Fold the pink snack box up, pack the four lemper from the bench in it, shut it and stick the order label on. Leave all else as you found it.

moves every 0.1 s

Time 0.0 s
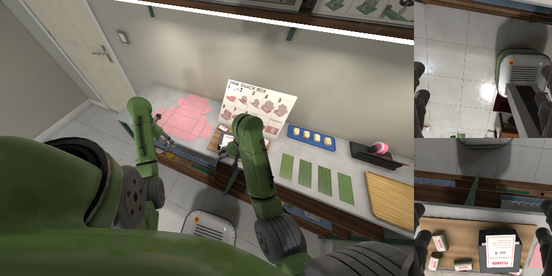C557 R526649316501600501404500528126t518426647i518574647m482574647r482426647e543613246 L432656344500600500596500471126t518574647i518426647m482426647r482574647e448615272

R500499499 L500499499
B500502500
B500506499
R500500499 B501511498
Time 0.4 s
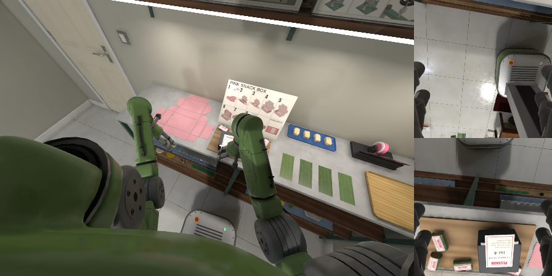C557 R526648316500600501404500528126t518426647i518574647m482574647r482426647e542613246 L431655344500600500596500471126t518574647i518426647m482426647r482574647e448615272

B501517498
B501524497
B501530496
B502535495
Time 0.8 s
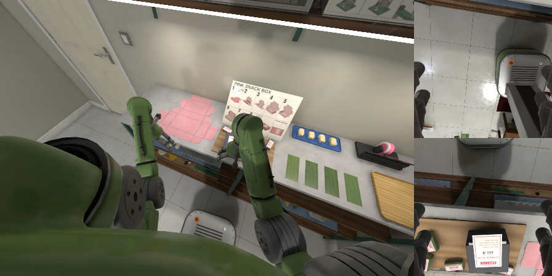C557 R526649316500600501404500528126t518426647i518574647m482574647r482426647e544613246 L431655344500600500596500471126t518574647i518426647m482426647r482574647e449615272

B502539495
L499500499 B502544494
B502548493
B503552493
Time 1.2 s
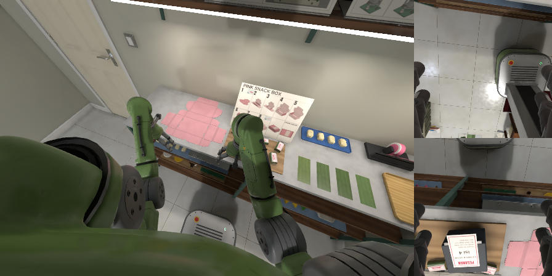C557 R526649316501600501404500528126t518426647i518574647m482574647r482426647e545613246 L431655344500600500596500471126t518574647i518426647m482426647r482574647e450615271

B503555493
B503558492
B503561492
B503563492
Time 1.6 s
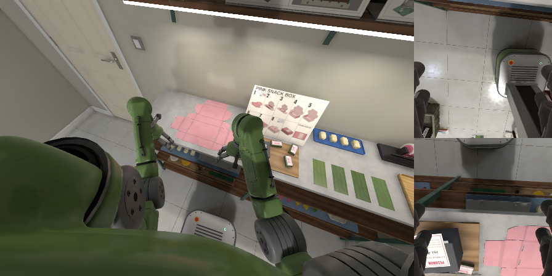C557 R526649316501600501404500528126t518426647i518574647m482574647r482426647e542613246 L431655344500600500596500471126t518574647i518426647m482426647r482574647e448615272

B503564491
B503564491
B503565491
B503564491
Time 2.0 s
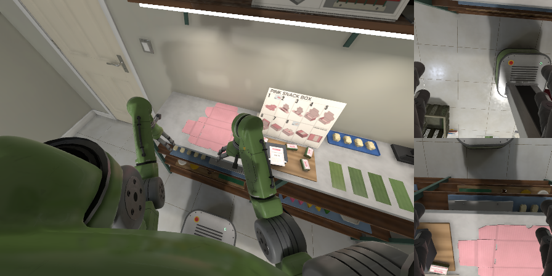C557 R526648316501600501404500528126t518426647i518574647m482574647r482426647e546613245 L432656344500600500596500471126t518574647i518426647m482426647r482574647e452615271

B503563491
B503562492
B503560492
B503557492
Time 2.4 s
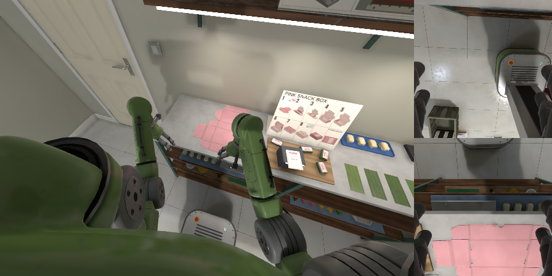C557 R526649316501600501404501528126t518426647i518574647m482574647r482426647e543613246 L432656344500600500596500471126t518574647i518426647m482426647r482574647e449615272

B503554493
B503551494
B503547494
B502543494
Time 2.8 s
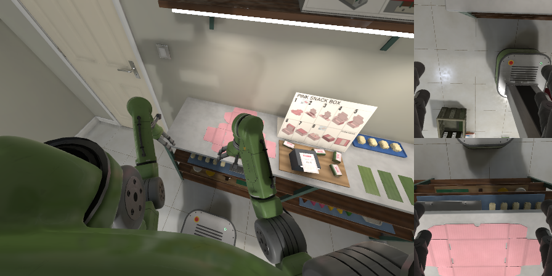C557 R526648316501600501404501528126t518426647i518574647m482574647r482426647e543613246 L432656344500600500596500471126t518574647i518426647m482426647r482574647e449615272

B502537495
B501532496
B501527496
B501522497
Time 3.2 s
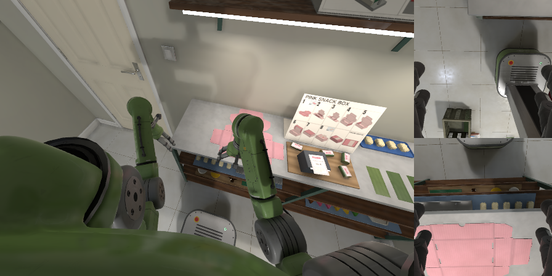C557 R527648316501600501404501528126t518426647i518574647m482574647r482426647e545613245 L432656344500600500596500471126t518574647i518426647m482426647r482574647e450615271

B501516498
B500510499
hold
hold
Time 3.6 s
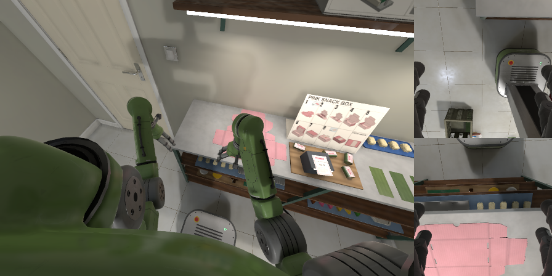C557 R527649316501600501404501528126t518426647i518574647m482574647r482426647e544613245 L432656344500600500596500471126t518574647i518426647m482426647r482574647e450615272

hold
R522505506502496493500t500505500i500495500m500495500r500505500 L506499501501505500500t500494500i500506500m500506500r500494500
R542510514503491485500t500511500i500489500m500489500r500511500 L510501505501511500500t500489500i500511500m500511500r500489500
R555509519504488480500t500511500i500489500m500489500r500511500 L514502507501515500500t500488500i500512500m500512500r500488500
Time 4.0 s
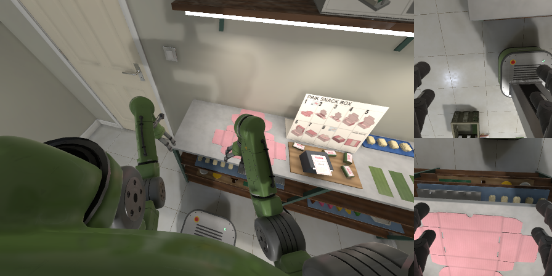C557 R538651321514599504403513520116t518434647i518566647m482566647r482434647e543614247 L434656346500600501592500461115t518566647i518434647m482434647r482566647e449616273

R563506521503486476500t500510499i500490499m500490499r500510499 L517502508501517500500t500491500i500510500m500510500r500490500
R570503520502483473500t500506500i500496500m500496500r500504500 L519501508501519500500t500494500i500504500m500504500r500496500
R576499520500481470500t500501500i500500499m500500499r500500499 L522501508502521500500t500500501i500504501m500504501r500496501
R577491520498480467500t500503502i500486502m500486502r500514502 L524501508502522499500t500491502i500522501m500522501r500478501e504501504
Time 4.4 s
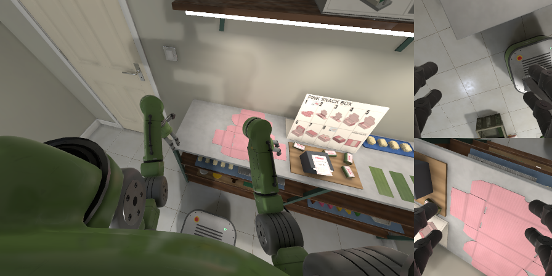C557 R570652330549586513413549497103t518441647i518560647m482560647r482440647e545618248 L443657350500600502577501436102t518560647i518442647m482442647r482558647e450618274

R575484521496479465500t500497500i500498500m500498500r500502500 L525501509502523499500t500502500i500501500m500501500r500499500e504497504
R572476521492477463500t500501500i500497500m500497500r500503500 L526501508502525500500t500497500i500504500m500504500r500496500
R568470520489476462500i500505499m500505499r500495499e505505497 L527502507502526500500t500503498i500490498m500490498r500510498
R562466522487476461500t500502499 L528501508503526500500i500494499m500494499r500506499
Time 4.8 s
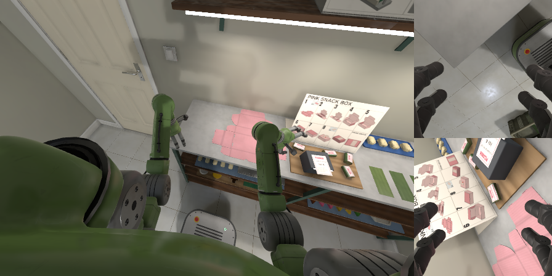C557 R597642338577560523448579468098t518441647i518556647m482556647r482444647e547620249 L453657353501600504552503415093t518557648i518447648m482447648r482553648e452618277

R555465524484477461500 L528501507503526500500
R545465526482477461500 L529501506503526500500
R535466527481477461500 L529501506503526500500
R524468529479478461500 L529501505503525500500
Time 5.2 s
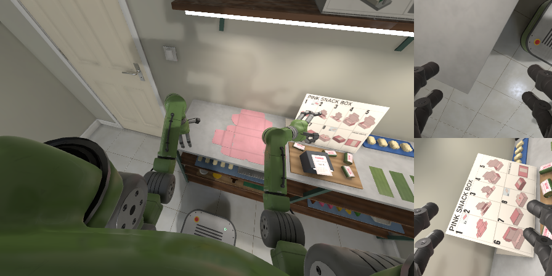C557 R619625352588516544517575436099t518442646i518558647m482558647r482442647e549623249 L467658357503600508511507401100t518558646i518442647m482442647r482558647e454620279

R515469530478478461500 L528501504503525500500
R506472531477479460500 L528501504503525500500
R499477531476479460500e504502500 L528500503503525500500e507508508
R492482531476479461500 L527500503503525500500
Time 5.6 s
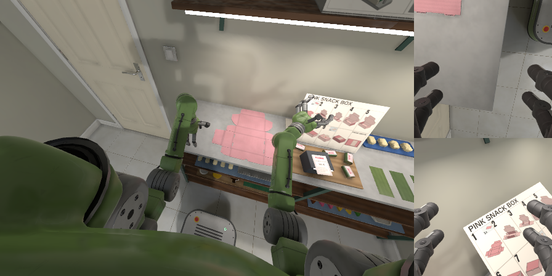C557 R621613365576491565563533430100t518442646i518558647m482558647r482442647e552623250 L478658359505599510479511403100t518558646i518442647m482442647r482558647e457622282

R487488529477481464500 L525500502503523500500
R490494518486488477500 L516499501502515500500
R495498506495495491500
R498499499499498498500
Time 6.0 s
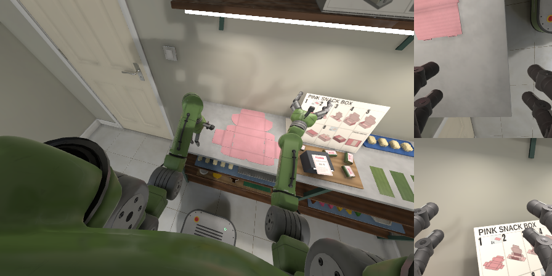C557 R617610374559484579580494440100t518442646i518558647m482558647r482442647e553623251 L485658360507599511457513411100t518558646i518442647m482442647r482558647e459623283

R499498498
hold
hold
hold
hold
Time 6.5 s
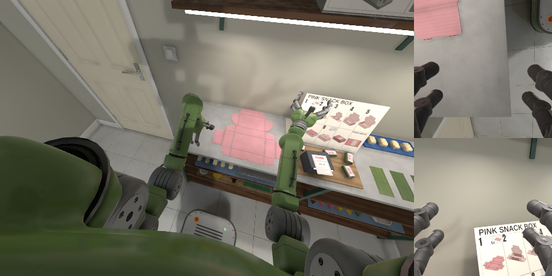C557 R617610374558484580580493440100t518442646i518558647m482558647r482442647e554623251 L485658360507599511457513411100t518558646i518442647m482442647r482558647e459623284

R499498499 L499499499
hold
hold
hold
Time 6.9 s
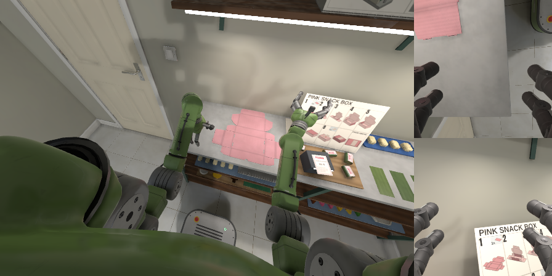C557 R617610374558484580580493441100t518442646i518558647m482558647r482442647e554623251 L485658360507599511457513411100t518558646i518442647m482442647r482558647e459623283

R489500510491492484500 L510500500502510500500
R478502520481484467500 L521501502503520500500
R474508522477481461500 L525501502504524500500
R473514519477480461500 L524500501504524500500
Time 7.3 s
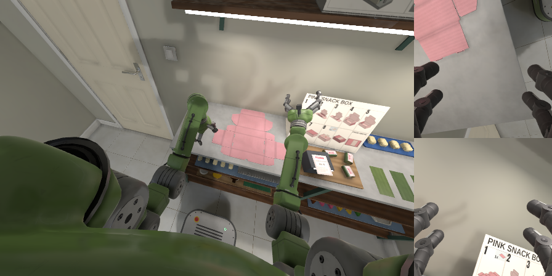C557 R607612382532486594576445466100t518442646i518558647m482558647r482442647e556626252 L493659361510599513434517426100t518558646i518442647m482442647r482558647e461624285

R472519513477479460500e509508506 L524499499504524500500e504501502
R471522507477478460500 L523499500504523500500
R472526501478477461500 L521499500505523501500
R475530496478476461500 L520498501505522500500
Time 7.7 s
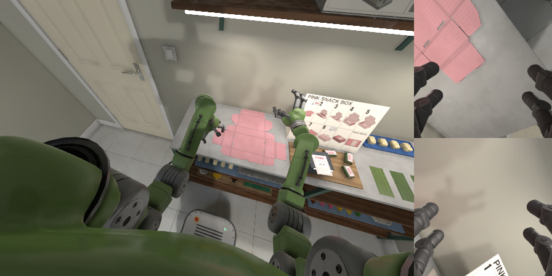C557 R594623385499509600535407509100t518442646i518558647m482558647r482442647e559628254 L503659362514598515413519454100t518558646i518442647m482442647r482558647e464625286

R479533489478474461500 L520499501505522500500
R484536482478473462500 L520498502505522500500
R490537474478473463500 L518498502505521500500
R496535469478472464500 L516498502505521500500
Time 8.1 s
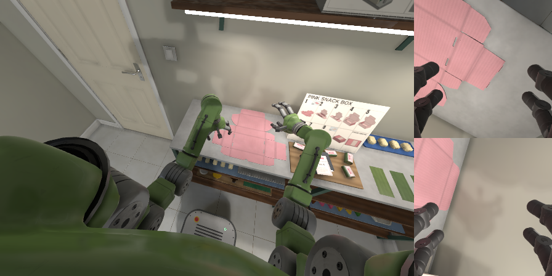C557 R588640377478546586473412540100t518442646i518558647m482558647r482442647e562626257 L512658363519597517403521486100t518558646i518442647m482442647r482558647e467626288

R502533463478471465500 L515498502505521500500
R509530457477470466500 L514497503506520500500
R516526452476469468500 L513496505506519500500
R519520451475470471500 L512496506506518500500
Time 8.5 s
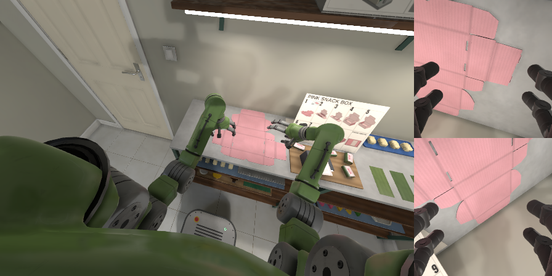C557 R592653357478580556421452538100t518442646i518558647m482558647r482442647e565622260 L519657365523596518404520517100t518558646i518442647m482442647r482558647e469626290

R521513455477473475500 L509497505505516499500
R519507462481478480500 L506498504504513499500
R512502477488486488500 L503498502503508500500
R504500491
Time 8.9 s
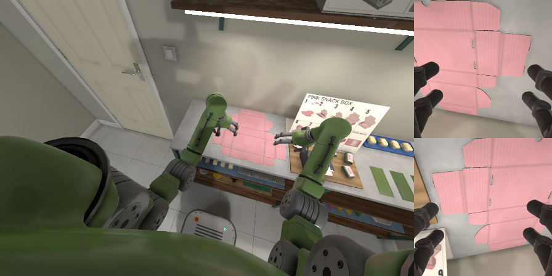C557 R599657344487594532405480522100t518442646i518558647m482558647r482442647e567619262 L521657367526595519408519533100t518558646i518442647m482442647r482558647e470626292

R500499498498499499500
hold
hold
hold
R498499498
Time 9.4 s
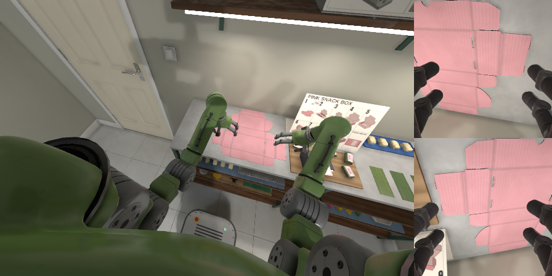C557 R599657344488594531404480522100t518442646i518558647m482558647r482442647e567618262 L521657367526595519407519533100t518558646i518442647m482442647r482558647e470626292

hold
R498500499
hold
hold
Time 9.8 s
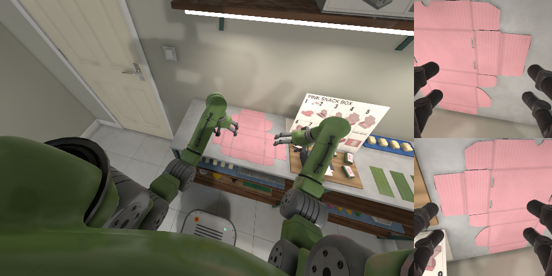C557 R599657344488594531404480522100t518442646i518558647m482558647r482442647e567618262 L521656367526595519407519533100t518558646i518442647m482442647r482558647e470626292

hold
R499501499 L499502499
R499508499e501508501 L499508499e501514503
R499516499e501517501 L499517499e501523503
R499523499e501524501 L499523499e501527503
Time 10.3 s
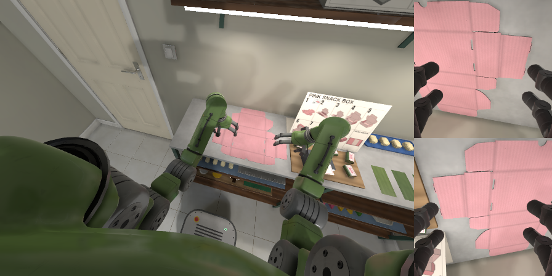C557 R599657344487594531404480522100t518442646i518558647m482558647r482442647e567618262 L521657367526595519408519533100t518558646i518442647m482442647r482558647e470628292

R499524500e501525501 L499524500e501525502
R499522499e501524501 L499522500e500523502
R499515499e501517501 L499516499e500517501
R499507499 L499507498e500508501
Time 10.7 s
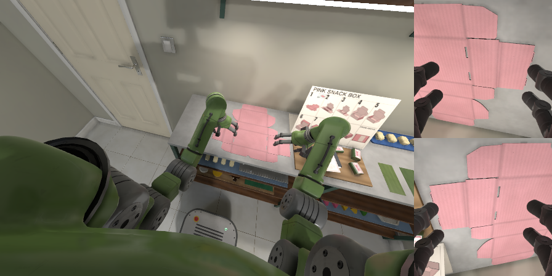C557 R599657344488594531404480522100t518442646i518558647m482558647r482442647e567618262 L521657367526595519407519533100t518558646i518442647m482442647r482558647e470628292

hold
hold
hold
hold
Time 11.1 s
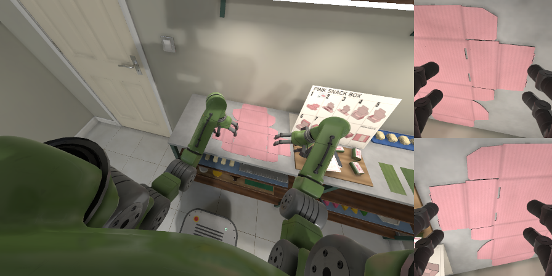C557 R599657344488594531404480522100t518442646i518558647m482558647r482442647e567618262 L521657366526595519407519533100t518558646i518442647m482442647r482558647e470628292

R501506520506500499500 L509507519506500497500
R503513541513499497500 L519514538512500495500
R505516551515499497500 L523517546515500495500
R506515552516500496500 L523516546515500494500
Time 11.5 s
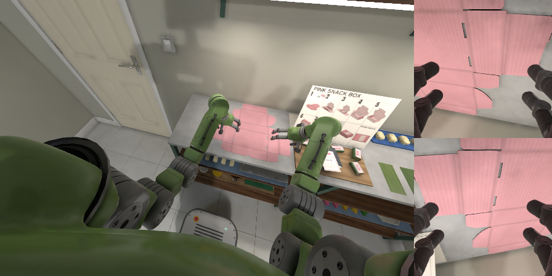C557 R600662359489590543404480518100t518442646i518558647m482558647r482442647e569621267 L528662380531590531409519535100t518558646i518442647m482442647r482558647e472629296

R504513552517500496500 L522514545516500494500
R502514549516500496500 L520514543516500494500
R500521536513500497500 L516522533513500495500
R498529522509500498500 L511530521509500497500
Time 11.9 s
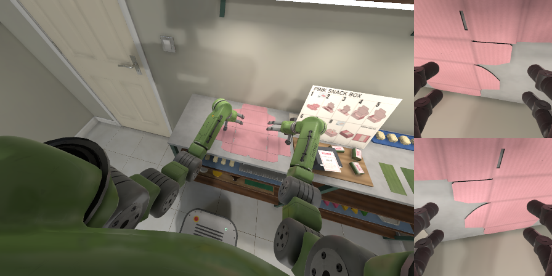C557 R602669379492580560403480513100t518442646i518558647m482558647r482442647e570622273 L537669398538580547410519540100t518558646i518442647m482442647r482558647e475628301

R498529509 L505529509
R498522502 L501522501502500499500
R493511496500501500500 L502512492500500499500
R486505491498500501500 L503505485498500500500
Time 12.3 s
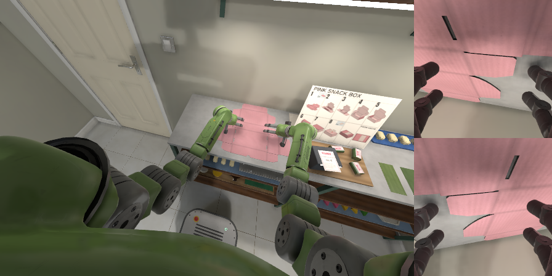C557 R601677382493577563403481513100t518442646i518558647m482558647r482442647e569624274 L539678401538578550410518540100t518558646i518442647m482442647r482558647e476629301

R479504487496499502500 L496505481495500500500
R476503484495499503500t501501501 L487505480494501500500
R473503481494500504500 L479504478493501500500t502499501
R471503478493500504500t502502501 L474504476492500500500
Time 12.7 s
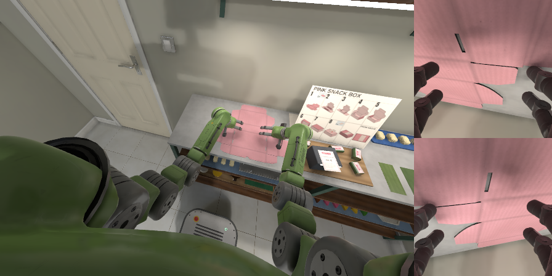C557 R592677376491581558403480513103t517439646i518558647m482558647r482442647e565627270 L535678392538581545411519540098t517557647i518442647m482442647r482558647e473632297

R470503476493499505500t502504501 L471504476491500499500
R471503475493499505500t502505501 L470504477491501500500t503502500
R470504477493499505500t502506501 L470504478491501500500
R470505478493499505500 L471504478491500500500
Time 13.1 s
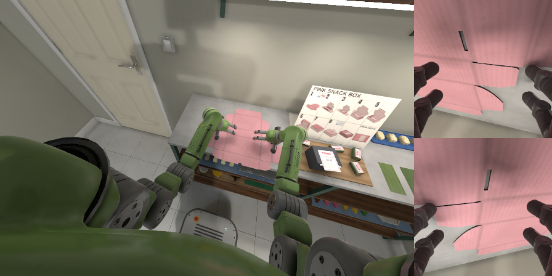C557 R580677367487585551404477514102t518440646i518558647m482558647r482442647e560629264 L524677383538585536411523539097t518556647i518442647m482442647r482558647e467635292

R473505480494500505500t502506501 L474504479492500500500t502504500
R476506481495500504500 L477504481494500500500t502504500
R479506483496500504500 L480504483495500499500t502504499
R481506484 L482505485
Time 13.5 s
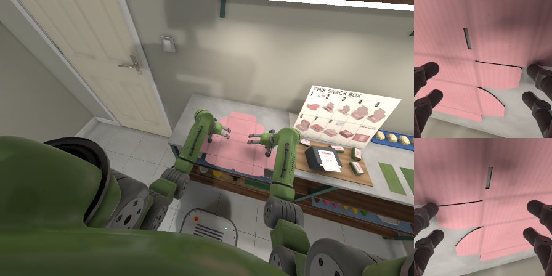C557 R572677360485588546404476515100t519442647i518558647m482558647r482442647e556630259 L515677376537588530411525538099t519557647i518442647m482442647r482558647e463637287

R482506485498500503500 L483505485497500500500t501504499
R484503486498500503500 L483502487
R493492492 L486491496
R503480499t501503500 L490481505
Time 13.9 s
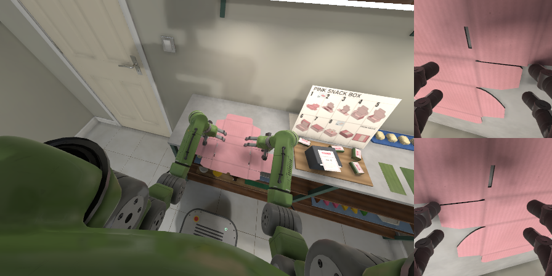C557 R566676355484589543404475515097t520445647i518558647m482558647r482442647e554630255 L508676371537589528411525537102t520560646i518442647m482442647r482558647e460638283

R506482503t499499500 L495482507499500499500t499500500
R503493501t499497499 L498493502t499498501
hold
Rt499497500 L499499498
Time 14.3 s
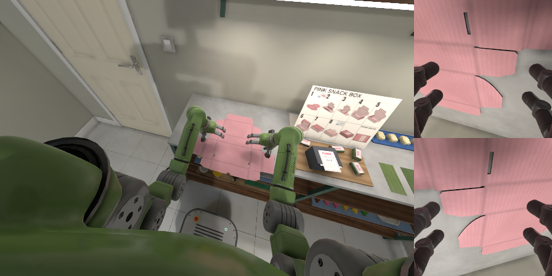C557 R568672355483589543405474516098t519443647i518558647m482558647r482442647e555629256 L507672373538589527411527537101t519559647i518442647m482442647r482558647e460636285

L499499498t499499500
hold
R494499494501501498500t500495500i500505500m500505500r500494500 L496494502499501492500t499506500i500493500m500493500r500507500
R483497486503503494500t500492500i500508500m500508500r500492500 L488483506496503477500t500512500i500488500m500488500r500512500
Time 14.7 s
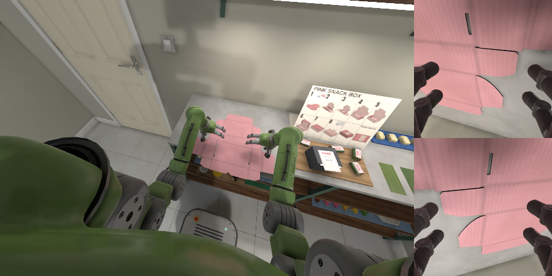C557 R567672354484588544405474516102t518441647i518559647m482559647r482441647e554629255 L506671373541587526412531537102t518560647i518441647m482441647r482559647e459636285

R475496480505504490500 L481474509495504466500t500512501i500485500m500485500r500515500
R472496478506505489500 L479471511495504462500t500508500
R473496479506505489500 L480472512494504462500t500505500
R474497480505505490500 L481473513494504462500t500503499
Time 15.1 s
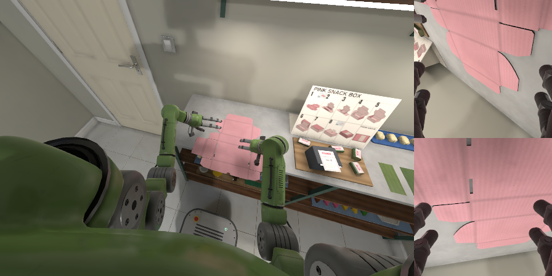C557 R557670346500586551403488521116t518433647i518565647m482565647r482435647e548633240 L501658378581556516442572537126t518573647i518426647m482426647r482574647e451635291

R474500479506504490500 L484478512495504464500
R473504477507504491500 L487485511496503467500
R470511473509503492500 L494500509496502474500
R466520469511502493500 L502521506498502483500
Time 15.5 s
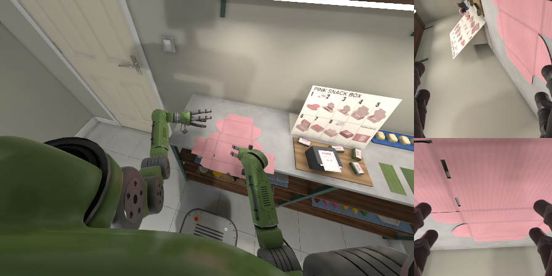C557 R545671337515579559404499527116t518433647i518565647m482565647r482435647e547634224 L495651382599514509484593533126t518574647i518426647m482426647r482574647e445631301

R472520474511501495500 L507526502499501491500
R486511487 L505514500
hold
hold
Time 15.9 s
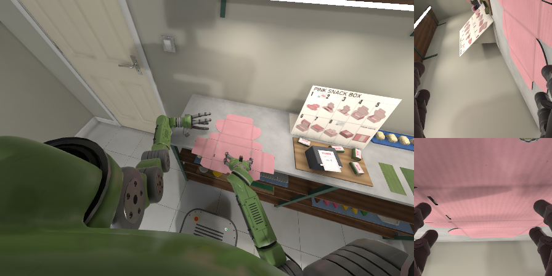C557 R538676331520572566404500528116t518433647i518565647m482565647r482435647e551635216 L497658384600506508492594533126t518574647i518426647m482426647r482574647e444630306

hold
hold
hold
R501501498 L501499498
hold
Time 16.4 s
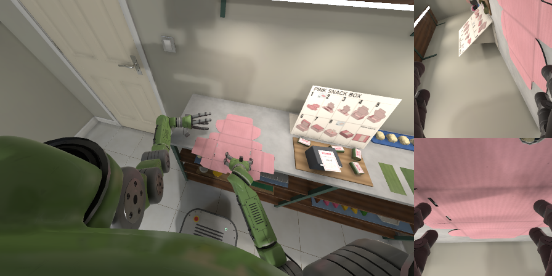C557 R538677331519572566404500528116t518433647i518565647m482565647r482435647e551635216 L497658383599506508491594533126t518574647i518426647m482426647r482574647e445630306

hold
hold
R500504500
R499509500
R498512500
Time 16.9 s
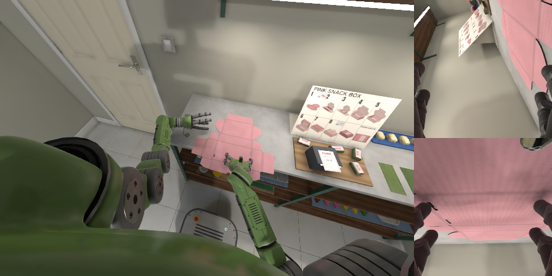C557 R538679331519572566404500528116t518433647i518565647m482565647r482435647e551635216 L497658383599506508491594533126t518574647i518426647m482426647r482574647e445630306

R498511500 L503500499
R499509499 L518501500
Ri500501500 L534502502
L541503502
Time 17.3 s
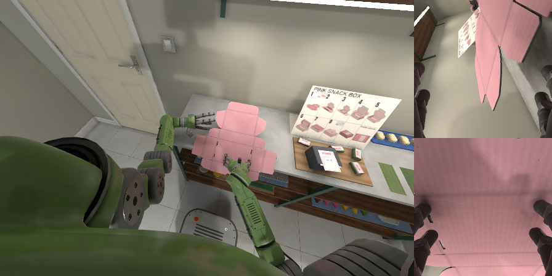C557 R537682331519572566404500528116t518433647i518565647m482565647r482435647e551636217 L504659384599506508492594533126t518574647i518426647m482426647r482574647e448630306

Ri500501500 L541504502
R501499500 L539503502
R501496501 L535503502
R501491504 L523502501
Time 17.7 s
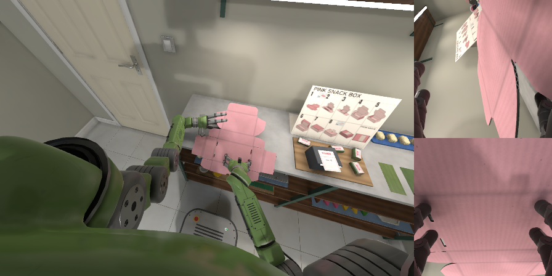C557 R537681331519572566404500527117t518433647i518567647m482565647r482435647e551636217 L520660385600506508492594533126t518574647i518426647m482426647r482574647e454629309

R502487508 L511500501
R505489515
R507495520
R505505516
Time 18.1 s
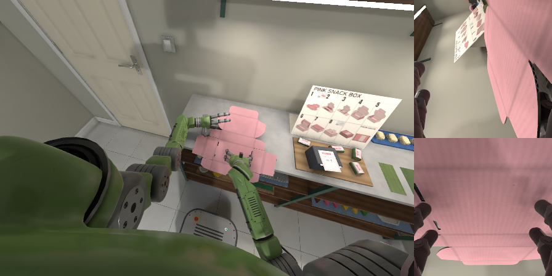C557 R539678336519572566404500527117t518433647i518567647m482565647r482435647e549636222 L523661386599506508491594533126t518574647i518426647m482426647r482574647e455629309

R502513508 L499498497502500499500
R500511502i500499500 L496493487512504496500
Rt500502500 L492489478523509493500r500499500
Rt501503500 L489492473528513492500
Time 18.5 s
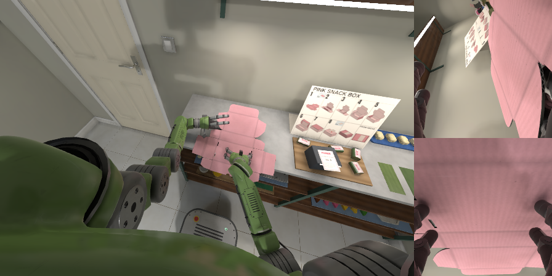C556 R539679341518572567404499527119t517432646i518566646m482565647r482435647e548637225 L522658382600500503499587549126t518574647i518426647m482426647r482576646e454629309

R502510501 L488496472528516493500
Rt502504501i500499501 L488499472527517495500r500497501
L488500473527516497500
Rt502505502 L489504472527515500500t501500500r500495502
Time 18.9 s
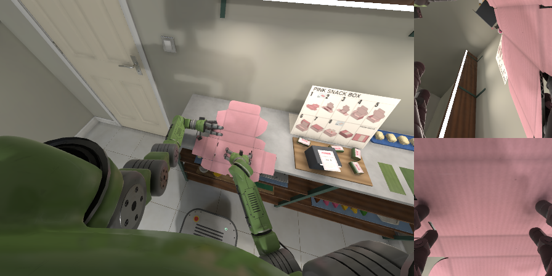C557 R539679340518573566404500526120t517432645i518568645m482565647r482435647e548637224 L516656369598496478520559579126t518574647i518426647m482426647r482579644e453627313

Rt503505502i500497502 L491506471528514503500r500492503
Rt503506502 L493509471528513506500r500490504
Rt503507502i500495503 L494510471528511508500r500488505
L495509471525510509500t502498500r500488505
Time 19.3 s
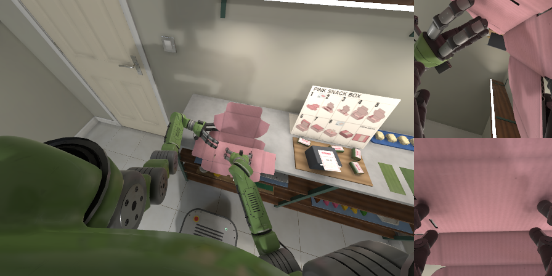C557 R540679340518573566403500526121t518432646i518569645m482565647r482435647e548637225 L512659358593513465531527591126t518575646i518426647m482426647r482579644e453632305

Rt502507502i500494503 L495508471521508510500r500489505
Rt502508502i500493503 L494509471513506510500
Ri500492503 L493511471505503509500
Rt502508502i500491502 L494514476502501507500t500498501
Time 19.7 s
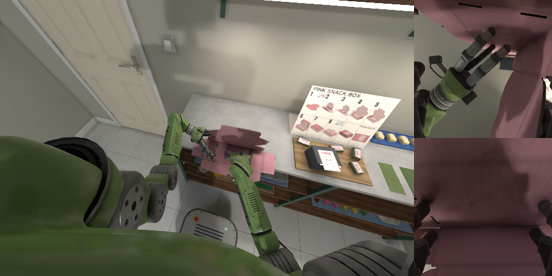C557 R540679340518572567404500526121t518433646i518570646m482565647r482435647e548637225 L508664344585537463537507592126t519577645i518426647m482426647r482568649e453638292

Ri500490502 L494516482501500506500t500495503r500503499
Rt502508502i500489502 L496510490500500504500t500494503r500506498
Ri500489502 L499504497t500493504r500506498
Lt500493502r500504498
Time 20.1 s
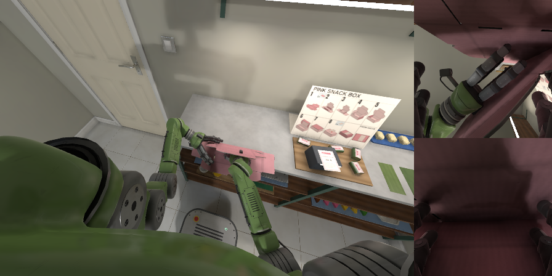C557 R540679341519572567404500527120t519433646i518569646m482565647r482435647e548637225 L507668339583542463537507593126t518576646i518426647m482426647r482572648e452640286

Rt502509502i500489503
Ri500488503 Lt501493502
L501499501499500500500
Rt501510502i500487503 L504491509498500497500r500501500
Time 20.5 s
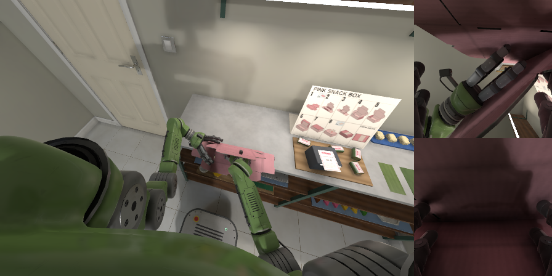C557 R540679341519572567404500527120t519433646i518568646m482565647r482435647e548637225 L507668339583542463538507592126t518574646i518426647m482426647r482573647e452640287

L507483518497500494500
Ri500487503 L509483524497500492500
Rt501510502i500486503 L510489527496498491500
Rt501510502 L508493527490496491500t499499501
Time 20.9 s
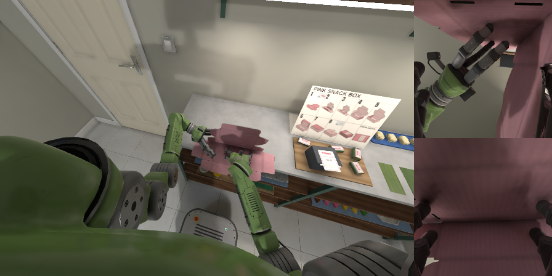C557 R540679341519572567404500527119t518433646i518568646m482565647r482435647e548637225 L510662348587531462538507592126t519570648i518426647m482426647r482574647e453636297

Ri500486503 L503495526483494492500t499502500
Rt501510502i500486503 L487496525484495494500t499504499
R501507499 L470497524489496497500t500504498
R501500499t502510502i500486503 L464498520
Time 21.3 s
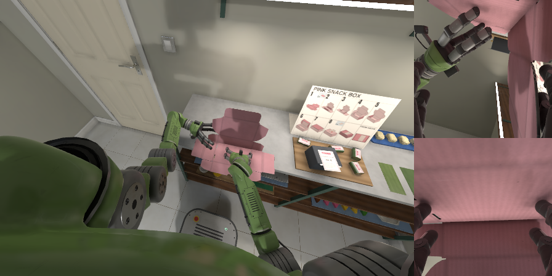C557 R539679340519572567404500528117t518434646i518567646m482565647r482435647e548637225 L505660359591515462534523591126t518573647i518426647m482426647r482574647e450628310

R501493499499500500500 L466499514500500501500
R504488504494500502500t501506501i500490502 L468500510504501501500
R507486507489500503500t499496500i500503500 L471500507505501501500
R505491505491500503500t499492499i500510498 L483499503503501501500
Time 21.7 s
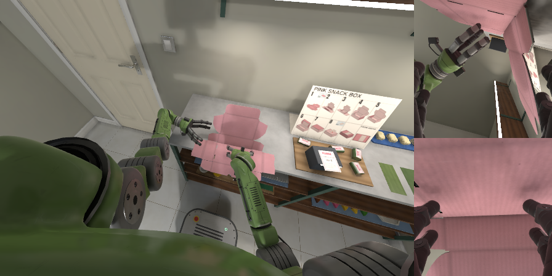C557 R541676341517578560404500527096t520443648i518554649m482565647r482435647e547635229 L491660364591516463534521592126t518574646i518426647m482426647r482574647e443621317

R502496501t499492498i500511498 L494499499
Ri500508498 L500499498
Rt499498499
hold
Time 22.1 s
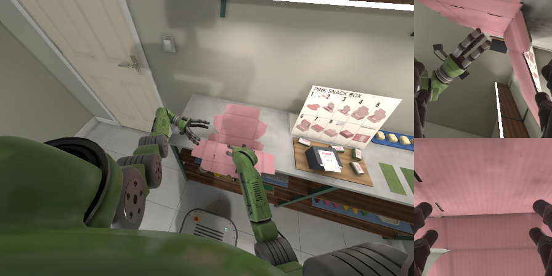C557 R541675342516580557404500528114t519435647i518565647m482565647r482435647e546635231 L489660364591517462534520592126t518574646i518426647m482426647r482574647e443620318

R500500499
hold
R500498499e500500501 L500497498e500500499
R500491499e500494501 L500490498e500494498
R501484499e500487501 L501484498e500488499
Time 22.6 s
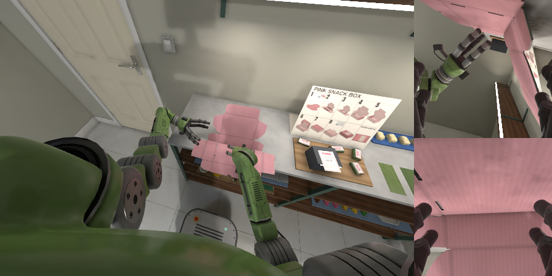C557 R541674342516580557404500528115t518434646i518566647m482565647r482435647e546635231 L489660364591517462534520592126t518574646i518426647m482426647r482574647e443621317

R501481498e500484501 L501480498e500484499
R501486498e500485500 L500484498e499482500
R500493499e500491501 L500492498e500488502
Le500494501
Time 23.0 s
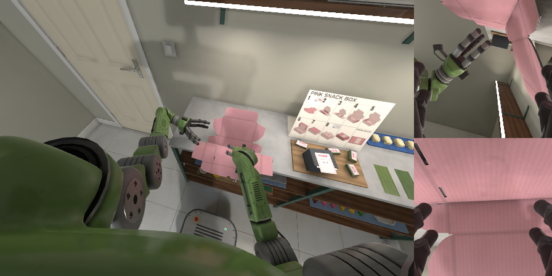C557 R541675342516580557404500528115t518434646i518566647m482565647r482435647e546635231 L489660364591517462534520592126t518574646i518426647m482426647r482574647e443621317

hold
hold
hold
R503502501496499501500t500504500i500498500m500498500r500502500 L498502492503495508500t500497500i500503500m500503500r500497500
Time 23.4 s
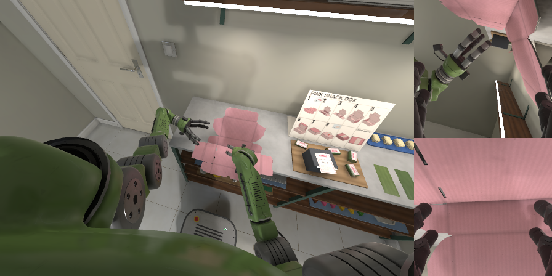C557 R541675342516580557404500528115t518434646i518566647m482565647r482435647e546635231 L489660364591517462534520592126t518574646i518426647m482426647r482574647e443621317

R505505503492499502500t500510500i500492500m500492500r500508500 L497504485505491515500t500491500i500509500m500509500r500491500
R505506504490499503500t500512500i500488500m500489500r500511500 L496505480505489517500t500488500i500511500m500511500r500488500
R505507504489499503500t500506501i500495501m500495501r500505501 L497505480506489517500t500489500i500510499m500510499r500489500
R507509507486499503500t500495500i500499500m500500499r500500499 L497509475509487522500t500492500i500510499m500510499r500489500
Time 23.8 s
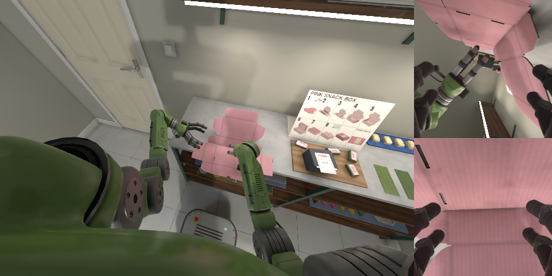C557 R543678344513588546403500526095t518445647i518556647m482557647r482443647e545634240 L488664358588541478515519597109t518562647i518437647m482437647r482562647e445634296

R508511509483499504500t500497500i500497500m500497500r500503500 L499511469512485528500t500494500i500510500m500510500r500489500
R507511508485499504500t500500499i500497499m500497499r500503499 L507512461516488530500t500495500i500511500m500511500r500489500
R505510506488499504500t500505500i500496500m500496500r500504500 L516512455520495529500t500495500i500512500m500512500r500489500
R503508502493499503500t500505500i500495500m500494500r500506500 L526511450525503528500t500494500i500511500m500511500r500489500
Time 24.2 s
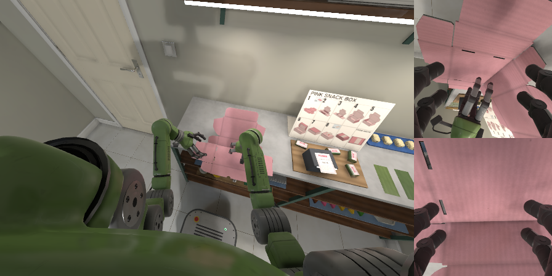C557 R545684347507596526403500524095t518443647i518554647m482554646r482446647e545630254 L490671343564576506495497600089t518555647i518450647m482450647r482550647e451643266

R501506501497500501500t500517500i500476499m500475499r500525499 L534510448527510528500t500492500i500512500m500511500r500489500
R500506499499500500500t500502500i500500499m500499500r500501500 L534514451526512525500t500491500i500510500m500510500r500490500
R500505499i500505500m500505500r500495500 L530520456523510521500t500491500i500505500m500505500r500495500
R500506499m500513500r500487500 L524530465519507516500t500491500i500504500m500505500r500496500
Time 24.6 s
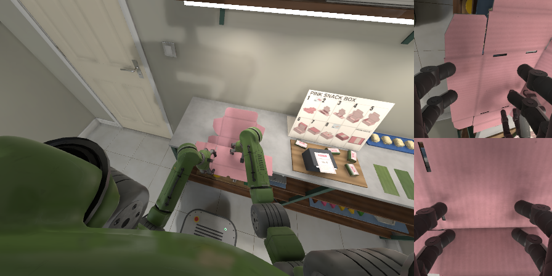C557 R545686347506597523403500524075t518452647i518544647m482543647r482457647e545630257 L501676326538588527513466593069t518546647i518461647m482461647r482539647e442643243

R499507500 L519540477513502510500t500492500
R499509500 L513538491508499505500t500498500i500508499m500508499r500492499
R500512499 L508526504t500489498i500520496m500520496r500480496
R501514498 L505511512t500498500i500502500m500502500r500498500
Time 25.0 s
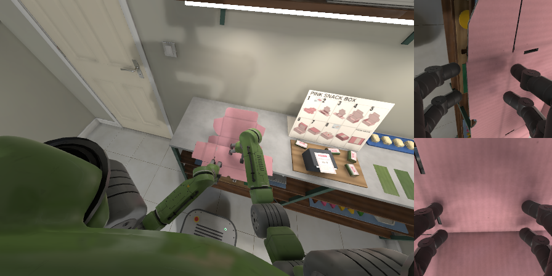C557 R546688348505597524403499523089t518447647i518552646m482553647r482447647e546630257 L509692320526587542522452585051t518537647i518470646m482470646r482530646e435643243

R501514498 L503501514i500494501m500494501r500506501
R501515499i500502501 L503490512m500488502
L502479508
L503471509m500498500
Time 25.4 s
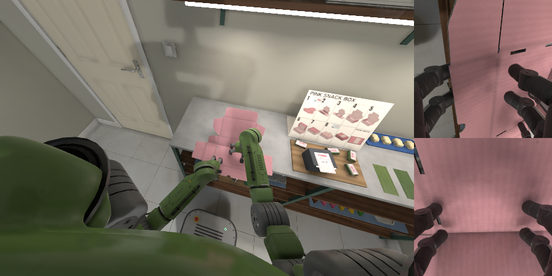C556 R546689349505597523403500523089t518447646i518552646m482553647r482447647e546630258 L510688324527587542522452585055t518536647i518465647m482461647r482535647e438644246

Ri500503501 L503470514
L505471521m500504499
Rt501501501 L507477527m500505499
Ri500503502 L509485531i500504499m500507499
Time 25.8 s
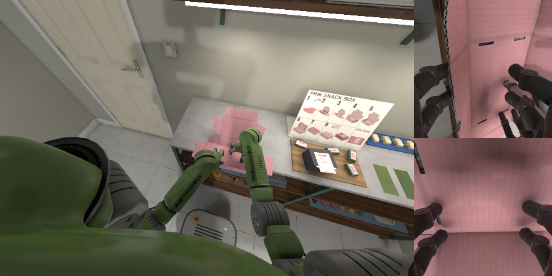C556 R546688349505597523403500524089t519447646i518552646m482553647r482447647e546630259 L511677332527587542522452585060t518536647i518459647m482459647r482536647e445644252

L511494534i500506499m500508499
R501515497 L510503532i500508499m500508499
Ri500504502 L508511527m500507499
Rt500500501i500504501 L506512519i500509500m500505499
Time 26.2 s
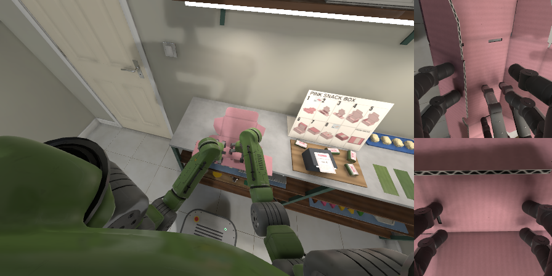C556 R546688349505597524403499524089t519447647i518552647m482553647r482447647e546630259 L514677344527587541522453585060t518536647i518460646m482466646r482536647e453645261

Rt499500501 L503508510m500499500
Li500510500m500497501
Ri500504501
L501504503i500511500
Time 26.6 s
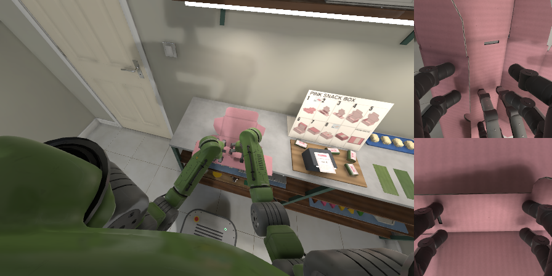C556 R546688349505597524403499524089t518448647i518552647m482553647r482447647e546630259 L515678346526587541521453586059t518536647i518460647m482465647r482536647e454645262

Li500512499
L500499497
Rt500499500i500505500 L498492486i500513499
L495491477
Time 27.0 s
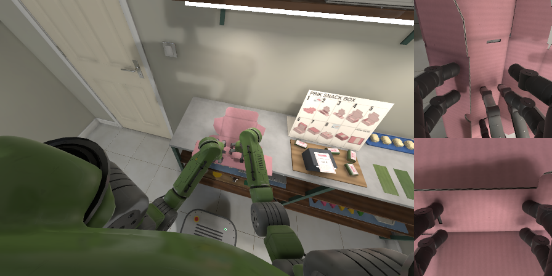C556 R546688349505597523403499524089t518448647i518553647m482553647r482447647e546630259 L514676342526587541521453586052t518536647i518468646m482464647r482536647e452645260

L493496473
L492501474499499500500i500503500
L492501477497497499500i500500499
L488496481492492497500i500497501
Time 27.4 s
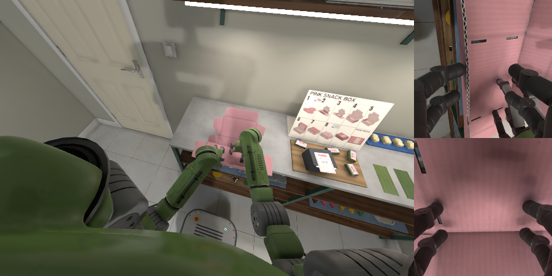C556 R546688349505597523403500524089t519448647i518553646m482553647r482447647e546630259 L511674331526587541519453586048t518536647i518472646m482464647r482536647e446644252

Re500503495 L482488483486486496500i500493501e500501497
Rt499498500 L476488488481479494500i500493501
L471496495477472492500
L467504501475467492500i500497500
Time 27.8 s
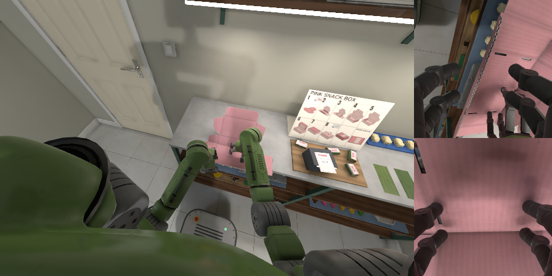C556 R546688349505597523403499524089t518447646i518552646m482553647r482447647e546629259 L501670325525593526488476596054t518536647i518466647m482464647r482536647e447643251

Ri500506501 L465507504474465493500
L467508504474464494500
Rt500498501 L472509502474464495500e508493511
Re499507496 L478510501473465497500e507492515
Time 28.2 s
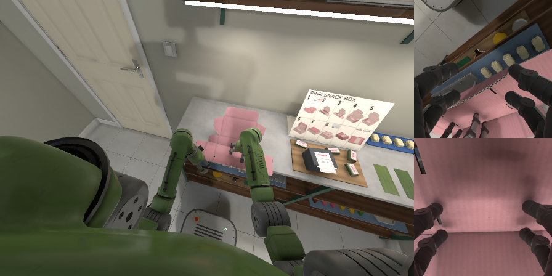C556 R546688349505597523403499524089t518447646i518552647m482553647r482447647e546629258 L488673325528596504440514579056t518536647i518464647m482464647r482536647e451640254

Ri500506500 L485512500472466499500
L490512499471466501500
L493512498471467501500
Ri500507500 L495509498477474501500
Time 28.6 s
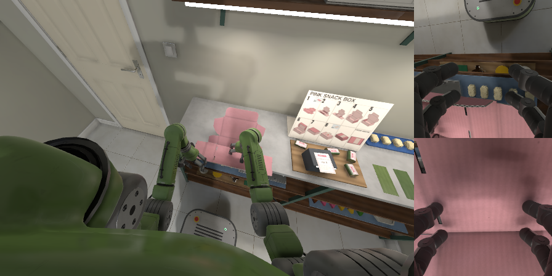C556 R546689349505597523403500524089t518447647i518552646m482553647r482447647e546631258 L483678323533592479412538529056t518536647i518464647m482464647r482536647e452634262

L498504499489487501500
hold
hold
hold
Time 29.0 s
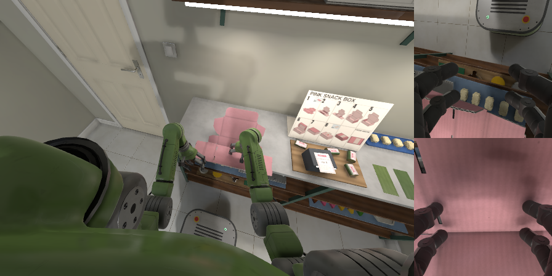C556 R546689349506597523403500524089t518447647i518553646m482553647r482447647e546631259 L482679323535590474410540515056t518536647i518464647m482464647r482536647e452633264

L501501502
L501503502t500497500i500503500m500503500r500497500
L501513505t500496499i500505499m500505499r500495499
L501522509500501501500t500486497i500520495m500520495r500480495e501507508
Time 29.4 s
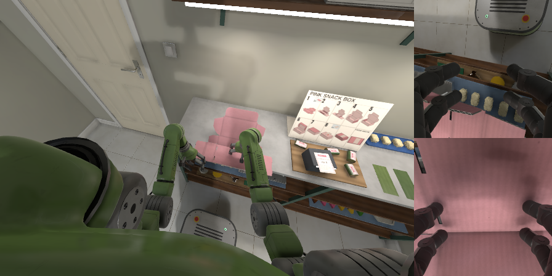C556 R546689349506597523403500524089t518447647i518553646m482553647r482447647e546631259 L482683324535590474409540515049t518533646i518468646m482468646r482533646e452634264

L507516520502502504500t500497500i500503500m500503500r500497500
Rt499497500i500507501 L514505530505502508500t500490499i500513498m500513498r500487498
Ri500508501 L519498535508502509500t500504501i500492502m500492502r500507502
L521498534510501508500m500491502
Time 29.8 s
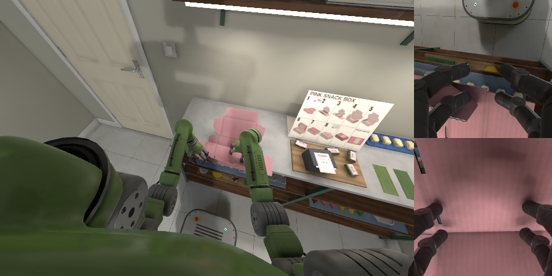C556 R546689349505597523403499524089t518447647i518552647m482553647r482447647e546631258 L487685336525595480407529521035t518527646i518475645m482477645r482525646e455635273

L523498533510500504500t500506501m500487502
Rt500498500i500508500 L523498530510500501500m500489502
Ri500508500 L521499521507500500500
L518500510504500500500m500495500r500501500
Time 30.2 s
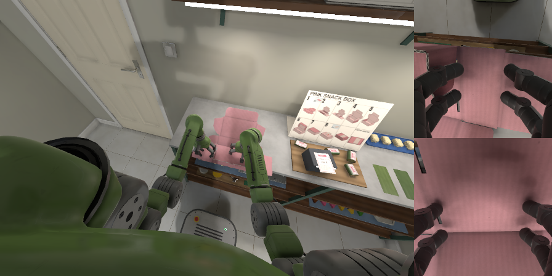C557 R546689349505597523403499524090t518447646i518553647m482553647r482447647e546631258 L496685346522597491406524524044t518531647i518470646m482465648r482530646e458636280

R500515497i500508500 L518500500m500501499
L519501494500500499500i500498501m500504499
L523503491498499495500m500505499
L525505489497499492500
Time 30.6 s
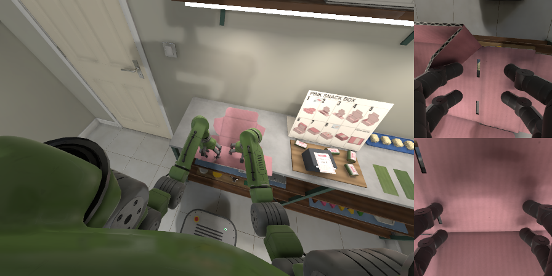C557 R546689349505597523403499524090t518447646i518553647m482553647r482447647e546631258 L505685344526596490407528524045t518531647i518470647m482468646r482531646e460636280

L517504483498500493500m500502500
L506502480i500498500
L501501486
L500501495
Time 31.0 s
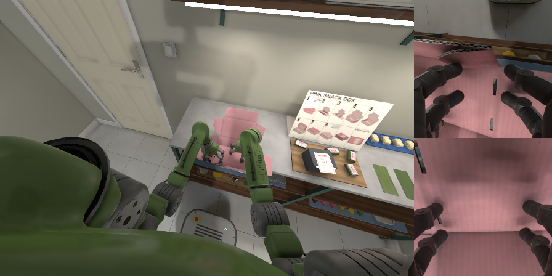C556 R546689349505597523403499524090t518447646i518553647m482553647r482447647e546631258 L508686337531595490408532524046t518531647i518469647m482469647r482531646e458637274

hold
Rt501497501
hold
Ri500508499
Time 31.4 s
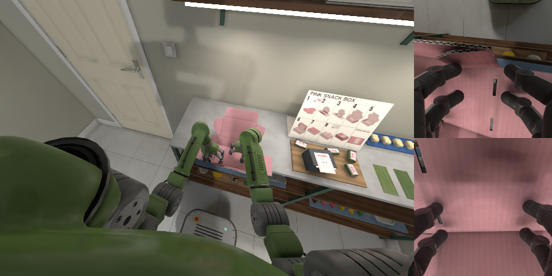C557 R546689349505597523403500524090t519447647i518553647m482553647r482447647e546631258 L508686337531595489408532523047t518531647i518468647m482469647r482531646e458637274

hold
Rt500497500 Li500501500
hold
Ri500508500
hold
Li500501500
Rt500497500 L501502501
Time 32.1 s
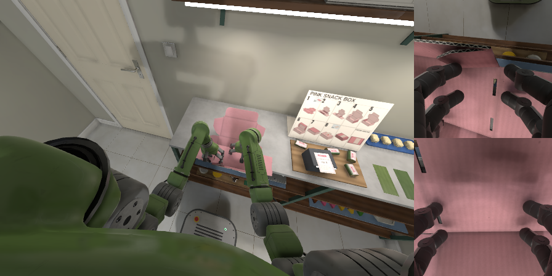C557 R546689349506597523403500524090t519447647i518553646m482553647r482447647e546631258 L508686337531595489408533523046t518531647i518468647m482469647r482531646e458637274

L501502502i500502500
Ri500508501 L501502502
hold
hold
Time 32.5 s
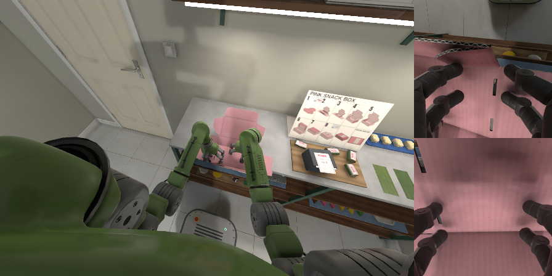C557 R546689349505597523403500524090t519447647i518553646m482553647r482447647e546631258 L508686337531595489408533523045t518531647i518469647m482469647r482531646e458637274

Ri500509501 L489498517500500501500
L477495532501500502500
L466494536504500505500
L460495533506500507500i500499500
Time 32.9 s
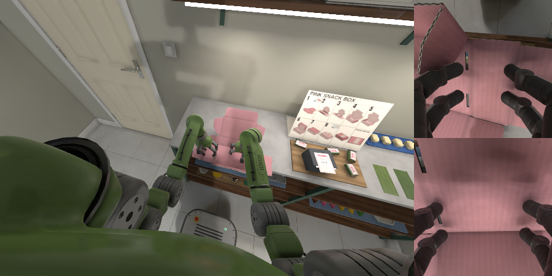C557 R546689349505597523403499524090t519447647i518553647m482553647r482447647e546631258 L497684349526596492407527525045t518531647i518470647m482469647r482531646e459635281

L459497534508501504500
Ri500509500 L463500538509503500500
Ri500509499 L473503541513509496500
L485505544516517494500
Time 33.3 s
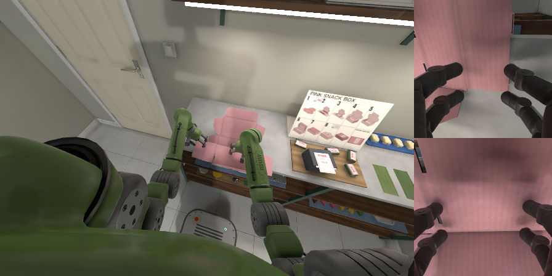C557 R546689349505597523403499524090t519447647i518553647m482553647r482447647e546631258 L484684363528596503409525534046t518531647i518469647m482469647r482531646e456635287

L494506545519523493500
L499505546521525493500
L506503545523525496500
L512501545524524500500
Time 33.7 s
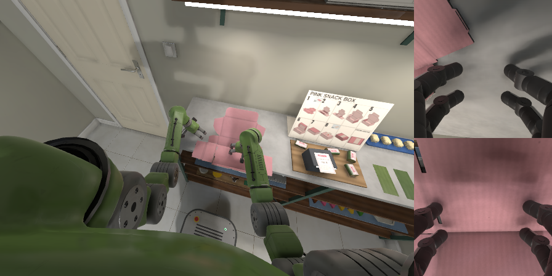C557 R546689349505597523403500524090t519447647i518553646m482553647r482447647e546631258 L483686383540590517430518569046t518531647i518469647m482469647r482531646e454635296

L518501542524523502500
L522501538523520503500
L529503523516513503500
L532503505509506501500
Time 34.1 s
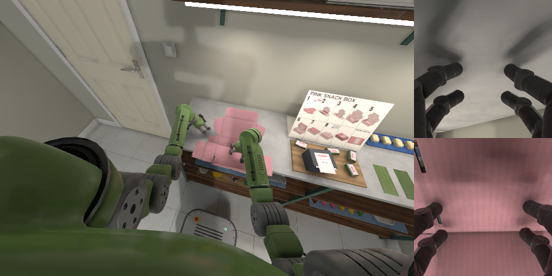C557 R546689348505597523403500524090t519447647i518553646m482553647r482447647e546631258 L492686398544585531452493588046t518531647i518469647m482469647r482531646e456633302

L522502483
Rt499497500 L509500467502500500500
L501500460500499500500
L499500460498497500500
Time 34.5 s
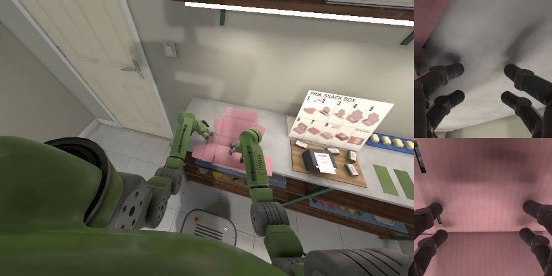C557 R546689349505597523403500524090t518447646i518553646m482553647r482447647e546631258 L497686385544583534452490587044t518531647i518471647m482471646r482531646e457638291

L498500460493491501500
L497502461488485502500m500497500
Rt500498501 L499499469484480501500m500496500
L502499477481476501500
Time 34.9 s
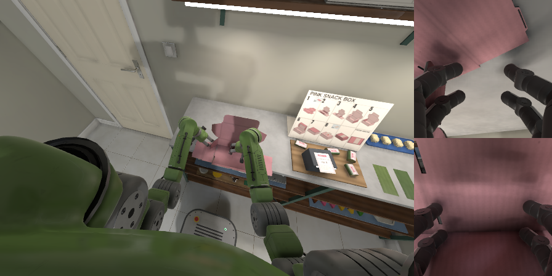C557 R546689349505597523403499524090t518447646i518553646m482553647r482447647e546631258 L495686371536589529436501577046t518531647i518469647m482471646r482531646e456640280

L505499483479474501500e506496509
L507499486478473501500e508495515
L507498488477473501500m500497501
Ri500509501 L508499488478475501500
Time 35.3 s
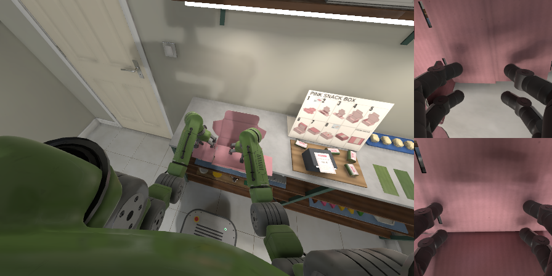C557 R546689349506597523403500524090t518447647i518553646m482553647r482447647e546631258 L497685363526596510410521538046t518531647i518469647m482469647r482531646e459638284

L510500486486484500500
L512501486494494500500
Rt500498500 L515501489m500499500
L519501494500501499500
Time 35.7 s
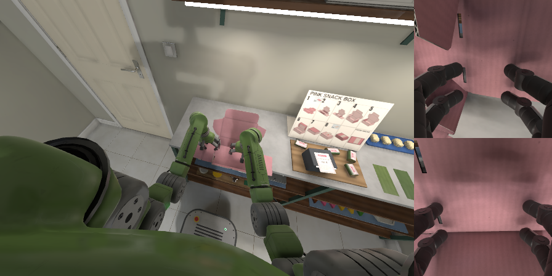C556 R546688349505597523403499524090t518447647i518553647m482553647r482447647e546631258 L503685358526597504407524527046t518531647i518469647m482468647r482531646e461637284

L524502497499501495500
L528503499498501492500
Ri500508499 L523503508498501494500
L516503516m500499500
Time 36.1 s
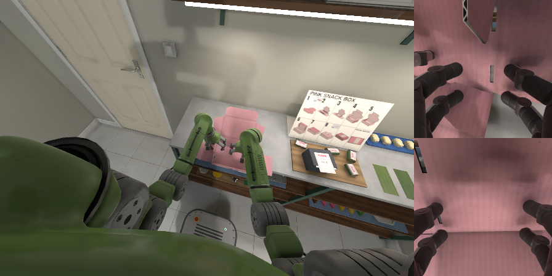C556 R546688349505597523403499524090t518447647i518553647m482553647r482447647e546631258 L513686359533594502409531528046t518531647i518469647m482468647r482531646e463636287

L509502513
Lm500500499
L500501501
hold
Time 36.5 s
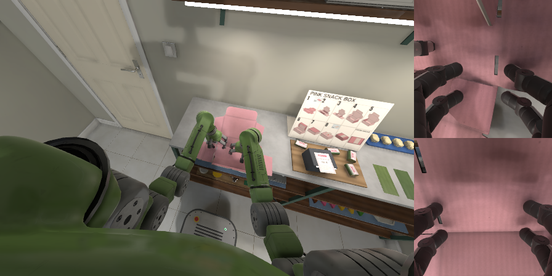C557 R546689349505597523403500524090t518447647i518553646m482553647r482447647e546631258 L514686361533594502409532528046t518531647i518469647m482468646r482531646e464635290

hold
Rt501497500 Lm500501500
Lm500501501
hold
hold
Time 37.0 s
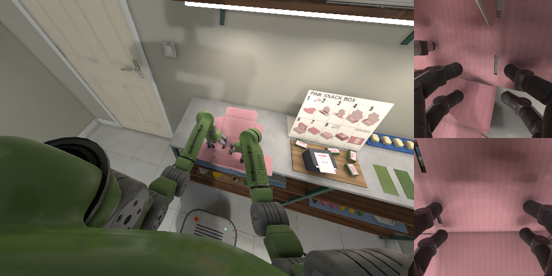C557 R546689349505597523403500524090t519447646i518553646m482553647r482447647e546631258 L514686361534594502409532528046t518531647i518469647m482469647r482531646e464635290

hold
L486499493m500501500
Rt500498500 L471497488500500501500
L462496491500500505500
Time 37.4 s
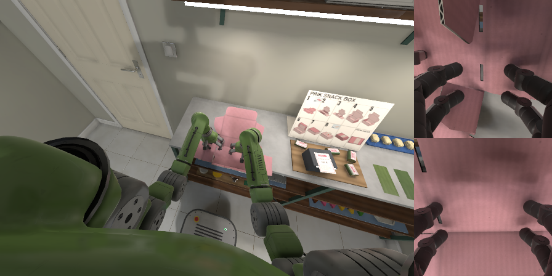C557 R546689349505597523403500523090t519447646i518554646m482553647r482447647e546631258 L506685358532595502409531528046t518531647i518469647m482469647r482531646e461636286

L458494497499499508500
L455493499497499506500
Ri500507501 L454494497494500503500
L456497490492500497500
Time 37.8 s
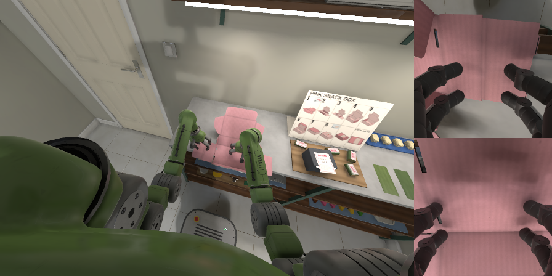C557 R546689349505597523403499524090t519447646i518554646m482553647r482447647e546631258 L487682356527596497407526526046t518531647i518469647m482469647r482531646e457636284

L460501482491500490500
L463505474489500484500
L468507471489500482500
Rt500498501 L481505481493500488500
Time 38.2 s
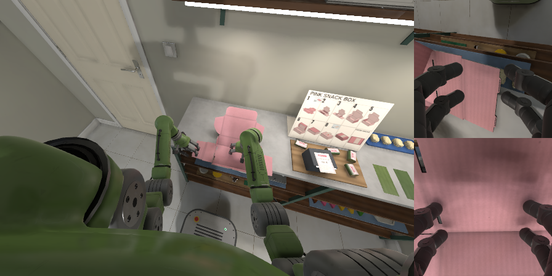C557 R546689349505597523403499524090t519447646i518553647m482553647r482447647e546631258 L474683346545588486414547521046t518531647i518469647m482469647r482531646e451635279

Ri500507500 L494502493
hold
L501501501
L501503501499500500500
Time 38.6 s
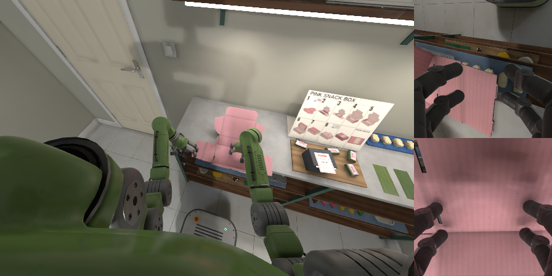C557 R546689349505597523403499524090t519447647i518553647m482553647r482447647e546631258 L472684344549586484416551520046t518531647i518469647m482469647r482531646e450635278

L504516499
Rt499498501 L509528497
L517520495
Re499503496 L522501494501500501500e505507491
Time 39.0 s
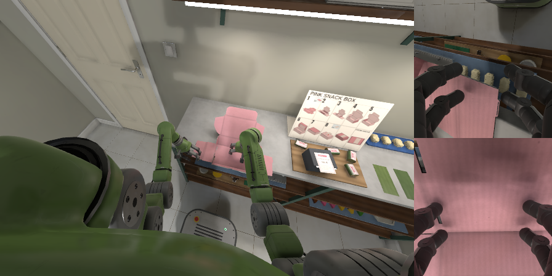C557 R546688349505597523403500524090t518447647i518553647m482553647r482447647e546631258 L477691343549586483417552520046t518531647i518469647m482469647r482531646e451638277

Rt500498500i500507500 L519480494502500503500
L514467495502500504500
L514461496502500505500
L518461497502500504500
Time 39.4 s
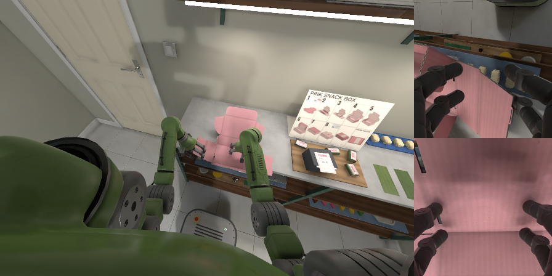C557 R546688349505597523403500524090t518447647i518553647m482553647r482447647e546630258 L484677340543589487413545521046t518531647i518469647m482469647r482532647e452635273

Rt500499500 L522463496503500504500
L526467494502501504500r500498500
L531473492502501503500
Rt500499500 L535479491501500502500r500497500
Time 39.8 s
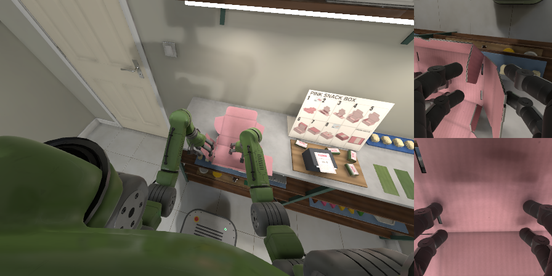C557 R546688349505597523403500524090t518447647i518553646m482553647r482447647e546630258 L495664337538592490411539523046t518531647i518469647m482469647r482533647e455630272

L538485490501500502500
Re500503495 L540490490501500503500e509500504
L540494492r500497500
L536497494500500502500r500497499
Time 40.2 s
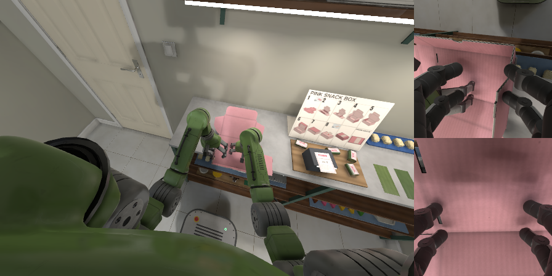C557 R546688349505597523403499524091t518447646i518553646m482553647r482447647e546630258 L512660333534594492409535524046t518531647i518469647m482469647r482532647e458629274

L520491503501501503500
L503483512501501504500r500496499
Re499505496 L489477519501500504500e504476513
Ri500506500e500506496 L483475521501500504500r500498500e501472511
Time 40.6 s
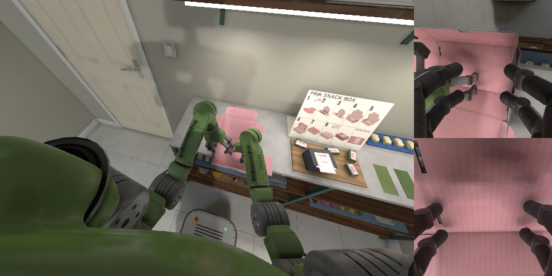C557 R546689349505597523403499524091t518447646i518554646m482553647r482447647e546631258 L511653338528596493407529525046t518531647i518469647m482469647r482529646e462624278

Re500506496 L487484514e500481507
Rt501499501 Lr500502500
L500500501
Ri500505501 L501500501
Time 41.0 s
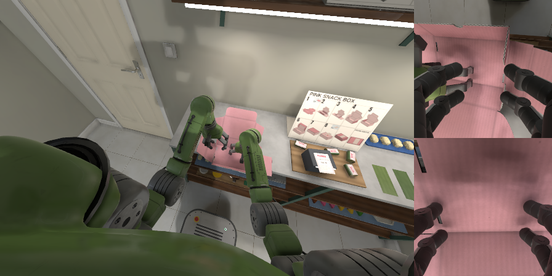C557 R546690349505597523403500524091t518447647i518554646m482553647r482447647e546632258 L509651340527596493407528525046t518531647i518469647m482469647r482530646e462620280

hold
R500512496t500503500i500497501m500496500r500504500 Lt500504500i500496500m500496500r500504500
R500504496t500509500i500490500m500491500r500509500 Lt500507500i500493500m500493500r500508500
R500491495t500512500i500488500m500488500r500512500 Lm500493500
R502470492500501499500i500488500m500488500r500512500 L500500500500500501500
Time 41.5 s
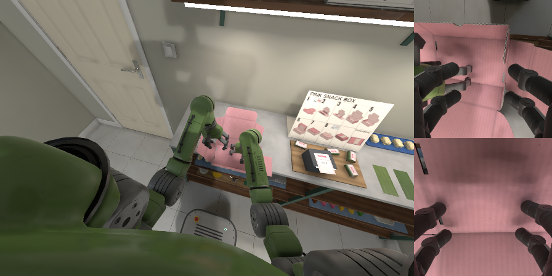C557 R546689347505597522403500524084t519451647i518551646m482548647r482452647e545632256 L509651340527596493407528525054t518536647i518465647m482465647r482535646e462620279

R505453489500501500500t500506500i500489500m500488500r500512500 L502500499502499502500
R511457483499501503500t500504500i500488500m500489500r500511500e501494498 L507501502505499503500e504500500
R518468480498500506500t500504500m500495500r500505500e503500499 L514503507508499505500e508500502
R524481477496499508500t500508500i500495500m500495500r500504500 L520507513512499508500e514504505
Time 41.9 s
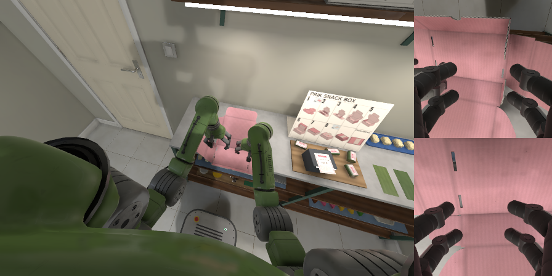C557 R550671341502598522403496525057t519461647i518534647m482533647r482467647e547630254 L512652342522598499406522525059t518538647i518462647m482462647r482538646e464619280

R528489474494499510500t500505500i500497500 L524510517514499510500
R529495470493499512500t500505500m500498500r500502500 L525513517513499510500
R527501465492499512500t500508499i500488498m500488498r500512498 L522516514512499508500
R523506460491499513500t500501500i500499500m500499500r500501500 L517522510509499505500
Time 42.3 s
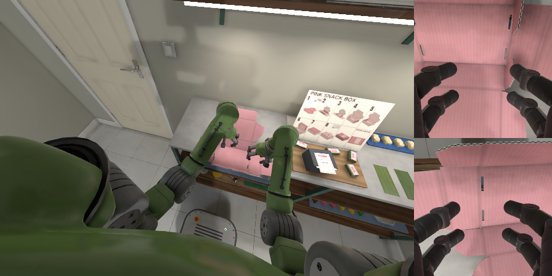C557 R561668328486598513405483524046t519468647i518530646m482530646r482470646e551627249 L521657349508598517404503526059t518538647i518462647m482462647r482538646e470622282

R520511456490500514500t500501500m500501500 L512527508506500503500
R519516453489500514500 L509533506
R516519454488500514500 L507539504
R510518461491500512500 L506544503
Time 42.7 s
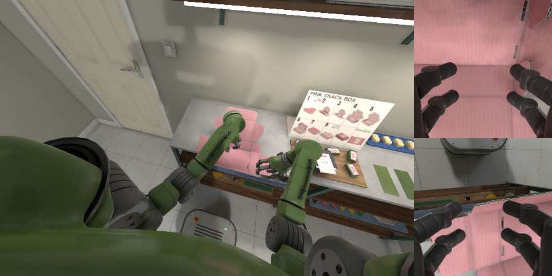C557 R568674310466594499410467528045t519469647i518530646m482530646r482470647e554624244 L526671353505598521403499526059t518538647i518462647m482462647r482538646e473627283

R504515469494501509500m500501500 L504545502
R499513479497501505500e498495493 L500542501
R497512488499500503500e498496495 L498536499
R497512494e499503498 L498526499e498505498
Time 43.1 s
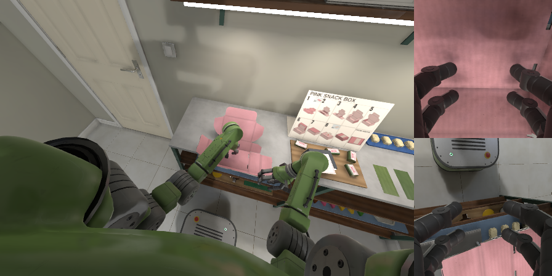C557 R569680300457590495414460531045t519469647i518531646m482531646r482469647e553623240 L527689354505598521404499526059t518538647i518462647m482462647r482538646e472632282

R498510497e500504500 L499517499e499507498
R499506500e500504500 L498516499e499506499
hold
L497516499i500497502
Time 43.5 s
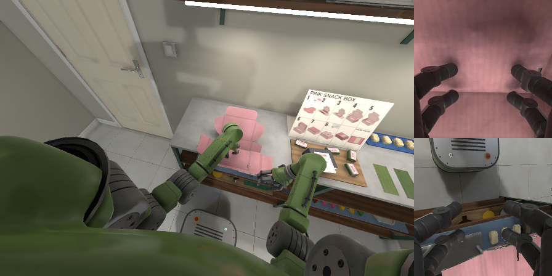C556 R569682301457590495414460530045t519469647i518531646m482531646r482469647e553624242 L528688355506597522404500526059t518539646i518464645m482462647r482538646e473631284

Lt500499501
hold
Li500496503
R500500503
R500500504 Li500495503
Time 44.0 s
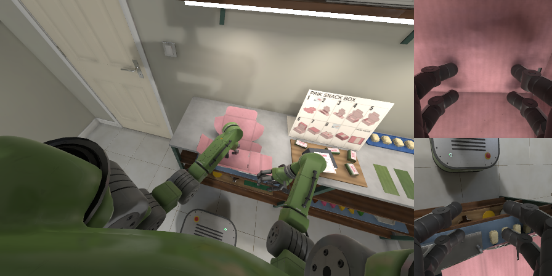C556 R569682301457590495413460530045t519469647i518531646m482531646r482469647e554624242 L528688355506597522404500526059t518539646i518464646m482462647r482538646e473631284

Lt500498501i500495503
hold
L497516499501499500500i500494503
Lt500498501
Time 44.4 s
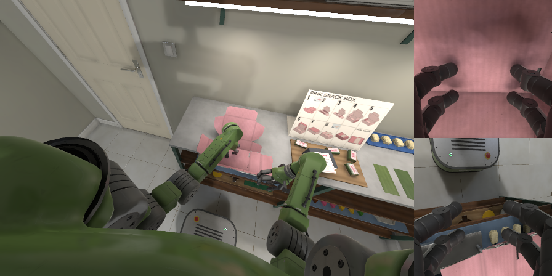C556 R569682301457590495413460530045t519469647i518531646m482531646r482469647e554624242 L528688355506597522403500526058t518538646i518463646m482462647r482538646e473631284

R500503502 Li500494503
R499507502 Li500493503
R499508509499500498500 Lt500499501
R501503525499499493500 L498517499
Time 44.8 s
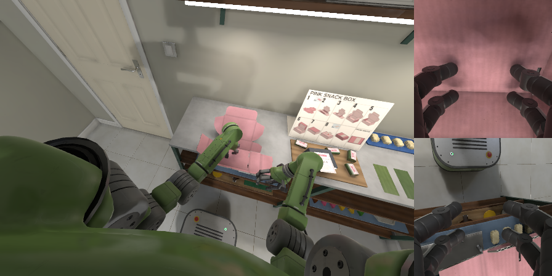C556 R569684303459591494412462530045t519469647i518531646m482531646r482469647e554625243 L528688355506597522403500526058t518538647i518464647m482462647r482538646e473631284

R501500537500499490500 Li500492502
R499498541503499489500
R498499542506499490500 Li500491502
R497499542508500492500
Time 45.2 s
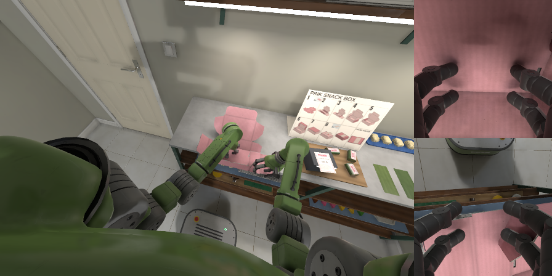C556 R569684320473596498407474527045t519469647i518531646m482529646r482469647e556626251 L528688355506597522403500526058t518538647i518464647m482462647r482538646e473631284

R495500537507500494500m500502501 Li500490502
R492500526505500497500m500503501
R488501516503500499500m500502500 Li500490502
R483501509
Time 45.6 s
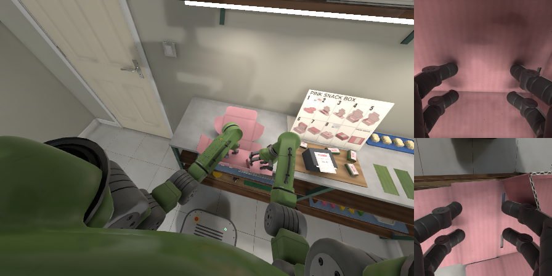C556 R565684330477597504406476525044t519469647i518529646m482532647r482469647e555627256 L528688355506597522403500526058t518538647i518464647m482462647r482538646e473631284

R478502505501501502500i500503501m500499500 Li500489502
R473503503501501507500 Lt500499500
R474503498501500508500i500503500
R481503488501500505500 Li500489502
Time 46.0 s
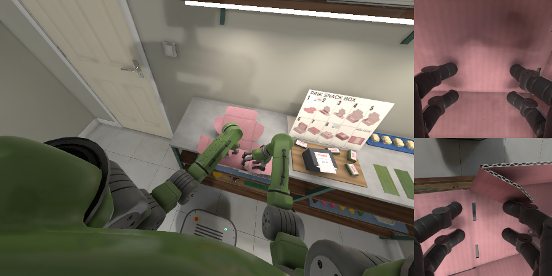C556 R555684330470595506408470525045t519469647i518530647m482531647r482469647e553627254 L528688355506597522403500526058t518538647i518463647m482462647r482538646e473631284

R489503484 Li500488502
R495502490i500502500
hold
Li500488501
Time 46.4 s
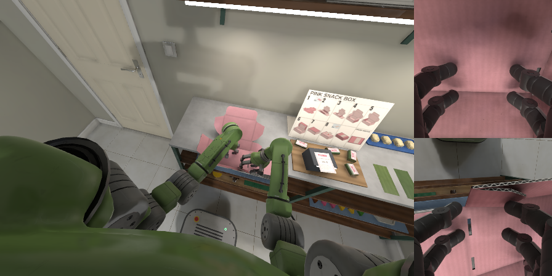C556 R552684325469595506409468525047t519469647i518532646m482531647r482469647e552628248 L528688355506597522403501526058t518537647i518463647m482462647r482538646e473631284

Lt501500500
hold
Ri500500501 Li500488502
hold
Ri500499501 Lt500500501
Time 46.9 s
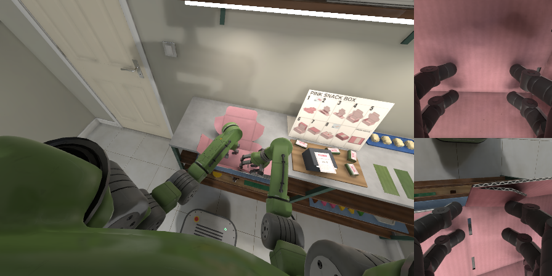C556 R552684325469595506409468525047t519469647i518533647m482531647r482469647e552628248 L528688355506597522404500527059t519537646i518462646m482462647r482538646e473631284

Ri500499500 Li500487502
L498516498500499501500
Ri500498499 Lt500501501
hold
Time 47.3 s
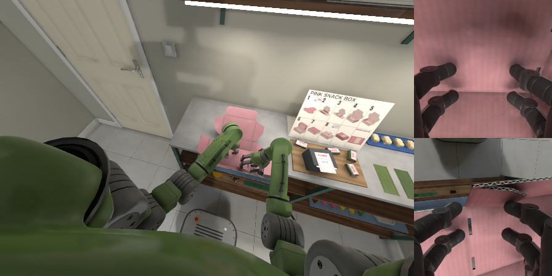C556 R552684325469595506409468525046t519469647i518531647m482531647r482469647e551628248 L528688355506597522404500526059t519537646i518462646m482462647r482538646e473631284

Li500487503
hold
R501502501
hold
R501502501 Lt500502501
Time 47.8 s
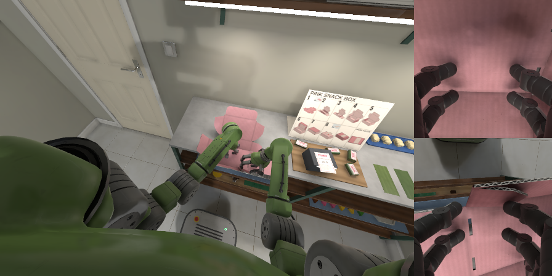C556 R552685325469595506409468525045t519469647i518531646m482531647r482469647e552628248 L528688355507597522404501526059t519537646i518462646m482462647r482538646e473631284

hold
Li500486502
R503501502
R516498509
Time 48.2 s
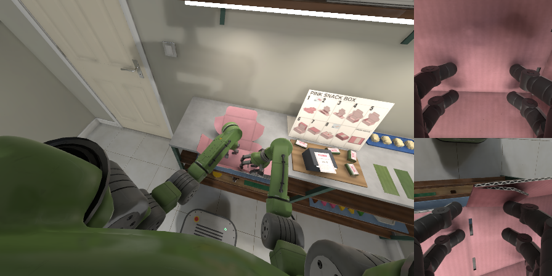C556 R552685325469595506409468525045t519469647i518531646m482531647r482469647e552628249 L528688355506597522404501526059t518537647i518463647m482462647r482538646e473631284

R532495517500500498500
R544494516501500494500 L499517498t500503502
R550496510502499491500
R553498510504499493500 Li500485502
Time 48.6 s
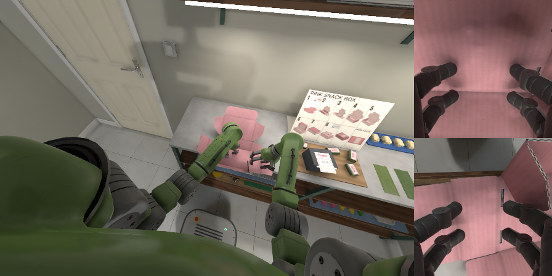C556 R569683330475597507407474524045t519469647i518531646m482531647r482469647e557626256 L528688355506597522404500526058t519537647i518463647m482462647r482538646e473631284

R553500514508498496500 Lt500503501
R546502523512492497500
R536504532516484497500
R529505539520478496500 Lt500503500i500484501
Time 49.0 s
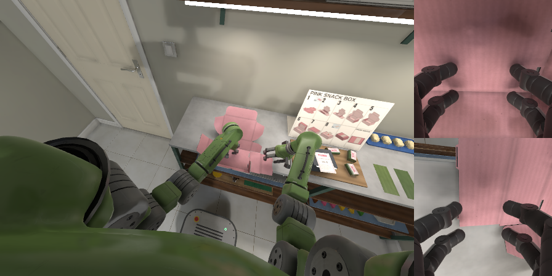C556 R587683338477596518404475513045t519469647i518531646m482531647r482469647e565626262 L528688355506597522403500526058t518538647i518463647m482462647r482538646e473631284

R525506544522475496500
R519505548522474493500 Lt500503500
R514502550521475489500
R508501550520478486500 Li500483502
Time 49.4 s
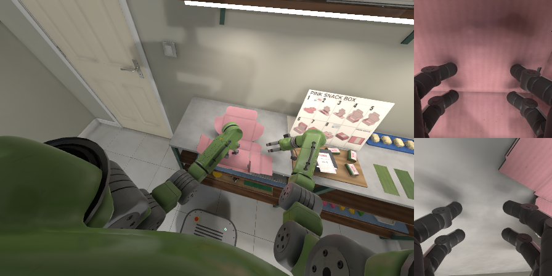C556 R597685359473588538407487466045t519469647i518531646m482531647r482469647e572625272 L528688355506597522404500526059t518538647i518463646m482462647r482538646e473631284

R502501548519480485500
R489503538514486489500
R476503524508493494500
R473503500 Li500482502
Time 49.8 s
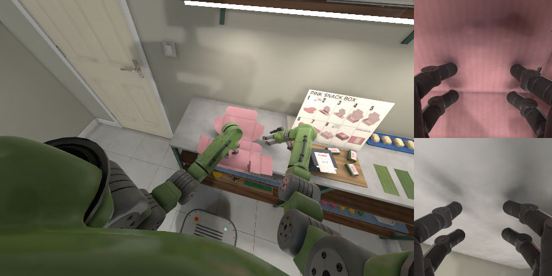C557 R595685374477584549416508447045t519469647i518531646m482531647r482469647e572624277 L528688355506597521404500526059t519538646i518463646m482462647r482538646e473631284

R477501480
R480500468500501500500
R481499466499502501500
R482501465494508503500i500504501 Li500481502
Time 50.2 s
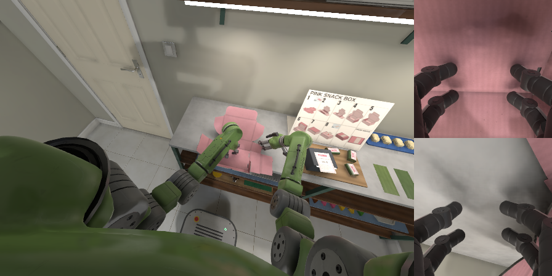C556 R585684364478583551415510448042t519469647i518527646m482529647r482469647e564632265 L528688355506597522404500526059t519538646i518463646m482462647r482538646e473631284

R485501465489515505500i500505501m500502500
R486502470486520507500i500504501m500504500 Li500480501
R487501478483523508500i500502500m500505500
R487500485481526509500i500500499
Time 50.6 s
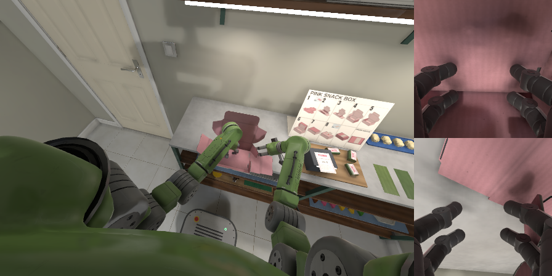C556 R580684350483590540404494473046t519469647i518532647m482529647r482469647e559633257 L528688355506597522404500526059t518537646i518462646m482462647r482538646e473631284

R486500489480527510500i500499500m500504500
R486500490480527511500i500499500
R486500491481526510500m500503500 Lt500504501
R486501491487517507500
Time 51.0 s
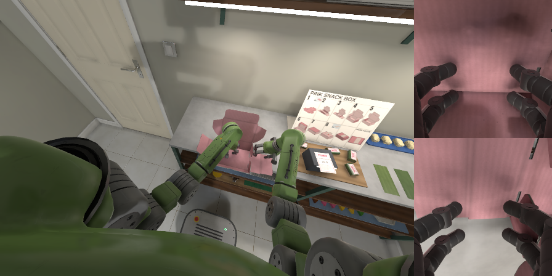C556 R574683344482596521404478516046t519469647i518531647m482531647r482469647e558628261 L528688355506597522404500526059t518538646i518462646m482462647r482538646e473631284

R485501490494506503500 Li500480501
R483502494
R481501501500499501500
R478503509501499504500
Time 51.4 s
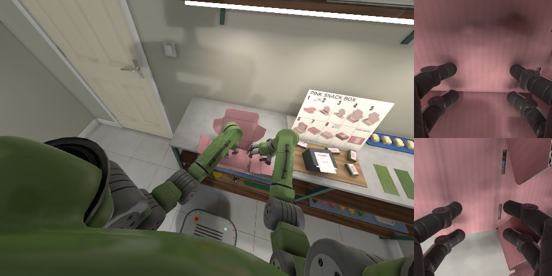C556 R567684342480596517405476522045t519469647i518531647m482532647r482469647e556628259 L528688355506597522403500526059t518537646i518462646m482462647r482538646e473631284

R476504516502499508500m500501500
R483504523501499507500
R493502526 Lt500505501
R499501519501500501500m500501500
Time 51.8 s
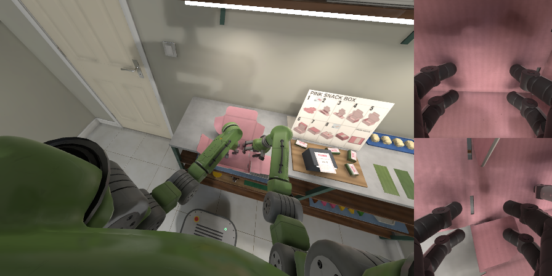C556 R559684349472594518407469521045t519469647i518531647m482532646r482469647e557627266 L528688355506597522403500526059t518537646i518462646m482462647r482538646e473631284

Rm500500501
R501501502m500499500
hold
Li500479501
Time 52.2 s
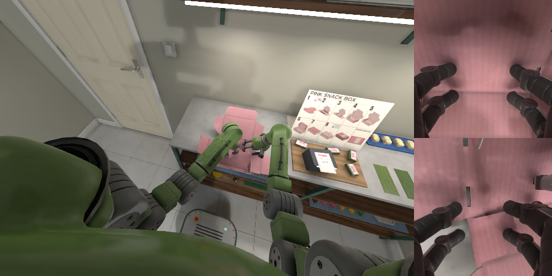C556 R559684352472594519408468521045t519469647i518531647m482532647r482469647e557626267 L528688355506597522403500526059t518538646i518462646m482462647r482538646e473631284

hold
hold
R512500484499500499500 Lt499506501
R524498468498501499500m500499500
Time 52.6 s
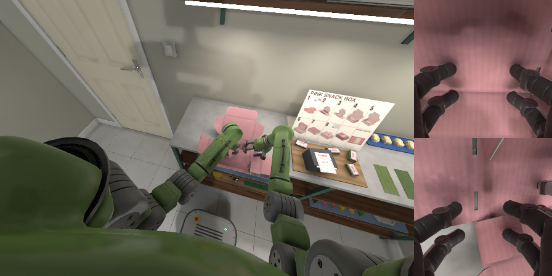C557 R562684347473594519407469521045t519469647i518531647m482531646r482469647e557627264 L528688355506597521403500526059t518537646i518462646m482462647r482538646e473631283

R535496463496505502500e507505479 Le498504496
R541494467492512507500e513498490
R538496474488522519500e523492500 Lt500506501
R530498482485531530500e529486507 Le498507496
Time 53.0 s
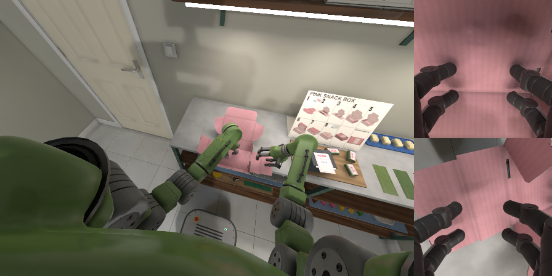C556 R577683334459590516423457546045t519469647i518531647m482531646r482469647e562628259 L528689355506597522403500526059t518537646i518462646m482462647r482538646e473631284

R514502492479537530500e528483512 Le498510496
R499503501473538526500
R491505506469538523500 Lt500506501
R489505508468538523500 Li500478501
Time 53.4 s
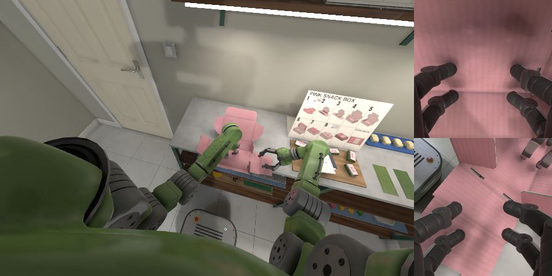C556 R576683334435574513480466592045t519469647i518531647m482531646r482469647e572621265 L528689355506597522403500526059t518538646i518462646m482462647r482538646e473633284

R488505508468538523500
R489505507470536521500
R494504504481523513500
R498502502
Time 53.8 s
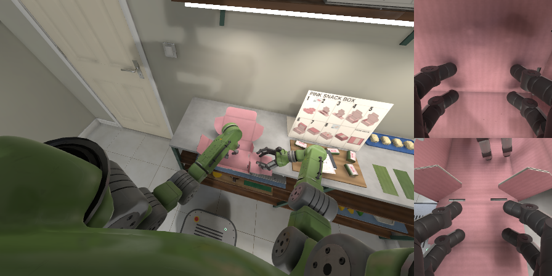C556 R572685336424562519525500597045t519469647i518531647m482531646r482469647e576617268 L528689355506597522403500526059t518538646i518462646m482462647r482538646e473633284

hold
hold
R500501501500500500500t500499500i500501500m500501500r500499500
Rt500489502i500511502m500511502r500489502 Li500477501
Rt500465500i500535500m500535500r500465500
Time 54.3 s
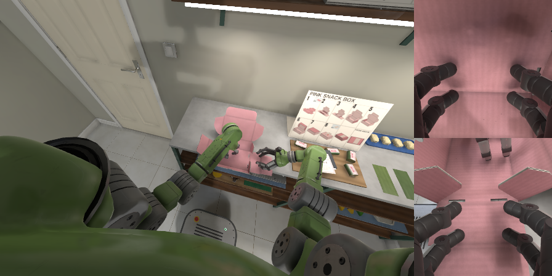C556 R572685336424562519525500597046t519469647i518531647m482531647r482469647e576617268 L528689355506597522403500526059t518538646i518462646m482462647r482538646e473633284

Rt500444490i500557490m500554492r500443490
Rt500444480i500559481m500559481r500441481
Rt500463480i500541480m500542480r500459480
Rt500483487i500520487m500522486r500480487
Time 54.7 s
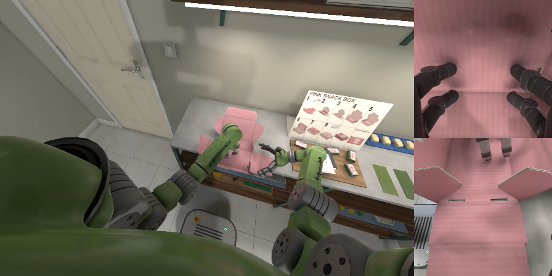C556 R572685336424562519525500597126t519409636i518590638m482589638r482410638e576617268 L528689355506597522403500526059t518538646i518462646m482462647r482538646e473633284

Rt500492493
Rt500492493
hold
R498503503499499498500
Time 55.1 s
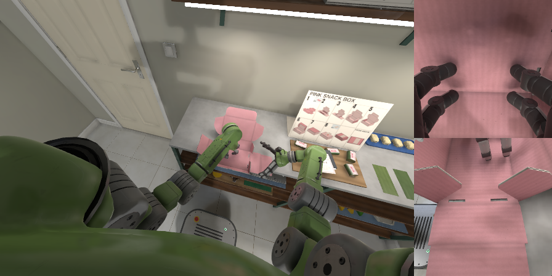C556 R572685336424562519525500597126t519399627i518602629m482602629r482398629e576617268 L528689355506597522403500526059t518538646i518462646m482462647r482538646e473633284

R488511508498497490500 Li500476501
R478518512496496483500
R476516511497494485500
R481509509498494491500
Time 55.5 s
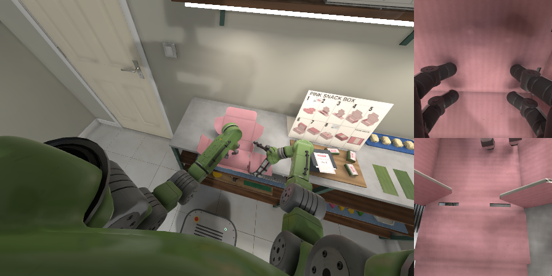C556 R565691339436576512519500598126t519399627i518602629m482602629r482398629e569619269 L528689355506597522403501526059t518538647i518462647m482462647r482538646e473633284

R489504501
R494502493 Lt501506501
R495501488
R494501489500501500500 Li500476500
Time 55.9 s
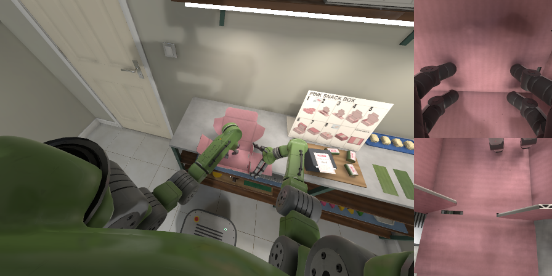C556 R561691337438578510517500599126t519399627i518604627m482602629r482398629e565620266 L528689355506597521404501526060t519538647i518462647m482462647r482538646e473633284

R492501495500505500500i500498502
R491501500500508500500 Lt500505501
R494501502i500497502
R498501502499501500500i500496503 Li500479500
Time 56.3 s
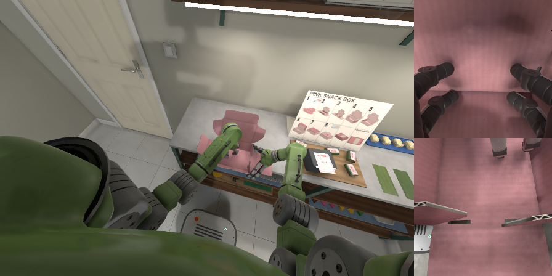C556 R558691336439578516525500597126t519398627i518604627m482602629r482398629e562622261 L528689355506597522403500526063t519538647i518459647m482462647r482538646e473633284

Li500480500
Rt500501500 Li500480501
Li500481501
Rm500495504r500505504 Lt499504501
Ri500499500m500489507r500511507 Li500482501
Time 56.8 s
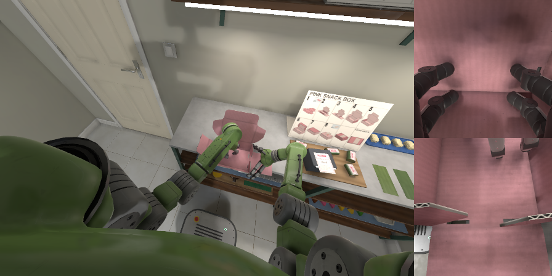C556 R559691336439578516526500597126t518399627i518602629m482600630r482400630e562622261 L528689355506597522403500526063t519538647i518459647m482462647r482538646e473633284

R498501502501499503500m500487508r500513508
R497499502503499510500i500501500m500489507r500511507 Li500483501
R497498502504499517500i500502499m500490507r500510507
R497497503505499520500m500490507r500506504 Li500484501
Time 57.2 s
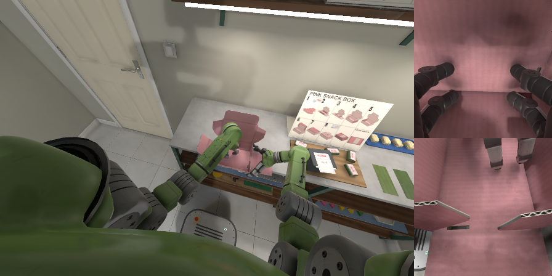C556 R557690337427565520526500597126t518400627i518603628m482589638r482414639e565622263 L528689355506597522403500526062t518538647i518459647m482462647r482538646e473633284

R498497503505499520500m500492505r500506504
R498497503505499520500t500504503i500495504m500493503r500507503e519505516 Li500485501e498503496
R498496504504500520500t500515510i500479514m500474509r500527509e518508515 Lt499503501e498502496
R499496504504500518500t500526514i500461520m500454509r500547509 Li500486502
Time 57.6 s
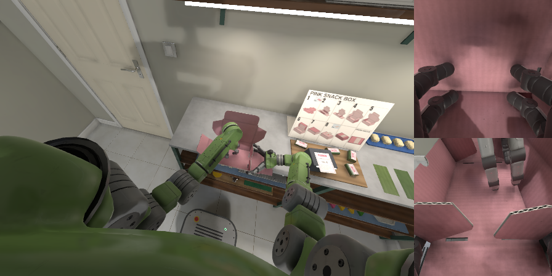C557 R556686338411540523525500597126t518408633i518594635m482578643r482424644e573622269 L528688355506597522403500526063t518538647i518460647m482462647r482538646e473631284

R499497503504500514500t500528513i500455519m500447506r500554505
R497498503503500510500t500521508i500462512m500452505r500549505 Li500486502
R496498502502500506500t500483493i500519491m500509497r500491497
R496498502t500492500i500511495m500512496r500489496 Lt500501501i500485502
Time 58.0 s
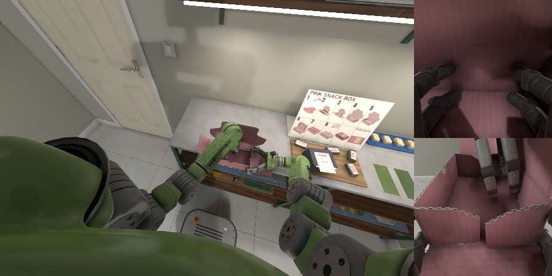C557 R556685338407527524525500597126t518419640i518578644m482574645r482425645e577622273 L527688355506598521403501526063t518540647i518461647m482462647r482538646e472631283

Rt500492500i500512494m500513496r500488495 Lt500499500i500497501m500503499r500497500
Rt500503503i500501499m500508497r500492496 Lt500494499i500508499m500509499r500491499
Rt500503503i500498501m500501500r500498499 Lt501493499i500512499m500510499r500489499
Rt500504502i500496502m500497501r500502501 Lt501494499i500511499m500506499r500494499
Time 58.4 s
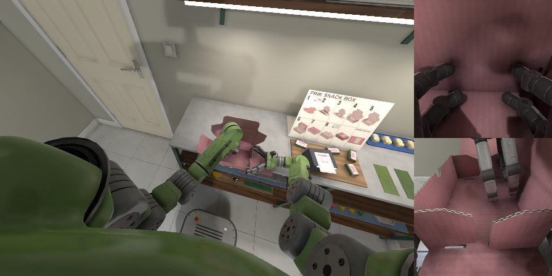C557 R555685338407527524525500597126t518416641i518585640m482584641r482415641e578622274 L528688355506597522403500526063t518540646i518461646m482470646r482530645e473631284

Rt500506503i500499501m500494503r500504502 Li500508500m500499500r500500501
R500501501t500503501m500490505r500509505 Lt500494500i500506500m500496500r500504500
Rt500501500m500488504r500513505 Lt500495501i500504501m500495501r500505501
R501500500t500509503i500482507m500486505r500515505
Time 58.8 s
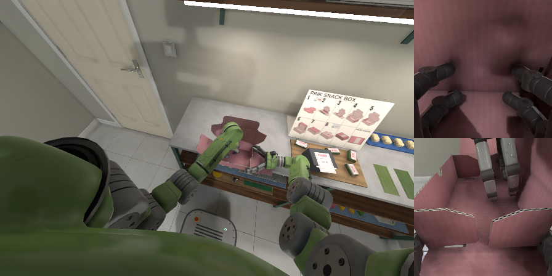C557 R556685338407527524525500597126t518418642i518585641m482576645r482423644e578622274 L528688355506597522403500526063t518540646i518461645m482467646r482533646e473631284

Rt500524508i500460511m500466507r500533508 Lt500496501i500504502m500497501r500503501
R501500500t500537508i500442508m500445504r500555505 Li500503501r500502500
Rt500532505i500449503m500446503r500555504 Lt500497500m500498500r500502500
hold
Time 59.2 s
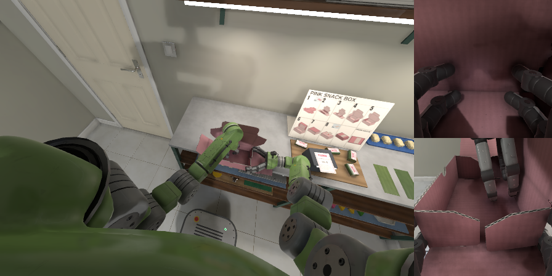C557 R556685338407526524525500597126t518428646i518571646m482572646r482427646e578622274 L528688355505597522403500526063t518540646i518461645m482465647r482535646e473631284

Ri500451503 Lm500498500
Rt500527505i500456504m500452504r500548505 L496515498t500495501i500507502m500503500r500497500
Rt500524505i500460505m500456505r500544505 L496506495t500485498i500521498m500518496r500483496
Rt500517504i500472505m500467506r500532506 L496493492t500473494i500538491m500535489r500466489
Rt500511503i500482504m500477505r500523505 L497474490t501464487i500551479m500546478r500455479
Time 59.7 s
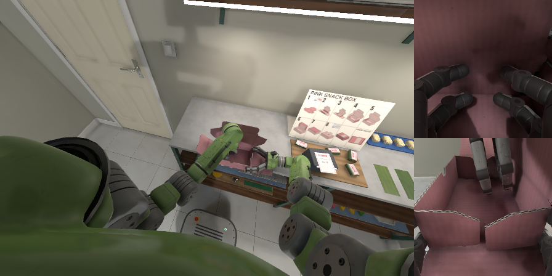C557 R556685337407526524525500597126t519427645i518571646m482572646r482426645e578622272 L527686352505598521403499526019t518520643i518485641m482488641r482513641e472631281

Rt500506502i500489503m500485504r500516505 L499455489502500499500t500505503i500493503m500489504r500510504
Rt500503501i500494502m500490503r500511504 L496451485502500498500t500517506i500475509m500474509r500525509
Rt500501501i500498501m500493502r500508503e500499501 L492453482502501496500m500475508e491497489
Ri500499501m500495502r500507503 L486456480503502494500i500486503r500512502
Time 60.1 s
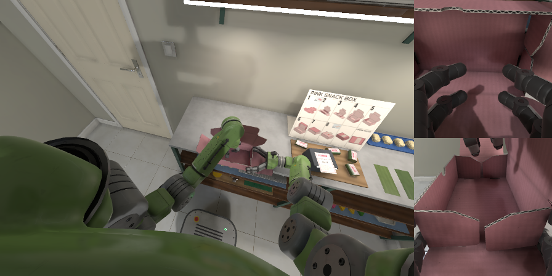C557 R556684337407526524525500597126t519425645i518573646m482573646r482425645e578621272 L525666346510596525404503527042t518530646i518471647m482472646r482529646e469628277

Rt500501500r500506502 L479460480503502493500
R499500499t500503501i500497501m500494502r500509503 L468468486502503491500
Rt500505502i500492503m500489504r500512504 L458476493500504488500
L453485500497505485500
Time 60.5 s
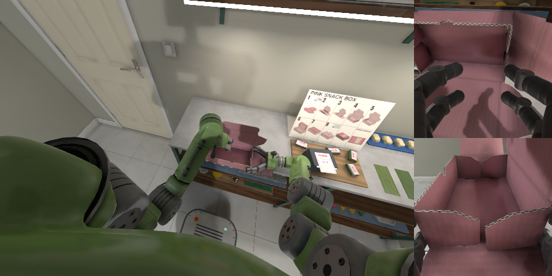C557 R556684337407527524525500597126t519426645i518573646m482573646r482425645e578621273 L512653341526593527407517532046t518531646i518469647m482469646r482531646e458629268

Rt500504501 L450491506496505484500
Ri500491503m500487504r500512504 L449498511494505485500
Rt500505502i500490503m500486504r500514504 L450504513492504487500
Rt500505502 L452510516490504489500
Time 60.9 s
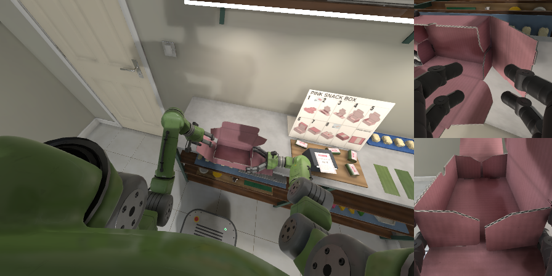C557 R556685337407527525526500597126t519426645i518572646m482573646r482425645e578621273 L491653346548587515415540535046t518531646i518469647m482469646r482531646e452628265

Ri500492503m500488504r500513504 L455515518489503490500
Ri500493502m500488503 L460520520487502492500
Rt500505501 L466525521486502494500
L473529522484501496500
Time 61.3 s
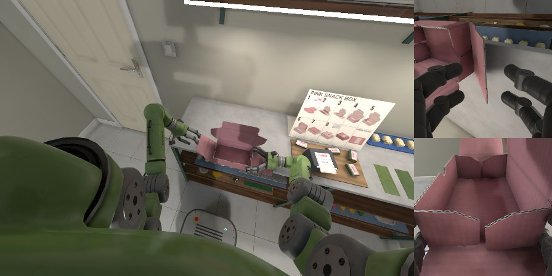C557 R556685337407527525525500597126t519426645i518572646m482573646r482425645e578621272 L476662354558581496423557528046t518531646i518469647m482469646r482531646e449625279

Rt500504501m500489503r500512504 L479531521484501498500
Rt500503501i500495502m500491503r500510503 L487522514489500500500
Rt500502501i500497501m500493502r500508503
Rt500501501i500499501m500495502r500507503
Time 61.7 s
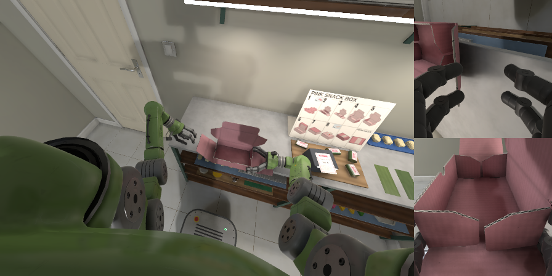C557 R556685337407527525526500597126t519425645i518573646m482573646r482425645e578621271 L471669358560579485424562521046t518531646i518469647m482469646r482531646e446622291

Rm500496502
L501500499500500500500
Rt499502501i500494502m500491503r500509503
Rt499506502i500488504m500484505r500514504 L501504499
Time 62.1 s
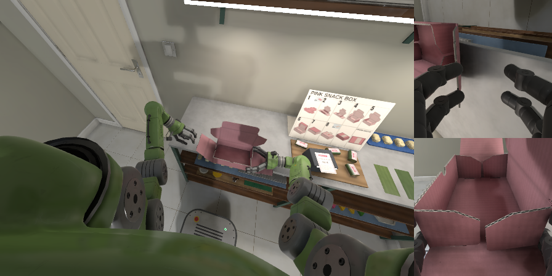C557 R556685337407527524525500597126t518425645i518574646m482574646r482425645e578621272 L471669358560579485424561520046t518531646i518469647m482469646r482531646e446622292

Ri500487504m500484505r500515504 L505515498
Ri500489503m500485504 L511521497
Rt500506502i500490503 L518516496
Ri500491503m500486504 L523506493
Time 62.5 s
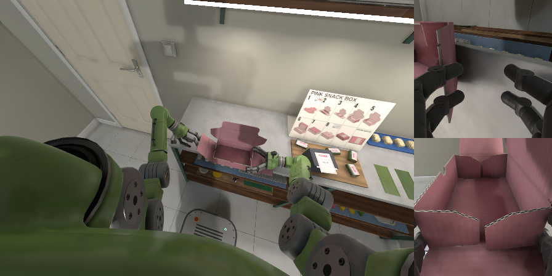C557 R556685337407527525526500597126t518426645i518572646m482573646r482425645e578621272 L476676357560579484424562521046t518531646i518469647m482469646r482531646e447625291

Rt500505501i500492502m500488503r500514504 L529497491
Ri500493502m500489503r500513504 L532490489
Rt500504501i500494502r500511504 L532485490
Rt500502501i500496502m500491503r500509503 L532485490
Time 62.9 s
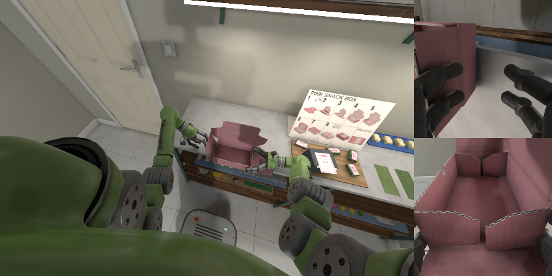C557 R556685337407527524525500597126t518426645i518573645m482573646r482425645e578621272 L490672354559579485423561521045t518531646i518470647m482470646r482531646e451626286

Rt500501500i500497501m500493502r500507502 L534488491500500500500
Rt500500501i500497501m500495502r500506502 L536494490500500501500
Rt501501501m500496502r500506502 L536500490501500502500m500497501
Rm500497502r500504502 L533507491501500504500i500497500
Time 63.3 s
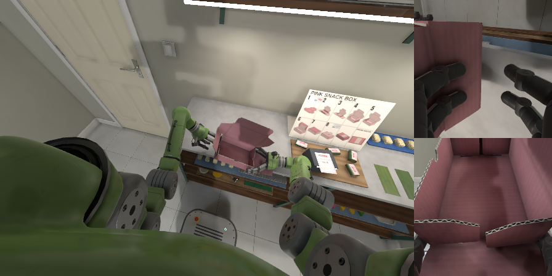C557 R557685337407526525526500597126t518421643i518579643m482575645r482425645e579621272 L504670350557581486422559521040t518531646i518475646m482475646r482531646e455626283

Rt501505502i500492504m500493503r500507503 L529517491502500507500i500495500m500495501
Rt500512505i500480508m500482505r500516505 L526525491503500512500i500491501m500491501
Rt500525508i500460511m500463507r500533506 L520523492503500516500i500490501m500489501
Rt500538509i500441511m500443505r500553504 L514518493504500519500i500487502m500486502
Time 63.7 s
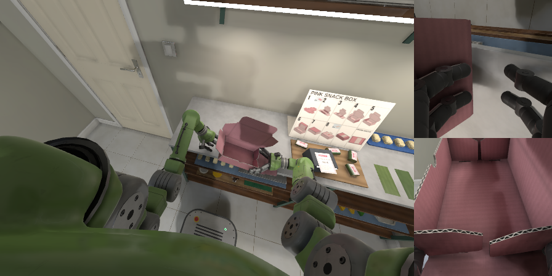C557 R560684336407525526527500596126t518420642i518584639m482576644r482428646e581621272 L509675350549586488417551522036t518531646i518478645m482479645r482531646e458628282

Rt500537509i500441510m500443505r500552503 L514516493505500521500i500484502m500483502
Rt501535508i500443509r500552503 L515517492505500522500i500481503m500480503
L516518492505501522500i500478503m500477503
R499499499500500500500t501531507i500447509m500447505r500550503 L499499499500500499500i500474503m500473503
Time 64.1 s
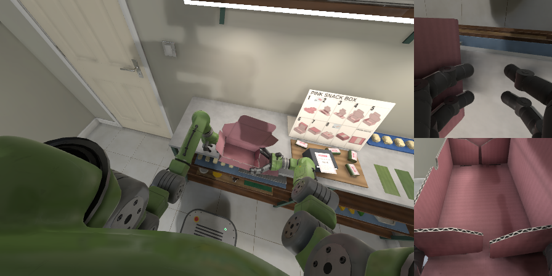C557 R562684335407525526527500596126t518428644i518578640m482575644r482429646e581620272 L508679350532594493409533525033t518531646i518481645m482482645r482531646e460628282

L499497499499500496500i500471502m500470502
Li500476501m500475500
hold
Lm500486499
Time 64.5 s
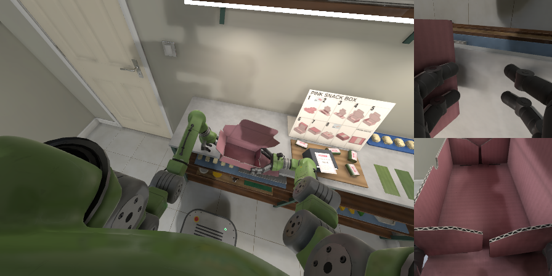C557 R562684335407524527528500596126t518428644i518578641m482575644r482429646e583620272 L507678350536593493410537524050t518531646i518464647m482464647r482531646e459628282

Rt500528506i500450509m500449505r500547504 Li500488499m500488499
Rt500520506i500462510m500461507r500535506 L500501498500500501500i500489500m500489500
Rt500512505i500474510m500473507r500522506 L494502499499501500500i500490500m500490500
Rt500504503i500486507m500486505r500510503 L488502500499501499500i500493500m500493500
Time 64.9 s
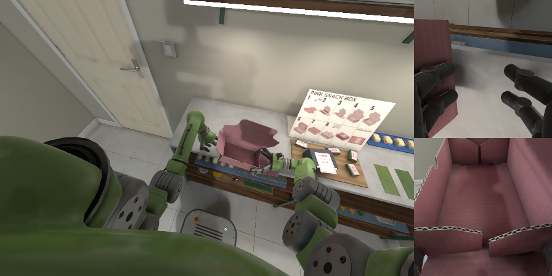C557 R562684336407524526527500596126t518424643i518580641m482575644r482427645e582620273 L505679350537593491411538524055t518531646i518460648m482460647r482531646e458628282

Rt500501502i500492506m500494503r500503502 L485500501499501498500i500496500m500496500
Rt500506503i500486507m500490504r500508503 L481499503498501497500i500500499m500499500
Rt500517506i500474509m500479506r500521506 L477500505498500496500i500505500m500502500
R499499499t500526508i500461510m500466507r500535507 L476500506499500495500i500510499m500505500
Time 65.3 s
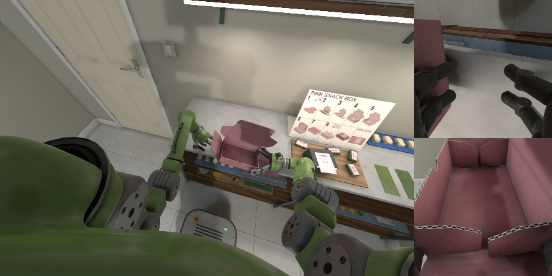C557 R561684336407525526527500596126t518423643i518580642m482575645r482426645e581620272 L497679352542590489413544523055t518531646i518460647m482459647r482531646e456627283

Rt500527508i500459510m500463507r500538507 L476499505499500495500i500510500m500506500
Rt500531507i500451508m500453506r500547505 L474498506498500495500m500508499
Ri500451508m500451505r500548504 L471497507498500494500
Ri500453508m500452505 L469496507499500494500m500505500
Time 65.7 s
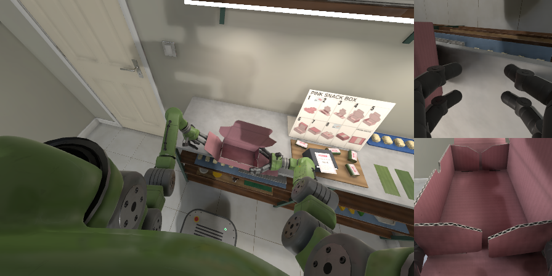C557 R561684336407525526527500596126t518428644i518576642m482574645r482428646e581620272 L486678355550586487417552522046t518531646i518468647m482467646r482531646e453627285

Rt501525506i500458508m500454506r500544505 L468495507499500494500
Rt501517506i500470509m500467507r500531506 L467494508498500494500
Rt501509504i500483507m500479506r500518505 L468495507498500495500
Rt500504503i500491506m500488505r500510504 L478496505499500497500
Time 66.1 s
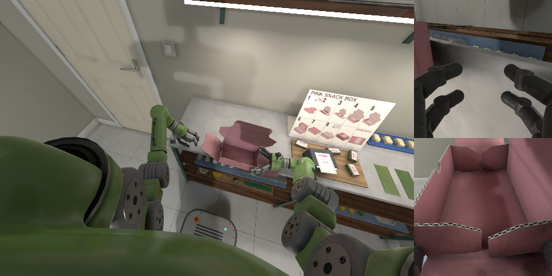C557 R561684336407525526527500596126t519424644i518578642m482575644r482427645e582620272 L473676358557581485422559521046t518531646i518469647m482469647r482531646e447624290

Rt500502502i500494504m500494503r500505503 L490498501
Ri500494503m500496502r500504502
Rt500512505i500482507m500484506r500516505 L501499499500500500500
Rt500523506i500468509m500468507r500533506 L501499499
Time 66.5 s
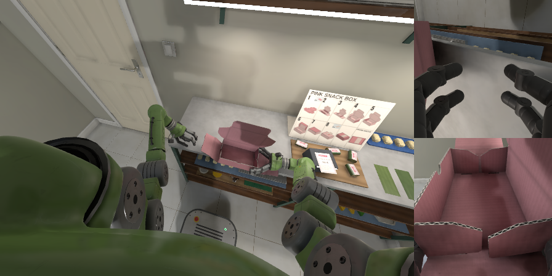C557 R561684336407525526527500596126t519423644i518580642m482576644r482426645e581620272 L472675358557580485422559521046t518531646i518469647m482469647r482531646e446623291

Rt500536507i500449508m500447506r500552504
Rt500534506i500448507m500445505r500552504
Rr500553503
Rt500528506i500456507m500449505r500550504
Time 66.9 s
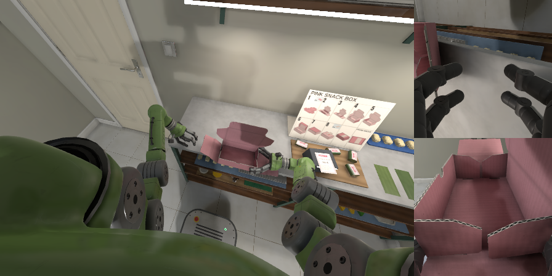C557 R561684336407525526527500596126t519429645i518574643m482574645r482428646e582620272 L472675358557580485422559521046t518531646i518469647m482469647r482531646e446623291

R497499500500500499500t500522505i500465507m500457506r500542505 L500496499
R494499501500500498500t500514505i500478507m500469507r500529506e492505496 L500490500
R491499502499500498500t500507503i500490505m500482506r500517505e489508495 L500485500501500501500
R489499503499500497500t500503502i500497503m500489505r500510504e489508495 L500484500
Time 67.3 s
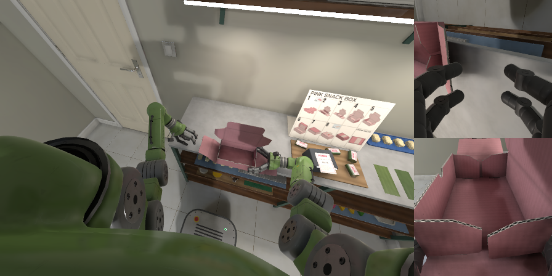C557 R559685336407528526527500596126t519426645i518576643m482575645r482427645e578623270 L472672358557581485422559521046t518531646i518469647m482469647r482531646e446622291

R490499504t500501501i500499502m500493503r500506503 L502482497502499501500e502498496
R492499503500500498500t500500501i500498501m500495502r500504502 L506480493505499501500
R495499501t500508503i500487505m500483505r500516505 L512477488509500501500
R497499500500501499500t500522506i500469508m500465507r500536506 L520472481513500501500
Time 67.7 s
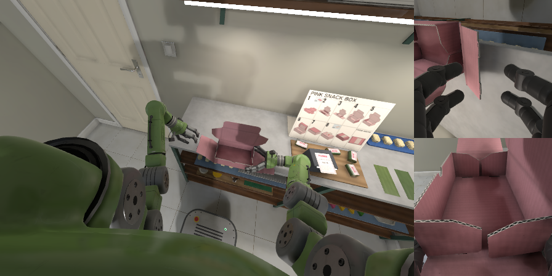C557 R556685338408531525527500596126t519424644i518579643m482576645r482426645e575624269 L476663355555583495420555526046t518531646i518469647m482469647r482531646e448622284

R499499499t500536507i500451508m500446505r500555504 L527473477515499502500
Rt500531506i500456507m500450505r500551504 L533477477516499504500
Rt500525506i500462508m500453506r500546505 L539483480514498507500
Rt500520505i500470507m500460506r500539505 L544488484513497510500
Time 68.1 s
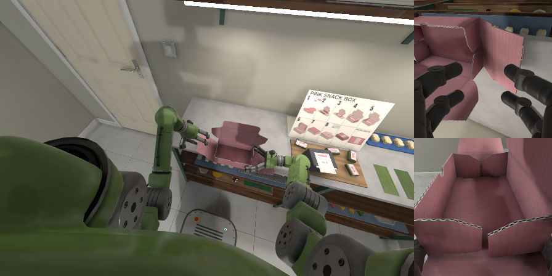C557 R555685339408531526527500596126t519428645i518574643m482574645r482428646e575625269 L490654348547587515415540534046t518531646i518469647m482469647r482531646e452626268

Rt500512504i500482507m500472507r500526506 L548493487512496511500
Rt500506502i500492504m500482506r500517505 L550497490512495512500
Rt500502501i500497502m500488504r500511503 L550502494511494512500
Rt500500501i500498502m500492504r500507503 L551507499511494511500
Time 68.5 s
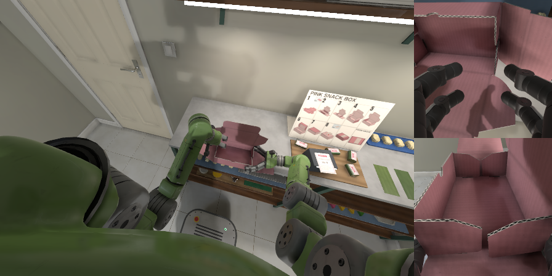C557 R555685339409531526527500596126t518425644i518578643m482576644r482427645e575625269 L511654345528590533407517532046t518531646i518469647m482469647r482531646e455629264

Rt499499500i500498501m500494503r500505502 L550509504511494511500
Rt499503502i500496503m500491504r500508503 L547509507511494510500
Rt500513505i500481507m500476507r500523506 L539507511509495508500
Rt500527507i500462509m500455507r500543506 L527505518506497505500
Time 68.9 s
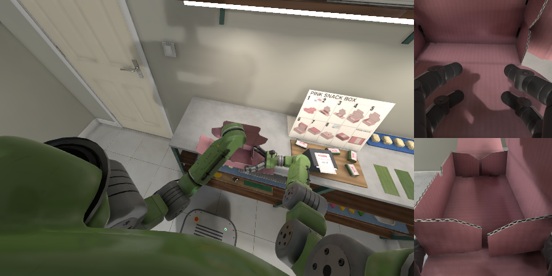C557 R555685338409531526527500596126t518425645i518578643m482576645r482427646e574625269 L530657350513587547403500526046t518531646i518469647m482469647r482531646e465629270

Rt500534506i500451507m500444504r500554503 L516503524503498502500
Ri500452507m500444504r500555503 L509502527
Rt500528505i500459506m500449504r500550503 L505503528500500500500
Rt500519505i500471507m500460506r500539505 L504506527
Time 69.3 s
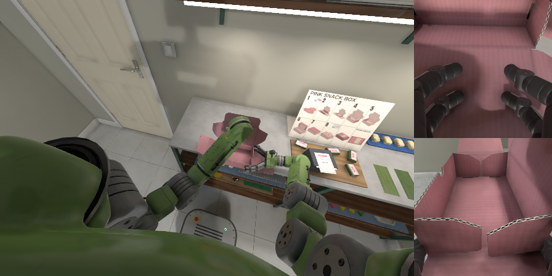C557 R555685339408530526528500596126t518429645i518574644m482574645r482428646e575625269 L534659361511587549403498525046t518531646i518469647m482469647r482531646e473627278

Rt500511504i500484506m500472507r500527506 L504507525
Rt500505502i500492504m500481506r500517505 L503508522m500500499
Rt500501501i500497502m500487504r500511503 L502507516
Rt500499501i500498502m500490504r500507503
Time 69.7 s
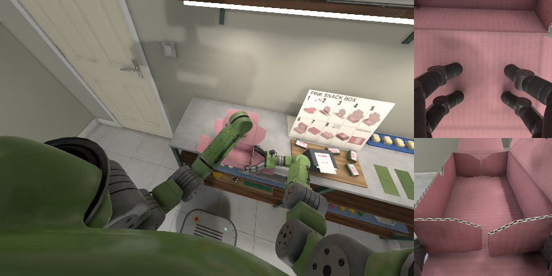C557 R555685338409531526528501596126t518426645i518578643m482576645r482427646e574625269 L536662369511587549403498525046t518531646i518469647m482469646r482531646e476626284

Rt500499500i500498501m500492503r500505502 L495498489
Rt500508503i500489505m500482506r500515505 L489491467m500500501e487510480
Rt500519505i500474508m500467507r500531506 L483489454499500499500
R499498498500499499500t501525506i500464508m500456507r500542505 L477488454498501498500
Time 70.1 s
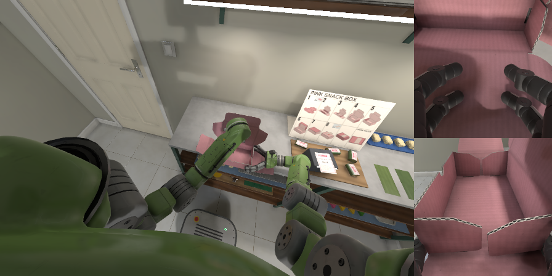C557 R555685338409531526528500596126t518426645i518578643m482575645r482427646e574625268 L532659358512587549403499525046t518531646i518469647m482469646r482531646e471628276

Rr500542505 L467488464495503495500
R498500500t500515505i500476507m500465507r500533506 L456489476491505492500
Rt500510503i500485505m500473506r500525505 L448490486488506489500
Rt500506502i500491504m500479506r500519505 L444491491487507488500
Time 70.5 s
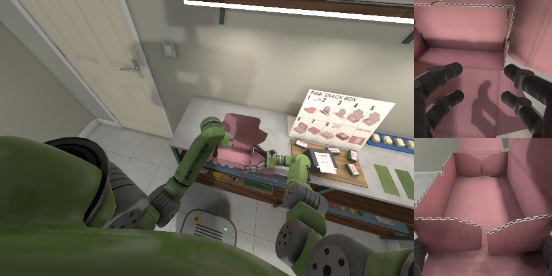C557 R555684339408531526527500596126t518427645i518575643m482575645r482428646e575625269 L513654346528589536406516532046t518531646i518469647m482469647r482531646e457629266

Rt500504502i500495503m500483505r500514504 L444494496488507488500
Rt500502501i500497502m500487504r500511503 L445497503488506487500
Rt500501501i500497502m500489504r500509503 L448502509487506487500
Rt500505502i500494503m500486505r500513504 L451508513486505488500
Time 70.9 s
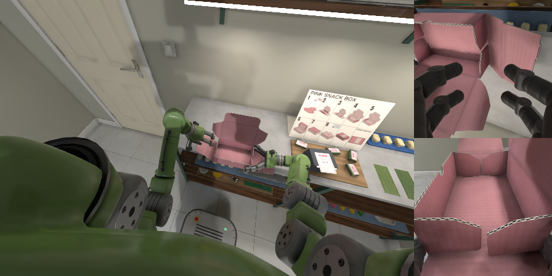C557 R555685339409531526527500596126t518424644i518579643m482575645r482427646e575625269 L492653348547587516415540535046t518531646i518469647m482469647r482531646e452626265

Rt500514504i500481506m500473507r500526506 L455514516485504489500
Rt500522506i500470508m500461507r500538506 L461520519484503491500
Ri500470508m500460507r500539506 L468527521483502494500
Rt500514504i500480506m500468507r500530506 L475533522482501497500
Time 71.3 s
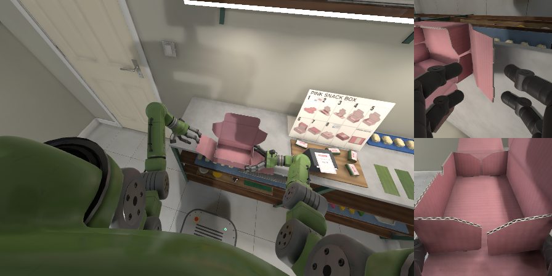C557 R555684338409531525527500596126t518428645i518575644m482574645r482428646e575624269 L477663355558581493423558526046t518531646i518469647m482469647r482531646e449622281

Rt500509503i500488504m500475506r500523505 L483528517486500499500
Rt501506502i500493503m500480506r500518505 L492514508493500500500
Rt501503501i500495502m500484505r500515504
Rt500502501i500497502m500487504r500512503 L500499498501499501500
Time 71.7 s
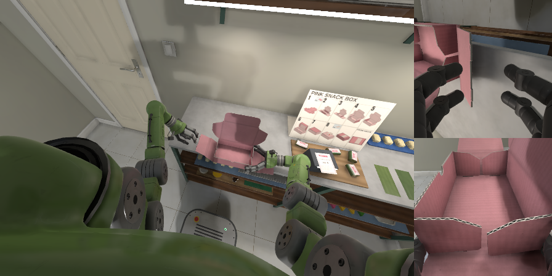C557 R555685338409531525527500596126t519426645i518577643m482575645r482427646e575624268 L473669358559579485423561520046t518531646i518469647m482469647r482531646e446620291

Rt500501501i500497502m500489504r500509503
Rt500500501i500498502m500490504r500507503
Ri500498501m500492503r500506502
Rt500509503i500489504m500482505r500518505 L500499499
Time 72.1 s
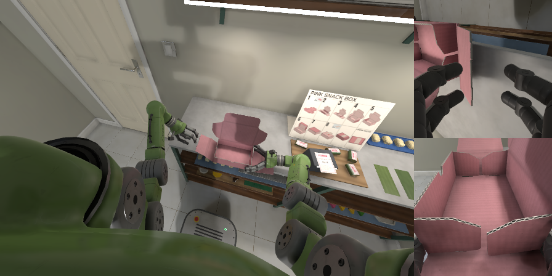C557 R555685338409532525527500596126t518423644i518579643m482575645r482426645e574625269 L473669359559580486423561520046t518531646i518469647m482469647r482531646e446620291

R500498498t500520505i500475507m500467507r500533506
Rt500525506i500468508m500459507r500541506
Rt500518505i500474507m500463507r500536506 L500499498
Rt500511504i500483506m500471507r500527506
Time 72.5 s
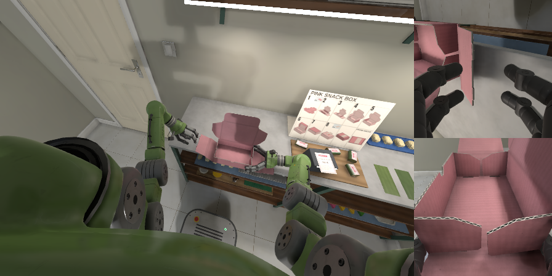C557 R555684338409531525527500596126t518428645i518575644m482574645r482428646e574624268 L474668358559580486423560520046t518531646i518469647m482469647r482531646e447620291

Rt500507503i500490504m500478506r500520505
Rt500503501i500497502m500485505r500513504 L499502499
R499499499t500501501i500497501m500487504r500511503 L497513500
Rt500501501i500497502m500489504r500509503 L496524501
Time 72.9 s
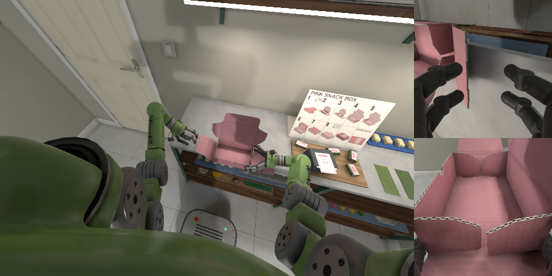C557 R555684338409531526527500596126t518425645i518577643m482575645r482427646e574625268 L473671358559580485423561520046t518531646i518469647m482469647r482531646e446621291

Ri500497502m500489504r500509503 L497527500
Rr500509503 L501522499500500500500
Rt500507503i500493503m500484505r500515505 L513508496
Rt500517505i500479506m500470507r500529506 L524494492
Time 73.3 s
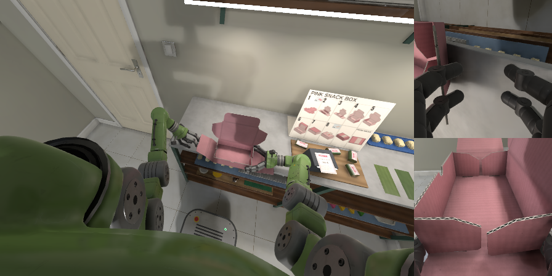C557 R555684338409532525527500596126t518424645i518578643m482575645r482427646e574625268 L476679358559579485423561520046t518531646i518469647m482469647r482531646e447625291

Rt500522506i500470508m500461507r500538506 L530486490e510502489
Rt500522505i500471507m500459506r500540505 L532484489e510503490
Rt500515504i500480506m500466507r500531506 L534484489
Rt500510503i500487504m500473506r500525505 L534485490
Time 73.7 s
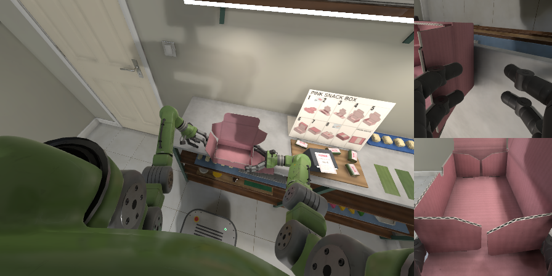C557 R555684338408531525526500596126t518428645i518574644m482574645r482428646e574624268 L488673355559580485423561520046t518531646i518469647m482469647r482531646e451625287

Rt500506502i500492503m500478506r500520505 L534487491
Rt500504502i500496503m500483506r500516505 L534490491500500500500
Rt500502501i500497502m500487505r500511504 L534496490501500501500
Rt500500501i500498502m500489504r500508503 L533503489501500503500
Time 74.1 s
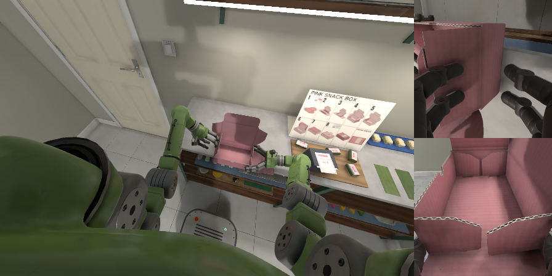C557 R555684338409531525527500596126t518425645i518578643m482576645r482426646e574624268 L504670351557581486422559520044t518531646i518470647m482470647r482531646e455625284

Rt500504502i500494503m500485505r500512504 L529513489501500506500i500499500
Rt500513505i500482506m500473507r500526506 L522519492503500509500i500498500m500498500
Rt500523506i500470508m500460507r500539506 L512519495504500512500i500497500
Ri500470507m500460506r500540506 L504514497504500515500m500498500
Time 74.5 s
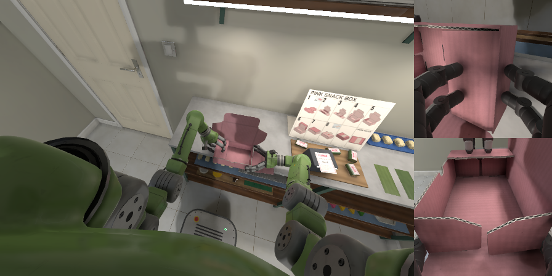C557 R555684338408531525527500596126t518427645i518575644m482574645r482428646e574625268 L512677348544589489414546523046t518531646i518469646m482469646r482531646e459627282

Rt500518504i500476506m500463506r500535505 L501512498504500516500
Rt500513503i500483505m500469506r500529505 L500512499504500516500
Rt500510503i500488504m500474506r500524505 L500514499504500516500
Rt501506503i500493503m500479506r500519505 L500513499504500515500m500501501
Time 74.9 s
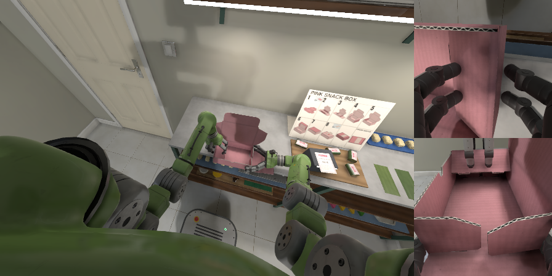C557 R555684338408531525527500596126t518427645i518575644m482574645r482427646e574624268 L512681349524597494406524525047t518531646i518467646m482468646r482531646e463626283

Rt501503502i500496502m500484505r500514504 L499509499503500510500
Rt500502501i500498501m500489504r500509503 Li500501501
Rt500502501i500498501m500491503r500507503
Rr500508503 Li500502501m500502500
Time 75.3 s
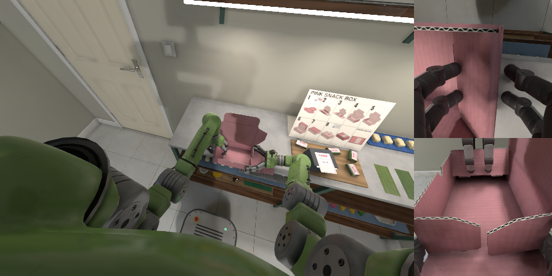C557 R555684338409532525527500596126t518424644i518578643m482575645r482426645e574625268 L512683348518598496405518525047t518531646i518468647m482468647r482531646e464627282

Rm500490504r500509503
Rt500505502i500496502m500488504r500511504 Li500502500
Rt500506502m500487504r500512504
Ri500495502m500486504r500514504 Lt500498500r500498500
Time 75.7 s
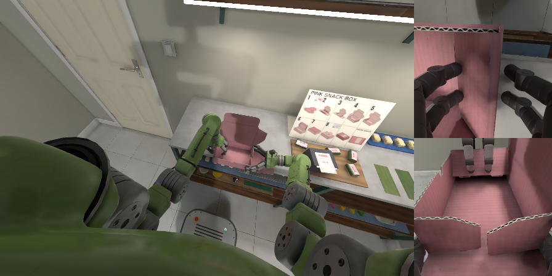C557 R555684338409532525527500596126t518424644i518578643m482575645r482426645e574625268 L512683348518598496405518525046t518531646i518468647m482469647r482531646e464627282

Rt500506503i500494503m500485505 L497502500500500502500t500495500m500501500r500495500
L496504501501500505500
Rt500505502m500486505 L496505502501500506500t500495500r500495500
Rt500508503i500492504m500482506r500516505 L496506502501500505500t500496500r500495500
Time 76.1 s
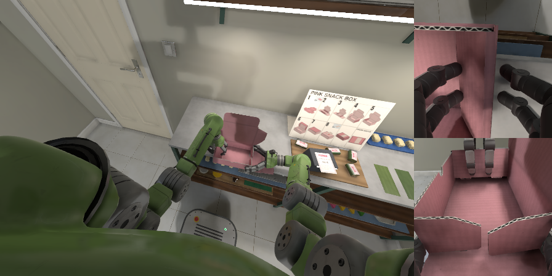C557 R555684338409532525527500596126t518425645i518578643m482576645r482427646e574624268 L511685349512599497404512525040t518525646i518469647m482469647r482526646e465626283

Rt500517505i500479506m500468507r500531506 L495505502502500505500t500496500r500495500
Rt500523506i500470508m500459507r500540506 L495504502502500505500t500496500r500495500
Rt500522505i500471507 L496503501501500505500t500496500r500495500
Rt500515504i500480506m500466507r500532506 L497503500501500503500t500496500r500495500
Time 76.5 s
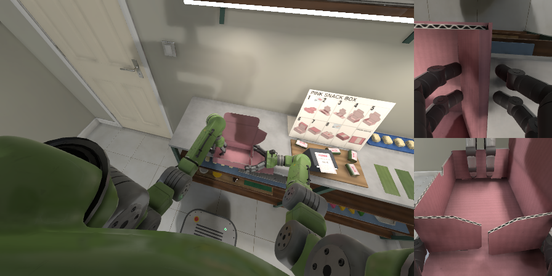C557 R555684338408531525527500596126t518428645i518575644m482575645r482428646e574624268 L509686350505600499403505526035t518520646i518469647m482469647r482520646e466626284

Rt500511504i500486505m500471507r500526506 L498502500501500503500t500496500r500495500
Rt500507503i500491504m500476506r500521505 L499502500t500496500r500495500
Rt500505502i500494503m500480506r500517505 L499501500t500496500r500495500
Rt500504501i500495502m500483505r500514504 Lt500496500r500495500
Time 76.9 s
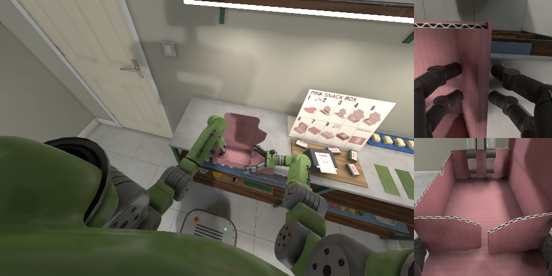C557 R555684338408531525527500596126t518426645i518577643m482575645r482427646e574625268 L509687350503600499403503526031t518515646i518469647m482469647r482514646e467626284

Rm500484505r500513504 Lt500496500r500495500
Rr500513504 Lt500496500r500495500
R500499499t500503502i500495503m500485505r500512504 Lt500496501r500499500
Ri500496502m500486504r500511503 Lt500496501
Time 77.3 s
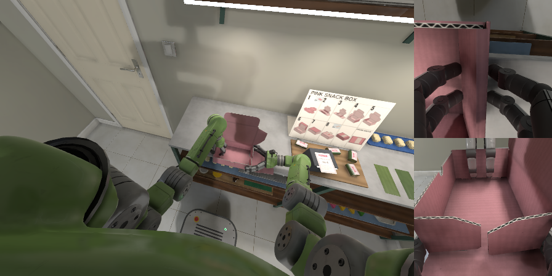C557 R555684338409532525527500596126t518425644i518578643m482575645r482426646e574625268 L509687350503600499403503526027t518511647i518468647m482468647r482512647e467627284

Rm500487504 Lt500499499i500504499m500504499r500496498
Rt500511503i500487504m500477506r500521505 Lt500491495i500517496m500517496r500484493
Rt500522505i500472507m500462507r500537506 Lt500483489i500531489m500531489r500472485
Rt500523506i500470508m500458507r500540506 Lt500478487i500536485m500535486r500467480
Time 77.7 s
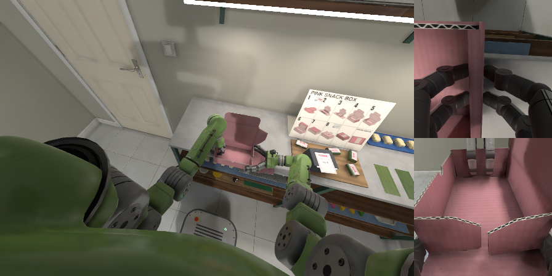C557 R556684338409531525527500596126t518427645i518575644m482574645r482428646e574624268 L508687350503600499403503525004t518504643i518484643m482484643r482504644e467627284

Rt501516505i500478506m500465507r500533506 L501498499501500500500i500524490m500523490
Rt501510504i500488505m500473507r500524506 Lt500484491i500518493m500518493r500473483
Rt501506502i500494503m500480506r500517505
Rt500503501i500496502m500484505r500513504 L502498499i500518492
Rt500503501i500496502m500486504r500511503 Lm500519492
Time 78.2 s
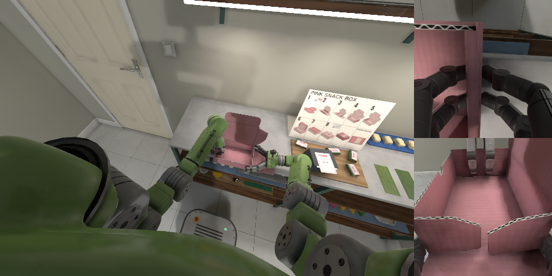C557 R556684338409531526527500596126t519425644i518578643m482575645r482426645e574624268 L508687350502600500403502525003t518503643i518484643m482484643r482503644e467627284

Rt500502501i500496502m500488504r500510503
Ri500497502m500490504r500508503
Rt500501501i500498501m500496502r500503502
Rt500501500i500499500m500500501r500500501
Rt500500501i500500501m500501500r500499500
Rt500499500i500501500m500501500r500499500
Rt500498500i500501501m500501500r500499500
Rt500497499i500503500m500503499r500497499
Rt500493496i500506497m500507495r500492495
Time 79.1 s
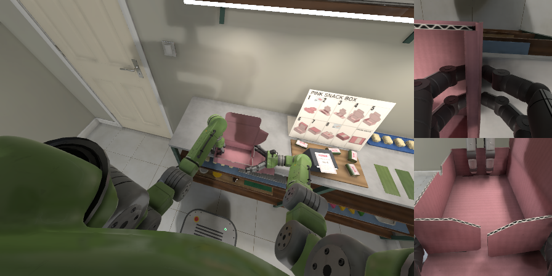C557 R556684338409532525527500596126t518420643i518583642m482580644r482422645e574624268 L508687350502600500403502525003t518503643i518484643m482483643r482503643e467627284

Rt500493495i500504497m500506496r500491494
Rm500504497
Rt500498499i500499500m500501500r500498499
Rt500502502i500498501r500501501
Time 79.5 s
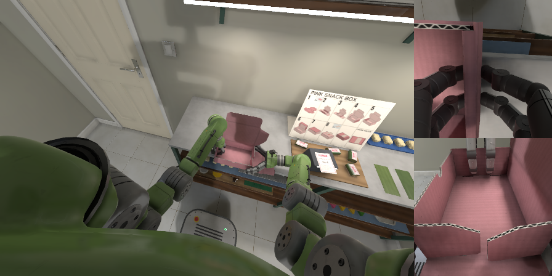C557 R555684338409532525527500596126t519413638i518587639m482585640r482414639e574624268 L509687350502600500403502525003t518503643i518483643m482483644r482502643e467627284

Ri500497501
Rm500499500r500502501
Ri500498501
R504499498500499500500t500502501
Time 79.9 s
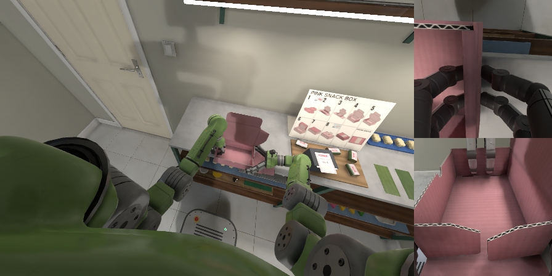C557 R555684338409532525527500596126t519415640i518584640m482584641r482416641e574624268 L509687350503600500403502525003t518503643i518483643m482483644r482502643e467627284

R512499496500497500500i500499501
R524498493499498495500e513496504
R536497490498499489500e511496496
R541497488497500487500t500499500e512494495
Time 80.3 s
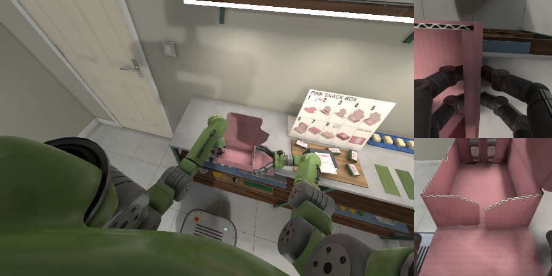C557 R568684335411541522524500597126t519417641i518583641m482584641r482416641e578623268 L509687350503600500403503525003t518503643i518483643m482483644r482502643e467627284

R541497488496500487500i500501500e513492497
R528498492497500490500
hold
hold
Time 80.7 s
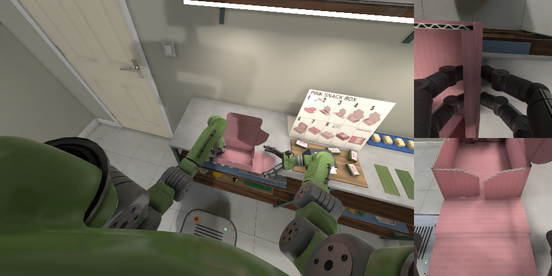C557 R578684333416551521525500597126t519416641i518585641m482584641r482416641e582621268 L509687350503600500403502525003t518502643i518483643m482483644r482502643e467627284

R498499500
R499499499t500504502i500496502m500498501r500502501
R505495497499500496500t500509505i500490505m500493504r500507504
R513491496498500490500t500514506i500486506m500488506r500512506
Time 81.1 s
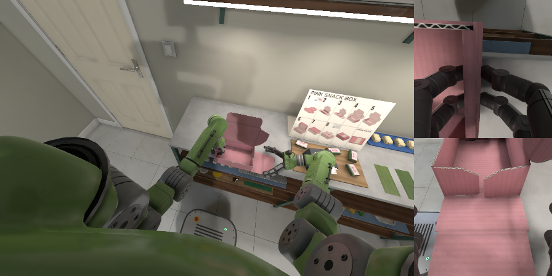C557 R579683332419554520525500597126t519421644i518579644m482580643r482420643e581620267 L509687350503600500403502525003t518502643i518483643m482483644r482502643e467627284

R516489495498499487500t500511504i500487504m500489505r500511505
R515489494499497487500t500508501i500490502m500490503r500510503
R510490494504492488500i500489500m500490501r500510501 Lt500487492i500520492m500521491
R505491494510487488500i500488500m500487500r500512500
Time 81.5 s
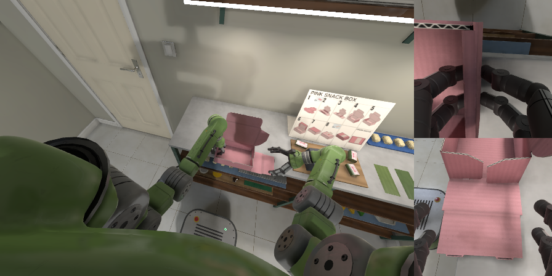C557 R585680330428567517519495598118t519432647i518566647m482568647r482432647e579619265 L509687350503600500403502525003t518502643i518483643m482483644r482502643e467627284

R501491493514482488500t500503500i500489500m500488500r500511500
R498491492516479488500t500508500i500488500m500489500r500511500
R497492492517478489500t500510500i500488500m500488500r500511500
R497492492517478489500t500510500i500488500m500488500r500511500
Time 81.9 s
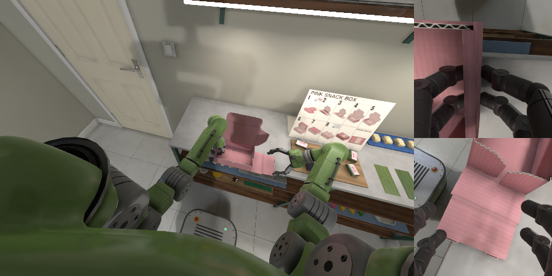C557 R586676327437576514483469594092t518441647i518549647m482552647r482447647e575621261 L509687350503600500403502525003t518503643i518483644m482483644r482502643e467627284

R498494490517477490500t500509500i500488500m500488500r500511500
R498497489517476490500t500509500i500488500m500488500r500511500
R499501487516476491500t500509500i500488500m500488500r500511500
R500504486515476492500t500509500i500494500m500488500r500512500
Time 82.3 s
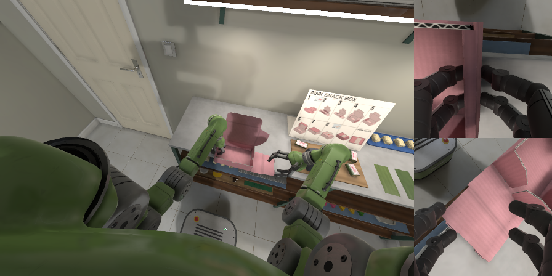C557 R586676322444582513448453571068t518452647i518536647m482538647r482460647e570624257 L509687350503600500403502525003t518503643i518483644m482483644r482502643e467627284

R501507484514475493500t500510500i500495500m500495500r500510500
R502510484514474493500t500510500i500496500m500495500r500505500
R502512483514474493500t500511500r500504500
R502512482514474493500t500502500i500495499m500494499r500506499
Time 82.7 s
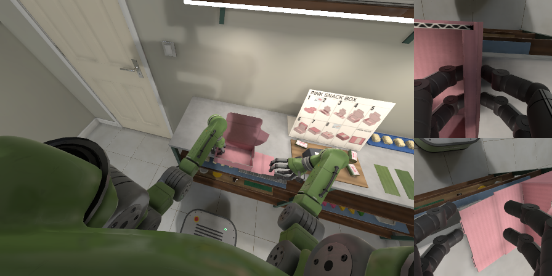C557 R587681315448585510422448535051t518464647i518532647m482532647r482468647e568629253 L509687350503600500403502525003t518503643i518483644m482483644r482502643e467627284

R501507487509482495500t500511498i500481495m500480495r500520495
Rt500504500i500499500m500499500r500501500
R499500499500499500500t500509499i500493499m500494499r500506499
Rt500499501i500510502m500510502r500490502
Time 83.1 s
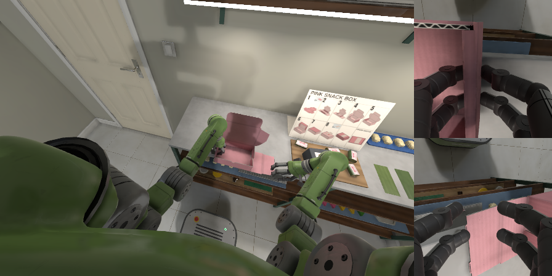C557 R587682313449586509417449523036t518471646i518524645m482524645r482476646e567631251 L509687351503600500403502525003t518503643i518483644m482483644r482502643e467627284

R499500499t500499500i500506501m500506501r500494501
R494511500500501500500t500492500i500512501m500512501r500488501
R488525502500502500500t500490500i500512500m500512500r500488500
R481517504500502499500
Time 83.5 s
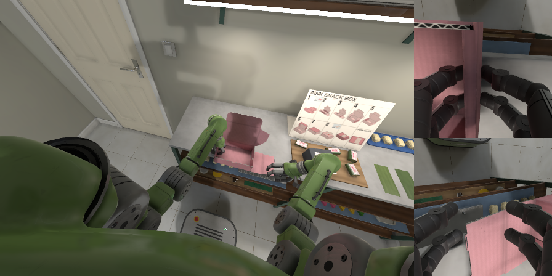C557 R584689313449586509418448525057t518463646i518536646m482536646r482464646e565633251 L509687350503600500403502525003t518503643i518483644m482483644r482502643e467627284

R478498506i500506500m500506500
R480478504501501496500
R484464502501500495500
R483459502500500495500
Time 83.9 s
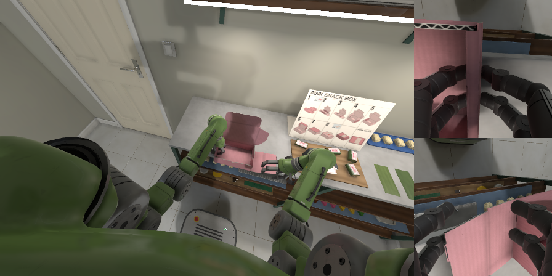C557 R578681315454588511416453525063t518460646i518539646m482539646r482460646e560633248 L509687350503600500403502525003t518503643i518483643m482483644r482502643e467627284

R479460503500500495500
R474464504500499495500
R470467506500499496500r500502501
R465471508500500497500r500503501
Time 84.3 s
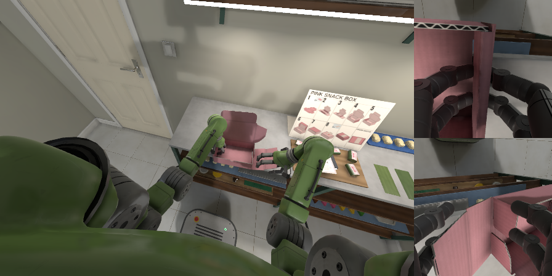C557 R566664317462592511412460525063t518460646i518539646m482540646r482458647e555627246 L509687351503600500403503526003t518504643i518484643m482483643r482503644e467627284

R462476509500500497500r500504501 Lt501485491i500517493m500520491
R459484510500499497500
R458492511500499498500r500506500
R467497510r500506500
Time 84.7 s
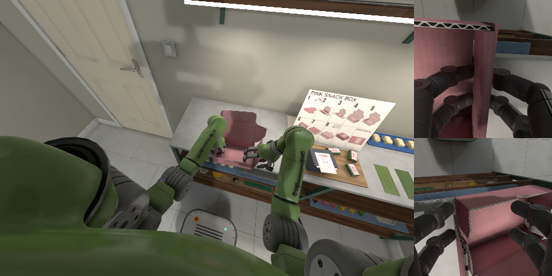C557 R549658322467594510410465525063t518460646i518539646m482540646r482459647e551624246 L509687351503600500403503526003t518504644i518485643m482483643r482503644e467627284

R480497508r500506499
R505496505502497502500
R527495503505492504500r500505499
R516497505510479503500e507491506 Le500501501
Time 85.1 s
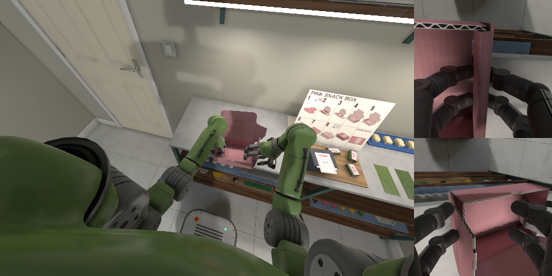C557 R553657325462592512409461515063t518460646i518539646m482540646r482463646e552624248 L509687350503600500403503525003t519504643i518484643m482484643r482503644e467627284

R488500510516465500500r500502500
R469503514521457497500 L499499499500500500500r500473481
R463505516523455496500r500501500
R463509519524455498500
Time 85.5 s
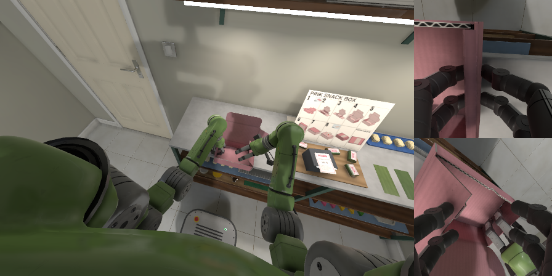C557 R543659330458590513416468457063t519460646i518539646m482540646r482461646e551627251 L509688351503600500403503525003t519503643i518483644m482483643r482502643e467628284

R468512521524455499500r500501500 L500499499
R473515522524458500500r500498500
R475516522523463501500
R475515521517473502500 Li500519492r500475483
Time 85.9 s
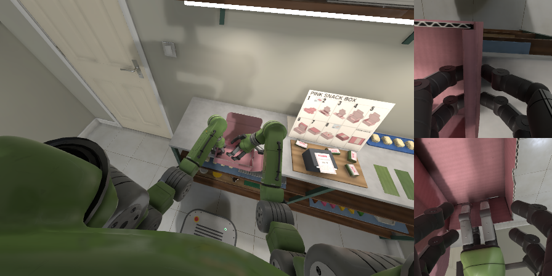C557 R529666341449585515464494407063t519460646i518540646m482540646r482461646e550633258 L509688350503600500403503525003t519503643i518483644m482483643r482502643e467628284

R473514518510485501500
R471514517505494500500
R470514516
R479509510
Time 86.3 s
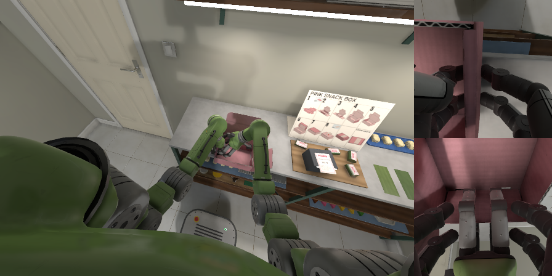C557 R516672348447583514474499404063t519460646i518540646m482540646r482461646e548634264 L509688350503600500403503525003t519503643i518483644m482483643r482502643e467628284

R492503503501501500500
hold
hold
hold
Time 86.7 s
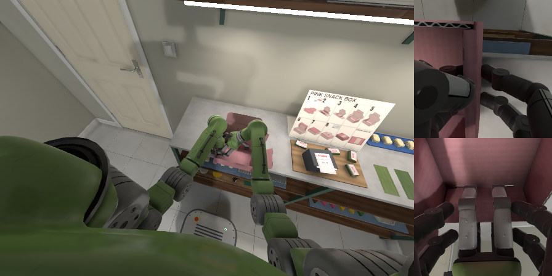C557 R516672349447583515473500404063t519460646i518540646m482540646r482461646e547634264 L509688350503600500403503525003t519503643i518483644m482483643r482502643e467628284

hold
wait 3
R498503498
R496507497
R497509497
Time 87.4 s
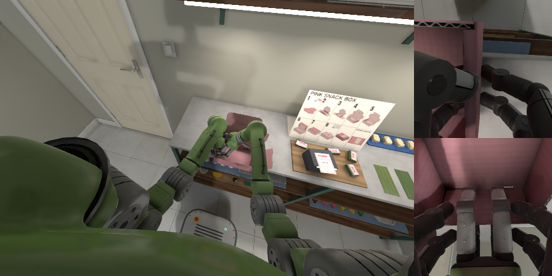C557 R515674348447583515473500404063t519460646i518540646m482540646r482461646e547634263 L509688350503600500403503525003t519503643i518483644m482483643r482502643e467628284

R499508497
R500509498
R501510498
R501509497m500499501
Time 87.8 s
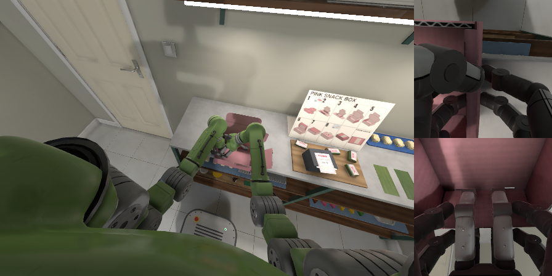C557 R515676349446583516473501404063t519460646i518540646m482541646r482462646e547635263 L509689350502600499403503525003t519503643i518483644m482483644r482502643e467628284

Rm500498501r500498501
hold
Rm500498501r500498501
Rr500497501 Lt499489493i500517493m500518492r500478485
R501512496 Lt499492495i500512495m500514494r500482488
R501515496m500497501 Lt500493496i501509497m501511496r500484491
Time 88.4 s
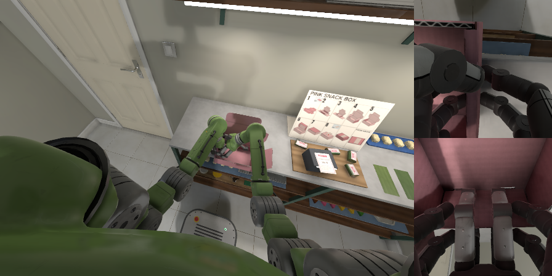C557 R515676349445582516473501404063t519460646i518540646m482541646r482462646e547635263 L509688351502600500403503525004t518503643i518483644m482482644r482502643e467628285

R502519496m500497502r500497502 Lt500495497i501507498m501509497r500486492
R502521495r500496502 Li501506498m501508497r500488493
R503520494 Lt500497498i501506498m501508497r500490494
Rm500497502 Lt500498499i501506498
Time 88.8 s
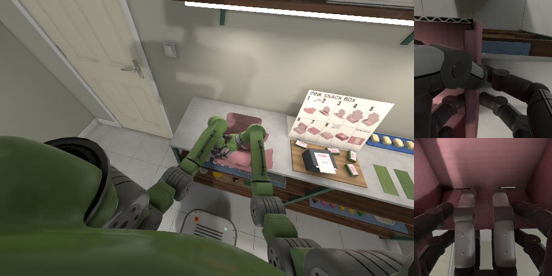C557 R515677350444581517473501404063t519460646i518540646m482540646r482461647e547635264 L509688351503600500403503525005t518503643i518481645m482481644r482501643e468628286

Li501505498m501507497r500491495
Lt500498499r500492495
hold
Lt500499499m500507498r500493496
Li500504498m500505498r500495497
Lt500499500i500501500m500502500r500498499
Lt500501500i500499500m500499500r500501500
Rm500497503
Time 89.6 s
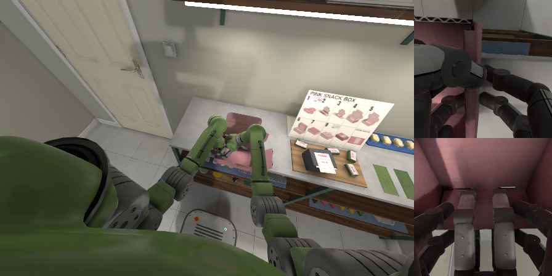C557 R515677350444581517473501404063t519460646i518540646m482540646r482461647e548635264 L509688351503600500403503525007t518503643i518480645m482480645r482502644e468628286

hold
Rr500497501
hold
hold
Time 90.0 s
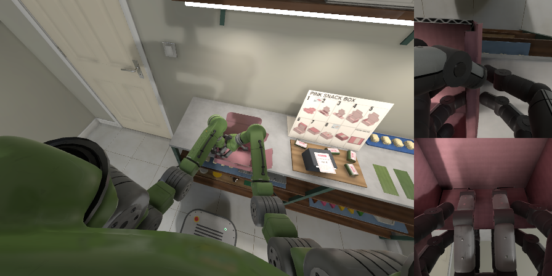C556 R515677350444581516473501404063t519460646i518540646m482539647r482460647e548635264 L509687351503600500403503525009t518504643i518479645m482478645r482503644e468628286

Li500502499m500502499
Rm500499502
L501502502
Lm500502499r500499499
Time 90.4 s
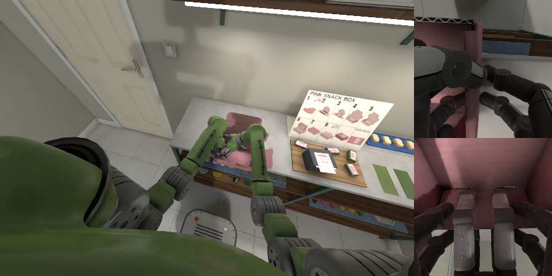C556 R515677350444581516473501404063t519460646i518540646m482539647r482460647e548635264 L509688352503600500403503525009t518504643i518479645m482479644r482503644e468628286

Rr500498500 Li500502500
hold
Lm500502500
Lt500503504i500496502m500495503r500507504
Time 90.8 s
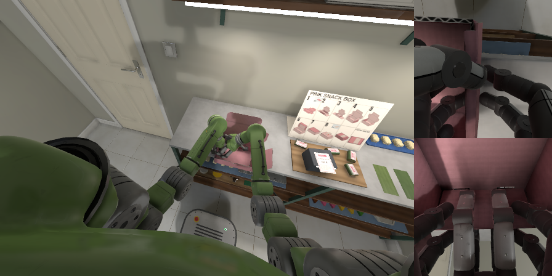C556 R515677350443581516473500404063t519460646i518540646m482539647r482460646e548635265 L509688352503600500403503525008t518504643i518480645m482479644r482503643e468628286

Rm500500501
R503516495 Lt500501503r500506503
R503510495m500500502r500499501 Lt500501500i500501500m500501500r500501500
R504503495m500501502 Lt500495497i500510497m500511497r500491496
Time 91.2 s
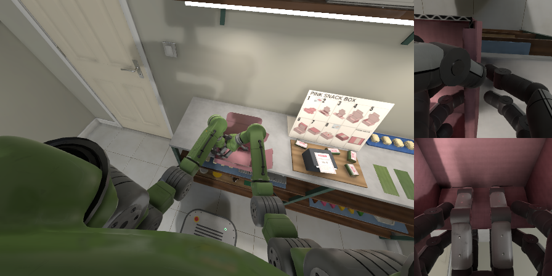C557 R515676349445582516473500404063t519460646i518540646m482538647r482459647e548635263 L509688351503600500403503525015t518507646i518476647m482475647r482509646e468628285

R504496495 Lt500490494i500519493m500520493r500482491
R503494496m500503501r500501500 Lt500486493i500524491m500524491r500478489
R502495497m500503500 Lt500490495i500520492m500520492r500485492
Rr500502499 Li500518493m500518493
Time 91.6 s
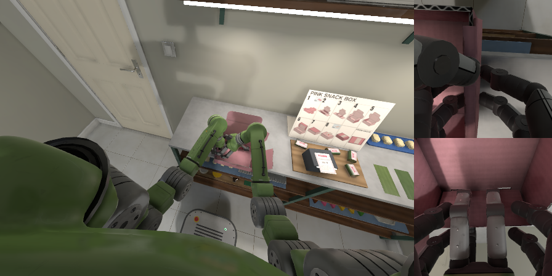C557 R515675347446583515473500404063t519460646i518540646m482539648r482459647e547635262 L509688350503600500403503525004t518502644i518482645m482481645r482501643e467628284

Rm500502499
hold
Rm500502499
Rm500501499
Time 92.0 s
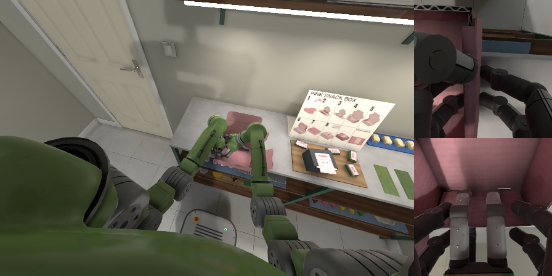C557 R515675347447583515473500404063t518460646i518540646m482540647r482460646e547635262 L509688351503600500403503525004t518502644i518482645m482481645r482501643e467628284

R500500500 L499499498
Rm500500499
hold
hold
R500503500m500499500 Lt500492496i500516494m500515494r500487493
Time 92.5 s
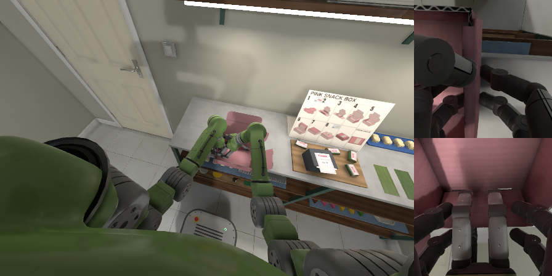C557 R515675347447583515473500404063t518460646i518540646m482541646r482461646e547635262 L509688350503600500403503525004t518502644i518482645m482481645r482501643e467628284

R501506502 Lt500493496i500515495m500514495r500488494
R502509501 Li500514495m500513495r500489494
R503512499m500497501r500498501 Lt501494497i500513496m500513496
R503515498m500495501 Lm500512496r500490495
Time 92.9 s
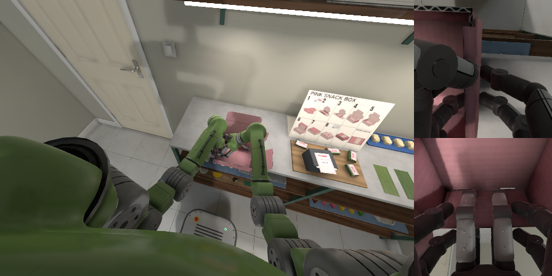C557 R515676349445582516473501404063t519460646i518540646m482544646r482463646e547635263 L509688351503600500403503525004t518502644i518482645m482481645r482501643e467628284

R503518497m500494501r500496501
R503521496m500492501r500494501 Lt500494497i500513495
R502523496r500493502
R502522495m500489502r500492502
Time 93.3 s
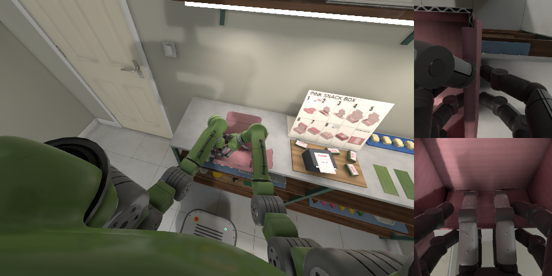C557 R516677350444581516473500404063t519460646i518540646m482545645r482465645e548635264 L509688351502600500403502525005t518502644i518481646m482480646r482501643e468628285

R502522495m500488502r500491502
Rm500487502r500490502
Rm500486502r500489502
Rm500485502r500488503
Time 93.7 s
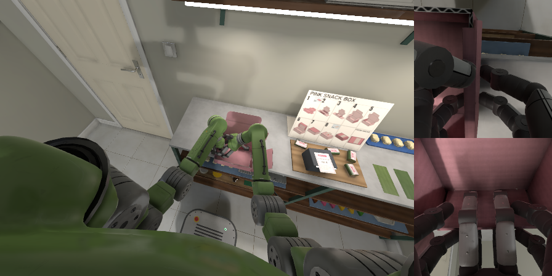C557 R516677350443581516473500404063t519460646i518540646m482545646r482465645e548635265 L509688351502600500403502525005t518502644i518481646m482480646r482501643e468628286

R502517495t500504500i500496500m500491501r500500502 Lt500491495i500519492m500518493r500486492
R502504496t500505500i500495500m500489501r500504501 Lt500484490i500529485m500529486r500476484
R506491494t500505500m500487500 Lt501483490i500531484m500530485r500475483
R519481488t500505500i500495500
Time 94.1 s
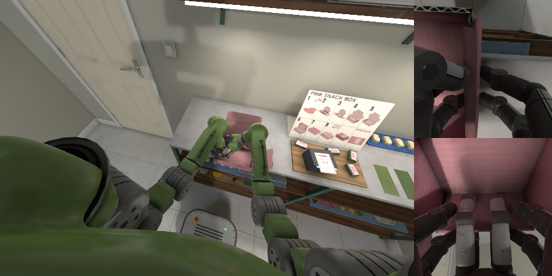C557 R517676348445582515473499404056t519464646i518536646m482538647r482465647e548635263 L509688351502600500403502525003t518501643i518482646m482481646r482501643e468628285

R532473481499502499500t500505500i500495500m500495500r500503500
R538475474495509499500t500505499i500493499m500494499r500508498 Lt500484490
R539477470489518500500t500501500i500499500m500499500r500502499 Li500530484
R539480470482529501500i500500501r500501500
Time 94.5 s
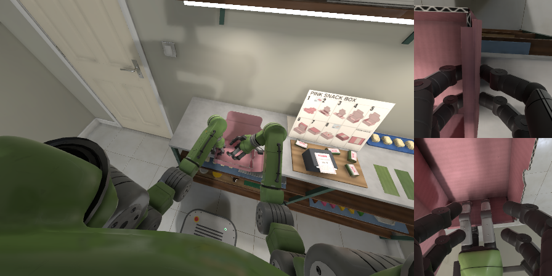C557 R532665338449584516460493409044t518470646i518530646m482529646r482471646e551633256 L509687350503600500403503525003t518501643i518482646m482481645r482500643e467628284

R541483471476537502500t500499501i500501501
R544487475474542504500
R546491479473543506500m500501500
R549496483474544509500
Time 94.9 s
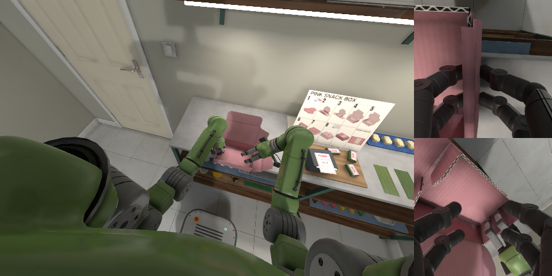C557 R550659328453587515419464454046t519469647i518531647m482530646r482469647e554626250 L509688350503600500403503525003t518501643i518482645m482481645r482500643e467628284

R551500486476542510500
R554505489479537511500
R557508492484529511500
R561514495491517510500e535494517
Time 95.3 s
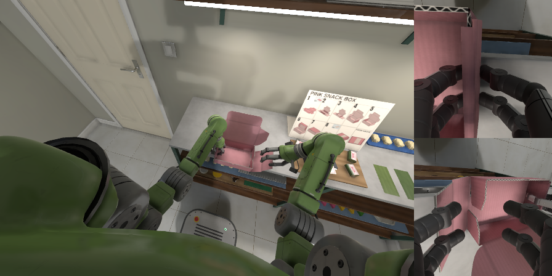C557 R573661324447583516418444514046t519469647i518531647m482531646r482469647e563619253 L509688351503600500403503525003t518501643i518482645m482481645r482500643e467628284

R561519498497508509500e540500520 Le501502501
R554525500
R541525501
R520515500
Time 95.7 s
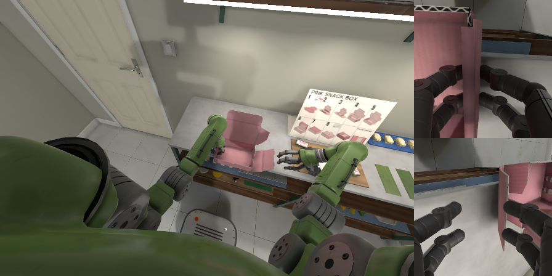C557 R595669323440578517425437522046t519469647i518531647m482531646r482469647e577618260 L508686350503600500403503525003t518501643i518482645m482481645r482500643e466626284

R505504500
hold
L498499499
hold
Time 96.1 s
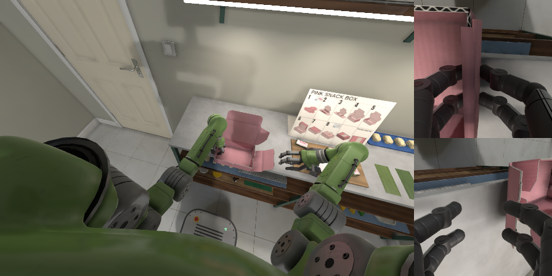C557 R597670324441579517424439521046t519469647i518531647m482531646r482469647e579619260 L509686350503600500403503525003t518501643i518482645m482481645r482500643e467627284

R499500499
R498508500
R495519500
R488518502
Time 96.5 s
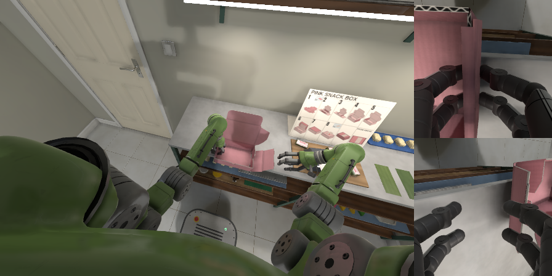C557 R596674324441579517424439521046t519469647i518531647m482531646r482469647e578621260 L509686350503600500403503525003t518501643i518482645m482481645r482500643e467626284

R481507505
R473496507
R467488507
R465484508
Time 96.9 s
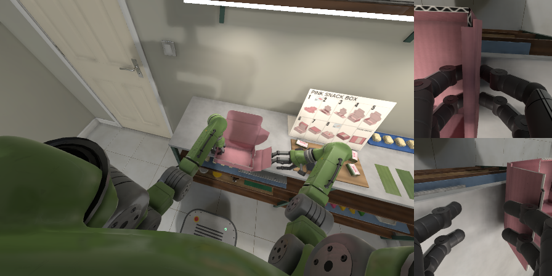C557 R586674327442579517424439522046t519469647i518531647m482531646r482469647e572623259 L509686350503600500403503525003t518501643i518482645m482481645r482500643e467626284

R467483509
R467486509
R467489509500500500500
R465495509500500499500
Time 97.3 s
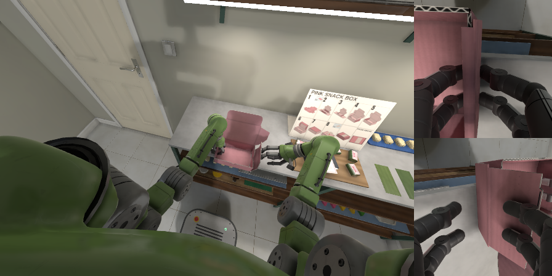C557 R574669330442579517424439522046t519469647i518531647m482531646r482469647e565623257 L509686350503600500403503525003t518501643i518482645m482481645r482500643e467626284

R464501509499499498500
R466510508499500495500i500501500 Li500531483r500476484
R471519506498500492500
R481520504497500489500
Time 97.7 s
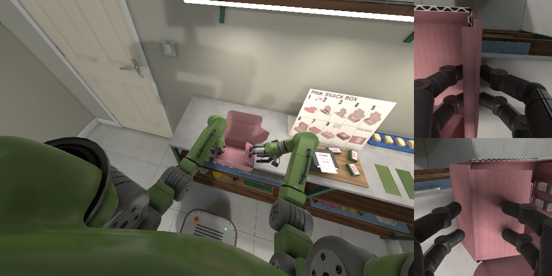C557 R560671334447583516420444522044t519469647i518529646m482531646r482469647e559626256 L509686350503600500403503525003t518501643i518482645m482481645r482501643e467627284

R492514502496500486500i500503500
R498510500496500484500i500503500
R499509499496500484500
R498510499496500485500i500500501
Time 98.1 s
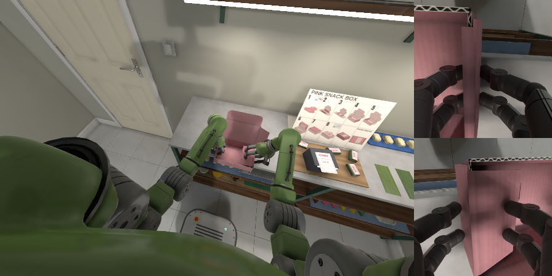C557 R557678335468594510409466525047t519469647i518532646m482532646r482469647e555627256 L509686350503600500403503525003t518501643i518482645m482481645r482501643e467627284

R498511499496500485500i500499500
R498509499497500489500
hold
Ri500499500m500499501
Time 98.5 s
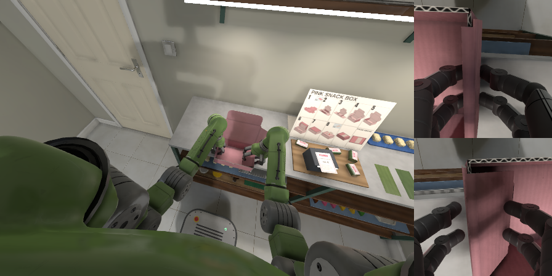C557 R557682335482598506405481526047t519469647i518531646m482532646r482469647e552628257 L509686350503600500403503525003t518501643i518482645m482481645r482500643e467627284

hold
hold
R501502500500500497500t500503499i500500501r500502500
R503505500499500495500t500506500i500501500r500505500
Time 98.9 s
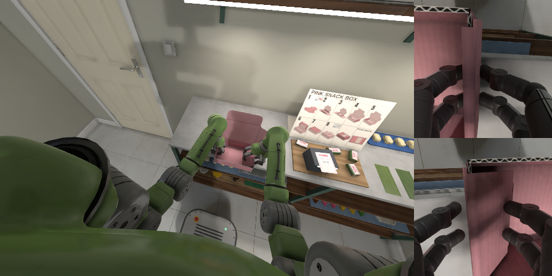C557 R557682335483598506405482526046t519469647i518531646m482531647r482469647e552628257 L509686350503600500403503525003t518501643i518482645m482481645r482500643e467626284

R504506500498500495500
R505505500498500495500t500505500r500505500
R505504500499500494500t500505500r500505500
R505505499499500494500t500505500m500499499r500505500
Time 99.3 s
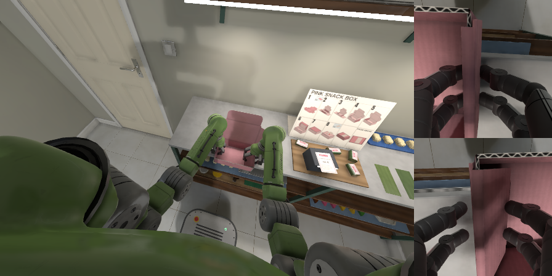C557 R560684335491600504404490526040t519476647i518532646m482532647r482475647e552629258 L509686350503600500403503525003t518501643i518482645m482481645r482500643e467626284

R503504499499500496500t500505500r500505500
R501502499499500497500t500505500r500505500
Rt500505500m500500501r500505500
R500500500500500498500t500505500m500500501r500505500 Lt500485491r500477485
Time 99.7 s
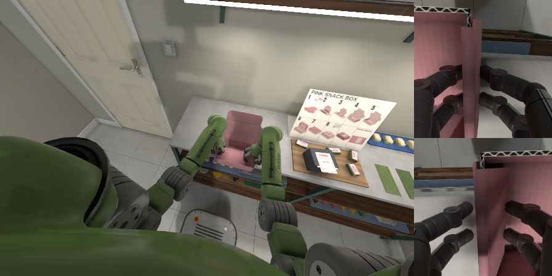C557 R561685335495600502404495526035t519482647i518533646m482532646r482480647e551629259 L509686350503600500403503525003t518501643i518482645m482481645r482500643e467626284

R501500500500500498500t500505500r500505500
R502500499t500505500m500499500r500505500
R503500499t500505500i500500501r500505500
R503500498t500505500r500505500
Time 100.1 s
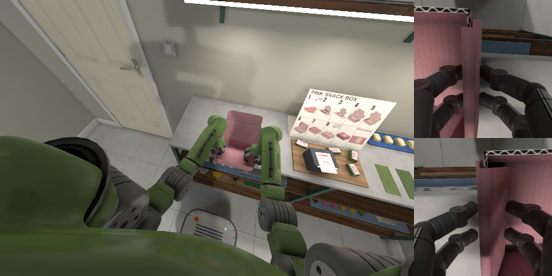C557 R562686335497600502404497526029t519489647i518534647m482534647r482487647e551629259 L509686350503600500403503525003t518501643i518482645m482481645r482501643e467626284

Rt500505500r500505500
R502499499t500505500i500499500m500499500r500505500
R502499499t500504500m500499499r500505500
Rt500503500r500505500
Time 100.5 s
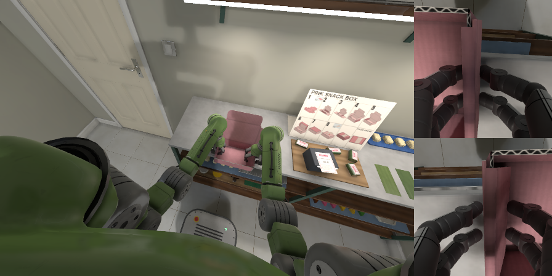C557 R562686335497600502404497526025t519494647i518535647m482535647r482492647e551629258 L509686350503600500403503525003t518501643i518482645m482481645r482501643e467626284

Rt500508496i500485497m500484497r500511495
Rt500516490i500470491m500470491r500522486
Rt500522485i500461484m500461485r500530478
Ri500465486m500466486r500528480
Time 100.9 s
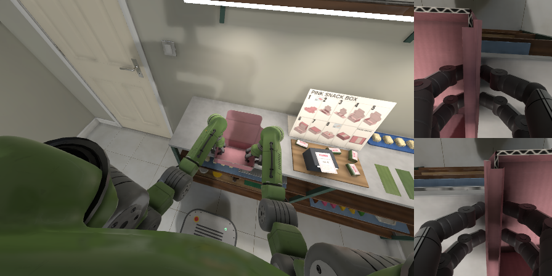C557 R563686335497600502404497526007t519500644i518523644m482522644r482500643e551629258 L508686350502600500403502525003t518501644i518482645m482482645r482501643e467626284

Rt500517489i500476491m500476491r500524484
R498498499i500479492m500479492
Rr500522485
Rt500515491
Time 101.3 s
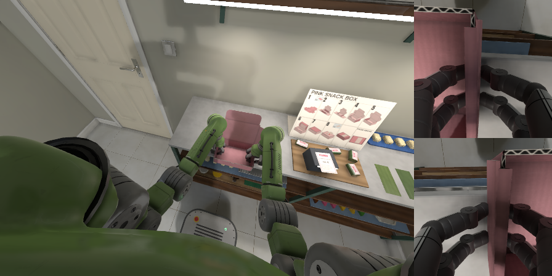C557 R563685335497600502404497526003t519501643i518520644m482520644r482501642e551629258 L508686350502600500403502525003t518502644i518483645m482482645r482501643e467627284

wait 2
Lt500492495i500516493m500515494r500487493
Lt500499500i500501500m500501500r500499500
Lt500501500i500499500m500499500r500501500
Lt500501500i500498500m500498500r500501500
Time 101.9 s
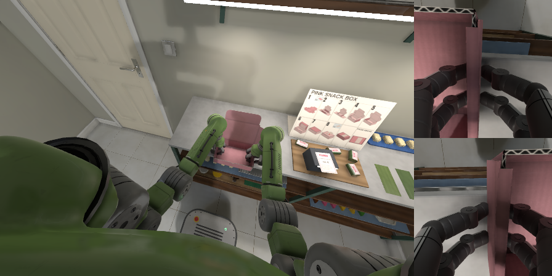C557 R563685335497600502404497526003t519501643i518521644m482521644r482501642e551629258 L508686350502600500403502525005t518503644i518482646m482481646r482503644e467627284

Lt500501499i500498499m500498499r500501499
Lt500502499i500498500m500497500r500501499
Ri500478491r500521486 Lt500514501i500491501m500491501r500514501
Lt500524501i500485501m500486501r500525501
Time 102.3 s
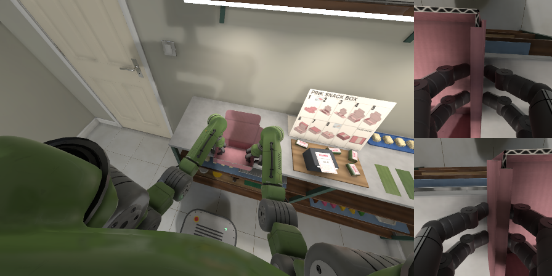C557 R562685335497600502404497526003t519501643i518521644m482521644r482501642e551629258 L509686350503600500403503525011t518507644i518479645m482478645r482506644e467626284

Lt500527502i500481501m500482501r500530502
Lt500522501i500480500m500480500r500524501
Lm500486500r500514501
Li500494500m500494500
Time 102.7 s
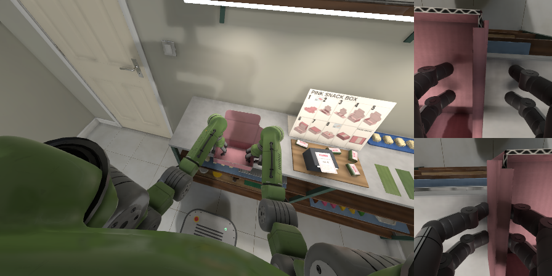C557 R562685335497600502404497526003t519501643i518521644m482521644r482501642e551629258 L509686350503600500403503525065t518538646i518457646m482456647r482537646e467626284

Li500500501m500501500
Li500503500m500503500
Li500504500m500504500
Li500504500m500504500
Rm500478491r500520487 Li500503500
hold
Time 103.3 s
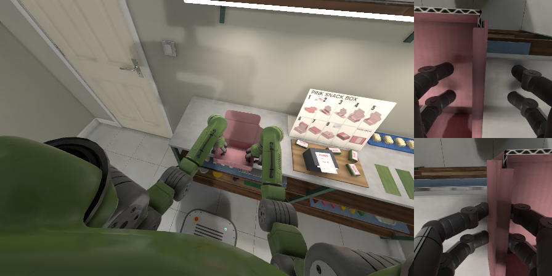C557 R562685335497600502404497526003t519501643i518521644m482521644r482501642e551629258 L509686350503600500403503525064t518539646i518459647m482459647r482539646e467626284

L501490498
L502472496501500498500m500501500
L505461494502504495500
L507462490502511493500
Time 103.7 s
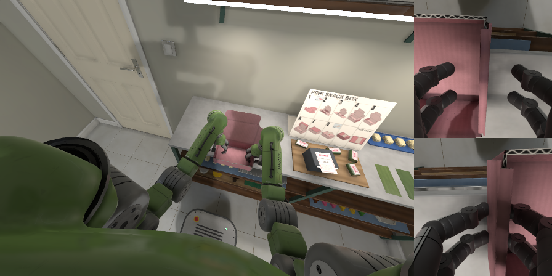C557 R562685335497600502404497526003t519501643i518521644m482521644r482501642e551629258 L510676349506600501404505528063t518539646i518460647m482460647r482539646e466624282

L511469486502521489500
L517478481503533484500
L522485479504542481500
L525489479505546481500
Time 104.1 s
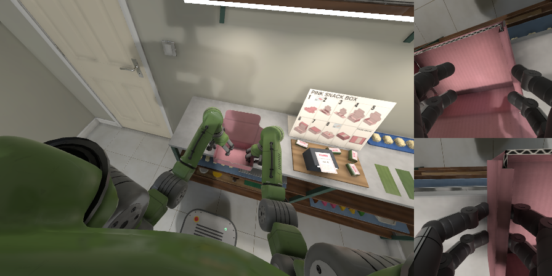C557 R562685335497600502404497526003t519501643i518521644m482521644r482501642e551629259 L518666342527596499428521566063t518539646i518460647m482460647r482539646e463625278

Ri500477490r500520488 L528493484508547482500
L532498492513547483500
L536501497516544484500
L538503499517540485500
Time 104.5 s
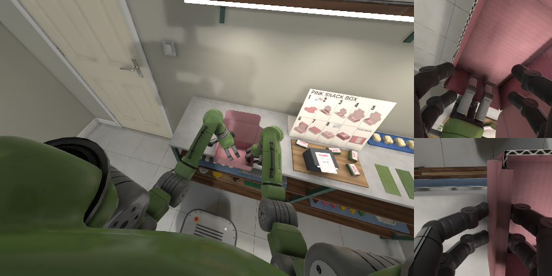C557 R562685335497600502404497526003t519501643i518521644m482521644r482501643e551629258 L532664337546588489492516598063t518539646i518460647m482460647r482539646e465628280

L539506499514531488500
L537510497510520492500
L535513495505510496500
L533515495
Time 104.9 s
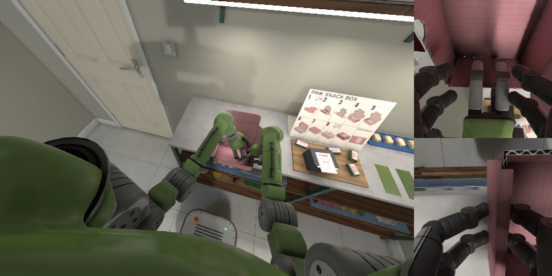C557 R562685335497600502404497526003t519501643i518521644m482521644r482501643e551629258 L548668336552584485527500596063t518539646i518460647m482460647r482540646e471630284

L526512496
L512506497501499500500
hold
L499500499
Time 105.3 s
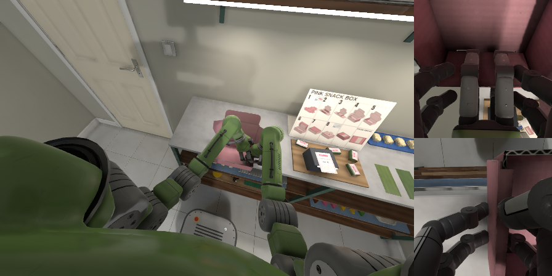C557 R562685335497600502404497526003t519501643i518521644m482521644r482501643e551629258 L555672335552584486527500596063t518540646i518460647m482460647r482540646e473630285

hold
R499500500t500511494i500482493m500482493r500514492 L500502500
R500503500t500508496i500485495m500486495r500510495 L500505502500499499500
R500503500t500507496i500488495m500489496r500508496 L501509503
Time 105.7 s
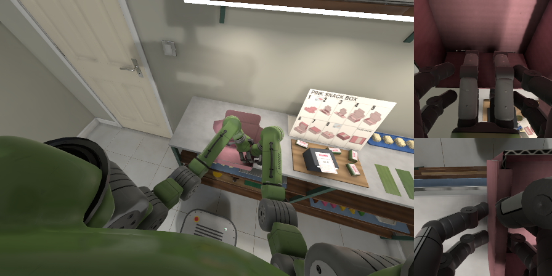C557 R562686335497600502404497526004t519501643i518521644m482521644r482501643e551629259 L555672336552584486526499596063t518540646i518460647m482460647r482540646e474630286

R499501499t500506497i500490496m500491497r500506497 L500512502500499500500
Rt500506497i500491497m500492498 L498513500
Rt500505497i500492497m500493498r500506497 L496515499
Ri500493498r500505498 L496518498r500502501
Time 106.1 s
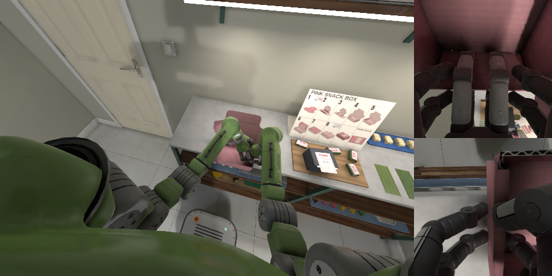C557 R562687336497600503404497526005t518500644i518521644m482521645r482500643e551629259 L556675338554583487525499597063t518540646i518460647m482458646r482538646e474630287

Rm500493498 L496521498m500503501
Rt500505498i500494498m500494498r500504498 L496522498m500504502r500503502
Lm500506502r500504502
Lm500507502r500505502
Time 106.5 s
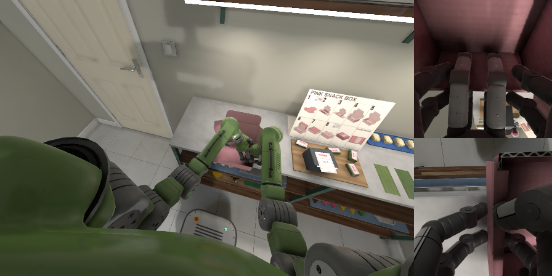C557 R563687336498600503404497526005t518500644i518521644m482521645r482499644e552629260 L556675339556582486525499597063t518540646i518460647m482456645r482536646e474631288

Rm500495498 Lm500508502r500506502
Lm500509503r500507502
Rt501511493i500486494m500486494r500513492 L496517496m500510503r500508502
Rt501516489i500478490m500478490r500521486 L496510496m500510503r500508502
Rt501517489i500477490m500477490r500521486 L497503497m500510502r500508502
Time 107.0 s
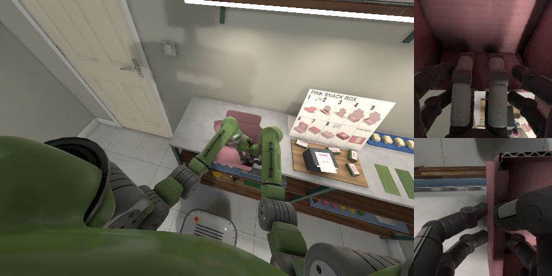C557 R563687336497600503404497526004t518500644i518521644m482521644r482500643e552629260 L556675338556582486525500597063t518540646i518460647m482458647r482538646e474630288

Rt500516490i500477490r500520487 L498496498
Rr500520488 L489487500r500506501
L473479502m500502499r500502500
R500499498 L461476502500498501500m500496499r500497499
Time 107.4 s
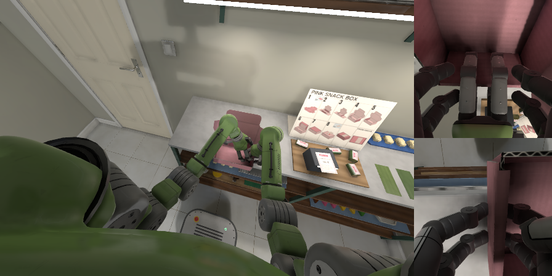C557 R562686335497600502404497526003t518501643i518521644m482520644r482501643e551629258 L552671337553584486525500597063t518540646i518460647m482467648r482545648e471630285

R501499498 L458477501499496502500m500494499r500495499
R503499499 L461480501497493504500r500496499
R505500501500501500500 L466485502495489507500
R507500501 L470488503494486508500
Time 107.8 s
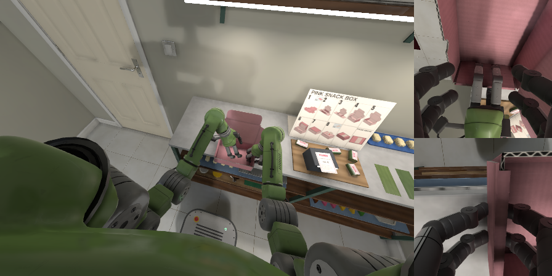C557 R564686336497600502404497527003t518501643i518521644m482521644r482501643e552629259 L534662339550586489514504599063t518540646i518460647m482461647r482540647e466628282

R508501501 L471489503493485509500
R508500501 L471489502493485509500
R507500501 L470490502493485509500
R510500502 L474490502494485508500
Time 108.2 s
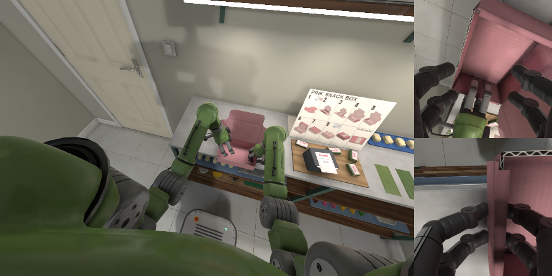C557 R567687336497600502404496527003t518501643i518521644m482521644r482501643e553629260 L521657340542590491491514599063t518540646i518460647m482461647r482540647e462624280

R515500503 L481492503494488507500
R523500506 L493494504496492505500
R534499508500501500500 L506497504
R541499509 L515499504
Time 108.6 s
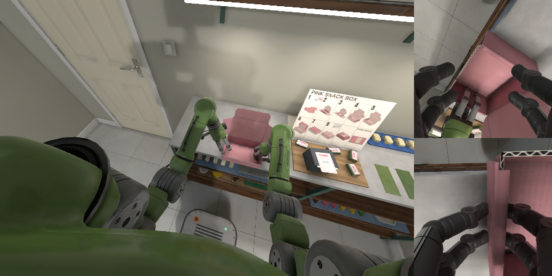C557 R577687339497600502404496527003t518501643i518521644m482521644r482501643e557627265 L518655342536593491477518596063t518540646i518460647m482461647r482540647e463621282

R544498509500501499500 L518499505
R539498508500501499500 L516499504
R531499507 L512499502
R519499504 L507499500
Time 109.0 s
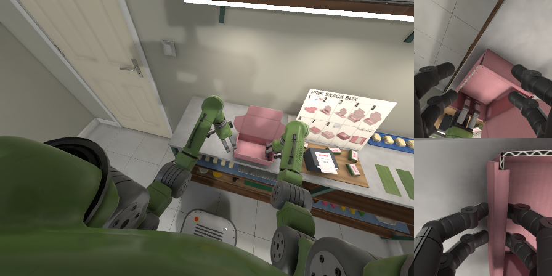C557 R592686342497600502404496528003t518501643i518521644m482521644r482501643e564624271 L524655344536593491478518596063t518540646i518460647m482461647r482540647e466620285

R507499502
hold
R499499499
hold
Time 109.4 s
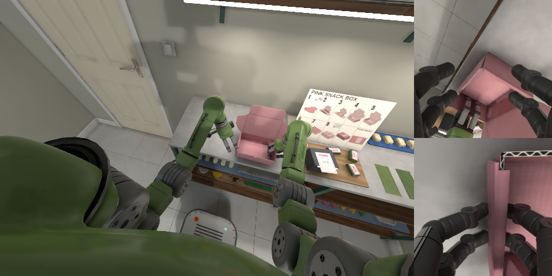C557 R596687343497600502404497528003t518501643i518521644m482521644r482501643e566623273 L525655344536593491478518596063t518540646i518460647m482461647r482540647e467620286

hold
R498499500t500511493i500482493m500482493r500515491 Lt500498500i500502500m500501500r500498500
R496499500t500504498i500494498m500494498r500505497 Lt500496500i500506500m500506499r500494500
R494499500t500499500i500501500m500501500r500499500 Lt500499500i500502500m500501500r500498500
R495495500t500499500i500501500r500499500
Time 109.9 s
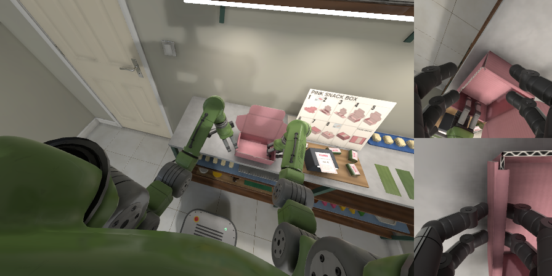C557 R595687344497600502404497529005t518500644i518521644m482521644r482500643e565623272 L525655344536593491478518596058t518537647i518463647m482463647r482537647e467620286

R497476500t500498500i500501500m500502500r500499500 L499497499m500498500
R499456498t500498500i500502500m500502500r500498500e501489502 L498495500
R502451494501500500500t500492501i500506501m500506501r500492501e503488500 L489495502i500499500e498500502
R506458490502500501500t500479502i500515502m500513502r500478502e504490497 L476497505501500501500e493503501
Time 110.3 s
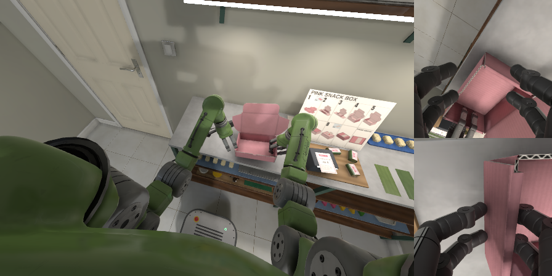C557 R594673343498600503404497528012t518496644i518525644m482525644r482497644e565621272 L524654344536593491478518596059t518538646i518463647m482462647r482537647e466620286

R511468484502500502500t500474502i500520502m500518502r500474502 L459501510503501501500
R516475479503500502500i500514501r500479501 L446505514504501502500
R518480476504500502500t500489501i500506501m500507501r500488501 L437506517504501503500
R518481475505500502500i500499500m500501500 L434506518504501503500
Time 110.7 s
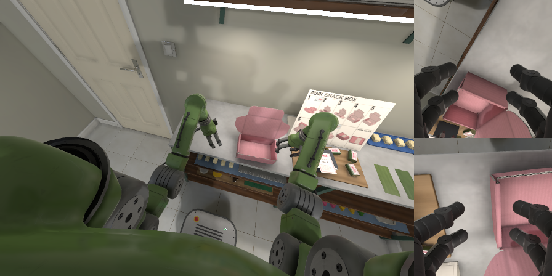C557 R601662335495600509404493528055t518471646i518542646m482541647r482472646e567619266 L503656351534594495478513597060t518538646i518462647m482462647r482537647e459622284

R518482474505500502500i500497500m500498500r500497501 L433507519504501503500
R518482473504499502500i500496500m500496500 L433509521504501503500
R518482473504499502500i500496500m500495500 L433510523504501503500
R517483475504500502500i500495500m500495500 L437510522504500503500
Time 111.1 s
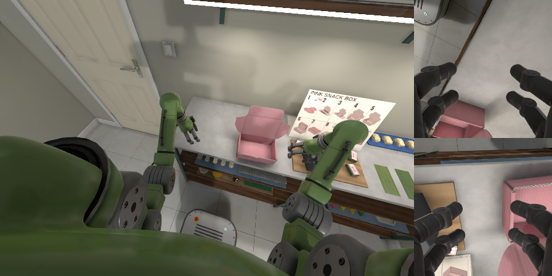C557 R608654325492598516404488527053t518470647i518538647m482538647r482469647e569618258 L474660360531595500480507598060t518538646i518462647m482462647r482538647e452623287

R510489484i500495500m500495500 L460505513503500502500
R503495494i500495500m500495500 L485501504
R500499498500500500500i500495500m500495500
Rm500497500
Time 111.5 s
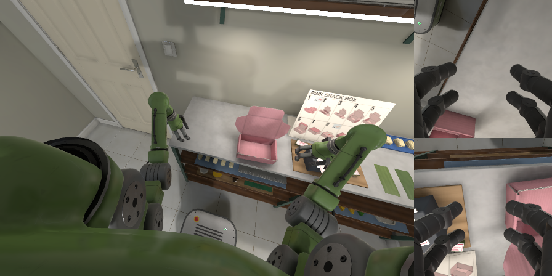C557 R611651321492598518405487527047t518470647i518533647m482533647r482469647e570617256 L464662363530595502480505598060t518538646i518462647m482462647r482538647e450624289

Ri500498500
R500499500
hold
R499497499 L500497499
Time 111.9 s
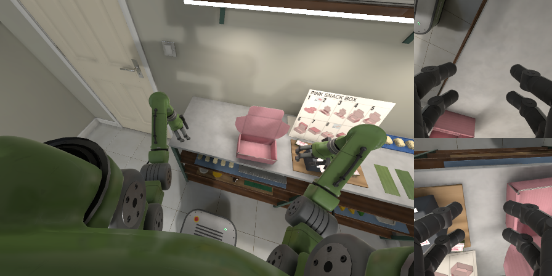C557 R611651321492598518405487527046t518469647i518531647m482531647r482469647e569617256 L464662363529596502479504598060t518538646i518462647m482462647r482538647e449624289

R499491499e500491500 L500491499e500494502
R500485499e501484501 L500485499e500488502
R500484499e501484501 L499484499e501485501
R500490498e501490501 L499490499e500490501
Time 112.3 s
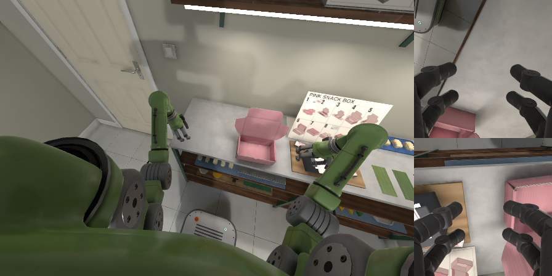C557 R611650321492598518405487527046t518469647i518531647m482531647r482469647e569616256 L464661363529596502480504598060t518538646i518462647m482462647r482538647e449624289

hold
R499500499
hold
L500499499
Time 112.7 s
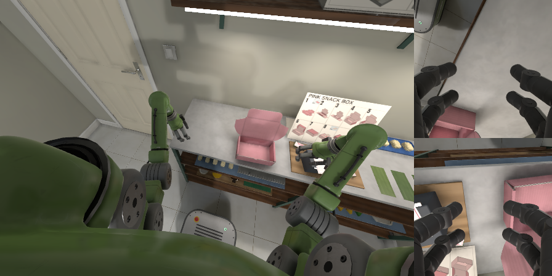C557 R611651321492598518405487527046t518469647i518531647m482531647r482469647e569616256 L464661364529596502479504598060t518538646i518462647m482462647r482538647e449624289

hold
B501496500
B504487500
B508475501
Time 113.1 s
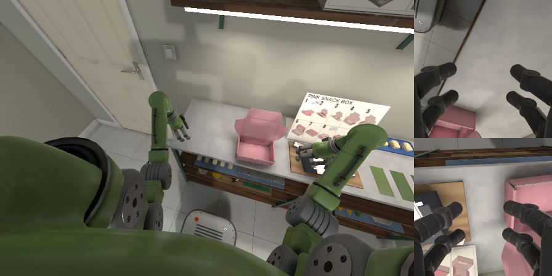C557 R612650321492598518404487527046t518469647i518531647m482531647r482469647e571616256 L465661363530595502480504598060t518538646i518462647m482462647r482538647e451624289

B511464502
B514454502
B516447501
B518443502
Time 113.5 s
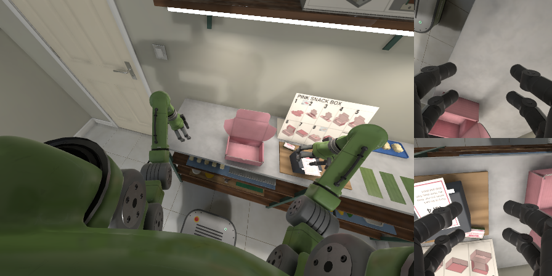C557 R612651321492598518405487527046t518469647i518531647m482531647r482469647e571616256 L465661364529596502480504598060t518538646i518462647m482462647r482538647e451624289

B518443502
B516446502
B514452502
B512460502
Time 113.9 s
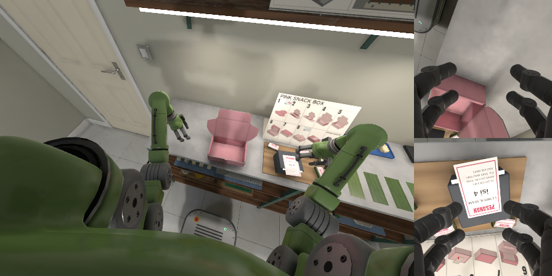C557 R611651321491598518405486527046t518469647i518531647m482531647r482469647e570616256 L463661363529596502479504598060t518538646i518462647m482462647r482538647e450624289

B509470501
B505482500
hold
hold
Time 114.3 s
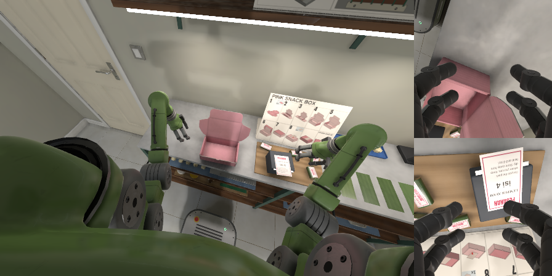C557 R610651321491598518405486527046t518469647i518531647m482531647r482469647e567616256 L463661363529596502479504598060t518538646i518462647m482462647r482538647e447624289

hold
hold
hold
hold
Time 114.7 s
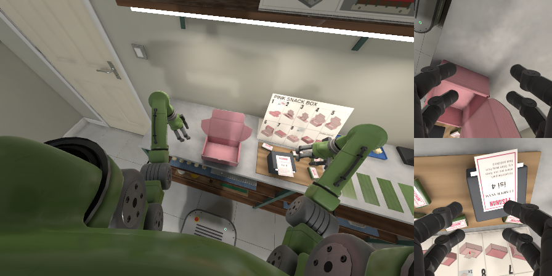C557 R612650321492598518405487527046t518469647i518531647m482531647r482469647e571616256 L465661363530595502480504598060t518538646i518462647m482462647r482538647e451624289

hold
hold
hold
hold
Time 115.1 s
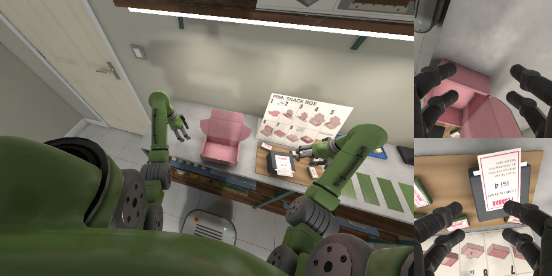C557 R611651321491598518405487527046t518469647i518531647m482531647r482469647e569616256 L464661363529596502479504598060t518538646i518462647m482462647r482538647e449624289

R506504508498516499500t500496500i500504500m500503500r500496500
R514510518497531499500t500492500i500507500m500507500r500493500
R518513523497538499500t500493500
R518514523497539498500
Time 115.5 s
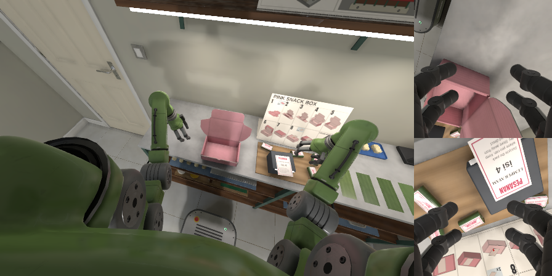C557 R616654327498599516420489559057t518463647i518536647m482536647r482464647e572616261 L464661364529596502479504598060t518538646i518462647m482462647r482538647e450624290

R518514523496539498500
R518513522497538498500
R518512522497538498500
R517513521497538497500
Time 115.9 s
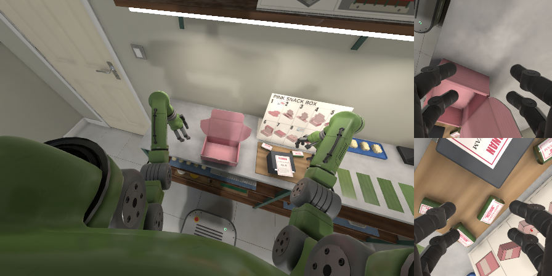C557 R623660336506599509458494590060t518462647i518538647m482538647r482463647e576612270 L464661363529596502479504598060t518538646i518462647m482462647r482538647e449624289

R515515520497535497500
R513519517498530498500
R509526512499521498500
R505530506500513499500
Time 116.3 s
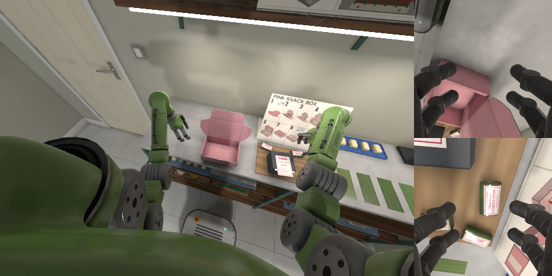C557 R630669344511599499507500600060t518462647i518538647m482538647r482463647e581607280 L464661363529596502479504598060t518538646i518462647m482462647r482538647e449624289

R502521501500506499500
R500507499
hold
hold
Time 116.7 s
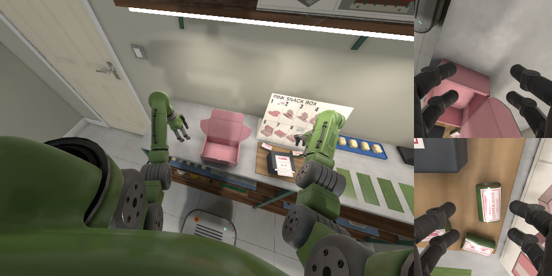C557 R631675345512599498512501599060t518462647i518538647m482538647r482463647e581608281 L464661363529596502479504598060t518538646i518462647m482462647r482538647e449624289

R503511503501498500500
R507523506500497500500
R506527504500498500500
R502525501
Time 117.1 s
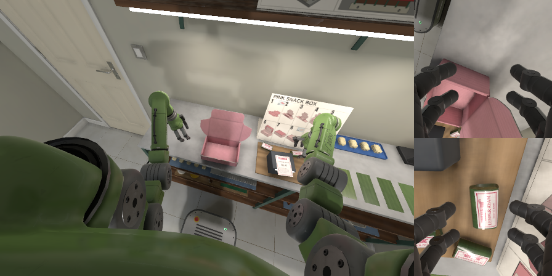C557 R633682347511599498509501600060t518462647i518538647m482538647r482463647e584607284 L464661363529596502479504598060t518538646i518462647m482462647r482538647e449624289

R499524499
R499521499
R499512498
R499503499
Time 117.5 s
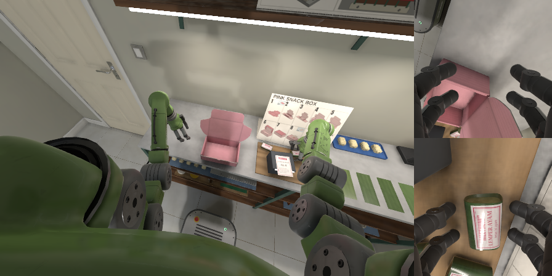C557 R633691347511599498509501600060t518462647i518538647m482538647r482463647e584608285 L464661363529596502479504598060t518538646i518462647m482462647r482538647e449624289

hold
hold
Rt500503500i500497500m500497500r500503500
Rt500505500i500495500m500495500r500505500
Rt500505500m500495500r500505500
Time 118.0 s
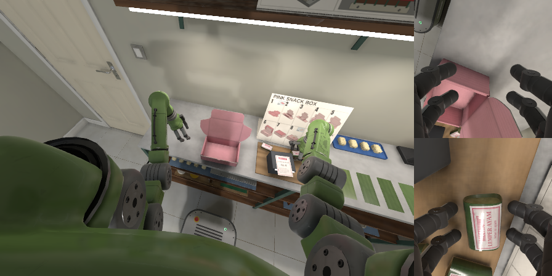C557 R633691347511599499509500600056t518464647i518536647m482536647r482464647e584608285 L464661363529596502479504598060t518538646i518462647m482462647r482538647e449624289

Rt500505500i500495500m500495500r500505500
Rt500505500i500495500m500495500r500505500
Rt500506500i500495500m500495500r500505500
Rt500506500i500495500m500495500r500506500
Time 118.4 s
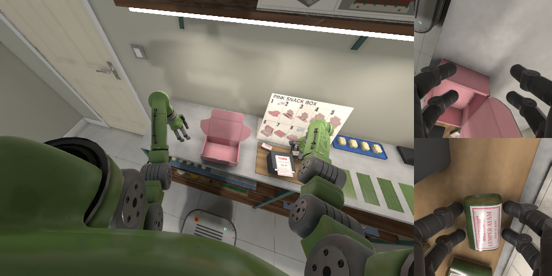C557 R633691347512599499509500600044t518471647i518530647m482531647r482470647e584608285 L464661363529596502479504598060t518538646i518462647m482462647r482538647e449624289

Rt500506500i500495500m500495500r500506500
Rt500506500i500495500m500495500r500506500
Rt500501500i500499500m500499500r500506500
Rt500505498i500493498m500493498r500506498
Rt500509497i500486496m500486496r500512496
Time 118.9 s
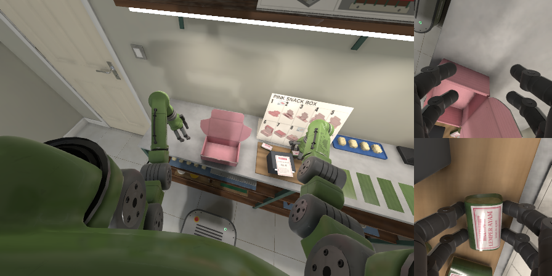C557 R633691347511599499509500600036t518475647i518528647m482528647r482475647e584608285 L464661363529596502479504598060t518538646i518462647m482462647r482538647e449624289

Rt500513496i500481494m500481494r500517494
hold
Rt500512496
R500499499
R500496499i500483495
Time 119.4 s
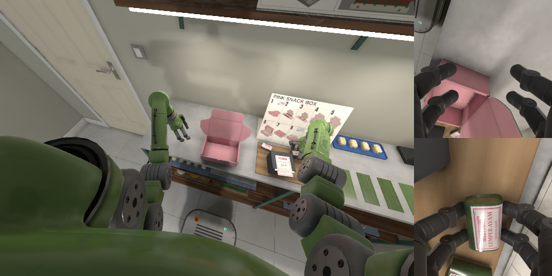C557 R633692347511599499509500600035t518476647i518527646m482526646r482476647e584608285 L464661363529596502479504598060t518538646i518462647m482462647r482538647e449624289

R499484499
R498470499500499500500e496501496
R494457498500497500500
R488449496500494500500
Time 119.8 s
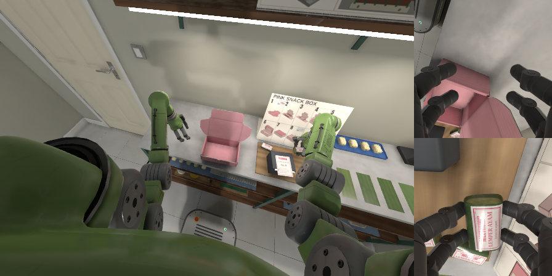C557 R632678347512599500506500600034t518476647i518527646m482526646r482476647e582609283 L464661363529596502479504598060t518538646i518462647m482462647r482538647e449624289

R475454493500487500500
R462466490499479500500
R448482488499471500500
R439492488499465501500
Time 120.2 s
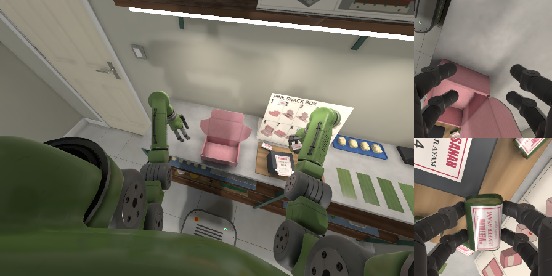C557 R614666343512599504472499596034t518476647i518527646m482526646r482476647e572613275 L464661363529596502480504598060t518538646i518462647m482462647r482538647e449624289

R435498486498462501500
R434499484498461501500
R433500484499462501500
R433501486499463501500
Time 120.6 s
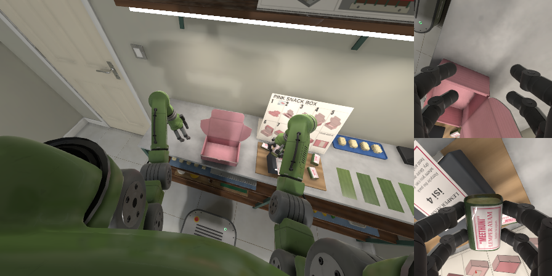C557 R586665337509599510425500567034t518476647i518527646m482526646r482476647e558620262 L464661363529596502480504598060t518538646i518462647m482462647r482538647e450624289

R433502490499466501500
R434503495499470501500e481508487
R434504501499476501500e483506495
R433504507499481501500e484503503
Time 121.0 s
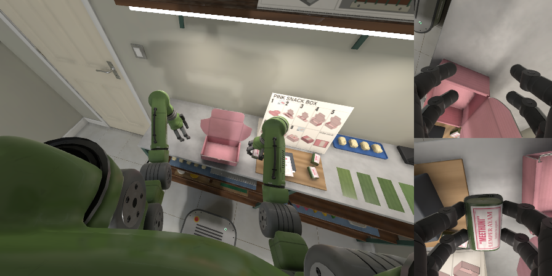C557 R558666336505599511405501532034t518476647i518527646m482526646r482476647e550623255 L464660364529596502479504598060t518538646i518462647m482462647r482538647e450624290

R432504513499488501500e484499512 Le500499501
R431506519500493501500
R431507523
R432508524500499501500
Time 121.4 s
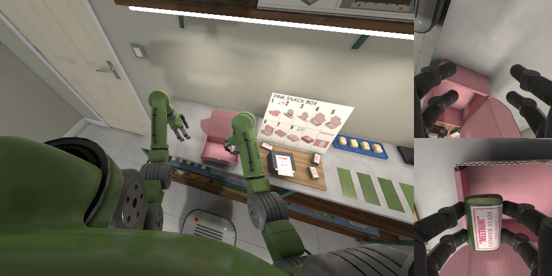C557 R529668345504599511403501523034t518476647i518527646m482526646r482476647e542621262 L464660363529596502479504598060t518538646i518462647m482462647r482538647e450623289

R431508524
R435507522
R458503513
hold
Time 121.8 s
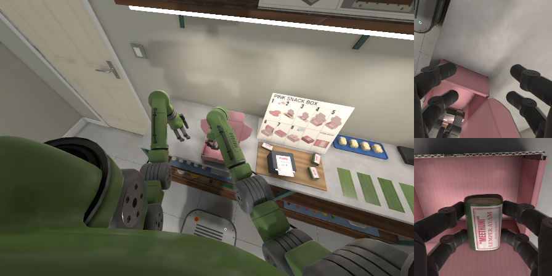C557 R508671352504599510403502523034t518476647i518527646m482526646r482476647e532617273 L464660363529596502479504598060t518538646i518462647m482462647r482538647e450623289

R499499498
hold
hold
hold
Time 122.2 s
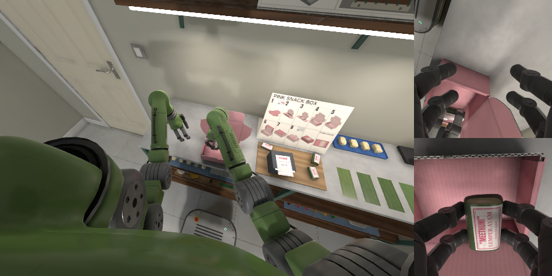C557 R508671352503599511403500523034t518476647i518527646m482526646r482476647e531617273 L464660363529596502480504598060t518538646i518462647m482462647r482538647e450623289

R500500500
R501500500
hold
hold
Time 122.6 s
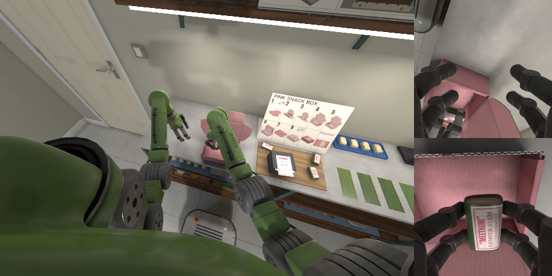C557 R508671352503599511403501523034t518476647i518527646m482526646r482476647e532617273 L464660363530596502479504598060t518538646i518462647m482462647r482538647e450623289

hold
R501519499
R501537499
R501541499
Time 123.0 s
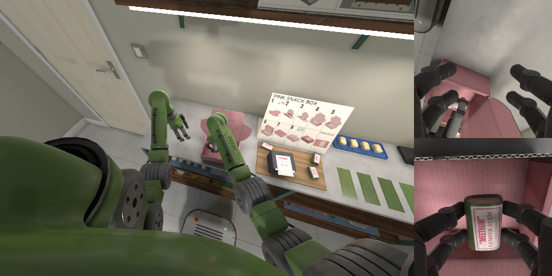C557 R508681352503599511403501523034t518476647i518527646m482526646r482476647e532620273 L464660363529596502479504598060t518538646i518462647m482462647r482538647e450623289

R501534500
R500527499
R500520499
R500510499
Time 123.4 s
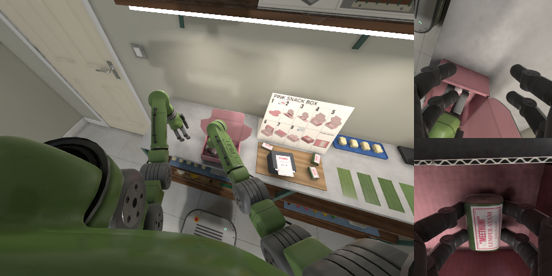C557 R508691353503599511403501523034t518476647i518527646m482526646r482476647e532623273 L464660363529596502479504598060t518538646i518462647m482462647r482538647e450623289

R501503498
hold
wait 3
R500499499t500506499i500491498m500491498r500509498
R500498499t500500501i500499500m500499500r500501500
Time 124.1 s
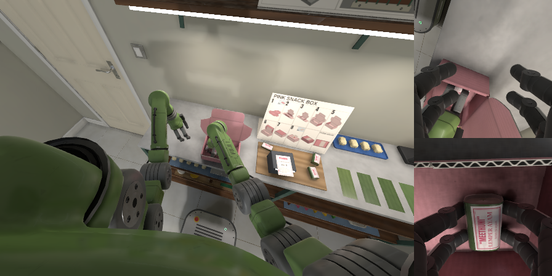C557 R508692353503599511403501523035t518475647i518527646m482527646r482475647e532623273 L464660363529596502479504598060t518538646i518462647m482462647r482538647e450623289

Rt500499500i500501500m500501500r500499500
R500498498t500499500i500502500m500502500r500499500
Rt500498499i500502500m500502500r500498500
R501494499t500498500i500502500m500502500r500498500
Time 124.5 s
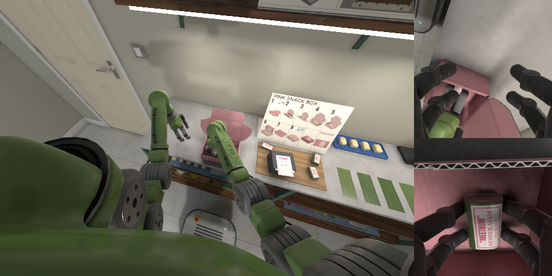C557 R508692352503599511403501523040t518473647i518529647m482529647r482473647e532623273 L464660363529596502479504598060t518538646i518462647m482462647r482538647e450623289

R500477499t500493500i500507500m500506500r500492500
R501460499i500506500
R506454497i500503500m500503500
R515459493m500501500
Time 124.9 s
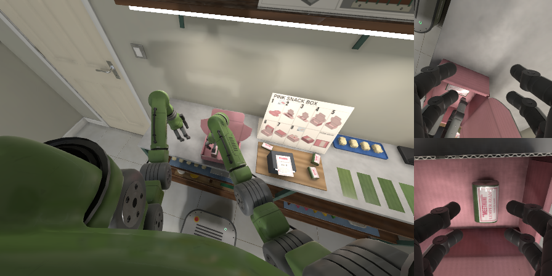C557 R510676352503599512403500523051t518467647i518534647m482534647r482466647e532620272 L464660363530596502480504598060t518538646i518462647m482462647r482538647e450623289

R531468487
R547478481
R561486477
R569491475
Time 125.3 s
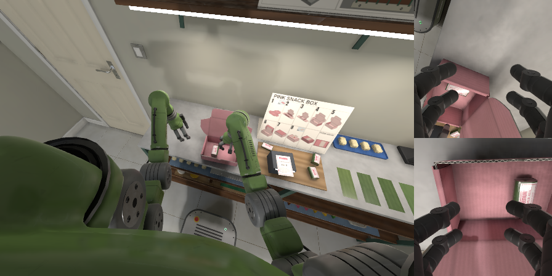C557 R530667344503599512403500523051t518467647i518534647m482534647r482466647e540620264 L464660363530596502480504598060t518538646i518462647m482462647r482538647e450623289

R570493475499502499500
R567494477499505499500
R559495482500510499500
R551496488500516498500
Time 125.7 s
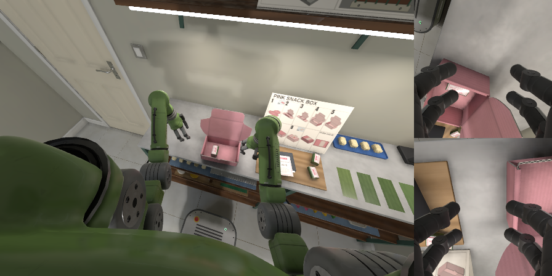C557 R554665337504599512405500530051t518467647i518534647m482534647r482466647e548621255 L464660364529596502480504598060t518538646i518462647m482462647r482538647e449623290

R542497498500523497500
R534497507500529497500
R527498513501535496500
R522499517501538496500
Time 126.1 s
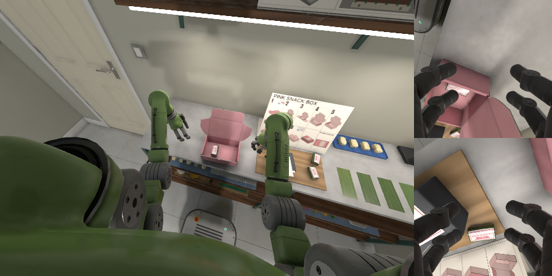C557 R569664339512599509425503566051t518467647i518534647m482534647r482466647e551619259 L464660364529596502479504598060t518538646i518462647m482462647r482538647e450623289

R519500519502539496500
R518499521502540496500
R518500521502540496500
R519499521502539496500
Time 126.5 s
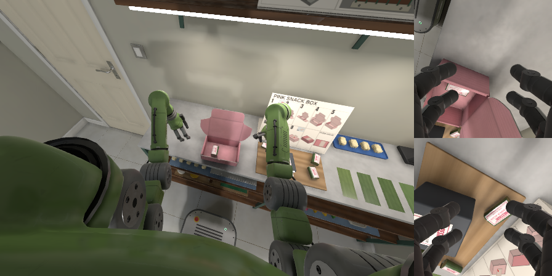C557 R579665349521598499481504598051t518467647i518534647m482534647r482466647e553612272 L464660363529596502479504598060t518538646i518462647m482462647r482538647e450623289

R520499520502539496500
R519500521503539497500
R518503519503536497500
R516508517502532497500
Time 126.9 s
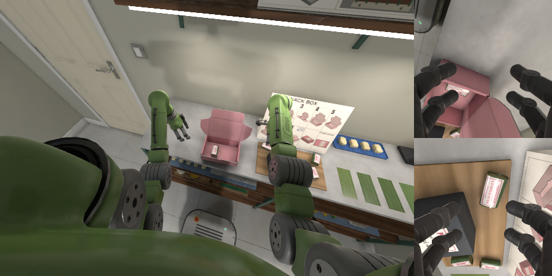C557 R587666358522597489536502593051t518467647i518534647m482534647r482466647e558603286 L464660363529596502479504598060t518538646i518462647m482462647r482538647e450623289

R511519511502523498500
R507527506502513499500
R504520501501506499500
hold
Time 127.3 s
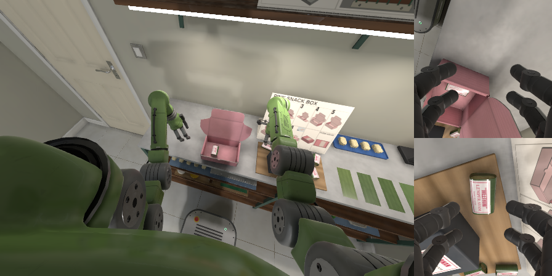C557 R590674360522597486553501585051t518467647i518534647m482534647r482466647e560601293 L464660363529596502479504598060t518538646i518462647m482462647r482538647e449623288

hold
R499500498
hold
hold
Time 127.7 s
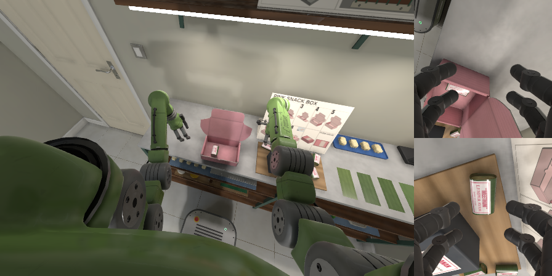C557 R590674360522597487552500585051t518467647i518534647m482534647r482466647e560601293 L464660363529596502479504598060t518538646i518462647m482462647r482538647e450623289

R501511499497502502500
R502521498494504504500
R502524498496503503500
R501524500
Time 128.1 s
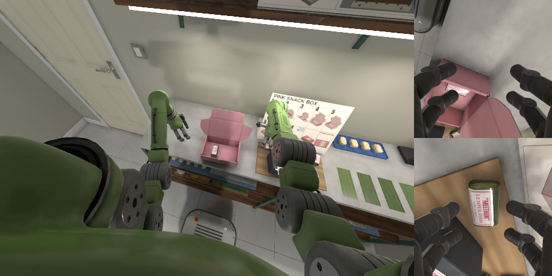C557 R590683360517596480555507583051t518467647i518534647m482534647r482466647e563599299 L464660363529596502479504598060t518538646i518462647m482462647r482538647e449623289

R500524500
R500520500
R500512499
hold
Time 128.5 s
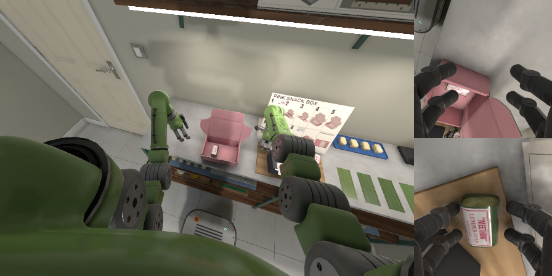C557 R591691361518596480555507583051t518467647i518534647m482534647r482466647e564599303 L464660363529596502479504598060t518538646i518462647m482462647r482538647e450623289

hold
hold
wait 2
Rt500506500i500495500m500495500r500506500
hold
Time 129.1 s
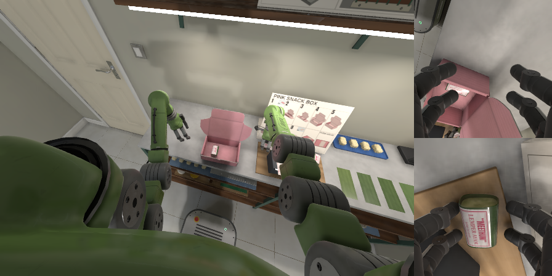C557 R591691361518597481555507583050t518468647i518533647m482533647r482466647e563599303 L464660363529596502479504598060t518538646i518462647m482462647r482538647e449623289

R500499497t500506500i500495500m500495500e500503499 Le500499502
Rt500506500i500501500m500495500r500506500
Rt500506500i500501500m500495500r500506500
R499500496t500507500m500495500r500506500
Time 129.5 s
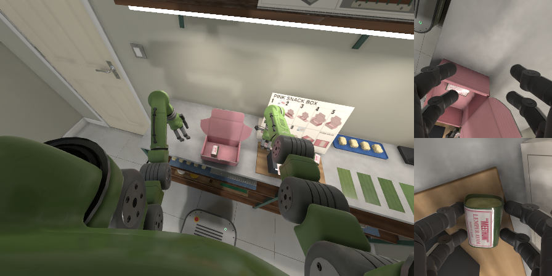C557 R591690361517597481555507583042t518474647i518532647m482527647r482473647e564600302 L464660363529596502480504598060t518538646i518462647m482462647r482538647e450623289

R500500496t500507500m500499500r500501500
Rt500504499i500496500m500495499r500504499
R500494496t500507497i500488498m500488497r500511497e499504497
R500481496t500511495i500482495m500481494r500517494e498508493
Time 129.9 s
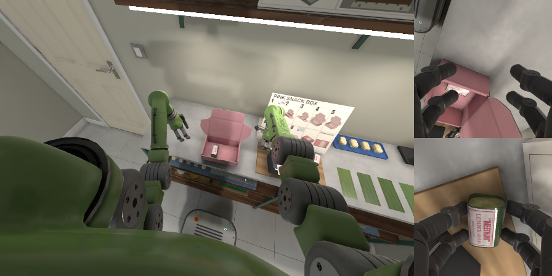C557 R591690360517597481555507583037t518478647i518531647m482528647r482476647e563602301 L464660363529596502480504598060t518538646i518462647m482462647r482538647e450623289

R499464496500499500500t500511496i500482495m500479493r500518494
R498451495500497500500t500510497i500487497m500482495r500516495
R496450492500492501500t500511496i500486497m500481494r500517494
R492458489499484502500
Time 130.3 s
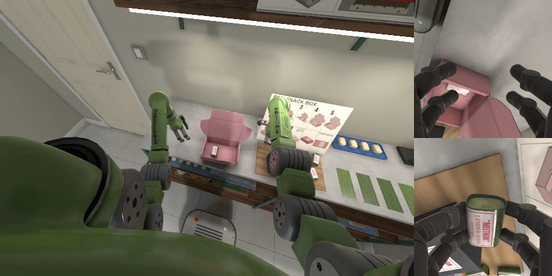C557 R590673359518597483550506586034t518478646i518528646m482526647r482476647e561605294 L464662363529596502480504598060t518538646i518462647m482462647r482538647e449624288

R488474485499476502500
R485487483499469503500m500482494
R483495481499465503500
R482498480499463503500
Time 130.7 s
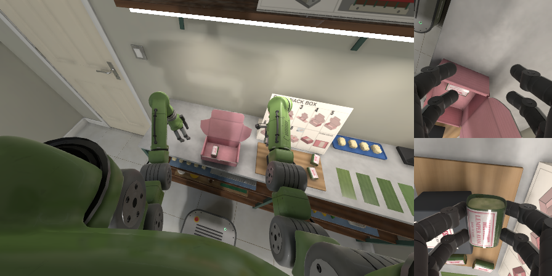C557 R584666353521597491510507599034t518479646i518528646m482526647r482477646e557612282 L464662363529596502480504598060t518538646i518462647m482462647r482538647e450624289

R481499479499462504500
R481499478499462504500
R481499479499463504500
R481499479499463503500
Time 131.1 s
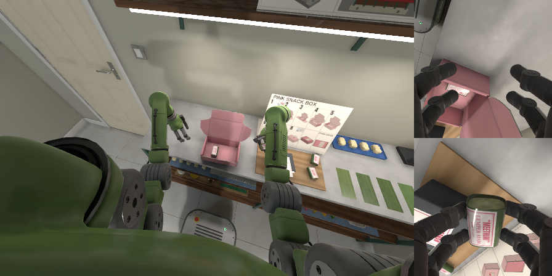C557 R575666344518598502456507589034t518479646i518528646m482526646r482477646e553620269 L464662363529596502480504598060t518538646i518462647m482462647r482538647e450624289

R481499480500463503500
R480500481500463504500
R477501484500465504500e495512481
R473503489500469503500e494511485
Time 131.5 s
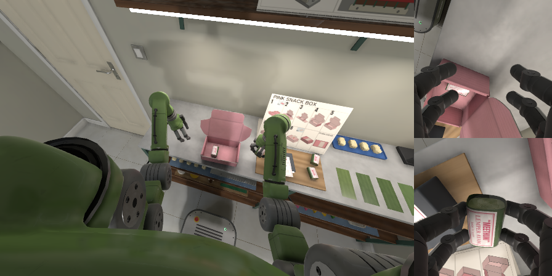C557 R566665337510599510416503554034t518479646i518528646m482526646r482477646e550625258 L464661363529596502480504598060t518538646i518462647m482462647r482538647e450624289

R467505496501475502500e493510491 Le500500501
R460506503503480501500
R453508509504486500500
R446508516505492499500t500509497i500488497m500483495r500515495
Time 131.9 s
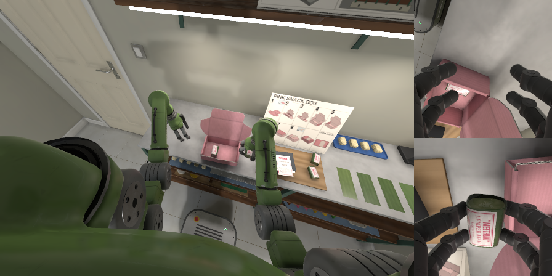C557 R552667337505599515404501528034t518479646i518528646m482526646r482477646e546627255 L464660363529596502479504598060t518538646i518462647m482462647r482538647e450623289

R441510521506496499500t500508498i500490498m500485496r500514496
R439512524506499499500t500509497i500488497m500483495r500515495
R452510519505500500500t500510497i500486496m500481494r500517494
R476504509
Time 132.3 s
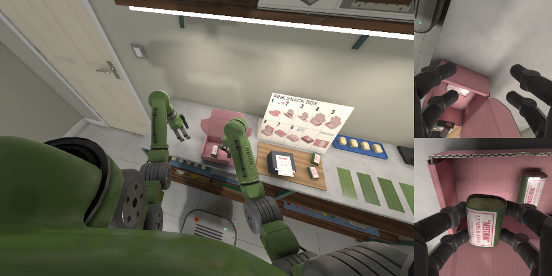C557 R526672347507597523403502523034t518478646i518528646m482526646r482477647e539628260 L464660363529596502479504598060t518538646i518462647m482462647r482538647e450623289

hold
Rt500509497i500489497m500484495r500515495
Rt500507498i500492498m500487496r500512496
Rm500486496
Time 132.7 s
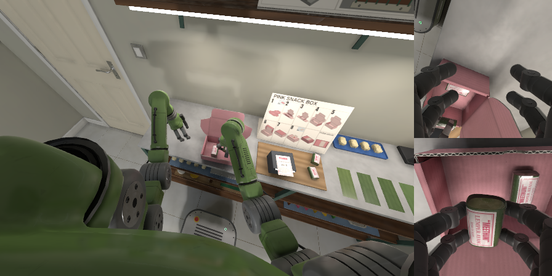C557 R524672348506597524403501523034t519478646i518528646m482526646r482477647e539628260 L464660363529596502479504598060t518538646i518462647m482462647r482538647e450623289

R500502500501500500500
R499518501
R498534501
R498538500i500490498m500485496r500513496
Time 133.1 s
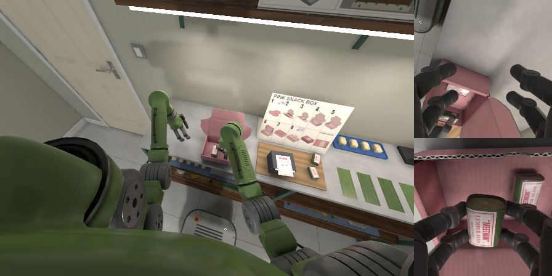C557 R524679349506597524403501523034t519478646i518528646m482526646r482476646e539630260 L464660363529596502479504598060t518538646i518462647m482462647r482538647e450623289

R499534500t500509497i500489497m500483494r500515495
R501527500t500510497i500487497m500481494r500516495
R502520499i500486497m500480494r500517494
R501510499m500481494
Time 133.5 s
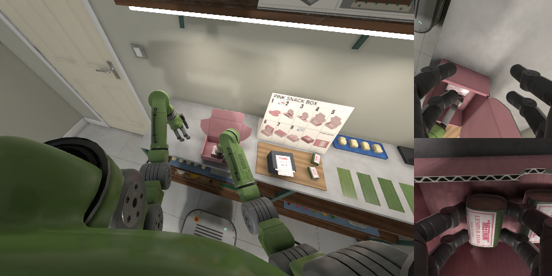C557 R524692349506597524403501523034t519478646i518528646m482526646r482476646e539632259 L464660363529596502479504598060t518538646i518462647m482462647r482538647e450623289

Rt500509498i500489498m500485496r500514496
Rt500510497i500488497m500483495r500516495
Ri500487497m500482495r500517495
Rt500508498i500490498m500486496r500513496
R500502498t500503499i500496499m500495499r500505499
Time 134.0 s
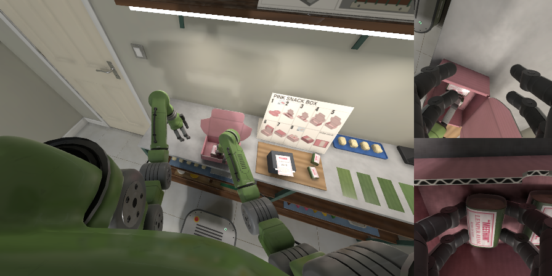C557 R524692350507597525403501523034t519478646i518528646m482526646r482476646e539633260 L464660364529596502479504598060t518538646i518462647m482462647r482538647e450623289

R500501498t500499500i500501500m500501500r500499500
R500500499t500498500i500501500m500501500r500499500
Rt500498500i500502500m500502500r500498500
R500499498t500498500i500502500m500502500r500498500
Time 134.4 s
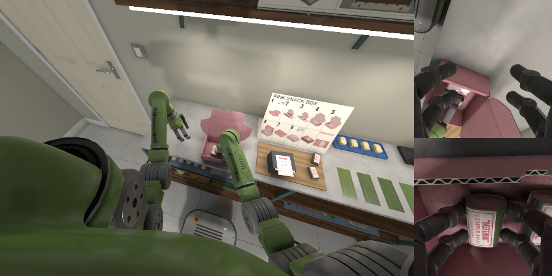C557 R523692349506597525403501523037t519476647i518530646m482528646r482474647e539632259 L464660363529596502479504598060t518538646i518462647m482462647r482538647e450623289

R500495498t500492500i500506500m500506500r500494500
R501478499t500488500i500510500m500507500r500492500
R503460499t500491500i500507500m500504500
R507455497499501500500t500496500i500502500
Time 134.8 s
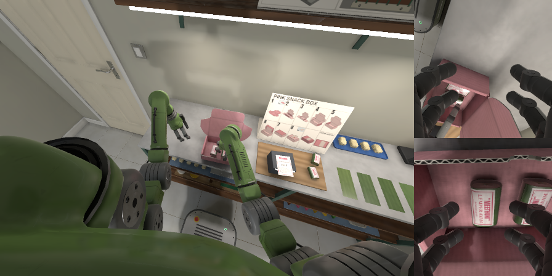C557 R524681349506597525403500523056t519465647i518538646m482534646r482467647e539631259 L464660363529596502480504598060t518538646i518462647m482462647r482538647e450623289

R514458494498501501500i500498500
R528466487497500501500i500496500
R543474481495500501500
R556482476494500501500
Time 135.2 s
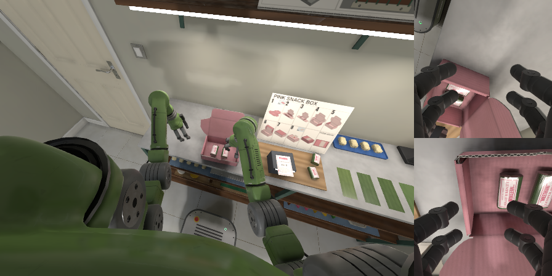C557 R538667343505598521403500523053t519465647i518535646m482534646r482466647e543627258 L464660363530596502480504598060t518538646i518462647m482462647r482538647e450623289

R564487473493500501500e518499491 Le500499501
R569492472493499501500
R572495474495498501500
R573497477496498500500
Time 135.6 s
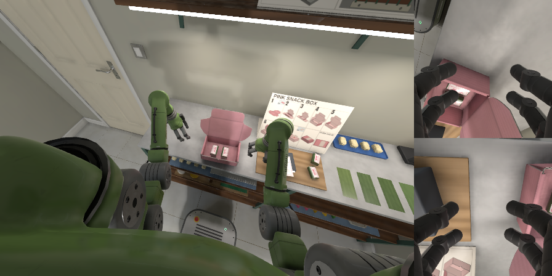C557 R566664333502599514402499521053t519465647i518534646m482534646r482466647e550626253 L464660363529596502479504598060t518538646i518462647m482462647r482538647e450622289

R574499479497497499500
R574499482498496499500
R574500484499496499500
R575499485500496499500
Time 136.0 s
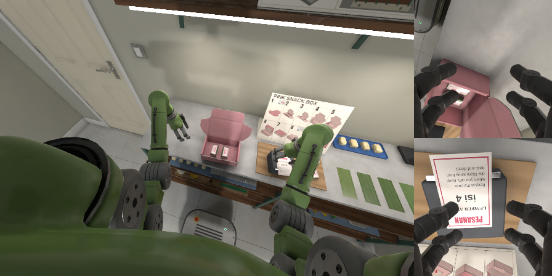C557 R597664326501599512401499515053t519465647i518534646m482534646r482466647e559625255 L464660363529596502479504598060t518538646i518462647m482462647r482538647e450622289

R575498485500496499500
R575499485500496499500
R573502484500495499500
R568505485500496498500
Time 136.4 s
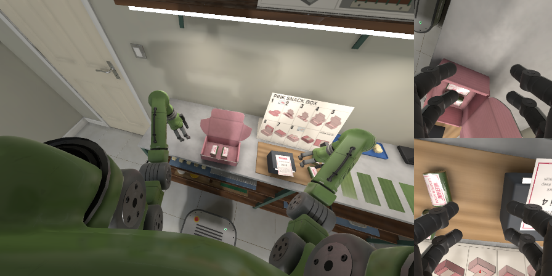C557 R628665320500599511400499508053t519465647i518534646m482534646r482466647e574622260 L464660363529596502479504598060t518538646i518462647m482462647r482538647e449622289

R559509487500497498500
R541519490500498498500
R524526493
R510519496501499498500
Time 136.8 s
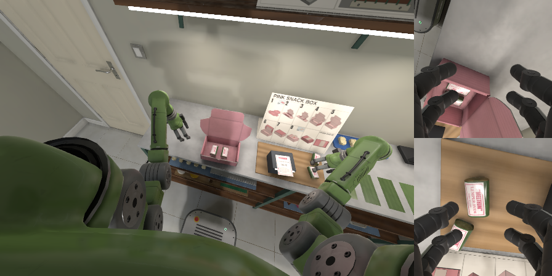C557 R644673317500599511400499506053t519465647i518534646m482534646r482466647e585621262 L464660363529596502479504598060t518538646i518462647m482462647r482538647e449622289

hold
R499500499
hold
R500502499t500497500i500503500m500503500r500497500
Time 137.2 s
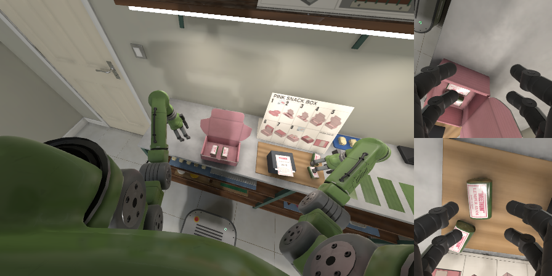C557 R644674317501599512400501505053t519465647i518534646m482534646r482466647e585622262 L464660363529596502479504598060t518538646i518462647m482462647r482538647e449622289

R502511501i500504500m500504500r500496500
R504522502t500497500
R503526501
R500525500
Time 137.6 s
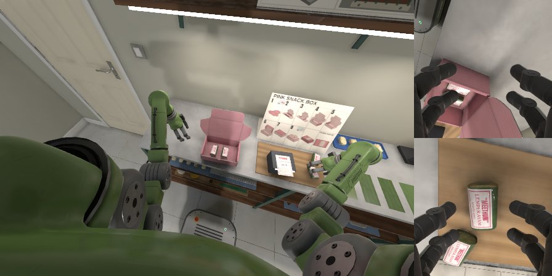C557 R645682318501599512400500505059t519462647i518538646m482537646r482462647e586623262 L464660363529596502479504598060t518538646i518462647m482462647r482538647e449622289

R499523499
R499521499500500500500
R500512499
hold
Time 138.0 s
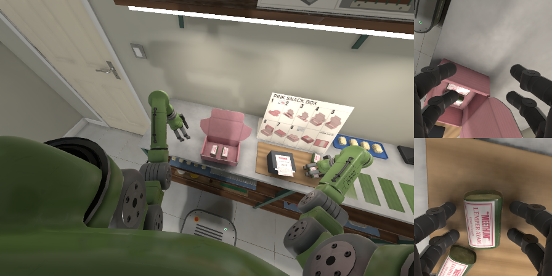C557 R646691318501599511400500505059t519462647i518538646m482538646r482462647e586624262 L464660363529596502479504598060t518538646i518462647m482462647r482538647e449622289

hold
R499499499
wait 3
R498499499
hold
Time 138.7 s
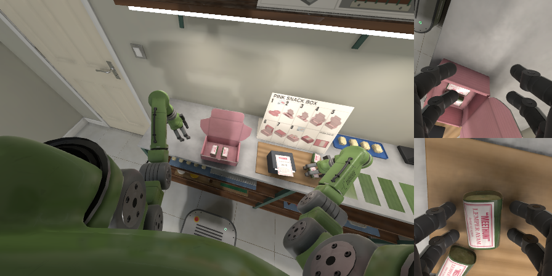C557 R645691318501599511400500505059t519462647i518538646m482538646r482462647e586625262 L464660363529596502479504598060t518538646i518462647m482462647r482538647e449622289

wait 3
Rt500505500i500495500m500495500r500505500
hold
Rt500505500r500505500
Rt500505500i500496500m500495500r500505500
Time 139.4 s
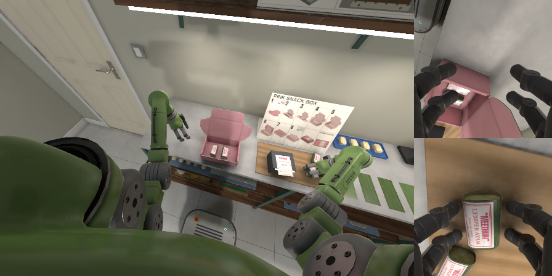C557 R645691318501599511400500505051t519467647i518534646m482533646r482466647e585625262 L464660363529596502479504598060t518538646i518462647m482462647r482538647e449622289

Rt500505500i500496500m500495500r500505500
Rt500505500i500496500m500495500r500505500
Rt500505500i500496500m500495500r500505500
Rt500505500i500496500m500495500r500505500
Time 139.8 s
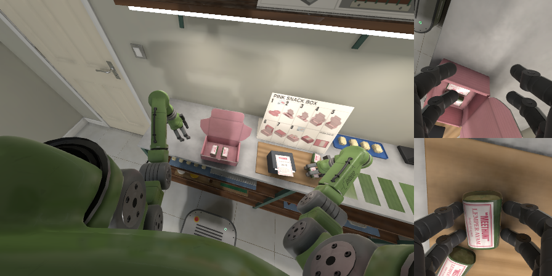C557 R645691318501599511400500505041t519473647i518530646m482528646r482472647e586625262 L464660363529596502479504598060t518538646i518462647m482462647r482538647e449622289

Rt500505500i500496500m500495500r500505500
Rt500501500i500496500m500501500r500501500
Rt500503499m500496499r500504499
Rt500507498i500491498m500489497r500510497
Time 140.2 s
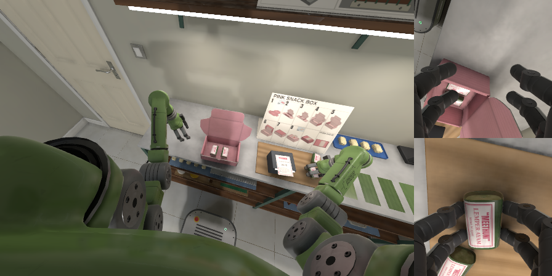C557 R645691318501599511400500505037t519474647i518528647m482528647r482474647e586625262 L464660363529596502479504598060t518538646i518462647m482462647r482538647e449622289

R499499499t500512496i500485496m500482495r500517495
Rt500512496i500483495m500482495r500517495
R499491499
R498477499
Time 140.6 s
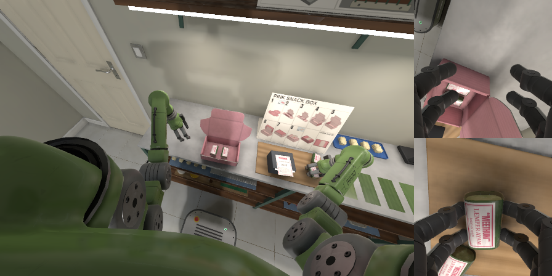C557 R645688318501599511400500505035t519476646i518527646m482526646r482475646e585625262 L464660363529596502479504598060t518538646i518462647m482462647r482538647e449622289

R495461499
R491448500500501500500
R480448502500502500500
R464459505500502501500
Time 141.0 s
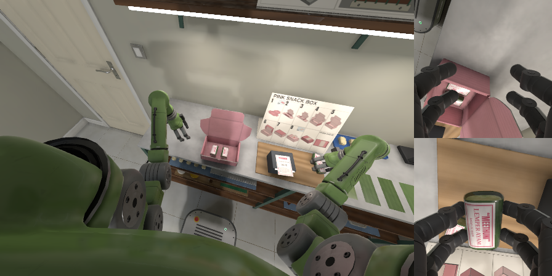C557 R639669318502599512400501507035t519476646i518527646m482526646r482475646e583622261 L464660363529596502479504598060t518538646i518462647m482462647r482538647e449622289

R448475508499503501500
R435487512499504501500
R427495514500504501500
R423499513500504501500
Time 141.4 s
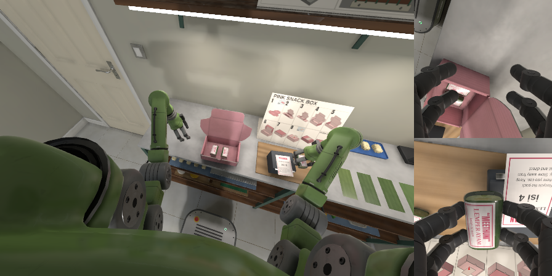C557 R612664324503599512401502513035t519476646i518527646m482526646r482475646e569623258 L464660363529596502479504598060t518538646i518462647m482462647r482538647e449622289

R423501512500505501500
R424502512500505502500
R425502513500504502500
R426501515499503502500
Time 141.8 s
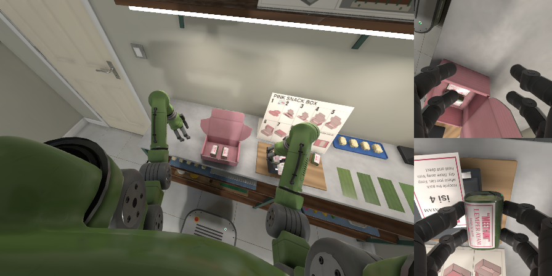C557 R580664329504599512402501519035t519476646i518527646m482526646r482475646e555624253 L464660363529596502479504598060t518538646i518462647m482462647r482538647e450622289

R427501517499503501500
R427504520500503501500
R427506521
R427506521
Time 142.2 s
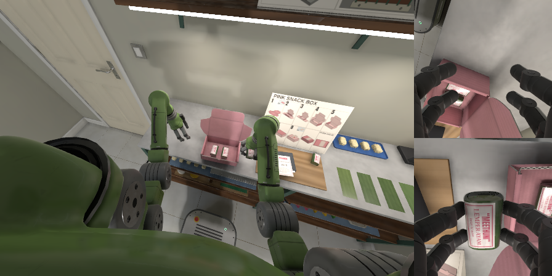C557 R549666338504599511403502523035t519476646i518527646m482526646r482475646e548623256 L464660363529596502479504598060t518538646i518462647m482462647r482538647e450622289

R428506522
R428506524
R428506526
R427508526501501501500
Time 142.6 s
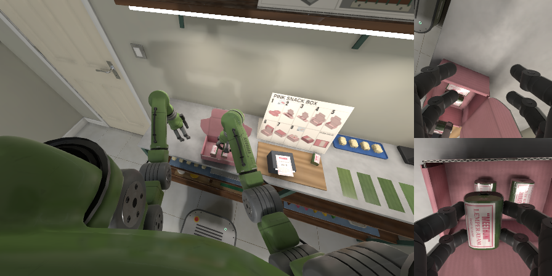C557 R519669349504599510403502523035t519476646i518527646m482526646r482475646e538619267 L464660363529596502479504598060t518538646i518462647m482462647r482538647e450622289

R443507519
R471503508
R493500501
R501499498
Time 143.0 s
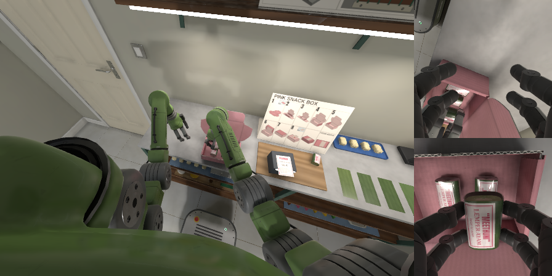C557 R508671352504599511403502524035t519476646i518527646m482526646r482475646e532616273 L465660363529596502479504598060t518538646i518462647m482462647r482538647e451622288

hold
hold
hold
R500500500
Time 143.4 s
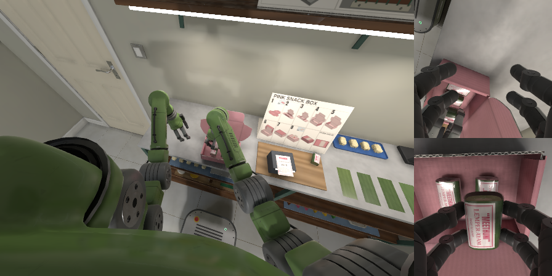C557 R508671353504599511403501523035t519476646i518527646m482526646r482475646e531616273 L464660363529596502479504598060t518538646i518462647m482462647r482538647e450622289

hold
hold
hold
R500512500
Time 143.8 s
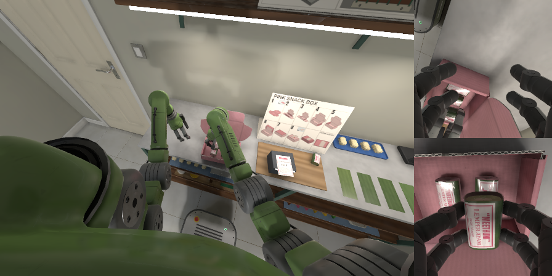C557 R508672353503599511403501523035t519476646i518527646m482526646r482475646e531617273 L464660363529596502479504598060t518538646i518462647m482462647r482538647e450622289

R498525502
R498528501500499500500
R498523500
R499518499
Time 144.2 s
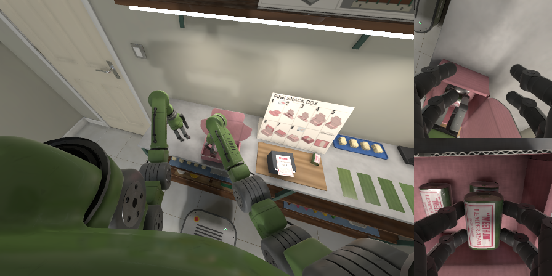C557 R507682353503599511403501523035t519476646i518527646m482526646r482475646e531619274 L464660363529596502479504598060t518538646i518462647m482462647r482538647e450622289

R500513499
R501507499
hold
hold
hold
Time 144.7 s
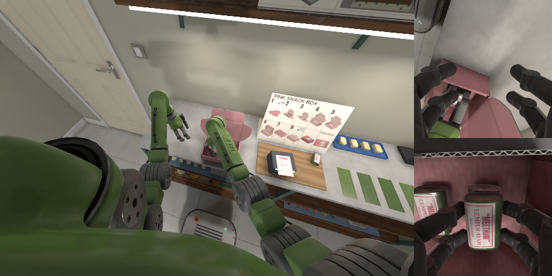C557 R507686354503599511403501523035t519476646i518527646m482526646r482475646e531620274 L464660363529596502479504598060t518538646i518462647m482462647r482538647e450622289

hold
R500499498
hold
R501499498
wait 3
R500498499t500505499i500491498m500491498r500508498
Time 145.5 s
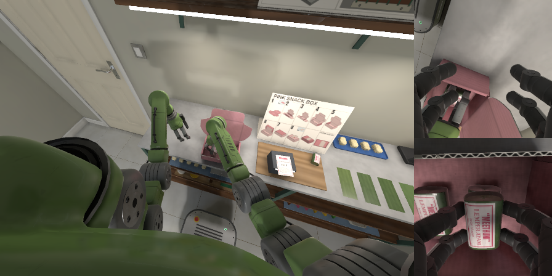C557 R507686354503599511403501523035t519476646i518527646m482526646r482475646e531620274 L464660363529596502479504598060t518538646i518462647m482462647r482538647e450622289

R500497498t500499500i500499500m500499500r500501500
Ri500501500m500501500r500499500
Rt500499500i500502500m500502500r500499500
R500498499t500499500i500502500m500502500r500498500
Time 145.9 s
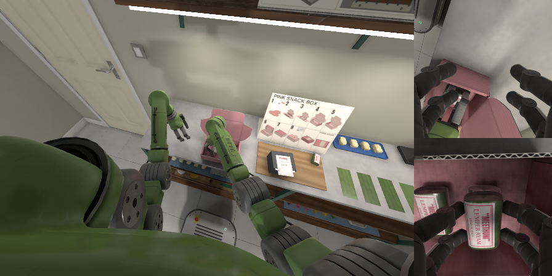C557 R507685353503599511403501523038t519474647i518528646m482528647r482473647e531620274 L464660363529596502479504598060t518538646i518462647m482462647r482538647e450622289

R501494498t500498500i500503500m500502500r500498500
R502478498t500493500i500506500m500506500r500493500
R507463496t500493500i500505500m500505500
R519461491i500503500
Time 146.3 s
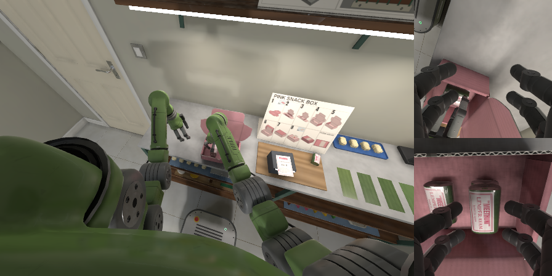C557 R507679353503599512403500523046t519470647i518532646m482531647r482469647e532618273 L464660363529596502480504598060t518538646i518462647m482462647r482538647e450622289

R533468485
R550478479
R563486475
R571491474
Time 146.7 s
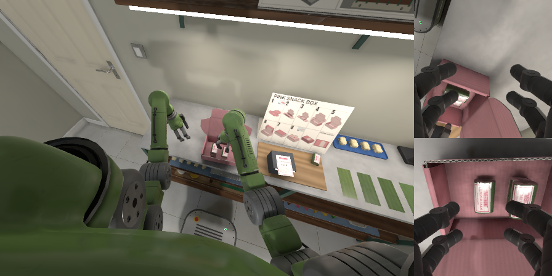C557 R527666345503599512403500523051t519466647i518534646m482533647r482466647e540619264 L464660363530596502480504598060t518538646i518462647m482462647r482538647e450622289

R573494475
R574496477499501499500e521506481
R574497479500502499500e519506486
R574498483500504499500e518506493 Le500500501
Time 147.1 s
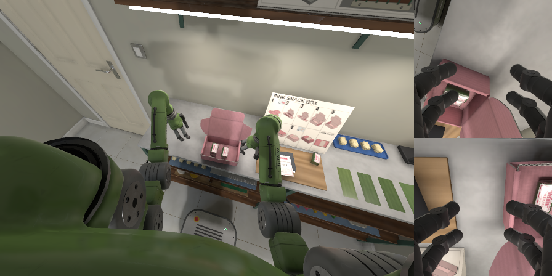C557 R557664337502599513403499524051t519466647i518534646m482533647r482466647e549621255 L464659364529596502480504598060t518538646i518462647m482462647r482538647e450622289

R575498487501505498500
R577499494502506498500
R578500499502506498500
R578502502502507498500
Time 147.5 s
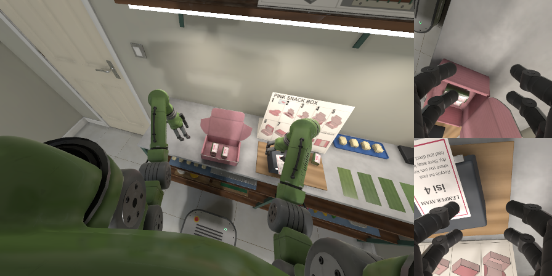C557 R589663334504599514405500531051t519466647i518534646m482534647r482466647e558621257 L464659364529596502479504598060t518538646i518462647m482462647r482538647e450622289

R576502503503508497500
R575501503504508497500
R575500503504508497500
R576499502503507497500
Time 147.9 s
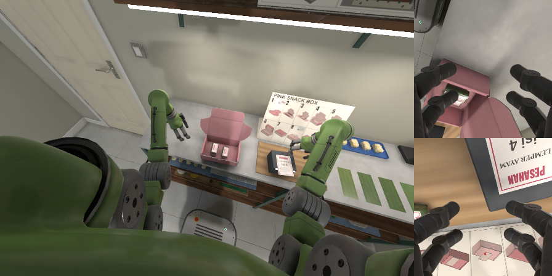C557 R621664336508598518409500542051t519466647i518534646m482534647r482466647e572618265 L464659363529596502479504598060t518538646i518462647m482462647r482538647e449622289

R575500502503507497500
R571504502504507497500
R563509501503507498500
R545519500502505498500
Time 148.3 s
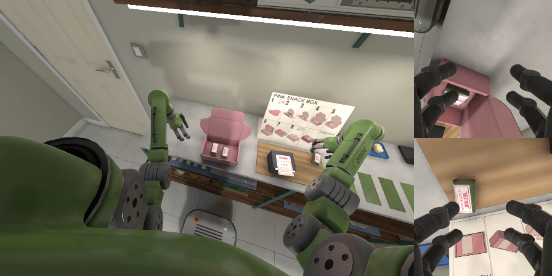C557 R651666338511597520414499550051t519466647i518534646m482534647r482466647e589610272 L464659363529596502479504598060t518538646i518462647m482462647r482538647e449622289

R526526499502503498500
R510519498
R502506498
hold
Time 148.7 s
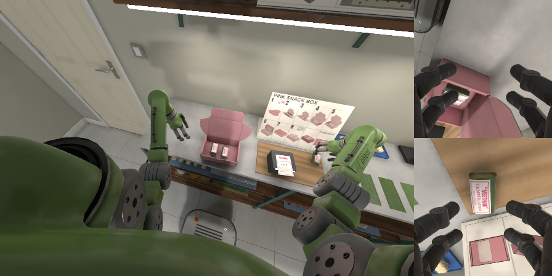C557 R658674338512597521415499552051t519466647i518534646m482534647r482466647e593609273 L464659363529596502479504598060t518538646i518462647m482462647r482538647e449621289

hold
R499499499500500499500
hold
R499505499t500496500i500504500m500505500r500496500
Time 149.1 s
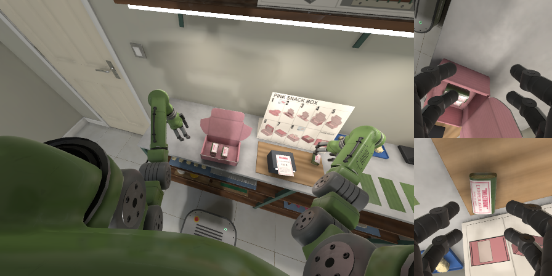C557 R658674338513597521415500552051t519466647i518534646m482534647r482466647e593610273 L464659363529596502479504598060t518538646i518462647m482462647r482538647e449622289

R500516499500501500500
R500523498m500504500
R500524499
R499523499
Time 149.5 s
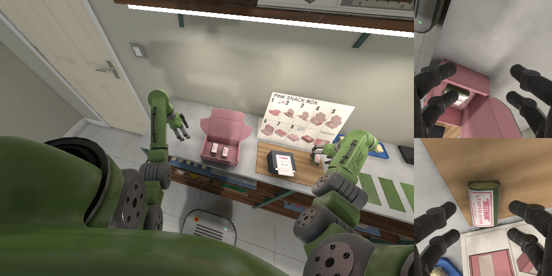C557 R658681338513597521415500553059t519463647i518537646m482538647r482463647e594611273 L464659363529596502479504598060t518538646i518462647m482462647r482538647e449622289

R498522499
R498517498
R499507499
hold
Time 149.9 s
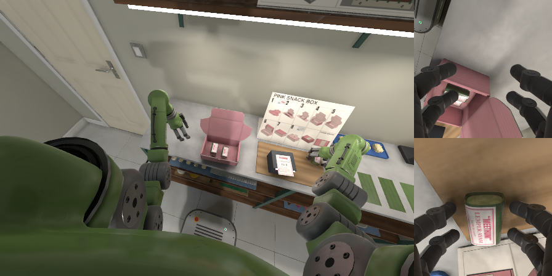C557 R658689338513597521415500553059t519462647i518538646m482538647r482462647e595611274 L464659363529596502479504598060t518538646i518462647m482462647r482538647e449622289

hold
hold
Rt500505500i500495501m500495500r500505500
hold
Rt500505500m500495500r500505500
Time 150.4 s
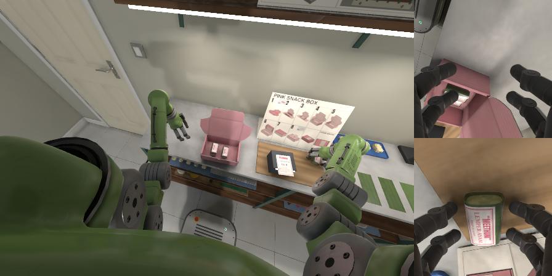C557 R658689338513597521415500553055t519466647i518537647m482535647r482465647e595611274 L464659363529596502479504598060t518538646i518462647m482462647r482538647e449622289

Rt500505500i500495500m500495500r500505500
R499502498t500505500i500495500m500495500r500505500
Rt500505500i500495500m500495500r500505500
R499494498t500505500m500495500r500505500
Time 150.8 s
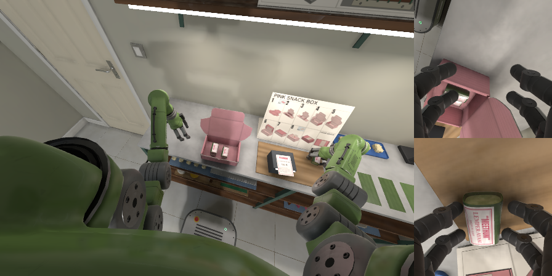C557 R658689338513597521415500553049t519471647i518536647m482530647r482471647e595611274 L464659363529596502479504598060t518538646i518462647m482462647r482538647e450622289

R499481498t500505500m500494500r500505500
R497463499t500505500i500495500m500494500r500505500
R491449498t500505500i500495500m500494500r500505500
R479448497499498500500t500505500i500495500m500494500r500505500
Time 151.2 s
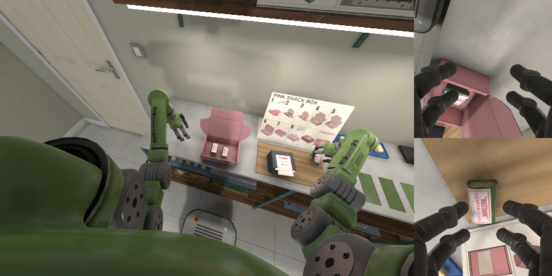C557 R657679337514597521415500553038t519476647i518531647m482524647r482476647e591611271 L464659363529596502479504598060t518538646i518462647m482462647r482538647e449621289

R464459496498496501500t500505500i500495500m500494500r500505500
R449475496498495502500t500505500i500495500m500494500r500505500e472512492 Le500499502
R435488496497494502500t500505500i500495500m500494500r500505500
R427496495496492502500t500505500i500495500m500494500r500505500
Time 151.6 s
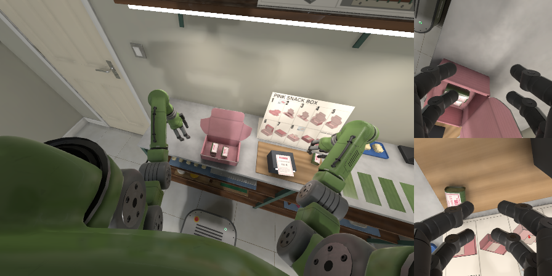C557 R641664336512597521413501549026t519483647i518525647m482517647r482481647e579616267 L464659363529596502480504598060t518538646i518462647m482462647r482538647e449621289

R425499494496492502500t500505500i500495500m500494500r500505500
R425500494497492502500t500505500i500495500m500494500r500505500
R425500495497492503500t500505500i500495500m500494500r500505500
R426499496496492503500t500505500i500495500m500494500r500505500
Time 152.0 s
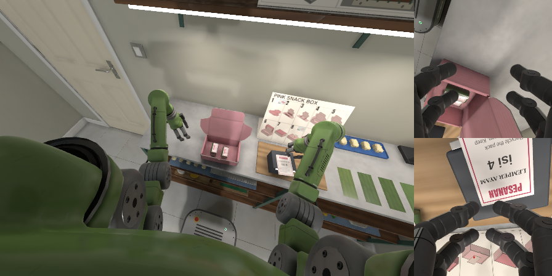C557 R605664334509598517407502537013t519490647i518518647m482510647r482488647e563621259 L464659363529596502480504598060t518538646i518462647m482462647r482538647e450621289

R426498496496493503500t500505500i500495500m500494500r500505500
R425499498497493502500t500505500i500495500r500505500
R425500502498493502500i500494500r500506500
R426502506499494502500i500494500
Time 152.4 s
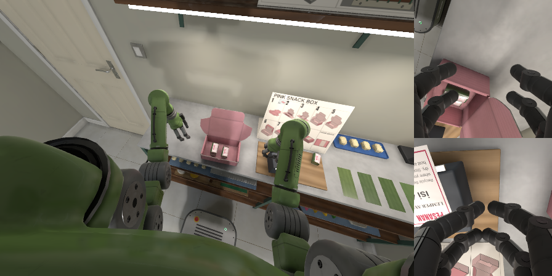C557 R574663333506599514404502527001t519495647i518513647m482506648r482492647e552621253 L464659363529596502480504598060t518538646i518462647m482462647r482538647e450621289

R427505512501496502500i500494500
R428508518503497501500i500494500m500498499
R429509522505498500500t500502499i500497499m500496498r500505498
R430510525506499500500t500504498i500494497m500492496r500508496
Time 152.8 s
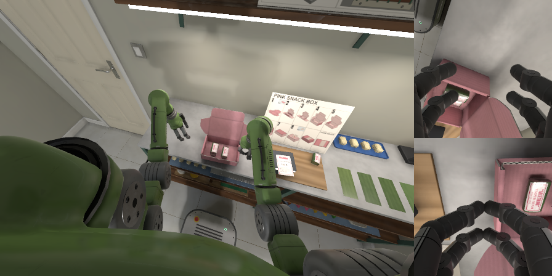C557 R544666341506598518403501523000t519495647i518509648m482506648r482493648e545622255 L464659364529596502479504598060t518538646i518462647m482462647r482538647e450621289

R432510527506500500500t500507497i500491495m500489495r500511495
R447508522506500500500t500510495i500487493m500485492r500516492
R473503510t500510495i500486493m500483492r500517492
Rm500484492
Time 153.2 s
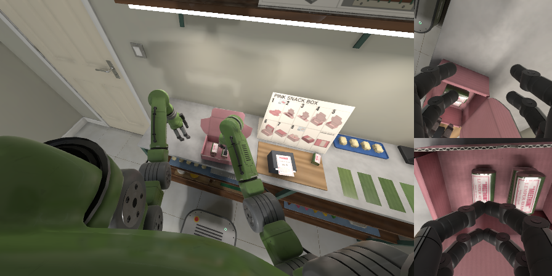C557 R523670349507597524403501523000t519497646i518508646m482505647r482494647e539621261 L464659363529596502479504598060t518538646i518462647m482462647r482538647e450621289

Rt500510495i500485493m500483491r500518491
Rr500517491
hold
hold
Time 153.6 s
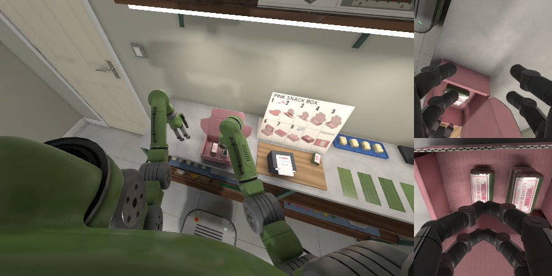C557 R522669350506597525403500523000t519497646i518508646m482505647r482495647e538622261 L464659363529596502480504598060t518538646i518462647m482462647r482538647e450621289

hold
hold
hold
hold
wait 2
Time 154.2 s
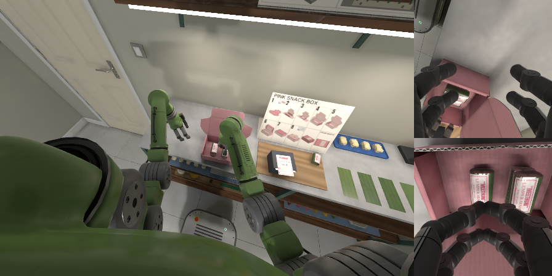C557 R522669350506597525403500523000t519497646i518508646m482505647r482495647e538622261 L464659363529596502479504598060t518538646i518462647m482462647r482538647e450621289

R500500499
hold
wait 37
R504498497
R523492490498500500500t500505496i500489494m500488493r500512493
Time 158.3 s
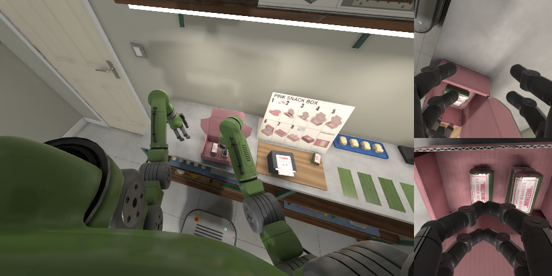C557 R523669349506597525403500523000t519497646i518508646m482505647r482495647e539622260 L464659363529596502479504598060t518538646i518462647m482462647r482538647e450621289

R545486481496500501500t500489500i500506499m500506498r500494498
R560487474494500502500t500475501i500523500m500525500r500475500
R566491471493500501500t500471501i500529501m500530500r500470500
R569494475494501501500t500477500m500525501r500475501
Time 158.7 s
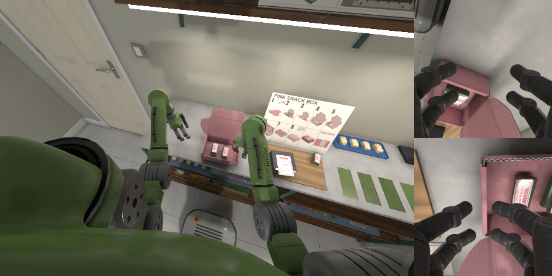C557 R545665340504598518403500523032t519475647i518524646m482523647r482477647e546620254 L464659363530596502480504598060t518538646i518462647m482462647r482538647e450621289

R569495481496502500500i500512500
R571495486497504499500
R573495489499505499500
R574496495501506499500
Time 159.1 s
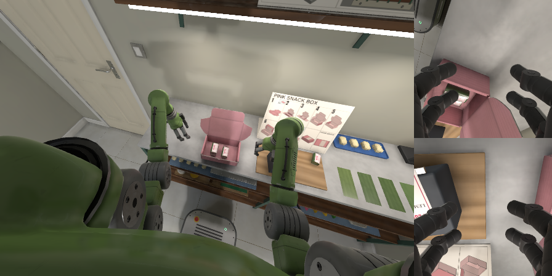C557 R571663334504599514404500527055t519464646i518535646m482535647r482465646e553619254 L464659364529596502479504598060t518538646i518462647m482462647r482538647e450621289

R575499500502507498500
R576501502502508498500
R576502502503508497500
R575501503503508497500
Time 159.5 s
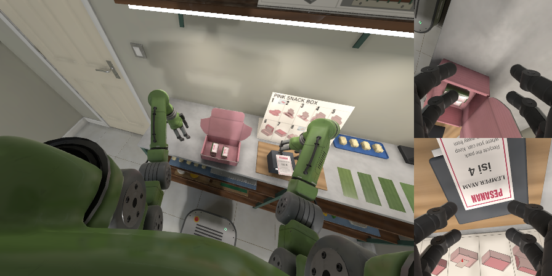C557 R607663335506598516407500537056t519464646i518536646m482536647r482464646e565618261 L464659363529596502479504598060t518538646i518462647m482462647r482538647e449621289

R574499504503508497500
R575498505504507497500
R575499504504507497500
R569502502503507497500
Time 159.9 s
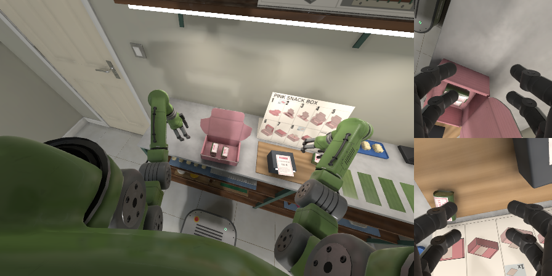C557 R638664337510598519412500547056t519464646i518536646m482536647r482464646e582612269 L464659363529596502479504598060t518538646i518462647m482462647r482538647e449621289

R560507501503507498500
R541518500503505498500
R523525499
R509519499501501498500
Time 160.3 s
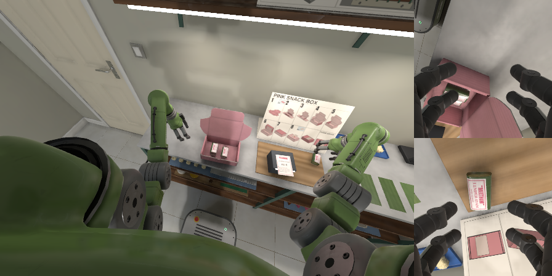C557 R657671338512597521415499553056t519464646i518536646m482536647r482464646e593608273 L464659363529596502479504598060t518538646i518462647m482462647r482538647e449621289

hold
hold
R499499499
R500502499499500500500
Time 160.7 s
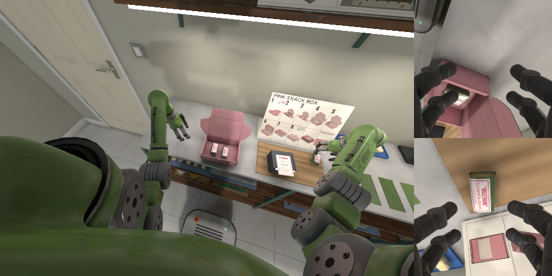C557 R658673338513597521415500553056t519464646i518536646m482536647r482464646e593608273 L464659363529596502479504598060t518538646i518462647m482462647r482538647e449621289

R500513500494500503500
R499524501490500506500
R499525501493500505500
R499523499
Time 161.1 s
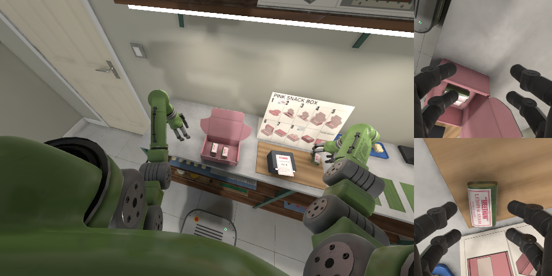C557 R658681338507599511415500553056t519464646i518536646m482536647r482464646e599600280 L464659363529596502479504598060t518538646i518462647m482462647r482538647e449621289

R498522497
R498519497
R498511497e504491506
R498502498500500499500e501493503
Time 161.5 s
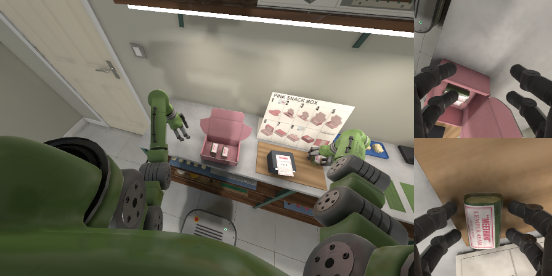C557 R658689338507599511415500553056t519464646i518536646m482536647r482464646e602598282 L464659363529596502479504598060t518538646i518462647m482462647r482538647e449621289

Re499497501
hold
hold
Rt500504500i500496500m500495500r500504500
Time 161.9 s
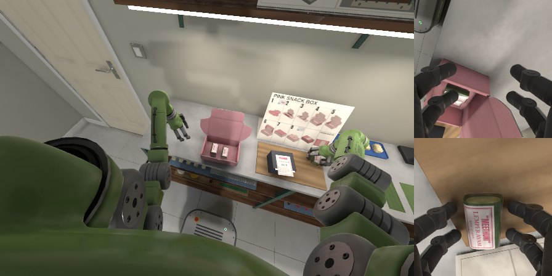C557 R658690338507599511415500553056t519464646i518536646m482536647r482464646e602598282 L464660363529596502480504598060t518538646i518462647m482462647r482538647e449622289

Rt500505500i500495500r500505500
Rm500495500
Rt500504500i500495500m500495500r500505500
Rt500504500i500495500m500495500r500505500
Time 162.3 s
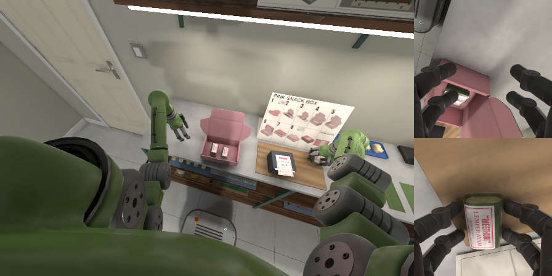C557 R658690338507599511415500553045t519469646i518530646m482530647r482470647e602598282 L464660363529596502479504598060t518538646i518462647m482462647r482538647e449622289

Rt500504500i500495500m500495500r500505500
Rt500504500i500495500m500495500r500505500
Rt500504500i500495500m500495500r500505500
Rt500504500i500500501m500499500r500500499
Rt500503499i500495498m500494498r500506498
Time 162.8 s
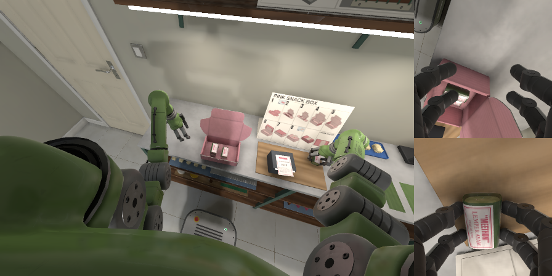C557 R658690338507599511415500553037t519473647i518527647m482527647r482473647e602598282 L464660363529596502479504598060t518538646i518462647m482462647r482538647e449622289

Rt500507498i500488496m500487496r500513496
Rt500511497i500482494m500481494r500518495
Rt500511497m500483495
hold
hold
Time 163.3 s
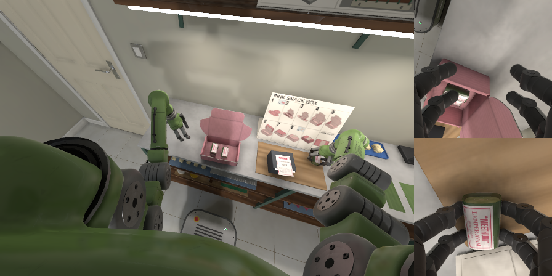C557 R658690338507599511415500553035t519474646i518525646m482525646r482474646e602598282 L464660363529596502479504598060t518538646i518462647m482462647r482538647e449622289

hold
R499484499e496510495
R499468498
R493453497
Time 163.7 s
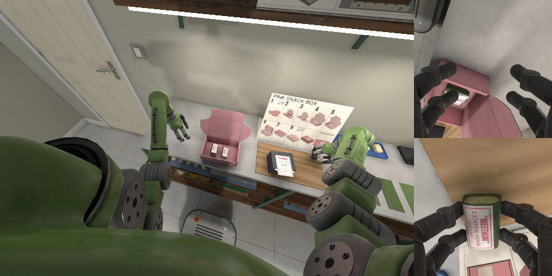C557 R658682338508599511415501553035t519474646i518525646m482525646r482474646e599603279 L464660363529596502480504598060t518538646i518462647m482462647r482538647e449622288

R485447497500499500500
R470452496500497500500
R455466494499495501500
R441482494499494501500
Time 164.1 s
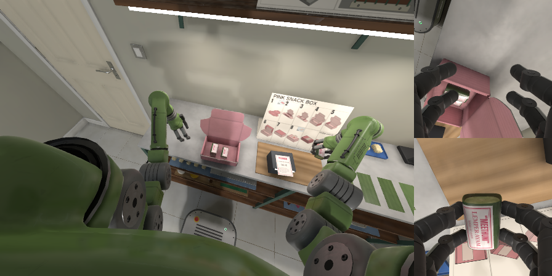C557 R644665336508599512413501549035t519474646i518525646m482525646r482474646e589608274 L464660363529596502480504598060t518538646i518462647m482462647r482538647e449622289

R432493495499494501500
R427499495499493502500
R425499495499492502500
R424499496498492501500
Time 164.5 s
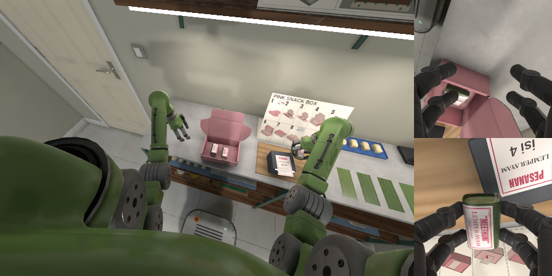C557 R613664334507599512408501540035t519474646i518525646m482525646r482474646e571617265 L464660363529596502480504598060t518538646i518462647m482462647r482538647e449622289

R424500496498492501500
R425501495499493502500
R425501494499493502500
R425501498499493502500
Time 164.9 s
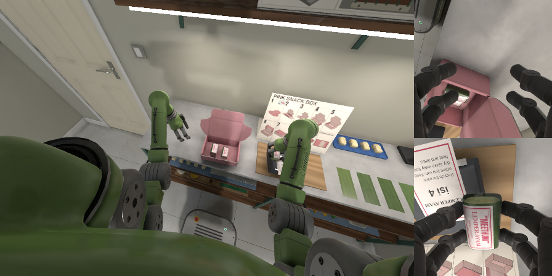C557 R586664333505599512405502531035t519474646i518525646m482525646r482474646e556620256 L464660363529596502480504598060t518538646i518462647m482462647r482538647e450622289

R426502504499494502500
R427504510500495501500
R428506514500496501500
R430508519
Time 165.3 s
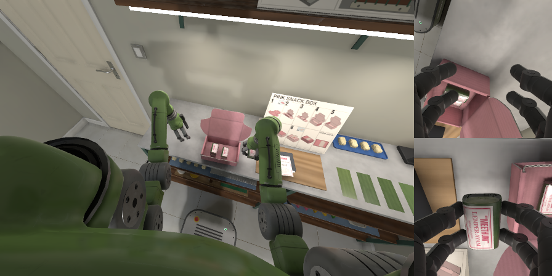C557 R551666338504599512403502524035t519474646i518525646m482525646r482474646e548620255 L464660364529596502479504598060t518538646i518462647m482462647r482538647e450622289

R432510523
R432512526501499501500
R436513526
R459508516
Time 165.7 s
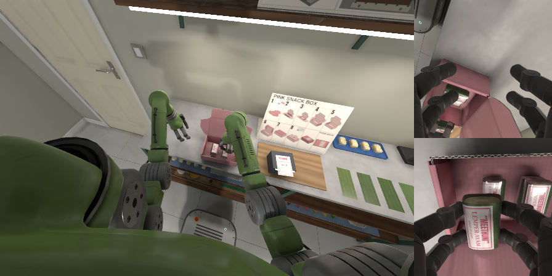C557 R527671347504599512403502523035t519474646i518525646m482525646r482474646e539618265 L464660363529596502479504598060t518538646i518462647m482462647r482538647e450622289

R484502504
hold
R502499498501500501500
R502501499
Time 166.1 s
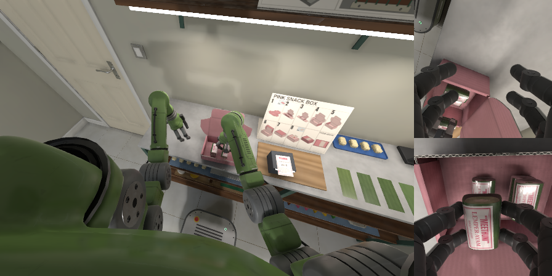C557 R523672349504599512403501523035t519474646i518525646m482525646r482474646e538617266 L464660363529596502479504598060t518538646i518462647m482462647r482538647e450622289

R501513500
R500525500
R501526499
R501521498
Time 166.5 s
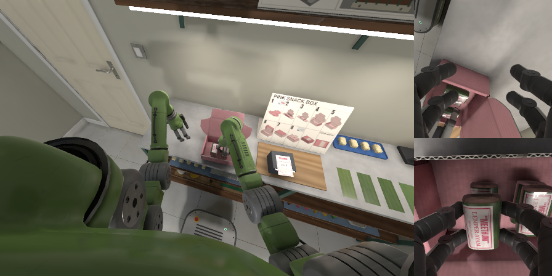C557 R523681349504599512403501523035t519474646i518525646m482525646r482474646e538620266 L464660363529596502479504598060t518538646i518462647m482462647r482538647e450622288

R501516498
R500513499
R500507499
hold
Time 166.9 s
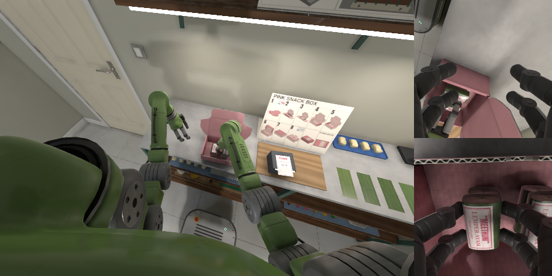C557 R523686349504599513403501523035t519474646i518525646m482525646r482474646e538622266 L464660363529596502479504598060t518538646i518462647m482462647r482538647e450622289

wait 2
R501499499t500506498i500492498m500492498r500509498 Lt500495500i500505500m500505500r500495500
R501498499t500500501i500499500m500499500r500501500
R502497499t500499500i500501500m500501500r500499500 Lt500495500i500505500m500505500r500495500
Rt500498500i500501500m500501500r500498500 Li500504499m500504499r500496499
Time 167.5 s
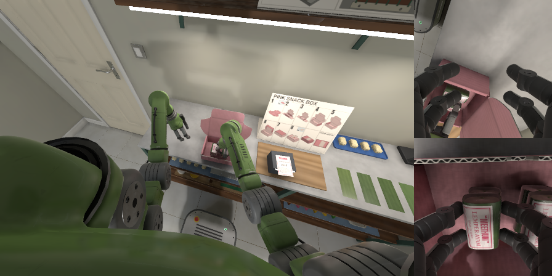C557 R523686349504599513403501523037t519473647i518526646m482526647r482473647e538622266 L464660363529596502479504598051t518534647i518466647m482466647r482533647e450622289

R501497499t500498500i500502500m500502500r500498500 Lt500489498i500516497m500516497r500484497
R500495499t500497500i500503500m500503500r500498500 Lt500498500i500503500m500503500r500496500
R500480498 Lt500491499i500512498m500512498r500488498
R501464497500499500500m500503500r500498500 L501498499t500504501i500494501m500494501r500507501
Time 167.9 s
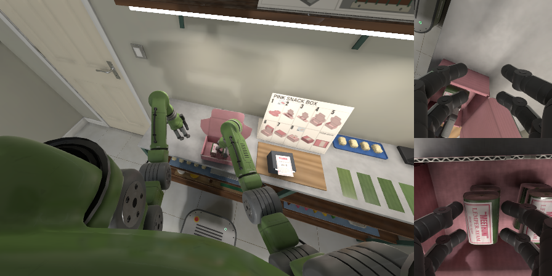C557 R523682349503599513403500523043t519470647i518529646m482529647r482471647e538621266 L464660363529596502479504598037t518528646i518475646m482475646r482524646e450622289

R505455498501494500500 L502494499500498501500i500494501
R511455500501487500500i500501500 L504490500500496502500
R519457501501477501500 L506483501500494503500m500496501
R526460501501469501500 L508478501500492505500
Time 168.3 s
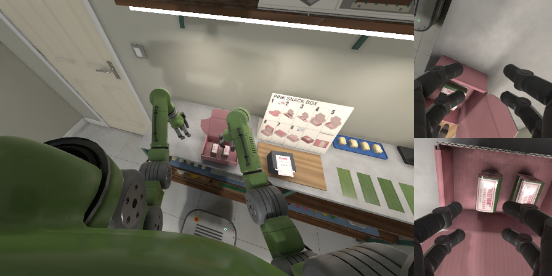C557 R528664349500599515400500504045t519469647i518530646m482531647r482469647e541616266 L466656364527596503474504597045t518531647i518469646m482470646r482530646e451620289

R528462500501465501500 L511474502500491505500
R528463500501464500500 L512475503500491505500
R527468504501464501500 L513478507499495504500
R526475510500465502500 L515483512498502503500
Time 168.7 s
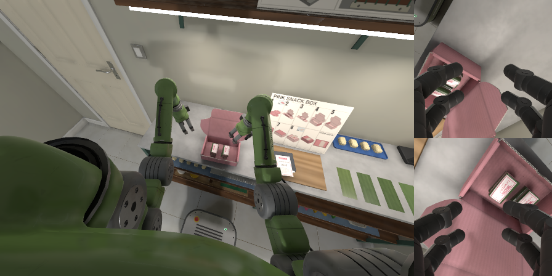C557 R539648350491598515412499453045t519469647i518530646m482531647r482469647e546611269 L470647366519598505463502593045t518531647i518469647m482469647r482531646e453613292

R526485519498467504500 L518491521496511501500
R525494527496469504500 L522498527495519500500
R525501532495471505500 L526502531494524499500
R523504534495472505500e511487528 L526504532494527498500e514463546
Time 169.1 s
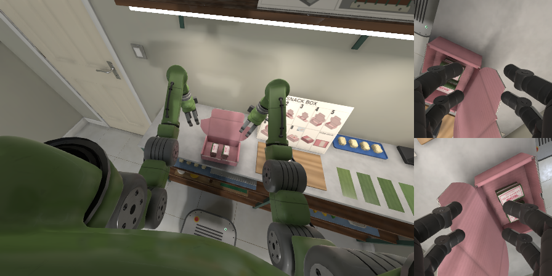C557 R549645361480598502443490418045t519469647i518530646m482531647r482469647e553601285 L479645377518598493487510599045t518531647i518469647m482469647r482531646e458605308

R520504530496475505500e516475546 L524503528494525497500e514461544
R516503525496478504500 L520503524496522498500
R513501519498482503500 L517503520497519498500
R507500510500490501500 L510500511499511498500
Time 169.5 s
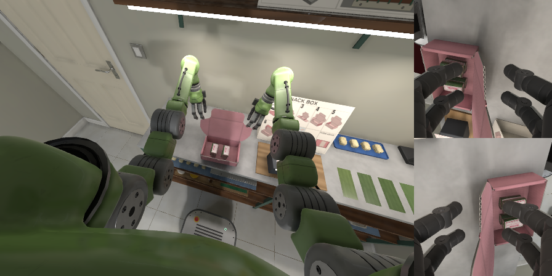C557 R556646371474596488475481405045t519469647i518530646m482531647r482469647e559589302 L487647387516596478520519596046t518531647i518469647m482469647r482531646e463591325

R501499501501497500500 L503499501501504499500
L499499497
hold
R500500497
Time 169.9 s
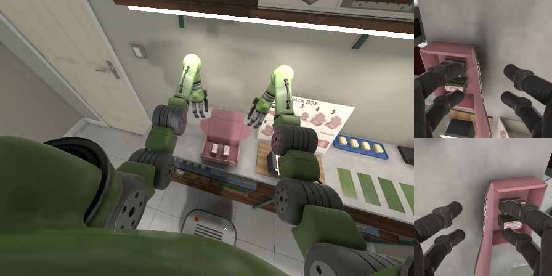C557 R557646372474596488477482404045t519469647i518530646m482531647r482469647e559589304 L488646388516596478524518595046t518531647i518469647m482469647r482531646e464590327

hold
hold
R500500499 L501499499
hold
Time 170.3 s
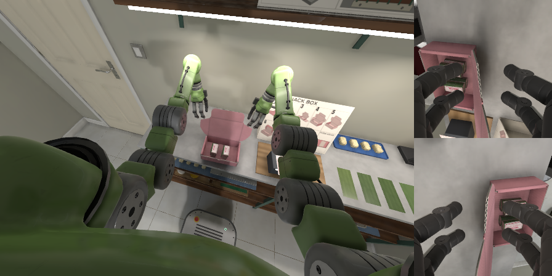C557 R557647372475596488477482404045t519469647i518530646m482531647r482469647e559589304 L488647388516596478524518595046t518531647i518469647m482469647r482531646e464590326

hold
hold
L500499497
hold
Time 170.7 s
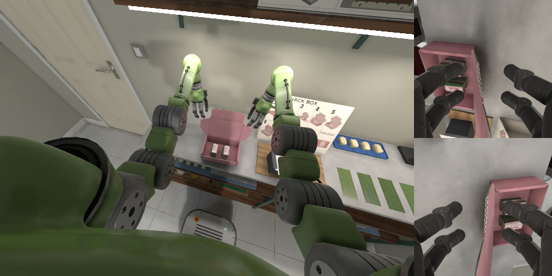C557 R557647373475596488477482404045t519469647i518530646m482531647r482469647e559589304 L488647388516596478524518595046t518531647i518469647m482469647r482531646e464590326

R498507496 L502507496
R496518493 L504518492
R494526491 L505525488
R493526491 L505525487
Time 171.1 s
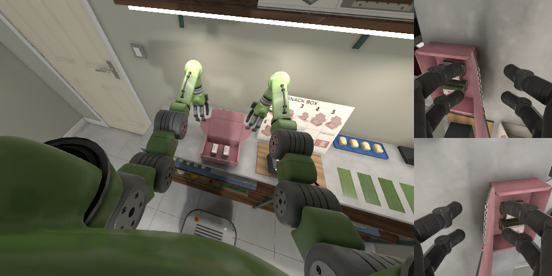C557 R555654371475596488477482404045t519469647i518530646m482531647r482469647e558594302 L490653386516596478524518595046t518531647i518469647m482469647r482531646e464596324

R494519492 L504518489
R497508495 L502508494
hold
hold
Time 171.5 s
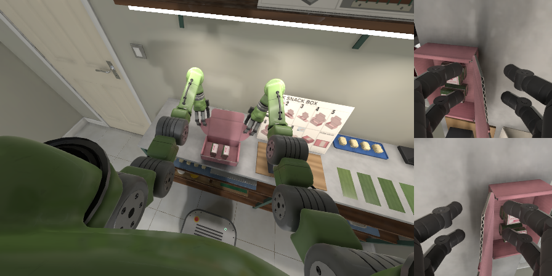C557 R554659370475596488477482404045t519469647i518530646m482531647r482469647e557598301 L491658384516596478524518595046t518531647i518469647m482469647r482531646e465600322

hold
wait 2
R500497497 L499498497
hold
R500498497
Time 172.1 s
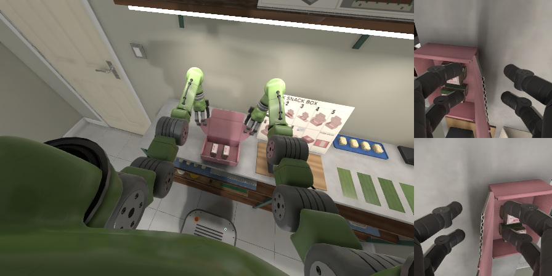C557 R554658369475596488477482404045t519469647i518530646m482531647r482469647e557598301 L490658384516596478524518595046t518531647i518469647m482469647r482531646e465600322

hold
hold
Rt500503500i500498500m500497500r500503500 L500499498t500497500i500503500m500503500r500498500
Rt500505500i500496500m500495500r500505500 Lt500495500i500505500m500505500r500496500
Rt500505500i500496500m500495500 Lm500505500
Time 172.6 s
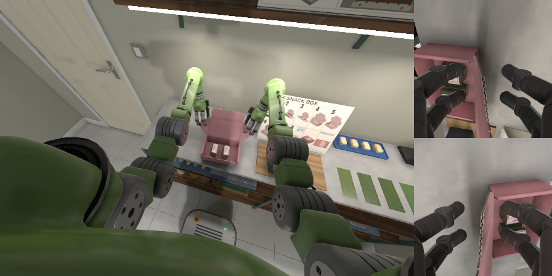C557 R554658369475596488477482404039t519473647i518528646m482528647r482472647e557598301 L490658383516596478524518595039t518527647i518472646m482472647r482529646e465600322

Rt500505500i500496500m500495500r500505500 Lt500495500i500505500m500505500r500496500
Rt500505500i500496500m500495500r500505500 Lt500495500i500505500m500505500r500496500
Rt500505500i500496500m500495500r500505500 Lt500495500i500505500m500505500r500496500
Rt500505500i500496500m500495500r500505500 Lt500495500i500505500m500505500r500496500
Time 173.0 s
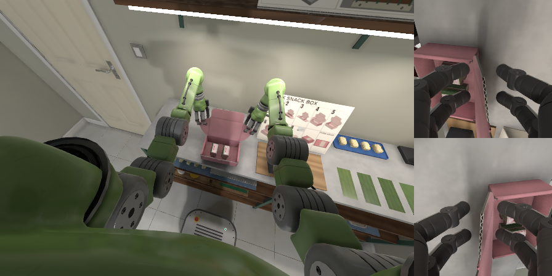C557 R554658369475596488477482404029t519479647i518524646m482522647r482478647e557598301 L490658383516596478524518595028t518521646i518478646m482478647r482524646e465600322

Rt500505500i500496500m500495500r500505500 Lt500495500i500505500m500505500r500496500
Rt500505500i500496500m500495500r500505500 Lt500495500i500505500m500505500r500496500
Rt500505500i500496500m500495500r500505500 Lt500495500i500505500m500505500r500496500
Rt500505500i500496500m500495500r500505500 Lt500495500i500505500m500505500r500496500
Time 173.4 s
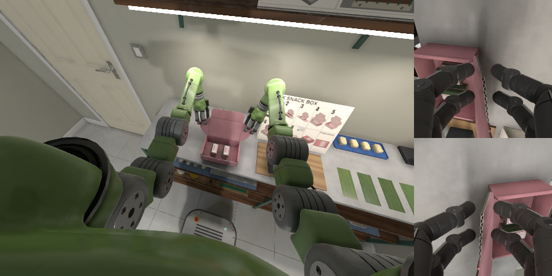C557 R554658369475596488477482404019t519484647i518520646m482517647r482483647e557598301 L490658383516596478524518595017t518516646i518482646m482483647r482520646e465600322

Rt500505500i500496500m500495500r500505500 Lt500495500i500505500m500505500r500496500
Rt500505500i500496500m500495500r500505500 Lt500495500i500505500m500505500r500496500
Rt500505500i500496500m500495500r500505500 Lt500495500i500505500m500505500r500496500
Rt500505500i500496500m500495500r500505500 Lt500495500i500505500m500505500r500496500
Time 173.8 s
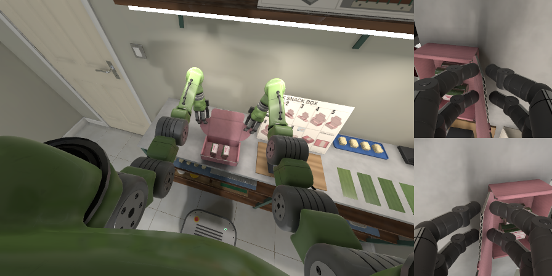C557 R554658369475596488477482404007t519491647i518515646m482511647r482489647e557598301 L490658383516596478524518595005t518509647i518488647m482489647r482515646e465600322

Rt500505500i500496500m500495500r500505500 Lt500495500i500505500m500505500r500496500
Rt500504500i500496500m500494500r500505500 Lt500496500i500505500m500505500r500496500
Rt500501500i500496501r500503500 Lt501500500i500500499m500505500r500496501
Ri500496500m500499499r500500499 Li500500499r500496500
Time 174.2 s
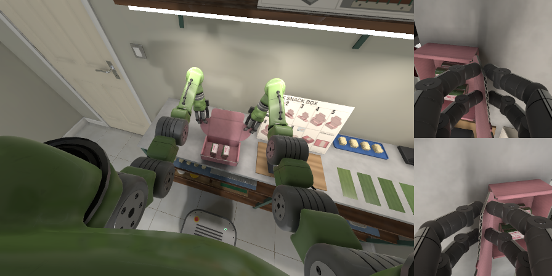C557 R554658369475596488477482404001t519494647i518512647m482508648r482492647e557598301 L490658384516596478524518595001t518507647i518490648m482493647r482512647e465600322

Rt500505498i500495498m500492497r500508497 L500499498m500501499r500495500
Rt500515492i500483491m500479489r500521489 Lt500493497i500510497m500508496r500493497
Rt500523486i500472483m500468480r500532480 Lt500484492i500523489m500521488r500480489
Rt500525484i500468479m500465476r500535477 Lt500477487i500533480m500532479r500469480
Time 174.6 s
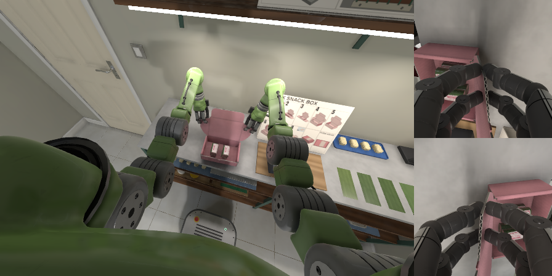C557 R554658369474596488477482404000t519496646i518509646m482506646r482493646e557598301 L491658383516596478524518595000t519505646i518492646m482495646r482509646e465600322

Rt500524486i500469481 Lt500476486i500534478m500534477r500467479
Rm500466478 Li500533479m500533478r500468480
R500499498r500533478
R500499497502500499500 L500499497501499500500
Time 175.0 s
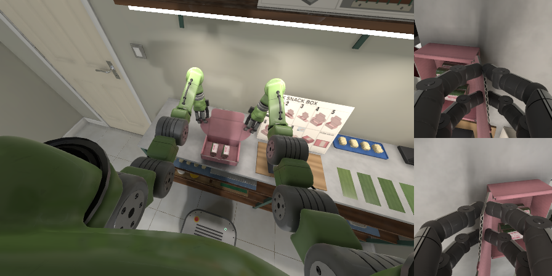C557 R554658369474596488477482404000t519496646i518509645m482506646r482494646e557598301 L491658383516596478524518595000t519505646i518492646m482496646r482509646e465600322

R498497490506500498500 L498497490506499498500
R496494481510500498500 L497496482511500497500
R494494474514500497500 L495496474514500497500
R494495471517500496500 L495498470516500496500
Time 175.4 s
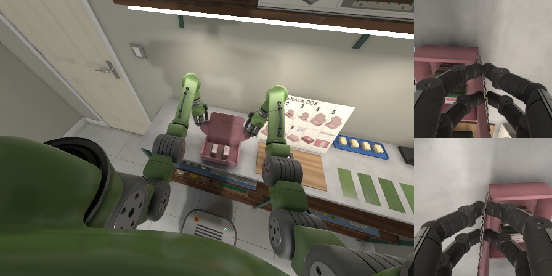C557 R553657363478598501477496403000t519497646i518509645m482506646r482494646e555609287 L489657378519598491523504597000t519505646i518492646m482496646r482509646e462608308

R493499471520500495500 L494501470520500495500
R493503473523499495500 L494504472523500494500
R493506473526499494500 L494507473526500493500
R494507475526500494500 L495509474525501494500
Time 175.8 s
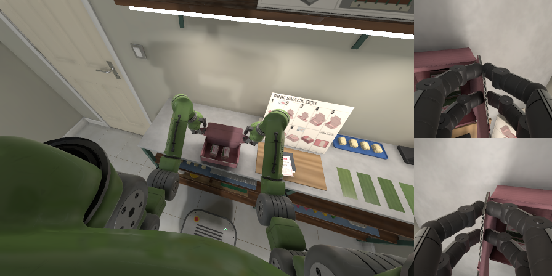C557 R551657354486593534478530407000t519497646i518509645m482506646r482494646e550628263 L487657369527593524522469593000t519505646i518492646m482496646r482509646e456626283

R496506483516500496500 L496507483516501496500
R499503496504500499500 L500504496504500499500
R503500514488500503500 L504500513488500503500
R505497526476500506500 L507498525475500506500t499477485m500531479
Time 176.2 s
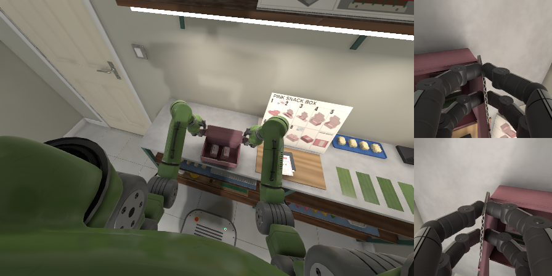C556 R551658355486592537478533408000t519497646i518509645m482506646r482494646e550631259 L488658369528592527522467592000t519505646i518492646m482496646r482509646e456629280

R507497531471500507500 L508497531470500507500
R507497529471500507500 L508497529471501507500
R504497518480500505500 L505497517481501505500
L501497504493500502500
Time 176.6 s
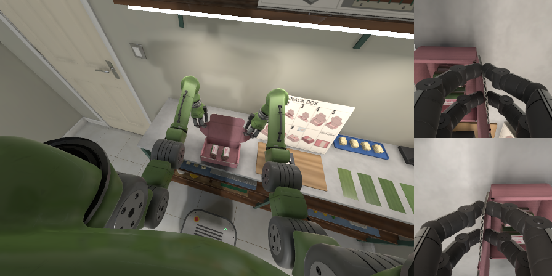C557 R552657361478598504477499403000t519497646i518509645m482506646r482494646e554611283 L489657375520598494524501597000t519505646i518492646m482496646r482509646e461610304

R499496495
hold
hold
R500500500500500500500
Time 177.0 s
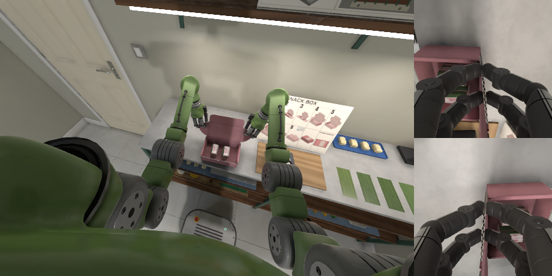C557 R552656361478598504477499403000t519497646i518509645m482506646r482494646e554611285 L489656376520598494524501597000t519505646i518492646m482496646r482509646e461610306

R500500502
L501502503
hold
hold
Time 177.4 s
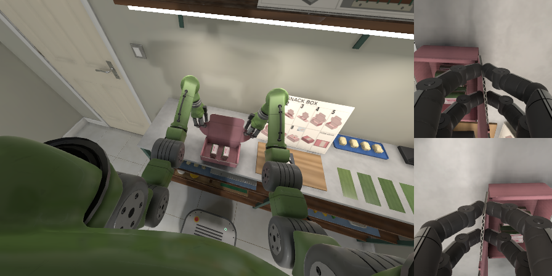C557 R552656361478598504477498403000t519497646i518509645m482506646r482494646e554611284 L489657375520598494524501597000t519505646i518492646m482496646r482509646e461610305

hold
hold
R499499496499511500500 L501500497499489501500
R498498493498522500500 L501500494498479501500
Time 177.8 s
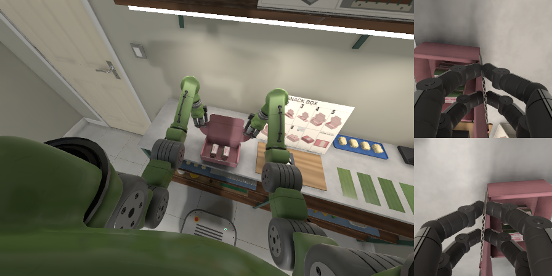C557 R552656360479598505467498406000t519497646i518509645m482506646r482494646e554611283 L489657375520598495513502599000t519505646i518492646m482496646r482509646e461610305

R497498490498527500500 L501499492498475501500
R496498489498528500500 L501499491498474502500
R495499491497528500500 L502499491498473502500
R495499493497527500500 L503499491498473502500r500470481
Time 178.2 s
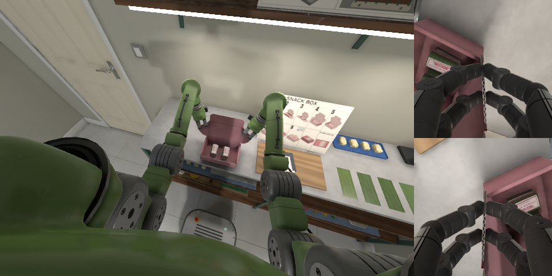C557 R550656357483598509432495427000t519497646i518509645m482507647r482494646e552612278 L490656373519598500475505597000t519505646i518493646m482496646r482508646e461611300

R494499494497527499500 L503499492498473502500
R494498495498527499500 L503500492499473502500
R493498495499527499500 L503500492499472502500
R493499494499527499500 L504500492500472502500
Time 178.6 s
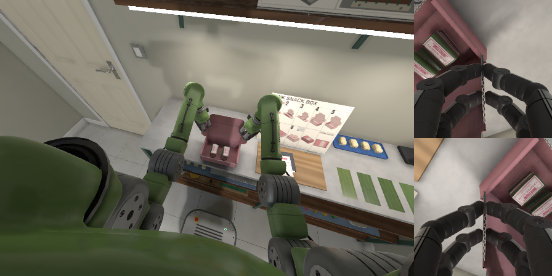C557 R548655356489599512411495455000t519497646i518509645m482507647r482495646e549612274 L491656370515599504443505582000t518505646i518493646m482495646r482508645e462611295

R493499495499527499500t499523485i500469480r500532479 L505500493500473502500
R493499497499528498500 L505500493500473502500
R492499498499528498500 L506500494500472502500
R492499499500527498500 L506500495500472503500t500476486i500533479r500472483
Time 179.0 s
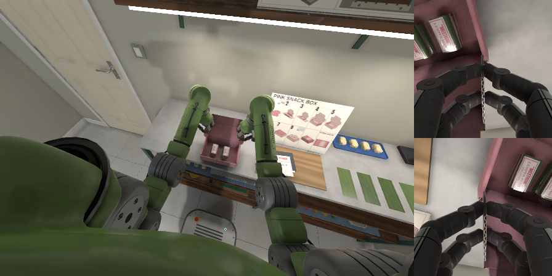C557 R545655355497599513400497493000t519496646i518509645m482507647r482495646e547612272 L494656368509599510415503553000t518505646i518493646m482495646r482507645e463610291

R492500499500527498500m500465477r500531480 L507500496501472503500
R492500500499526498500 L506500496501474502500
R495499500499517499500 L503500497500484501500
L500500499500494500500
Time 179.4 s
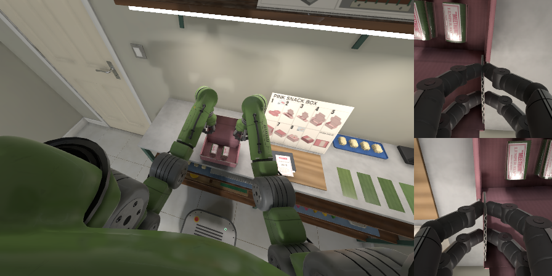C557 R542656355504599512404500528000t519497646i518509645m482507647r482495646e544610273 L496656367502599512402499522000t519505646i518493646m482495646r482507645e465609290

hold
hold
Rt500518490i500476486m500472484r500524486
R501499498499501500500t500506497i500491496m500490496r500509496
R501499499498501500500t500499500i500501500m500501500r500499500
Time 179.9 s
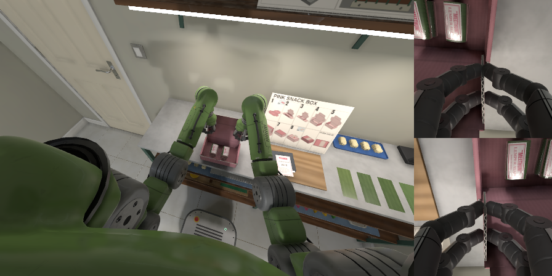C557 R542655355504599512404501528000t519495646i518510646m482509647r482495646e544609273 L496656367502599512402500521000t519505646i518493646m482495646r482507645e465608289

R501499499498500501500t500499500i500501500 L499500499
R502499499499493502500t500499500i500502500m500500499r500498500
R504499498499486502500t500499499i500502500m500500499r500497500
R505499498500482502500t500494499i500506500m500504499r500494500 Lt500476485m500533477
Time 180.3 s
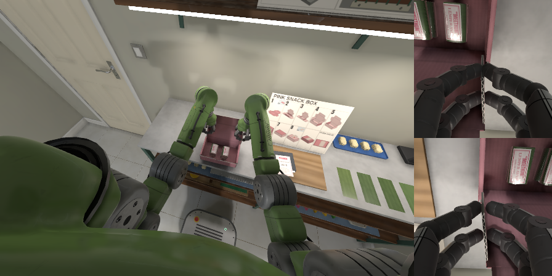C557 R543655355500599510401499515004t519492647i518512646m482511647r482492646e545609274 L496656367502599512402499522000t519505646i518493646m482495646r482507645e465609289

R506499499501481502500t500487499i500512500m500510499r500489500
R507498499501478502500t500481498i500517500m500516499r500484500
R508496499501475503500t500476498i500519501m500517500r500481501
R509488499501473503500t500485500i500514501m500513500r500484501
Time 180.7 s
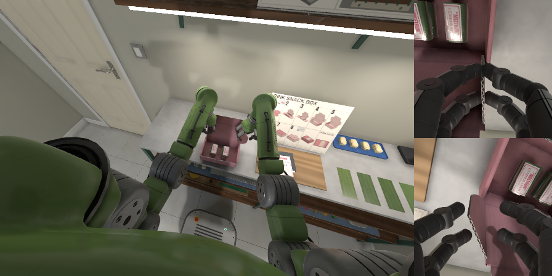C557 R546654355493599511402495481045t519469645i518529646m482527646r482475647e547610274 L496656367502599512402499522000t519505646i518493646m482495646r482507645e465609289

R512481498501473504500t500494501i500507500
R518481500505473507500t500502501i500501500
R524486502509472512500e522503504 Le500499501
R529499504512469516500
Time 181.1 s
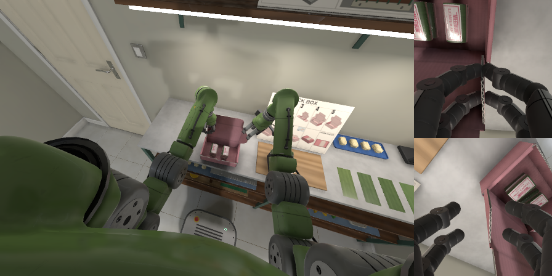C557 R554647356475596514420487442049t519468646i518533647m482532646r482468647e554608275 L496655367502599512402500522000t519505646i518493646m482495646r482507645e465608289

R531510506514467519500i500499500 Li500533478m500533478r500473484
R533516507515466521500
R531519508515467520500
R518524508513474516500
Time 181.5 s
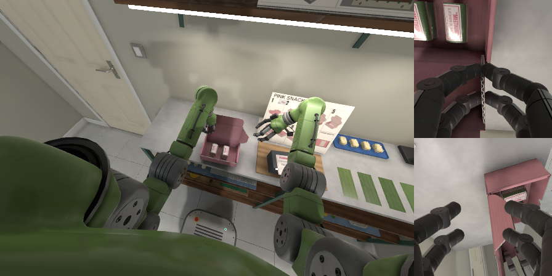C557 R566654359442581511462485409048t519468646i518532647m482532646r482468647e568609281 L496655367502599512402499521000t519505646i518493646m482495646r482508645e464608289

R501528507509482511500
R482521504505491506500
R467508501502497501500
R461501499
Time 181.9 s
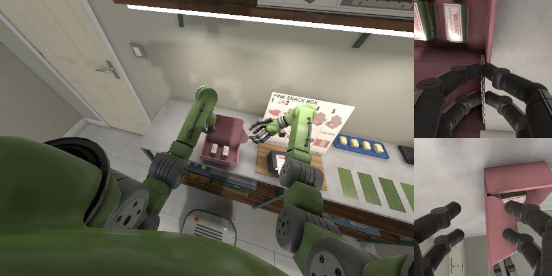C557 R557660361435575508475488404048t519468646i518532647m482532646r482468647e570611285 L496655367502599512402499521000t519505646i518493646m482495646r482508645e464607289

R462498499
R465499502
R468499505
R480499503
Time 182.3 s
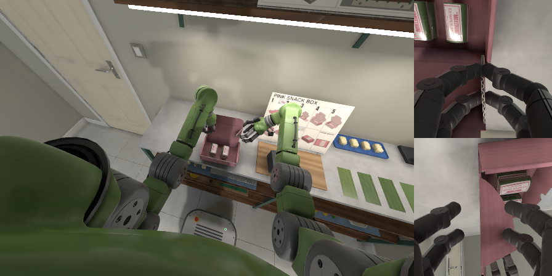C557 R545660362435576508474489404048t519468646i518532647m482531646r482468647e563614284 L496655367502599512402499521000t519505646i518493646m482495646r482508646e465607289

R492500500m500501501
hold
hold
Rt500502501i500497500r500503500
Rt500504501i500495500r500506500
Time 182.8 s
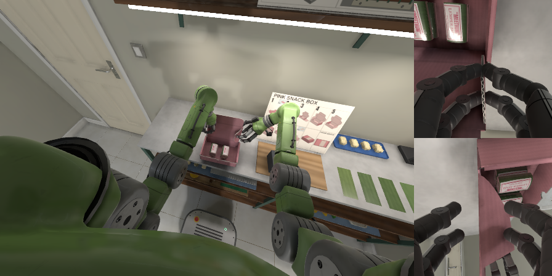C557 R543660362435576508474488404046t519469647i518531647m482533647r482469647e562614283 L496655367502599512402499521000t519505646i518493646m482495646r482508646e465607289

Rt500505500
Rt500506500i500495500r500506500
Rt500506500i500495500r500506500
Rt500505500i500495500r500506500
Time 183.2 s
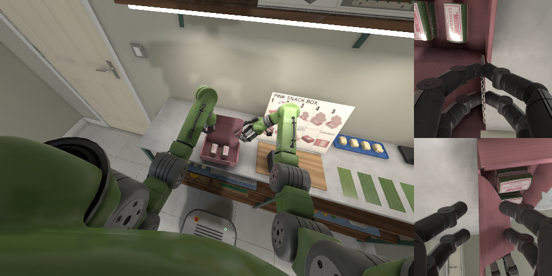C557 R543660362435576508474488404033t519476647i518525647m482533647r482477647e562614283 L496655367502599512402499521000t519505646i518493646m482495646r482508646e465607289

Rt500505500i500495500r500506500
Rt500506500i500495500r500506500
Rt500505500i500495500r500506500
Rt500505500i500495500r500506500
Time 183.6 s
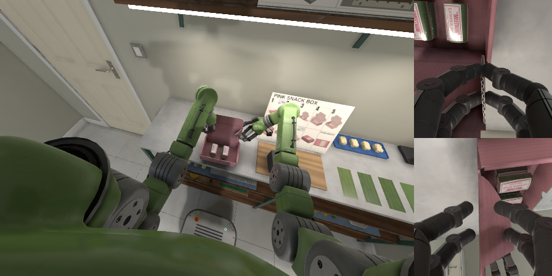C557 R543660362435576508474488404021t519482647i518520647m482533647r482483647e562614283 L496655367502599512402499521000t519505646i518493646m482495646r482508646e465607289

Rt500505500i500495500r500506500
Rt500505500i500495500r500506500
Rt500505500i500495500r500506500
Rt500505500i500495500r500506500
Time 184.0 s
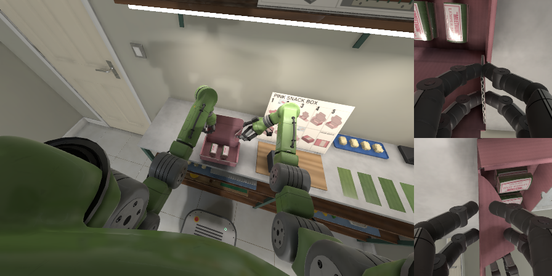C557 R543660362435576508474488404011t519488647i518515647m482533647r482488647e562614283 L496655367502599512402499521000t519505646i518493646m482495646r482508646e465607289

Rt500505500i500495500r500501499
Rt500505500i500495500
Rt500505500i500495500m500499499
Ri500495500
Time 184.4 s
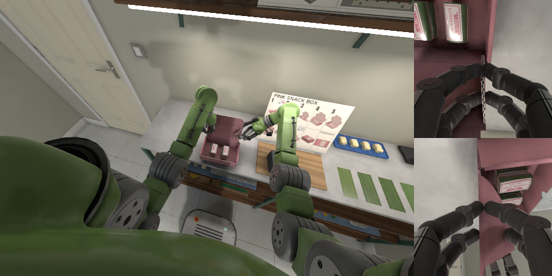C557 R543660362435576508474488404000t519494647i518509647m482533647r482488647e562614283 L496655367502599512402499521000t519505646i518493646m482495646r482508646e465607289

Ri500495500
Rt500508496i500489495m500487498r500513495 Lt500475485r500473485
Rt500519489i500474484m500470491r500528485
Rt500528480i500462470m500455480r500540472
Rt500530478i500460467m500459478r500538470
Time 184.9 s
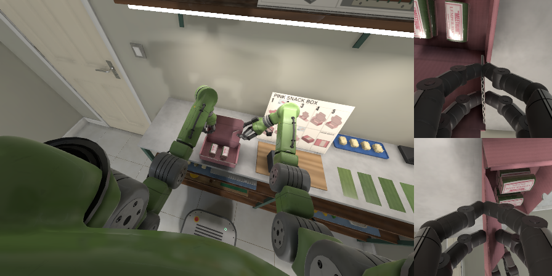C557 R543661362435576508474488404000t519496646i518506646m482517643r482501642e562614283 L496655367502599512402500522000t519505646i518493646m482495646r482508646e465607289

Rt500531478i500458467m500467482r500532475
Ri500459468
hold
Rm500468482r500531475
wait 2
L499500500500500500500t500487494i500519491m500518491r500486494
L499500500499501501500t500501500i500501500m500501500r500499500
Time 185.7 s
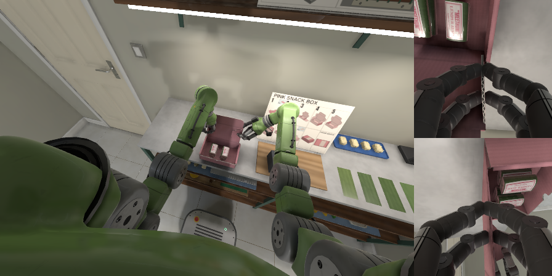C557 R543660362435576508474488404000t519497645i518506646m482517643r482502642e562614283 L496655367502599512403500522000t519506646i518493646m482495646r482508646e465607289

L499500500499502501500i500499500m500499500r500501500
L499500500499503500500t500501500i500498500m500499500r500501500
L497501501499509499500t500501499i500498499m500499499r500502499
L495501501499515499500t500502499i500497499m500498499r500503499
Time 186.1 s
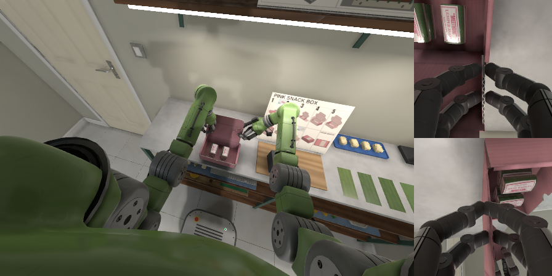C557 R543661362435576508474488404000t519497645i518506646m482517643r482502642e562614283 L496655368503599510404500529002t519508647i518491646m482492647r482510646e465607290

R500498499 L494500502500518498500t500509499i500492500m500490499r500509500
L494499502500519498500t500516500i500486501m500482500r500514501
L494497502500522498500t499523499i500482501m500480500r500518501
L493494504500525497500t499519500i500484501m500483501r500516501
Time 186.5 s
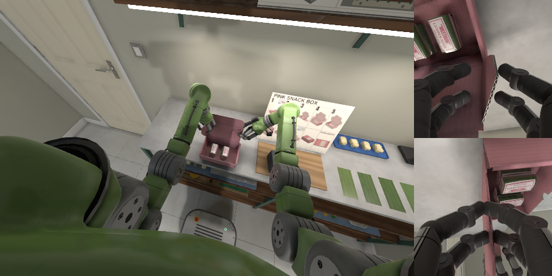C557 R543660362435576508474489404000t519497645i518506646m482517643r482502642e562614283 L493655369508599508417502556030t519524646i518479646m482478646r482522646e463608292

L492488504499527497500t500509500r500510500
L490482505499527497500t500501501i500495500
L486481509501527492500
L480486513502528486500
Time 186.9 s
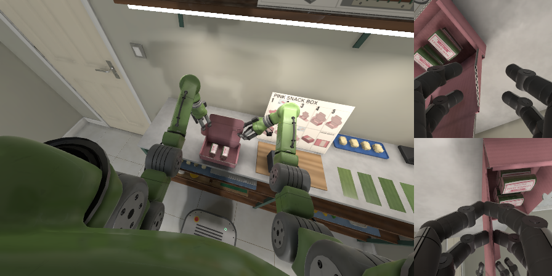C557 R543660362435576508474489404000t519497645i518506646m482517643r482502642e562614283 L488648372521598502450509586048t518533647i518468647m482468647r482532646e460605297

L476498517502531480500t500499500
L475510521502534477500
L475516523503534476500
L477517523503532476500
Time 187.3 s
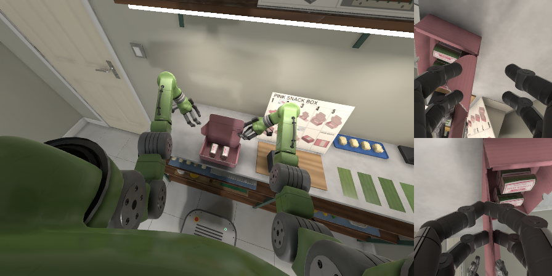C557 R543660362435576508474489404000t519497645i518506646m482517643r482502642e562614283 L479652381550586487502514599048t518532646i518468647m482468647r482532646e451604310

L488522516503526480500
L502527506502519486500
L518521493502510493500
L529508484
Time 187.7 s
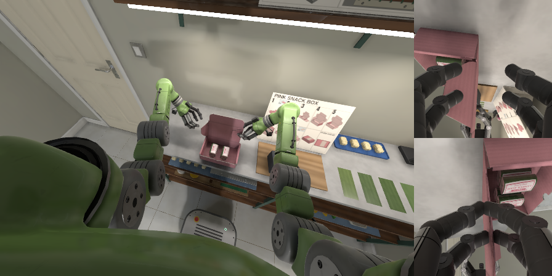C557 R543660362435576508474488404000t519497645i518506646m482517643r482502642e562614282 L482661381560576475528510596048t518532646i518468647m482468647r482532646e448603321

L533501478501500500500
L533499478
L532499482
L530500487
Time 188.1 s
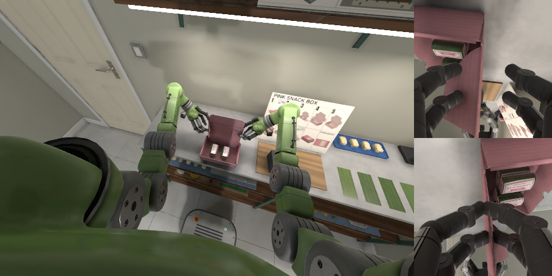C557 R543660362435576508474489404000t519497645i518506646m482517643r482502642e562614283 L494661375560576476527509596048t518532646i518468647m482469647r482532646e453609314

L520500493
L508500497
hold
Lm500502500
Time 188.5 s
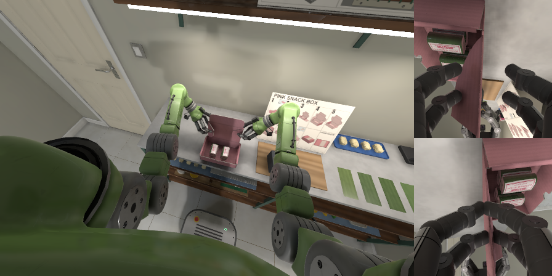C557 R543660362435576508474488404000t519497645i518506646m482517643r482502642e562614283 L499661373560576475528509596048t518532646i518468647m482467647r482532646e455610312

Lt500498500i500502500m500501500r500498500
Lt500495500i500505500r500495500
hold
Lt500495500i500505500r500495500
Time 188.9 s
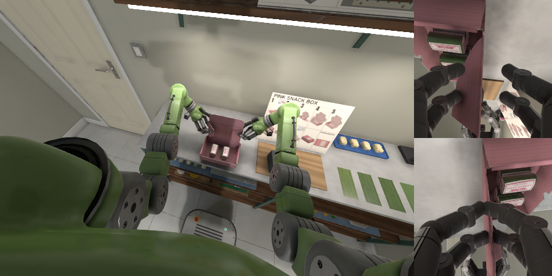C557 R543660362435576508474488404000t519497645i518506646m482517643r482502642e562614283 L499661373560576475528509596040t518528646i518472647m482467647r482529646e455610312

Lt500495500i500505500r500495500
Lt500495500i500505500r500495500
Lt500495500i500505500r500496500
Lt500495500i500505500r500496500
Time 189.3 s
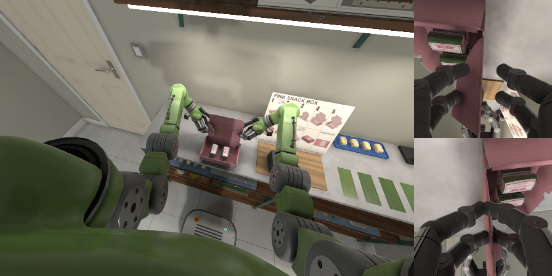C557 R543660362435576508474488404000t519497645i518506646m482517643r482502642e562614283 L499661373560576475528509596027t518522646i518478647m482467647r482523646e455610312

Lt500495500i500505500r500496500
Lt500495500i500505500r500496500
Lt500495500i500505500r500496500
Lt500495500i500505500r500496500
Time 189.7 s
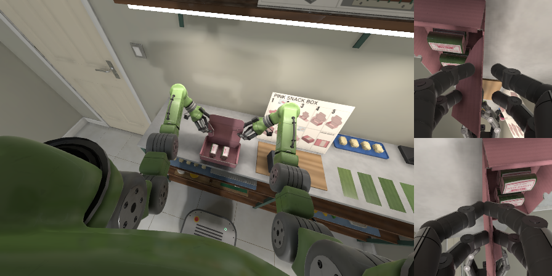C557 R543660362435576508474488404000t519497645i518506646m482517643r482502642e562614283 L499661373560576475528509596016t518515646i518484647m482467647r482519646e455610312

Lt500495500i500505500r500496500
Lt500495500i500505500r500496500
Lt500495500i500505500r500496500
Lt500495500i500505500r500496500
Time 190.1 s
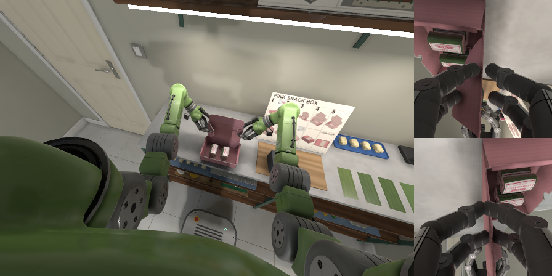C557 R543660362435576508474488404000t519497645i518506646m482517643r482502642e562614283 L499661373560576475528509596004t518509646i518489647m482467647r482514646e455610312

Lt500495500i500506500r500496500
Lt500496500i500506500r500496500
Lt500497500r500495500
Li500502499r500495500
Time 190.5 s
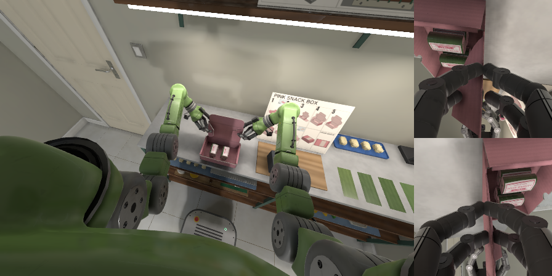C557 R543660362435576508474488404000t519497645i518506646m482517643r482502642e562614283 L499661373560576475528509596000t518506647i518493648m482467647r482509646e455610312

Li500501499r500495500
Li500503499r500498500
Lt500492496i500514494m500512497r500491495
Lt500481489i500529483m500529491r500476485
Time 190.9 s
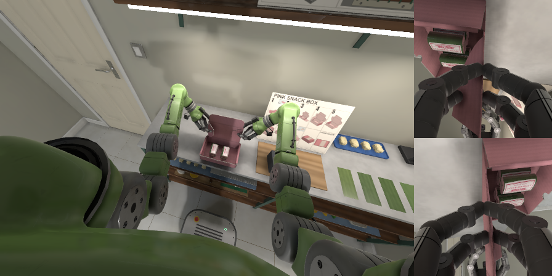C557 R543660362435576508474488404000t519497645i518506646m482517643r482502642e562614283 L499661373560576475528509596000t518505647i518493647m482468647r482506646e455610312

Lt500472481i500541469m500543481r500464473
Lt500471479i500544464m500541479r500461469
Li500545464m500530484r500464471
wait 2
L500498497m500529484
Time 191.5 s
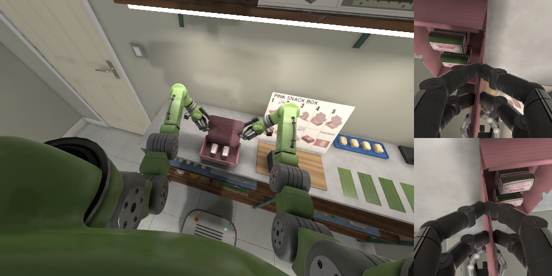C557 R543660362435576508474489404000t519497645i518506646m482517643r482502642e562614283 L499661373560576476527509596000t518501644i518493647m482486642r482501643e455610312

L500497496i500546463
L500497496
hold
hold
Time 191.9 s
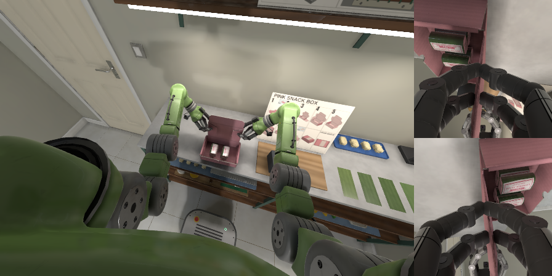C557 R543660362435576508475489404000t519497645i518506646m482517643r482502642e562614283 L499660373560576476527509596000t518501644i518493647m482486642r482501644e455610311

R499500497501500500500 L500499497501500499500
R498500496502500500500t500523484i500466475m500473486r500523482 L499499496502500499500t500479486i500539472m500523488r500472479
R498500495503500500500t500501496i500490493m500490497r500500498 L499499496502499499500t500501497i500513490m500507498r500496495
R498500495503500499500t500479501i500517501m500508503r500475505 L499498495502499499500t500522502i500485499m500489504r500522503
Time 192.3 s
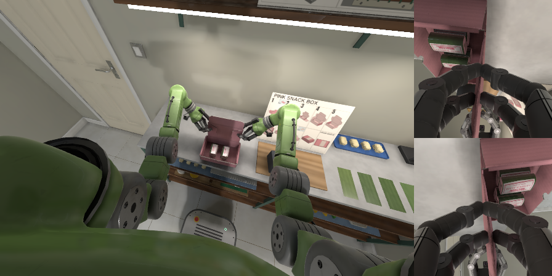C557 R543660361435576511475492404000t519494645i518505645m482516643r482499642e561616281 L498661372560577478526507596000t518504644i518493646m482486642r482503644e455611309

R498499496503500499500t500474502i500525502m500514504r500468505 L499498496502500498500t500526502i500477499m500484504r500529503
R498499497503500500500t500478502i500524503m500517504r500467504 L499499497502500499500t500523503i500477502m500481505r500530503
R500499498m500510502r500481501 L499500498m500485502r500518501
R502500498m500505500r500495500 L498500499m500491501r500505500
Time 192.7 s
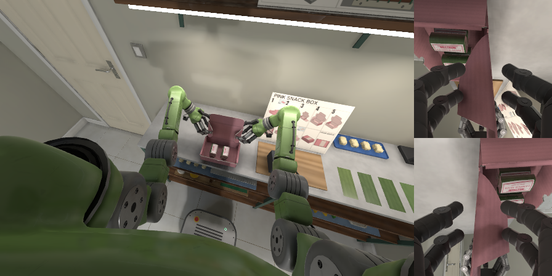C557 R543660361436576513475495403041t519471647i518528647m482531647r482468647e561618279 L498660372561577480526505596040t518529647i518472647m482468647r482532647e455613307

R504500498 L497500500i500498500m500495500r500499500
R505500497r500503500 L496499500m500498500
R510499496m500498500 L491499501m500501500r500498500
R516498496 L485499503m500503500
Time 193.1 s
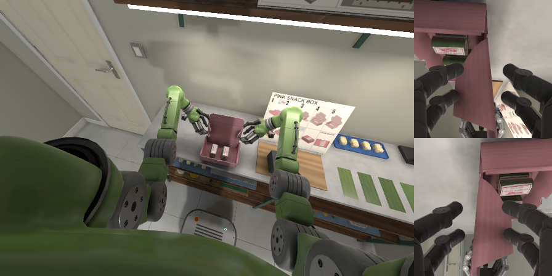C557 R546660360436575513475495403044t519470647i518530647m482532647r482469647e562618278 L495660372561577480526505596043t518530647i518470647m482464647r482531647e454612308

R522497495 L479497506m500505500
R526495494 L475495508m500505500
R530492494 L471492509
R529490495 L471490510m500503499
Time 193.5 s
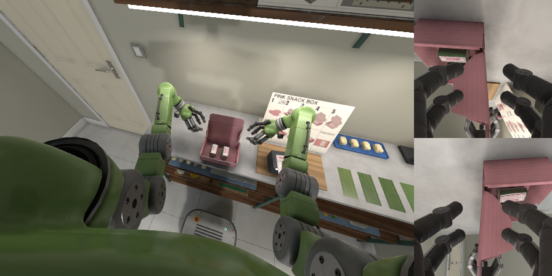C557 R558658358436575513475495403044t519470647i518530647m482531647r482470647e567615279 L484658376561576480526505596043t518530647i518470647m482468647r482530647e449609311

R518492496 L481492506
R506496498
L499499498
hold
hold
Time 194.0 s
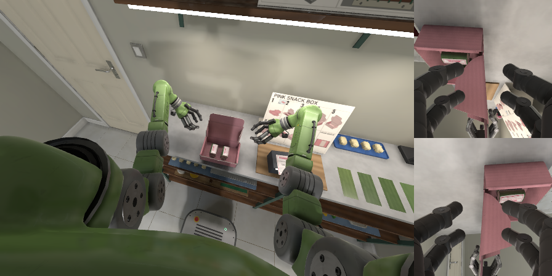C557 R561657358436576513475495403044t519470647i518530647m482531647r482470647e569614279 L480657377561577480526505596043t518530647i518470647m482470646r482530647e447607313

hold
hold
R500500499
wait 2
R500499499
hold
R499483497502501493500t500495500i500506500m500505500r500495500 L498504491502500500500t500497499i500503499m500502499r500497499
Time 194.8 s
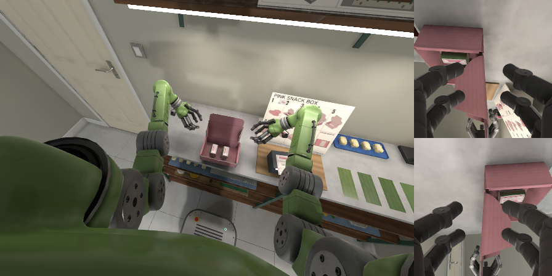C557 R561657358436576513475495403044t519470647i518530647m482531647r482470647e569613280 L480657377561577480526505596043t518530647i518470647m482470646r482530647e447607313

R498455493505501480500t500490500i500510500m500509500r500490500 L495513476504500502500t500493498i500508498m500508498r500492498
R493438496507501473500m500509500r500491500 L495519465505500504500t500498500i500502500m500501500r500498500e502528462
R486439507506501472500 L498519463504500503500t500501501i500499501e504526463
R476452524502502475500 L505520468502500502500t500503501i500497501
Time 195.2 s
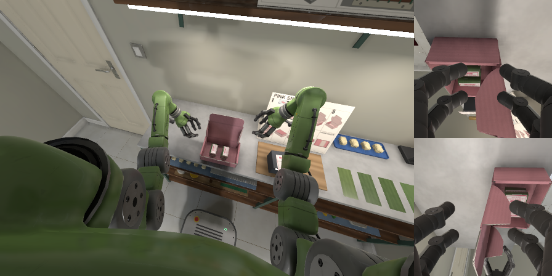C557 R559636359464591521474512404062t519461647i518539647m482539647r482461647e561609278 L479664366558580485526500597036t518526647i518474646m482473646r482527646e448617299

R466467543499502478500 L510522475m500499501
R458483552498503481500 L513521481
R453494552498503484500 L512518485
R449504546498502487500 L510515487
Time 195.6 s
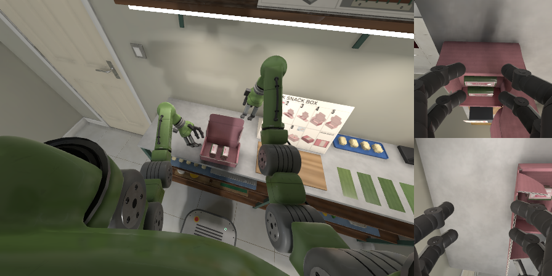C557 R543628378492598519475516405063t519460647i518539647m482540647r482460647e547596295 L484673357557581485525500597039t518528647i518472647m482472647r482527646e450624289

R446512540499502489500 L508512489
R454515528500501492500 L506510491
R475512507 L503509495501500500500
R492509492500500500500 L502511496
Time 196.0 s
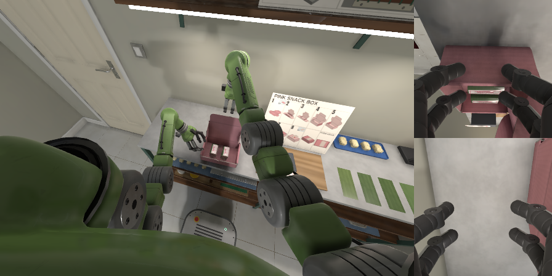C557 R527633390504599516475516404063t519460647i518539647m482540647r482460647e535587305 L487679354557581485526499597040t518528647i518472647m482472647r482527646e452626286

R499510485 L504511498
R500507488499500501500 L503511498
hold
Lr500501501
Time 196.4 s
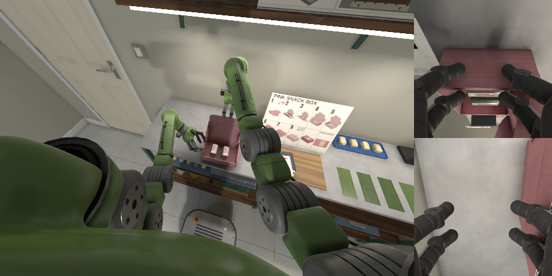C557 R525636387503599515475515404063t519460647i518539647m482540647r482460647e535591305 L486680356558580486526499597040t518528647i518472647m482471645r482527646e451627289

hold
L502510497m500502502r500502501
hold
Lm500503502r500503502
R502501500 Lm500503502r500504502
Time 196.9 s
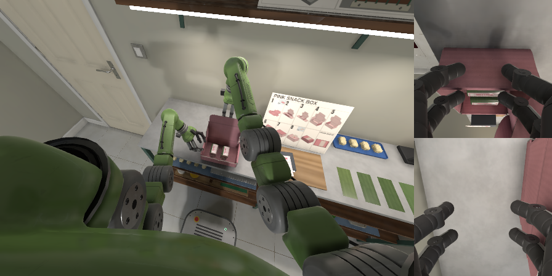C557 R525637387503599514475514404063t519460647i518539647m482540647r482460647e535591305 L487680356558580485526499597040t518528647i518472647m482470646r482526646e451627289

Lm500503502
R502500501 Lm500504502
Lr500504502
Lr500505502
Lm500504502
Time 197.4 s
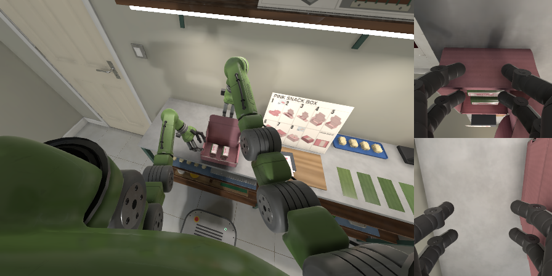C557 R526637387503599514475514404063t519460647i518539647m482540647r482460647e535590305 L487680356558580485526499597040t518528647i518472647m482471646r482527646e451627289

L501504497
L500499498
L500503499m500503502r500505501
R500499496 L501509498m500503501
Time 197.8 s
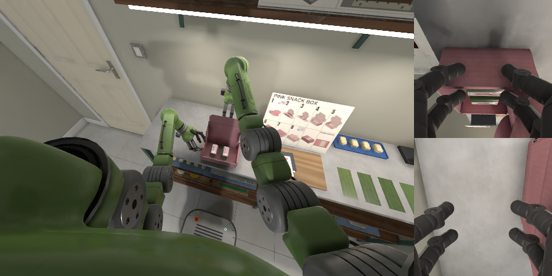C557 R526637387502599514475514404063t519460647i518539647m482540647r482460647e535590304 L486679355558580485526499597040t518528647i518472647m482471648r482530648e451626287

R496499481499500500500 L500511496r500502500
R492501466497500501500 Lm500504500
R490503458495500501500e498521476 Lr500499500
R490504457494500501500 Lr500497500
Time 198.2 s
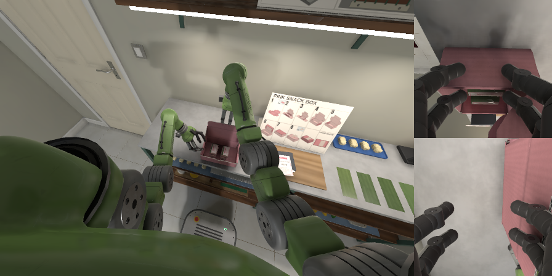C557 R522637373502599511475511404063t519460647i518539647m482540647r482460647e534598297 L486680356558580485526499597040t518528647i518472647m482473647r482533647e451627289

R489506457 L500510498m500502500
R488510458497500501500 Lr500496500
R488514459i500501500e499514464 Lr500496499e501505497
R489519460500500500500 Lr500495499
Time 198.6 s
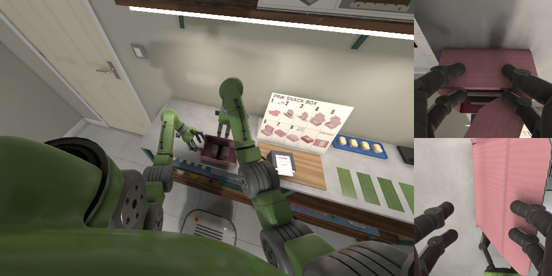C557 R518641357501600509475509404063t519460647i518539647m482539647r482460647e534605283 L486680356559580485526499597040t518528647i518472647m482471647r482531647e451627289

R490525464i500502499
R491531468 Lr500494499
R492534471
R493535473 Lr500494500
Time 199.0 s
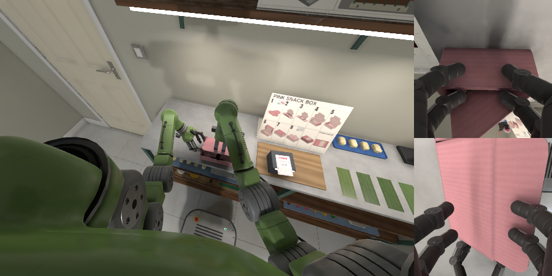C557 R514655342501600510475510404063t519460647i518539646m482539647r482460647e534616269 L486680356558580485526499597040t518528647i518472647m482472646r482528646e451628289

R494536478498500500500m500502500 L499506499
R495537483497500500500 L497501500500500502500
R497533489497500500500i500502501 L494492506497496502500
R498526492498500501500i500501501m500503500 L491483514494489502500r500499500
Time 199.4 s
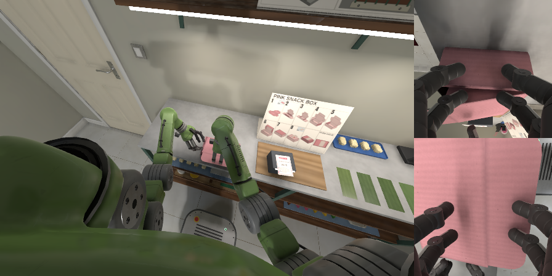C557 R512668335501600506474506404065t519460647i518541646m482539647r482460647e535623261 L485679356558580484523502597040t518528647i518472647m482474647r482525646e451626290

R499518494498500501500i500500501 L494483524486477503500m500499500r500502500
R500514495i500499500m500501500 L498492529477467504500r500503500
R501512497 L502498532473462505500m500498499r500503500
R501512497502500500500m500499500 L504501532472460506500
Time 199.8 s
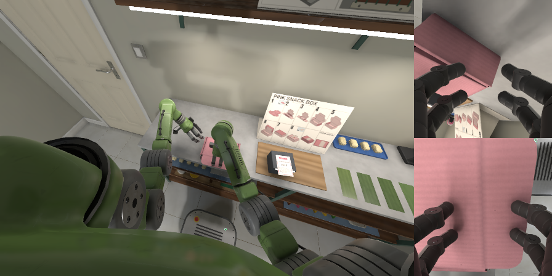C557 R512676333500600505474504403064t519460647i518540647m482541647r482460647e536626260 L484675370560579486473536589040t518528647i518472647m482473647r482527646e450619301

R501511497509500498500 L511506528473462506500
R500510495517500496500 L517510524475465506500m500499500
R500511494522500494500 L522513520476466506500
R500512495523500494500 L523514518476467506500
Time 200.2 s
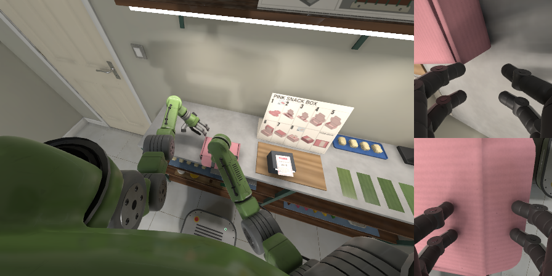C557 R511679333506596528476529407063t519460647i518540646m482540646r482460647e538632249 L491680381561578486433559545040t518528647i518472647m482472646r482528646e452613314

R501511498519500495500 L525513510481475505500
R502509501514500496500i500501501m500500501e505507485 L528511501487486503500e512501508
R502506502510500497500 L530510492492494500500e513509500
R502503501507500498500e503504493 L530508488494498499500e512508497
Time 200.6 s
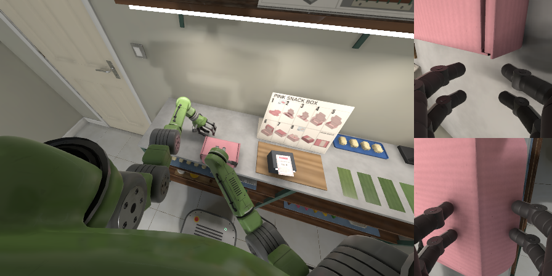C557 R512680334510589544477545414064t519460647i518540647m482540646r482460647e541635240 L501683381561578483425563520040t518528647i518472647m482472646r482528646e457611319

R502493498495500501500 L530505486e513506495
R501481496484500504500e491488525 L531504488
R501469500481500505500e488486536 L526504489500500500500
R502463505484500504500 L520503490
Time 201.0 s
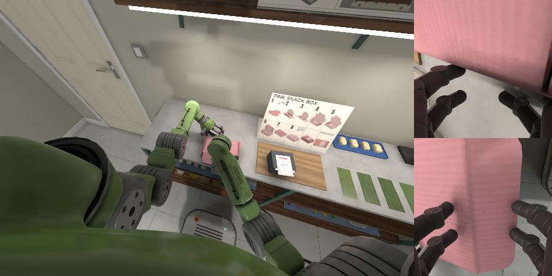C557 R512672333505596526476527407064t519460647i518540647m482540647r482460647e538633246 L514686376561577481425564518040t518528647i518472647m482472646r482528646e462614316

R502456511488500503500 L514500494
R503454512490500502500 L509501494
R502454506492500502500 L506501494
R500458496494500502500 L505500495
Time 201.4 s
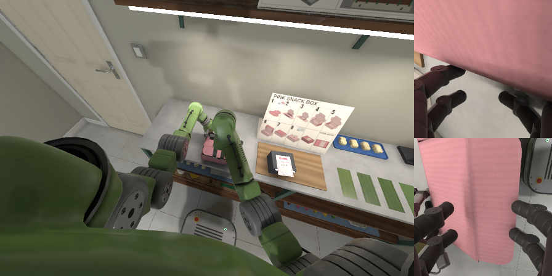C557 R512656336502599514475514404064t519460647i518540647m482540647r482460647e535621259 L518687374561577481425564518040t518528647i518472647m482472646r482528646e464615314

R494465473496500501500 L503499496
R488473451497500500500
R487495445 L500499496
R489516453498500500500
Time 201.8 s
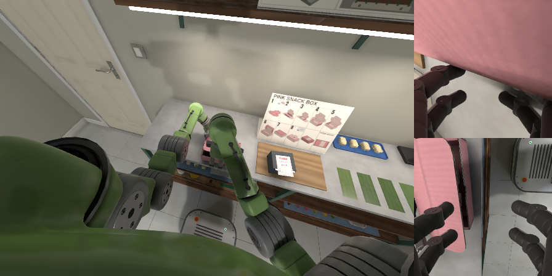C557 R508646320502599511475511404064t519460647i518540647m482540647r482460647e537614249 L519687373561577481425564518040t518528647i518472647m482472646r482528646e464615313

R494518472
R498509490
R500502499
hold
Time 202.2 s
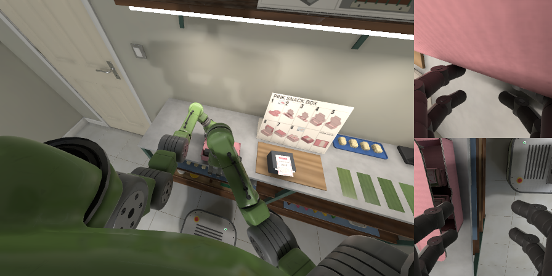C557 R507651313501600509475509404064t519460647i518540647m482540647r482460647e539617244 L519687374561577481425564518040t518528647i518472647m482472646r482528646e464615313

hold
hold
R500499497
R499500496 L500499498
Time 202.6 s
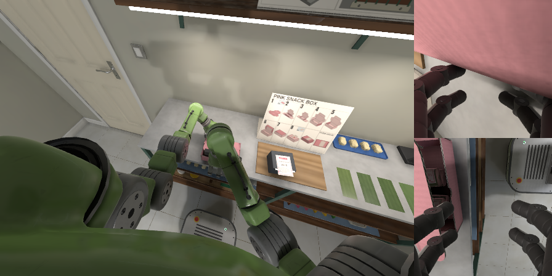C557 R507651313501600509475509404064t519460647i518540647m482540647r482460647e539616244 L519687374561577481425564518040t518528647i518472647m482472646r482528646e464615313

R499500497
hold
hold
hold
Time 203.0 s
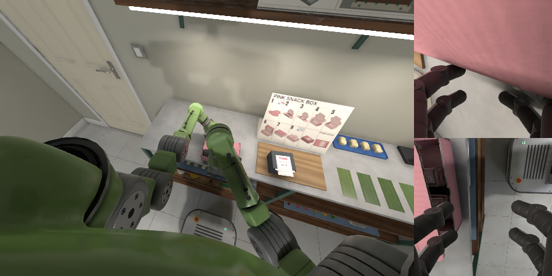C557 R506651312501600509475509404064t519460647i518540647m482540647r482460647e539616244 L519687373561577481425564518040t518528647i518472647m482472646r482528646e464615313

R503510499500499500500 L501498497500499500500
R505521501499498501500 L502498497500497500500
R505524502499498501500 L502499497
R504521504501499500500 L502500498
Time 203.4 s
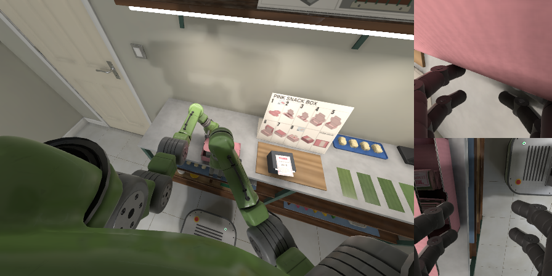C557 R508659313501600508477508403064t519460647i518540647m482540647r482460647e539621244 L519687373562577483425564516040t518528647i518472647m482472646r482528646e464616312

R502520504
R501519503
R501518503502500500500
R502517505
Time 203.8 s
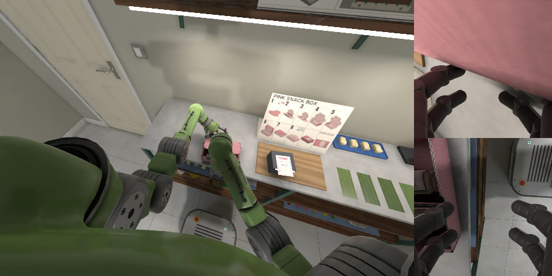C557 R508668316501600510477510403064t519460647i518540647m482540647r482460647e540626243 L519687373562577483425564516040t518528647i518472647m482472646r482528646e464616312

R503517508502500499500
R503515510503500499500
R503512512503500500500
R504508514503500500500
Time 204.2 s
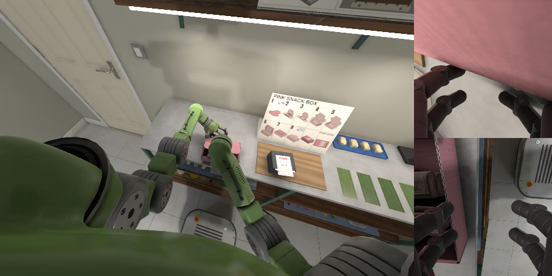C557 R509673320502599512478512403064t519460647i518540647m482540647r482460647e539629245 L519687373562577483425564516040t518528647i518472647m482472646r482528646e464616311

R505506515503500499500
R504503514503500499500
R500497500501500500500
R496492484499500501500
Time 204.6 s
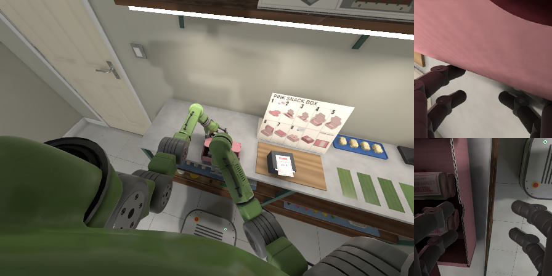C557 R511675324503599515478515404064t519460647i518540647m482540647r482460647e539630247 L519687373562577483425564516040t518528647i518472647m482472646r482528646e464616311

R495487477498500501500
R496483477497500501500
R497479480
R497475484498500500500
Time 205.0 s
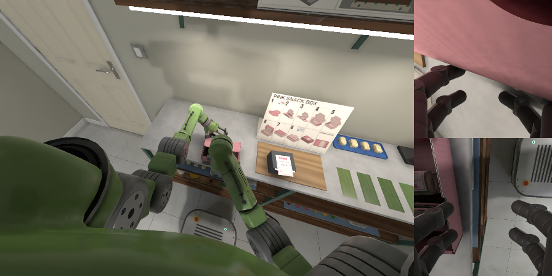C557 R509668316501599512477512403064t519460647i518540647m482540647r482460647e540627242 L519687373562577483425564516040t518528647i518472647m482472646r482528646e464616312

R497471487
R498470490
R499480495
R500492498
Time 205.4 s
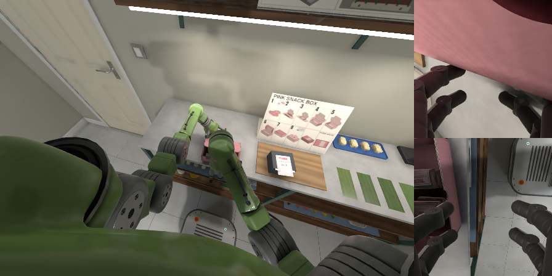C557 R508657312501599511478511403064t519460647i518540647m482540647r482460647e540621242 L519687373562577483425564516040t518528647i518472647m482472646r482528646e464616312

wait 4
L500499499
R500500499
hold
hold
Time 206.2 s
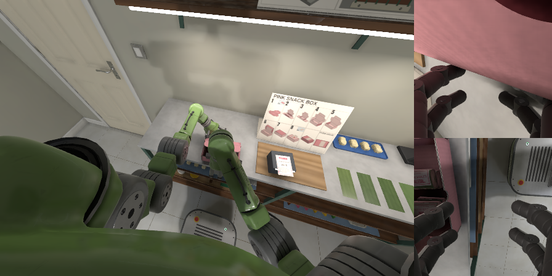C557 R508657312501599511478511403064t519460647i518540647m482540647r482460647e540621242 L519687373562577483425564516040t518528647i518472647m482472646r482528646e464616312

R500499499
hold
R502493500499500500500t500505500i500495500m500495500r500505500
R504482500496499501500
R506477504495498501500t500505500i500495500m500495500r500505500
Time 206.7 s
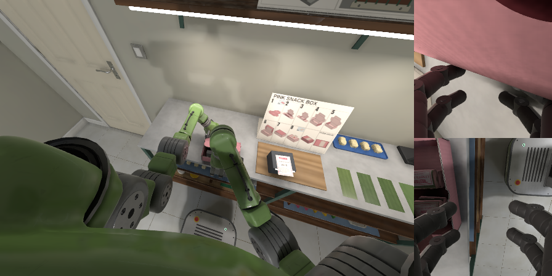C557 R509652313500600507478507403056t519464647i518537647m482536647r482464647e540618243 L519687373562577483425564516040t518528647i518472647m482472646r482528646e464616312

R506482511496498501500t500505500i500495500m500495500r500505500
R505490516t500507499i500490498m500489498r500510498
R505497517t500502500i500498500m500498500r500502500
R504502515500500500500i500499500r500501500
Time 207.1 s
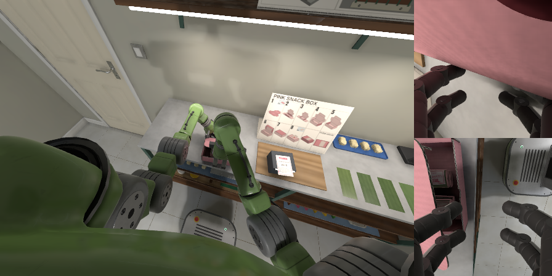C557 R511649319500600504480504402045t519469646i518530646m482530646r482470646e538613249 L519687373562577483425564516040t518528647i518472647m482472646r482528646e464616312

R503505511i500502501r500497501 L500499499
R502508506i500501500
R500511500e501506500
R500515496e501508495
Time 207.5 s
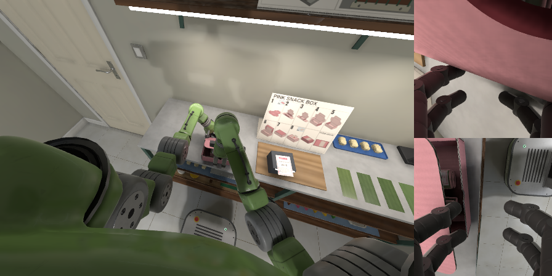C557 R511652322500600504480504402047t519468647i518532647m482532647r482472646e538614252 L519687373562577483425564516040t518528647i518472647m482472646r482528646e464616312

R500516495502500499500r500495501
R500517496504500499500r500494501
R501518497505500499500r500493501
R501520498506500499500t499499500r500492501 Li500499500
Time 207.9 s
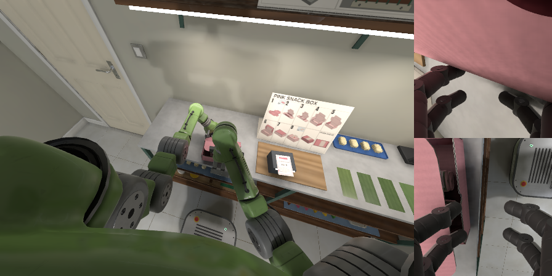C557 R511660321501599510480510403047t519469646i518532647m482532647r482472646e539620248 L519687374562577483425564516040t518528647i518472647m482472646r482528646e464616312

R502519500507500498500t499498500 L500500498
R502518502507500498500r500491501
R501518504506500499500r500490501 Lt501499499
R502517506505500499500r500490501
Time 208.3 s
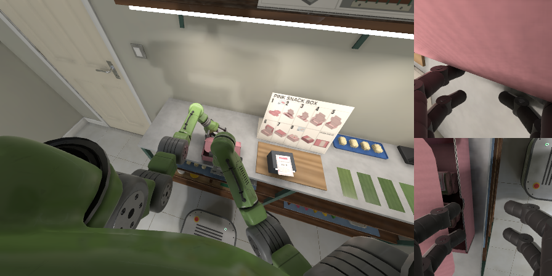C557 R512666322502598518481519404048t518467646i518532647m482532647r482471646e540627244 L519687374562577483425564516040t518528647i518472646m482472646r482528646e464616312

R502514510t501500500r500490501
R503512513
R503510515r500492501 Lt500499500
R503506512t500501500r500493501
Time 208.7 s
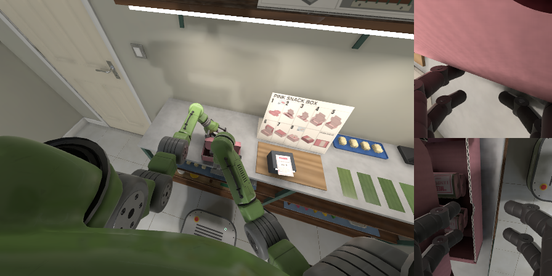C557 R513672327503598521481521404049t519467646i518532647m482532647r482467647e539629246 L519687374562577483425564516040t519528646i518472646m482472646r482528646e464616312

R501503505
hold
R501501500
Rr500489501
R501502501t500495500i500505500m500505499r500483500
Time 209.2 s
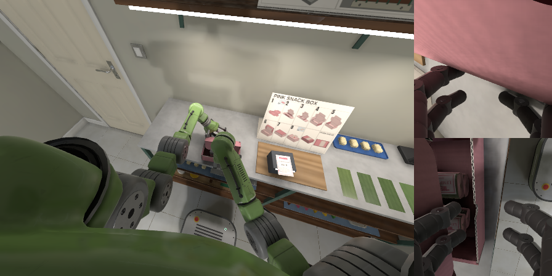C557 R513672329503598522481522404048t519468646i518532647m482532647r482471647e539629246 L519687374562577483425564516039t519528646i518472646m482472646r482528646e464616312

R501504502t500492500i500508500m500508500r500478500
R501505502r500476499 Lt500499501i500498501
R501506502t500494500m500504500r500474499
R500503497498501500500r500474499
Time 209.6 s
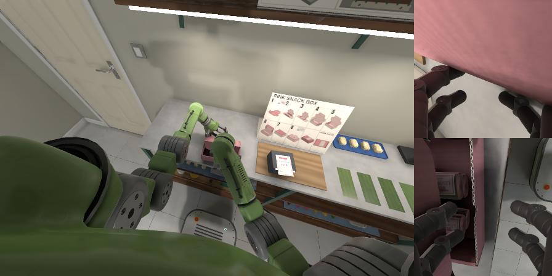C557 R513673329503597522481523404060t519463646i518539647m482539647r482468647e539630246 L520686375562577483425564516039t519528647i518473647m482472646r482528646e464616313

R498498488496501500500t500494500r500473498
R496493481494501501500t500497500r500475498
R495489477493501501500t500500501
R495484476494500501500t500502500r500493499 Lt500500499i500499499
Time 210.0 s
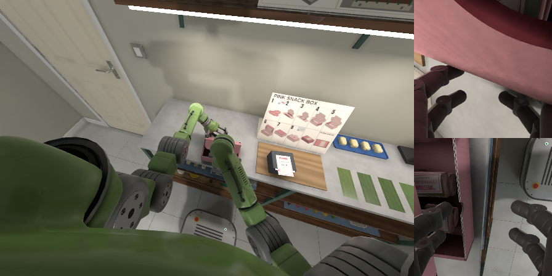C557 R511670321502599516481516403065t519459647i518540646m482540647r482444646e540628243 L519687373562577483425564516039t519527647i518472647m482472646r482528646e464616312

R495479478494500501500r500499500
R496474480495500501500t500501500r500504500
R497470482r500507501
R498475486498500500500r500512501 Lt500501500
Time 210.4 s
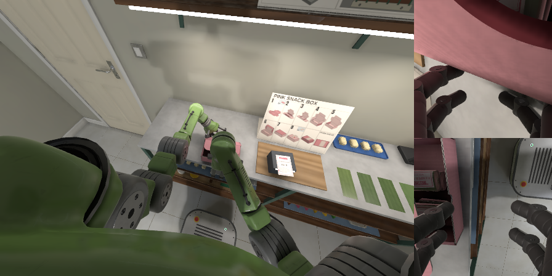C557 R509659313501599512480512403063t519460647i518540646m482540647r482448646e541622241 L519687373562577483425564516040t519527646i518471646m482472646r482528646e464616312

R499487492r500513501
hold
Rr500506500
hold
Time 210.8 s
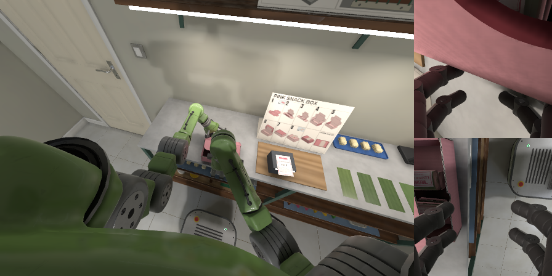C557 R509657312501599511480511403064t519460647i518540646m482540647r482459647e541620241 L519687373562577483425564516041t519528646i518471646m482472646r482528646e464616312

R500487498
R500466497 Li500501500
R501457502
R503463513e493479519
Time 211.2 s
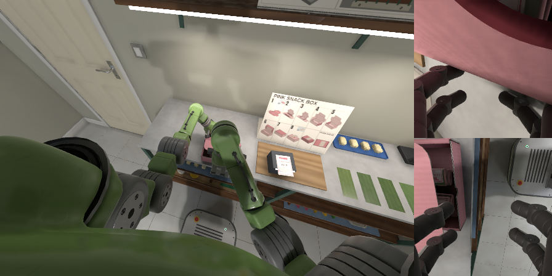C557 R510644313501599511481511403063t519460647i518540646m482540647r482460646e540613242 L519687373562577483425564516040t519528646i518472646m482472646r482528646e464616312

R506475528e490486530
R508488542499501500500
R510495550
R511496552
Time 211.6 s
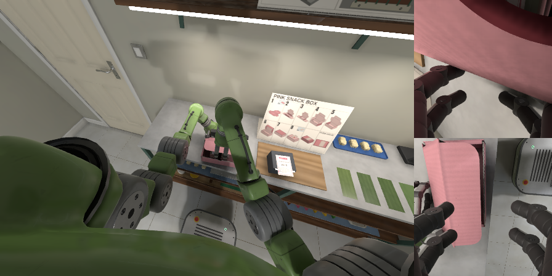C557 R513640329501600509480509402063t519460647i518540646m482540647r482460646e536608258 L519687373562577483425564516040t519528646i518472646m482472646r482528646e464616312

R510499544502500500500e496495536
R509506532504500500500e499500520
R506515517507500499500e500516505 Le500499502
R501523503510500498500
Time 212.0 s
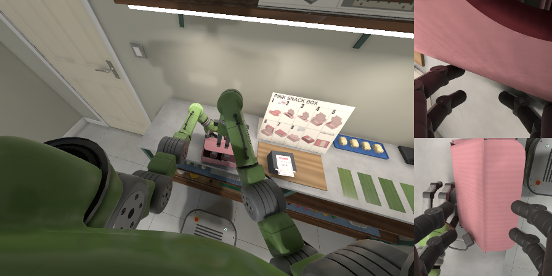C557 R516643344502599514480514403063t519460647i518540646m482540647r482460646e535607267 L519686373562577483425564516040t519528646i518472646m482472646r482528646e464615311

R499526493510500498500
R499525490509500499500
R499523491506500499500
R499520492
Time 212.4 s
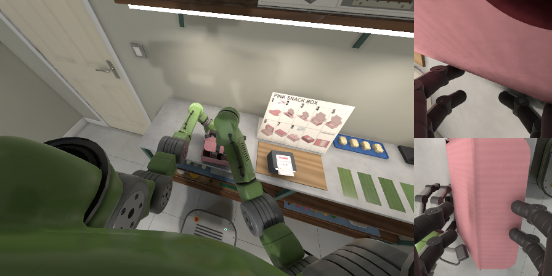C557 R515653341504597524480525405063t519460647i518540646m482540647r482460646e536619259 L519686373562577483425564516040t519528646i518472646m482472646r482528646e464615312

R498518492
R498519491
R498518491
R499518491
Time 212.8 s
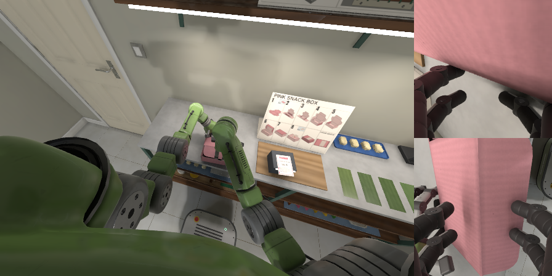C557 R514661338504597524480525405064t519460647i518540646m482540647r482460646e537623255 L519686373562577483425564516040t519528646i518472646m482472646r482528646e464615312

R499517492
R499518494
R500515500
R502510509
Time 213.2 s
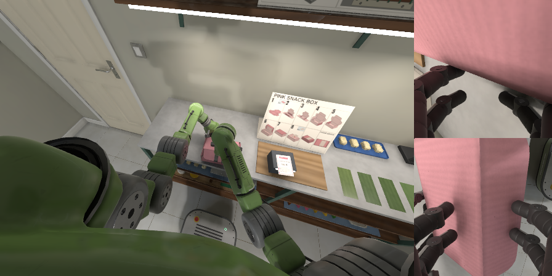C557 R514667337504597524480525405064t519460647i518540646m482540647r482460646e538626253 L519686373562577483425564516040t519528646i518472646m482472646r482528646e464615312

R503504515498500501500
R504500518495500501500
R504502514494500501500
R502507505496500501500
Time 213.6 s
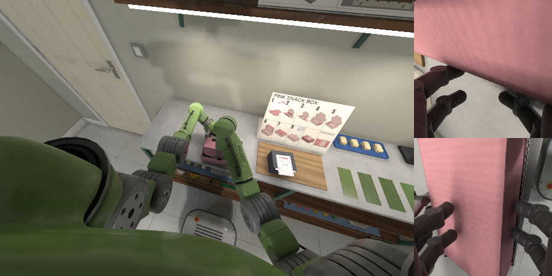C557 R516670343503599517480517404066t519460647i518542646m482542647r482460646e536624261 L519686373562577483425564516040t519528646i518472646m482472646r482528646e464615312

R501512498i500497500m500497500
R500514495i500496500
R500512495500500500500m500496500
R500508496i500495500
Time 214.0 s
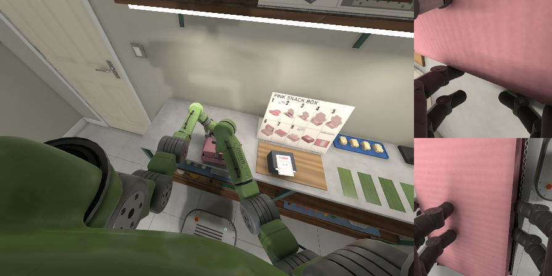C557 R515674342502599516480517403066t519460647i518542647m482542647r482459646e536625260 L519686374562577483425564516040t519528646i518472646m482472646r482528646e464615312

Rt500501500i500497500m500497500r500502500 Li500500501
Rt500505499i500492499m500493499r500508500
Rt500508499i500488499m500488499r500512500
R500501495501500500500i500489499m500489499
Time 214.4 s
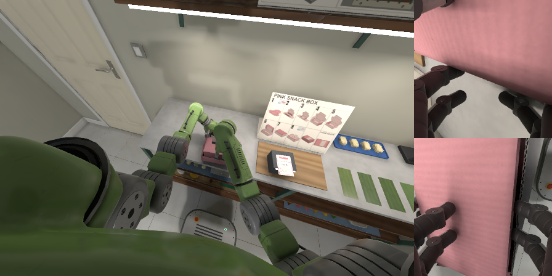C557 R515674342502598517480517404061t519463646i518540647m482540647r482459646e537625260 L519686373562577483425564516040t519528646i518472647m482472646r482528646e464615312

R499500489503500499500t500504500i500492500m500492500r500509500 Lt500500501
R498500486500500500500t500502500i500496500m500496500r500507500
R498503487492500502500t500499500i500499500m500500499r500503500
R498505489485500503500m500501500
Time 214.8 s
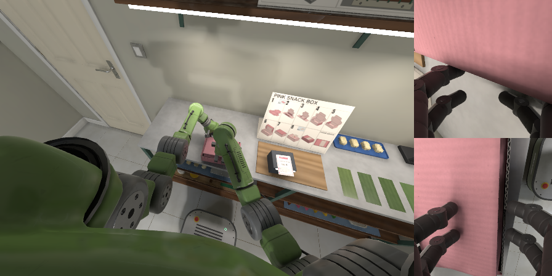C557 R514675338501599513480513403055t519464646i518535647m482536646r482462647e537626257 L519686373562577483425564516040t519528647i518472647m482472646r482528646e464615312

R499506491483500503500t500498500m500502500 Lt500500499i500500499
R500505494487500503500t500496500i500505500m500504500r500498500
R500503496493500501500i500504500r500498500
R500493497m500503500r500497500 L495497502
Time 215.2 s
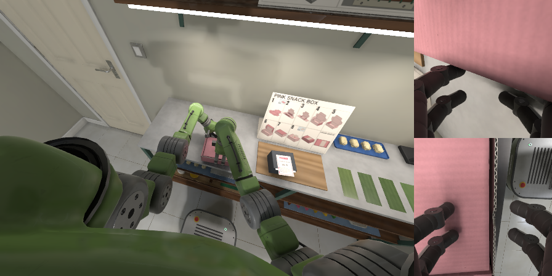C557 R514676335499600497479497402062t519460646i518539646m482539646r482461646e536622263 L519686373562577483425564516039t519528646i518472646m482472646r482528646e464615311

R500480497 L484494508500498500500
R500471499r500499500 L474491512
R500471500 L467490513
R500474499r500501500 L463487512
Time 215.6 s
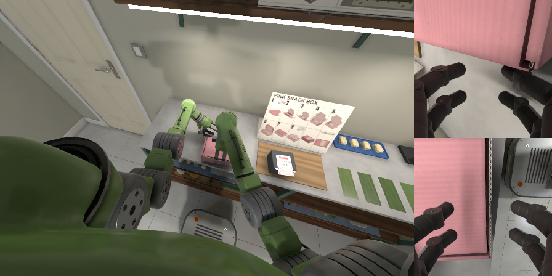C557 R514665335498600498479497402063t519460646i518539646m482540646r482459647e536617264 L507683379562577484425564515040t519528646i518472646m482472646r482528646e459613315

R499478498 L461482510
R499483496 L461477505
R500487494 L463471500
R501490493 L465468498500500500500
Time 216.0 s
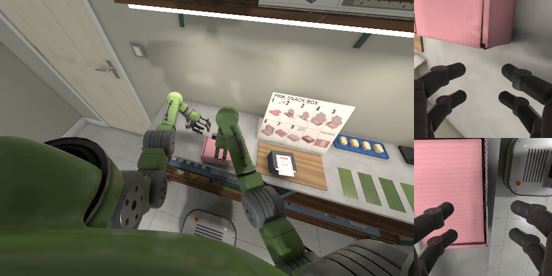C557 R514659333499600498479497402063t519460646i518539646m482540646r482460647e536613263 L491672381562577484425564515040t519528646i518472646m482472646r482528646e452609315

R501491493 L466467497
R500493495 L473475498
L487488498
R501499499 L498497499
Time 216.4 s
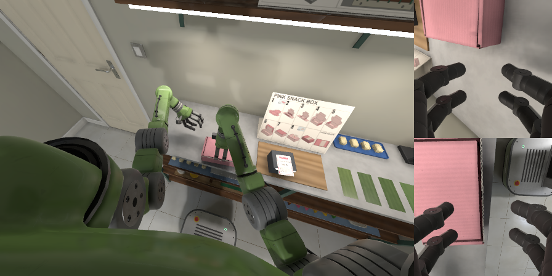C557 R514656333499600497479497402063t519460646i518539646m482540646r482460647e536612263 L482664381562577484425564514040t519528646i518472646m482472646r482528646e448605315

hold
hold
hold
hold
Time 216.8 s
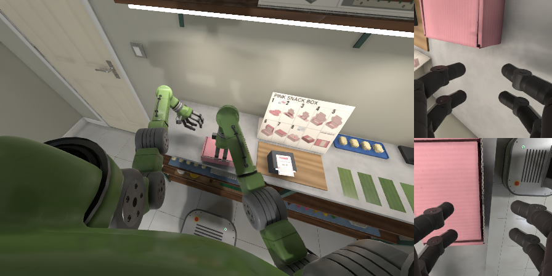C557 R514656332499600497479497402063t519460646i518539646m482540646r482460647e536612263 L482664381562577484425564514040t519528646i518472646m482472646r482528646e447604314

L501498497
R501499498
hold
R501499499
L501499499
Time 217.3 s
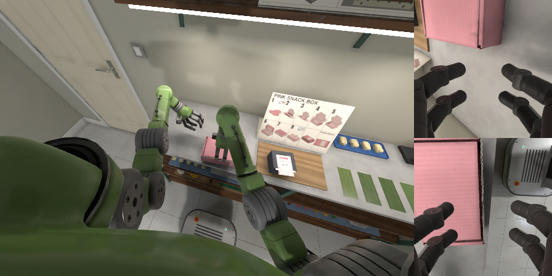C557 R514656332499600497479497402063t519460646i518539646m482540646r482460647e536612263 L482664381562577484425564514040t519528646i518472646m482472646r482528646e448604314

B499499499
B493496493
B481491483
B467485472
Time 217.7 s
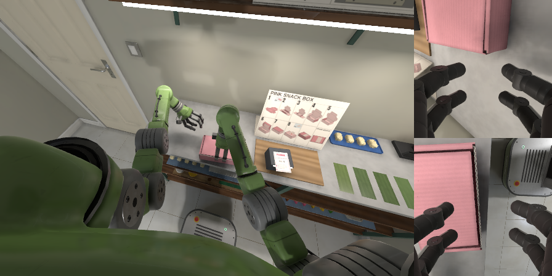C557 R514657330499600497479496402063t519460646i518539646m482540646r482460647e537611261 L482665379562576483425565514040t519528646i518472646m482472646r482528646e447604312

B456480462
B449477455
B446475453
B447476454
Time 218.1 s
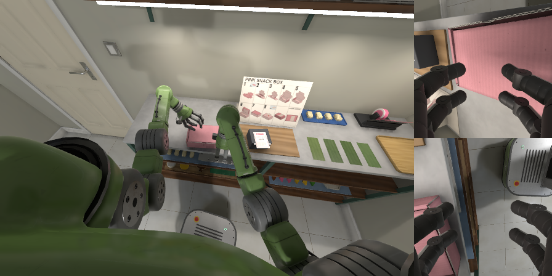C557 R514656332498600498479497402063t519460646i518539646m482540646r482460647e534612267 L482664381562577484425564515040t519528646i518472646m482472646r482528646e445605317

B453479459
B463484467
B476489478
B489495490
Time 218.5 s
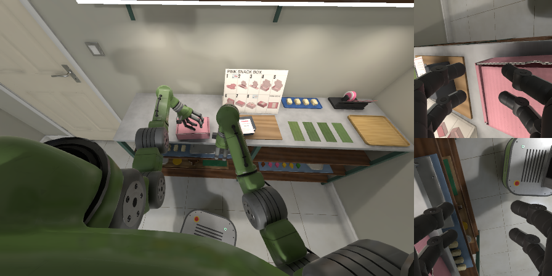C556 R514656334498600498479498402063t519460646i518539646m482540646r482460647e535612266 L482664382562577484425564515040t519528646i518472646m482472646r482528646e447604318

L499502503500500500500
hold
hold
hold
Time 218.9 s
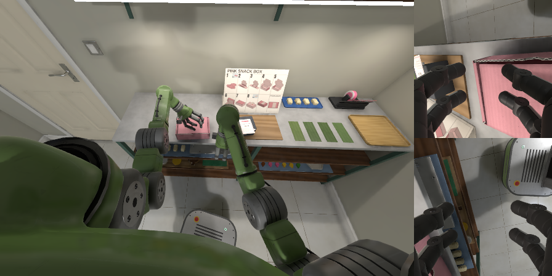C557 R514657332499600497479497402063t519460646i518539646m482540646r482460647e536611262 L482665380562577484425564514040t519528646i518472646m482472646r482528646e448604313

hold
hold
hold
L500500500
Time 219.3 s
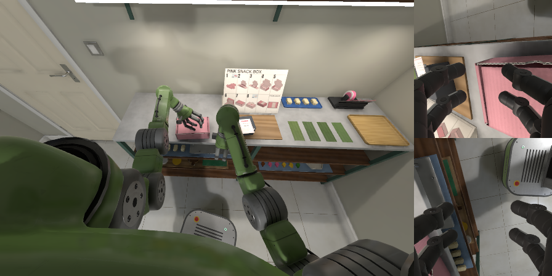C557 R514656333499600497479497402063t519460646i518539646m482540646r482460647e536612263 L482664381562577484425564515040t519528646i518472646m482472646r482528646e448605315

hold
R501500500500502501500t500502500i500498500m500498500r500502500
R507501503501516504500t500508500i500492500m500492500r500508500
R515503508503532507500t500512500i500488500m500488500r500512500
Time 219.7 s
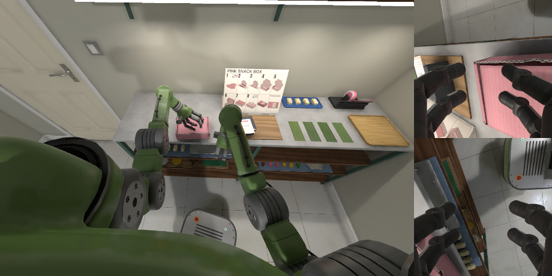C557 R515657333496600498470497405059t519462646i518538647m482538646r482462647e537612262 L482664381562577484425564515040t519528646i518472646m482472646r482528646e448604314

R519504511504541510500t500512500i500488500m500488500r500512500
R519504512504542511500i500493500
R520503512503542511500t500508498i500488497m500488497r500512497
R521502512503542512500t500501500i500499500m500499500r500502500
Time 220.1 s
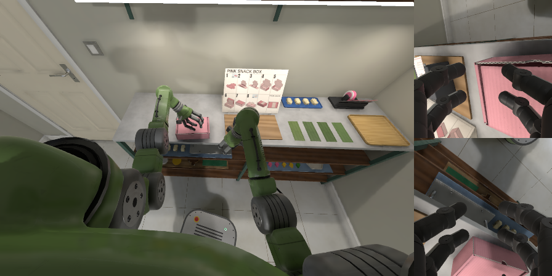C557 R523658340482598511417491445031t519476645i518523645m482523645r482477645e542614260 L482664381562577484425564515040t519528646i518472646m482472646r482528646e447604314

R522501513504542512500t500502500i500496499m500496499r500505499
R522500514504542512500t500513496i500482494m500482494r500518494
R523500514504541513500t500500501i500500501m500501501r500500501
R524500513504540515500t500508498i500488497m500489497r500512497 L501499498
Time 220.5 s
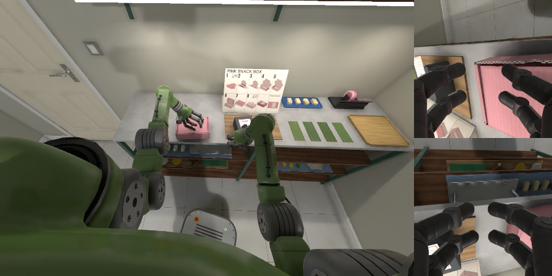C557 R532659347476592529404474502018t519481645i518515644m482516644r482485644e546616254 L482664381562577484425564515040t519528646i518472646m482472646r482528646e448604314

R526500514505540516500t500494503i500510504m500509504r500490504
R527500514506540516500i500507502m500506502r500493502
R528500514506540516500
R530502513507540517500
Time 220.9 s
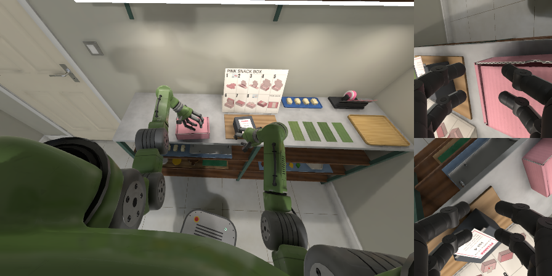C557 R544658355478584550430451551028t519478647i518522646m482522646r482478646e549619249 L482664381562577484425564515040t519528646i518472646m482472646r482528646e447604314

R532504512508539519500t500499500
R532505511509537519500
R528509512510532517500
R523516512511526514500
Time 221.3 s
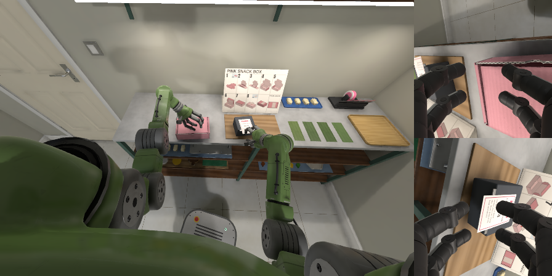C557 R557662362487571569478430568030t519477647i518523646m482523646r482477647e549623243 L482664381562577484425564515040t519528646i518472646m482472646r482528646e447604314

R515524513511518510500
R508529513510510506500
R503521509507504502500
R500509503503501500500
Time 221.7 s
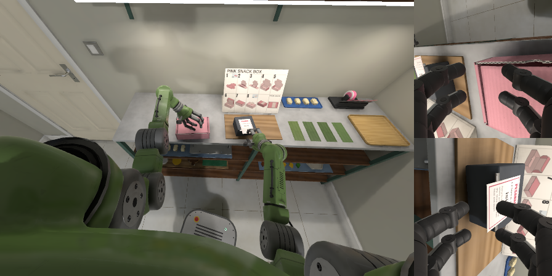C557 R561670367492562578493421561030t519477647i518523646m482523646r482477647e549628241 L482664381562577484425564515040t519528646i518472646m482472646r482528646e447604314

hold
hold
R500499498500500500500
hold
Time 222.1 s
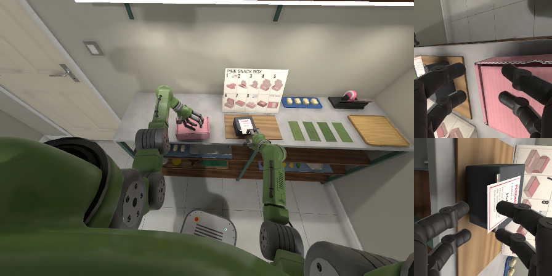C557 R560671367492562578493421561030t519477647i518523646m482523646r482477647e549628242 L482664381562577484425564515040t519528646i518472646m482472646r482528646e448605314

R500501503501500500500
R499504510503500500500
R498506515504500500500
R498506515503500501500
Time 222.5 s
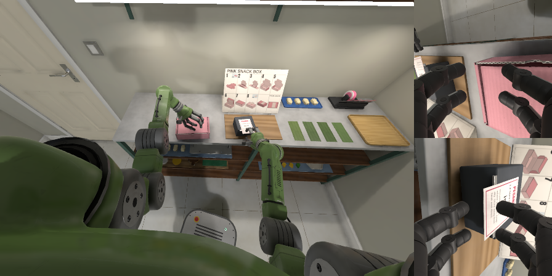C557 R560673372492559581493419558030t519477647i518523646m482523646r482477647e549629244 L482664381562577484425564515040t519528646i518472646m482472646r482528646e448604314

R498504514502500501500
R499503513501500500500
R499501509
R500499504
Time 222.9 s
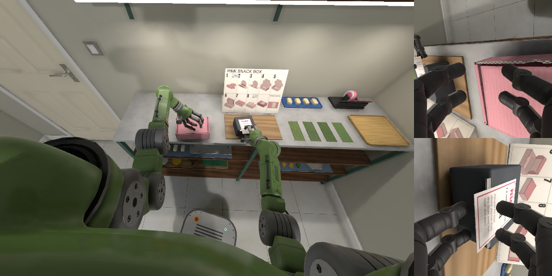C557 R559674376492558581493418557030t519477647i518523646m482523646r482477647e550629249 L482664381562577484425564515040t519528646i518472646m482472646r482528646e447605314

R500499500
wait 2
Rt500505500i500495500m500496500r500505500
hold
Rt500505500i500495500m500496500r500505500
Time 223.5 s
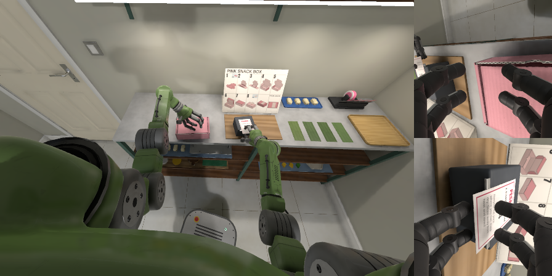C557 R559674377492558581493418557023t519481647i518520647m482520646r482480647e550629250 L482664381562577484425564515040t519528646i518472646m482472646r482528646e448604314

Rt500505500i500495500m500496500r500505500
Rt500505500i500495500m500496500r500505500
Rt500505500i500495500m500496500r500505500
Rt500505500i500495500m500496500r500505500
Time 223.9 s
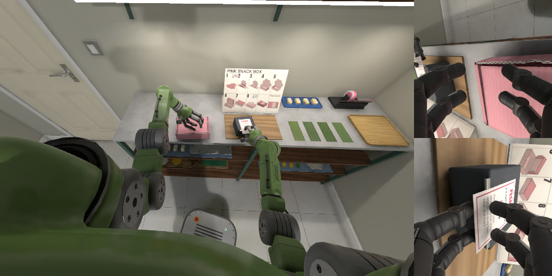C557 R559674377492558581493418557013t519486647i518515647m482516646r482485647e550629250 L482664381562577484425564515040t519528646i518472646m482472646r482528646e448604314

Rt500505500i500495500m500496500r500505500
Rt500505500i500495500m500496500r500505500
Rt500505500i500495500m500495500r500505500
Rt500505500i500495500m500495500r500505500
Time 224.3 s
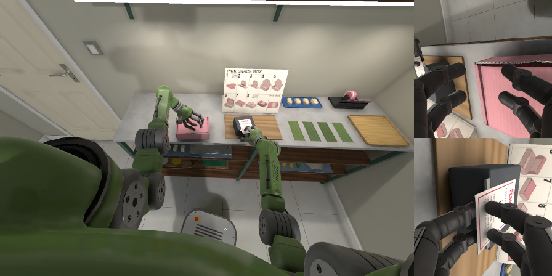C557 R559674377492558581493418557002t519492647i518510647m482511646r482491647e550629250 L482664381562577484425564515040t519528646i518472646m482472646r482528646e448604314

Rt500501500i500499500m500495500r500505500
Ri500500499m500495500
Rt500505497i500492496m500495497r500506497
Rt500510496i500485494m500489495r500512494
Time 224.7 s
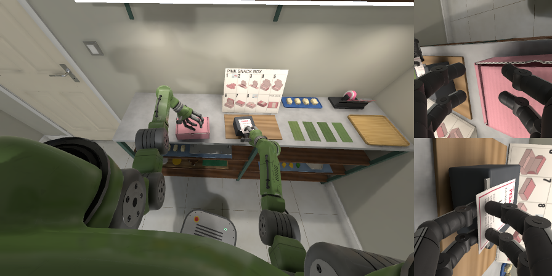C557 R559674377492558581493418557001t519493647i518510647m482509647r482493648e550629250 L482664381562577484425564515040t519528646i518472646m482472646r482528646e448605314

Rt500513494i500481491m500484491r500517490
Rm500483492r500516492
R500498499
R500493500t500510495i500483492
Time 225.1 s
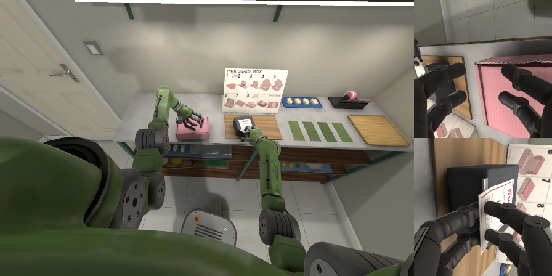C557 R559673377492557581493418557000t519496646i518508646m482508646r482496646e550629250 L482664381562577484425564515040t519528646i518472646m482472646r482528646e448604314

R500488502i500482492r500514493
R500484503
R500481504
R499481506
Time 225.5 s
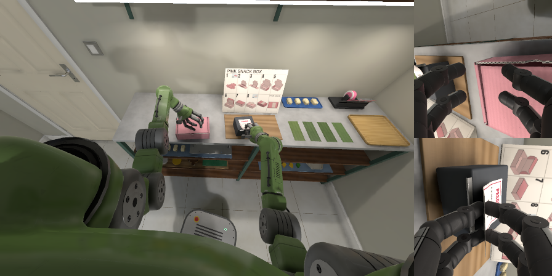C557 R559667379492558581493418557000t519496646i518507646m482508646r482496646e550627251 L482664381562577484425564515040t519528646i518472646m482472646r482528646e448604314

R499480507
R500479506
R500475506
R500473505
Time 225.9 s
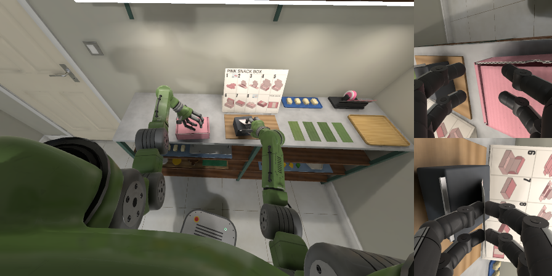C557 R558658382492558581493418558000t519496646i518507646m482508646r482496645e551625254 L482664381562577484425564515040t519528646i518472646m482472646r482528646e447604314

R500468504
R500462502
R499466501
R500481500
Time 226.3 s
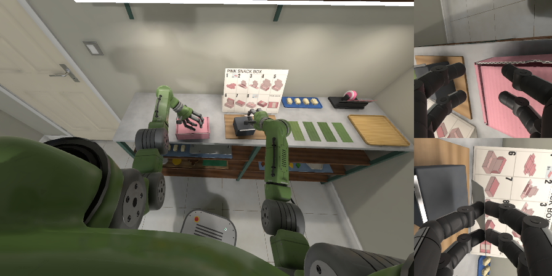C557 R558645383492558581493418557000t519496646i518507646m482508646r482496645e551620256 L482664381562577484425564515040t519528646i518472646m482472646r482528646e448604314

hold
hold
hold
hold
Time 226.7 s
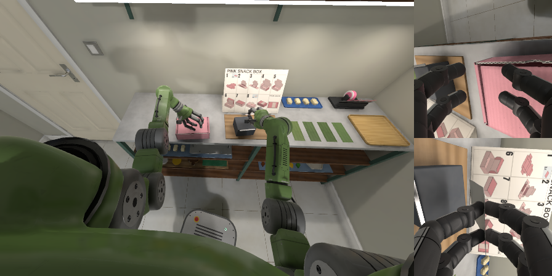C557 R558643384492558581493418558000t519496646i518507646m482508646r482496646e551620257 L482664381562577484425564515040t519528646i518472646m482472646r482528646e448604314

R476501502498500500500
R453502506495501500500
R443502507495502500500
R443501506495502500500
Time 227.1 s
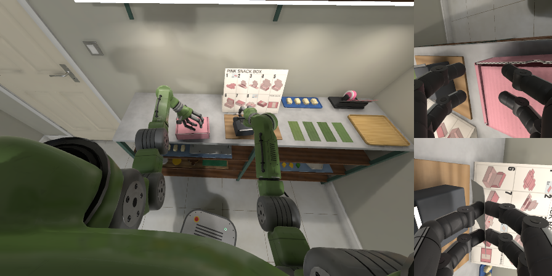C557 R543644386493562578494421562000t519496646i518507646m482508646r482496646e547618260 L482664381562577484425564515040t519528646i518472646m482472646r482528646e447604314

R444501504496501500500 L498499499
R447500502497501500500 L495499500500499501500e498503501
R455500501498501500500 L484498503501498503500
R464499501499501500500 L472497507501496505500
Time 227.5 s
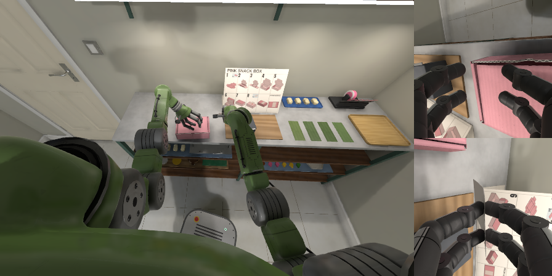C557 R523644387495566575495425565000t519496646i518507646m482508646r482496646e539615265 L480664381561577485424563514040t519528646i518472646m482472646r482528646e447604314

R473499500t500509496m500484492r500512494 L460495511502495506500
R479500498 L452496513502494508500
R481499498 L448495516502493509500
R481499499501501500500 L447495516502493509500
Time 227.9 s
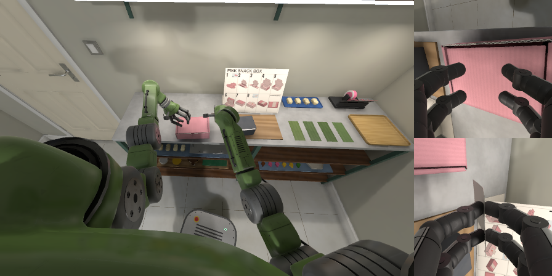C557 R511644388496566575496425566000t519496646i518507646m482508646r482496646e536614267 L462662387555583491417555509040t519528646i518472646m482472646r482528646e440601317

R481500499 L447495516502493509500
R481500499 L448495517502493509500
R480499499 L451496516502493509500
R477501499501500500500 L455497514502494509500
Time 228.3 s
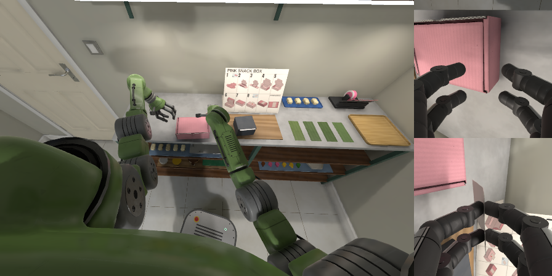C557 R502644388497566575496425566000t519496646i518507646m482507646r482496646e532614268 L436661396544590499410544500040t519528646i518472646m482472646r482528646e431597322

R469503498502501500500 L466498510501496507500
R460506496502501500500 L479497506501497505500
R452509495503501500500 L491498502
R451510495504500501500
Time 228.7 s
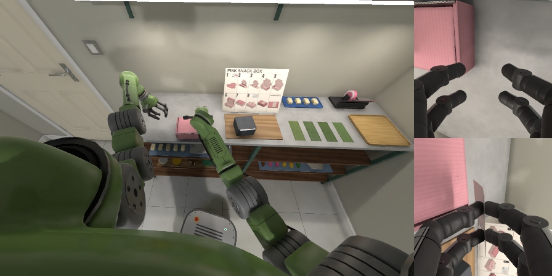C557 R485647387498563577497423563000t519496646i518507646m482507646r482496646e524613270 L425661399538593501407538497040t519528646i518472646m482472646r482528646e427594325

R468506496
R489501497
R500499498500500500500
hold
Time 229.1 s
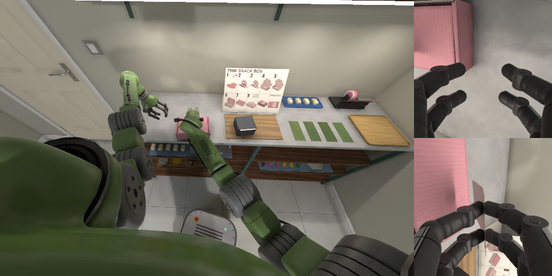C557 R477649387498562579497421562000t519496646i518507646m482507646r482496646e521613271 L426661399537593502407537497040t519528646i518472646m482472646r482528646e428594325

hold
hold
hold
L500499498
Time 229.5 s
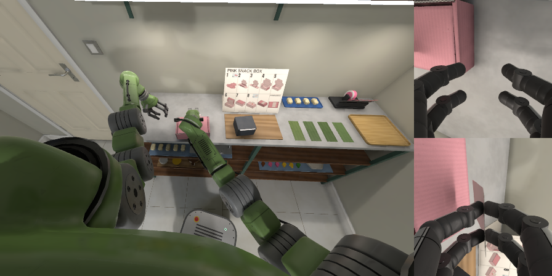C557 R477649387498562579497421562000t519496646i518507646m482507646r482496646e520613271 L426661399537593502407537497040t519528646i518472646m482472646r482528646e428594325

L500499498
hold
L501498498
hold
hold
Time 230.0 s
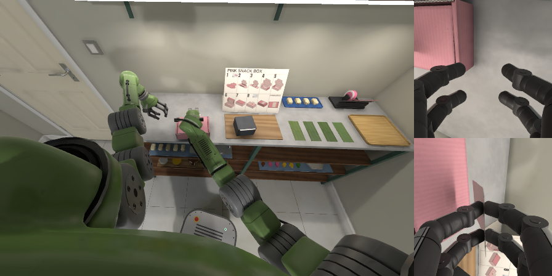C557 R477649387498562579497421562000t519496646i518507646m482507646r482496646e520613271 L425661399537593502407537497040t519528646i518472646m482472646r482528646e428594325

R501508502
R502517505m500483491
R502520507
R501518507
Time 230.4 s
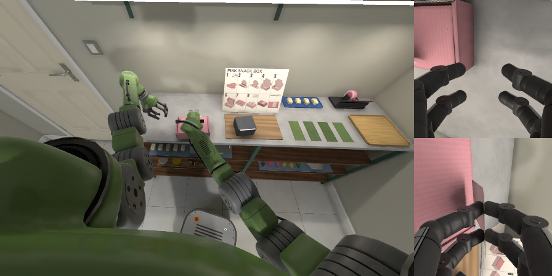C557 R477656390498562578497422562000t519496646i518507646m482507646r482496646e520614273 L425661399537593502407537497040t519528646i518472646m482472646r482528646e428594325

R501518503
R501517497
R501515491
R501514488 L502498497
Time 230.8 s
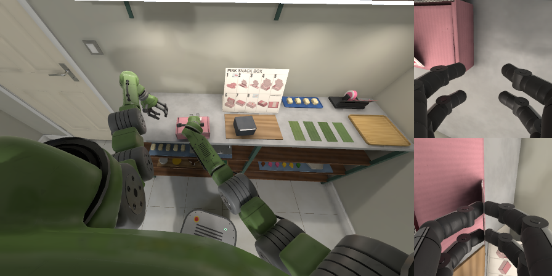C557 R477663388498562578497421562000t519496646i518507646m482507646r482496646e520616273 L425661399537593502407537497040t519528646i518472646m482472646r482528646e428594325

R501512489 L509499499
R501509492 L518499501
R501506495e500500500 L524499502499500501500e512505503
R501506497499499500500 L528500503
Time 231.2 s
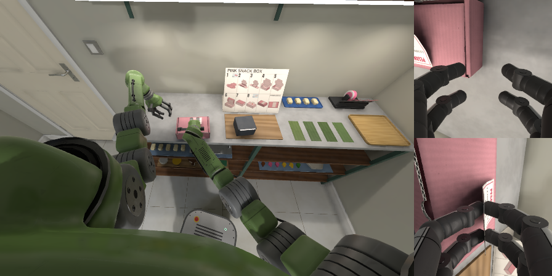C557 R477667386498562579497421562000t519496646i518507646m482507646r482496646e521618271 L431661400537593501407537496040t519528646i518472646m482472646r482528646e431595326

R501505497 L529500503
R501505496499500500500 L529499503500500501500
R501505496 L528498502499500501500
R501504496 L528498501
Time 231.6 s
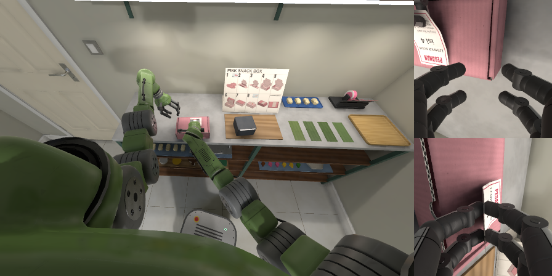C557 R477670385497563578497422563000t519496646i518507646m482507646r482496646e520618271 L443661402535594500406535496040t519528646i518472646m482472646r482528646e437596326

R501504496499500500500 L528498502
R501505496 L528499503499499501500
R501505497499500500500 L528499503
R501505497 L530501502499500502500
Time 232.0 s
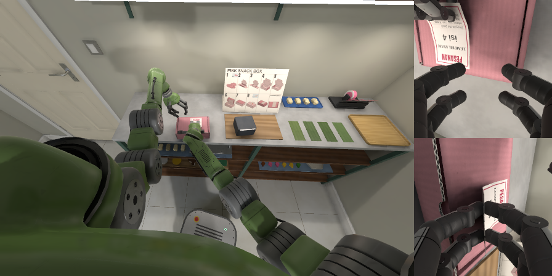C557 R477672384497564576497423564000t519496646i518507646m482507646r482496646e520618271 L456661404534594499406534495040t519528646i518472646m482472646r482528646e443595328

R500502498 L538506500500501508500
L546513497500501516500
Rr500511495 L546517495500501518500
L538518494500500517500
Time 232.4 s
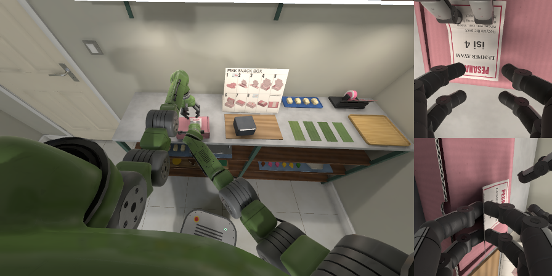C557 R477673384497564577497423564000t519496646i518507646m482507646r482496646e520618271 L472667404516599497401516496040t519528646i518472646m482472646r482528646e456597328

R501499498 L522520493500500514500
L509521492500500511500
L501518494500500506500
L500514496
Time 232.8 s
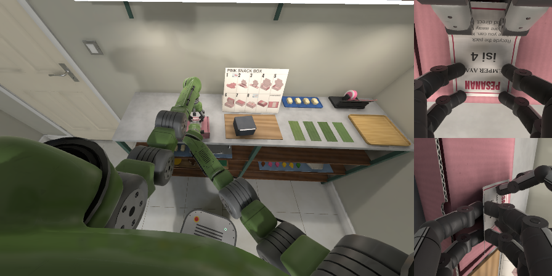C557 R477673384497564577497423564000t519496646i518507646m482507646r482495646e520619271 L477675403500600497400500496040t519528646i518472646m482472646r482527646e464598329

L499510496
hold
Lr500501501
Lt500498500i500503500m500503500r500498500
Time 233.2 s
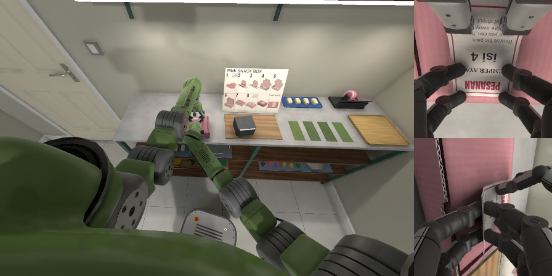C557 R477673385497564577497423564000t519495646i518507646m482507646r482495646e520618272 L477676403500600498400500496040t519528646i518472646m482472646r482528646e464599330

Rt500508496i500487494m500488494r500509496 Lt500494499i500508499m500508499r500492499
Rt500503499i500496498m500496498r500503499 Lt500492498i500511498m500511498r500490498
Rt500499500i500501500m500501500r500499500
Rt500498500i500501500m500501500r500499500 Lt500498500i500503499m500504500r500496500
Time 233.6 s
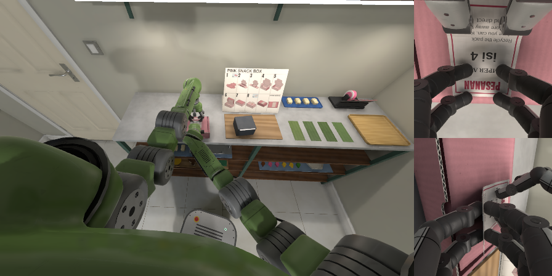C557 R477673384497564577497423564000t519494647i518508647m482508646r482494646e520618272 L477676403500600498400500496023t519521644i518482644m482480644r482520643e464599329

Rt500498500i500502500m500502500r500498500 Lt500502501i500498501m500499502r500501502
Rt500498500i500502500m500503500r500498500 Lt500503501i500495501m500497502r500503502
Rt500493500i500506500m500506500r500493500 Lt500504501i500495501m500495502r500504502
Rt500490500i500507500m500508501r500490500 Lt500504501i500495501r500505502
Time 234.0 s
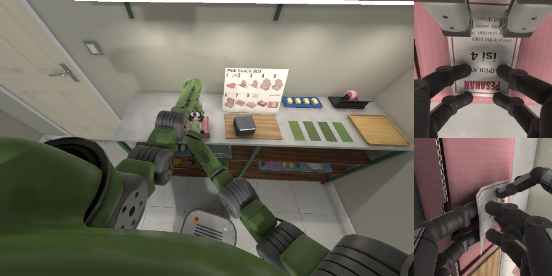C557 R477673384497564577497423564006t519489647i518511646m482512646r482490647e520618272 L477676403500600498400500496028t519522645i518479645m482481644r482520644e464599329

Rt500490499m500505500r500489499 Lt500504501m500494502
Rt500493499m500503501r500491500 Li500496501r500506502
Rt500496499r500492500 Lm500493502
Ri500499500r500495501 Lt500504501i500496501
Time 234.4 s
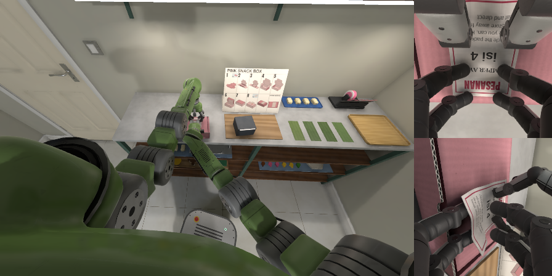C557 R477672385497564577497423564019t518481646i518516647m482516647r482486645e520618272 L477676403500600498400500496029t519523645i518478645m482480644r482520644e464599329

Rt500505499i500492498m500493498r500504499
Rt500512497i500484494m500485494r500512496 L500507496
Rt500517494i500478489m500478489r500521491 Li500496501
Rt500512496i500485493m500485493r500516493
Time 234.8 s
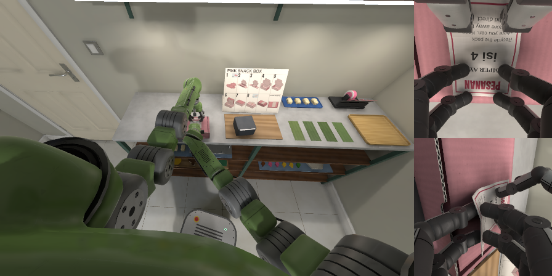C557 R477673384497564577497423564000t518490644i518504642m482505643r482492644e520618272 L477676403500600498400500496031t519524645i518477645m482480644r482520644e464599329

Rt500504499i500496499m500495499r500507497 L500507495499500500500r500506502
R501498495501500500500t500501501i500499501m500499501r500504499
R501498491502500500500t500499501i500501501m500501501r500501500
R501498488502500500500t500498500i500503501m500503501r500499500
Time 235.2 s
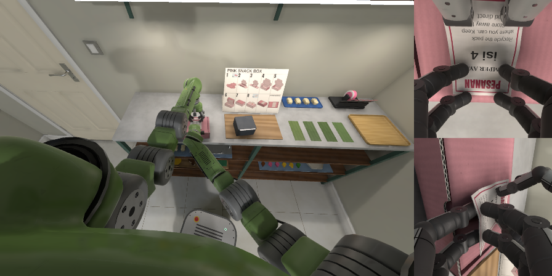C557 R477673383497563578497422563000t518490645i518505644m482506644r482492645e521619270 L477676403500600498400500496033t519525645i518476645m482479644r482522644e464599329

R502498486502500500500t500498500i500503501m500503501r500499500
R503498483t500498500i500504501m500504501r500498500 L499507496i500498501
R507497481t500498501i500504502r500498501 Lt500501501
R520495482m500503501 Lt500501501i500497501m500493503r500507503
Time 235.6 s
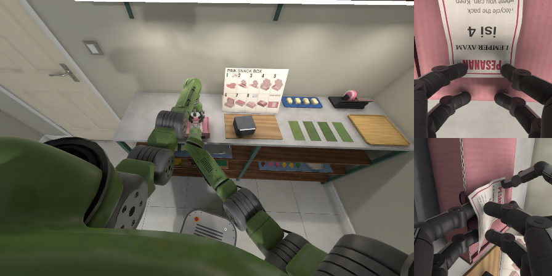C557 R479672376497562579496421562006t518487646i518509645m482510645r482489646e524622264 L477676403500600498400500496037t519527646i518474646m482478644r482522644e464599329

R534493482t500498501r500498500 Lt500502501m500491503r500508503
R543490482m500502501 Lm500491503r500509503
R547489483i500501500 Lm500491503r500510503
R548488484 Lm500490503r500511503
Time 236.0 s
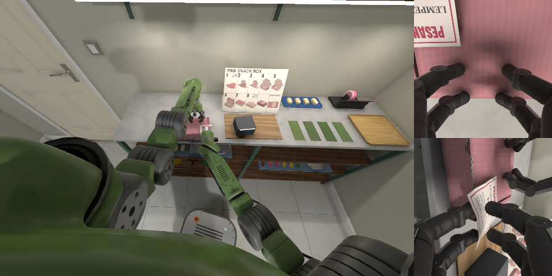C557 R497667369497562578497421562009t518486646i518510646m482512646r482488646e534625253 L477676404500600499400500496040t519528647i518472646m482477645r482523645e464599330

R544489484i500501500 Lm500489504r500512504
R527493490 Lm500488504r500513504
Lm500487504r500513504
Rr500499500 Lm500486503r500513503
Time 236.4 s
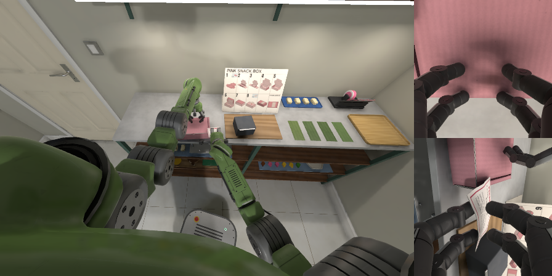C557 R506665366497562579497421562009t518486646i518511646m482512646r482488646e540625245 L477676404500600499400500496040t519528647i518472647m482476646r482525646e463599330

Lm500486503r500514503
R500500500 Lm500485503
Rm500501500 Lr500514503
R500499501t500503499i500496499m500497499r500505499 L499506496m500486502r500514502
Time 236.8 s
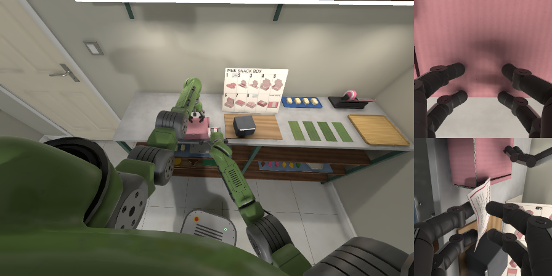C557 R507665365497562579497421562009t518486646i518511646m482512646r482487646e540625245 L477675404500600499400500496040t519528647i518472647m482473647r482527647e464599330

R500497501 L499501496m500486502r500514502
R500495501m500496499 L498496497
R500492499t500502499i500497499m500497499 L497490497
R500487498r500501500 L493484497499500497500m500499500r500498500
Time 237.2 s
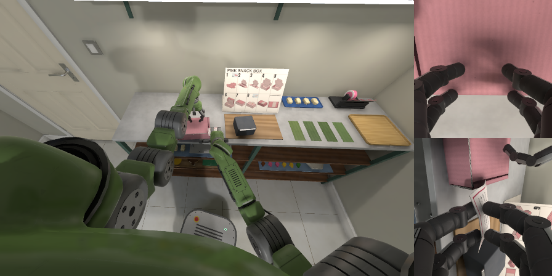C557 R507662365497562578497422562002t518489645i518507645m482508645r482492645e540625244 L476673402500600497400500496040t519528647i518472647m482460649r482540649e463598328

R500480498t500502500m500498500 L486479496500499493500m500509499r500491499
R497475501r500501500 L479479495500499490500m500511498r500489498
R492474504 L471482495500499489500
R486480508t500501500i500499500m500498500r500502500 L464487496500499489500m500505499
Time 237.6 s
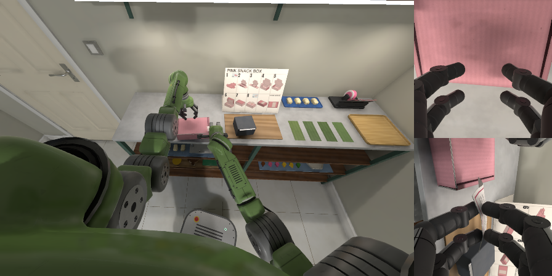C557 R504652367497562579497421562000t518490646i518506645m482508645r482492645e539622246 L466665402514599498401514494041t519528647i518472647m482470647r482529647e455598326

R480489512500499500500i500498500 L459491497500499490500
R475494515t500501500r500503500 L457493496500499490500r500499500
R473495516t500502499i500497499m500497499r500504499 L458493495501499490500
R471495517t500503499i500497499m500496498 L461495494501500492500
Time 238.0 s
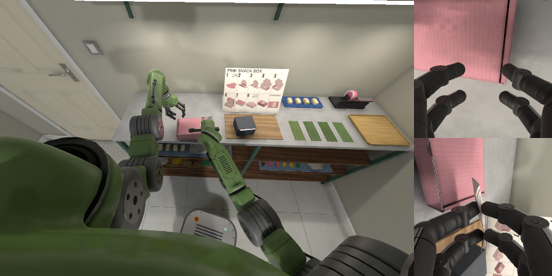C557 R495650372497562579496421562000t519491646i518506645m482507646r482493646e534620254 L451662400527596499404527493041t519528647i518472647m482472647r482528647e443598323

R470496521500499501500t500504499i500496499m500495498r500505498 L466497494502500494500
R469497524t500504499i500496499m500494498r500506498 L470499495502500495500
R469499525i500495498r500506497 L473500495502500495500
R476499519 L480500495502500496500
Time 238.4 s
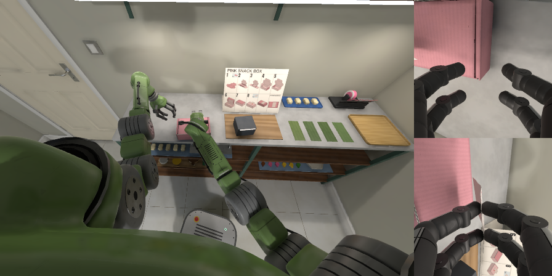C557 R480649384496562578496422562000t519492646i518505645m482507646r482494645e525615267 L436662399536593502407537494041t519528647i518472647m482472647r482528647e435597323

R488499508m500494497 L491500496
hold
Rt500502499i500498499m500497498r500503498 L502497498
Rm500497499
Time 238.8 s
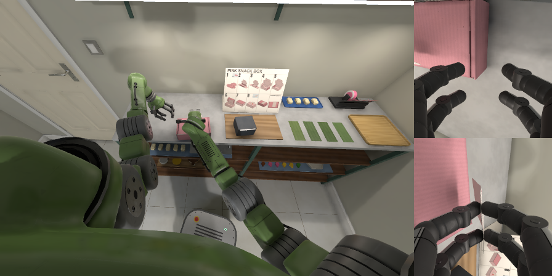C557 R479649385496562578496421562000t519492646i518505645m482507645r482494645e522614269 L435662398537593503407537495041t519528647i518472647m482472647r482528647e433598322

hold
Rr500504499
hold
R500500500 L500500499
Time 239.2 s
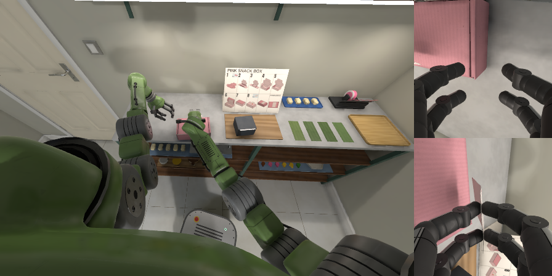C557 R478649385496562578496421562000t519492646i518506645m482507646r482494645e523614269 L435662398537593503407537495041t519528647i518472647m482472647r482528647e433598322

hold
hold
hold
R501508503t500504498i500495498m500494498r500507497 Lt500494500i500505500m500505500r500495500
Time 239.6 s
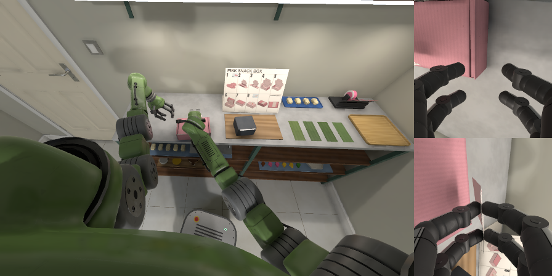C557 R478650386496562579496421562000t519492646i518506645m482507646r482494645e522614269 L435662399537593503407537495040t519528647i518472647m482472647r482528647e433598322

R500517507i500494498
R501521508t500505498m500493497r500508496 Lt500494500i500505500m500505500r500495500
R502519506t500506497i500492497m500492496r500509495 Lt500494500i500505500m500505500r500495500
R502517500i500491496m500490496r500511495 Lt500494500i500505500m500505500r500495500
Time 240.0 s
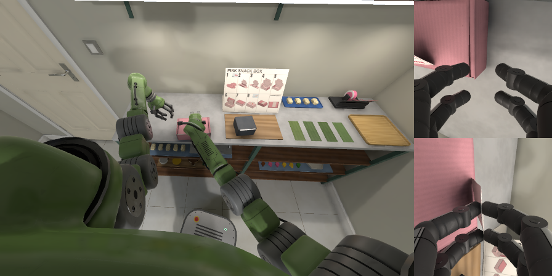C557 R479659389496562578496422562000t519492645i518505645m482507645r482494645e521615272 L435662398537593503407537495026t519520647i518478647m482478647r482522647e433598322

R501515493t500504498i500495498m500494498r500507497e500502501 L502499498t500494500i500505500m500505500r500495500e500504502
R500514489 L505499498500500499500t500494500i500505500m500505500r500495500
R501512490 L510500499t500494500i500505500m500505500r500495500
R501510493m500494497 L519500501500500497500t500494500i500505500m500505500r500495500
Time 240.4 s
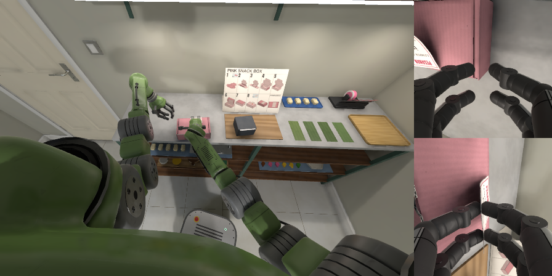C557 R479664386496562578496421562000t519492645i518505645m482507646r482494645e522616271 L437662399538592503408538495014t519513647i518483647m482483647r482517647e434599322

R501507495499500500500 L527502502499500495500t500494500i500505500m500505500r500495500
R501505497 L530502502499500494500t500494500i500505500m500505500r500495500
R501505497499500500500 L531502502500500494500t500494500i500505500m500505500r500495500
R500505497499500500500 L530502502500500494500i500505500m500505500r500495500
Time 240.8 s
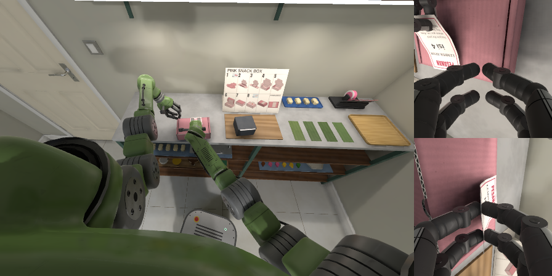C557 R479667385496563578496422563000t519492645i518505645m482507645r482494645e522617270 L449664400545589502411545494001t519506647i518488647m482489647r482511647e437599323

R500504496499500500500 L531502501499500494500i500505500m500505500r500495500
R501504496499500500500 L531503501500500494500i500505500m500506500r500495500
R501504497 L533506500500500494500t500498499i500502499m500502499r500498499
R501503498 L539511498500500493500t500495498i500507497m500507497r500493497
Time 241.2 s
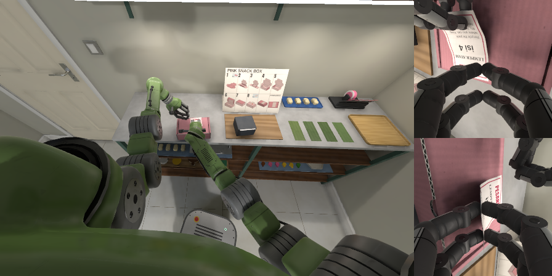C557 R479670384496564577496423564000t519492645i518505645m482507645r482494645e522617270 L465666402554584501416554494000t519505647i518491647m482493647r482507647e441600325

L544516496500500492500t500492496i500511495m500510495r500490495
L535519495501499494500t500490495i500515493m500513494r500487494
L522518496501499497500m500513494r500487494
L510515496
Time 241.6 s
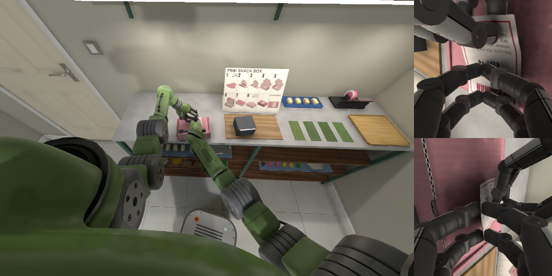C557 R478670384496564577496423564000t519492645i518505645m482507645r482494645e521618270 L477674401559580501420559493000t519503646i518492647m482494646r482506646e446605324

L503511498501500499500
R500498499500500500500 L500508498
Rt500505497i500494497m500493497r501509495
Rt500506497i500492496m500492496r501511494
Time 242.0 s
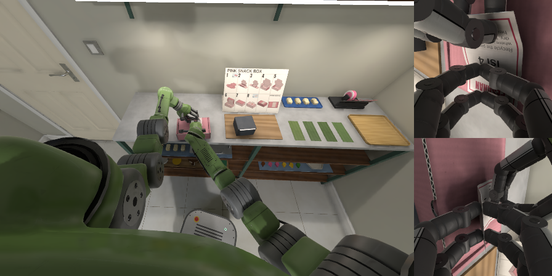C557 R479670385496564576496423564000t519492645i518505645m482507645r482494645e522617271 L478675402560580502420560494000t519501645i518491647m482493647r482504646e446605326

Rt500507497i500491496m500491496r501512494
R501498499t500505498i500493497m500493497r500509496
Rt500502499i500498499m500498499r500503499
Rt500499500i500501500m500501500r500499500
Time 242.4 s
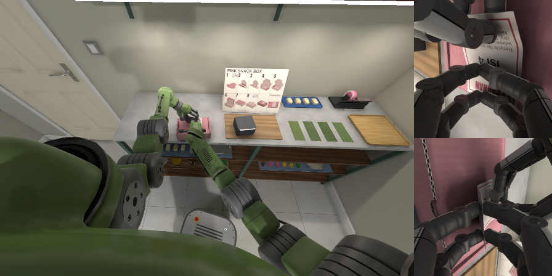C557 R479670385496564576496423564000t519492645i518505646m482507646r482494645e522617271 L478675402560580502420560494000t519501645i518491647m482493647r482503645e446605326

Rt500498500m500502500r500498500
Rt500498500i500502500m500502500r500498500
Rt500498500i500503500m500503500r500498500
Rt500495500i500508501m500507501r500494500
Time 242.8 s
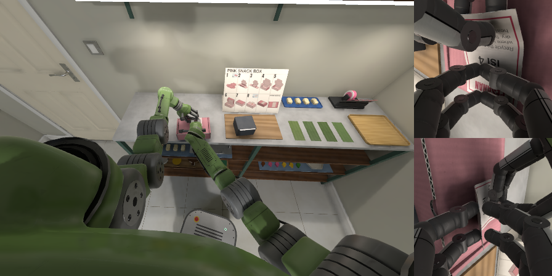C557 R479670385496564577496423564003t519488646i518508646m482509646r482490646e522617271 L478675402560580502420560494000t519502645i518491647m482493647r482503645e446605326

Rt500487500i500515501m500513501r500486500
Rt500482500i500516501m500514501r500482500
Rt500484499r500483499
Rt500489499m500506500r500488499
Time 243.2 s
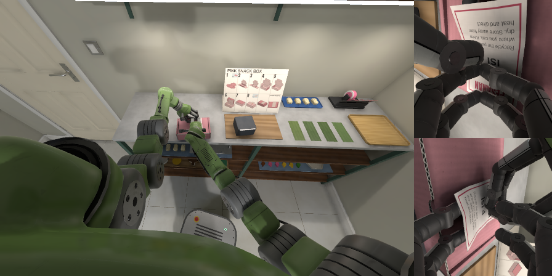C557 R479670385496564577496423564037t519470646i518523647m482523647r482472646e522617271 L477675402560580502420560494000t519502646i518491647m482492647r482503645e446606325

Rr500493499
Rt500504500i500491498m500491498r500507499
Rt500518496i500476491m500476491r500525493
Rt500529491i500462481m500462481r500540483 L501504496
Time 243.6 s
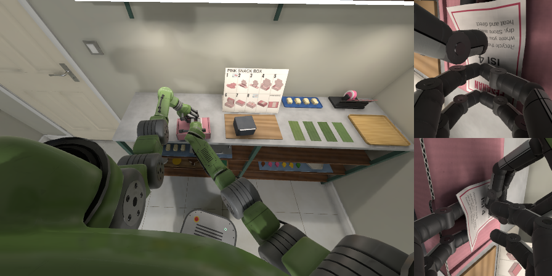C557 R479670385496564577496423564016t519478644i518510642m482510642r482482644e522618271 L477675402560580502420560494000t519502645i518491647m482492647r482502645e446606325

Rt500527489i500466480m500466480r500538481
Rt500510497i500488494m500488494r500517492
Rt500505500i500495501m500493499r500513497
Rt500499503i500502504m500499503r500505501
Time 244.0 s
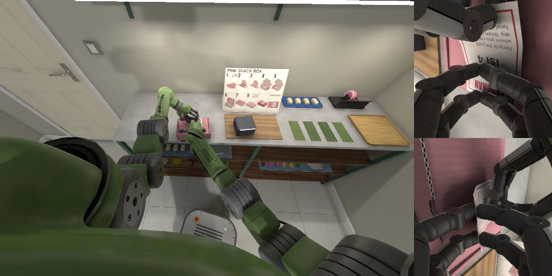C557 R479670384496564577496423564000t519488642i518500639m482502640r482490643e522617271 L478675401560580502420560494000t519501645i518491647m482492647r482503645e446605325

Rt500496502i500504504m500502503r500501501 L501505496
Rt500495502i500506503m500504502r500498501
Rt500494502i500509504m500506502r500495501
Rt500495502i500509503m500508503r500495501
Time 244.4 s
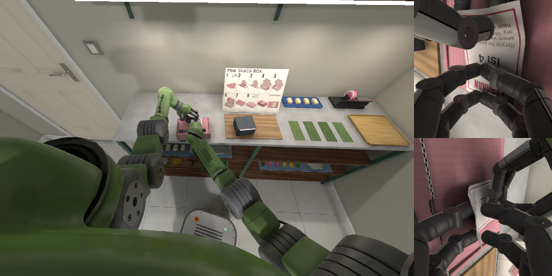C557 R479670385496564577496423564006t519483645i518505643m482505642r482487645e522617271 L477675402560580502420560494000t519502646i518491647m482492647r482502645e446606325

Rt500496501i500507503m500507503r500496501
Rt500497501i500505502m500506503r500497501
hold
Rt500498501i500502501r500498501
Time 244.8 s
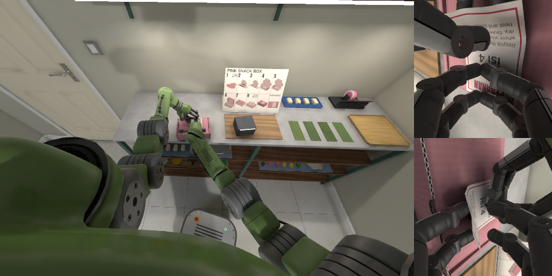C557 R479670385496564577496423564018t519479646i518513646m482513646r482482646e522617271 L477675402560580503420560494000t519503646i518492647m482492647r482502645e446606325

Ri500502500m500502500r500498500
hold
Rr500499500 Lm500515493
R501500498t500499500
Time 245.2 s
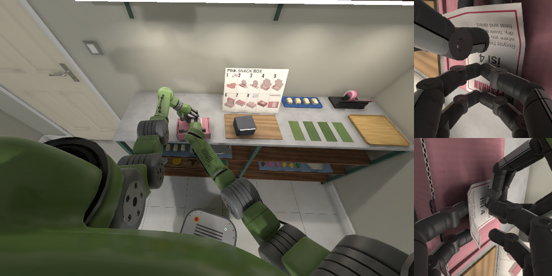C557 R479670385496564577496423564020t519478647i518514646m482514646r482480646e522617271 L477675402560580503420560494000t519503646i518492647m482492647r482502645e446606325

R501500496
R501499495i500501501
R501498495
R501498495
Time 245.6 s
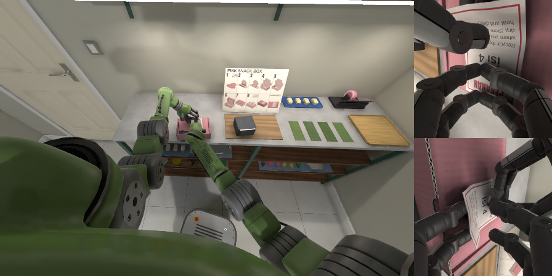C557 R479670383496564577496423564023t519476647i518515646m482514646r482479647e522618269 L478675401560580502420560494000t519502646i518492647m482491647r482502645e446606325

hold
hold
hold
R500498494
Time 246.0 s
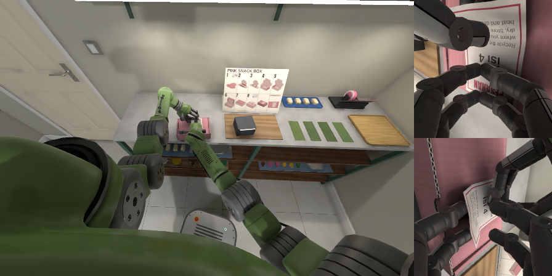C557 R479670383496564577496423564023t519477647i518515647m482514646r482479647e522618269 L478675401560580502420560494000t519502646i518492647m482491647r482502645e446606325

R501498490
R501498488t500501500i500499500r500502499
R502498489
R501498493t500498500i500510500m500511501r500496499
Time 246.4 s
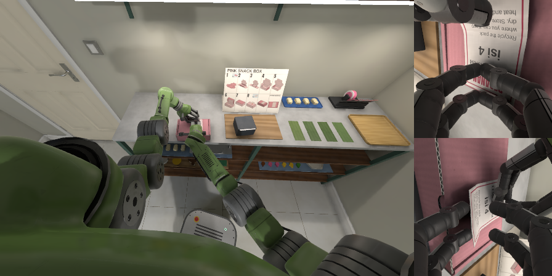C557 R479670380496564577496423564021t519478647i518515647m482514646r482479648e523619266 L478675401560580502420560494000t519502646i518492647m482491647r482501645e446606325

Ri500510500
Rr500495499
Rr500497498
Rm500501500
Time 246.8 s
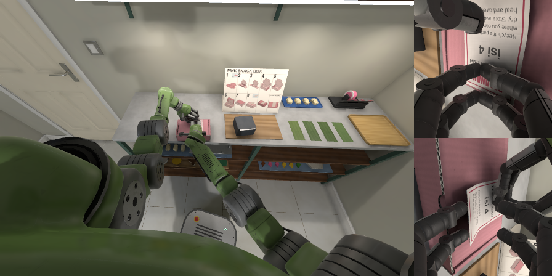C557 R479670379496564577496423564033t519475647i518525647m482525647r482474646e523619266 L478675401560580502420560494000t519502646i518492647m482491647r482501645e446606325

Rr500500499 L500506497
R501500499r500501501 L500507497
L500509497
L500510498
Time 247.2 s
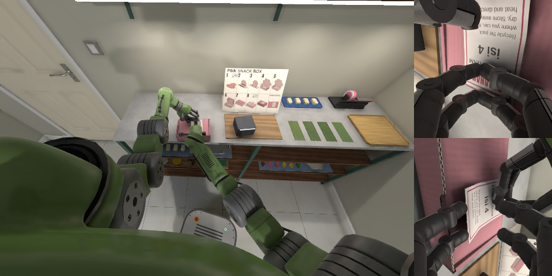C557 R479670379496564577496423564033t519475647i518525647m482525647r482474647e523619267 L477676402560580503420560495000t519502646i518491647m482490647r482500644e446606326

R501500498r500501500 Lr500493496
R501500496 L501509497
R500500495
R500499496
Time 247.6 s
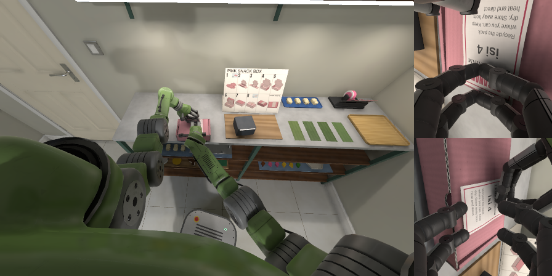C557 R479670378496564577496423564033t519475647i518525647m482525647r482475647e524620266 L477676403560580503420560494000t519501645i518490647m482489648r482499643e446605327

R501499496
R501499495
hold
hold
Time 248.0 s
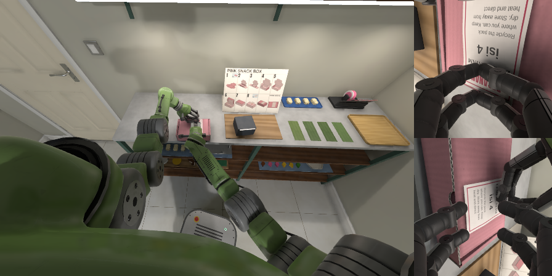C557 R479669376496564577496423564033t519475647i518525647m482525647r482475647e525620264 L477676403560580503420560494000t519501645i518490647m482489648r482499643e446605327

R500500500
hold
R501499498 L501507496t499494497
R502497491 L501497495498500500500t499500498i500510495m500512494r500501499
R506494483 L501487494498500502500t499510500i500499498m500500497r500512502
R516491481499501500500 L501483493499501505500t500515501i500491500m500492499r500518503
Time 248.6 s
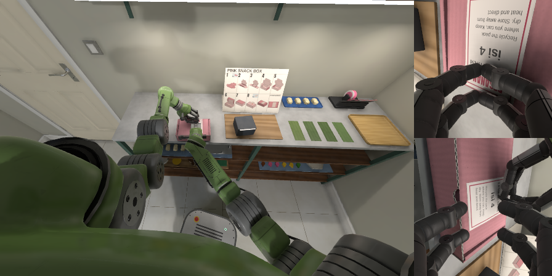C557 R480668372496564576496424564033t519475647i518525647m482525647r482475647e527621259 L478674400559581501419559493000t518505645i518492646m482491647r482504644e446605324

R527490482e516506481 L500482490500502509500t500514501i500489501m500490500r500515503
R538490484499502500500e520508481 L500488486500503513500
R546491486499503500500e521505480 L499493485499503516500e513503491
R548491488e511502490 L498496486499503518500r500502500e514504491
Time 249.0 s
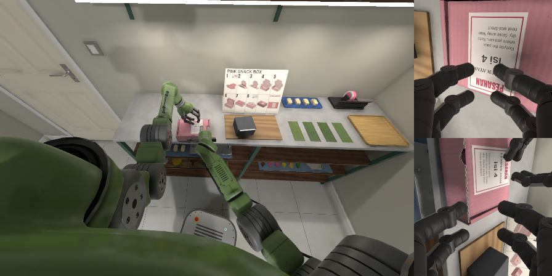C557 R495665366498566575498425566033t519475647i518525647m482525647r482475647e535625251 L476671397543590499410543496021t518519646i518482647m482482647r482518647e450607320

R546492490499502499500 L499496486499503518500
R539492492499502500500 L500499484499502518500
R531494493499502500500 L501504481499502519500
R518495496 L504509479500502520500
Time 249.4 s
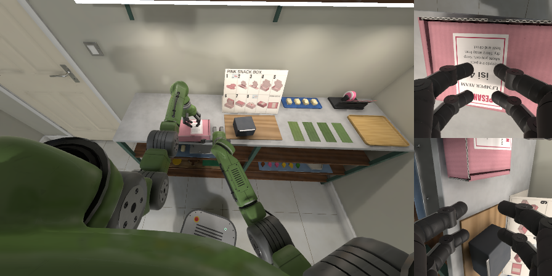C557 R511663362499567574499426567033t519475647i518525647m482525647r482475647e541626243 L475672390518598497402518499022t518519646i518481647m482481647r482519647e456609314

R507499497 L506515479500501518500
R501499499 L505518485499500511500
L502515494499500505500
R500500500 L500509505
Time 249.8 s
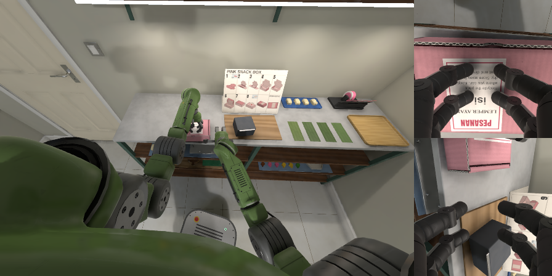C557 R513662362500567574499426567033t519475647i518525647m482525647r482475647e541626243 L476678385500600497400500500022t518519646i518481647m482482646r482518646e461613311

L499507512
L499506517m500499501
L499506519
L500505518m500497502r500503502
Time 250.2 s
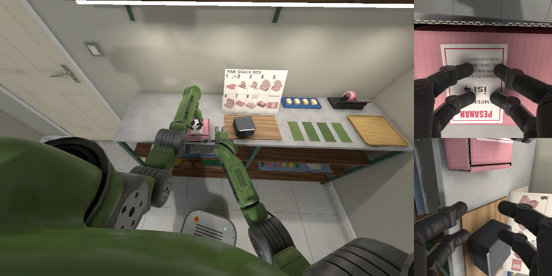C557 R513663363500567574499426567033t519475647i518525647m482525647r482475647e541626244 L476678392499600497400499500022t518519646i518481647m482484645r482516645e462609319

L500504517m500495503
L499504517r500505503
L499504517m500493503
L499505510r500506503
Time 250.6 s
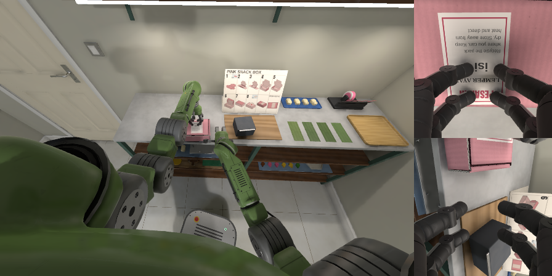C557 R513663363500567574499426567033t519475647i518525647m482525647r482475647e541626244 L476677400499600497400499500022t518519646i518481647m482484646r482517646e463603327

L499506503m500493503
hold
Li500499500m500493502r500506502
L500506498
L506505499r500507502
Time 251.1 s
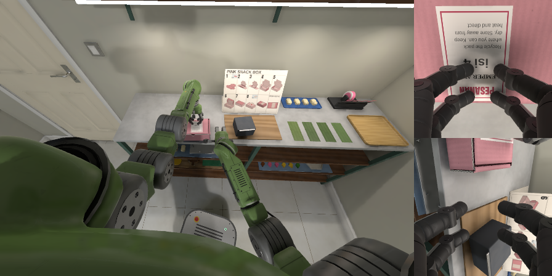C557 R513663363500567574499426567033t519475647i518525647m482525647r482475647e541626244 L476677401499600498400499500021t518519646i518482646m482483646r482517646e463602328

L512505500m500492503
L513505496
L511506489499500499500
L507506482r500498501
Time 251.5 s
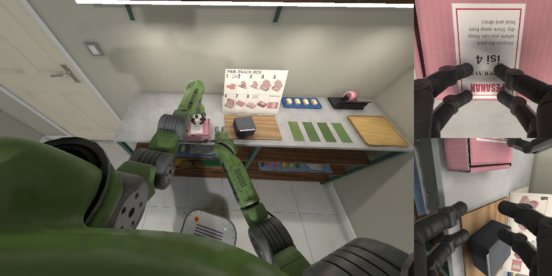C557 R513663362500567574499426567033t519475647i518525647m482525647r482475647e541626243 L480677401499600498400499499022t518519646i518481646m482480647r482526648e466602326

L503507476r500496500
L500507474m500496501r500496500
L500508474r500495499
L501508475m500498500r500495499
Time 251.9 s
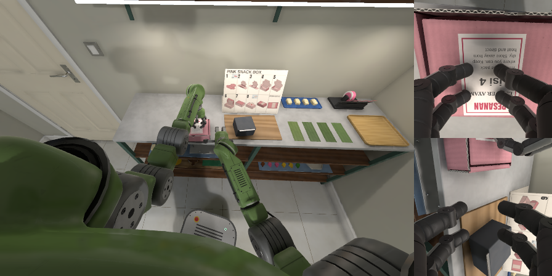C557 R513663362500567574499426567033t519475647i518525647m482525647r482475647e541626243 L481677392500600499400500499022t518519646i518481646m482478648r482523648e464608317

L501505477m500499500r500494499
L500492485m500499500
L499478493
L500479499m500502500r500501500
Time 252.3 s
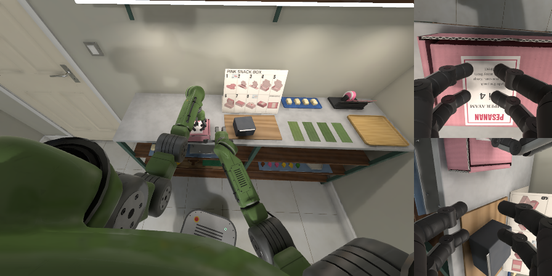C557 R513663362500567574499426567033t519475647i518525647m482525647r482475647e541626243 L481673386500600498400500499022t518519646i518481646m482478647r482518647e464609311

Lm500503499
L500498498
hold
Lm500501500
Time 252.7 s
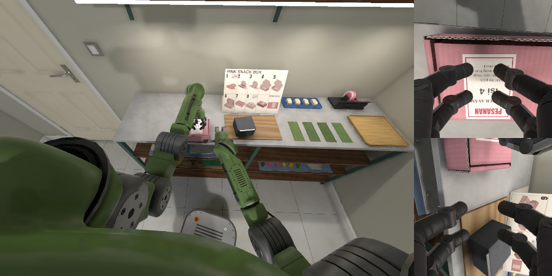C557 R513663362500567574499426567033t519475647i518525647m482525647r482475647e541626243 L481671385500600497400500499022t518519646i518481646m482480646r482519647e464608312

Rt500497500i500503500m500503500r500498500 L499497499t500503500i500496500m500497500r500504500
R502497500499497499500t500491500i500508500m500508500r500492500 L491486498501500499500t500509500i500491500m500492500r500509500
R505493502498494497500t500486500i500514500m500513500r500487500 L480475497503500498500t500514500i500486500m500486500r500514500
R507488505496489495500t500484500i500517500m500517500r500483500 L463474496505500496500t500517500i500483500m500483500r500517500
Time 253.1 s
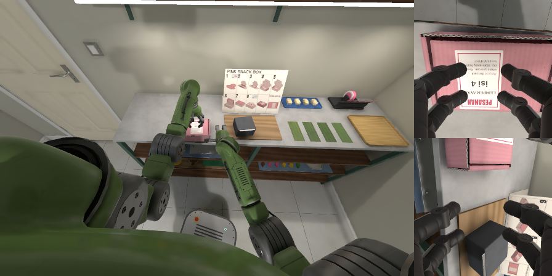C557 R514661363498569573493428569053t519465647i518534647m482534647r482466647e541625243 L475665385502600500400502499043t518530646i518471646m482471647r482529647e461607309

R509484507493485493500t500483500i500519500m500519500r500481500 L448480495506501495500t500518500i500481500m500481500r500519500
R510481509492482492500t500482500i500519500m500519500r500481500 L440486495507501494500t500518500i500481500m500481500r500519500
R511482509492482491500t500485500i500516500m500516500r500484500 L439489495507501494500t500518500i500481500m500481500r500519500e472511485
R512482510492482492500 L440488495507501494500t500514500i500485500m500485500r500515499
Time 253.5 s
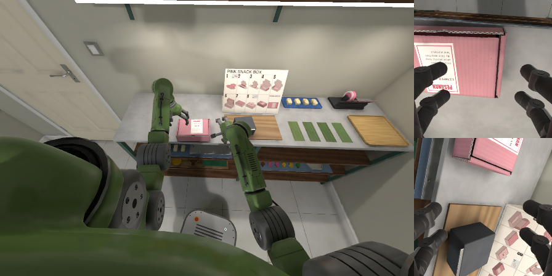C557 R518653367489577563466438571095t519444647i518555647m482555647r482445647e542620251 L450658384511599510401511502087t518552647i518449647m482449647r482551647e450610302

R512482510492482492500m500505499e502480528 L442486495507501494500e485504495
R513482509492481492500e501486517 L442485495507500494500e474500493
R512483507493483492500 L445487494507500494500r500502500
R508490504495489495500 L466491495
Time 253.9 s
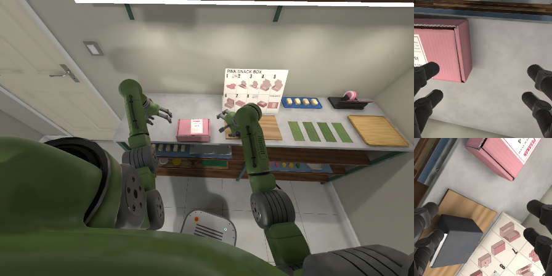C557 R522647370483585551442450565100t519442647i518558647m482558646r482442647e542614262 L427653382520596520402520504099t518558647i518443647m482442647r482558646e439611298

R503494501 L488495497502500499500
hold
L503499498500500501500
hold
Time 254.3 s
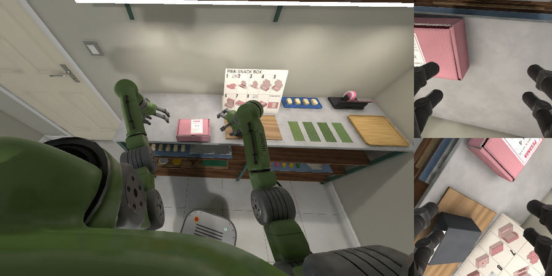C557 R523647370483585550441451564100t519442647i518558647m482558646r482442647e543612264 L426652382520596521402520504099t518558647i518442647m482442647r482558647e437611298

hold
hold
hold
L500499499
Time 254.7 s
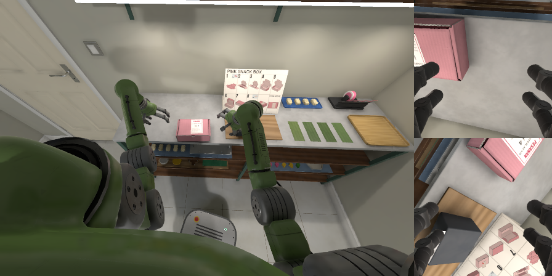C557 R523647370483585550441451564100t519442647i518558647m482558646r482442647e543612264 L426652382520596521402520504099t518558647i518442647m482442647r482558647e438611298

hold
hold
hold
hold
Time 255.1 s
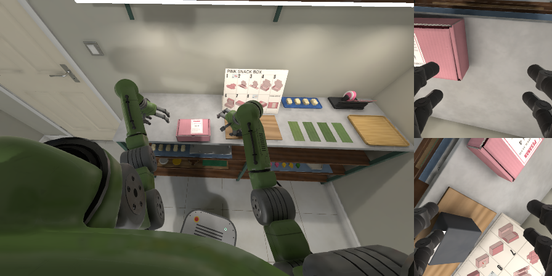C557 R523647370483585550441451564100t519442647i518558647m482558646r482442647e543612264 L426652382520596521402520504099t518558647i518442647m482442647r482558647e437611298

hold
hold
hold
hold
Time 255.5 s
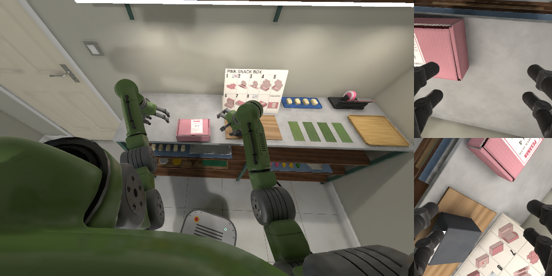C557 R523647370483585550441451564100t519442647i518558647m482558646r482442647e543612264 L426652382520596521402520504099t518558647i518442647m482442647r482558647e437611298

done
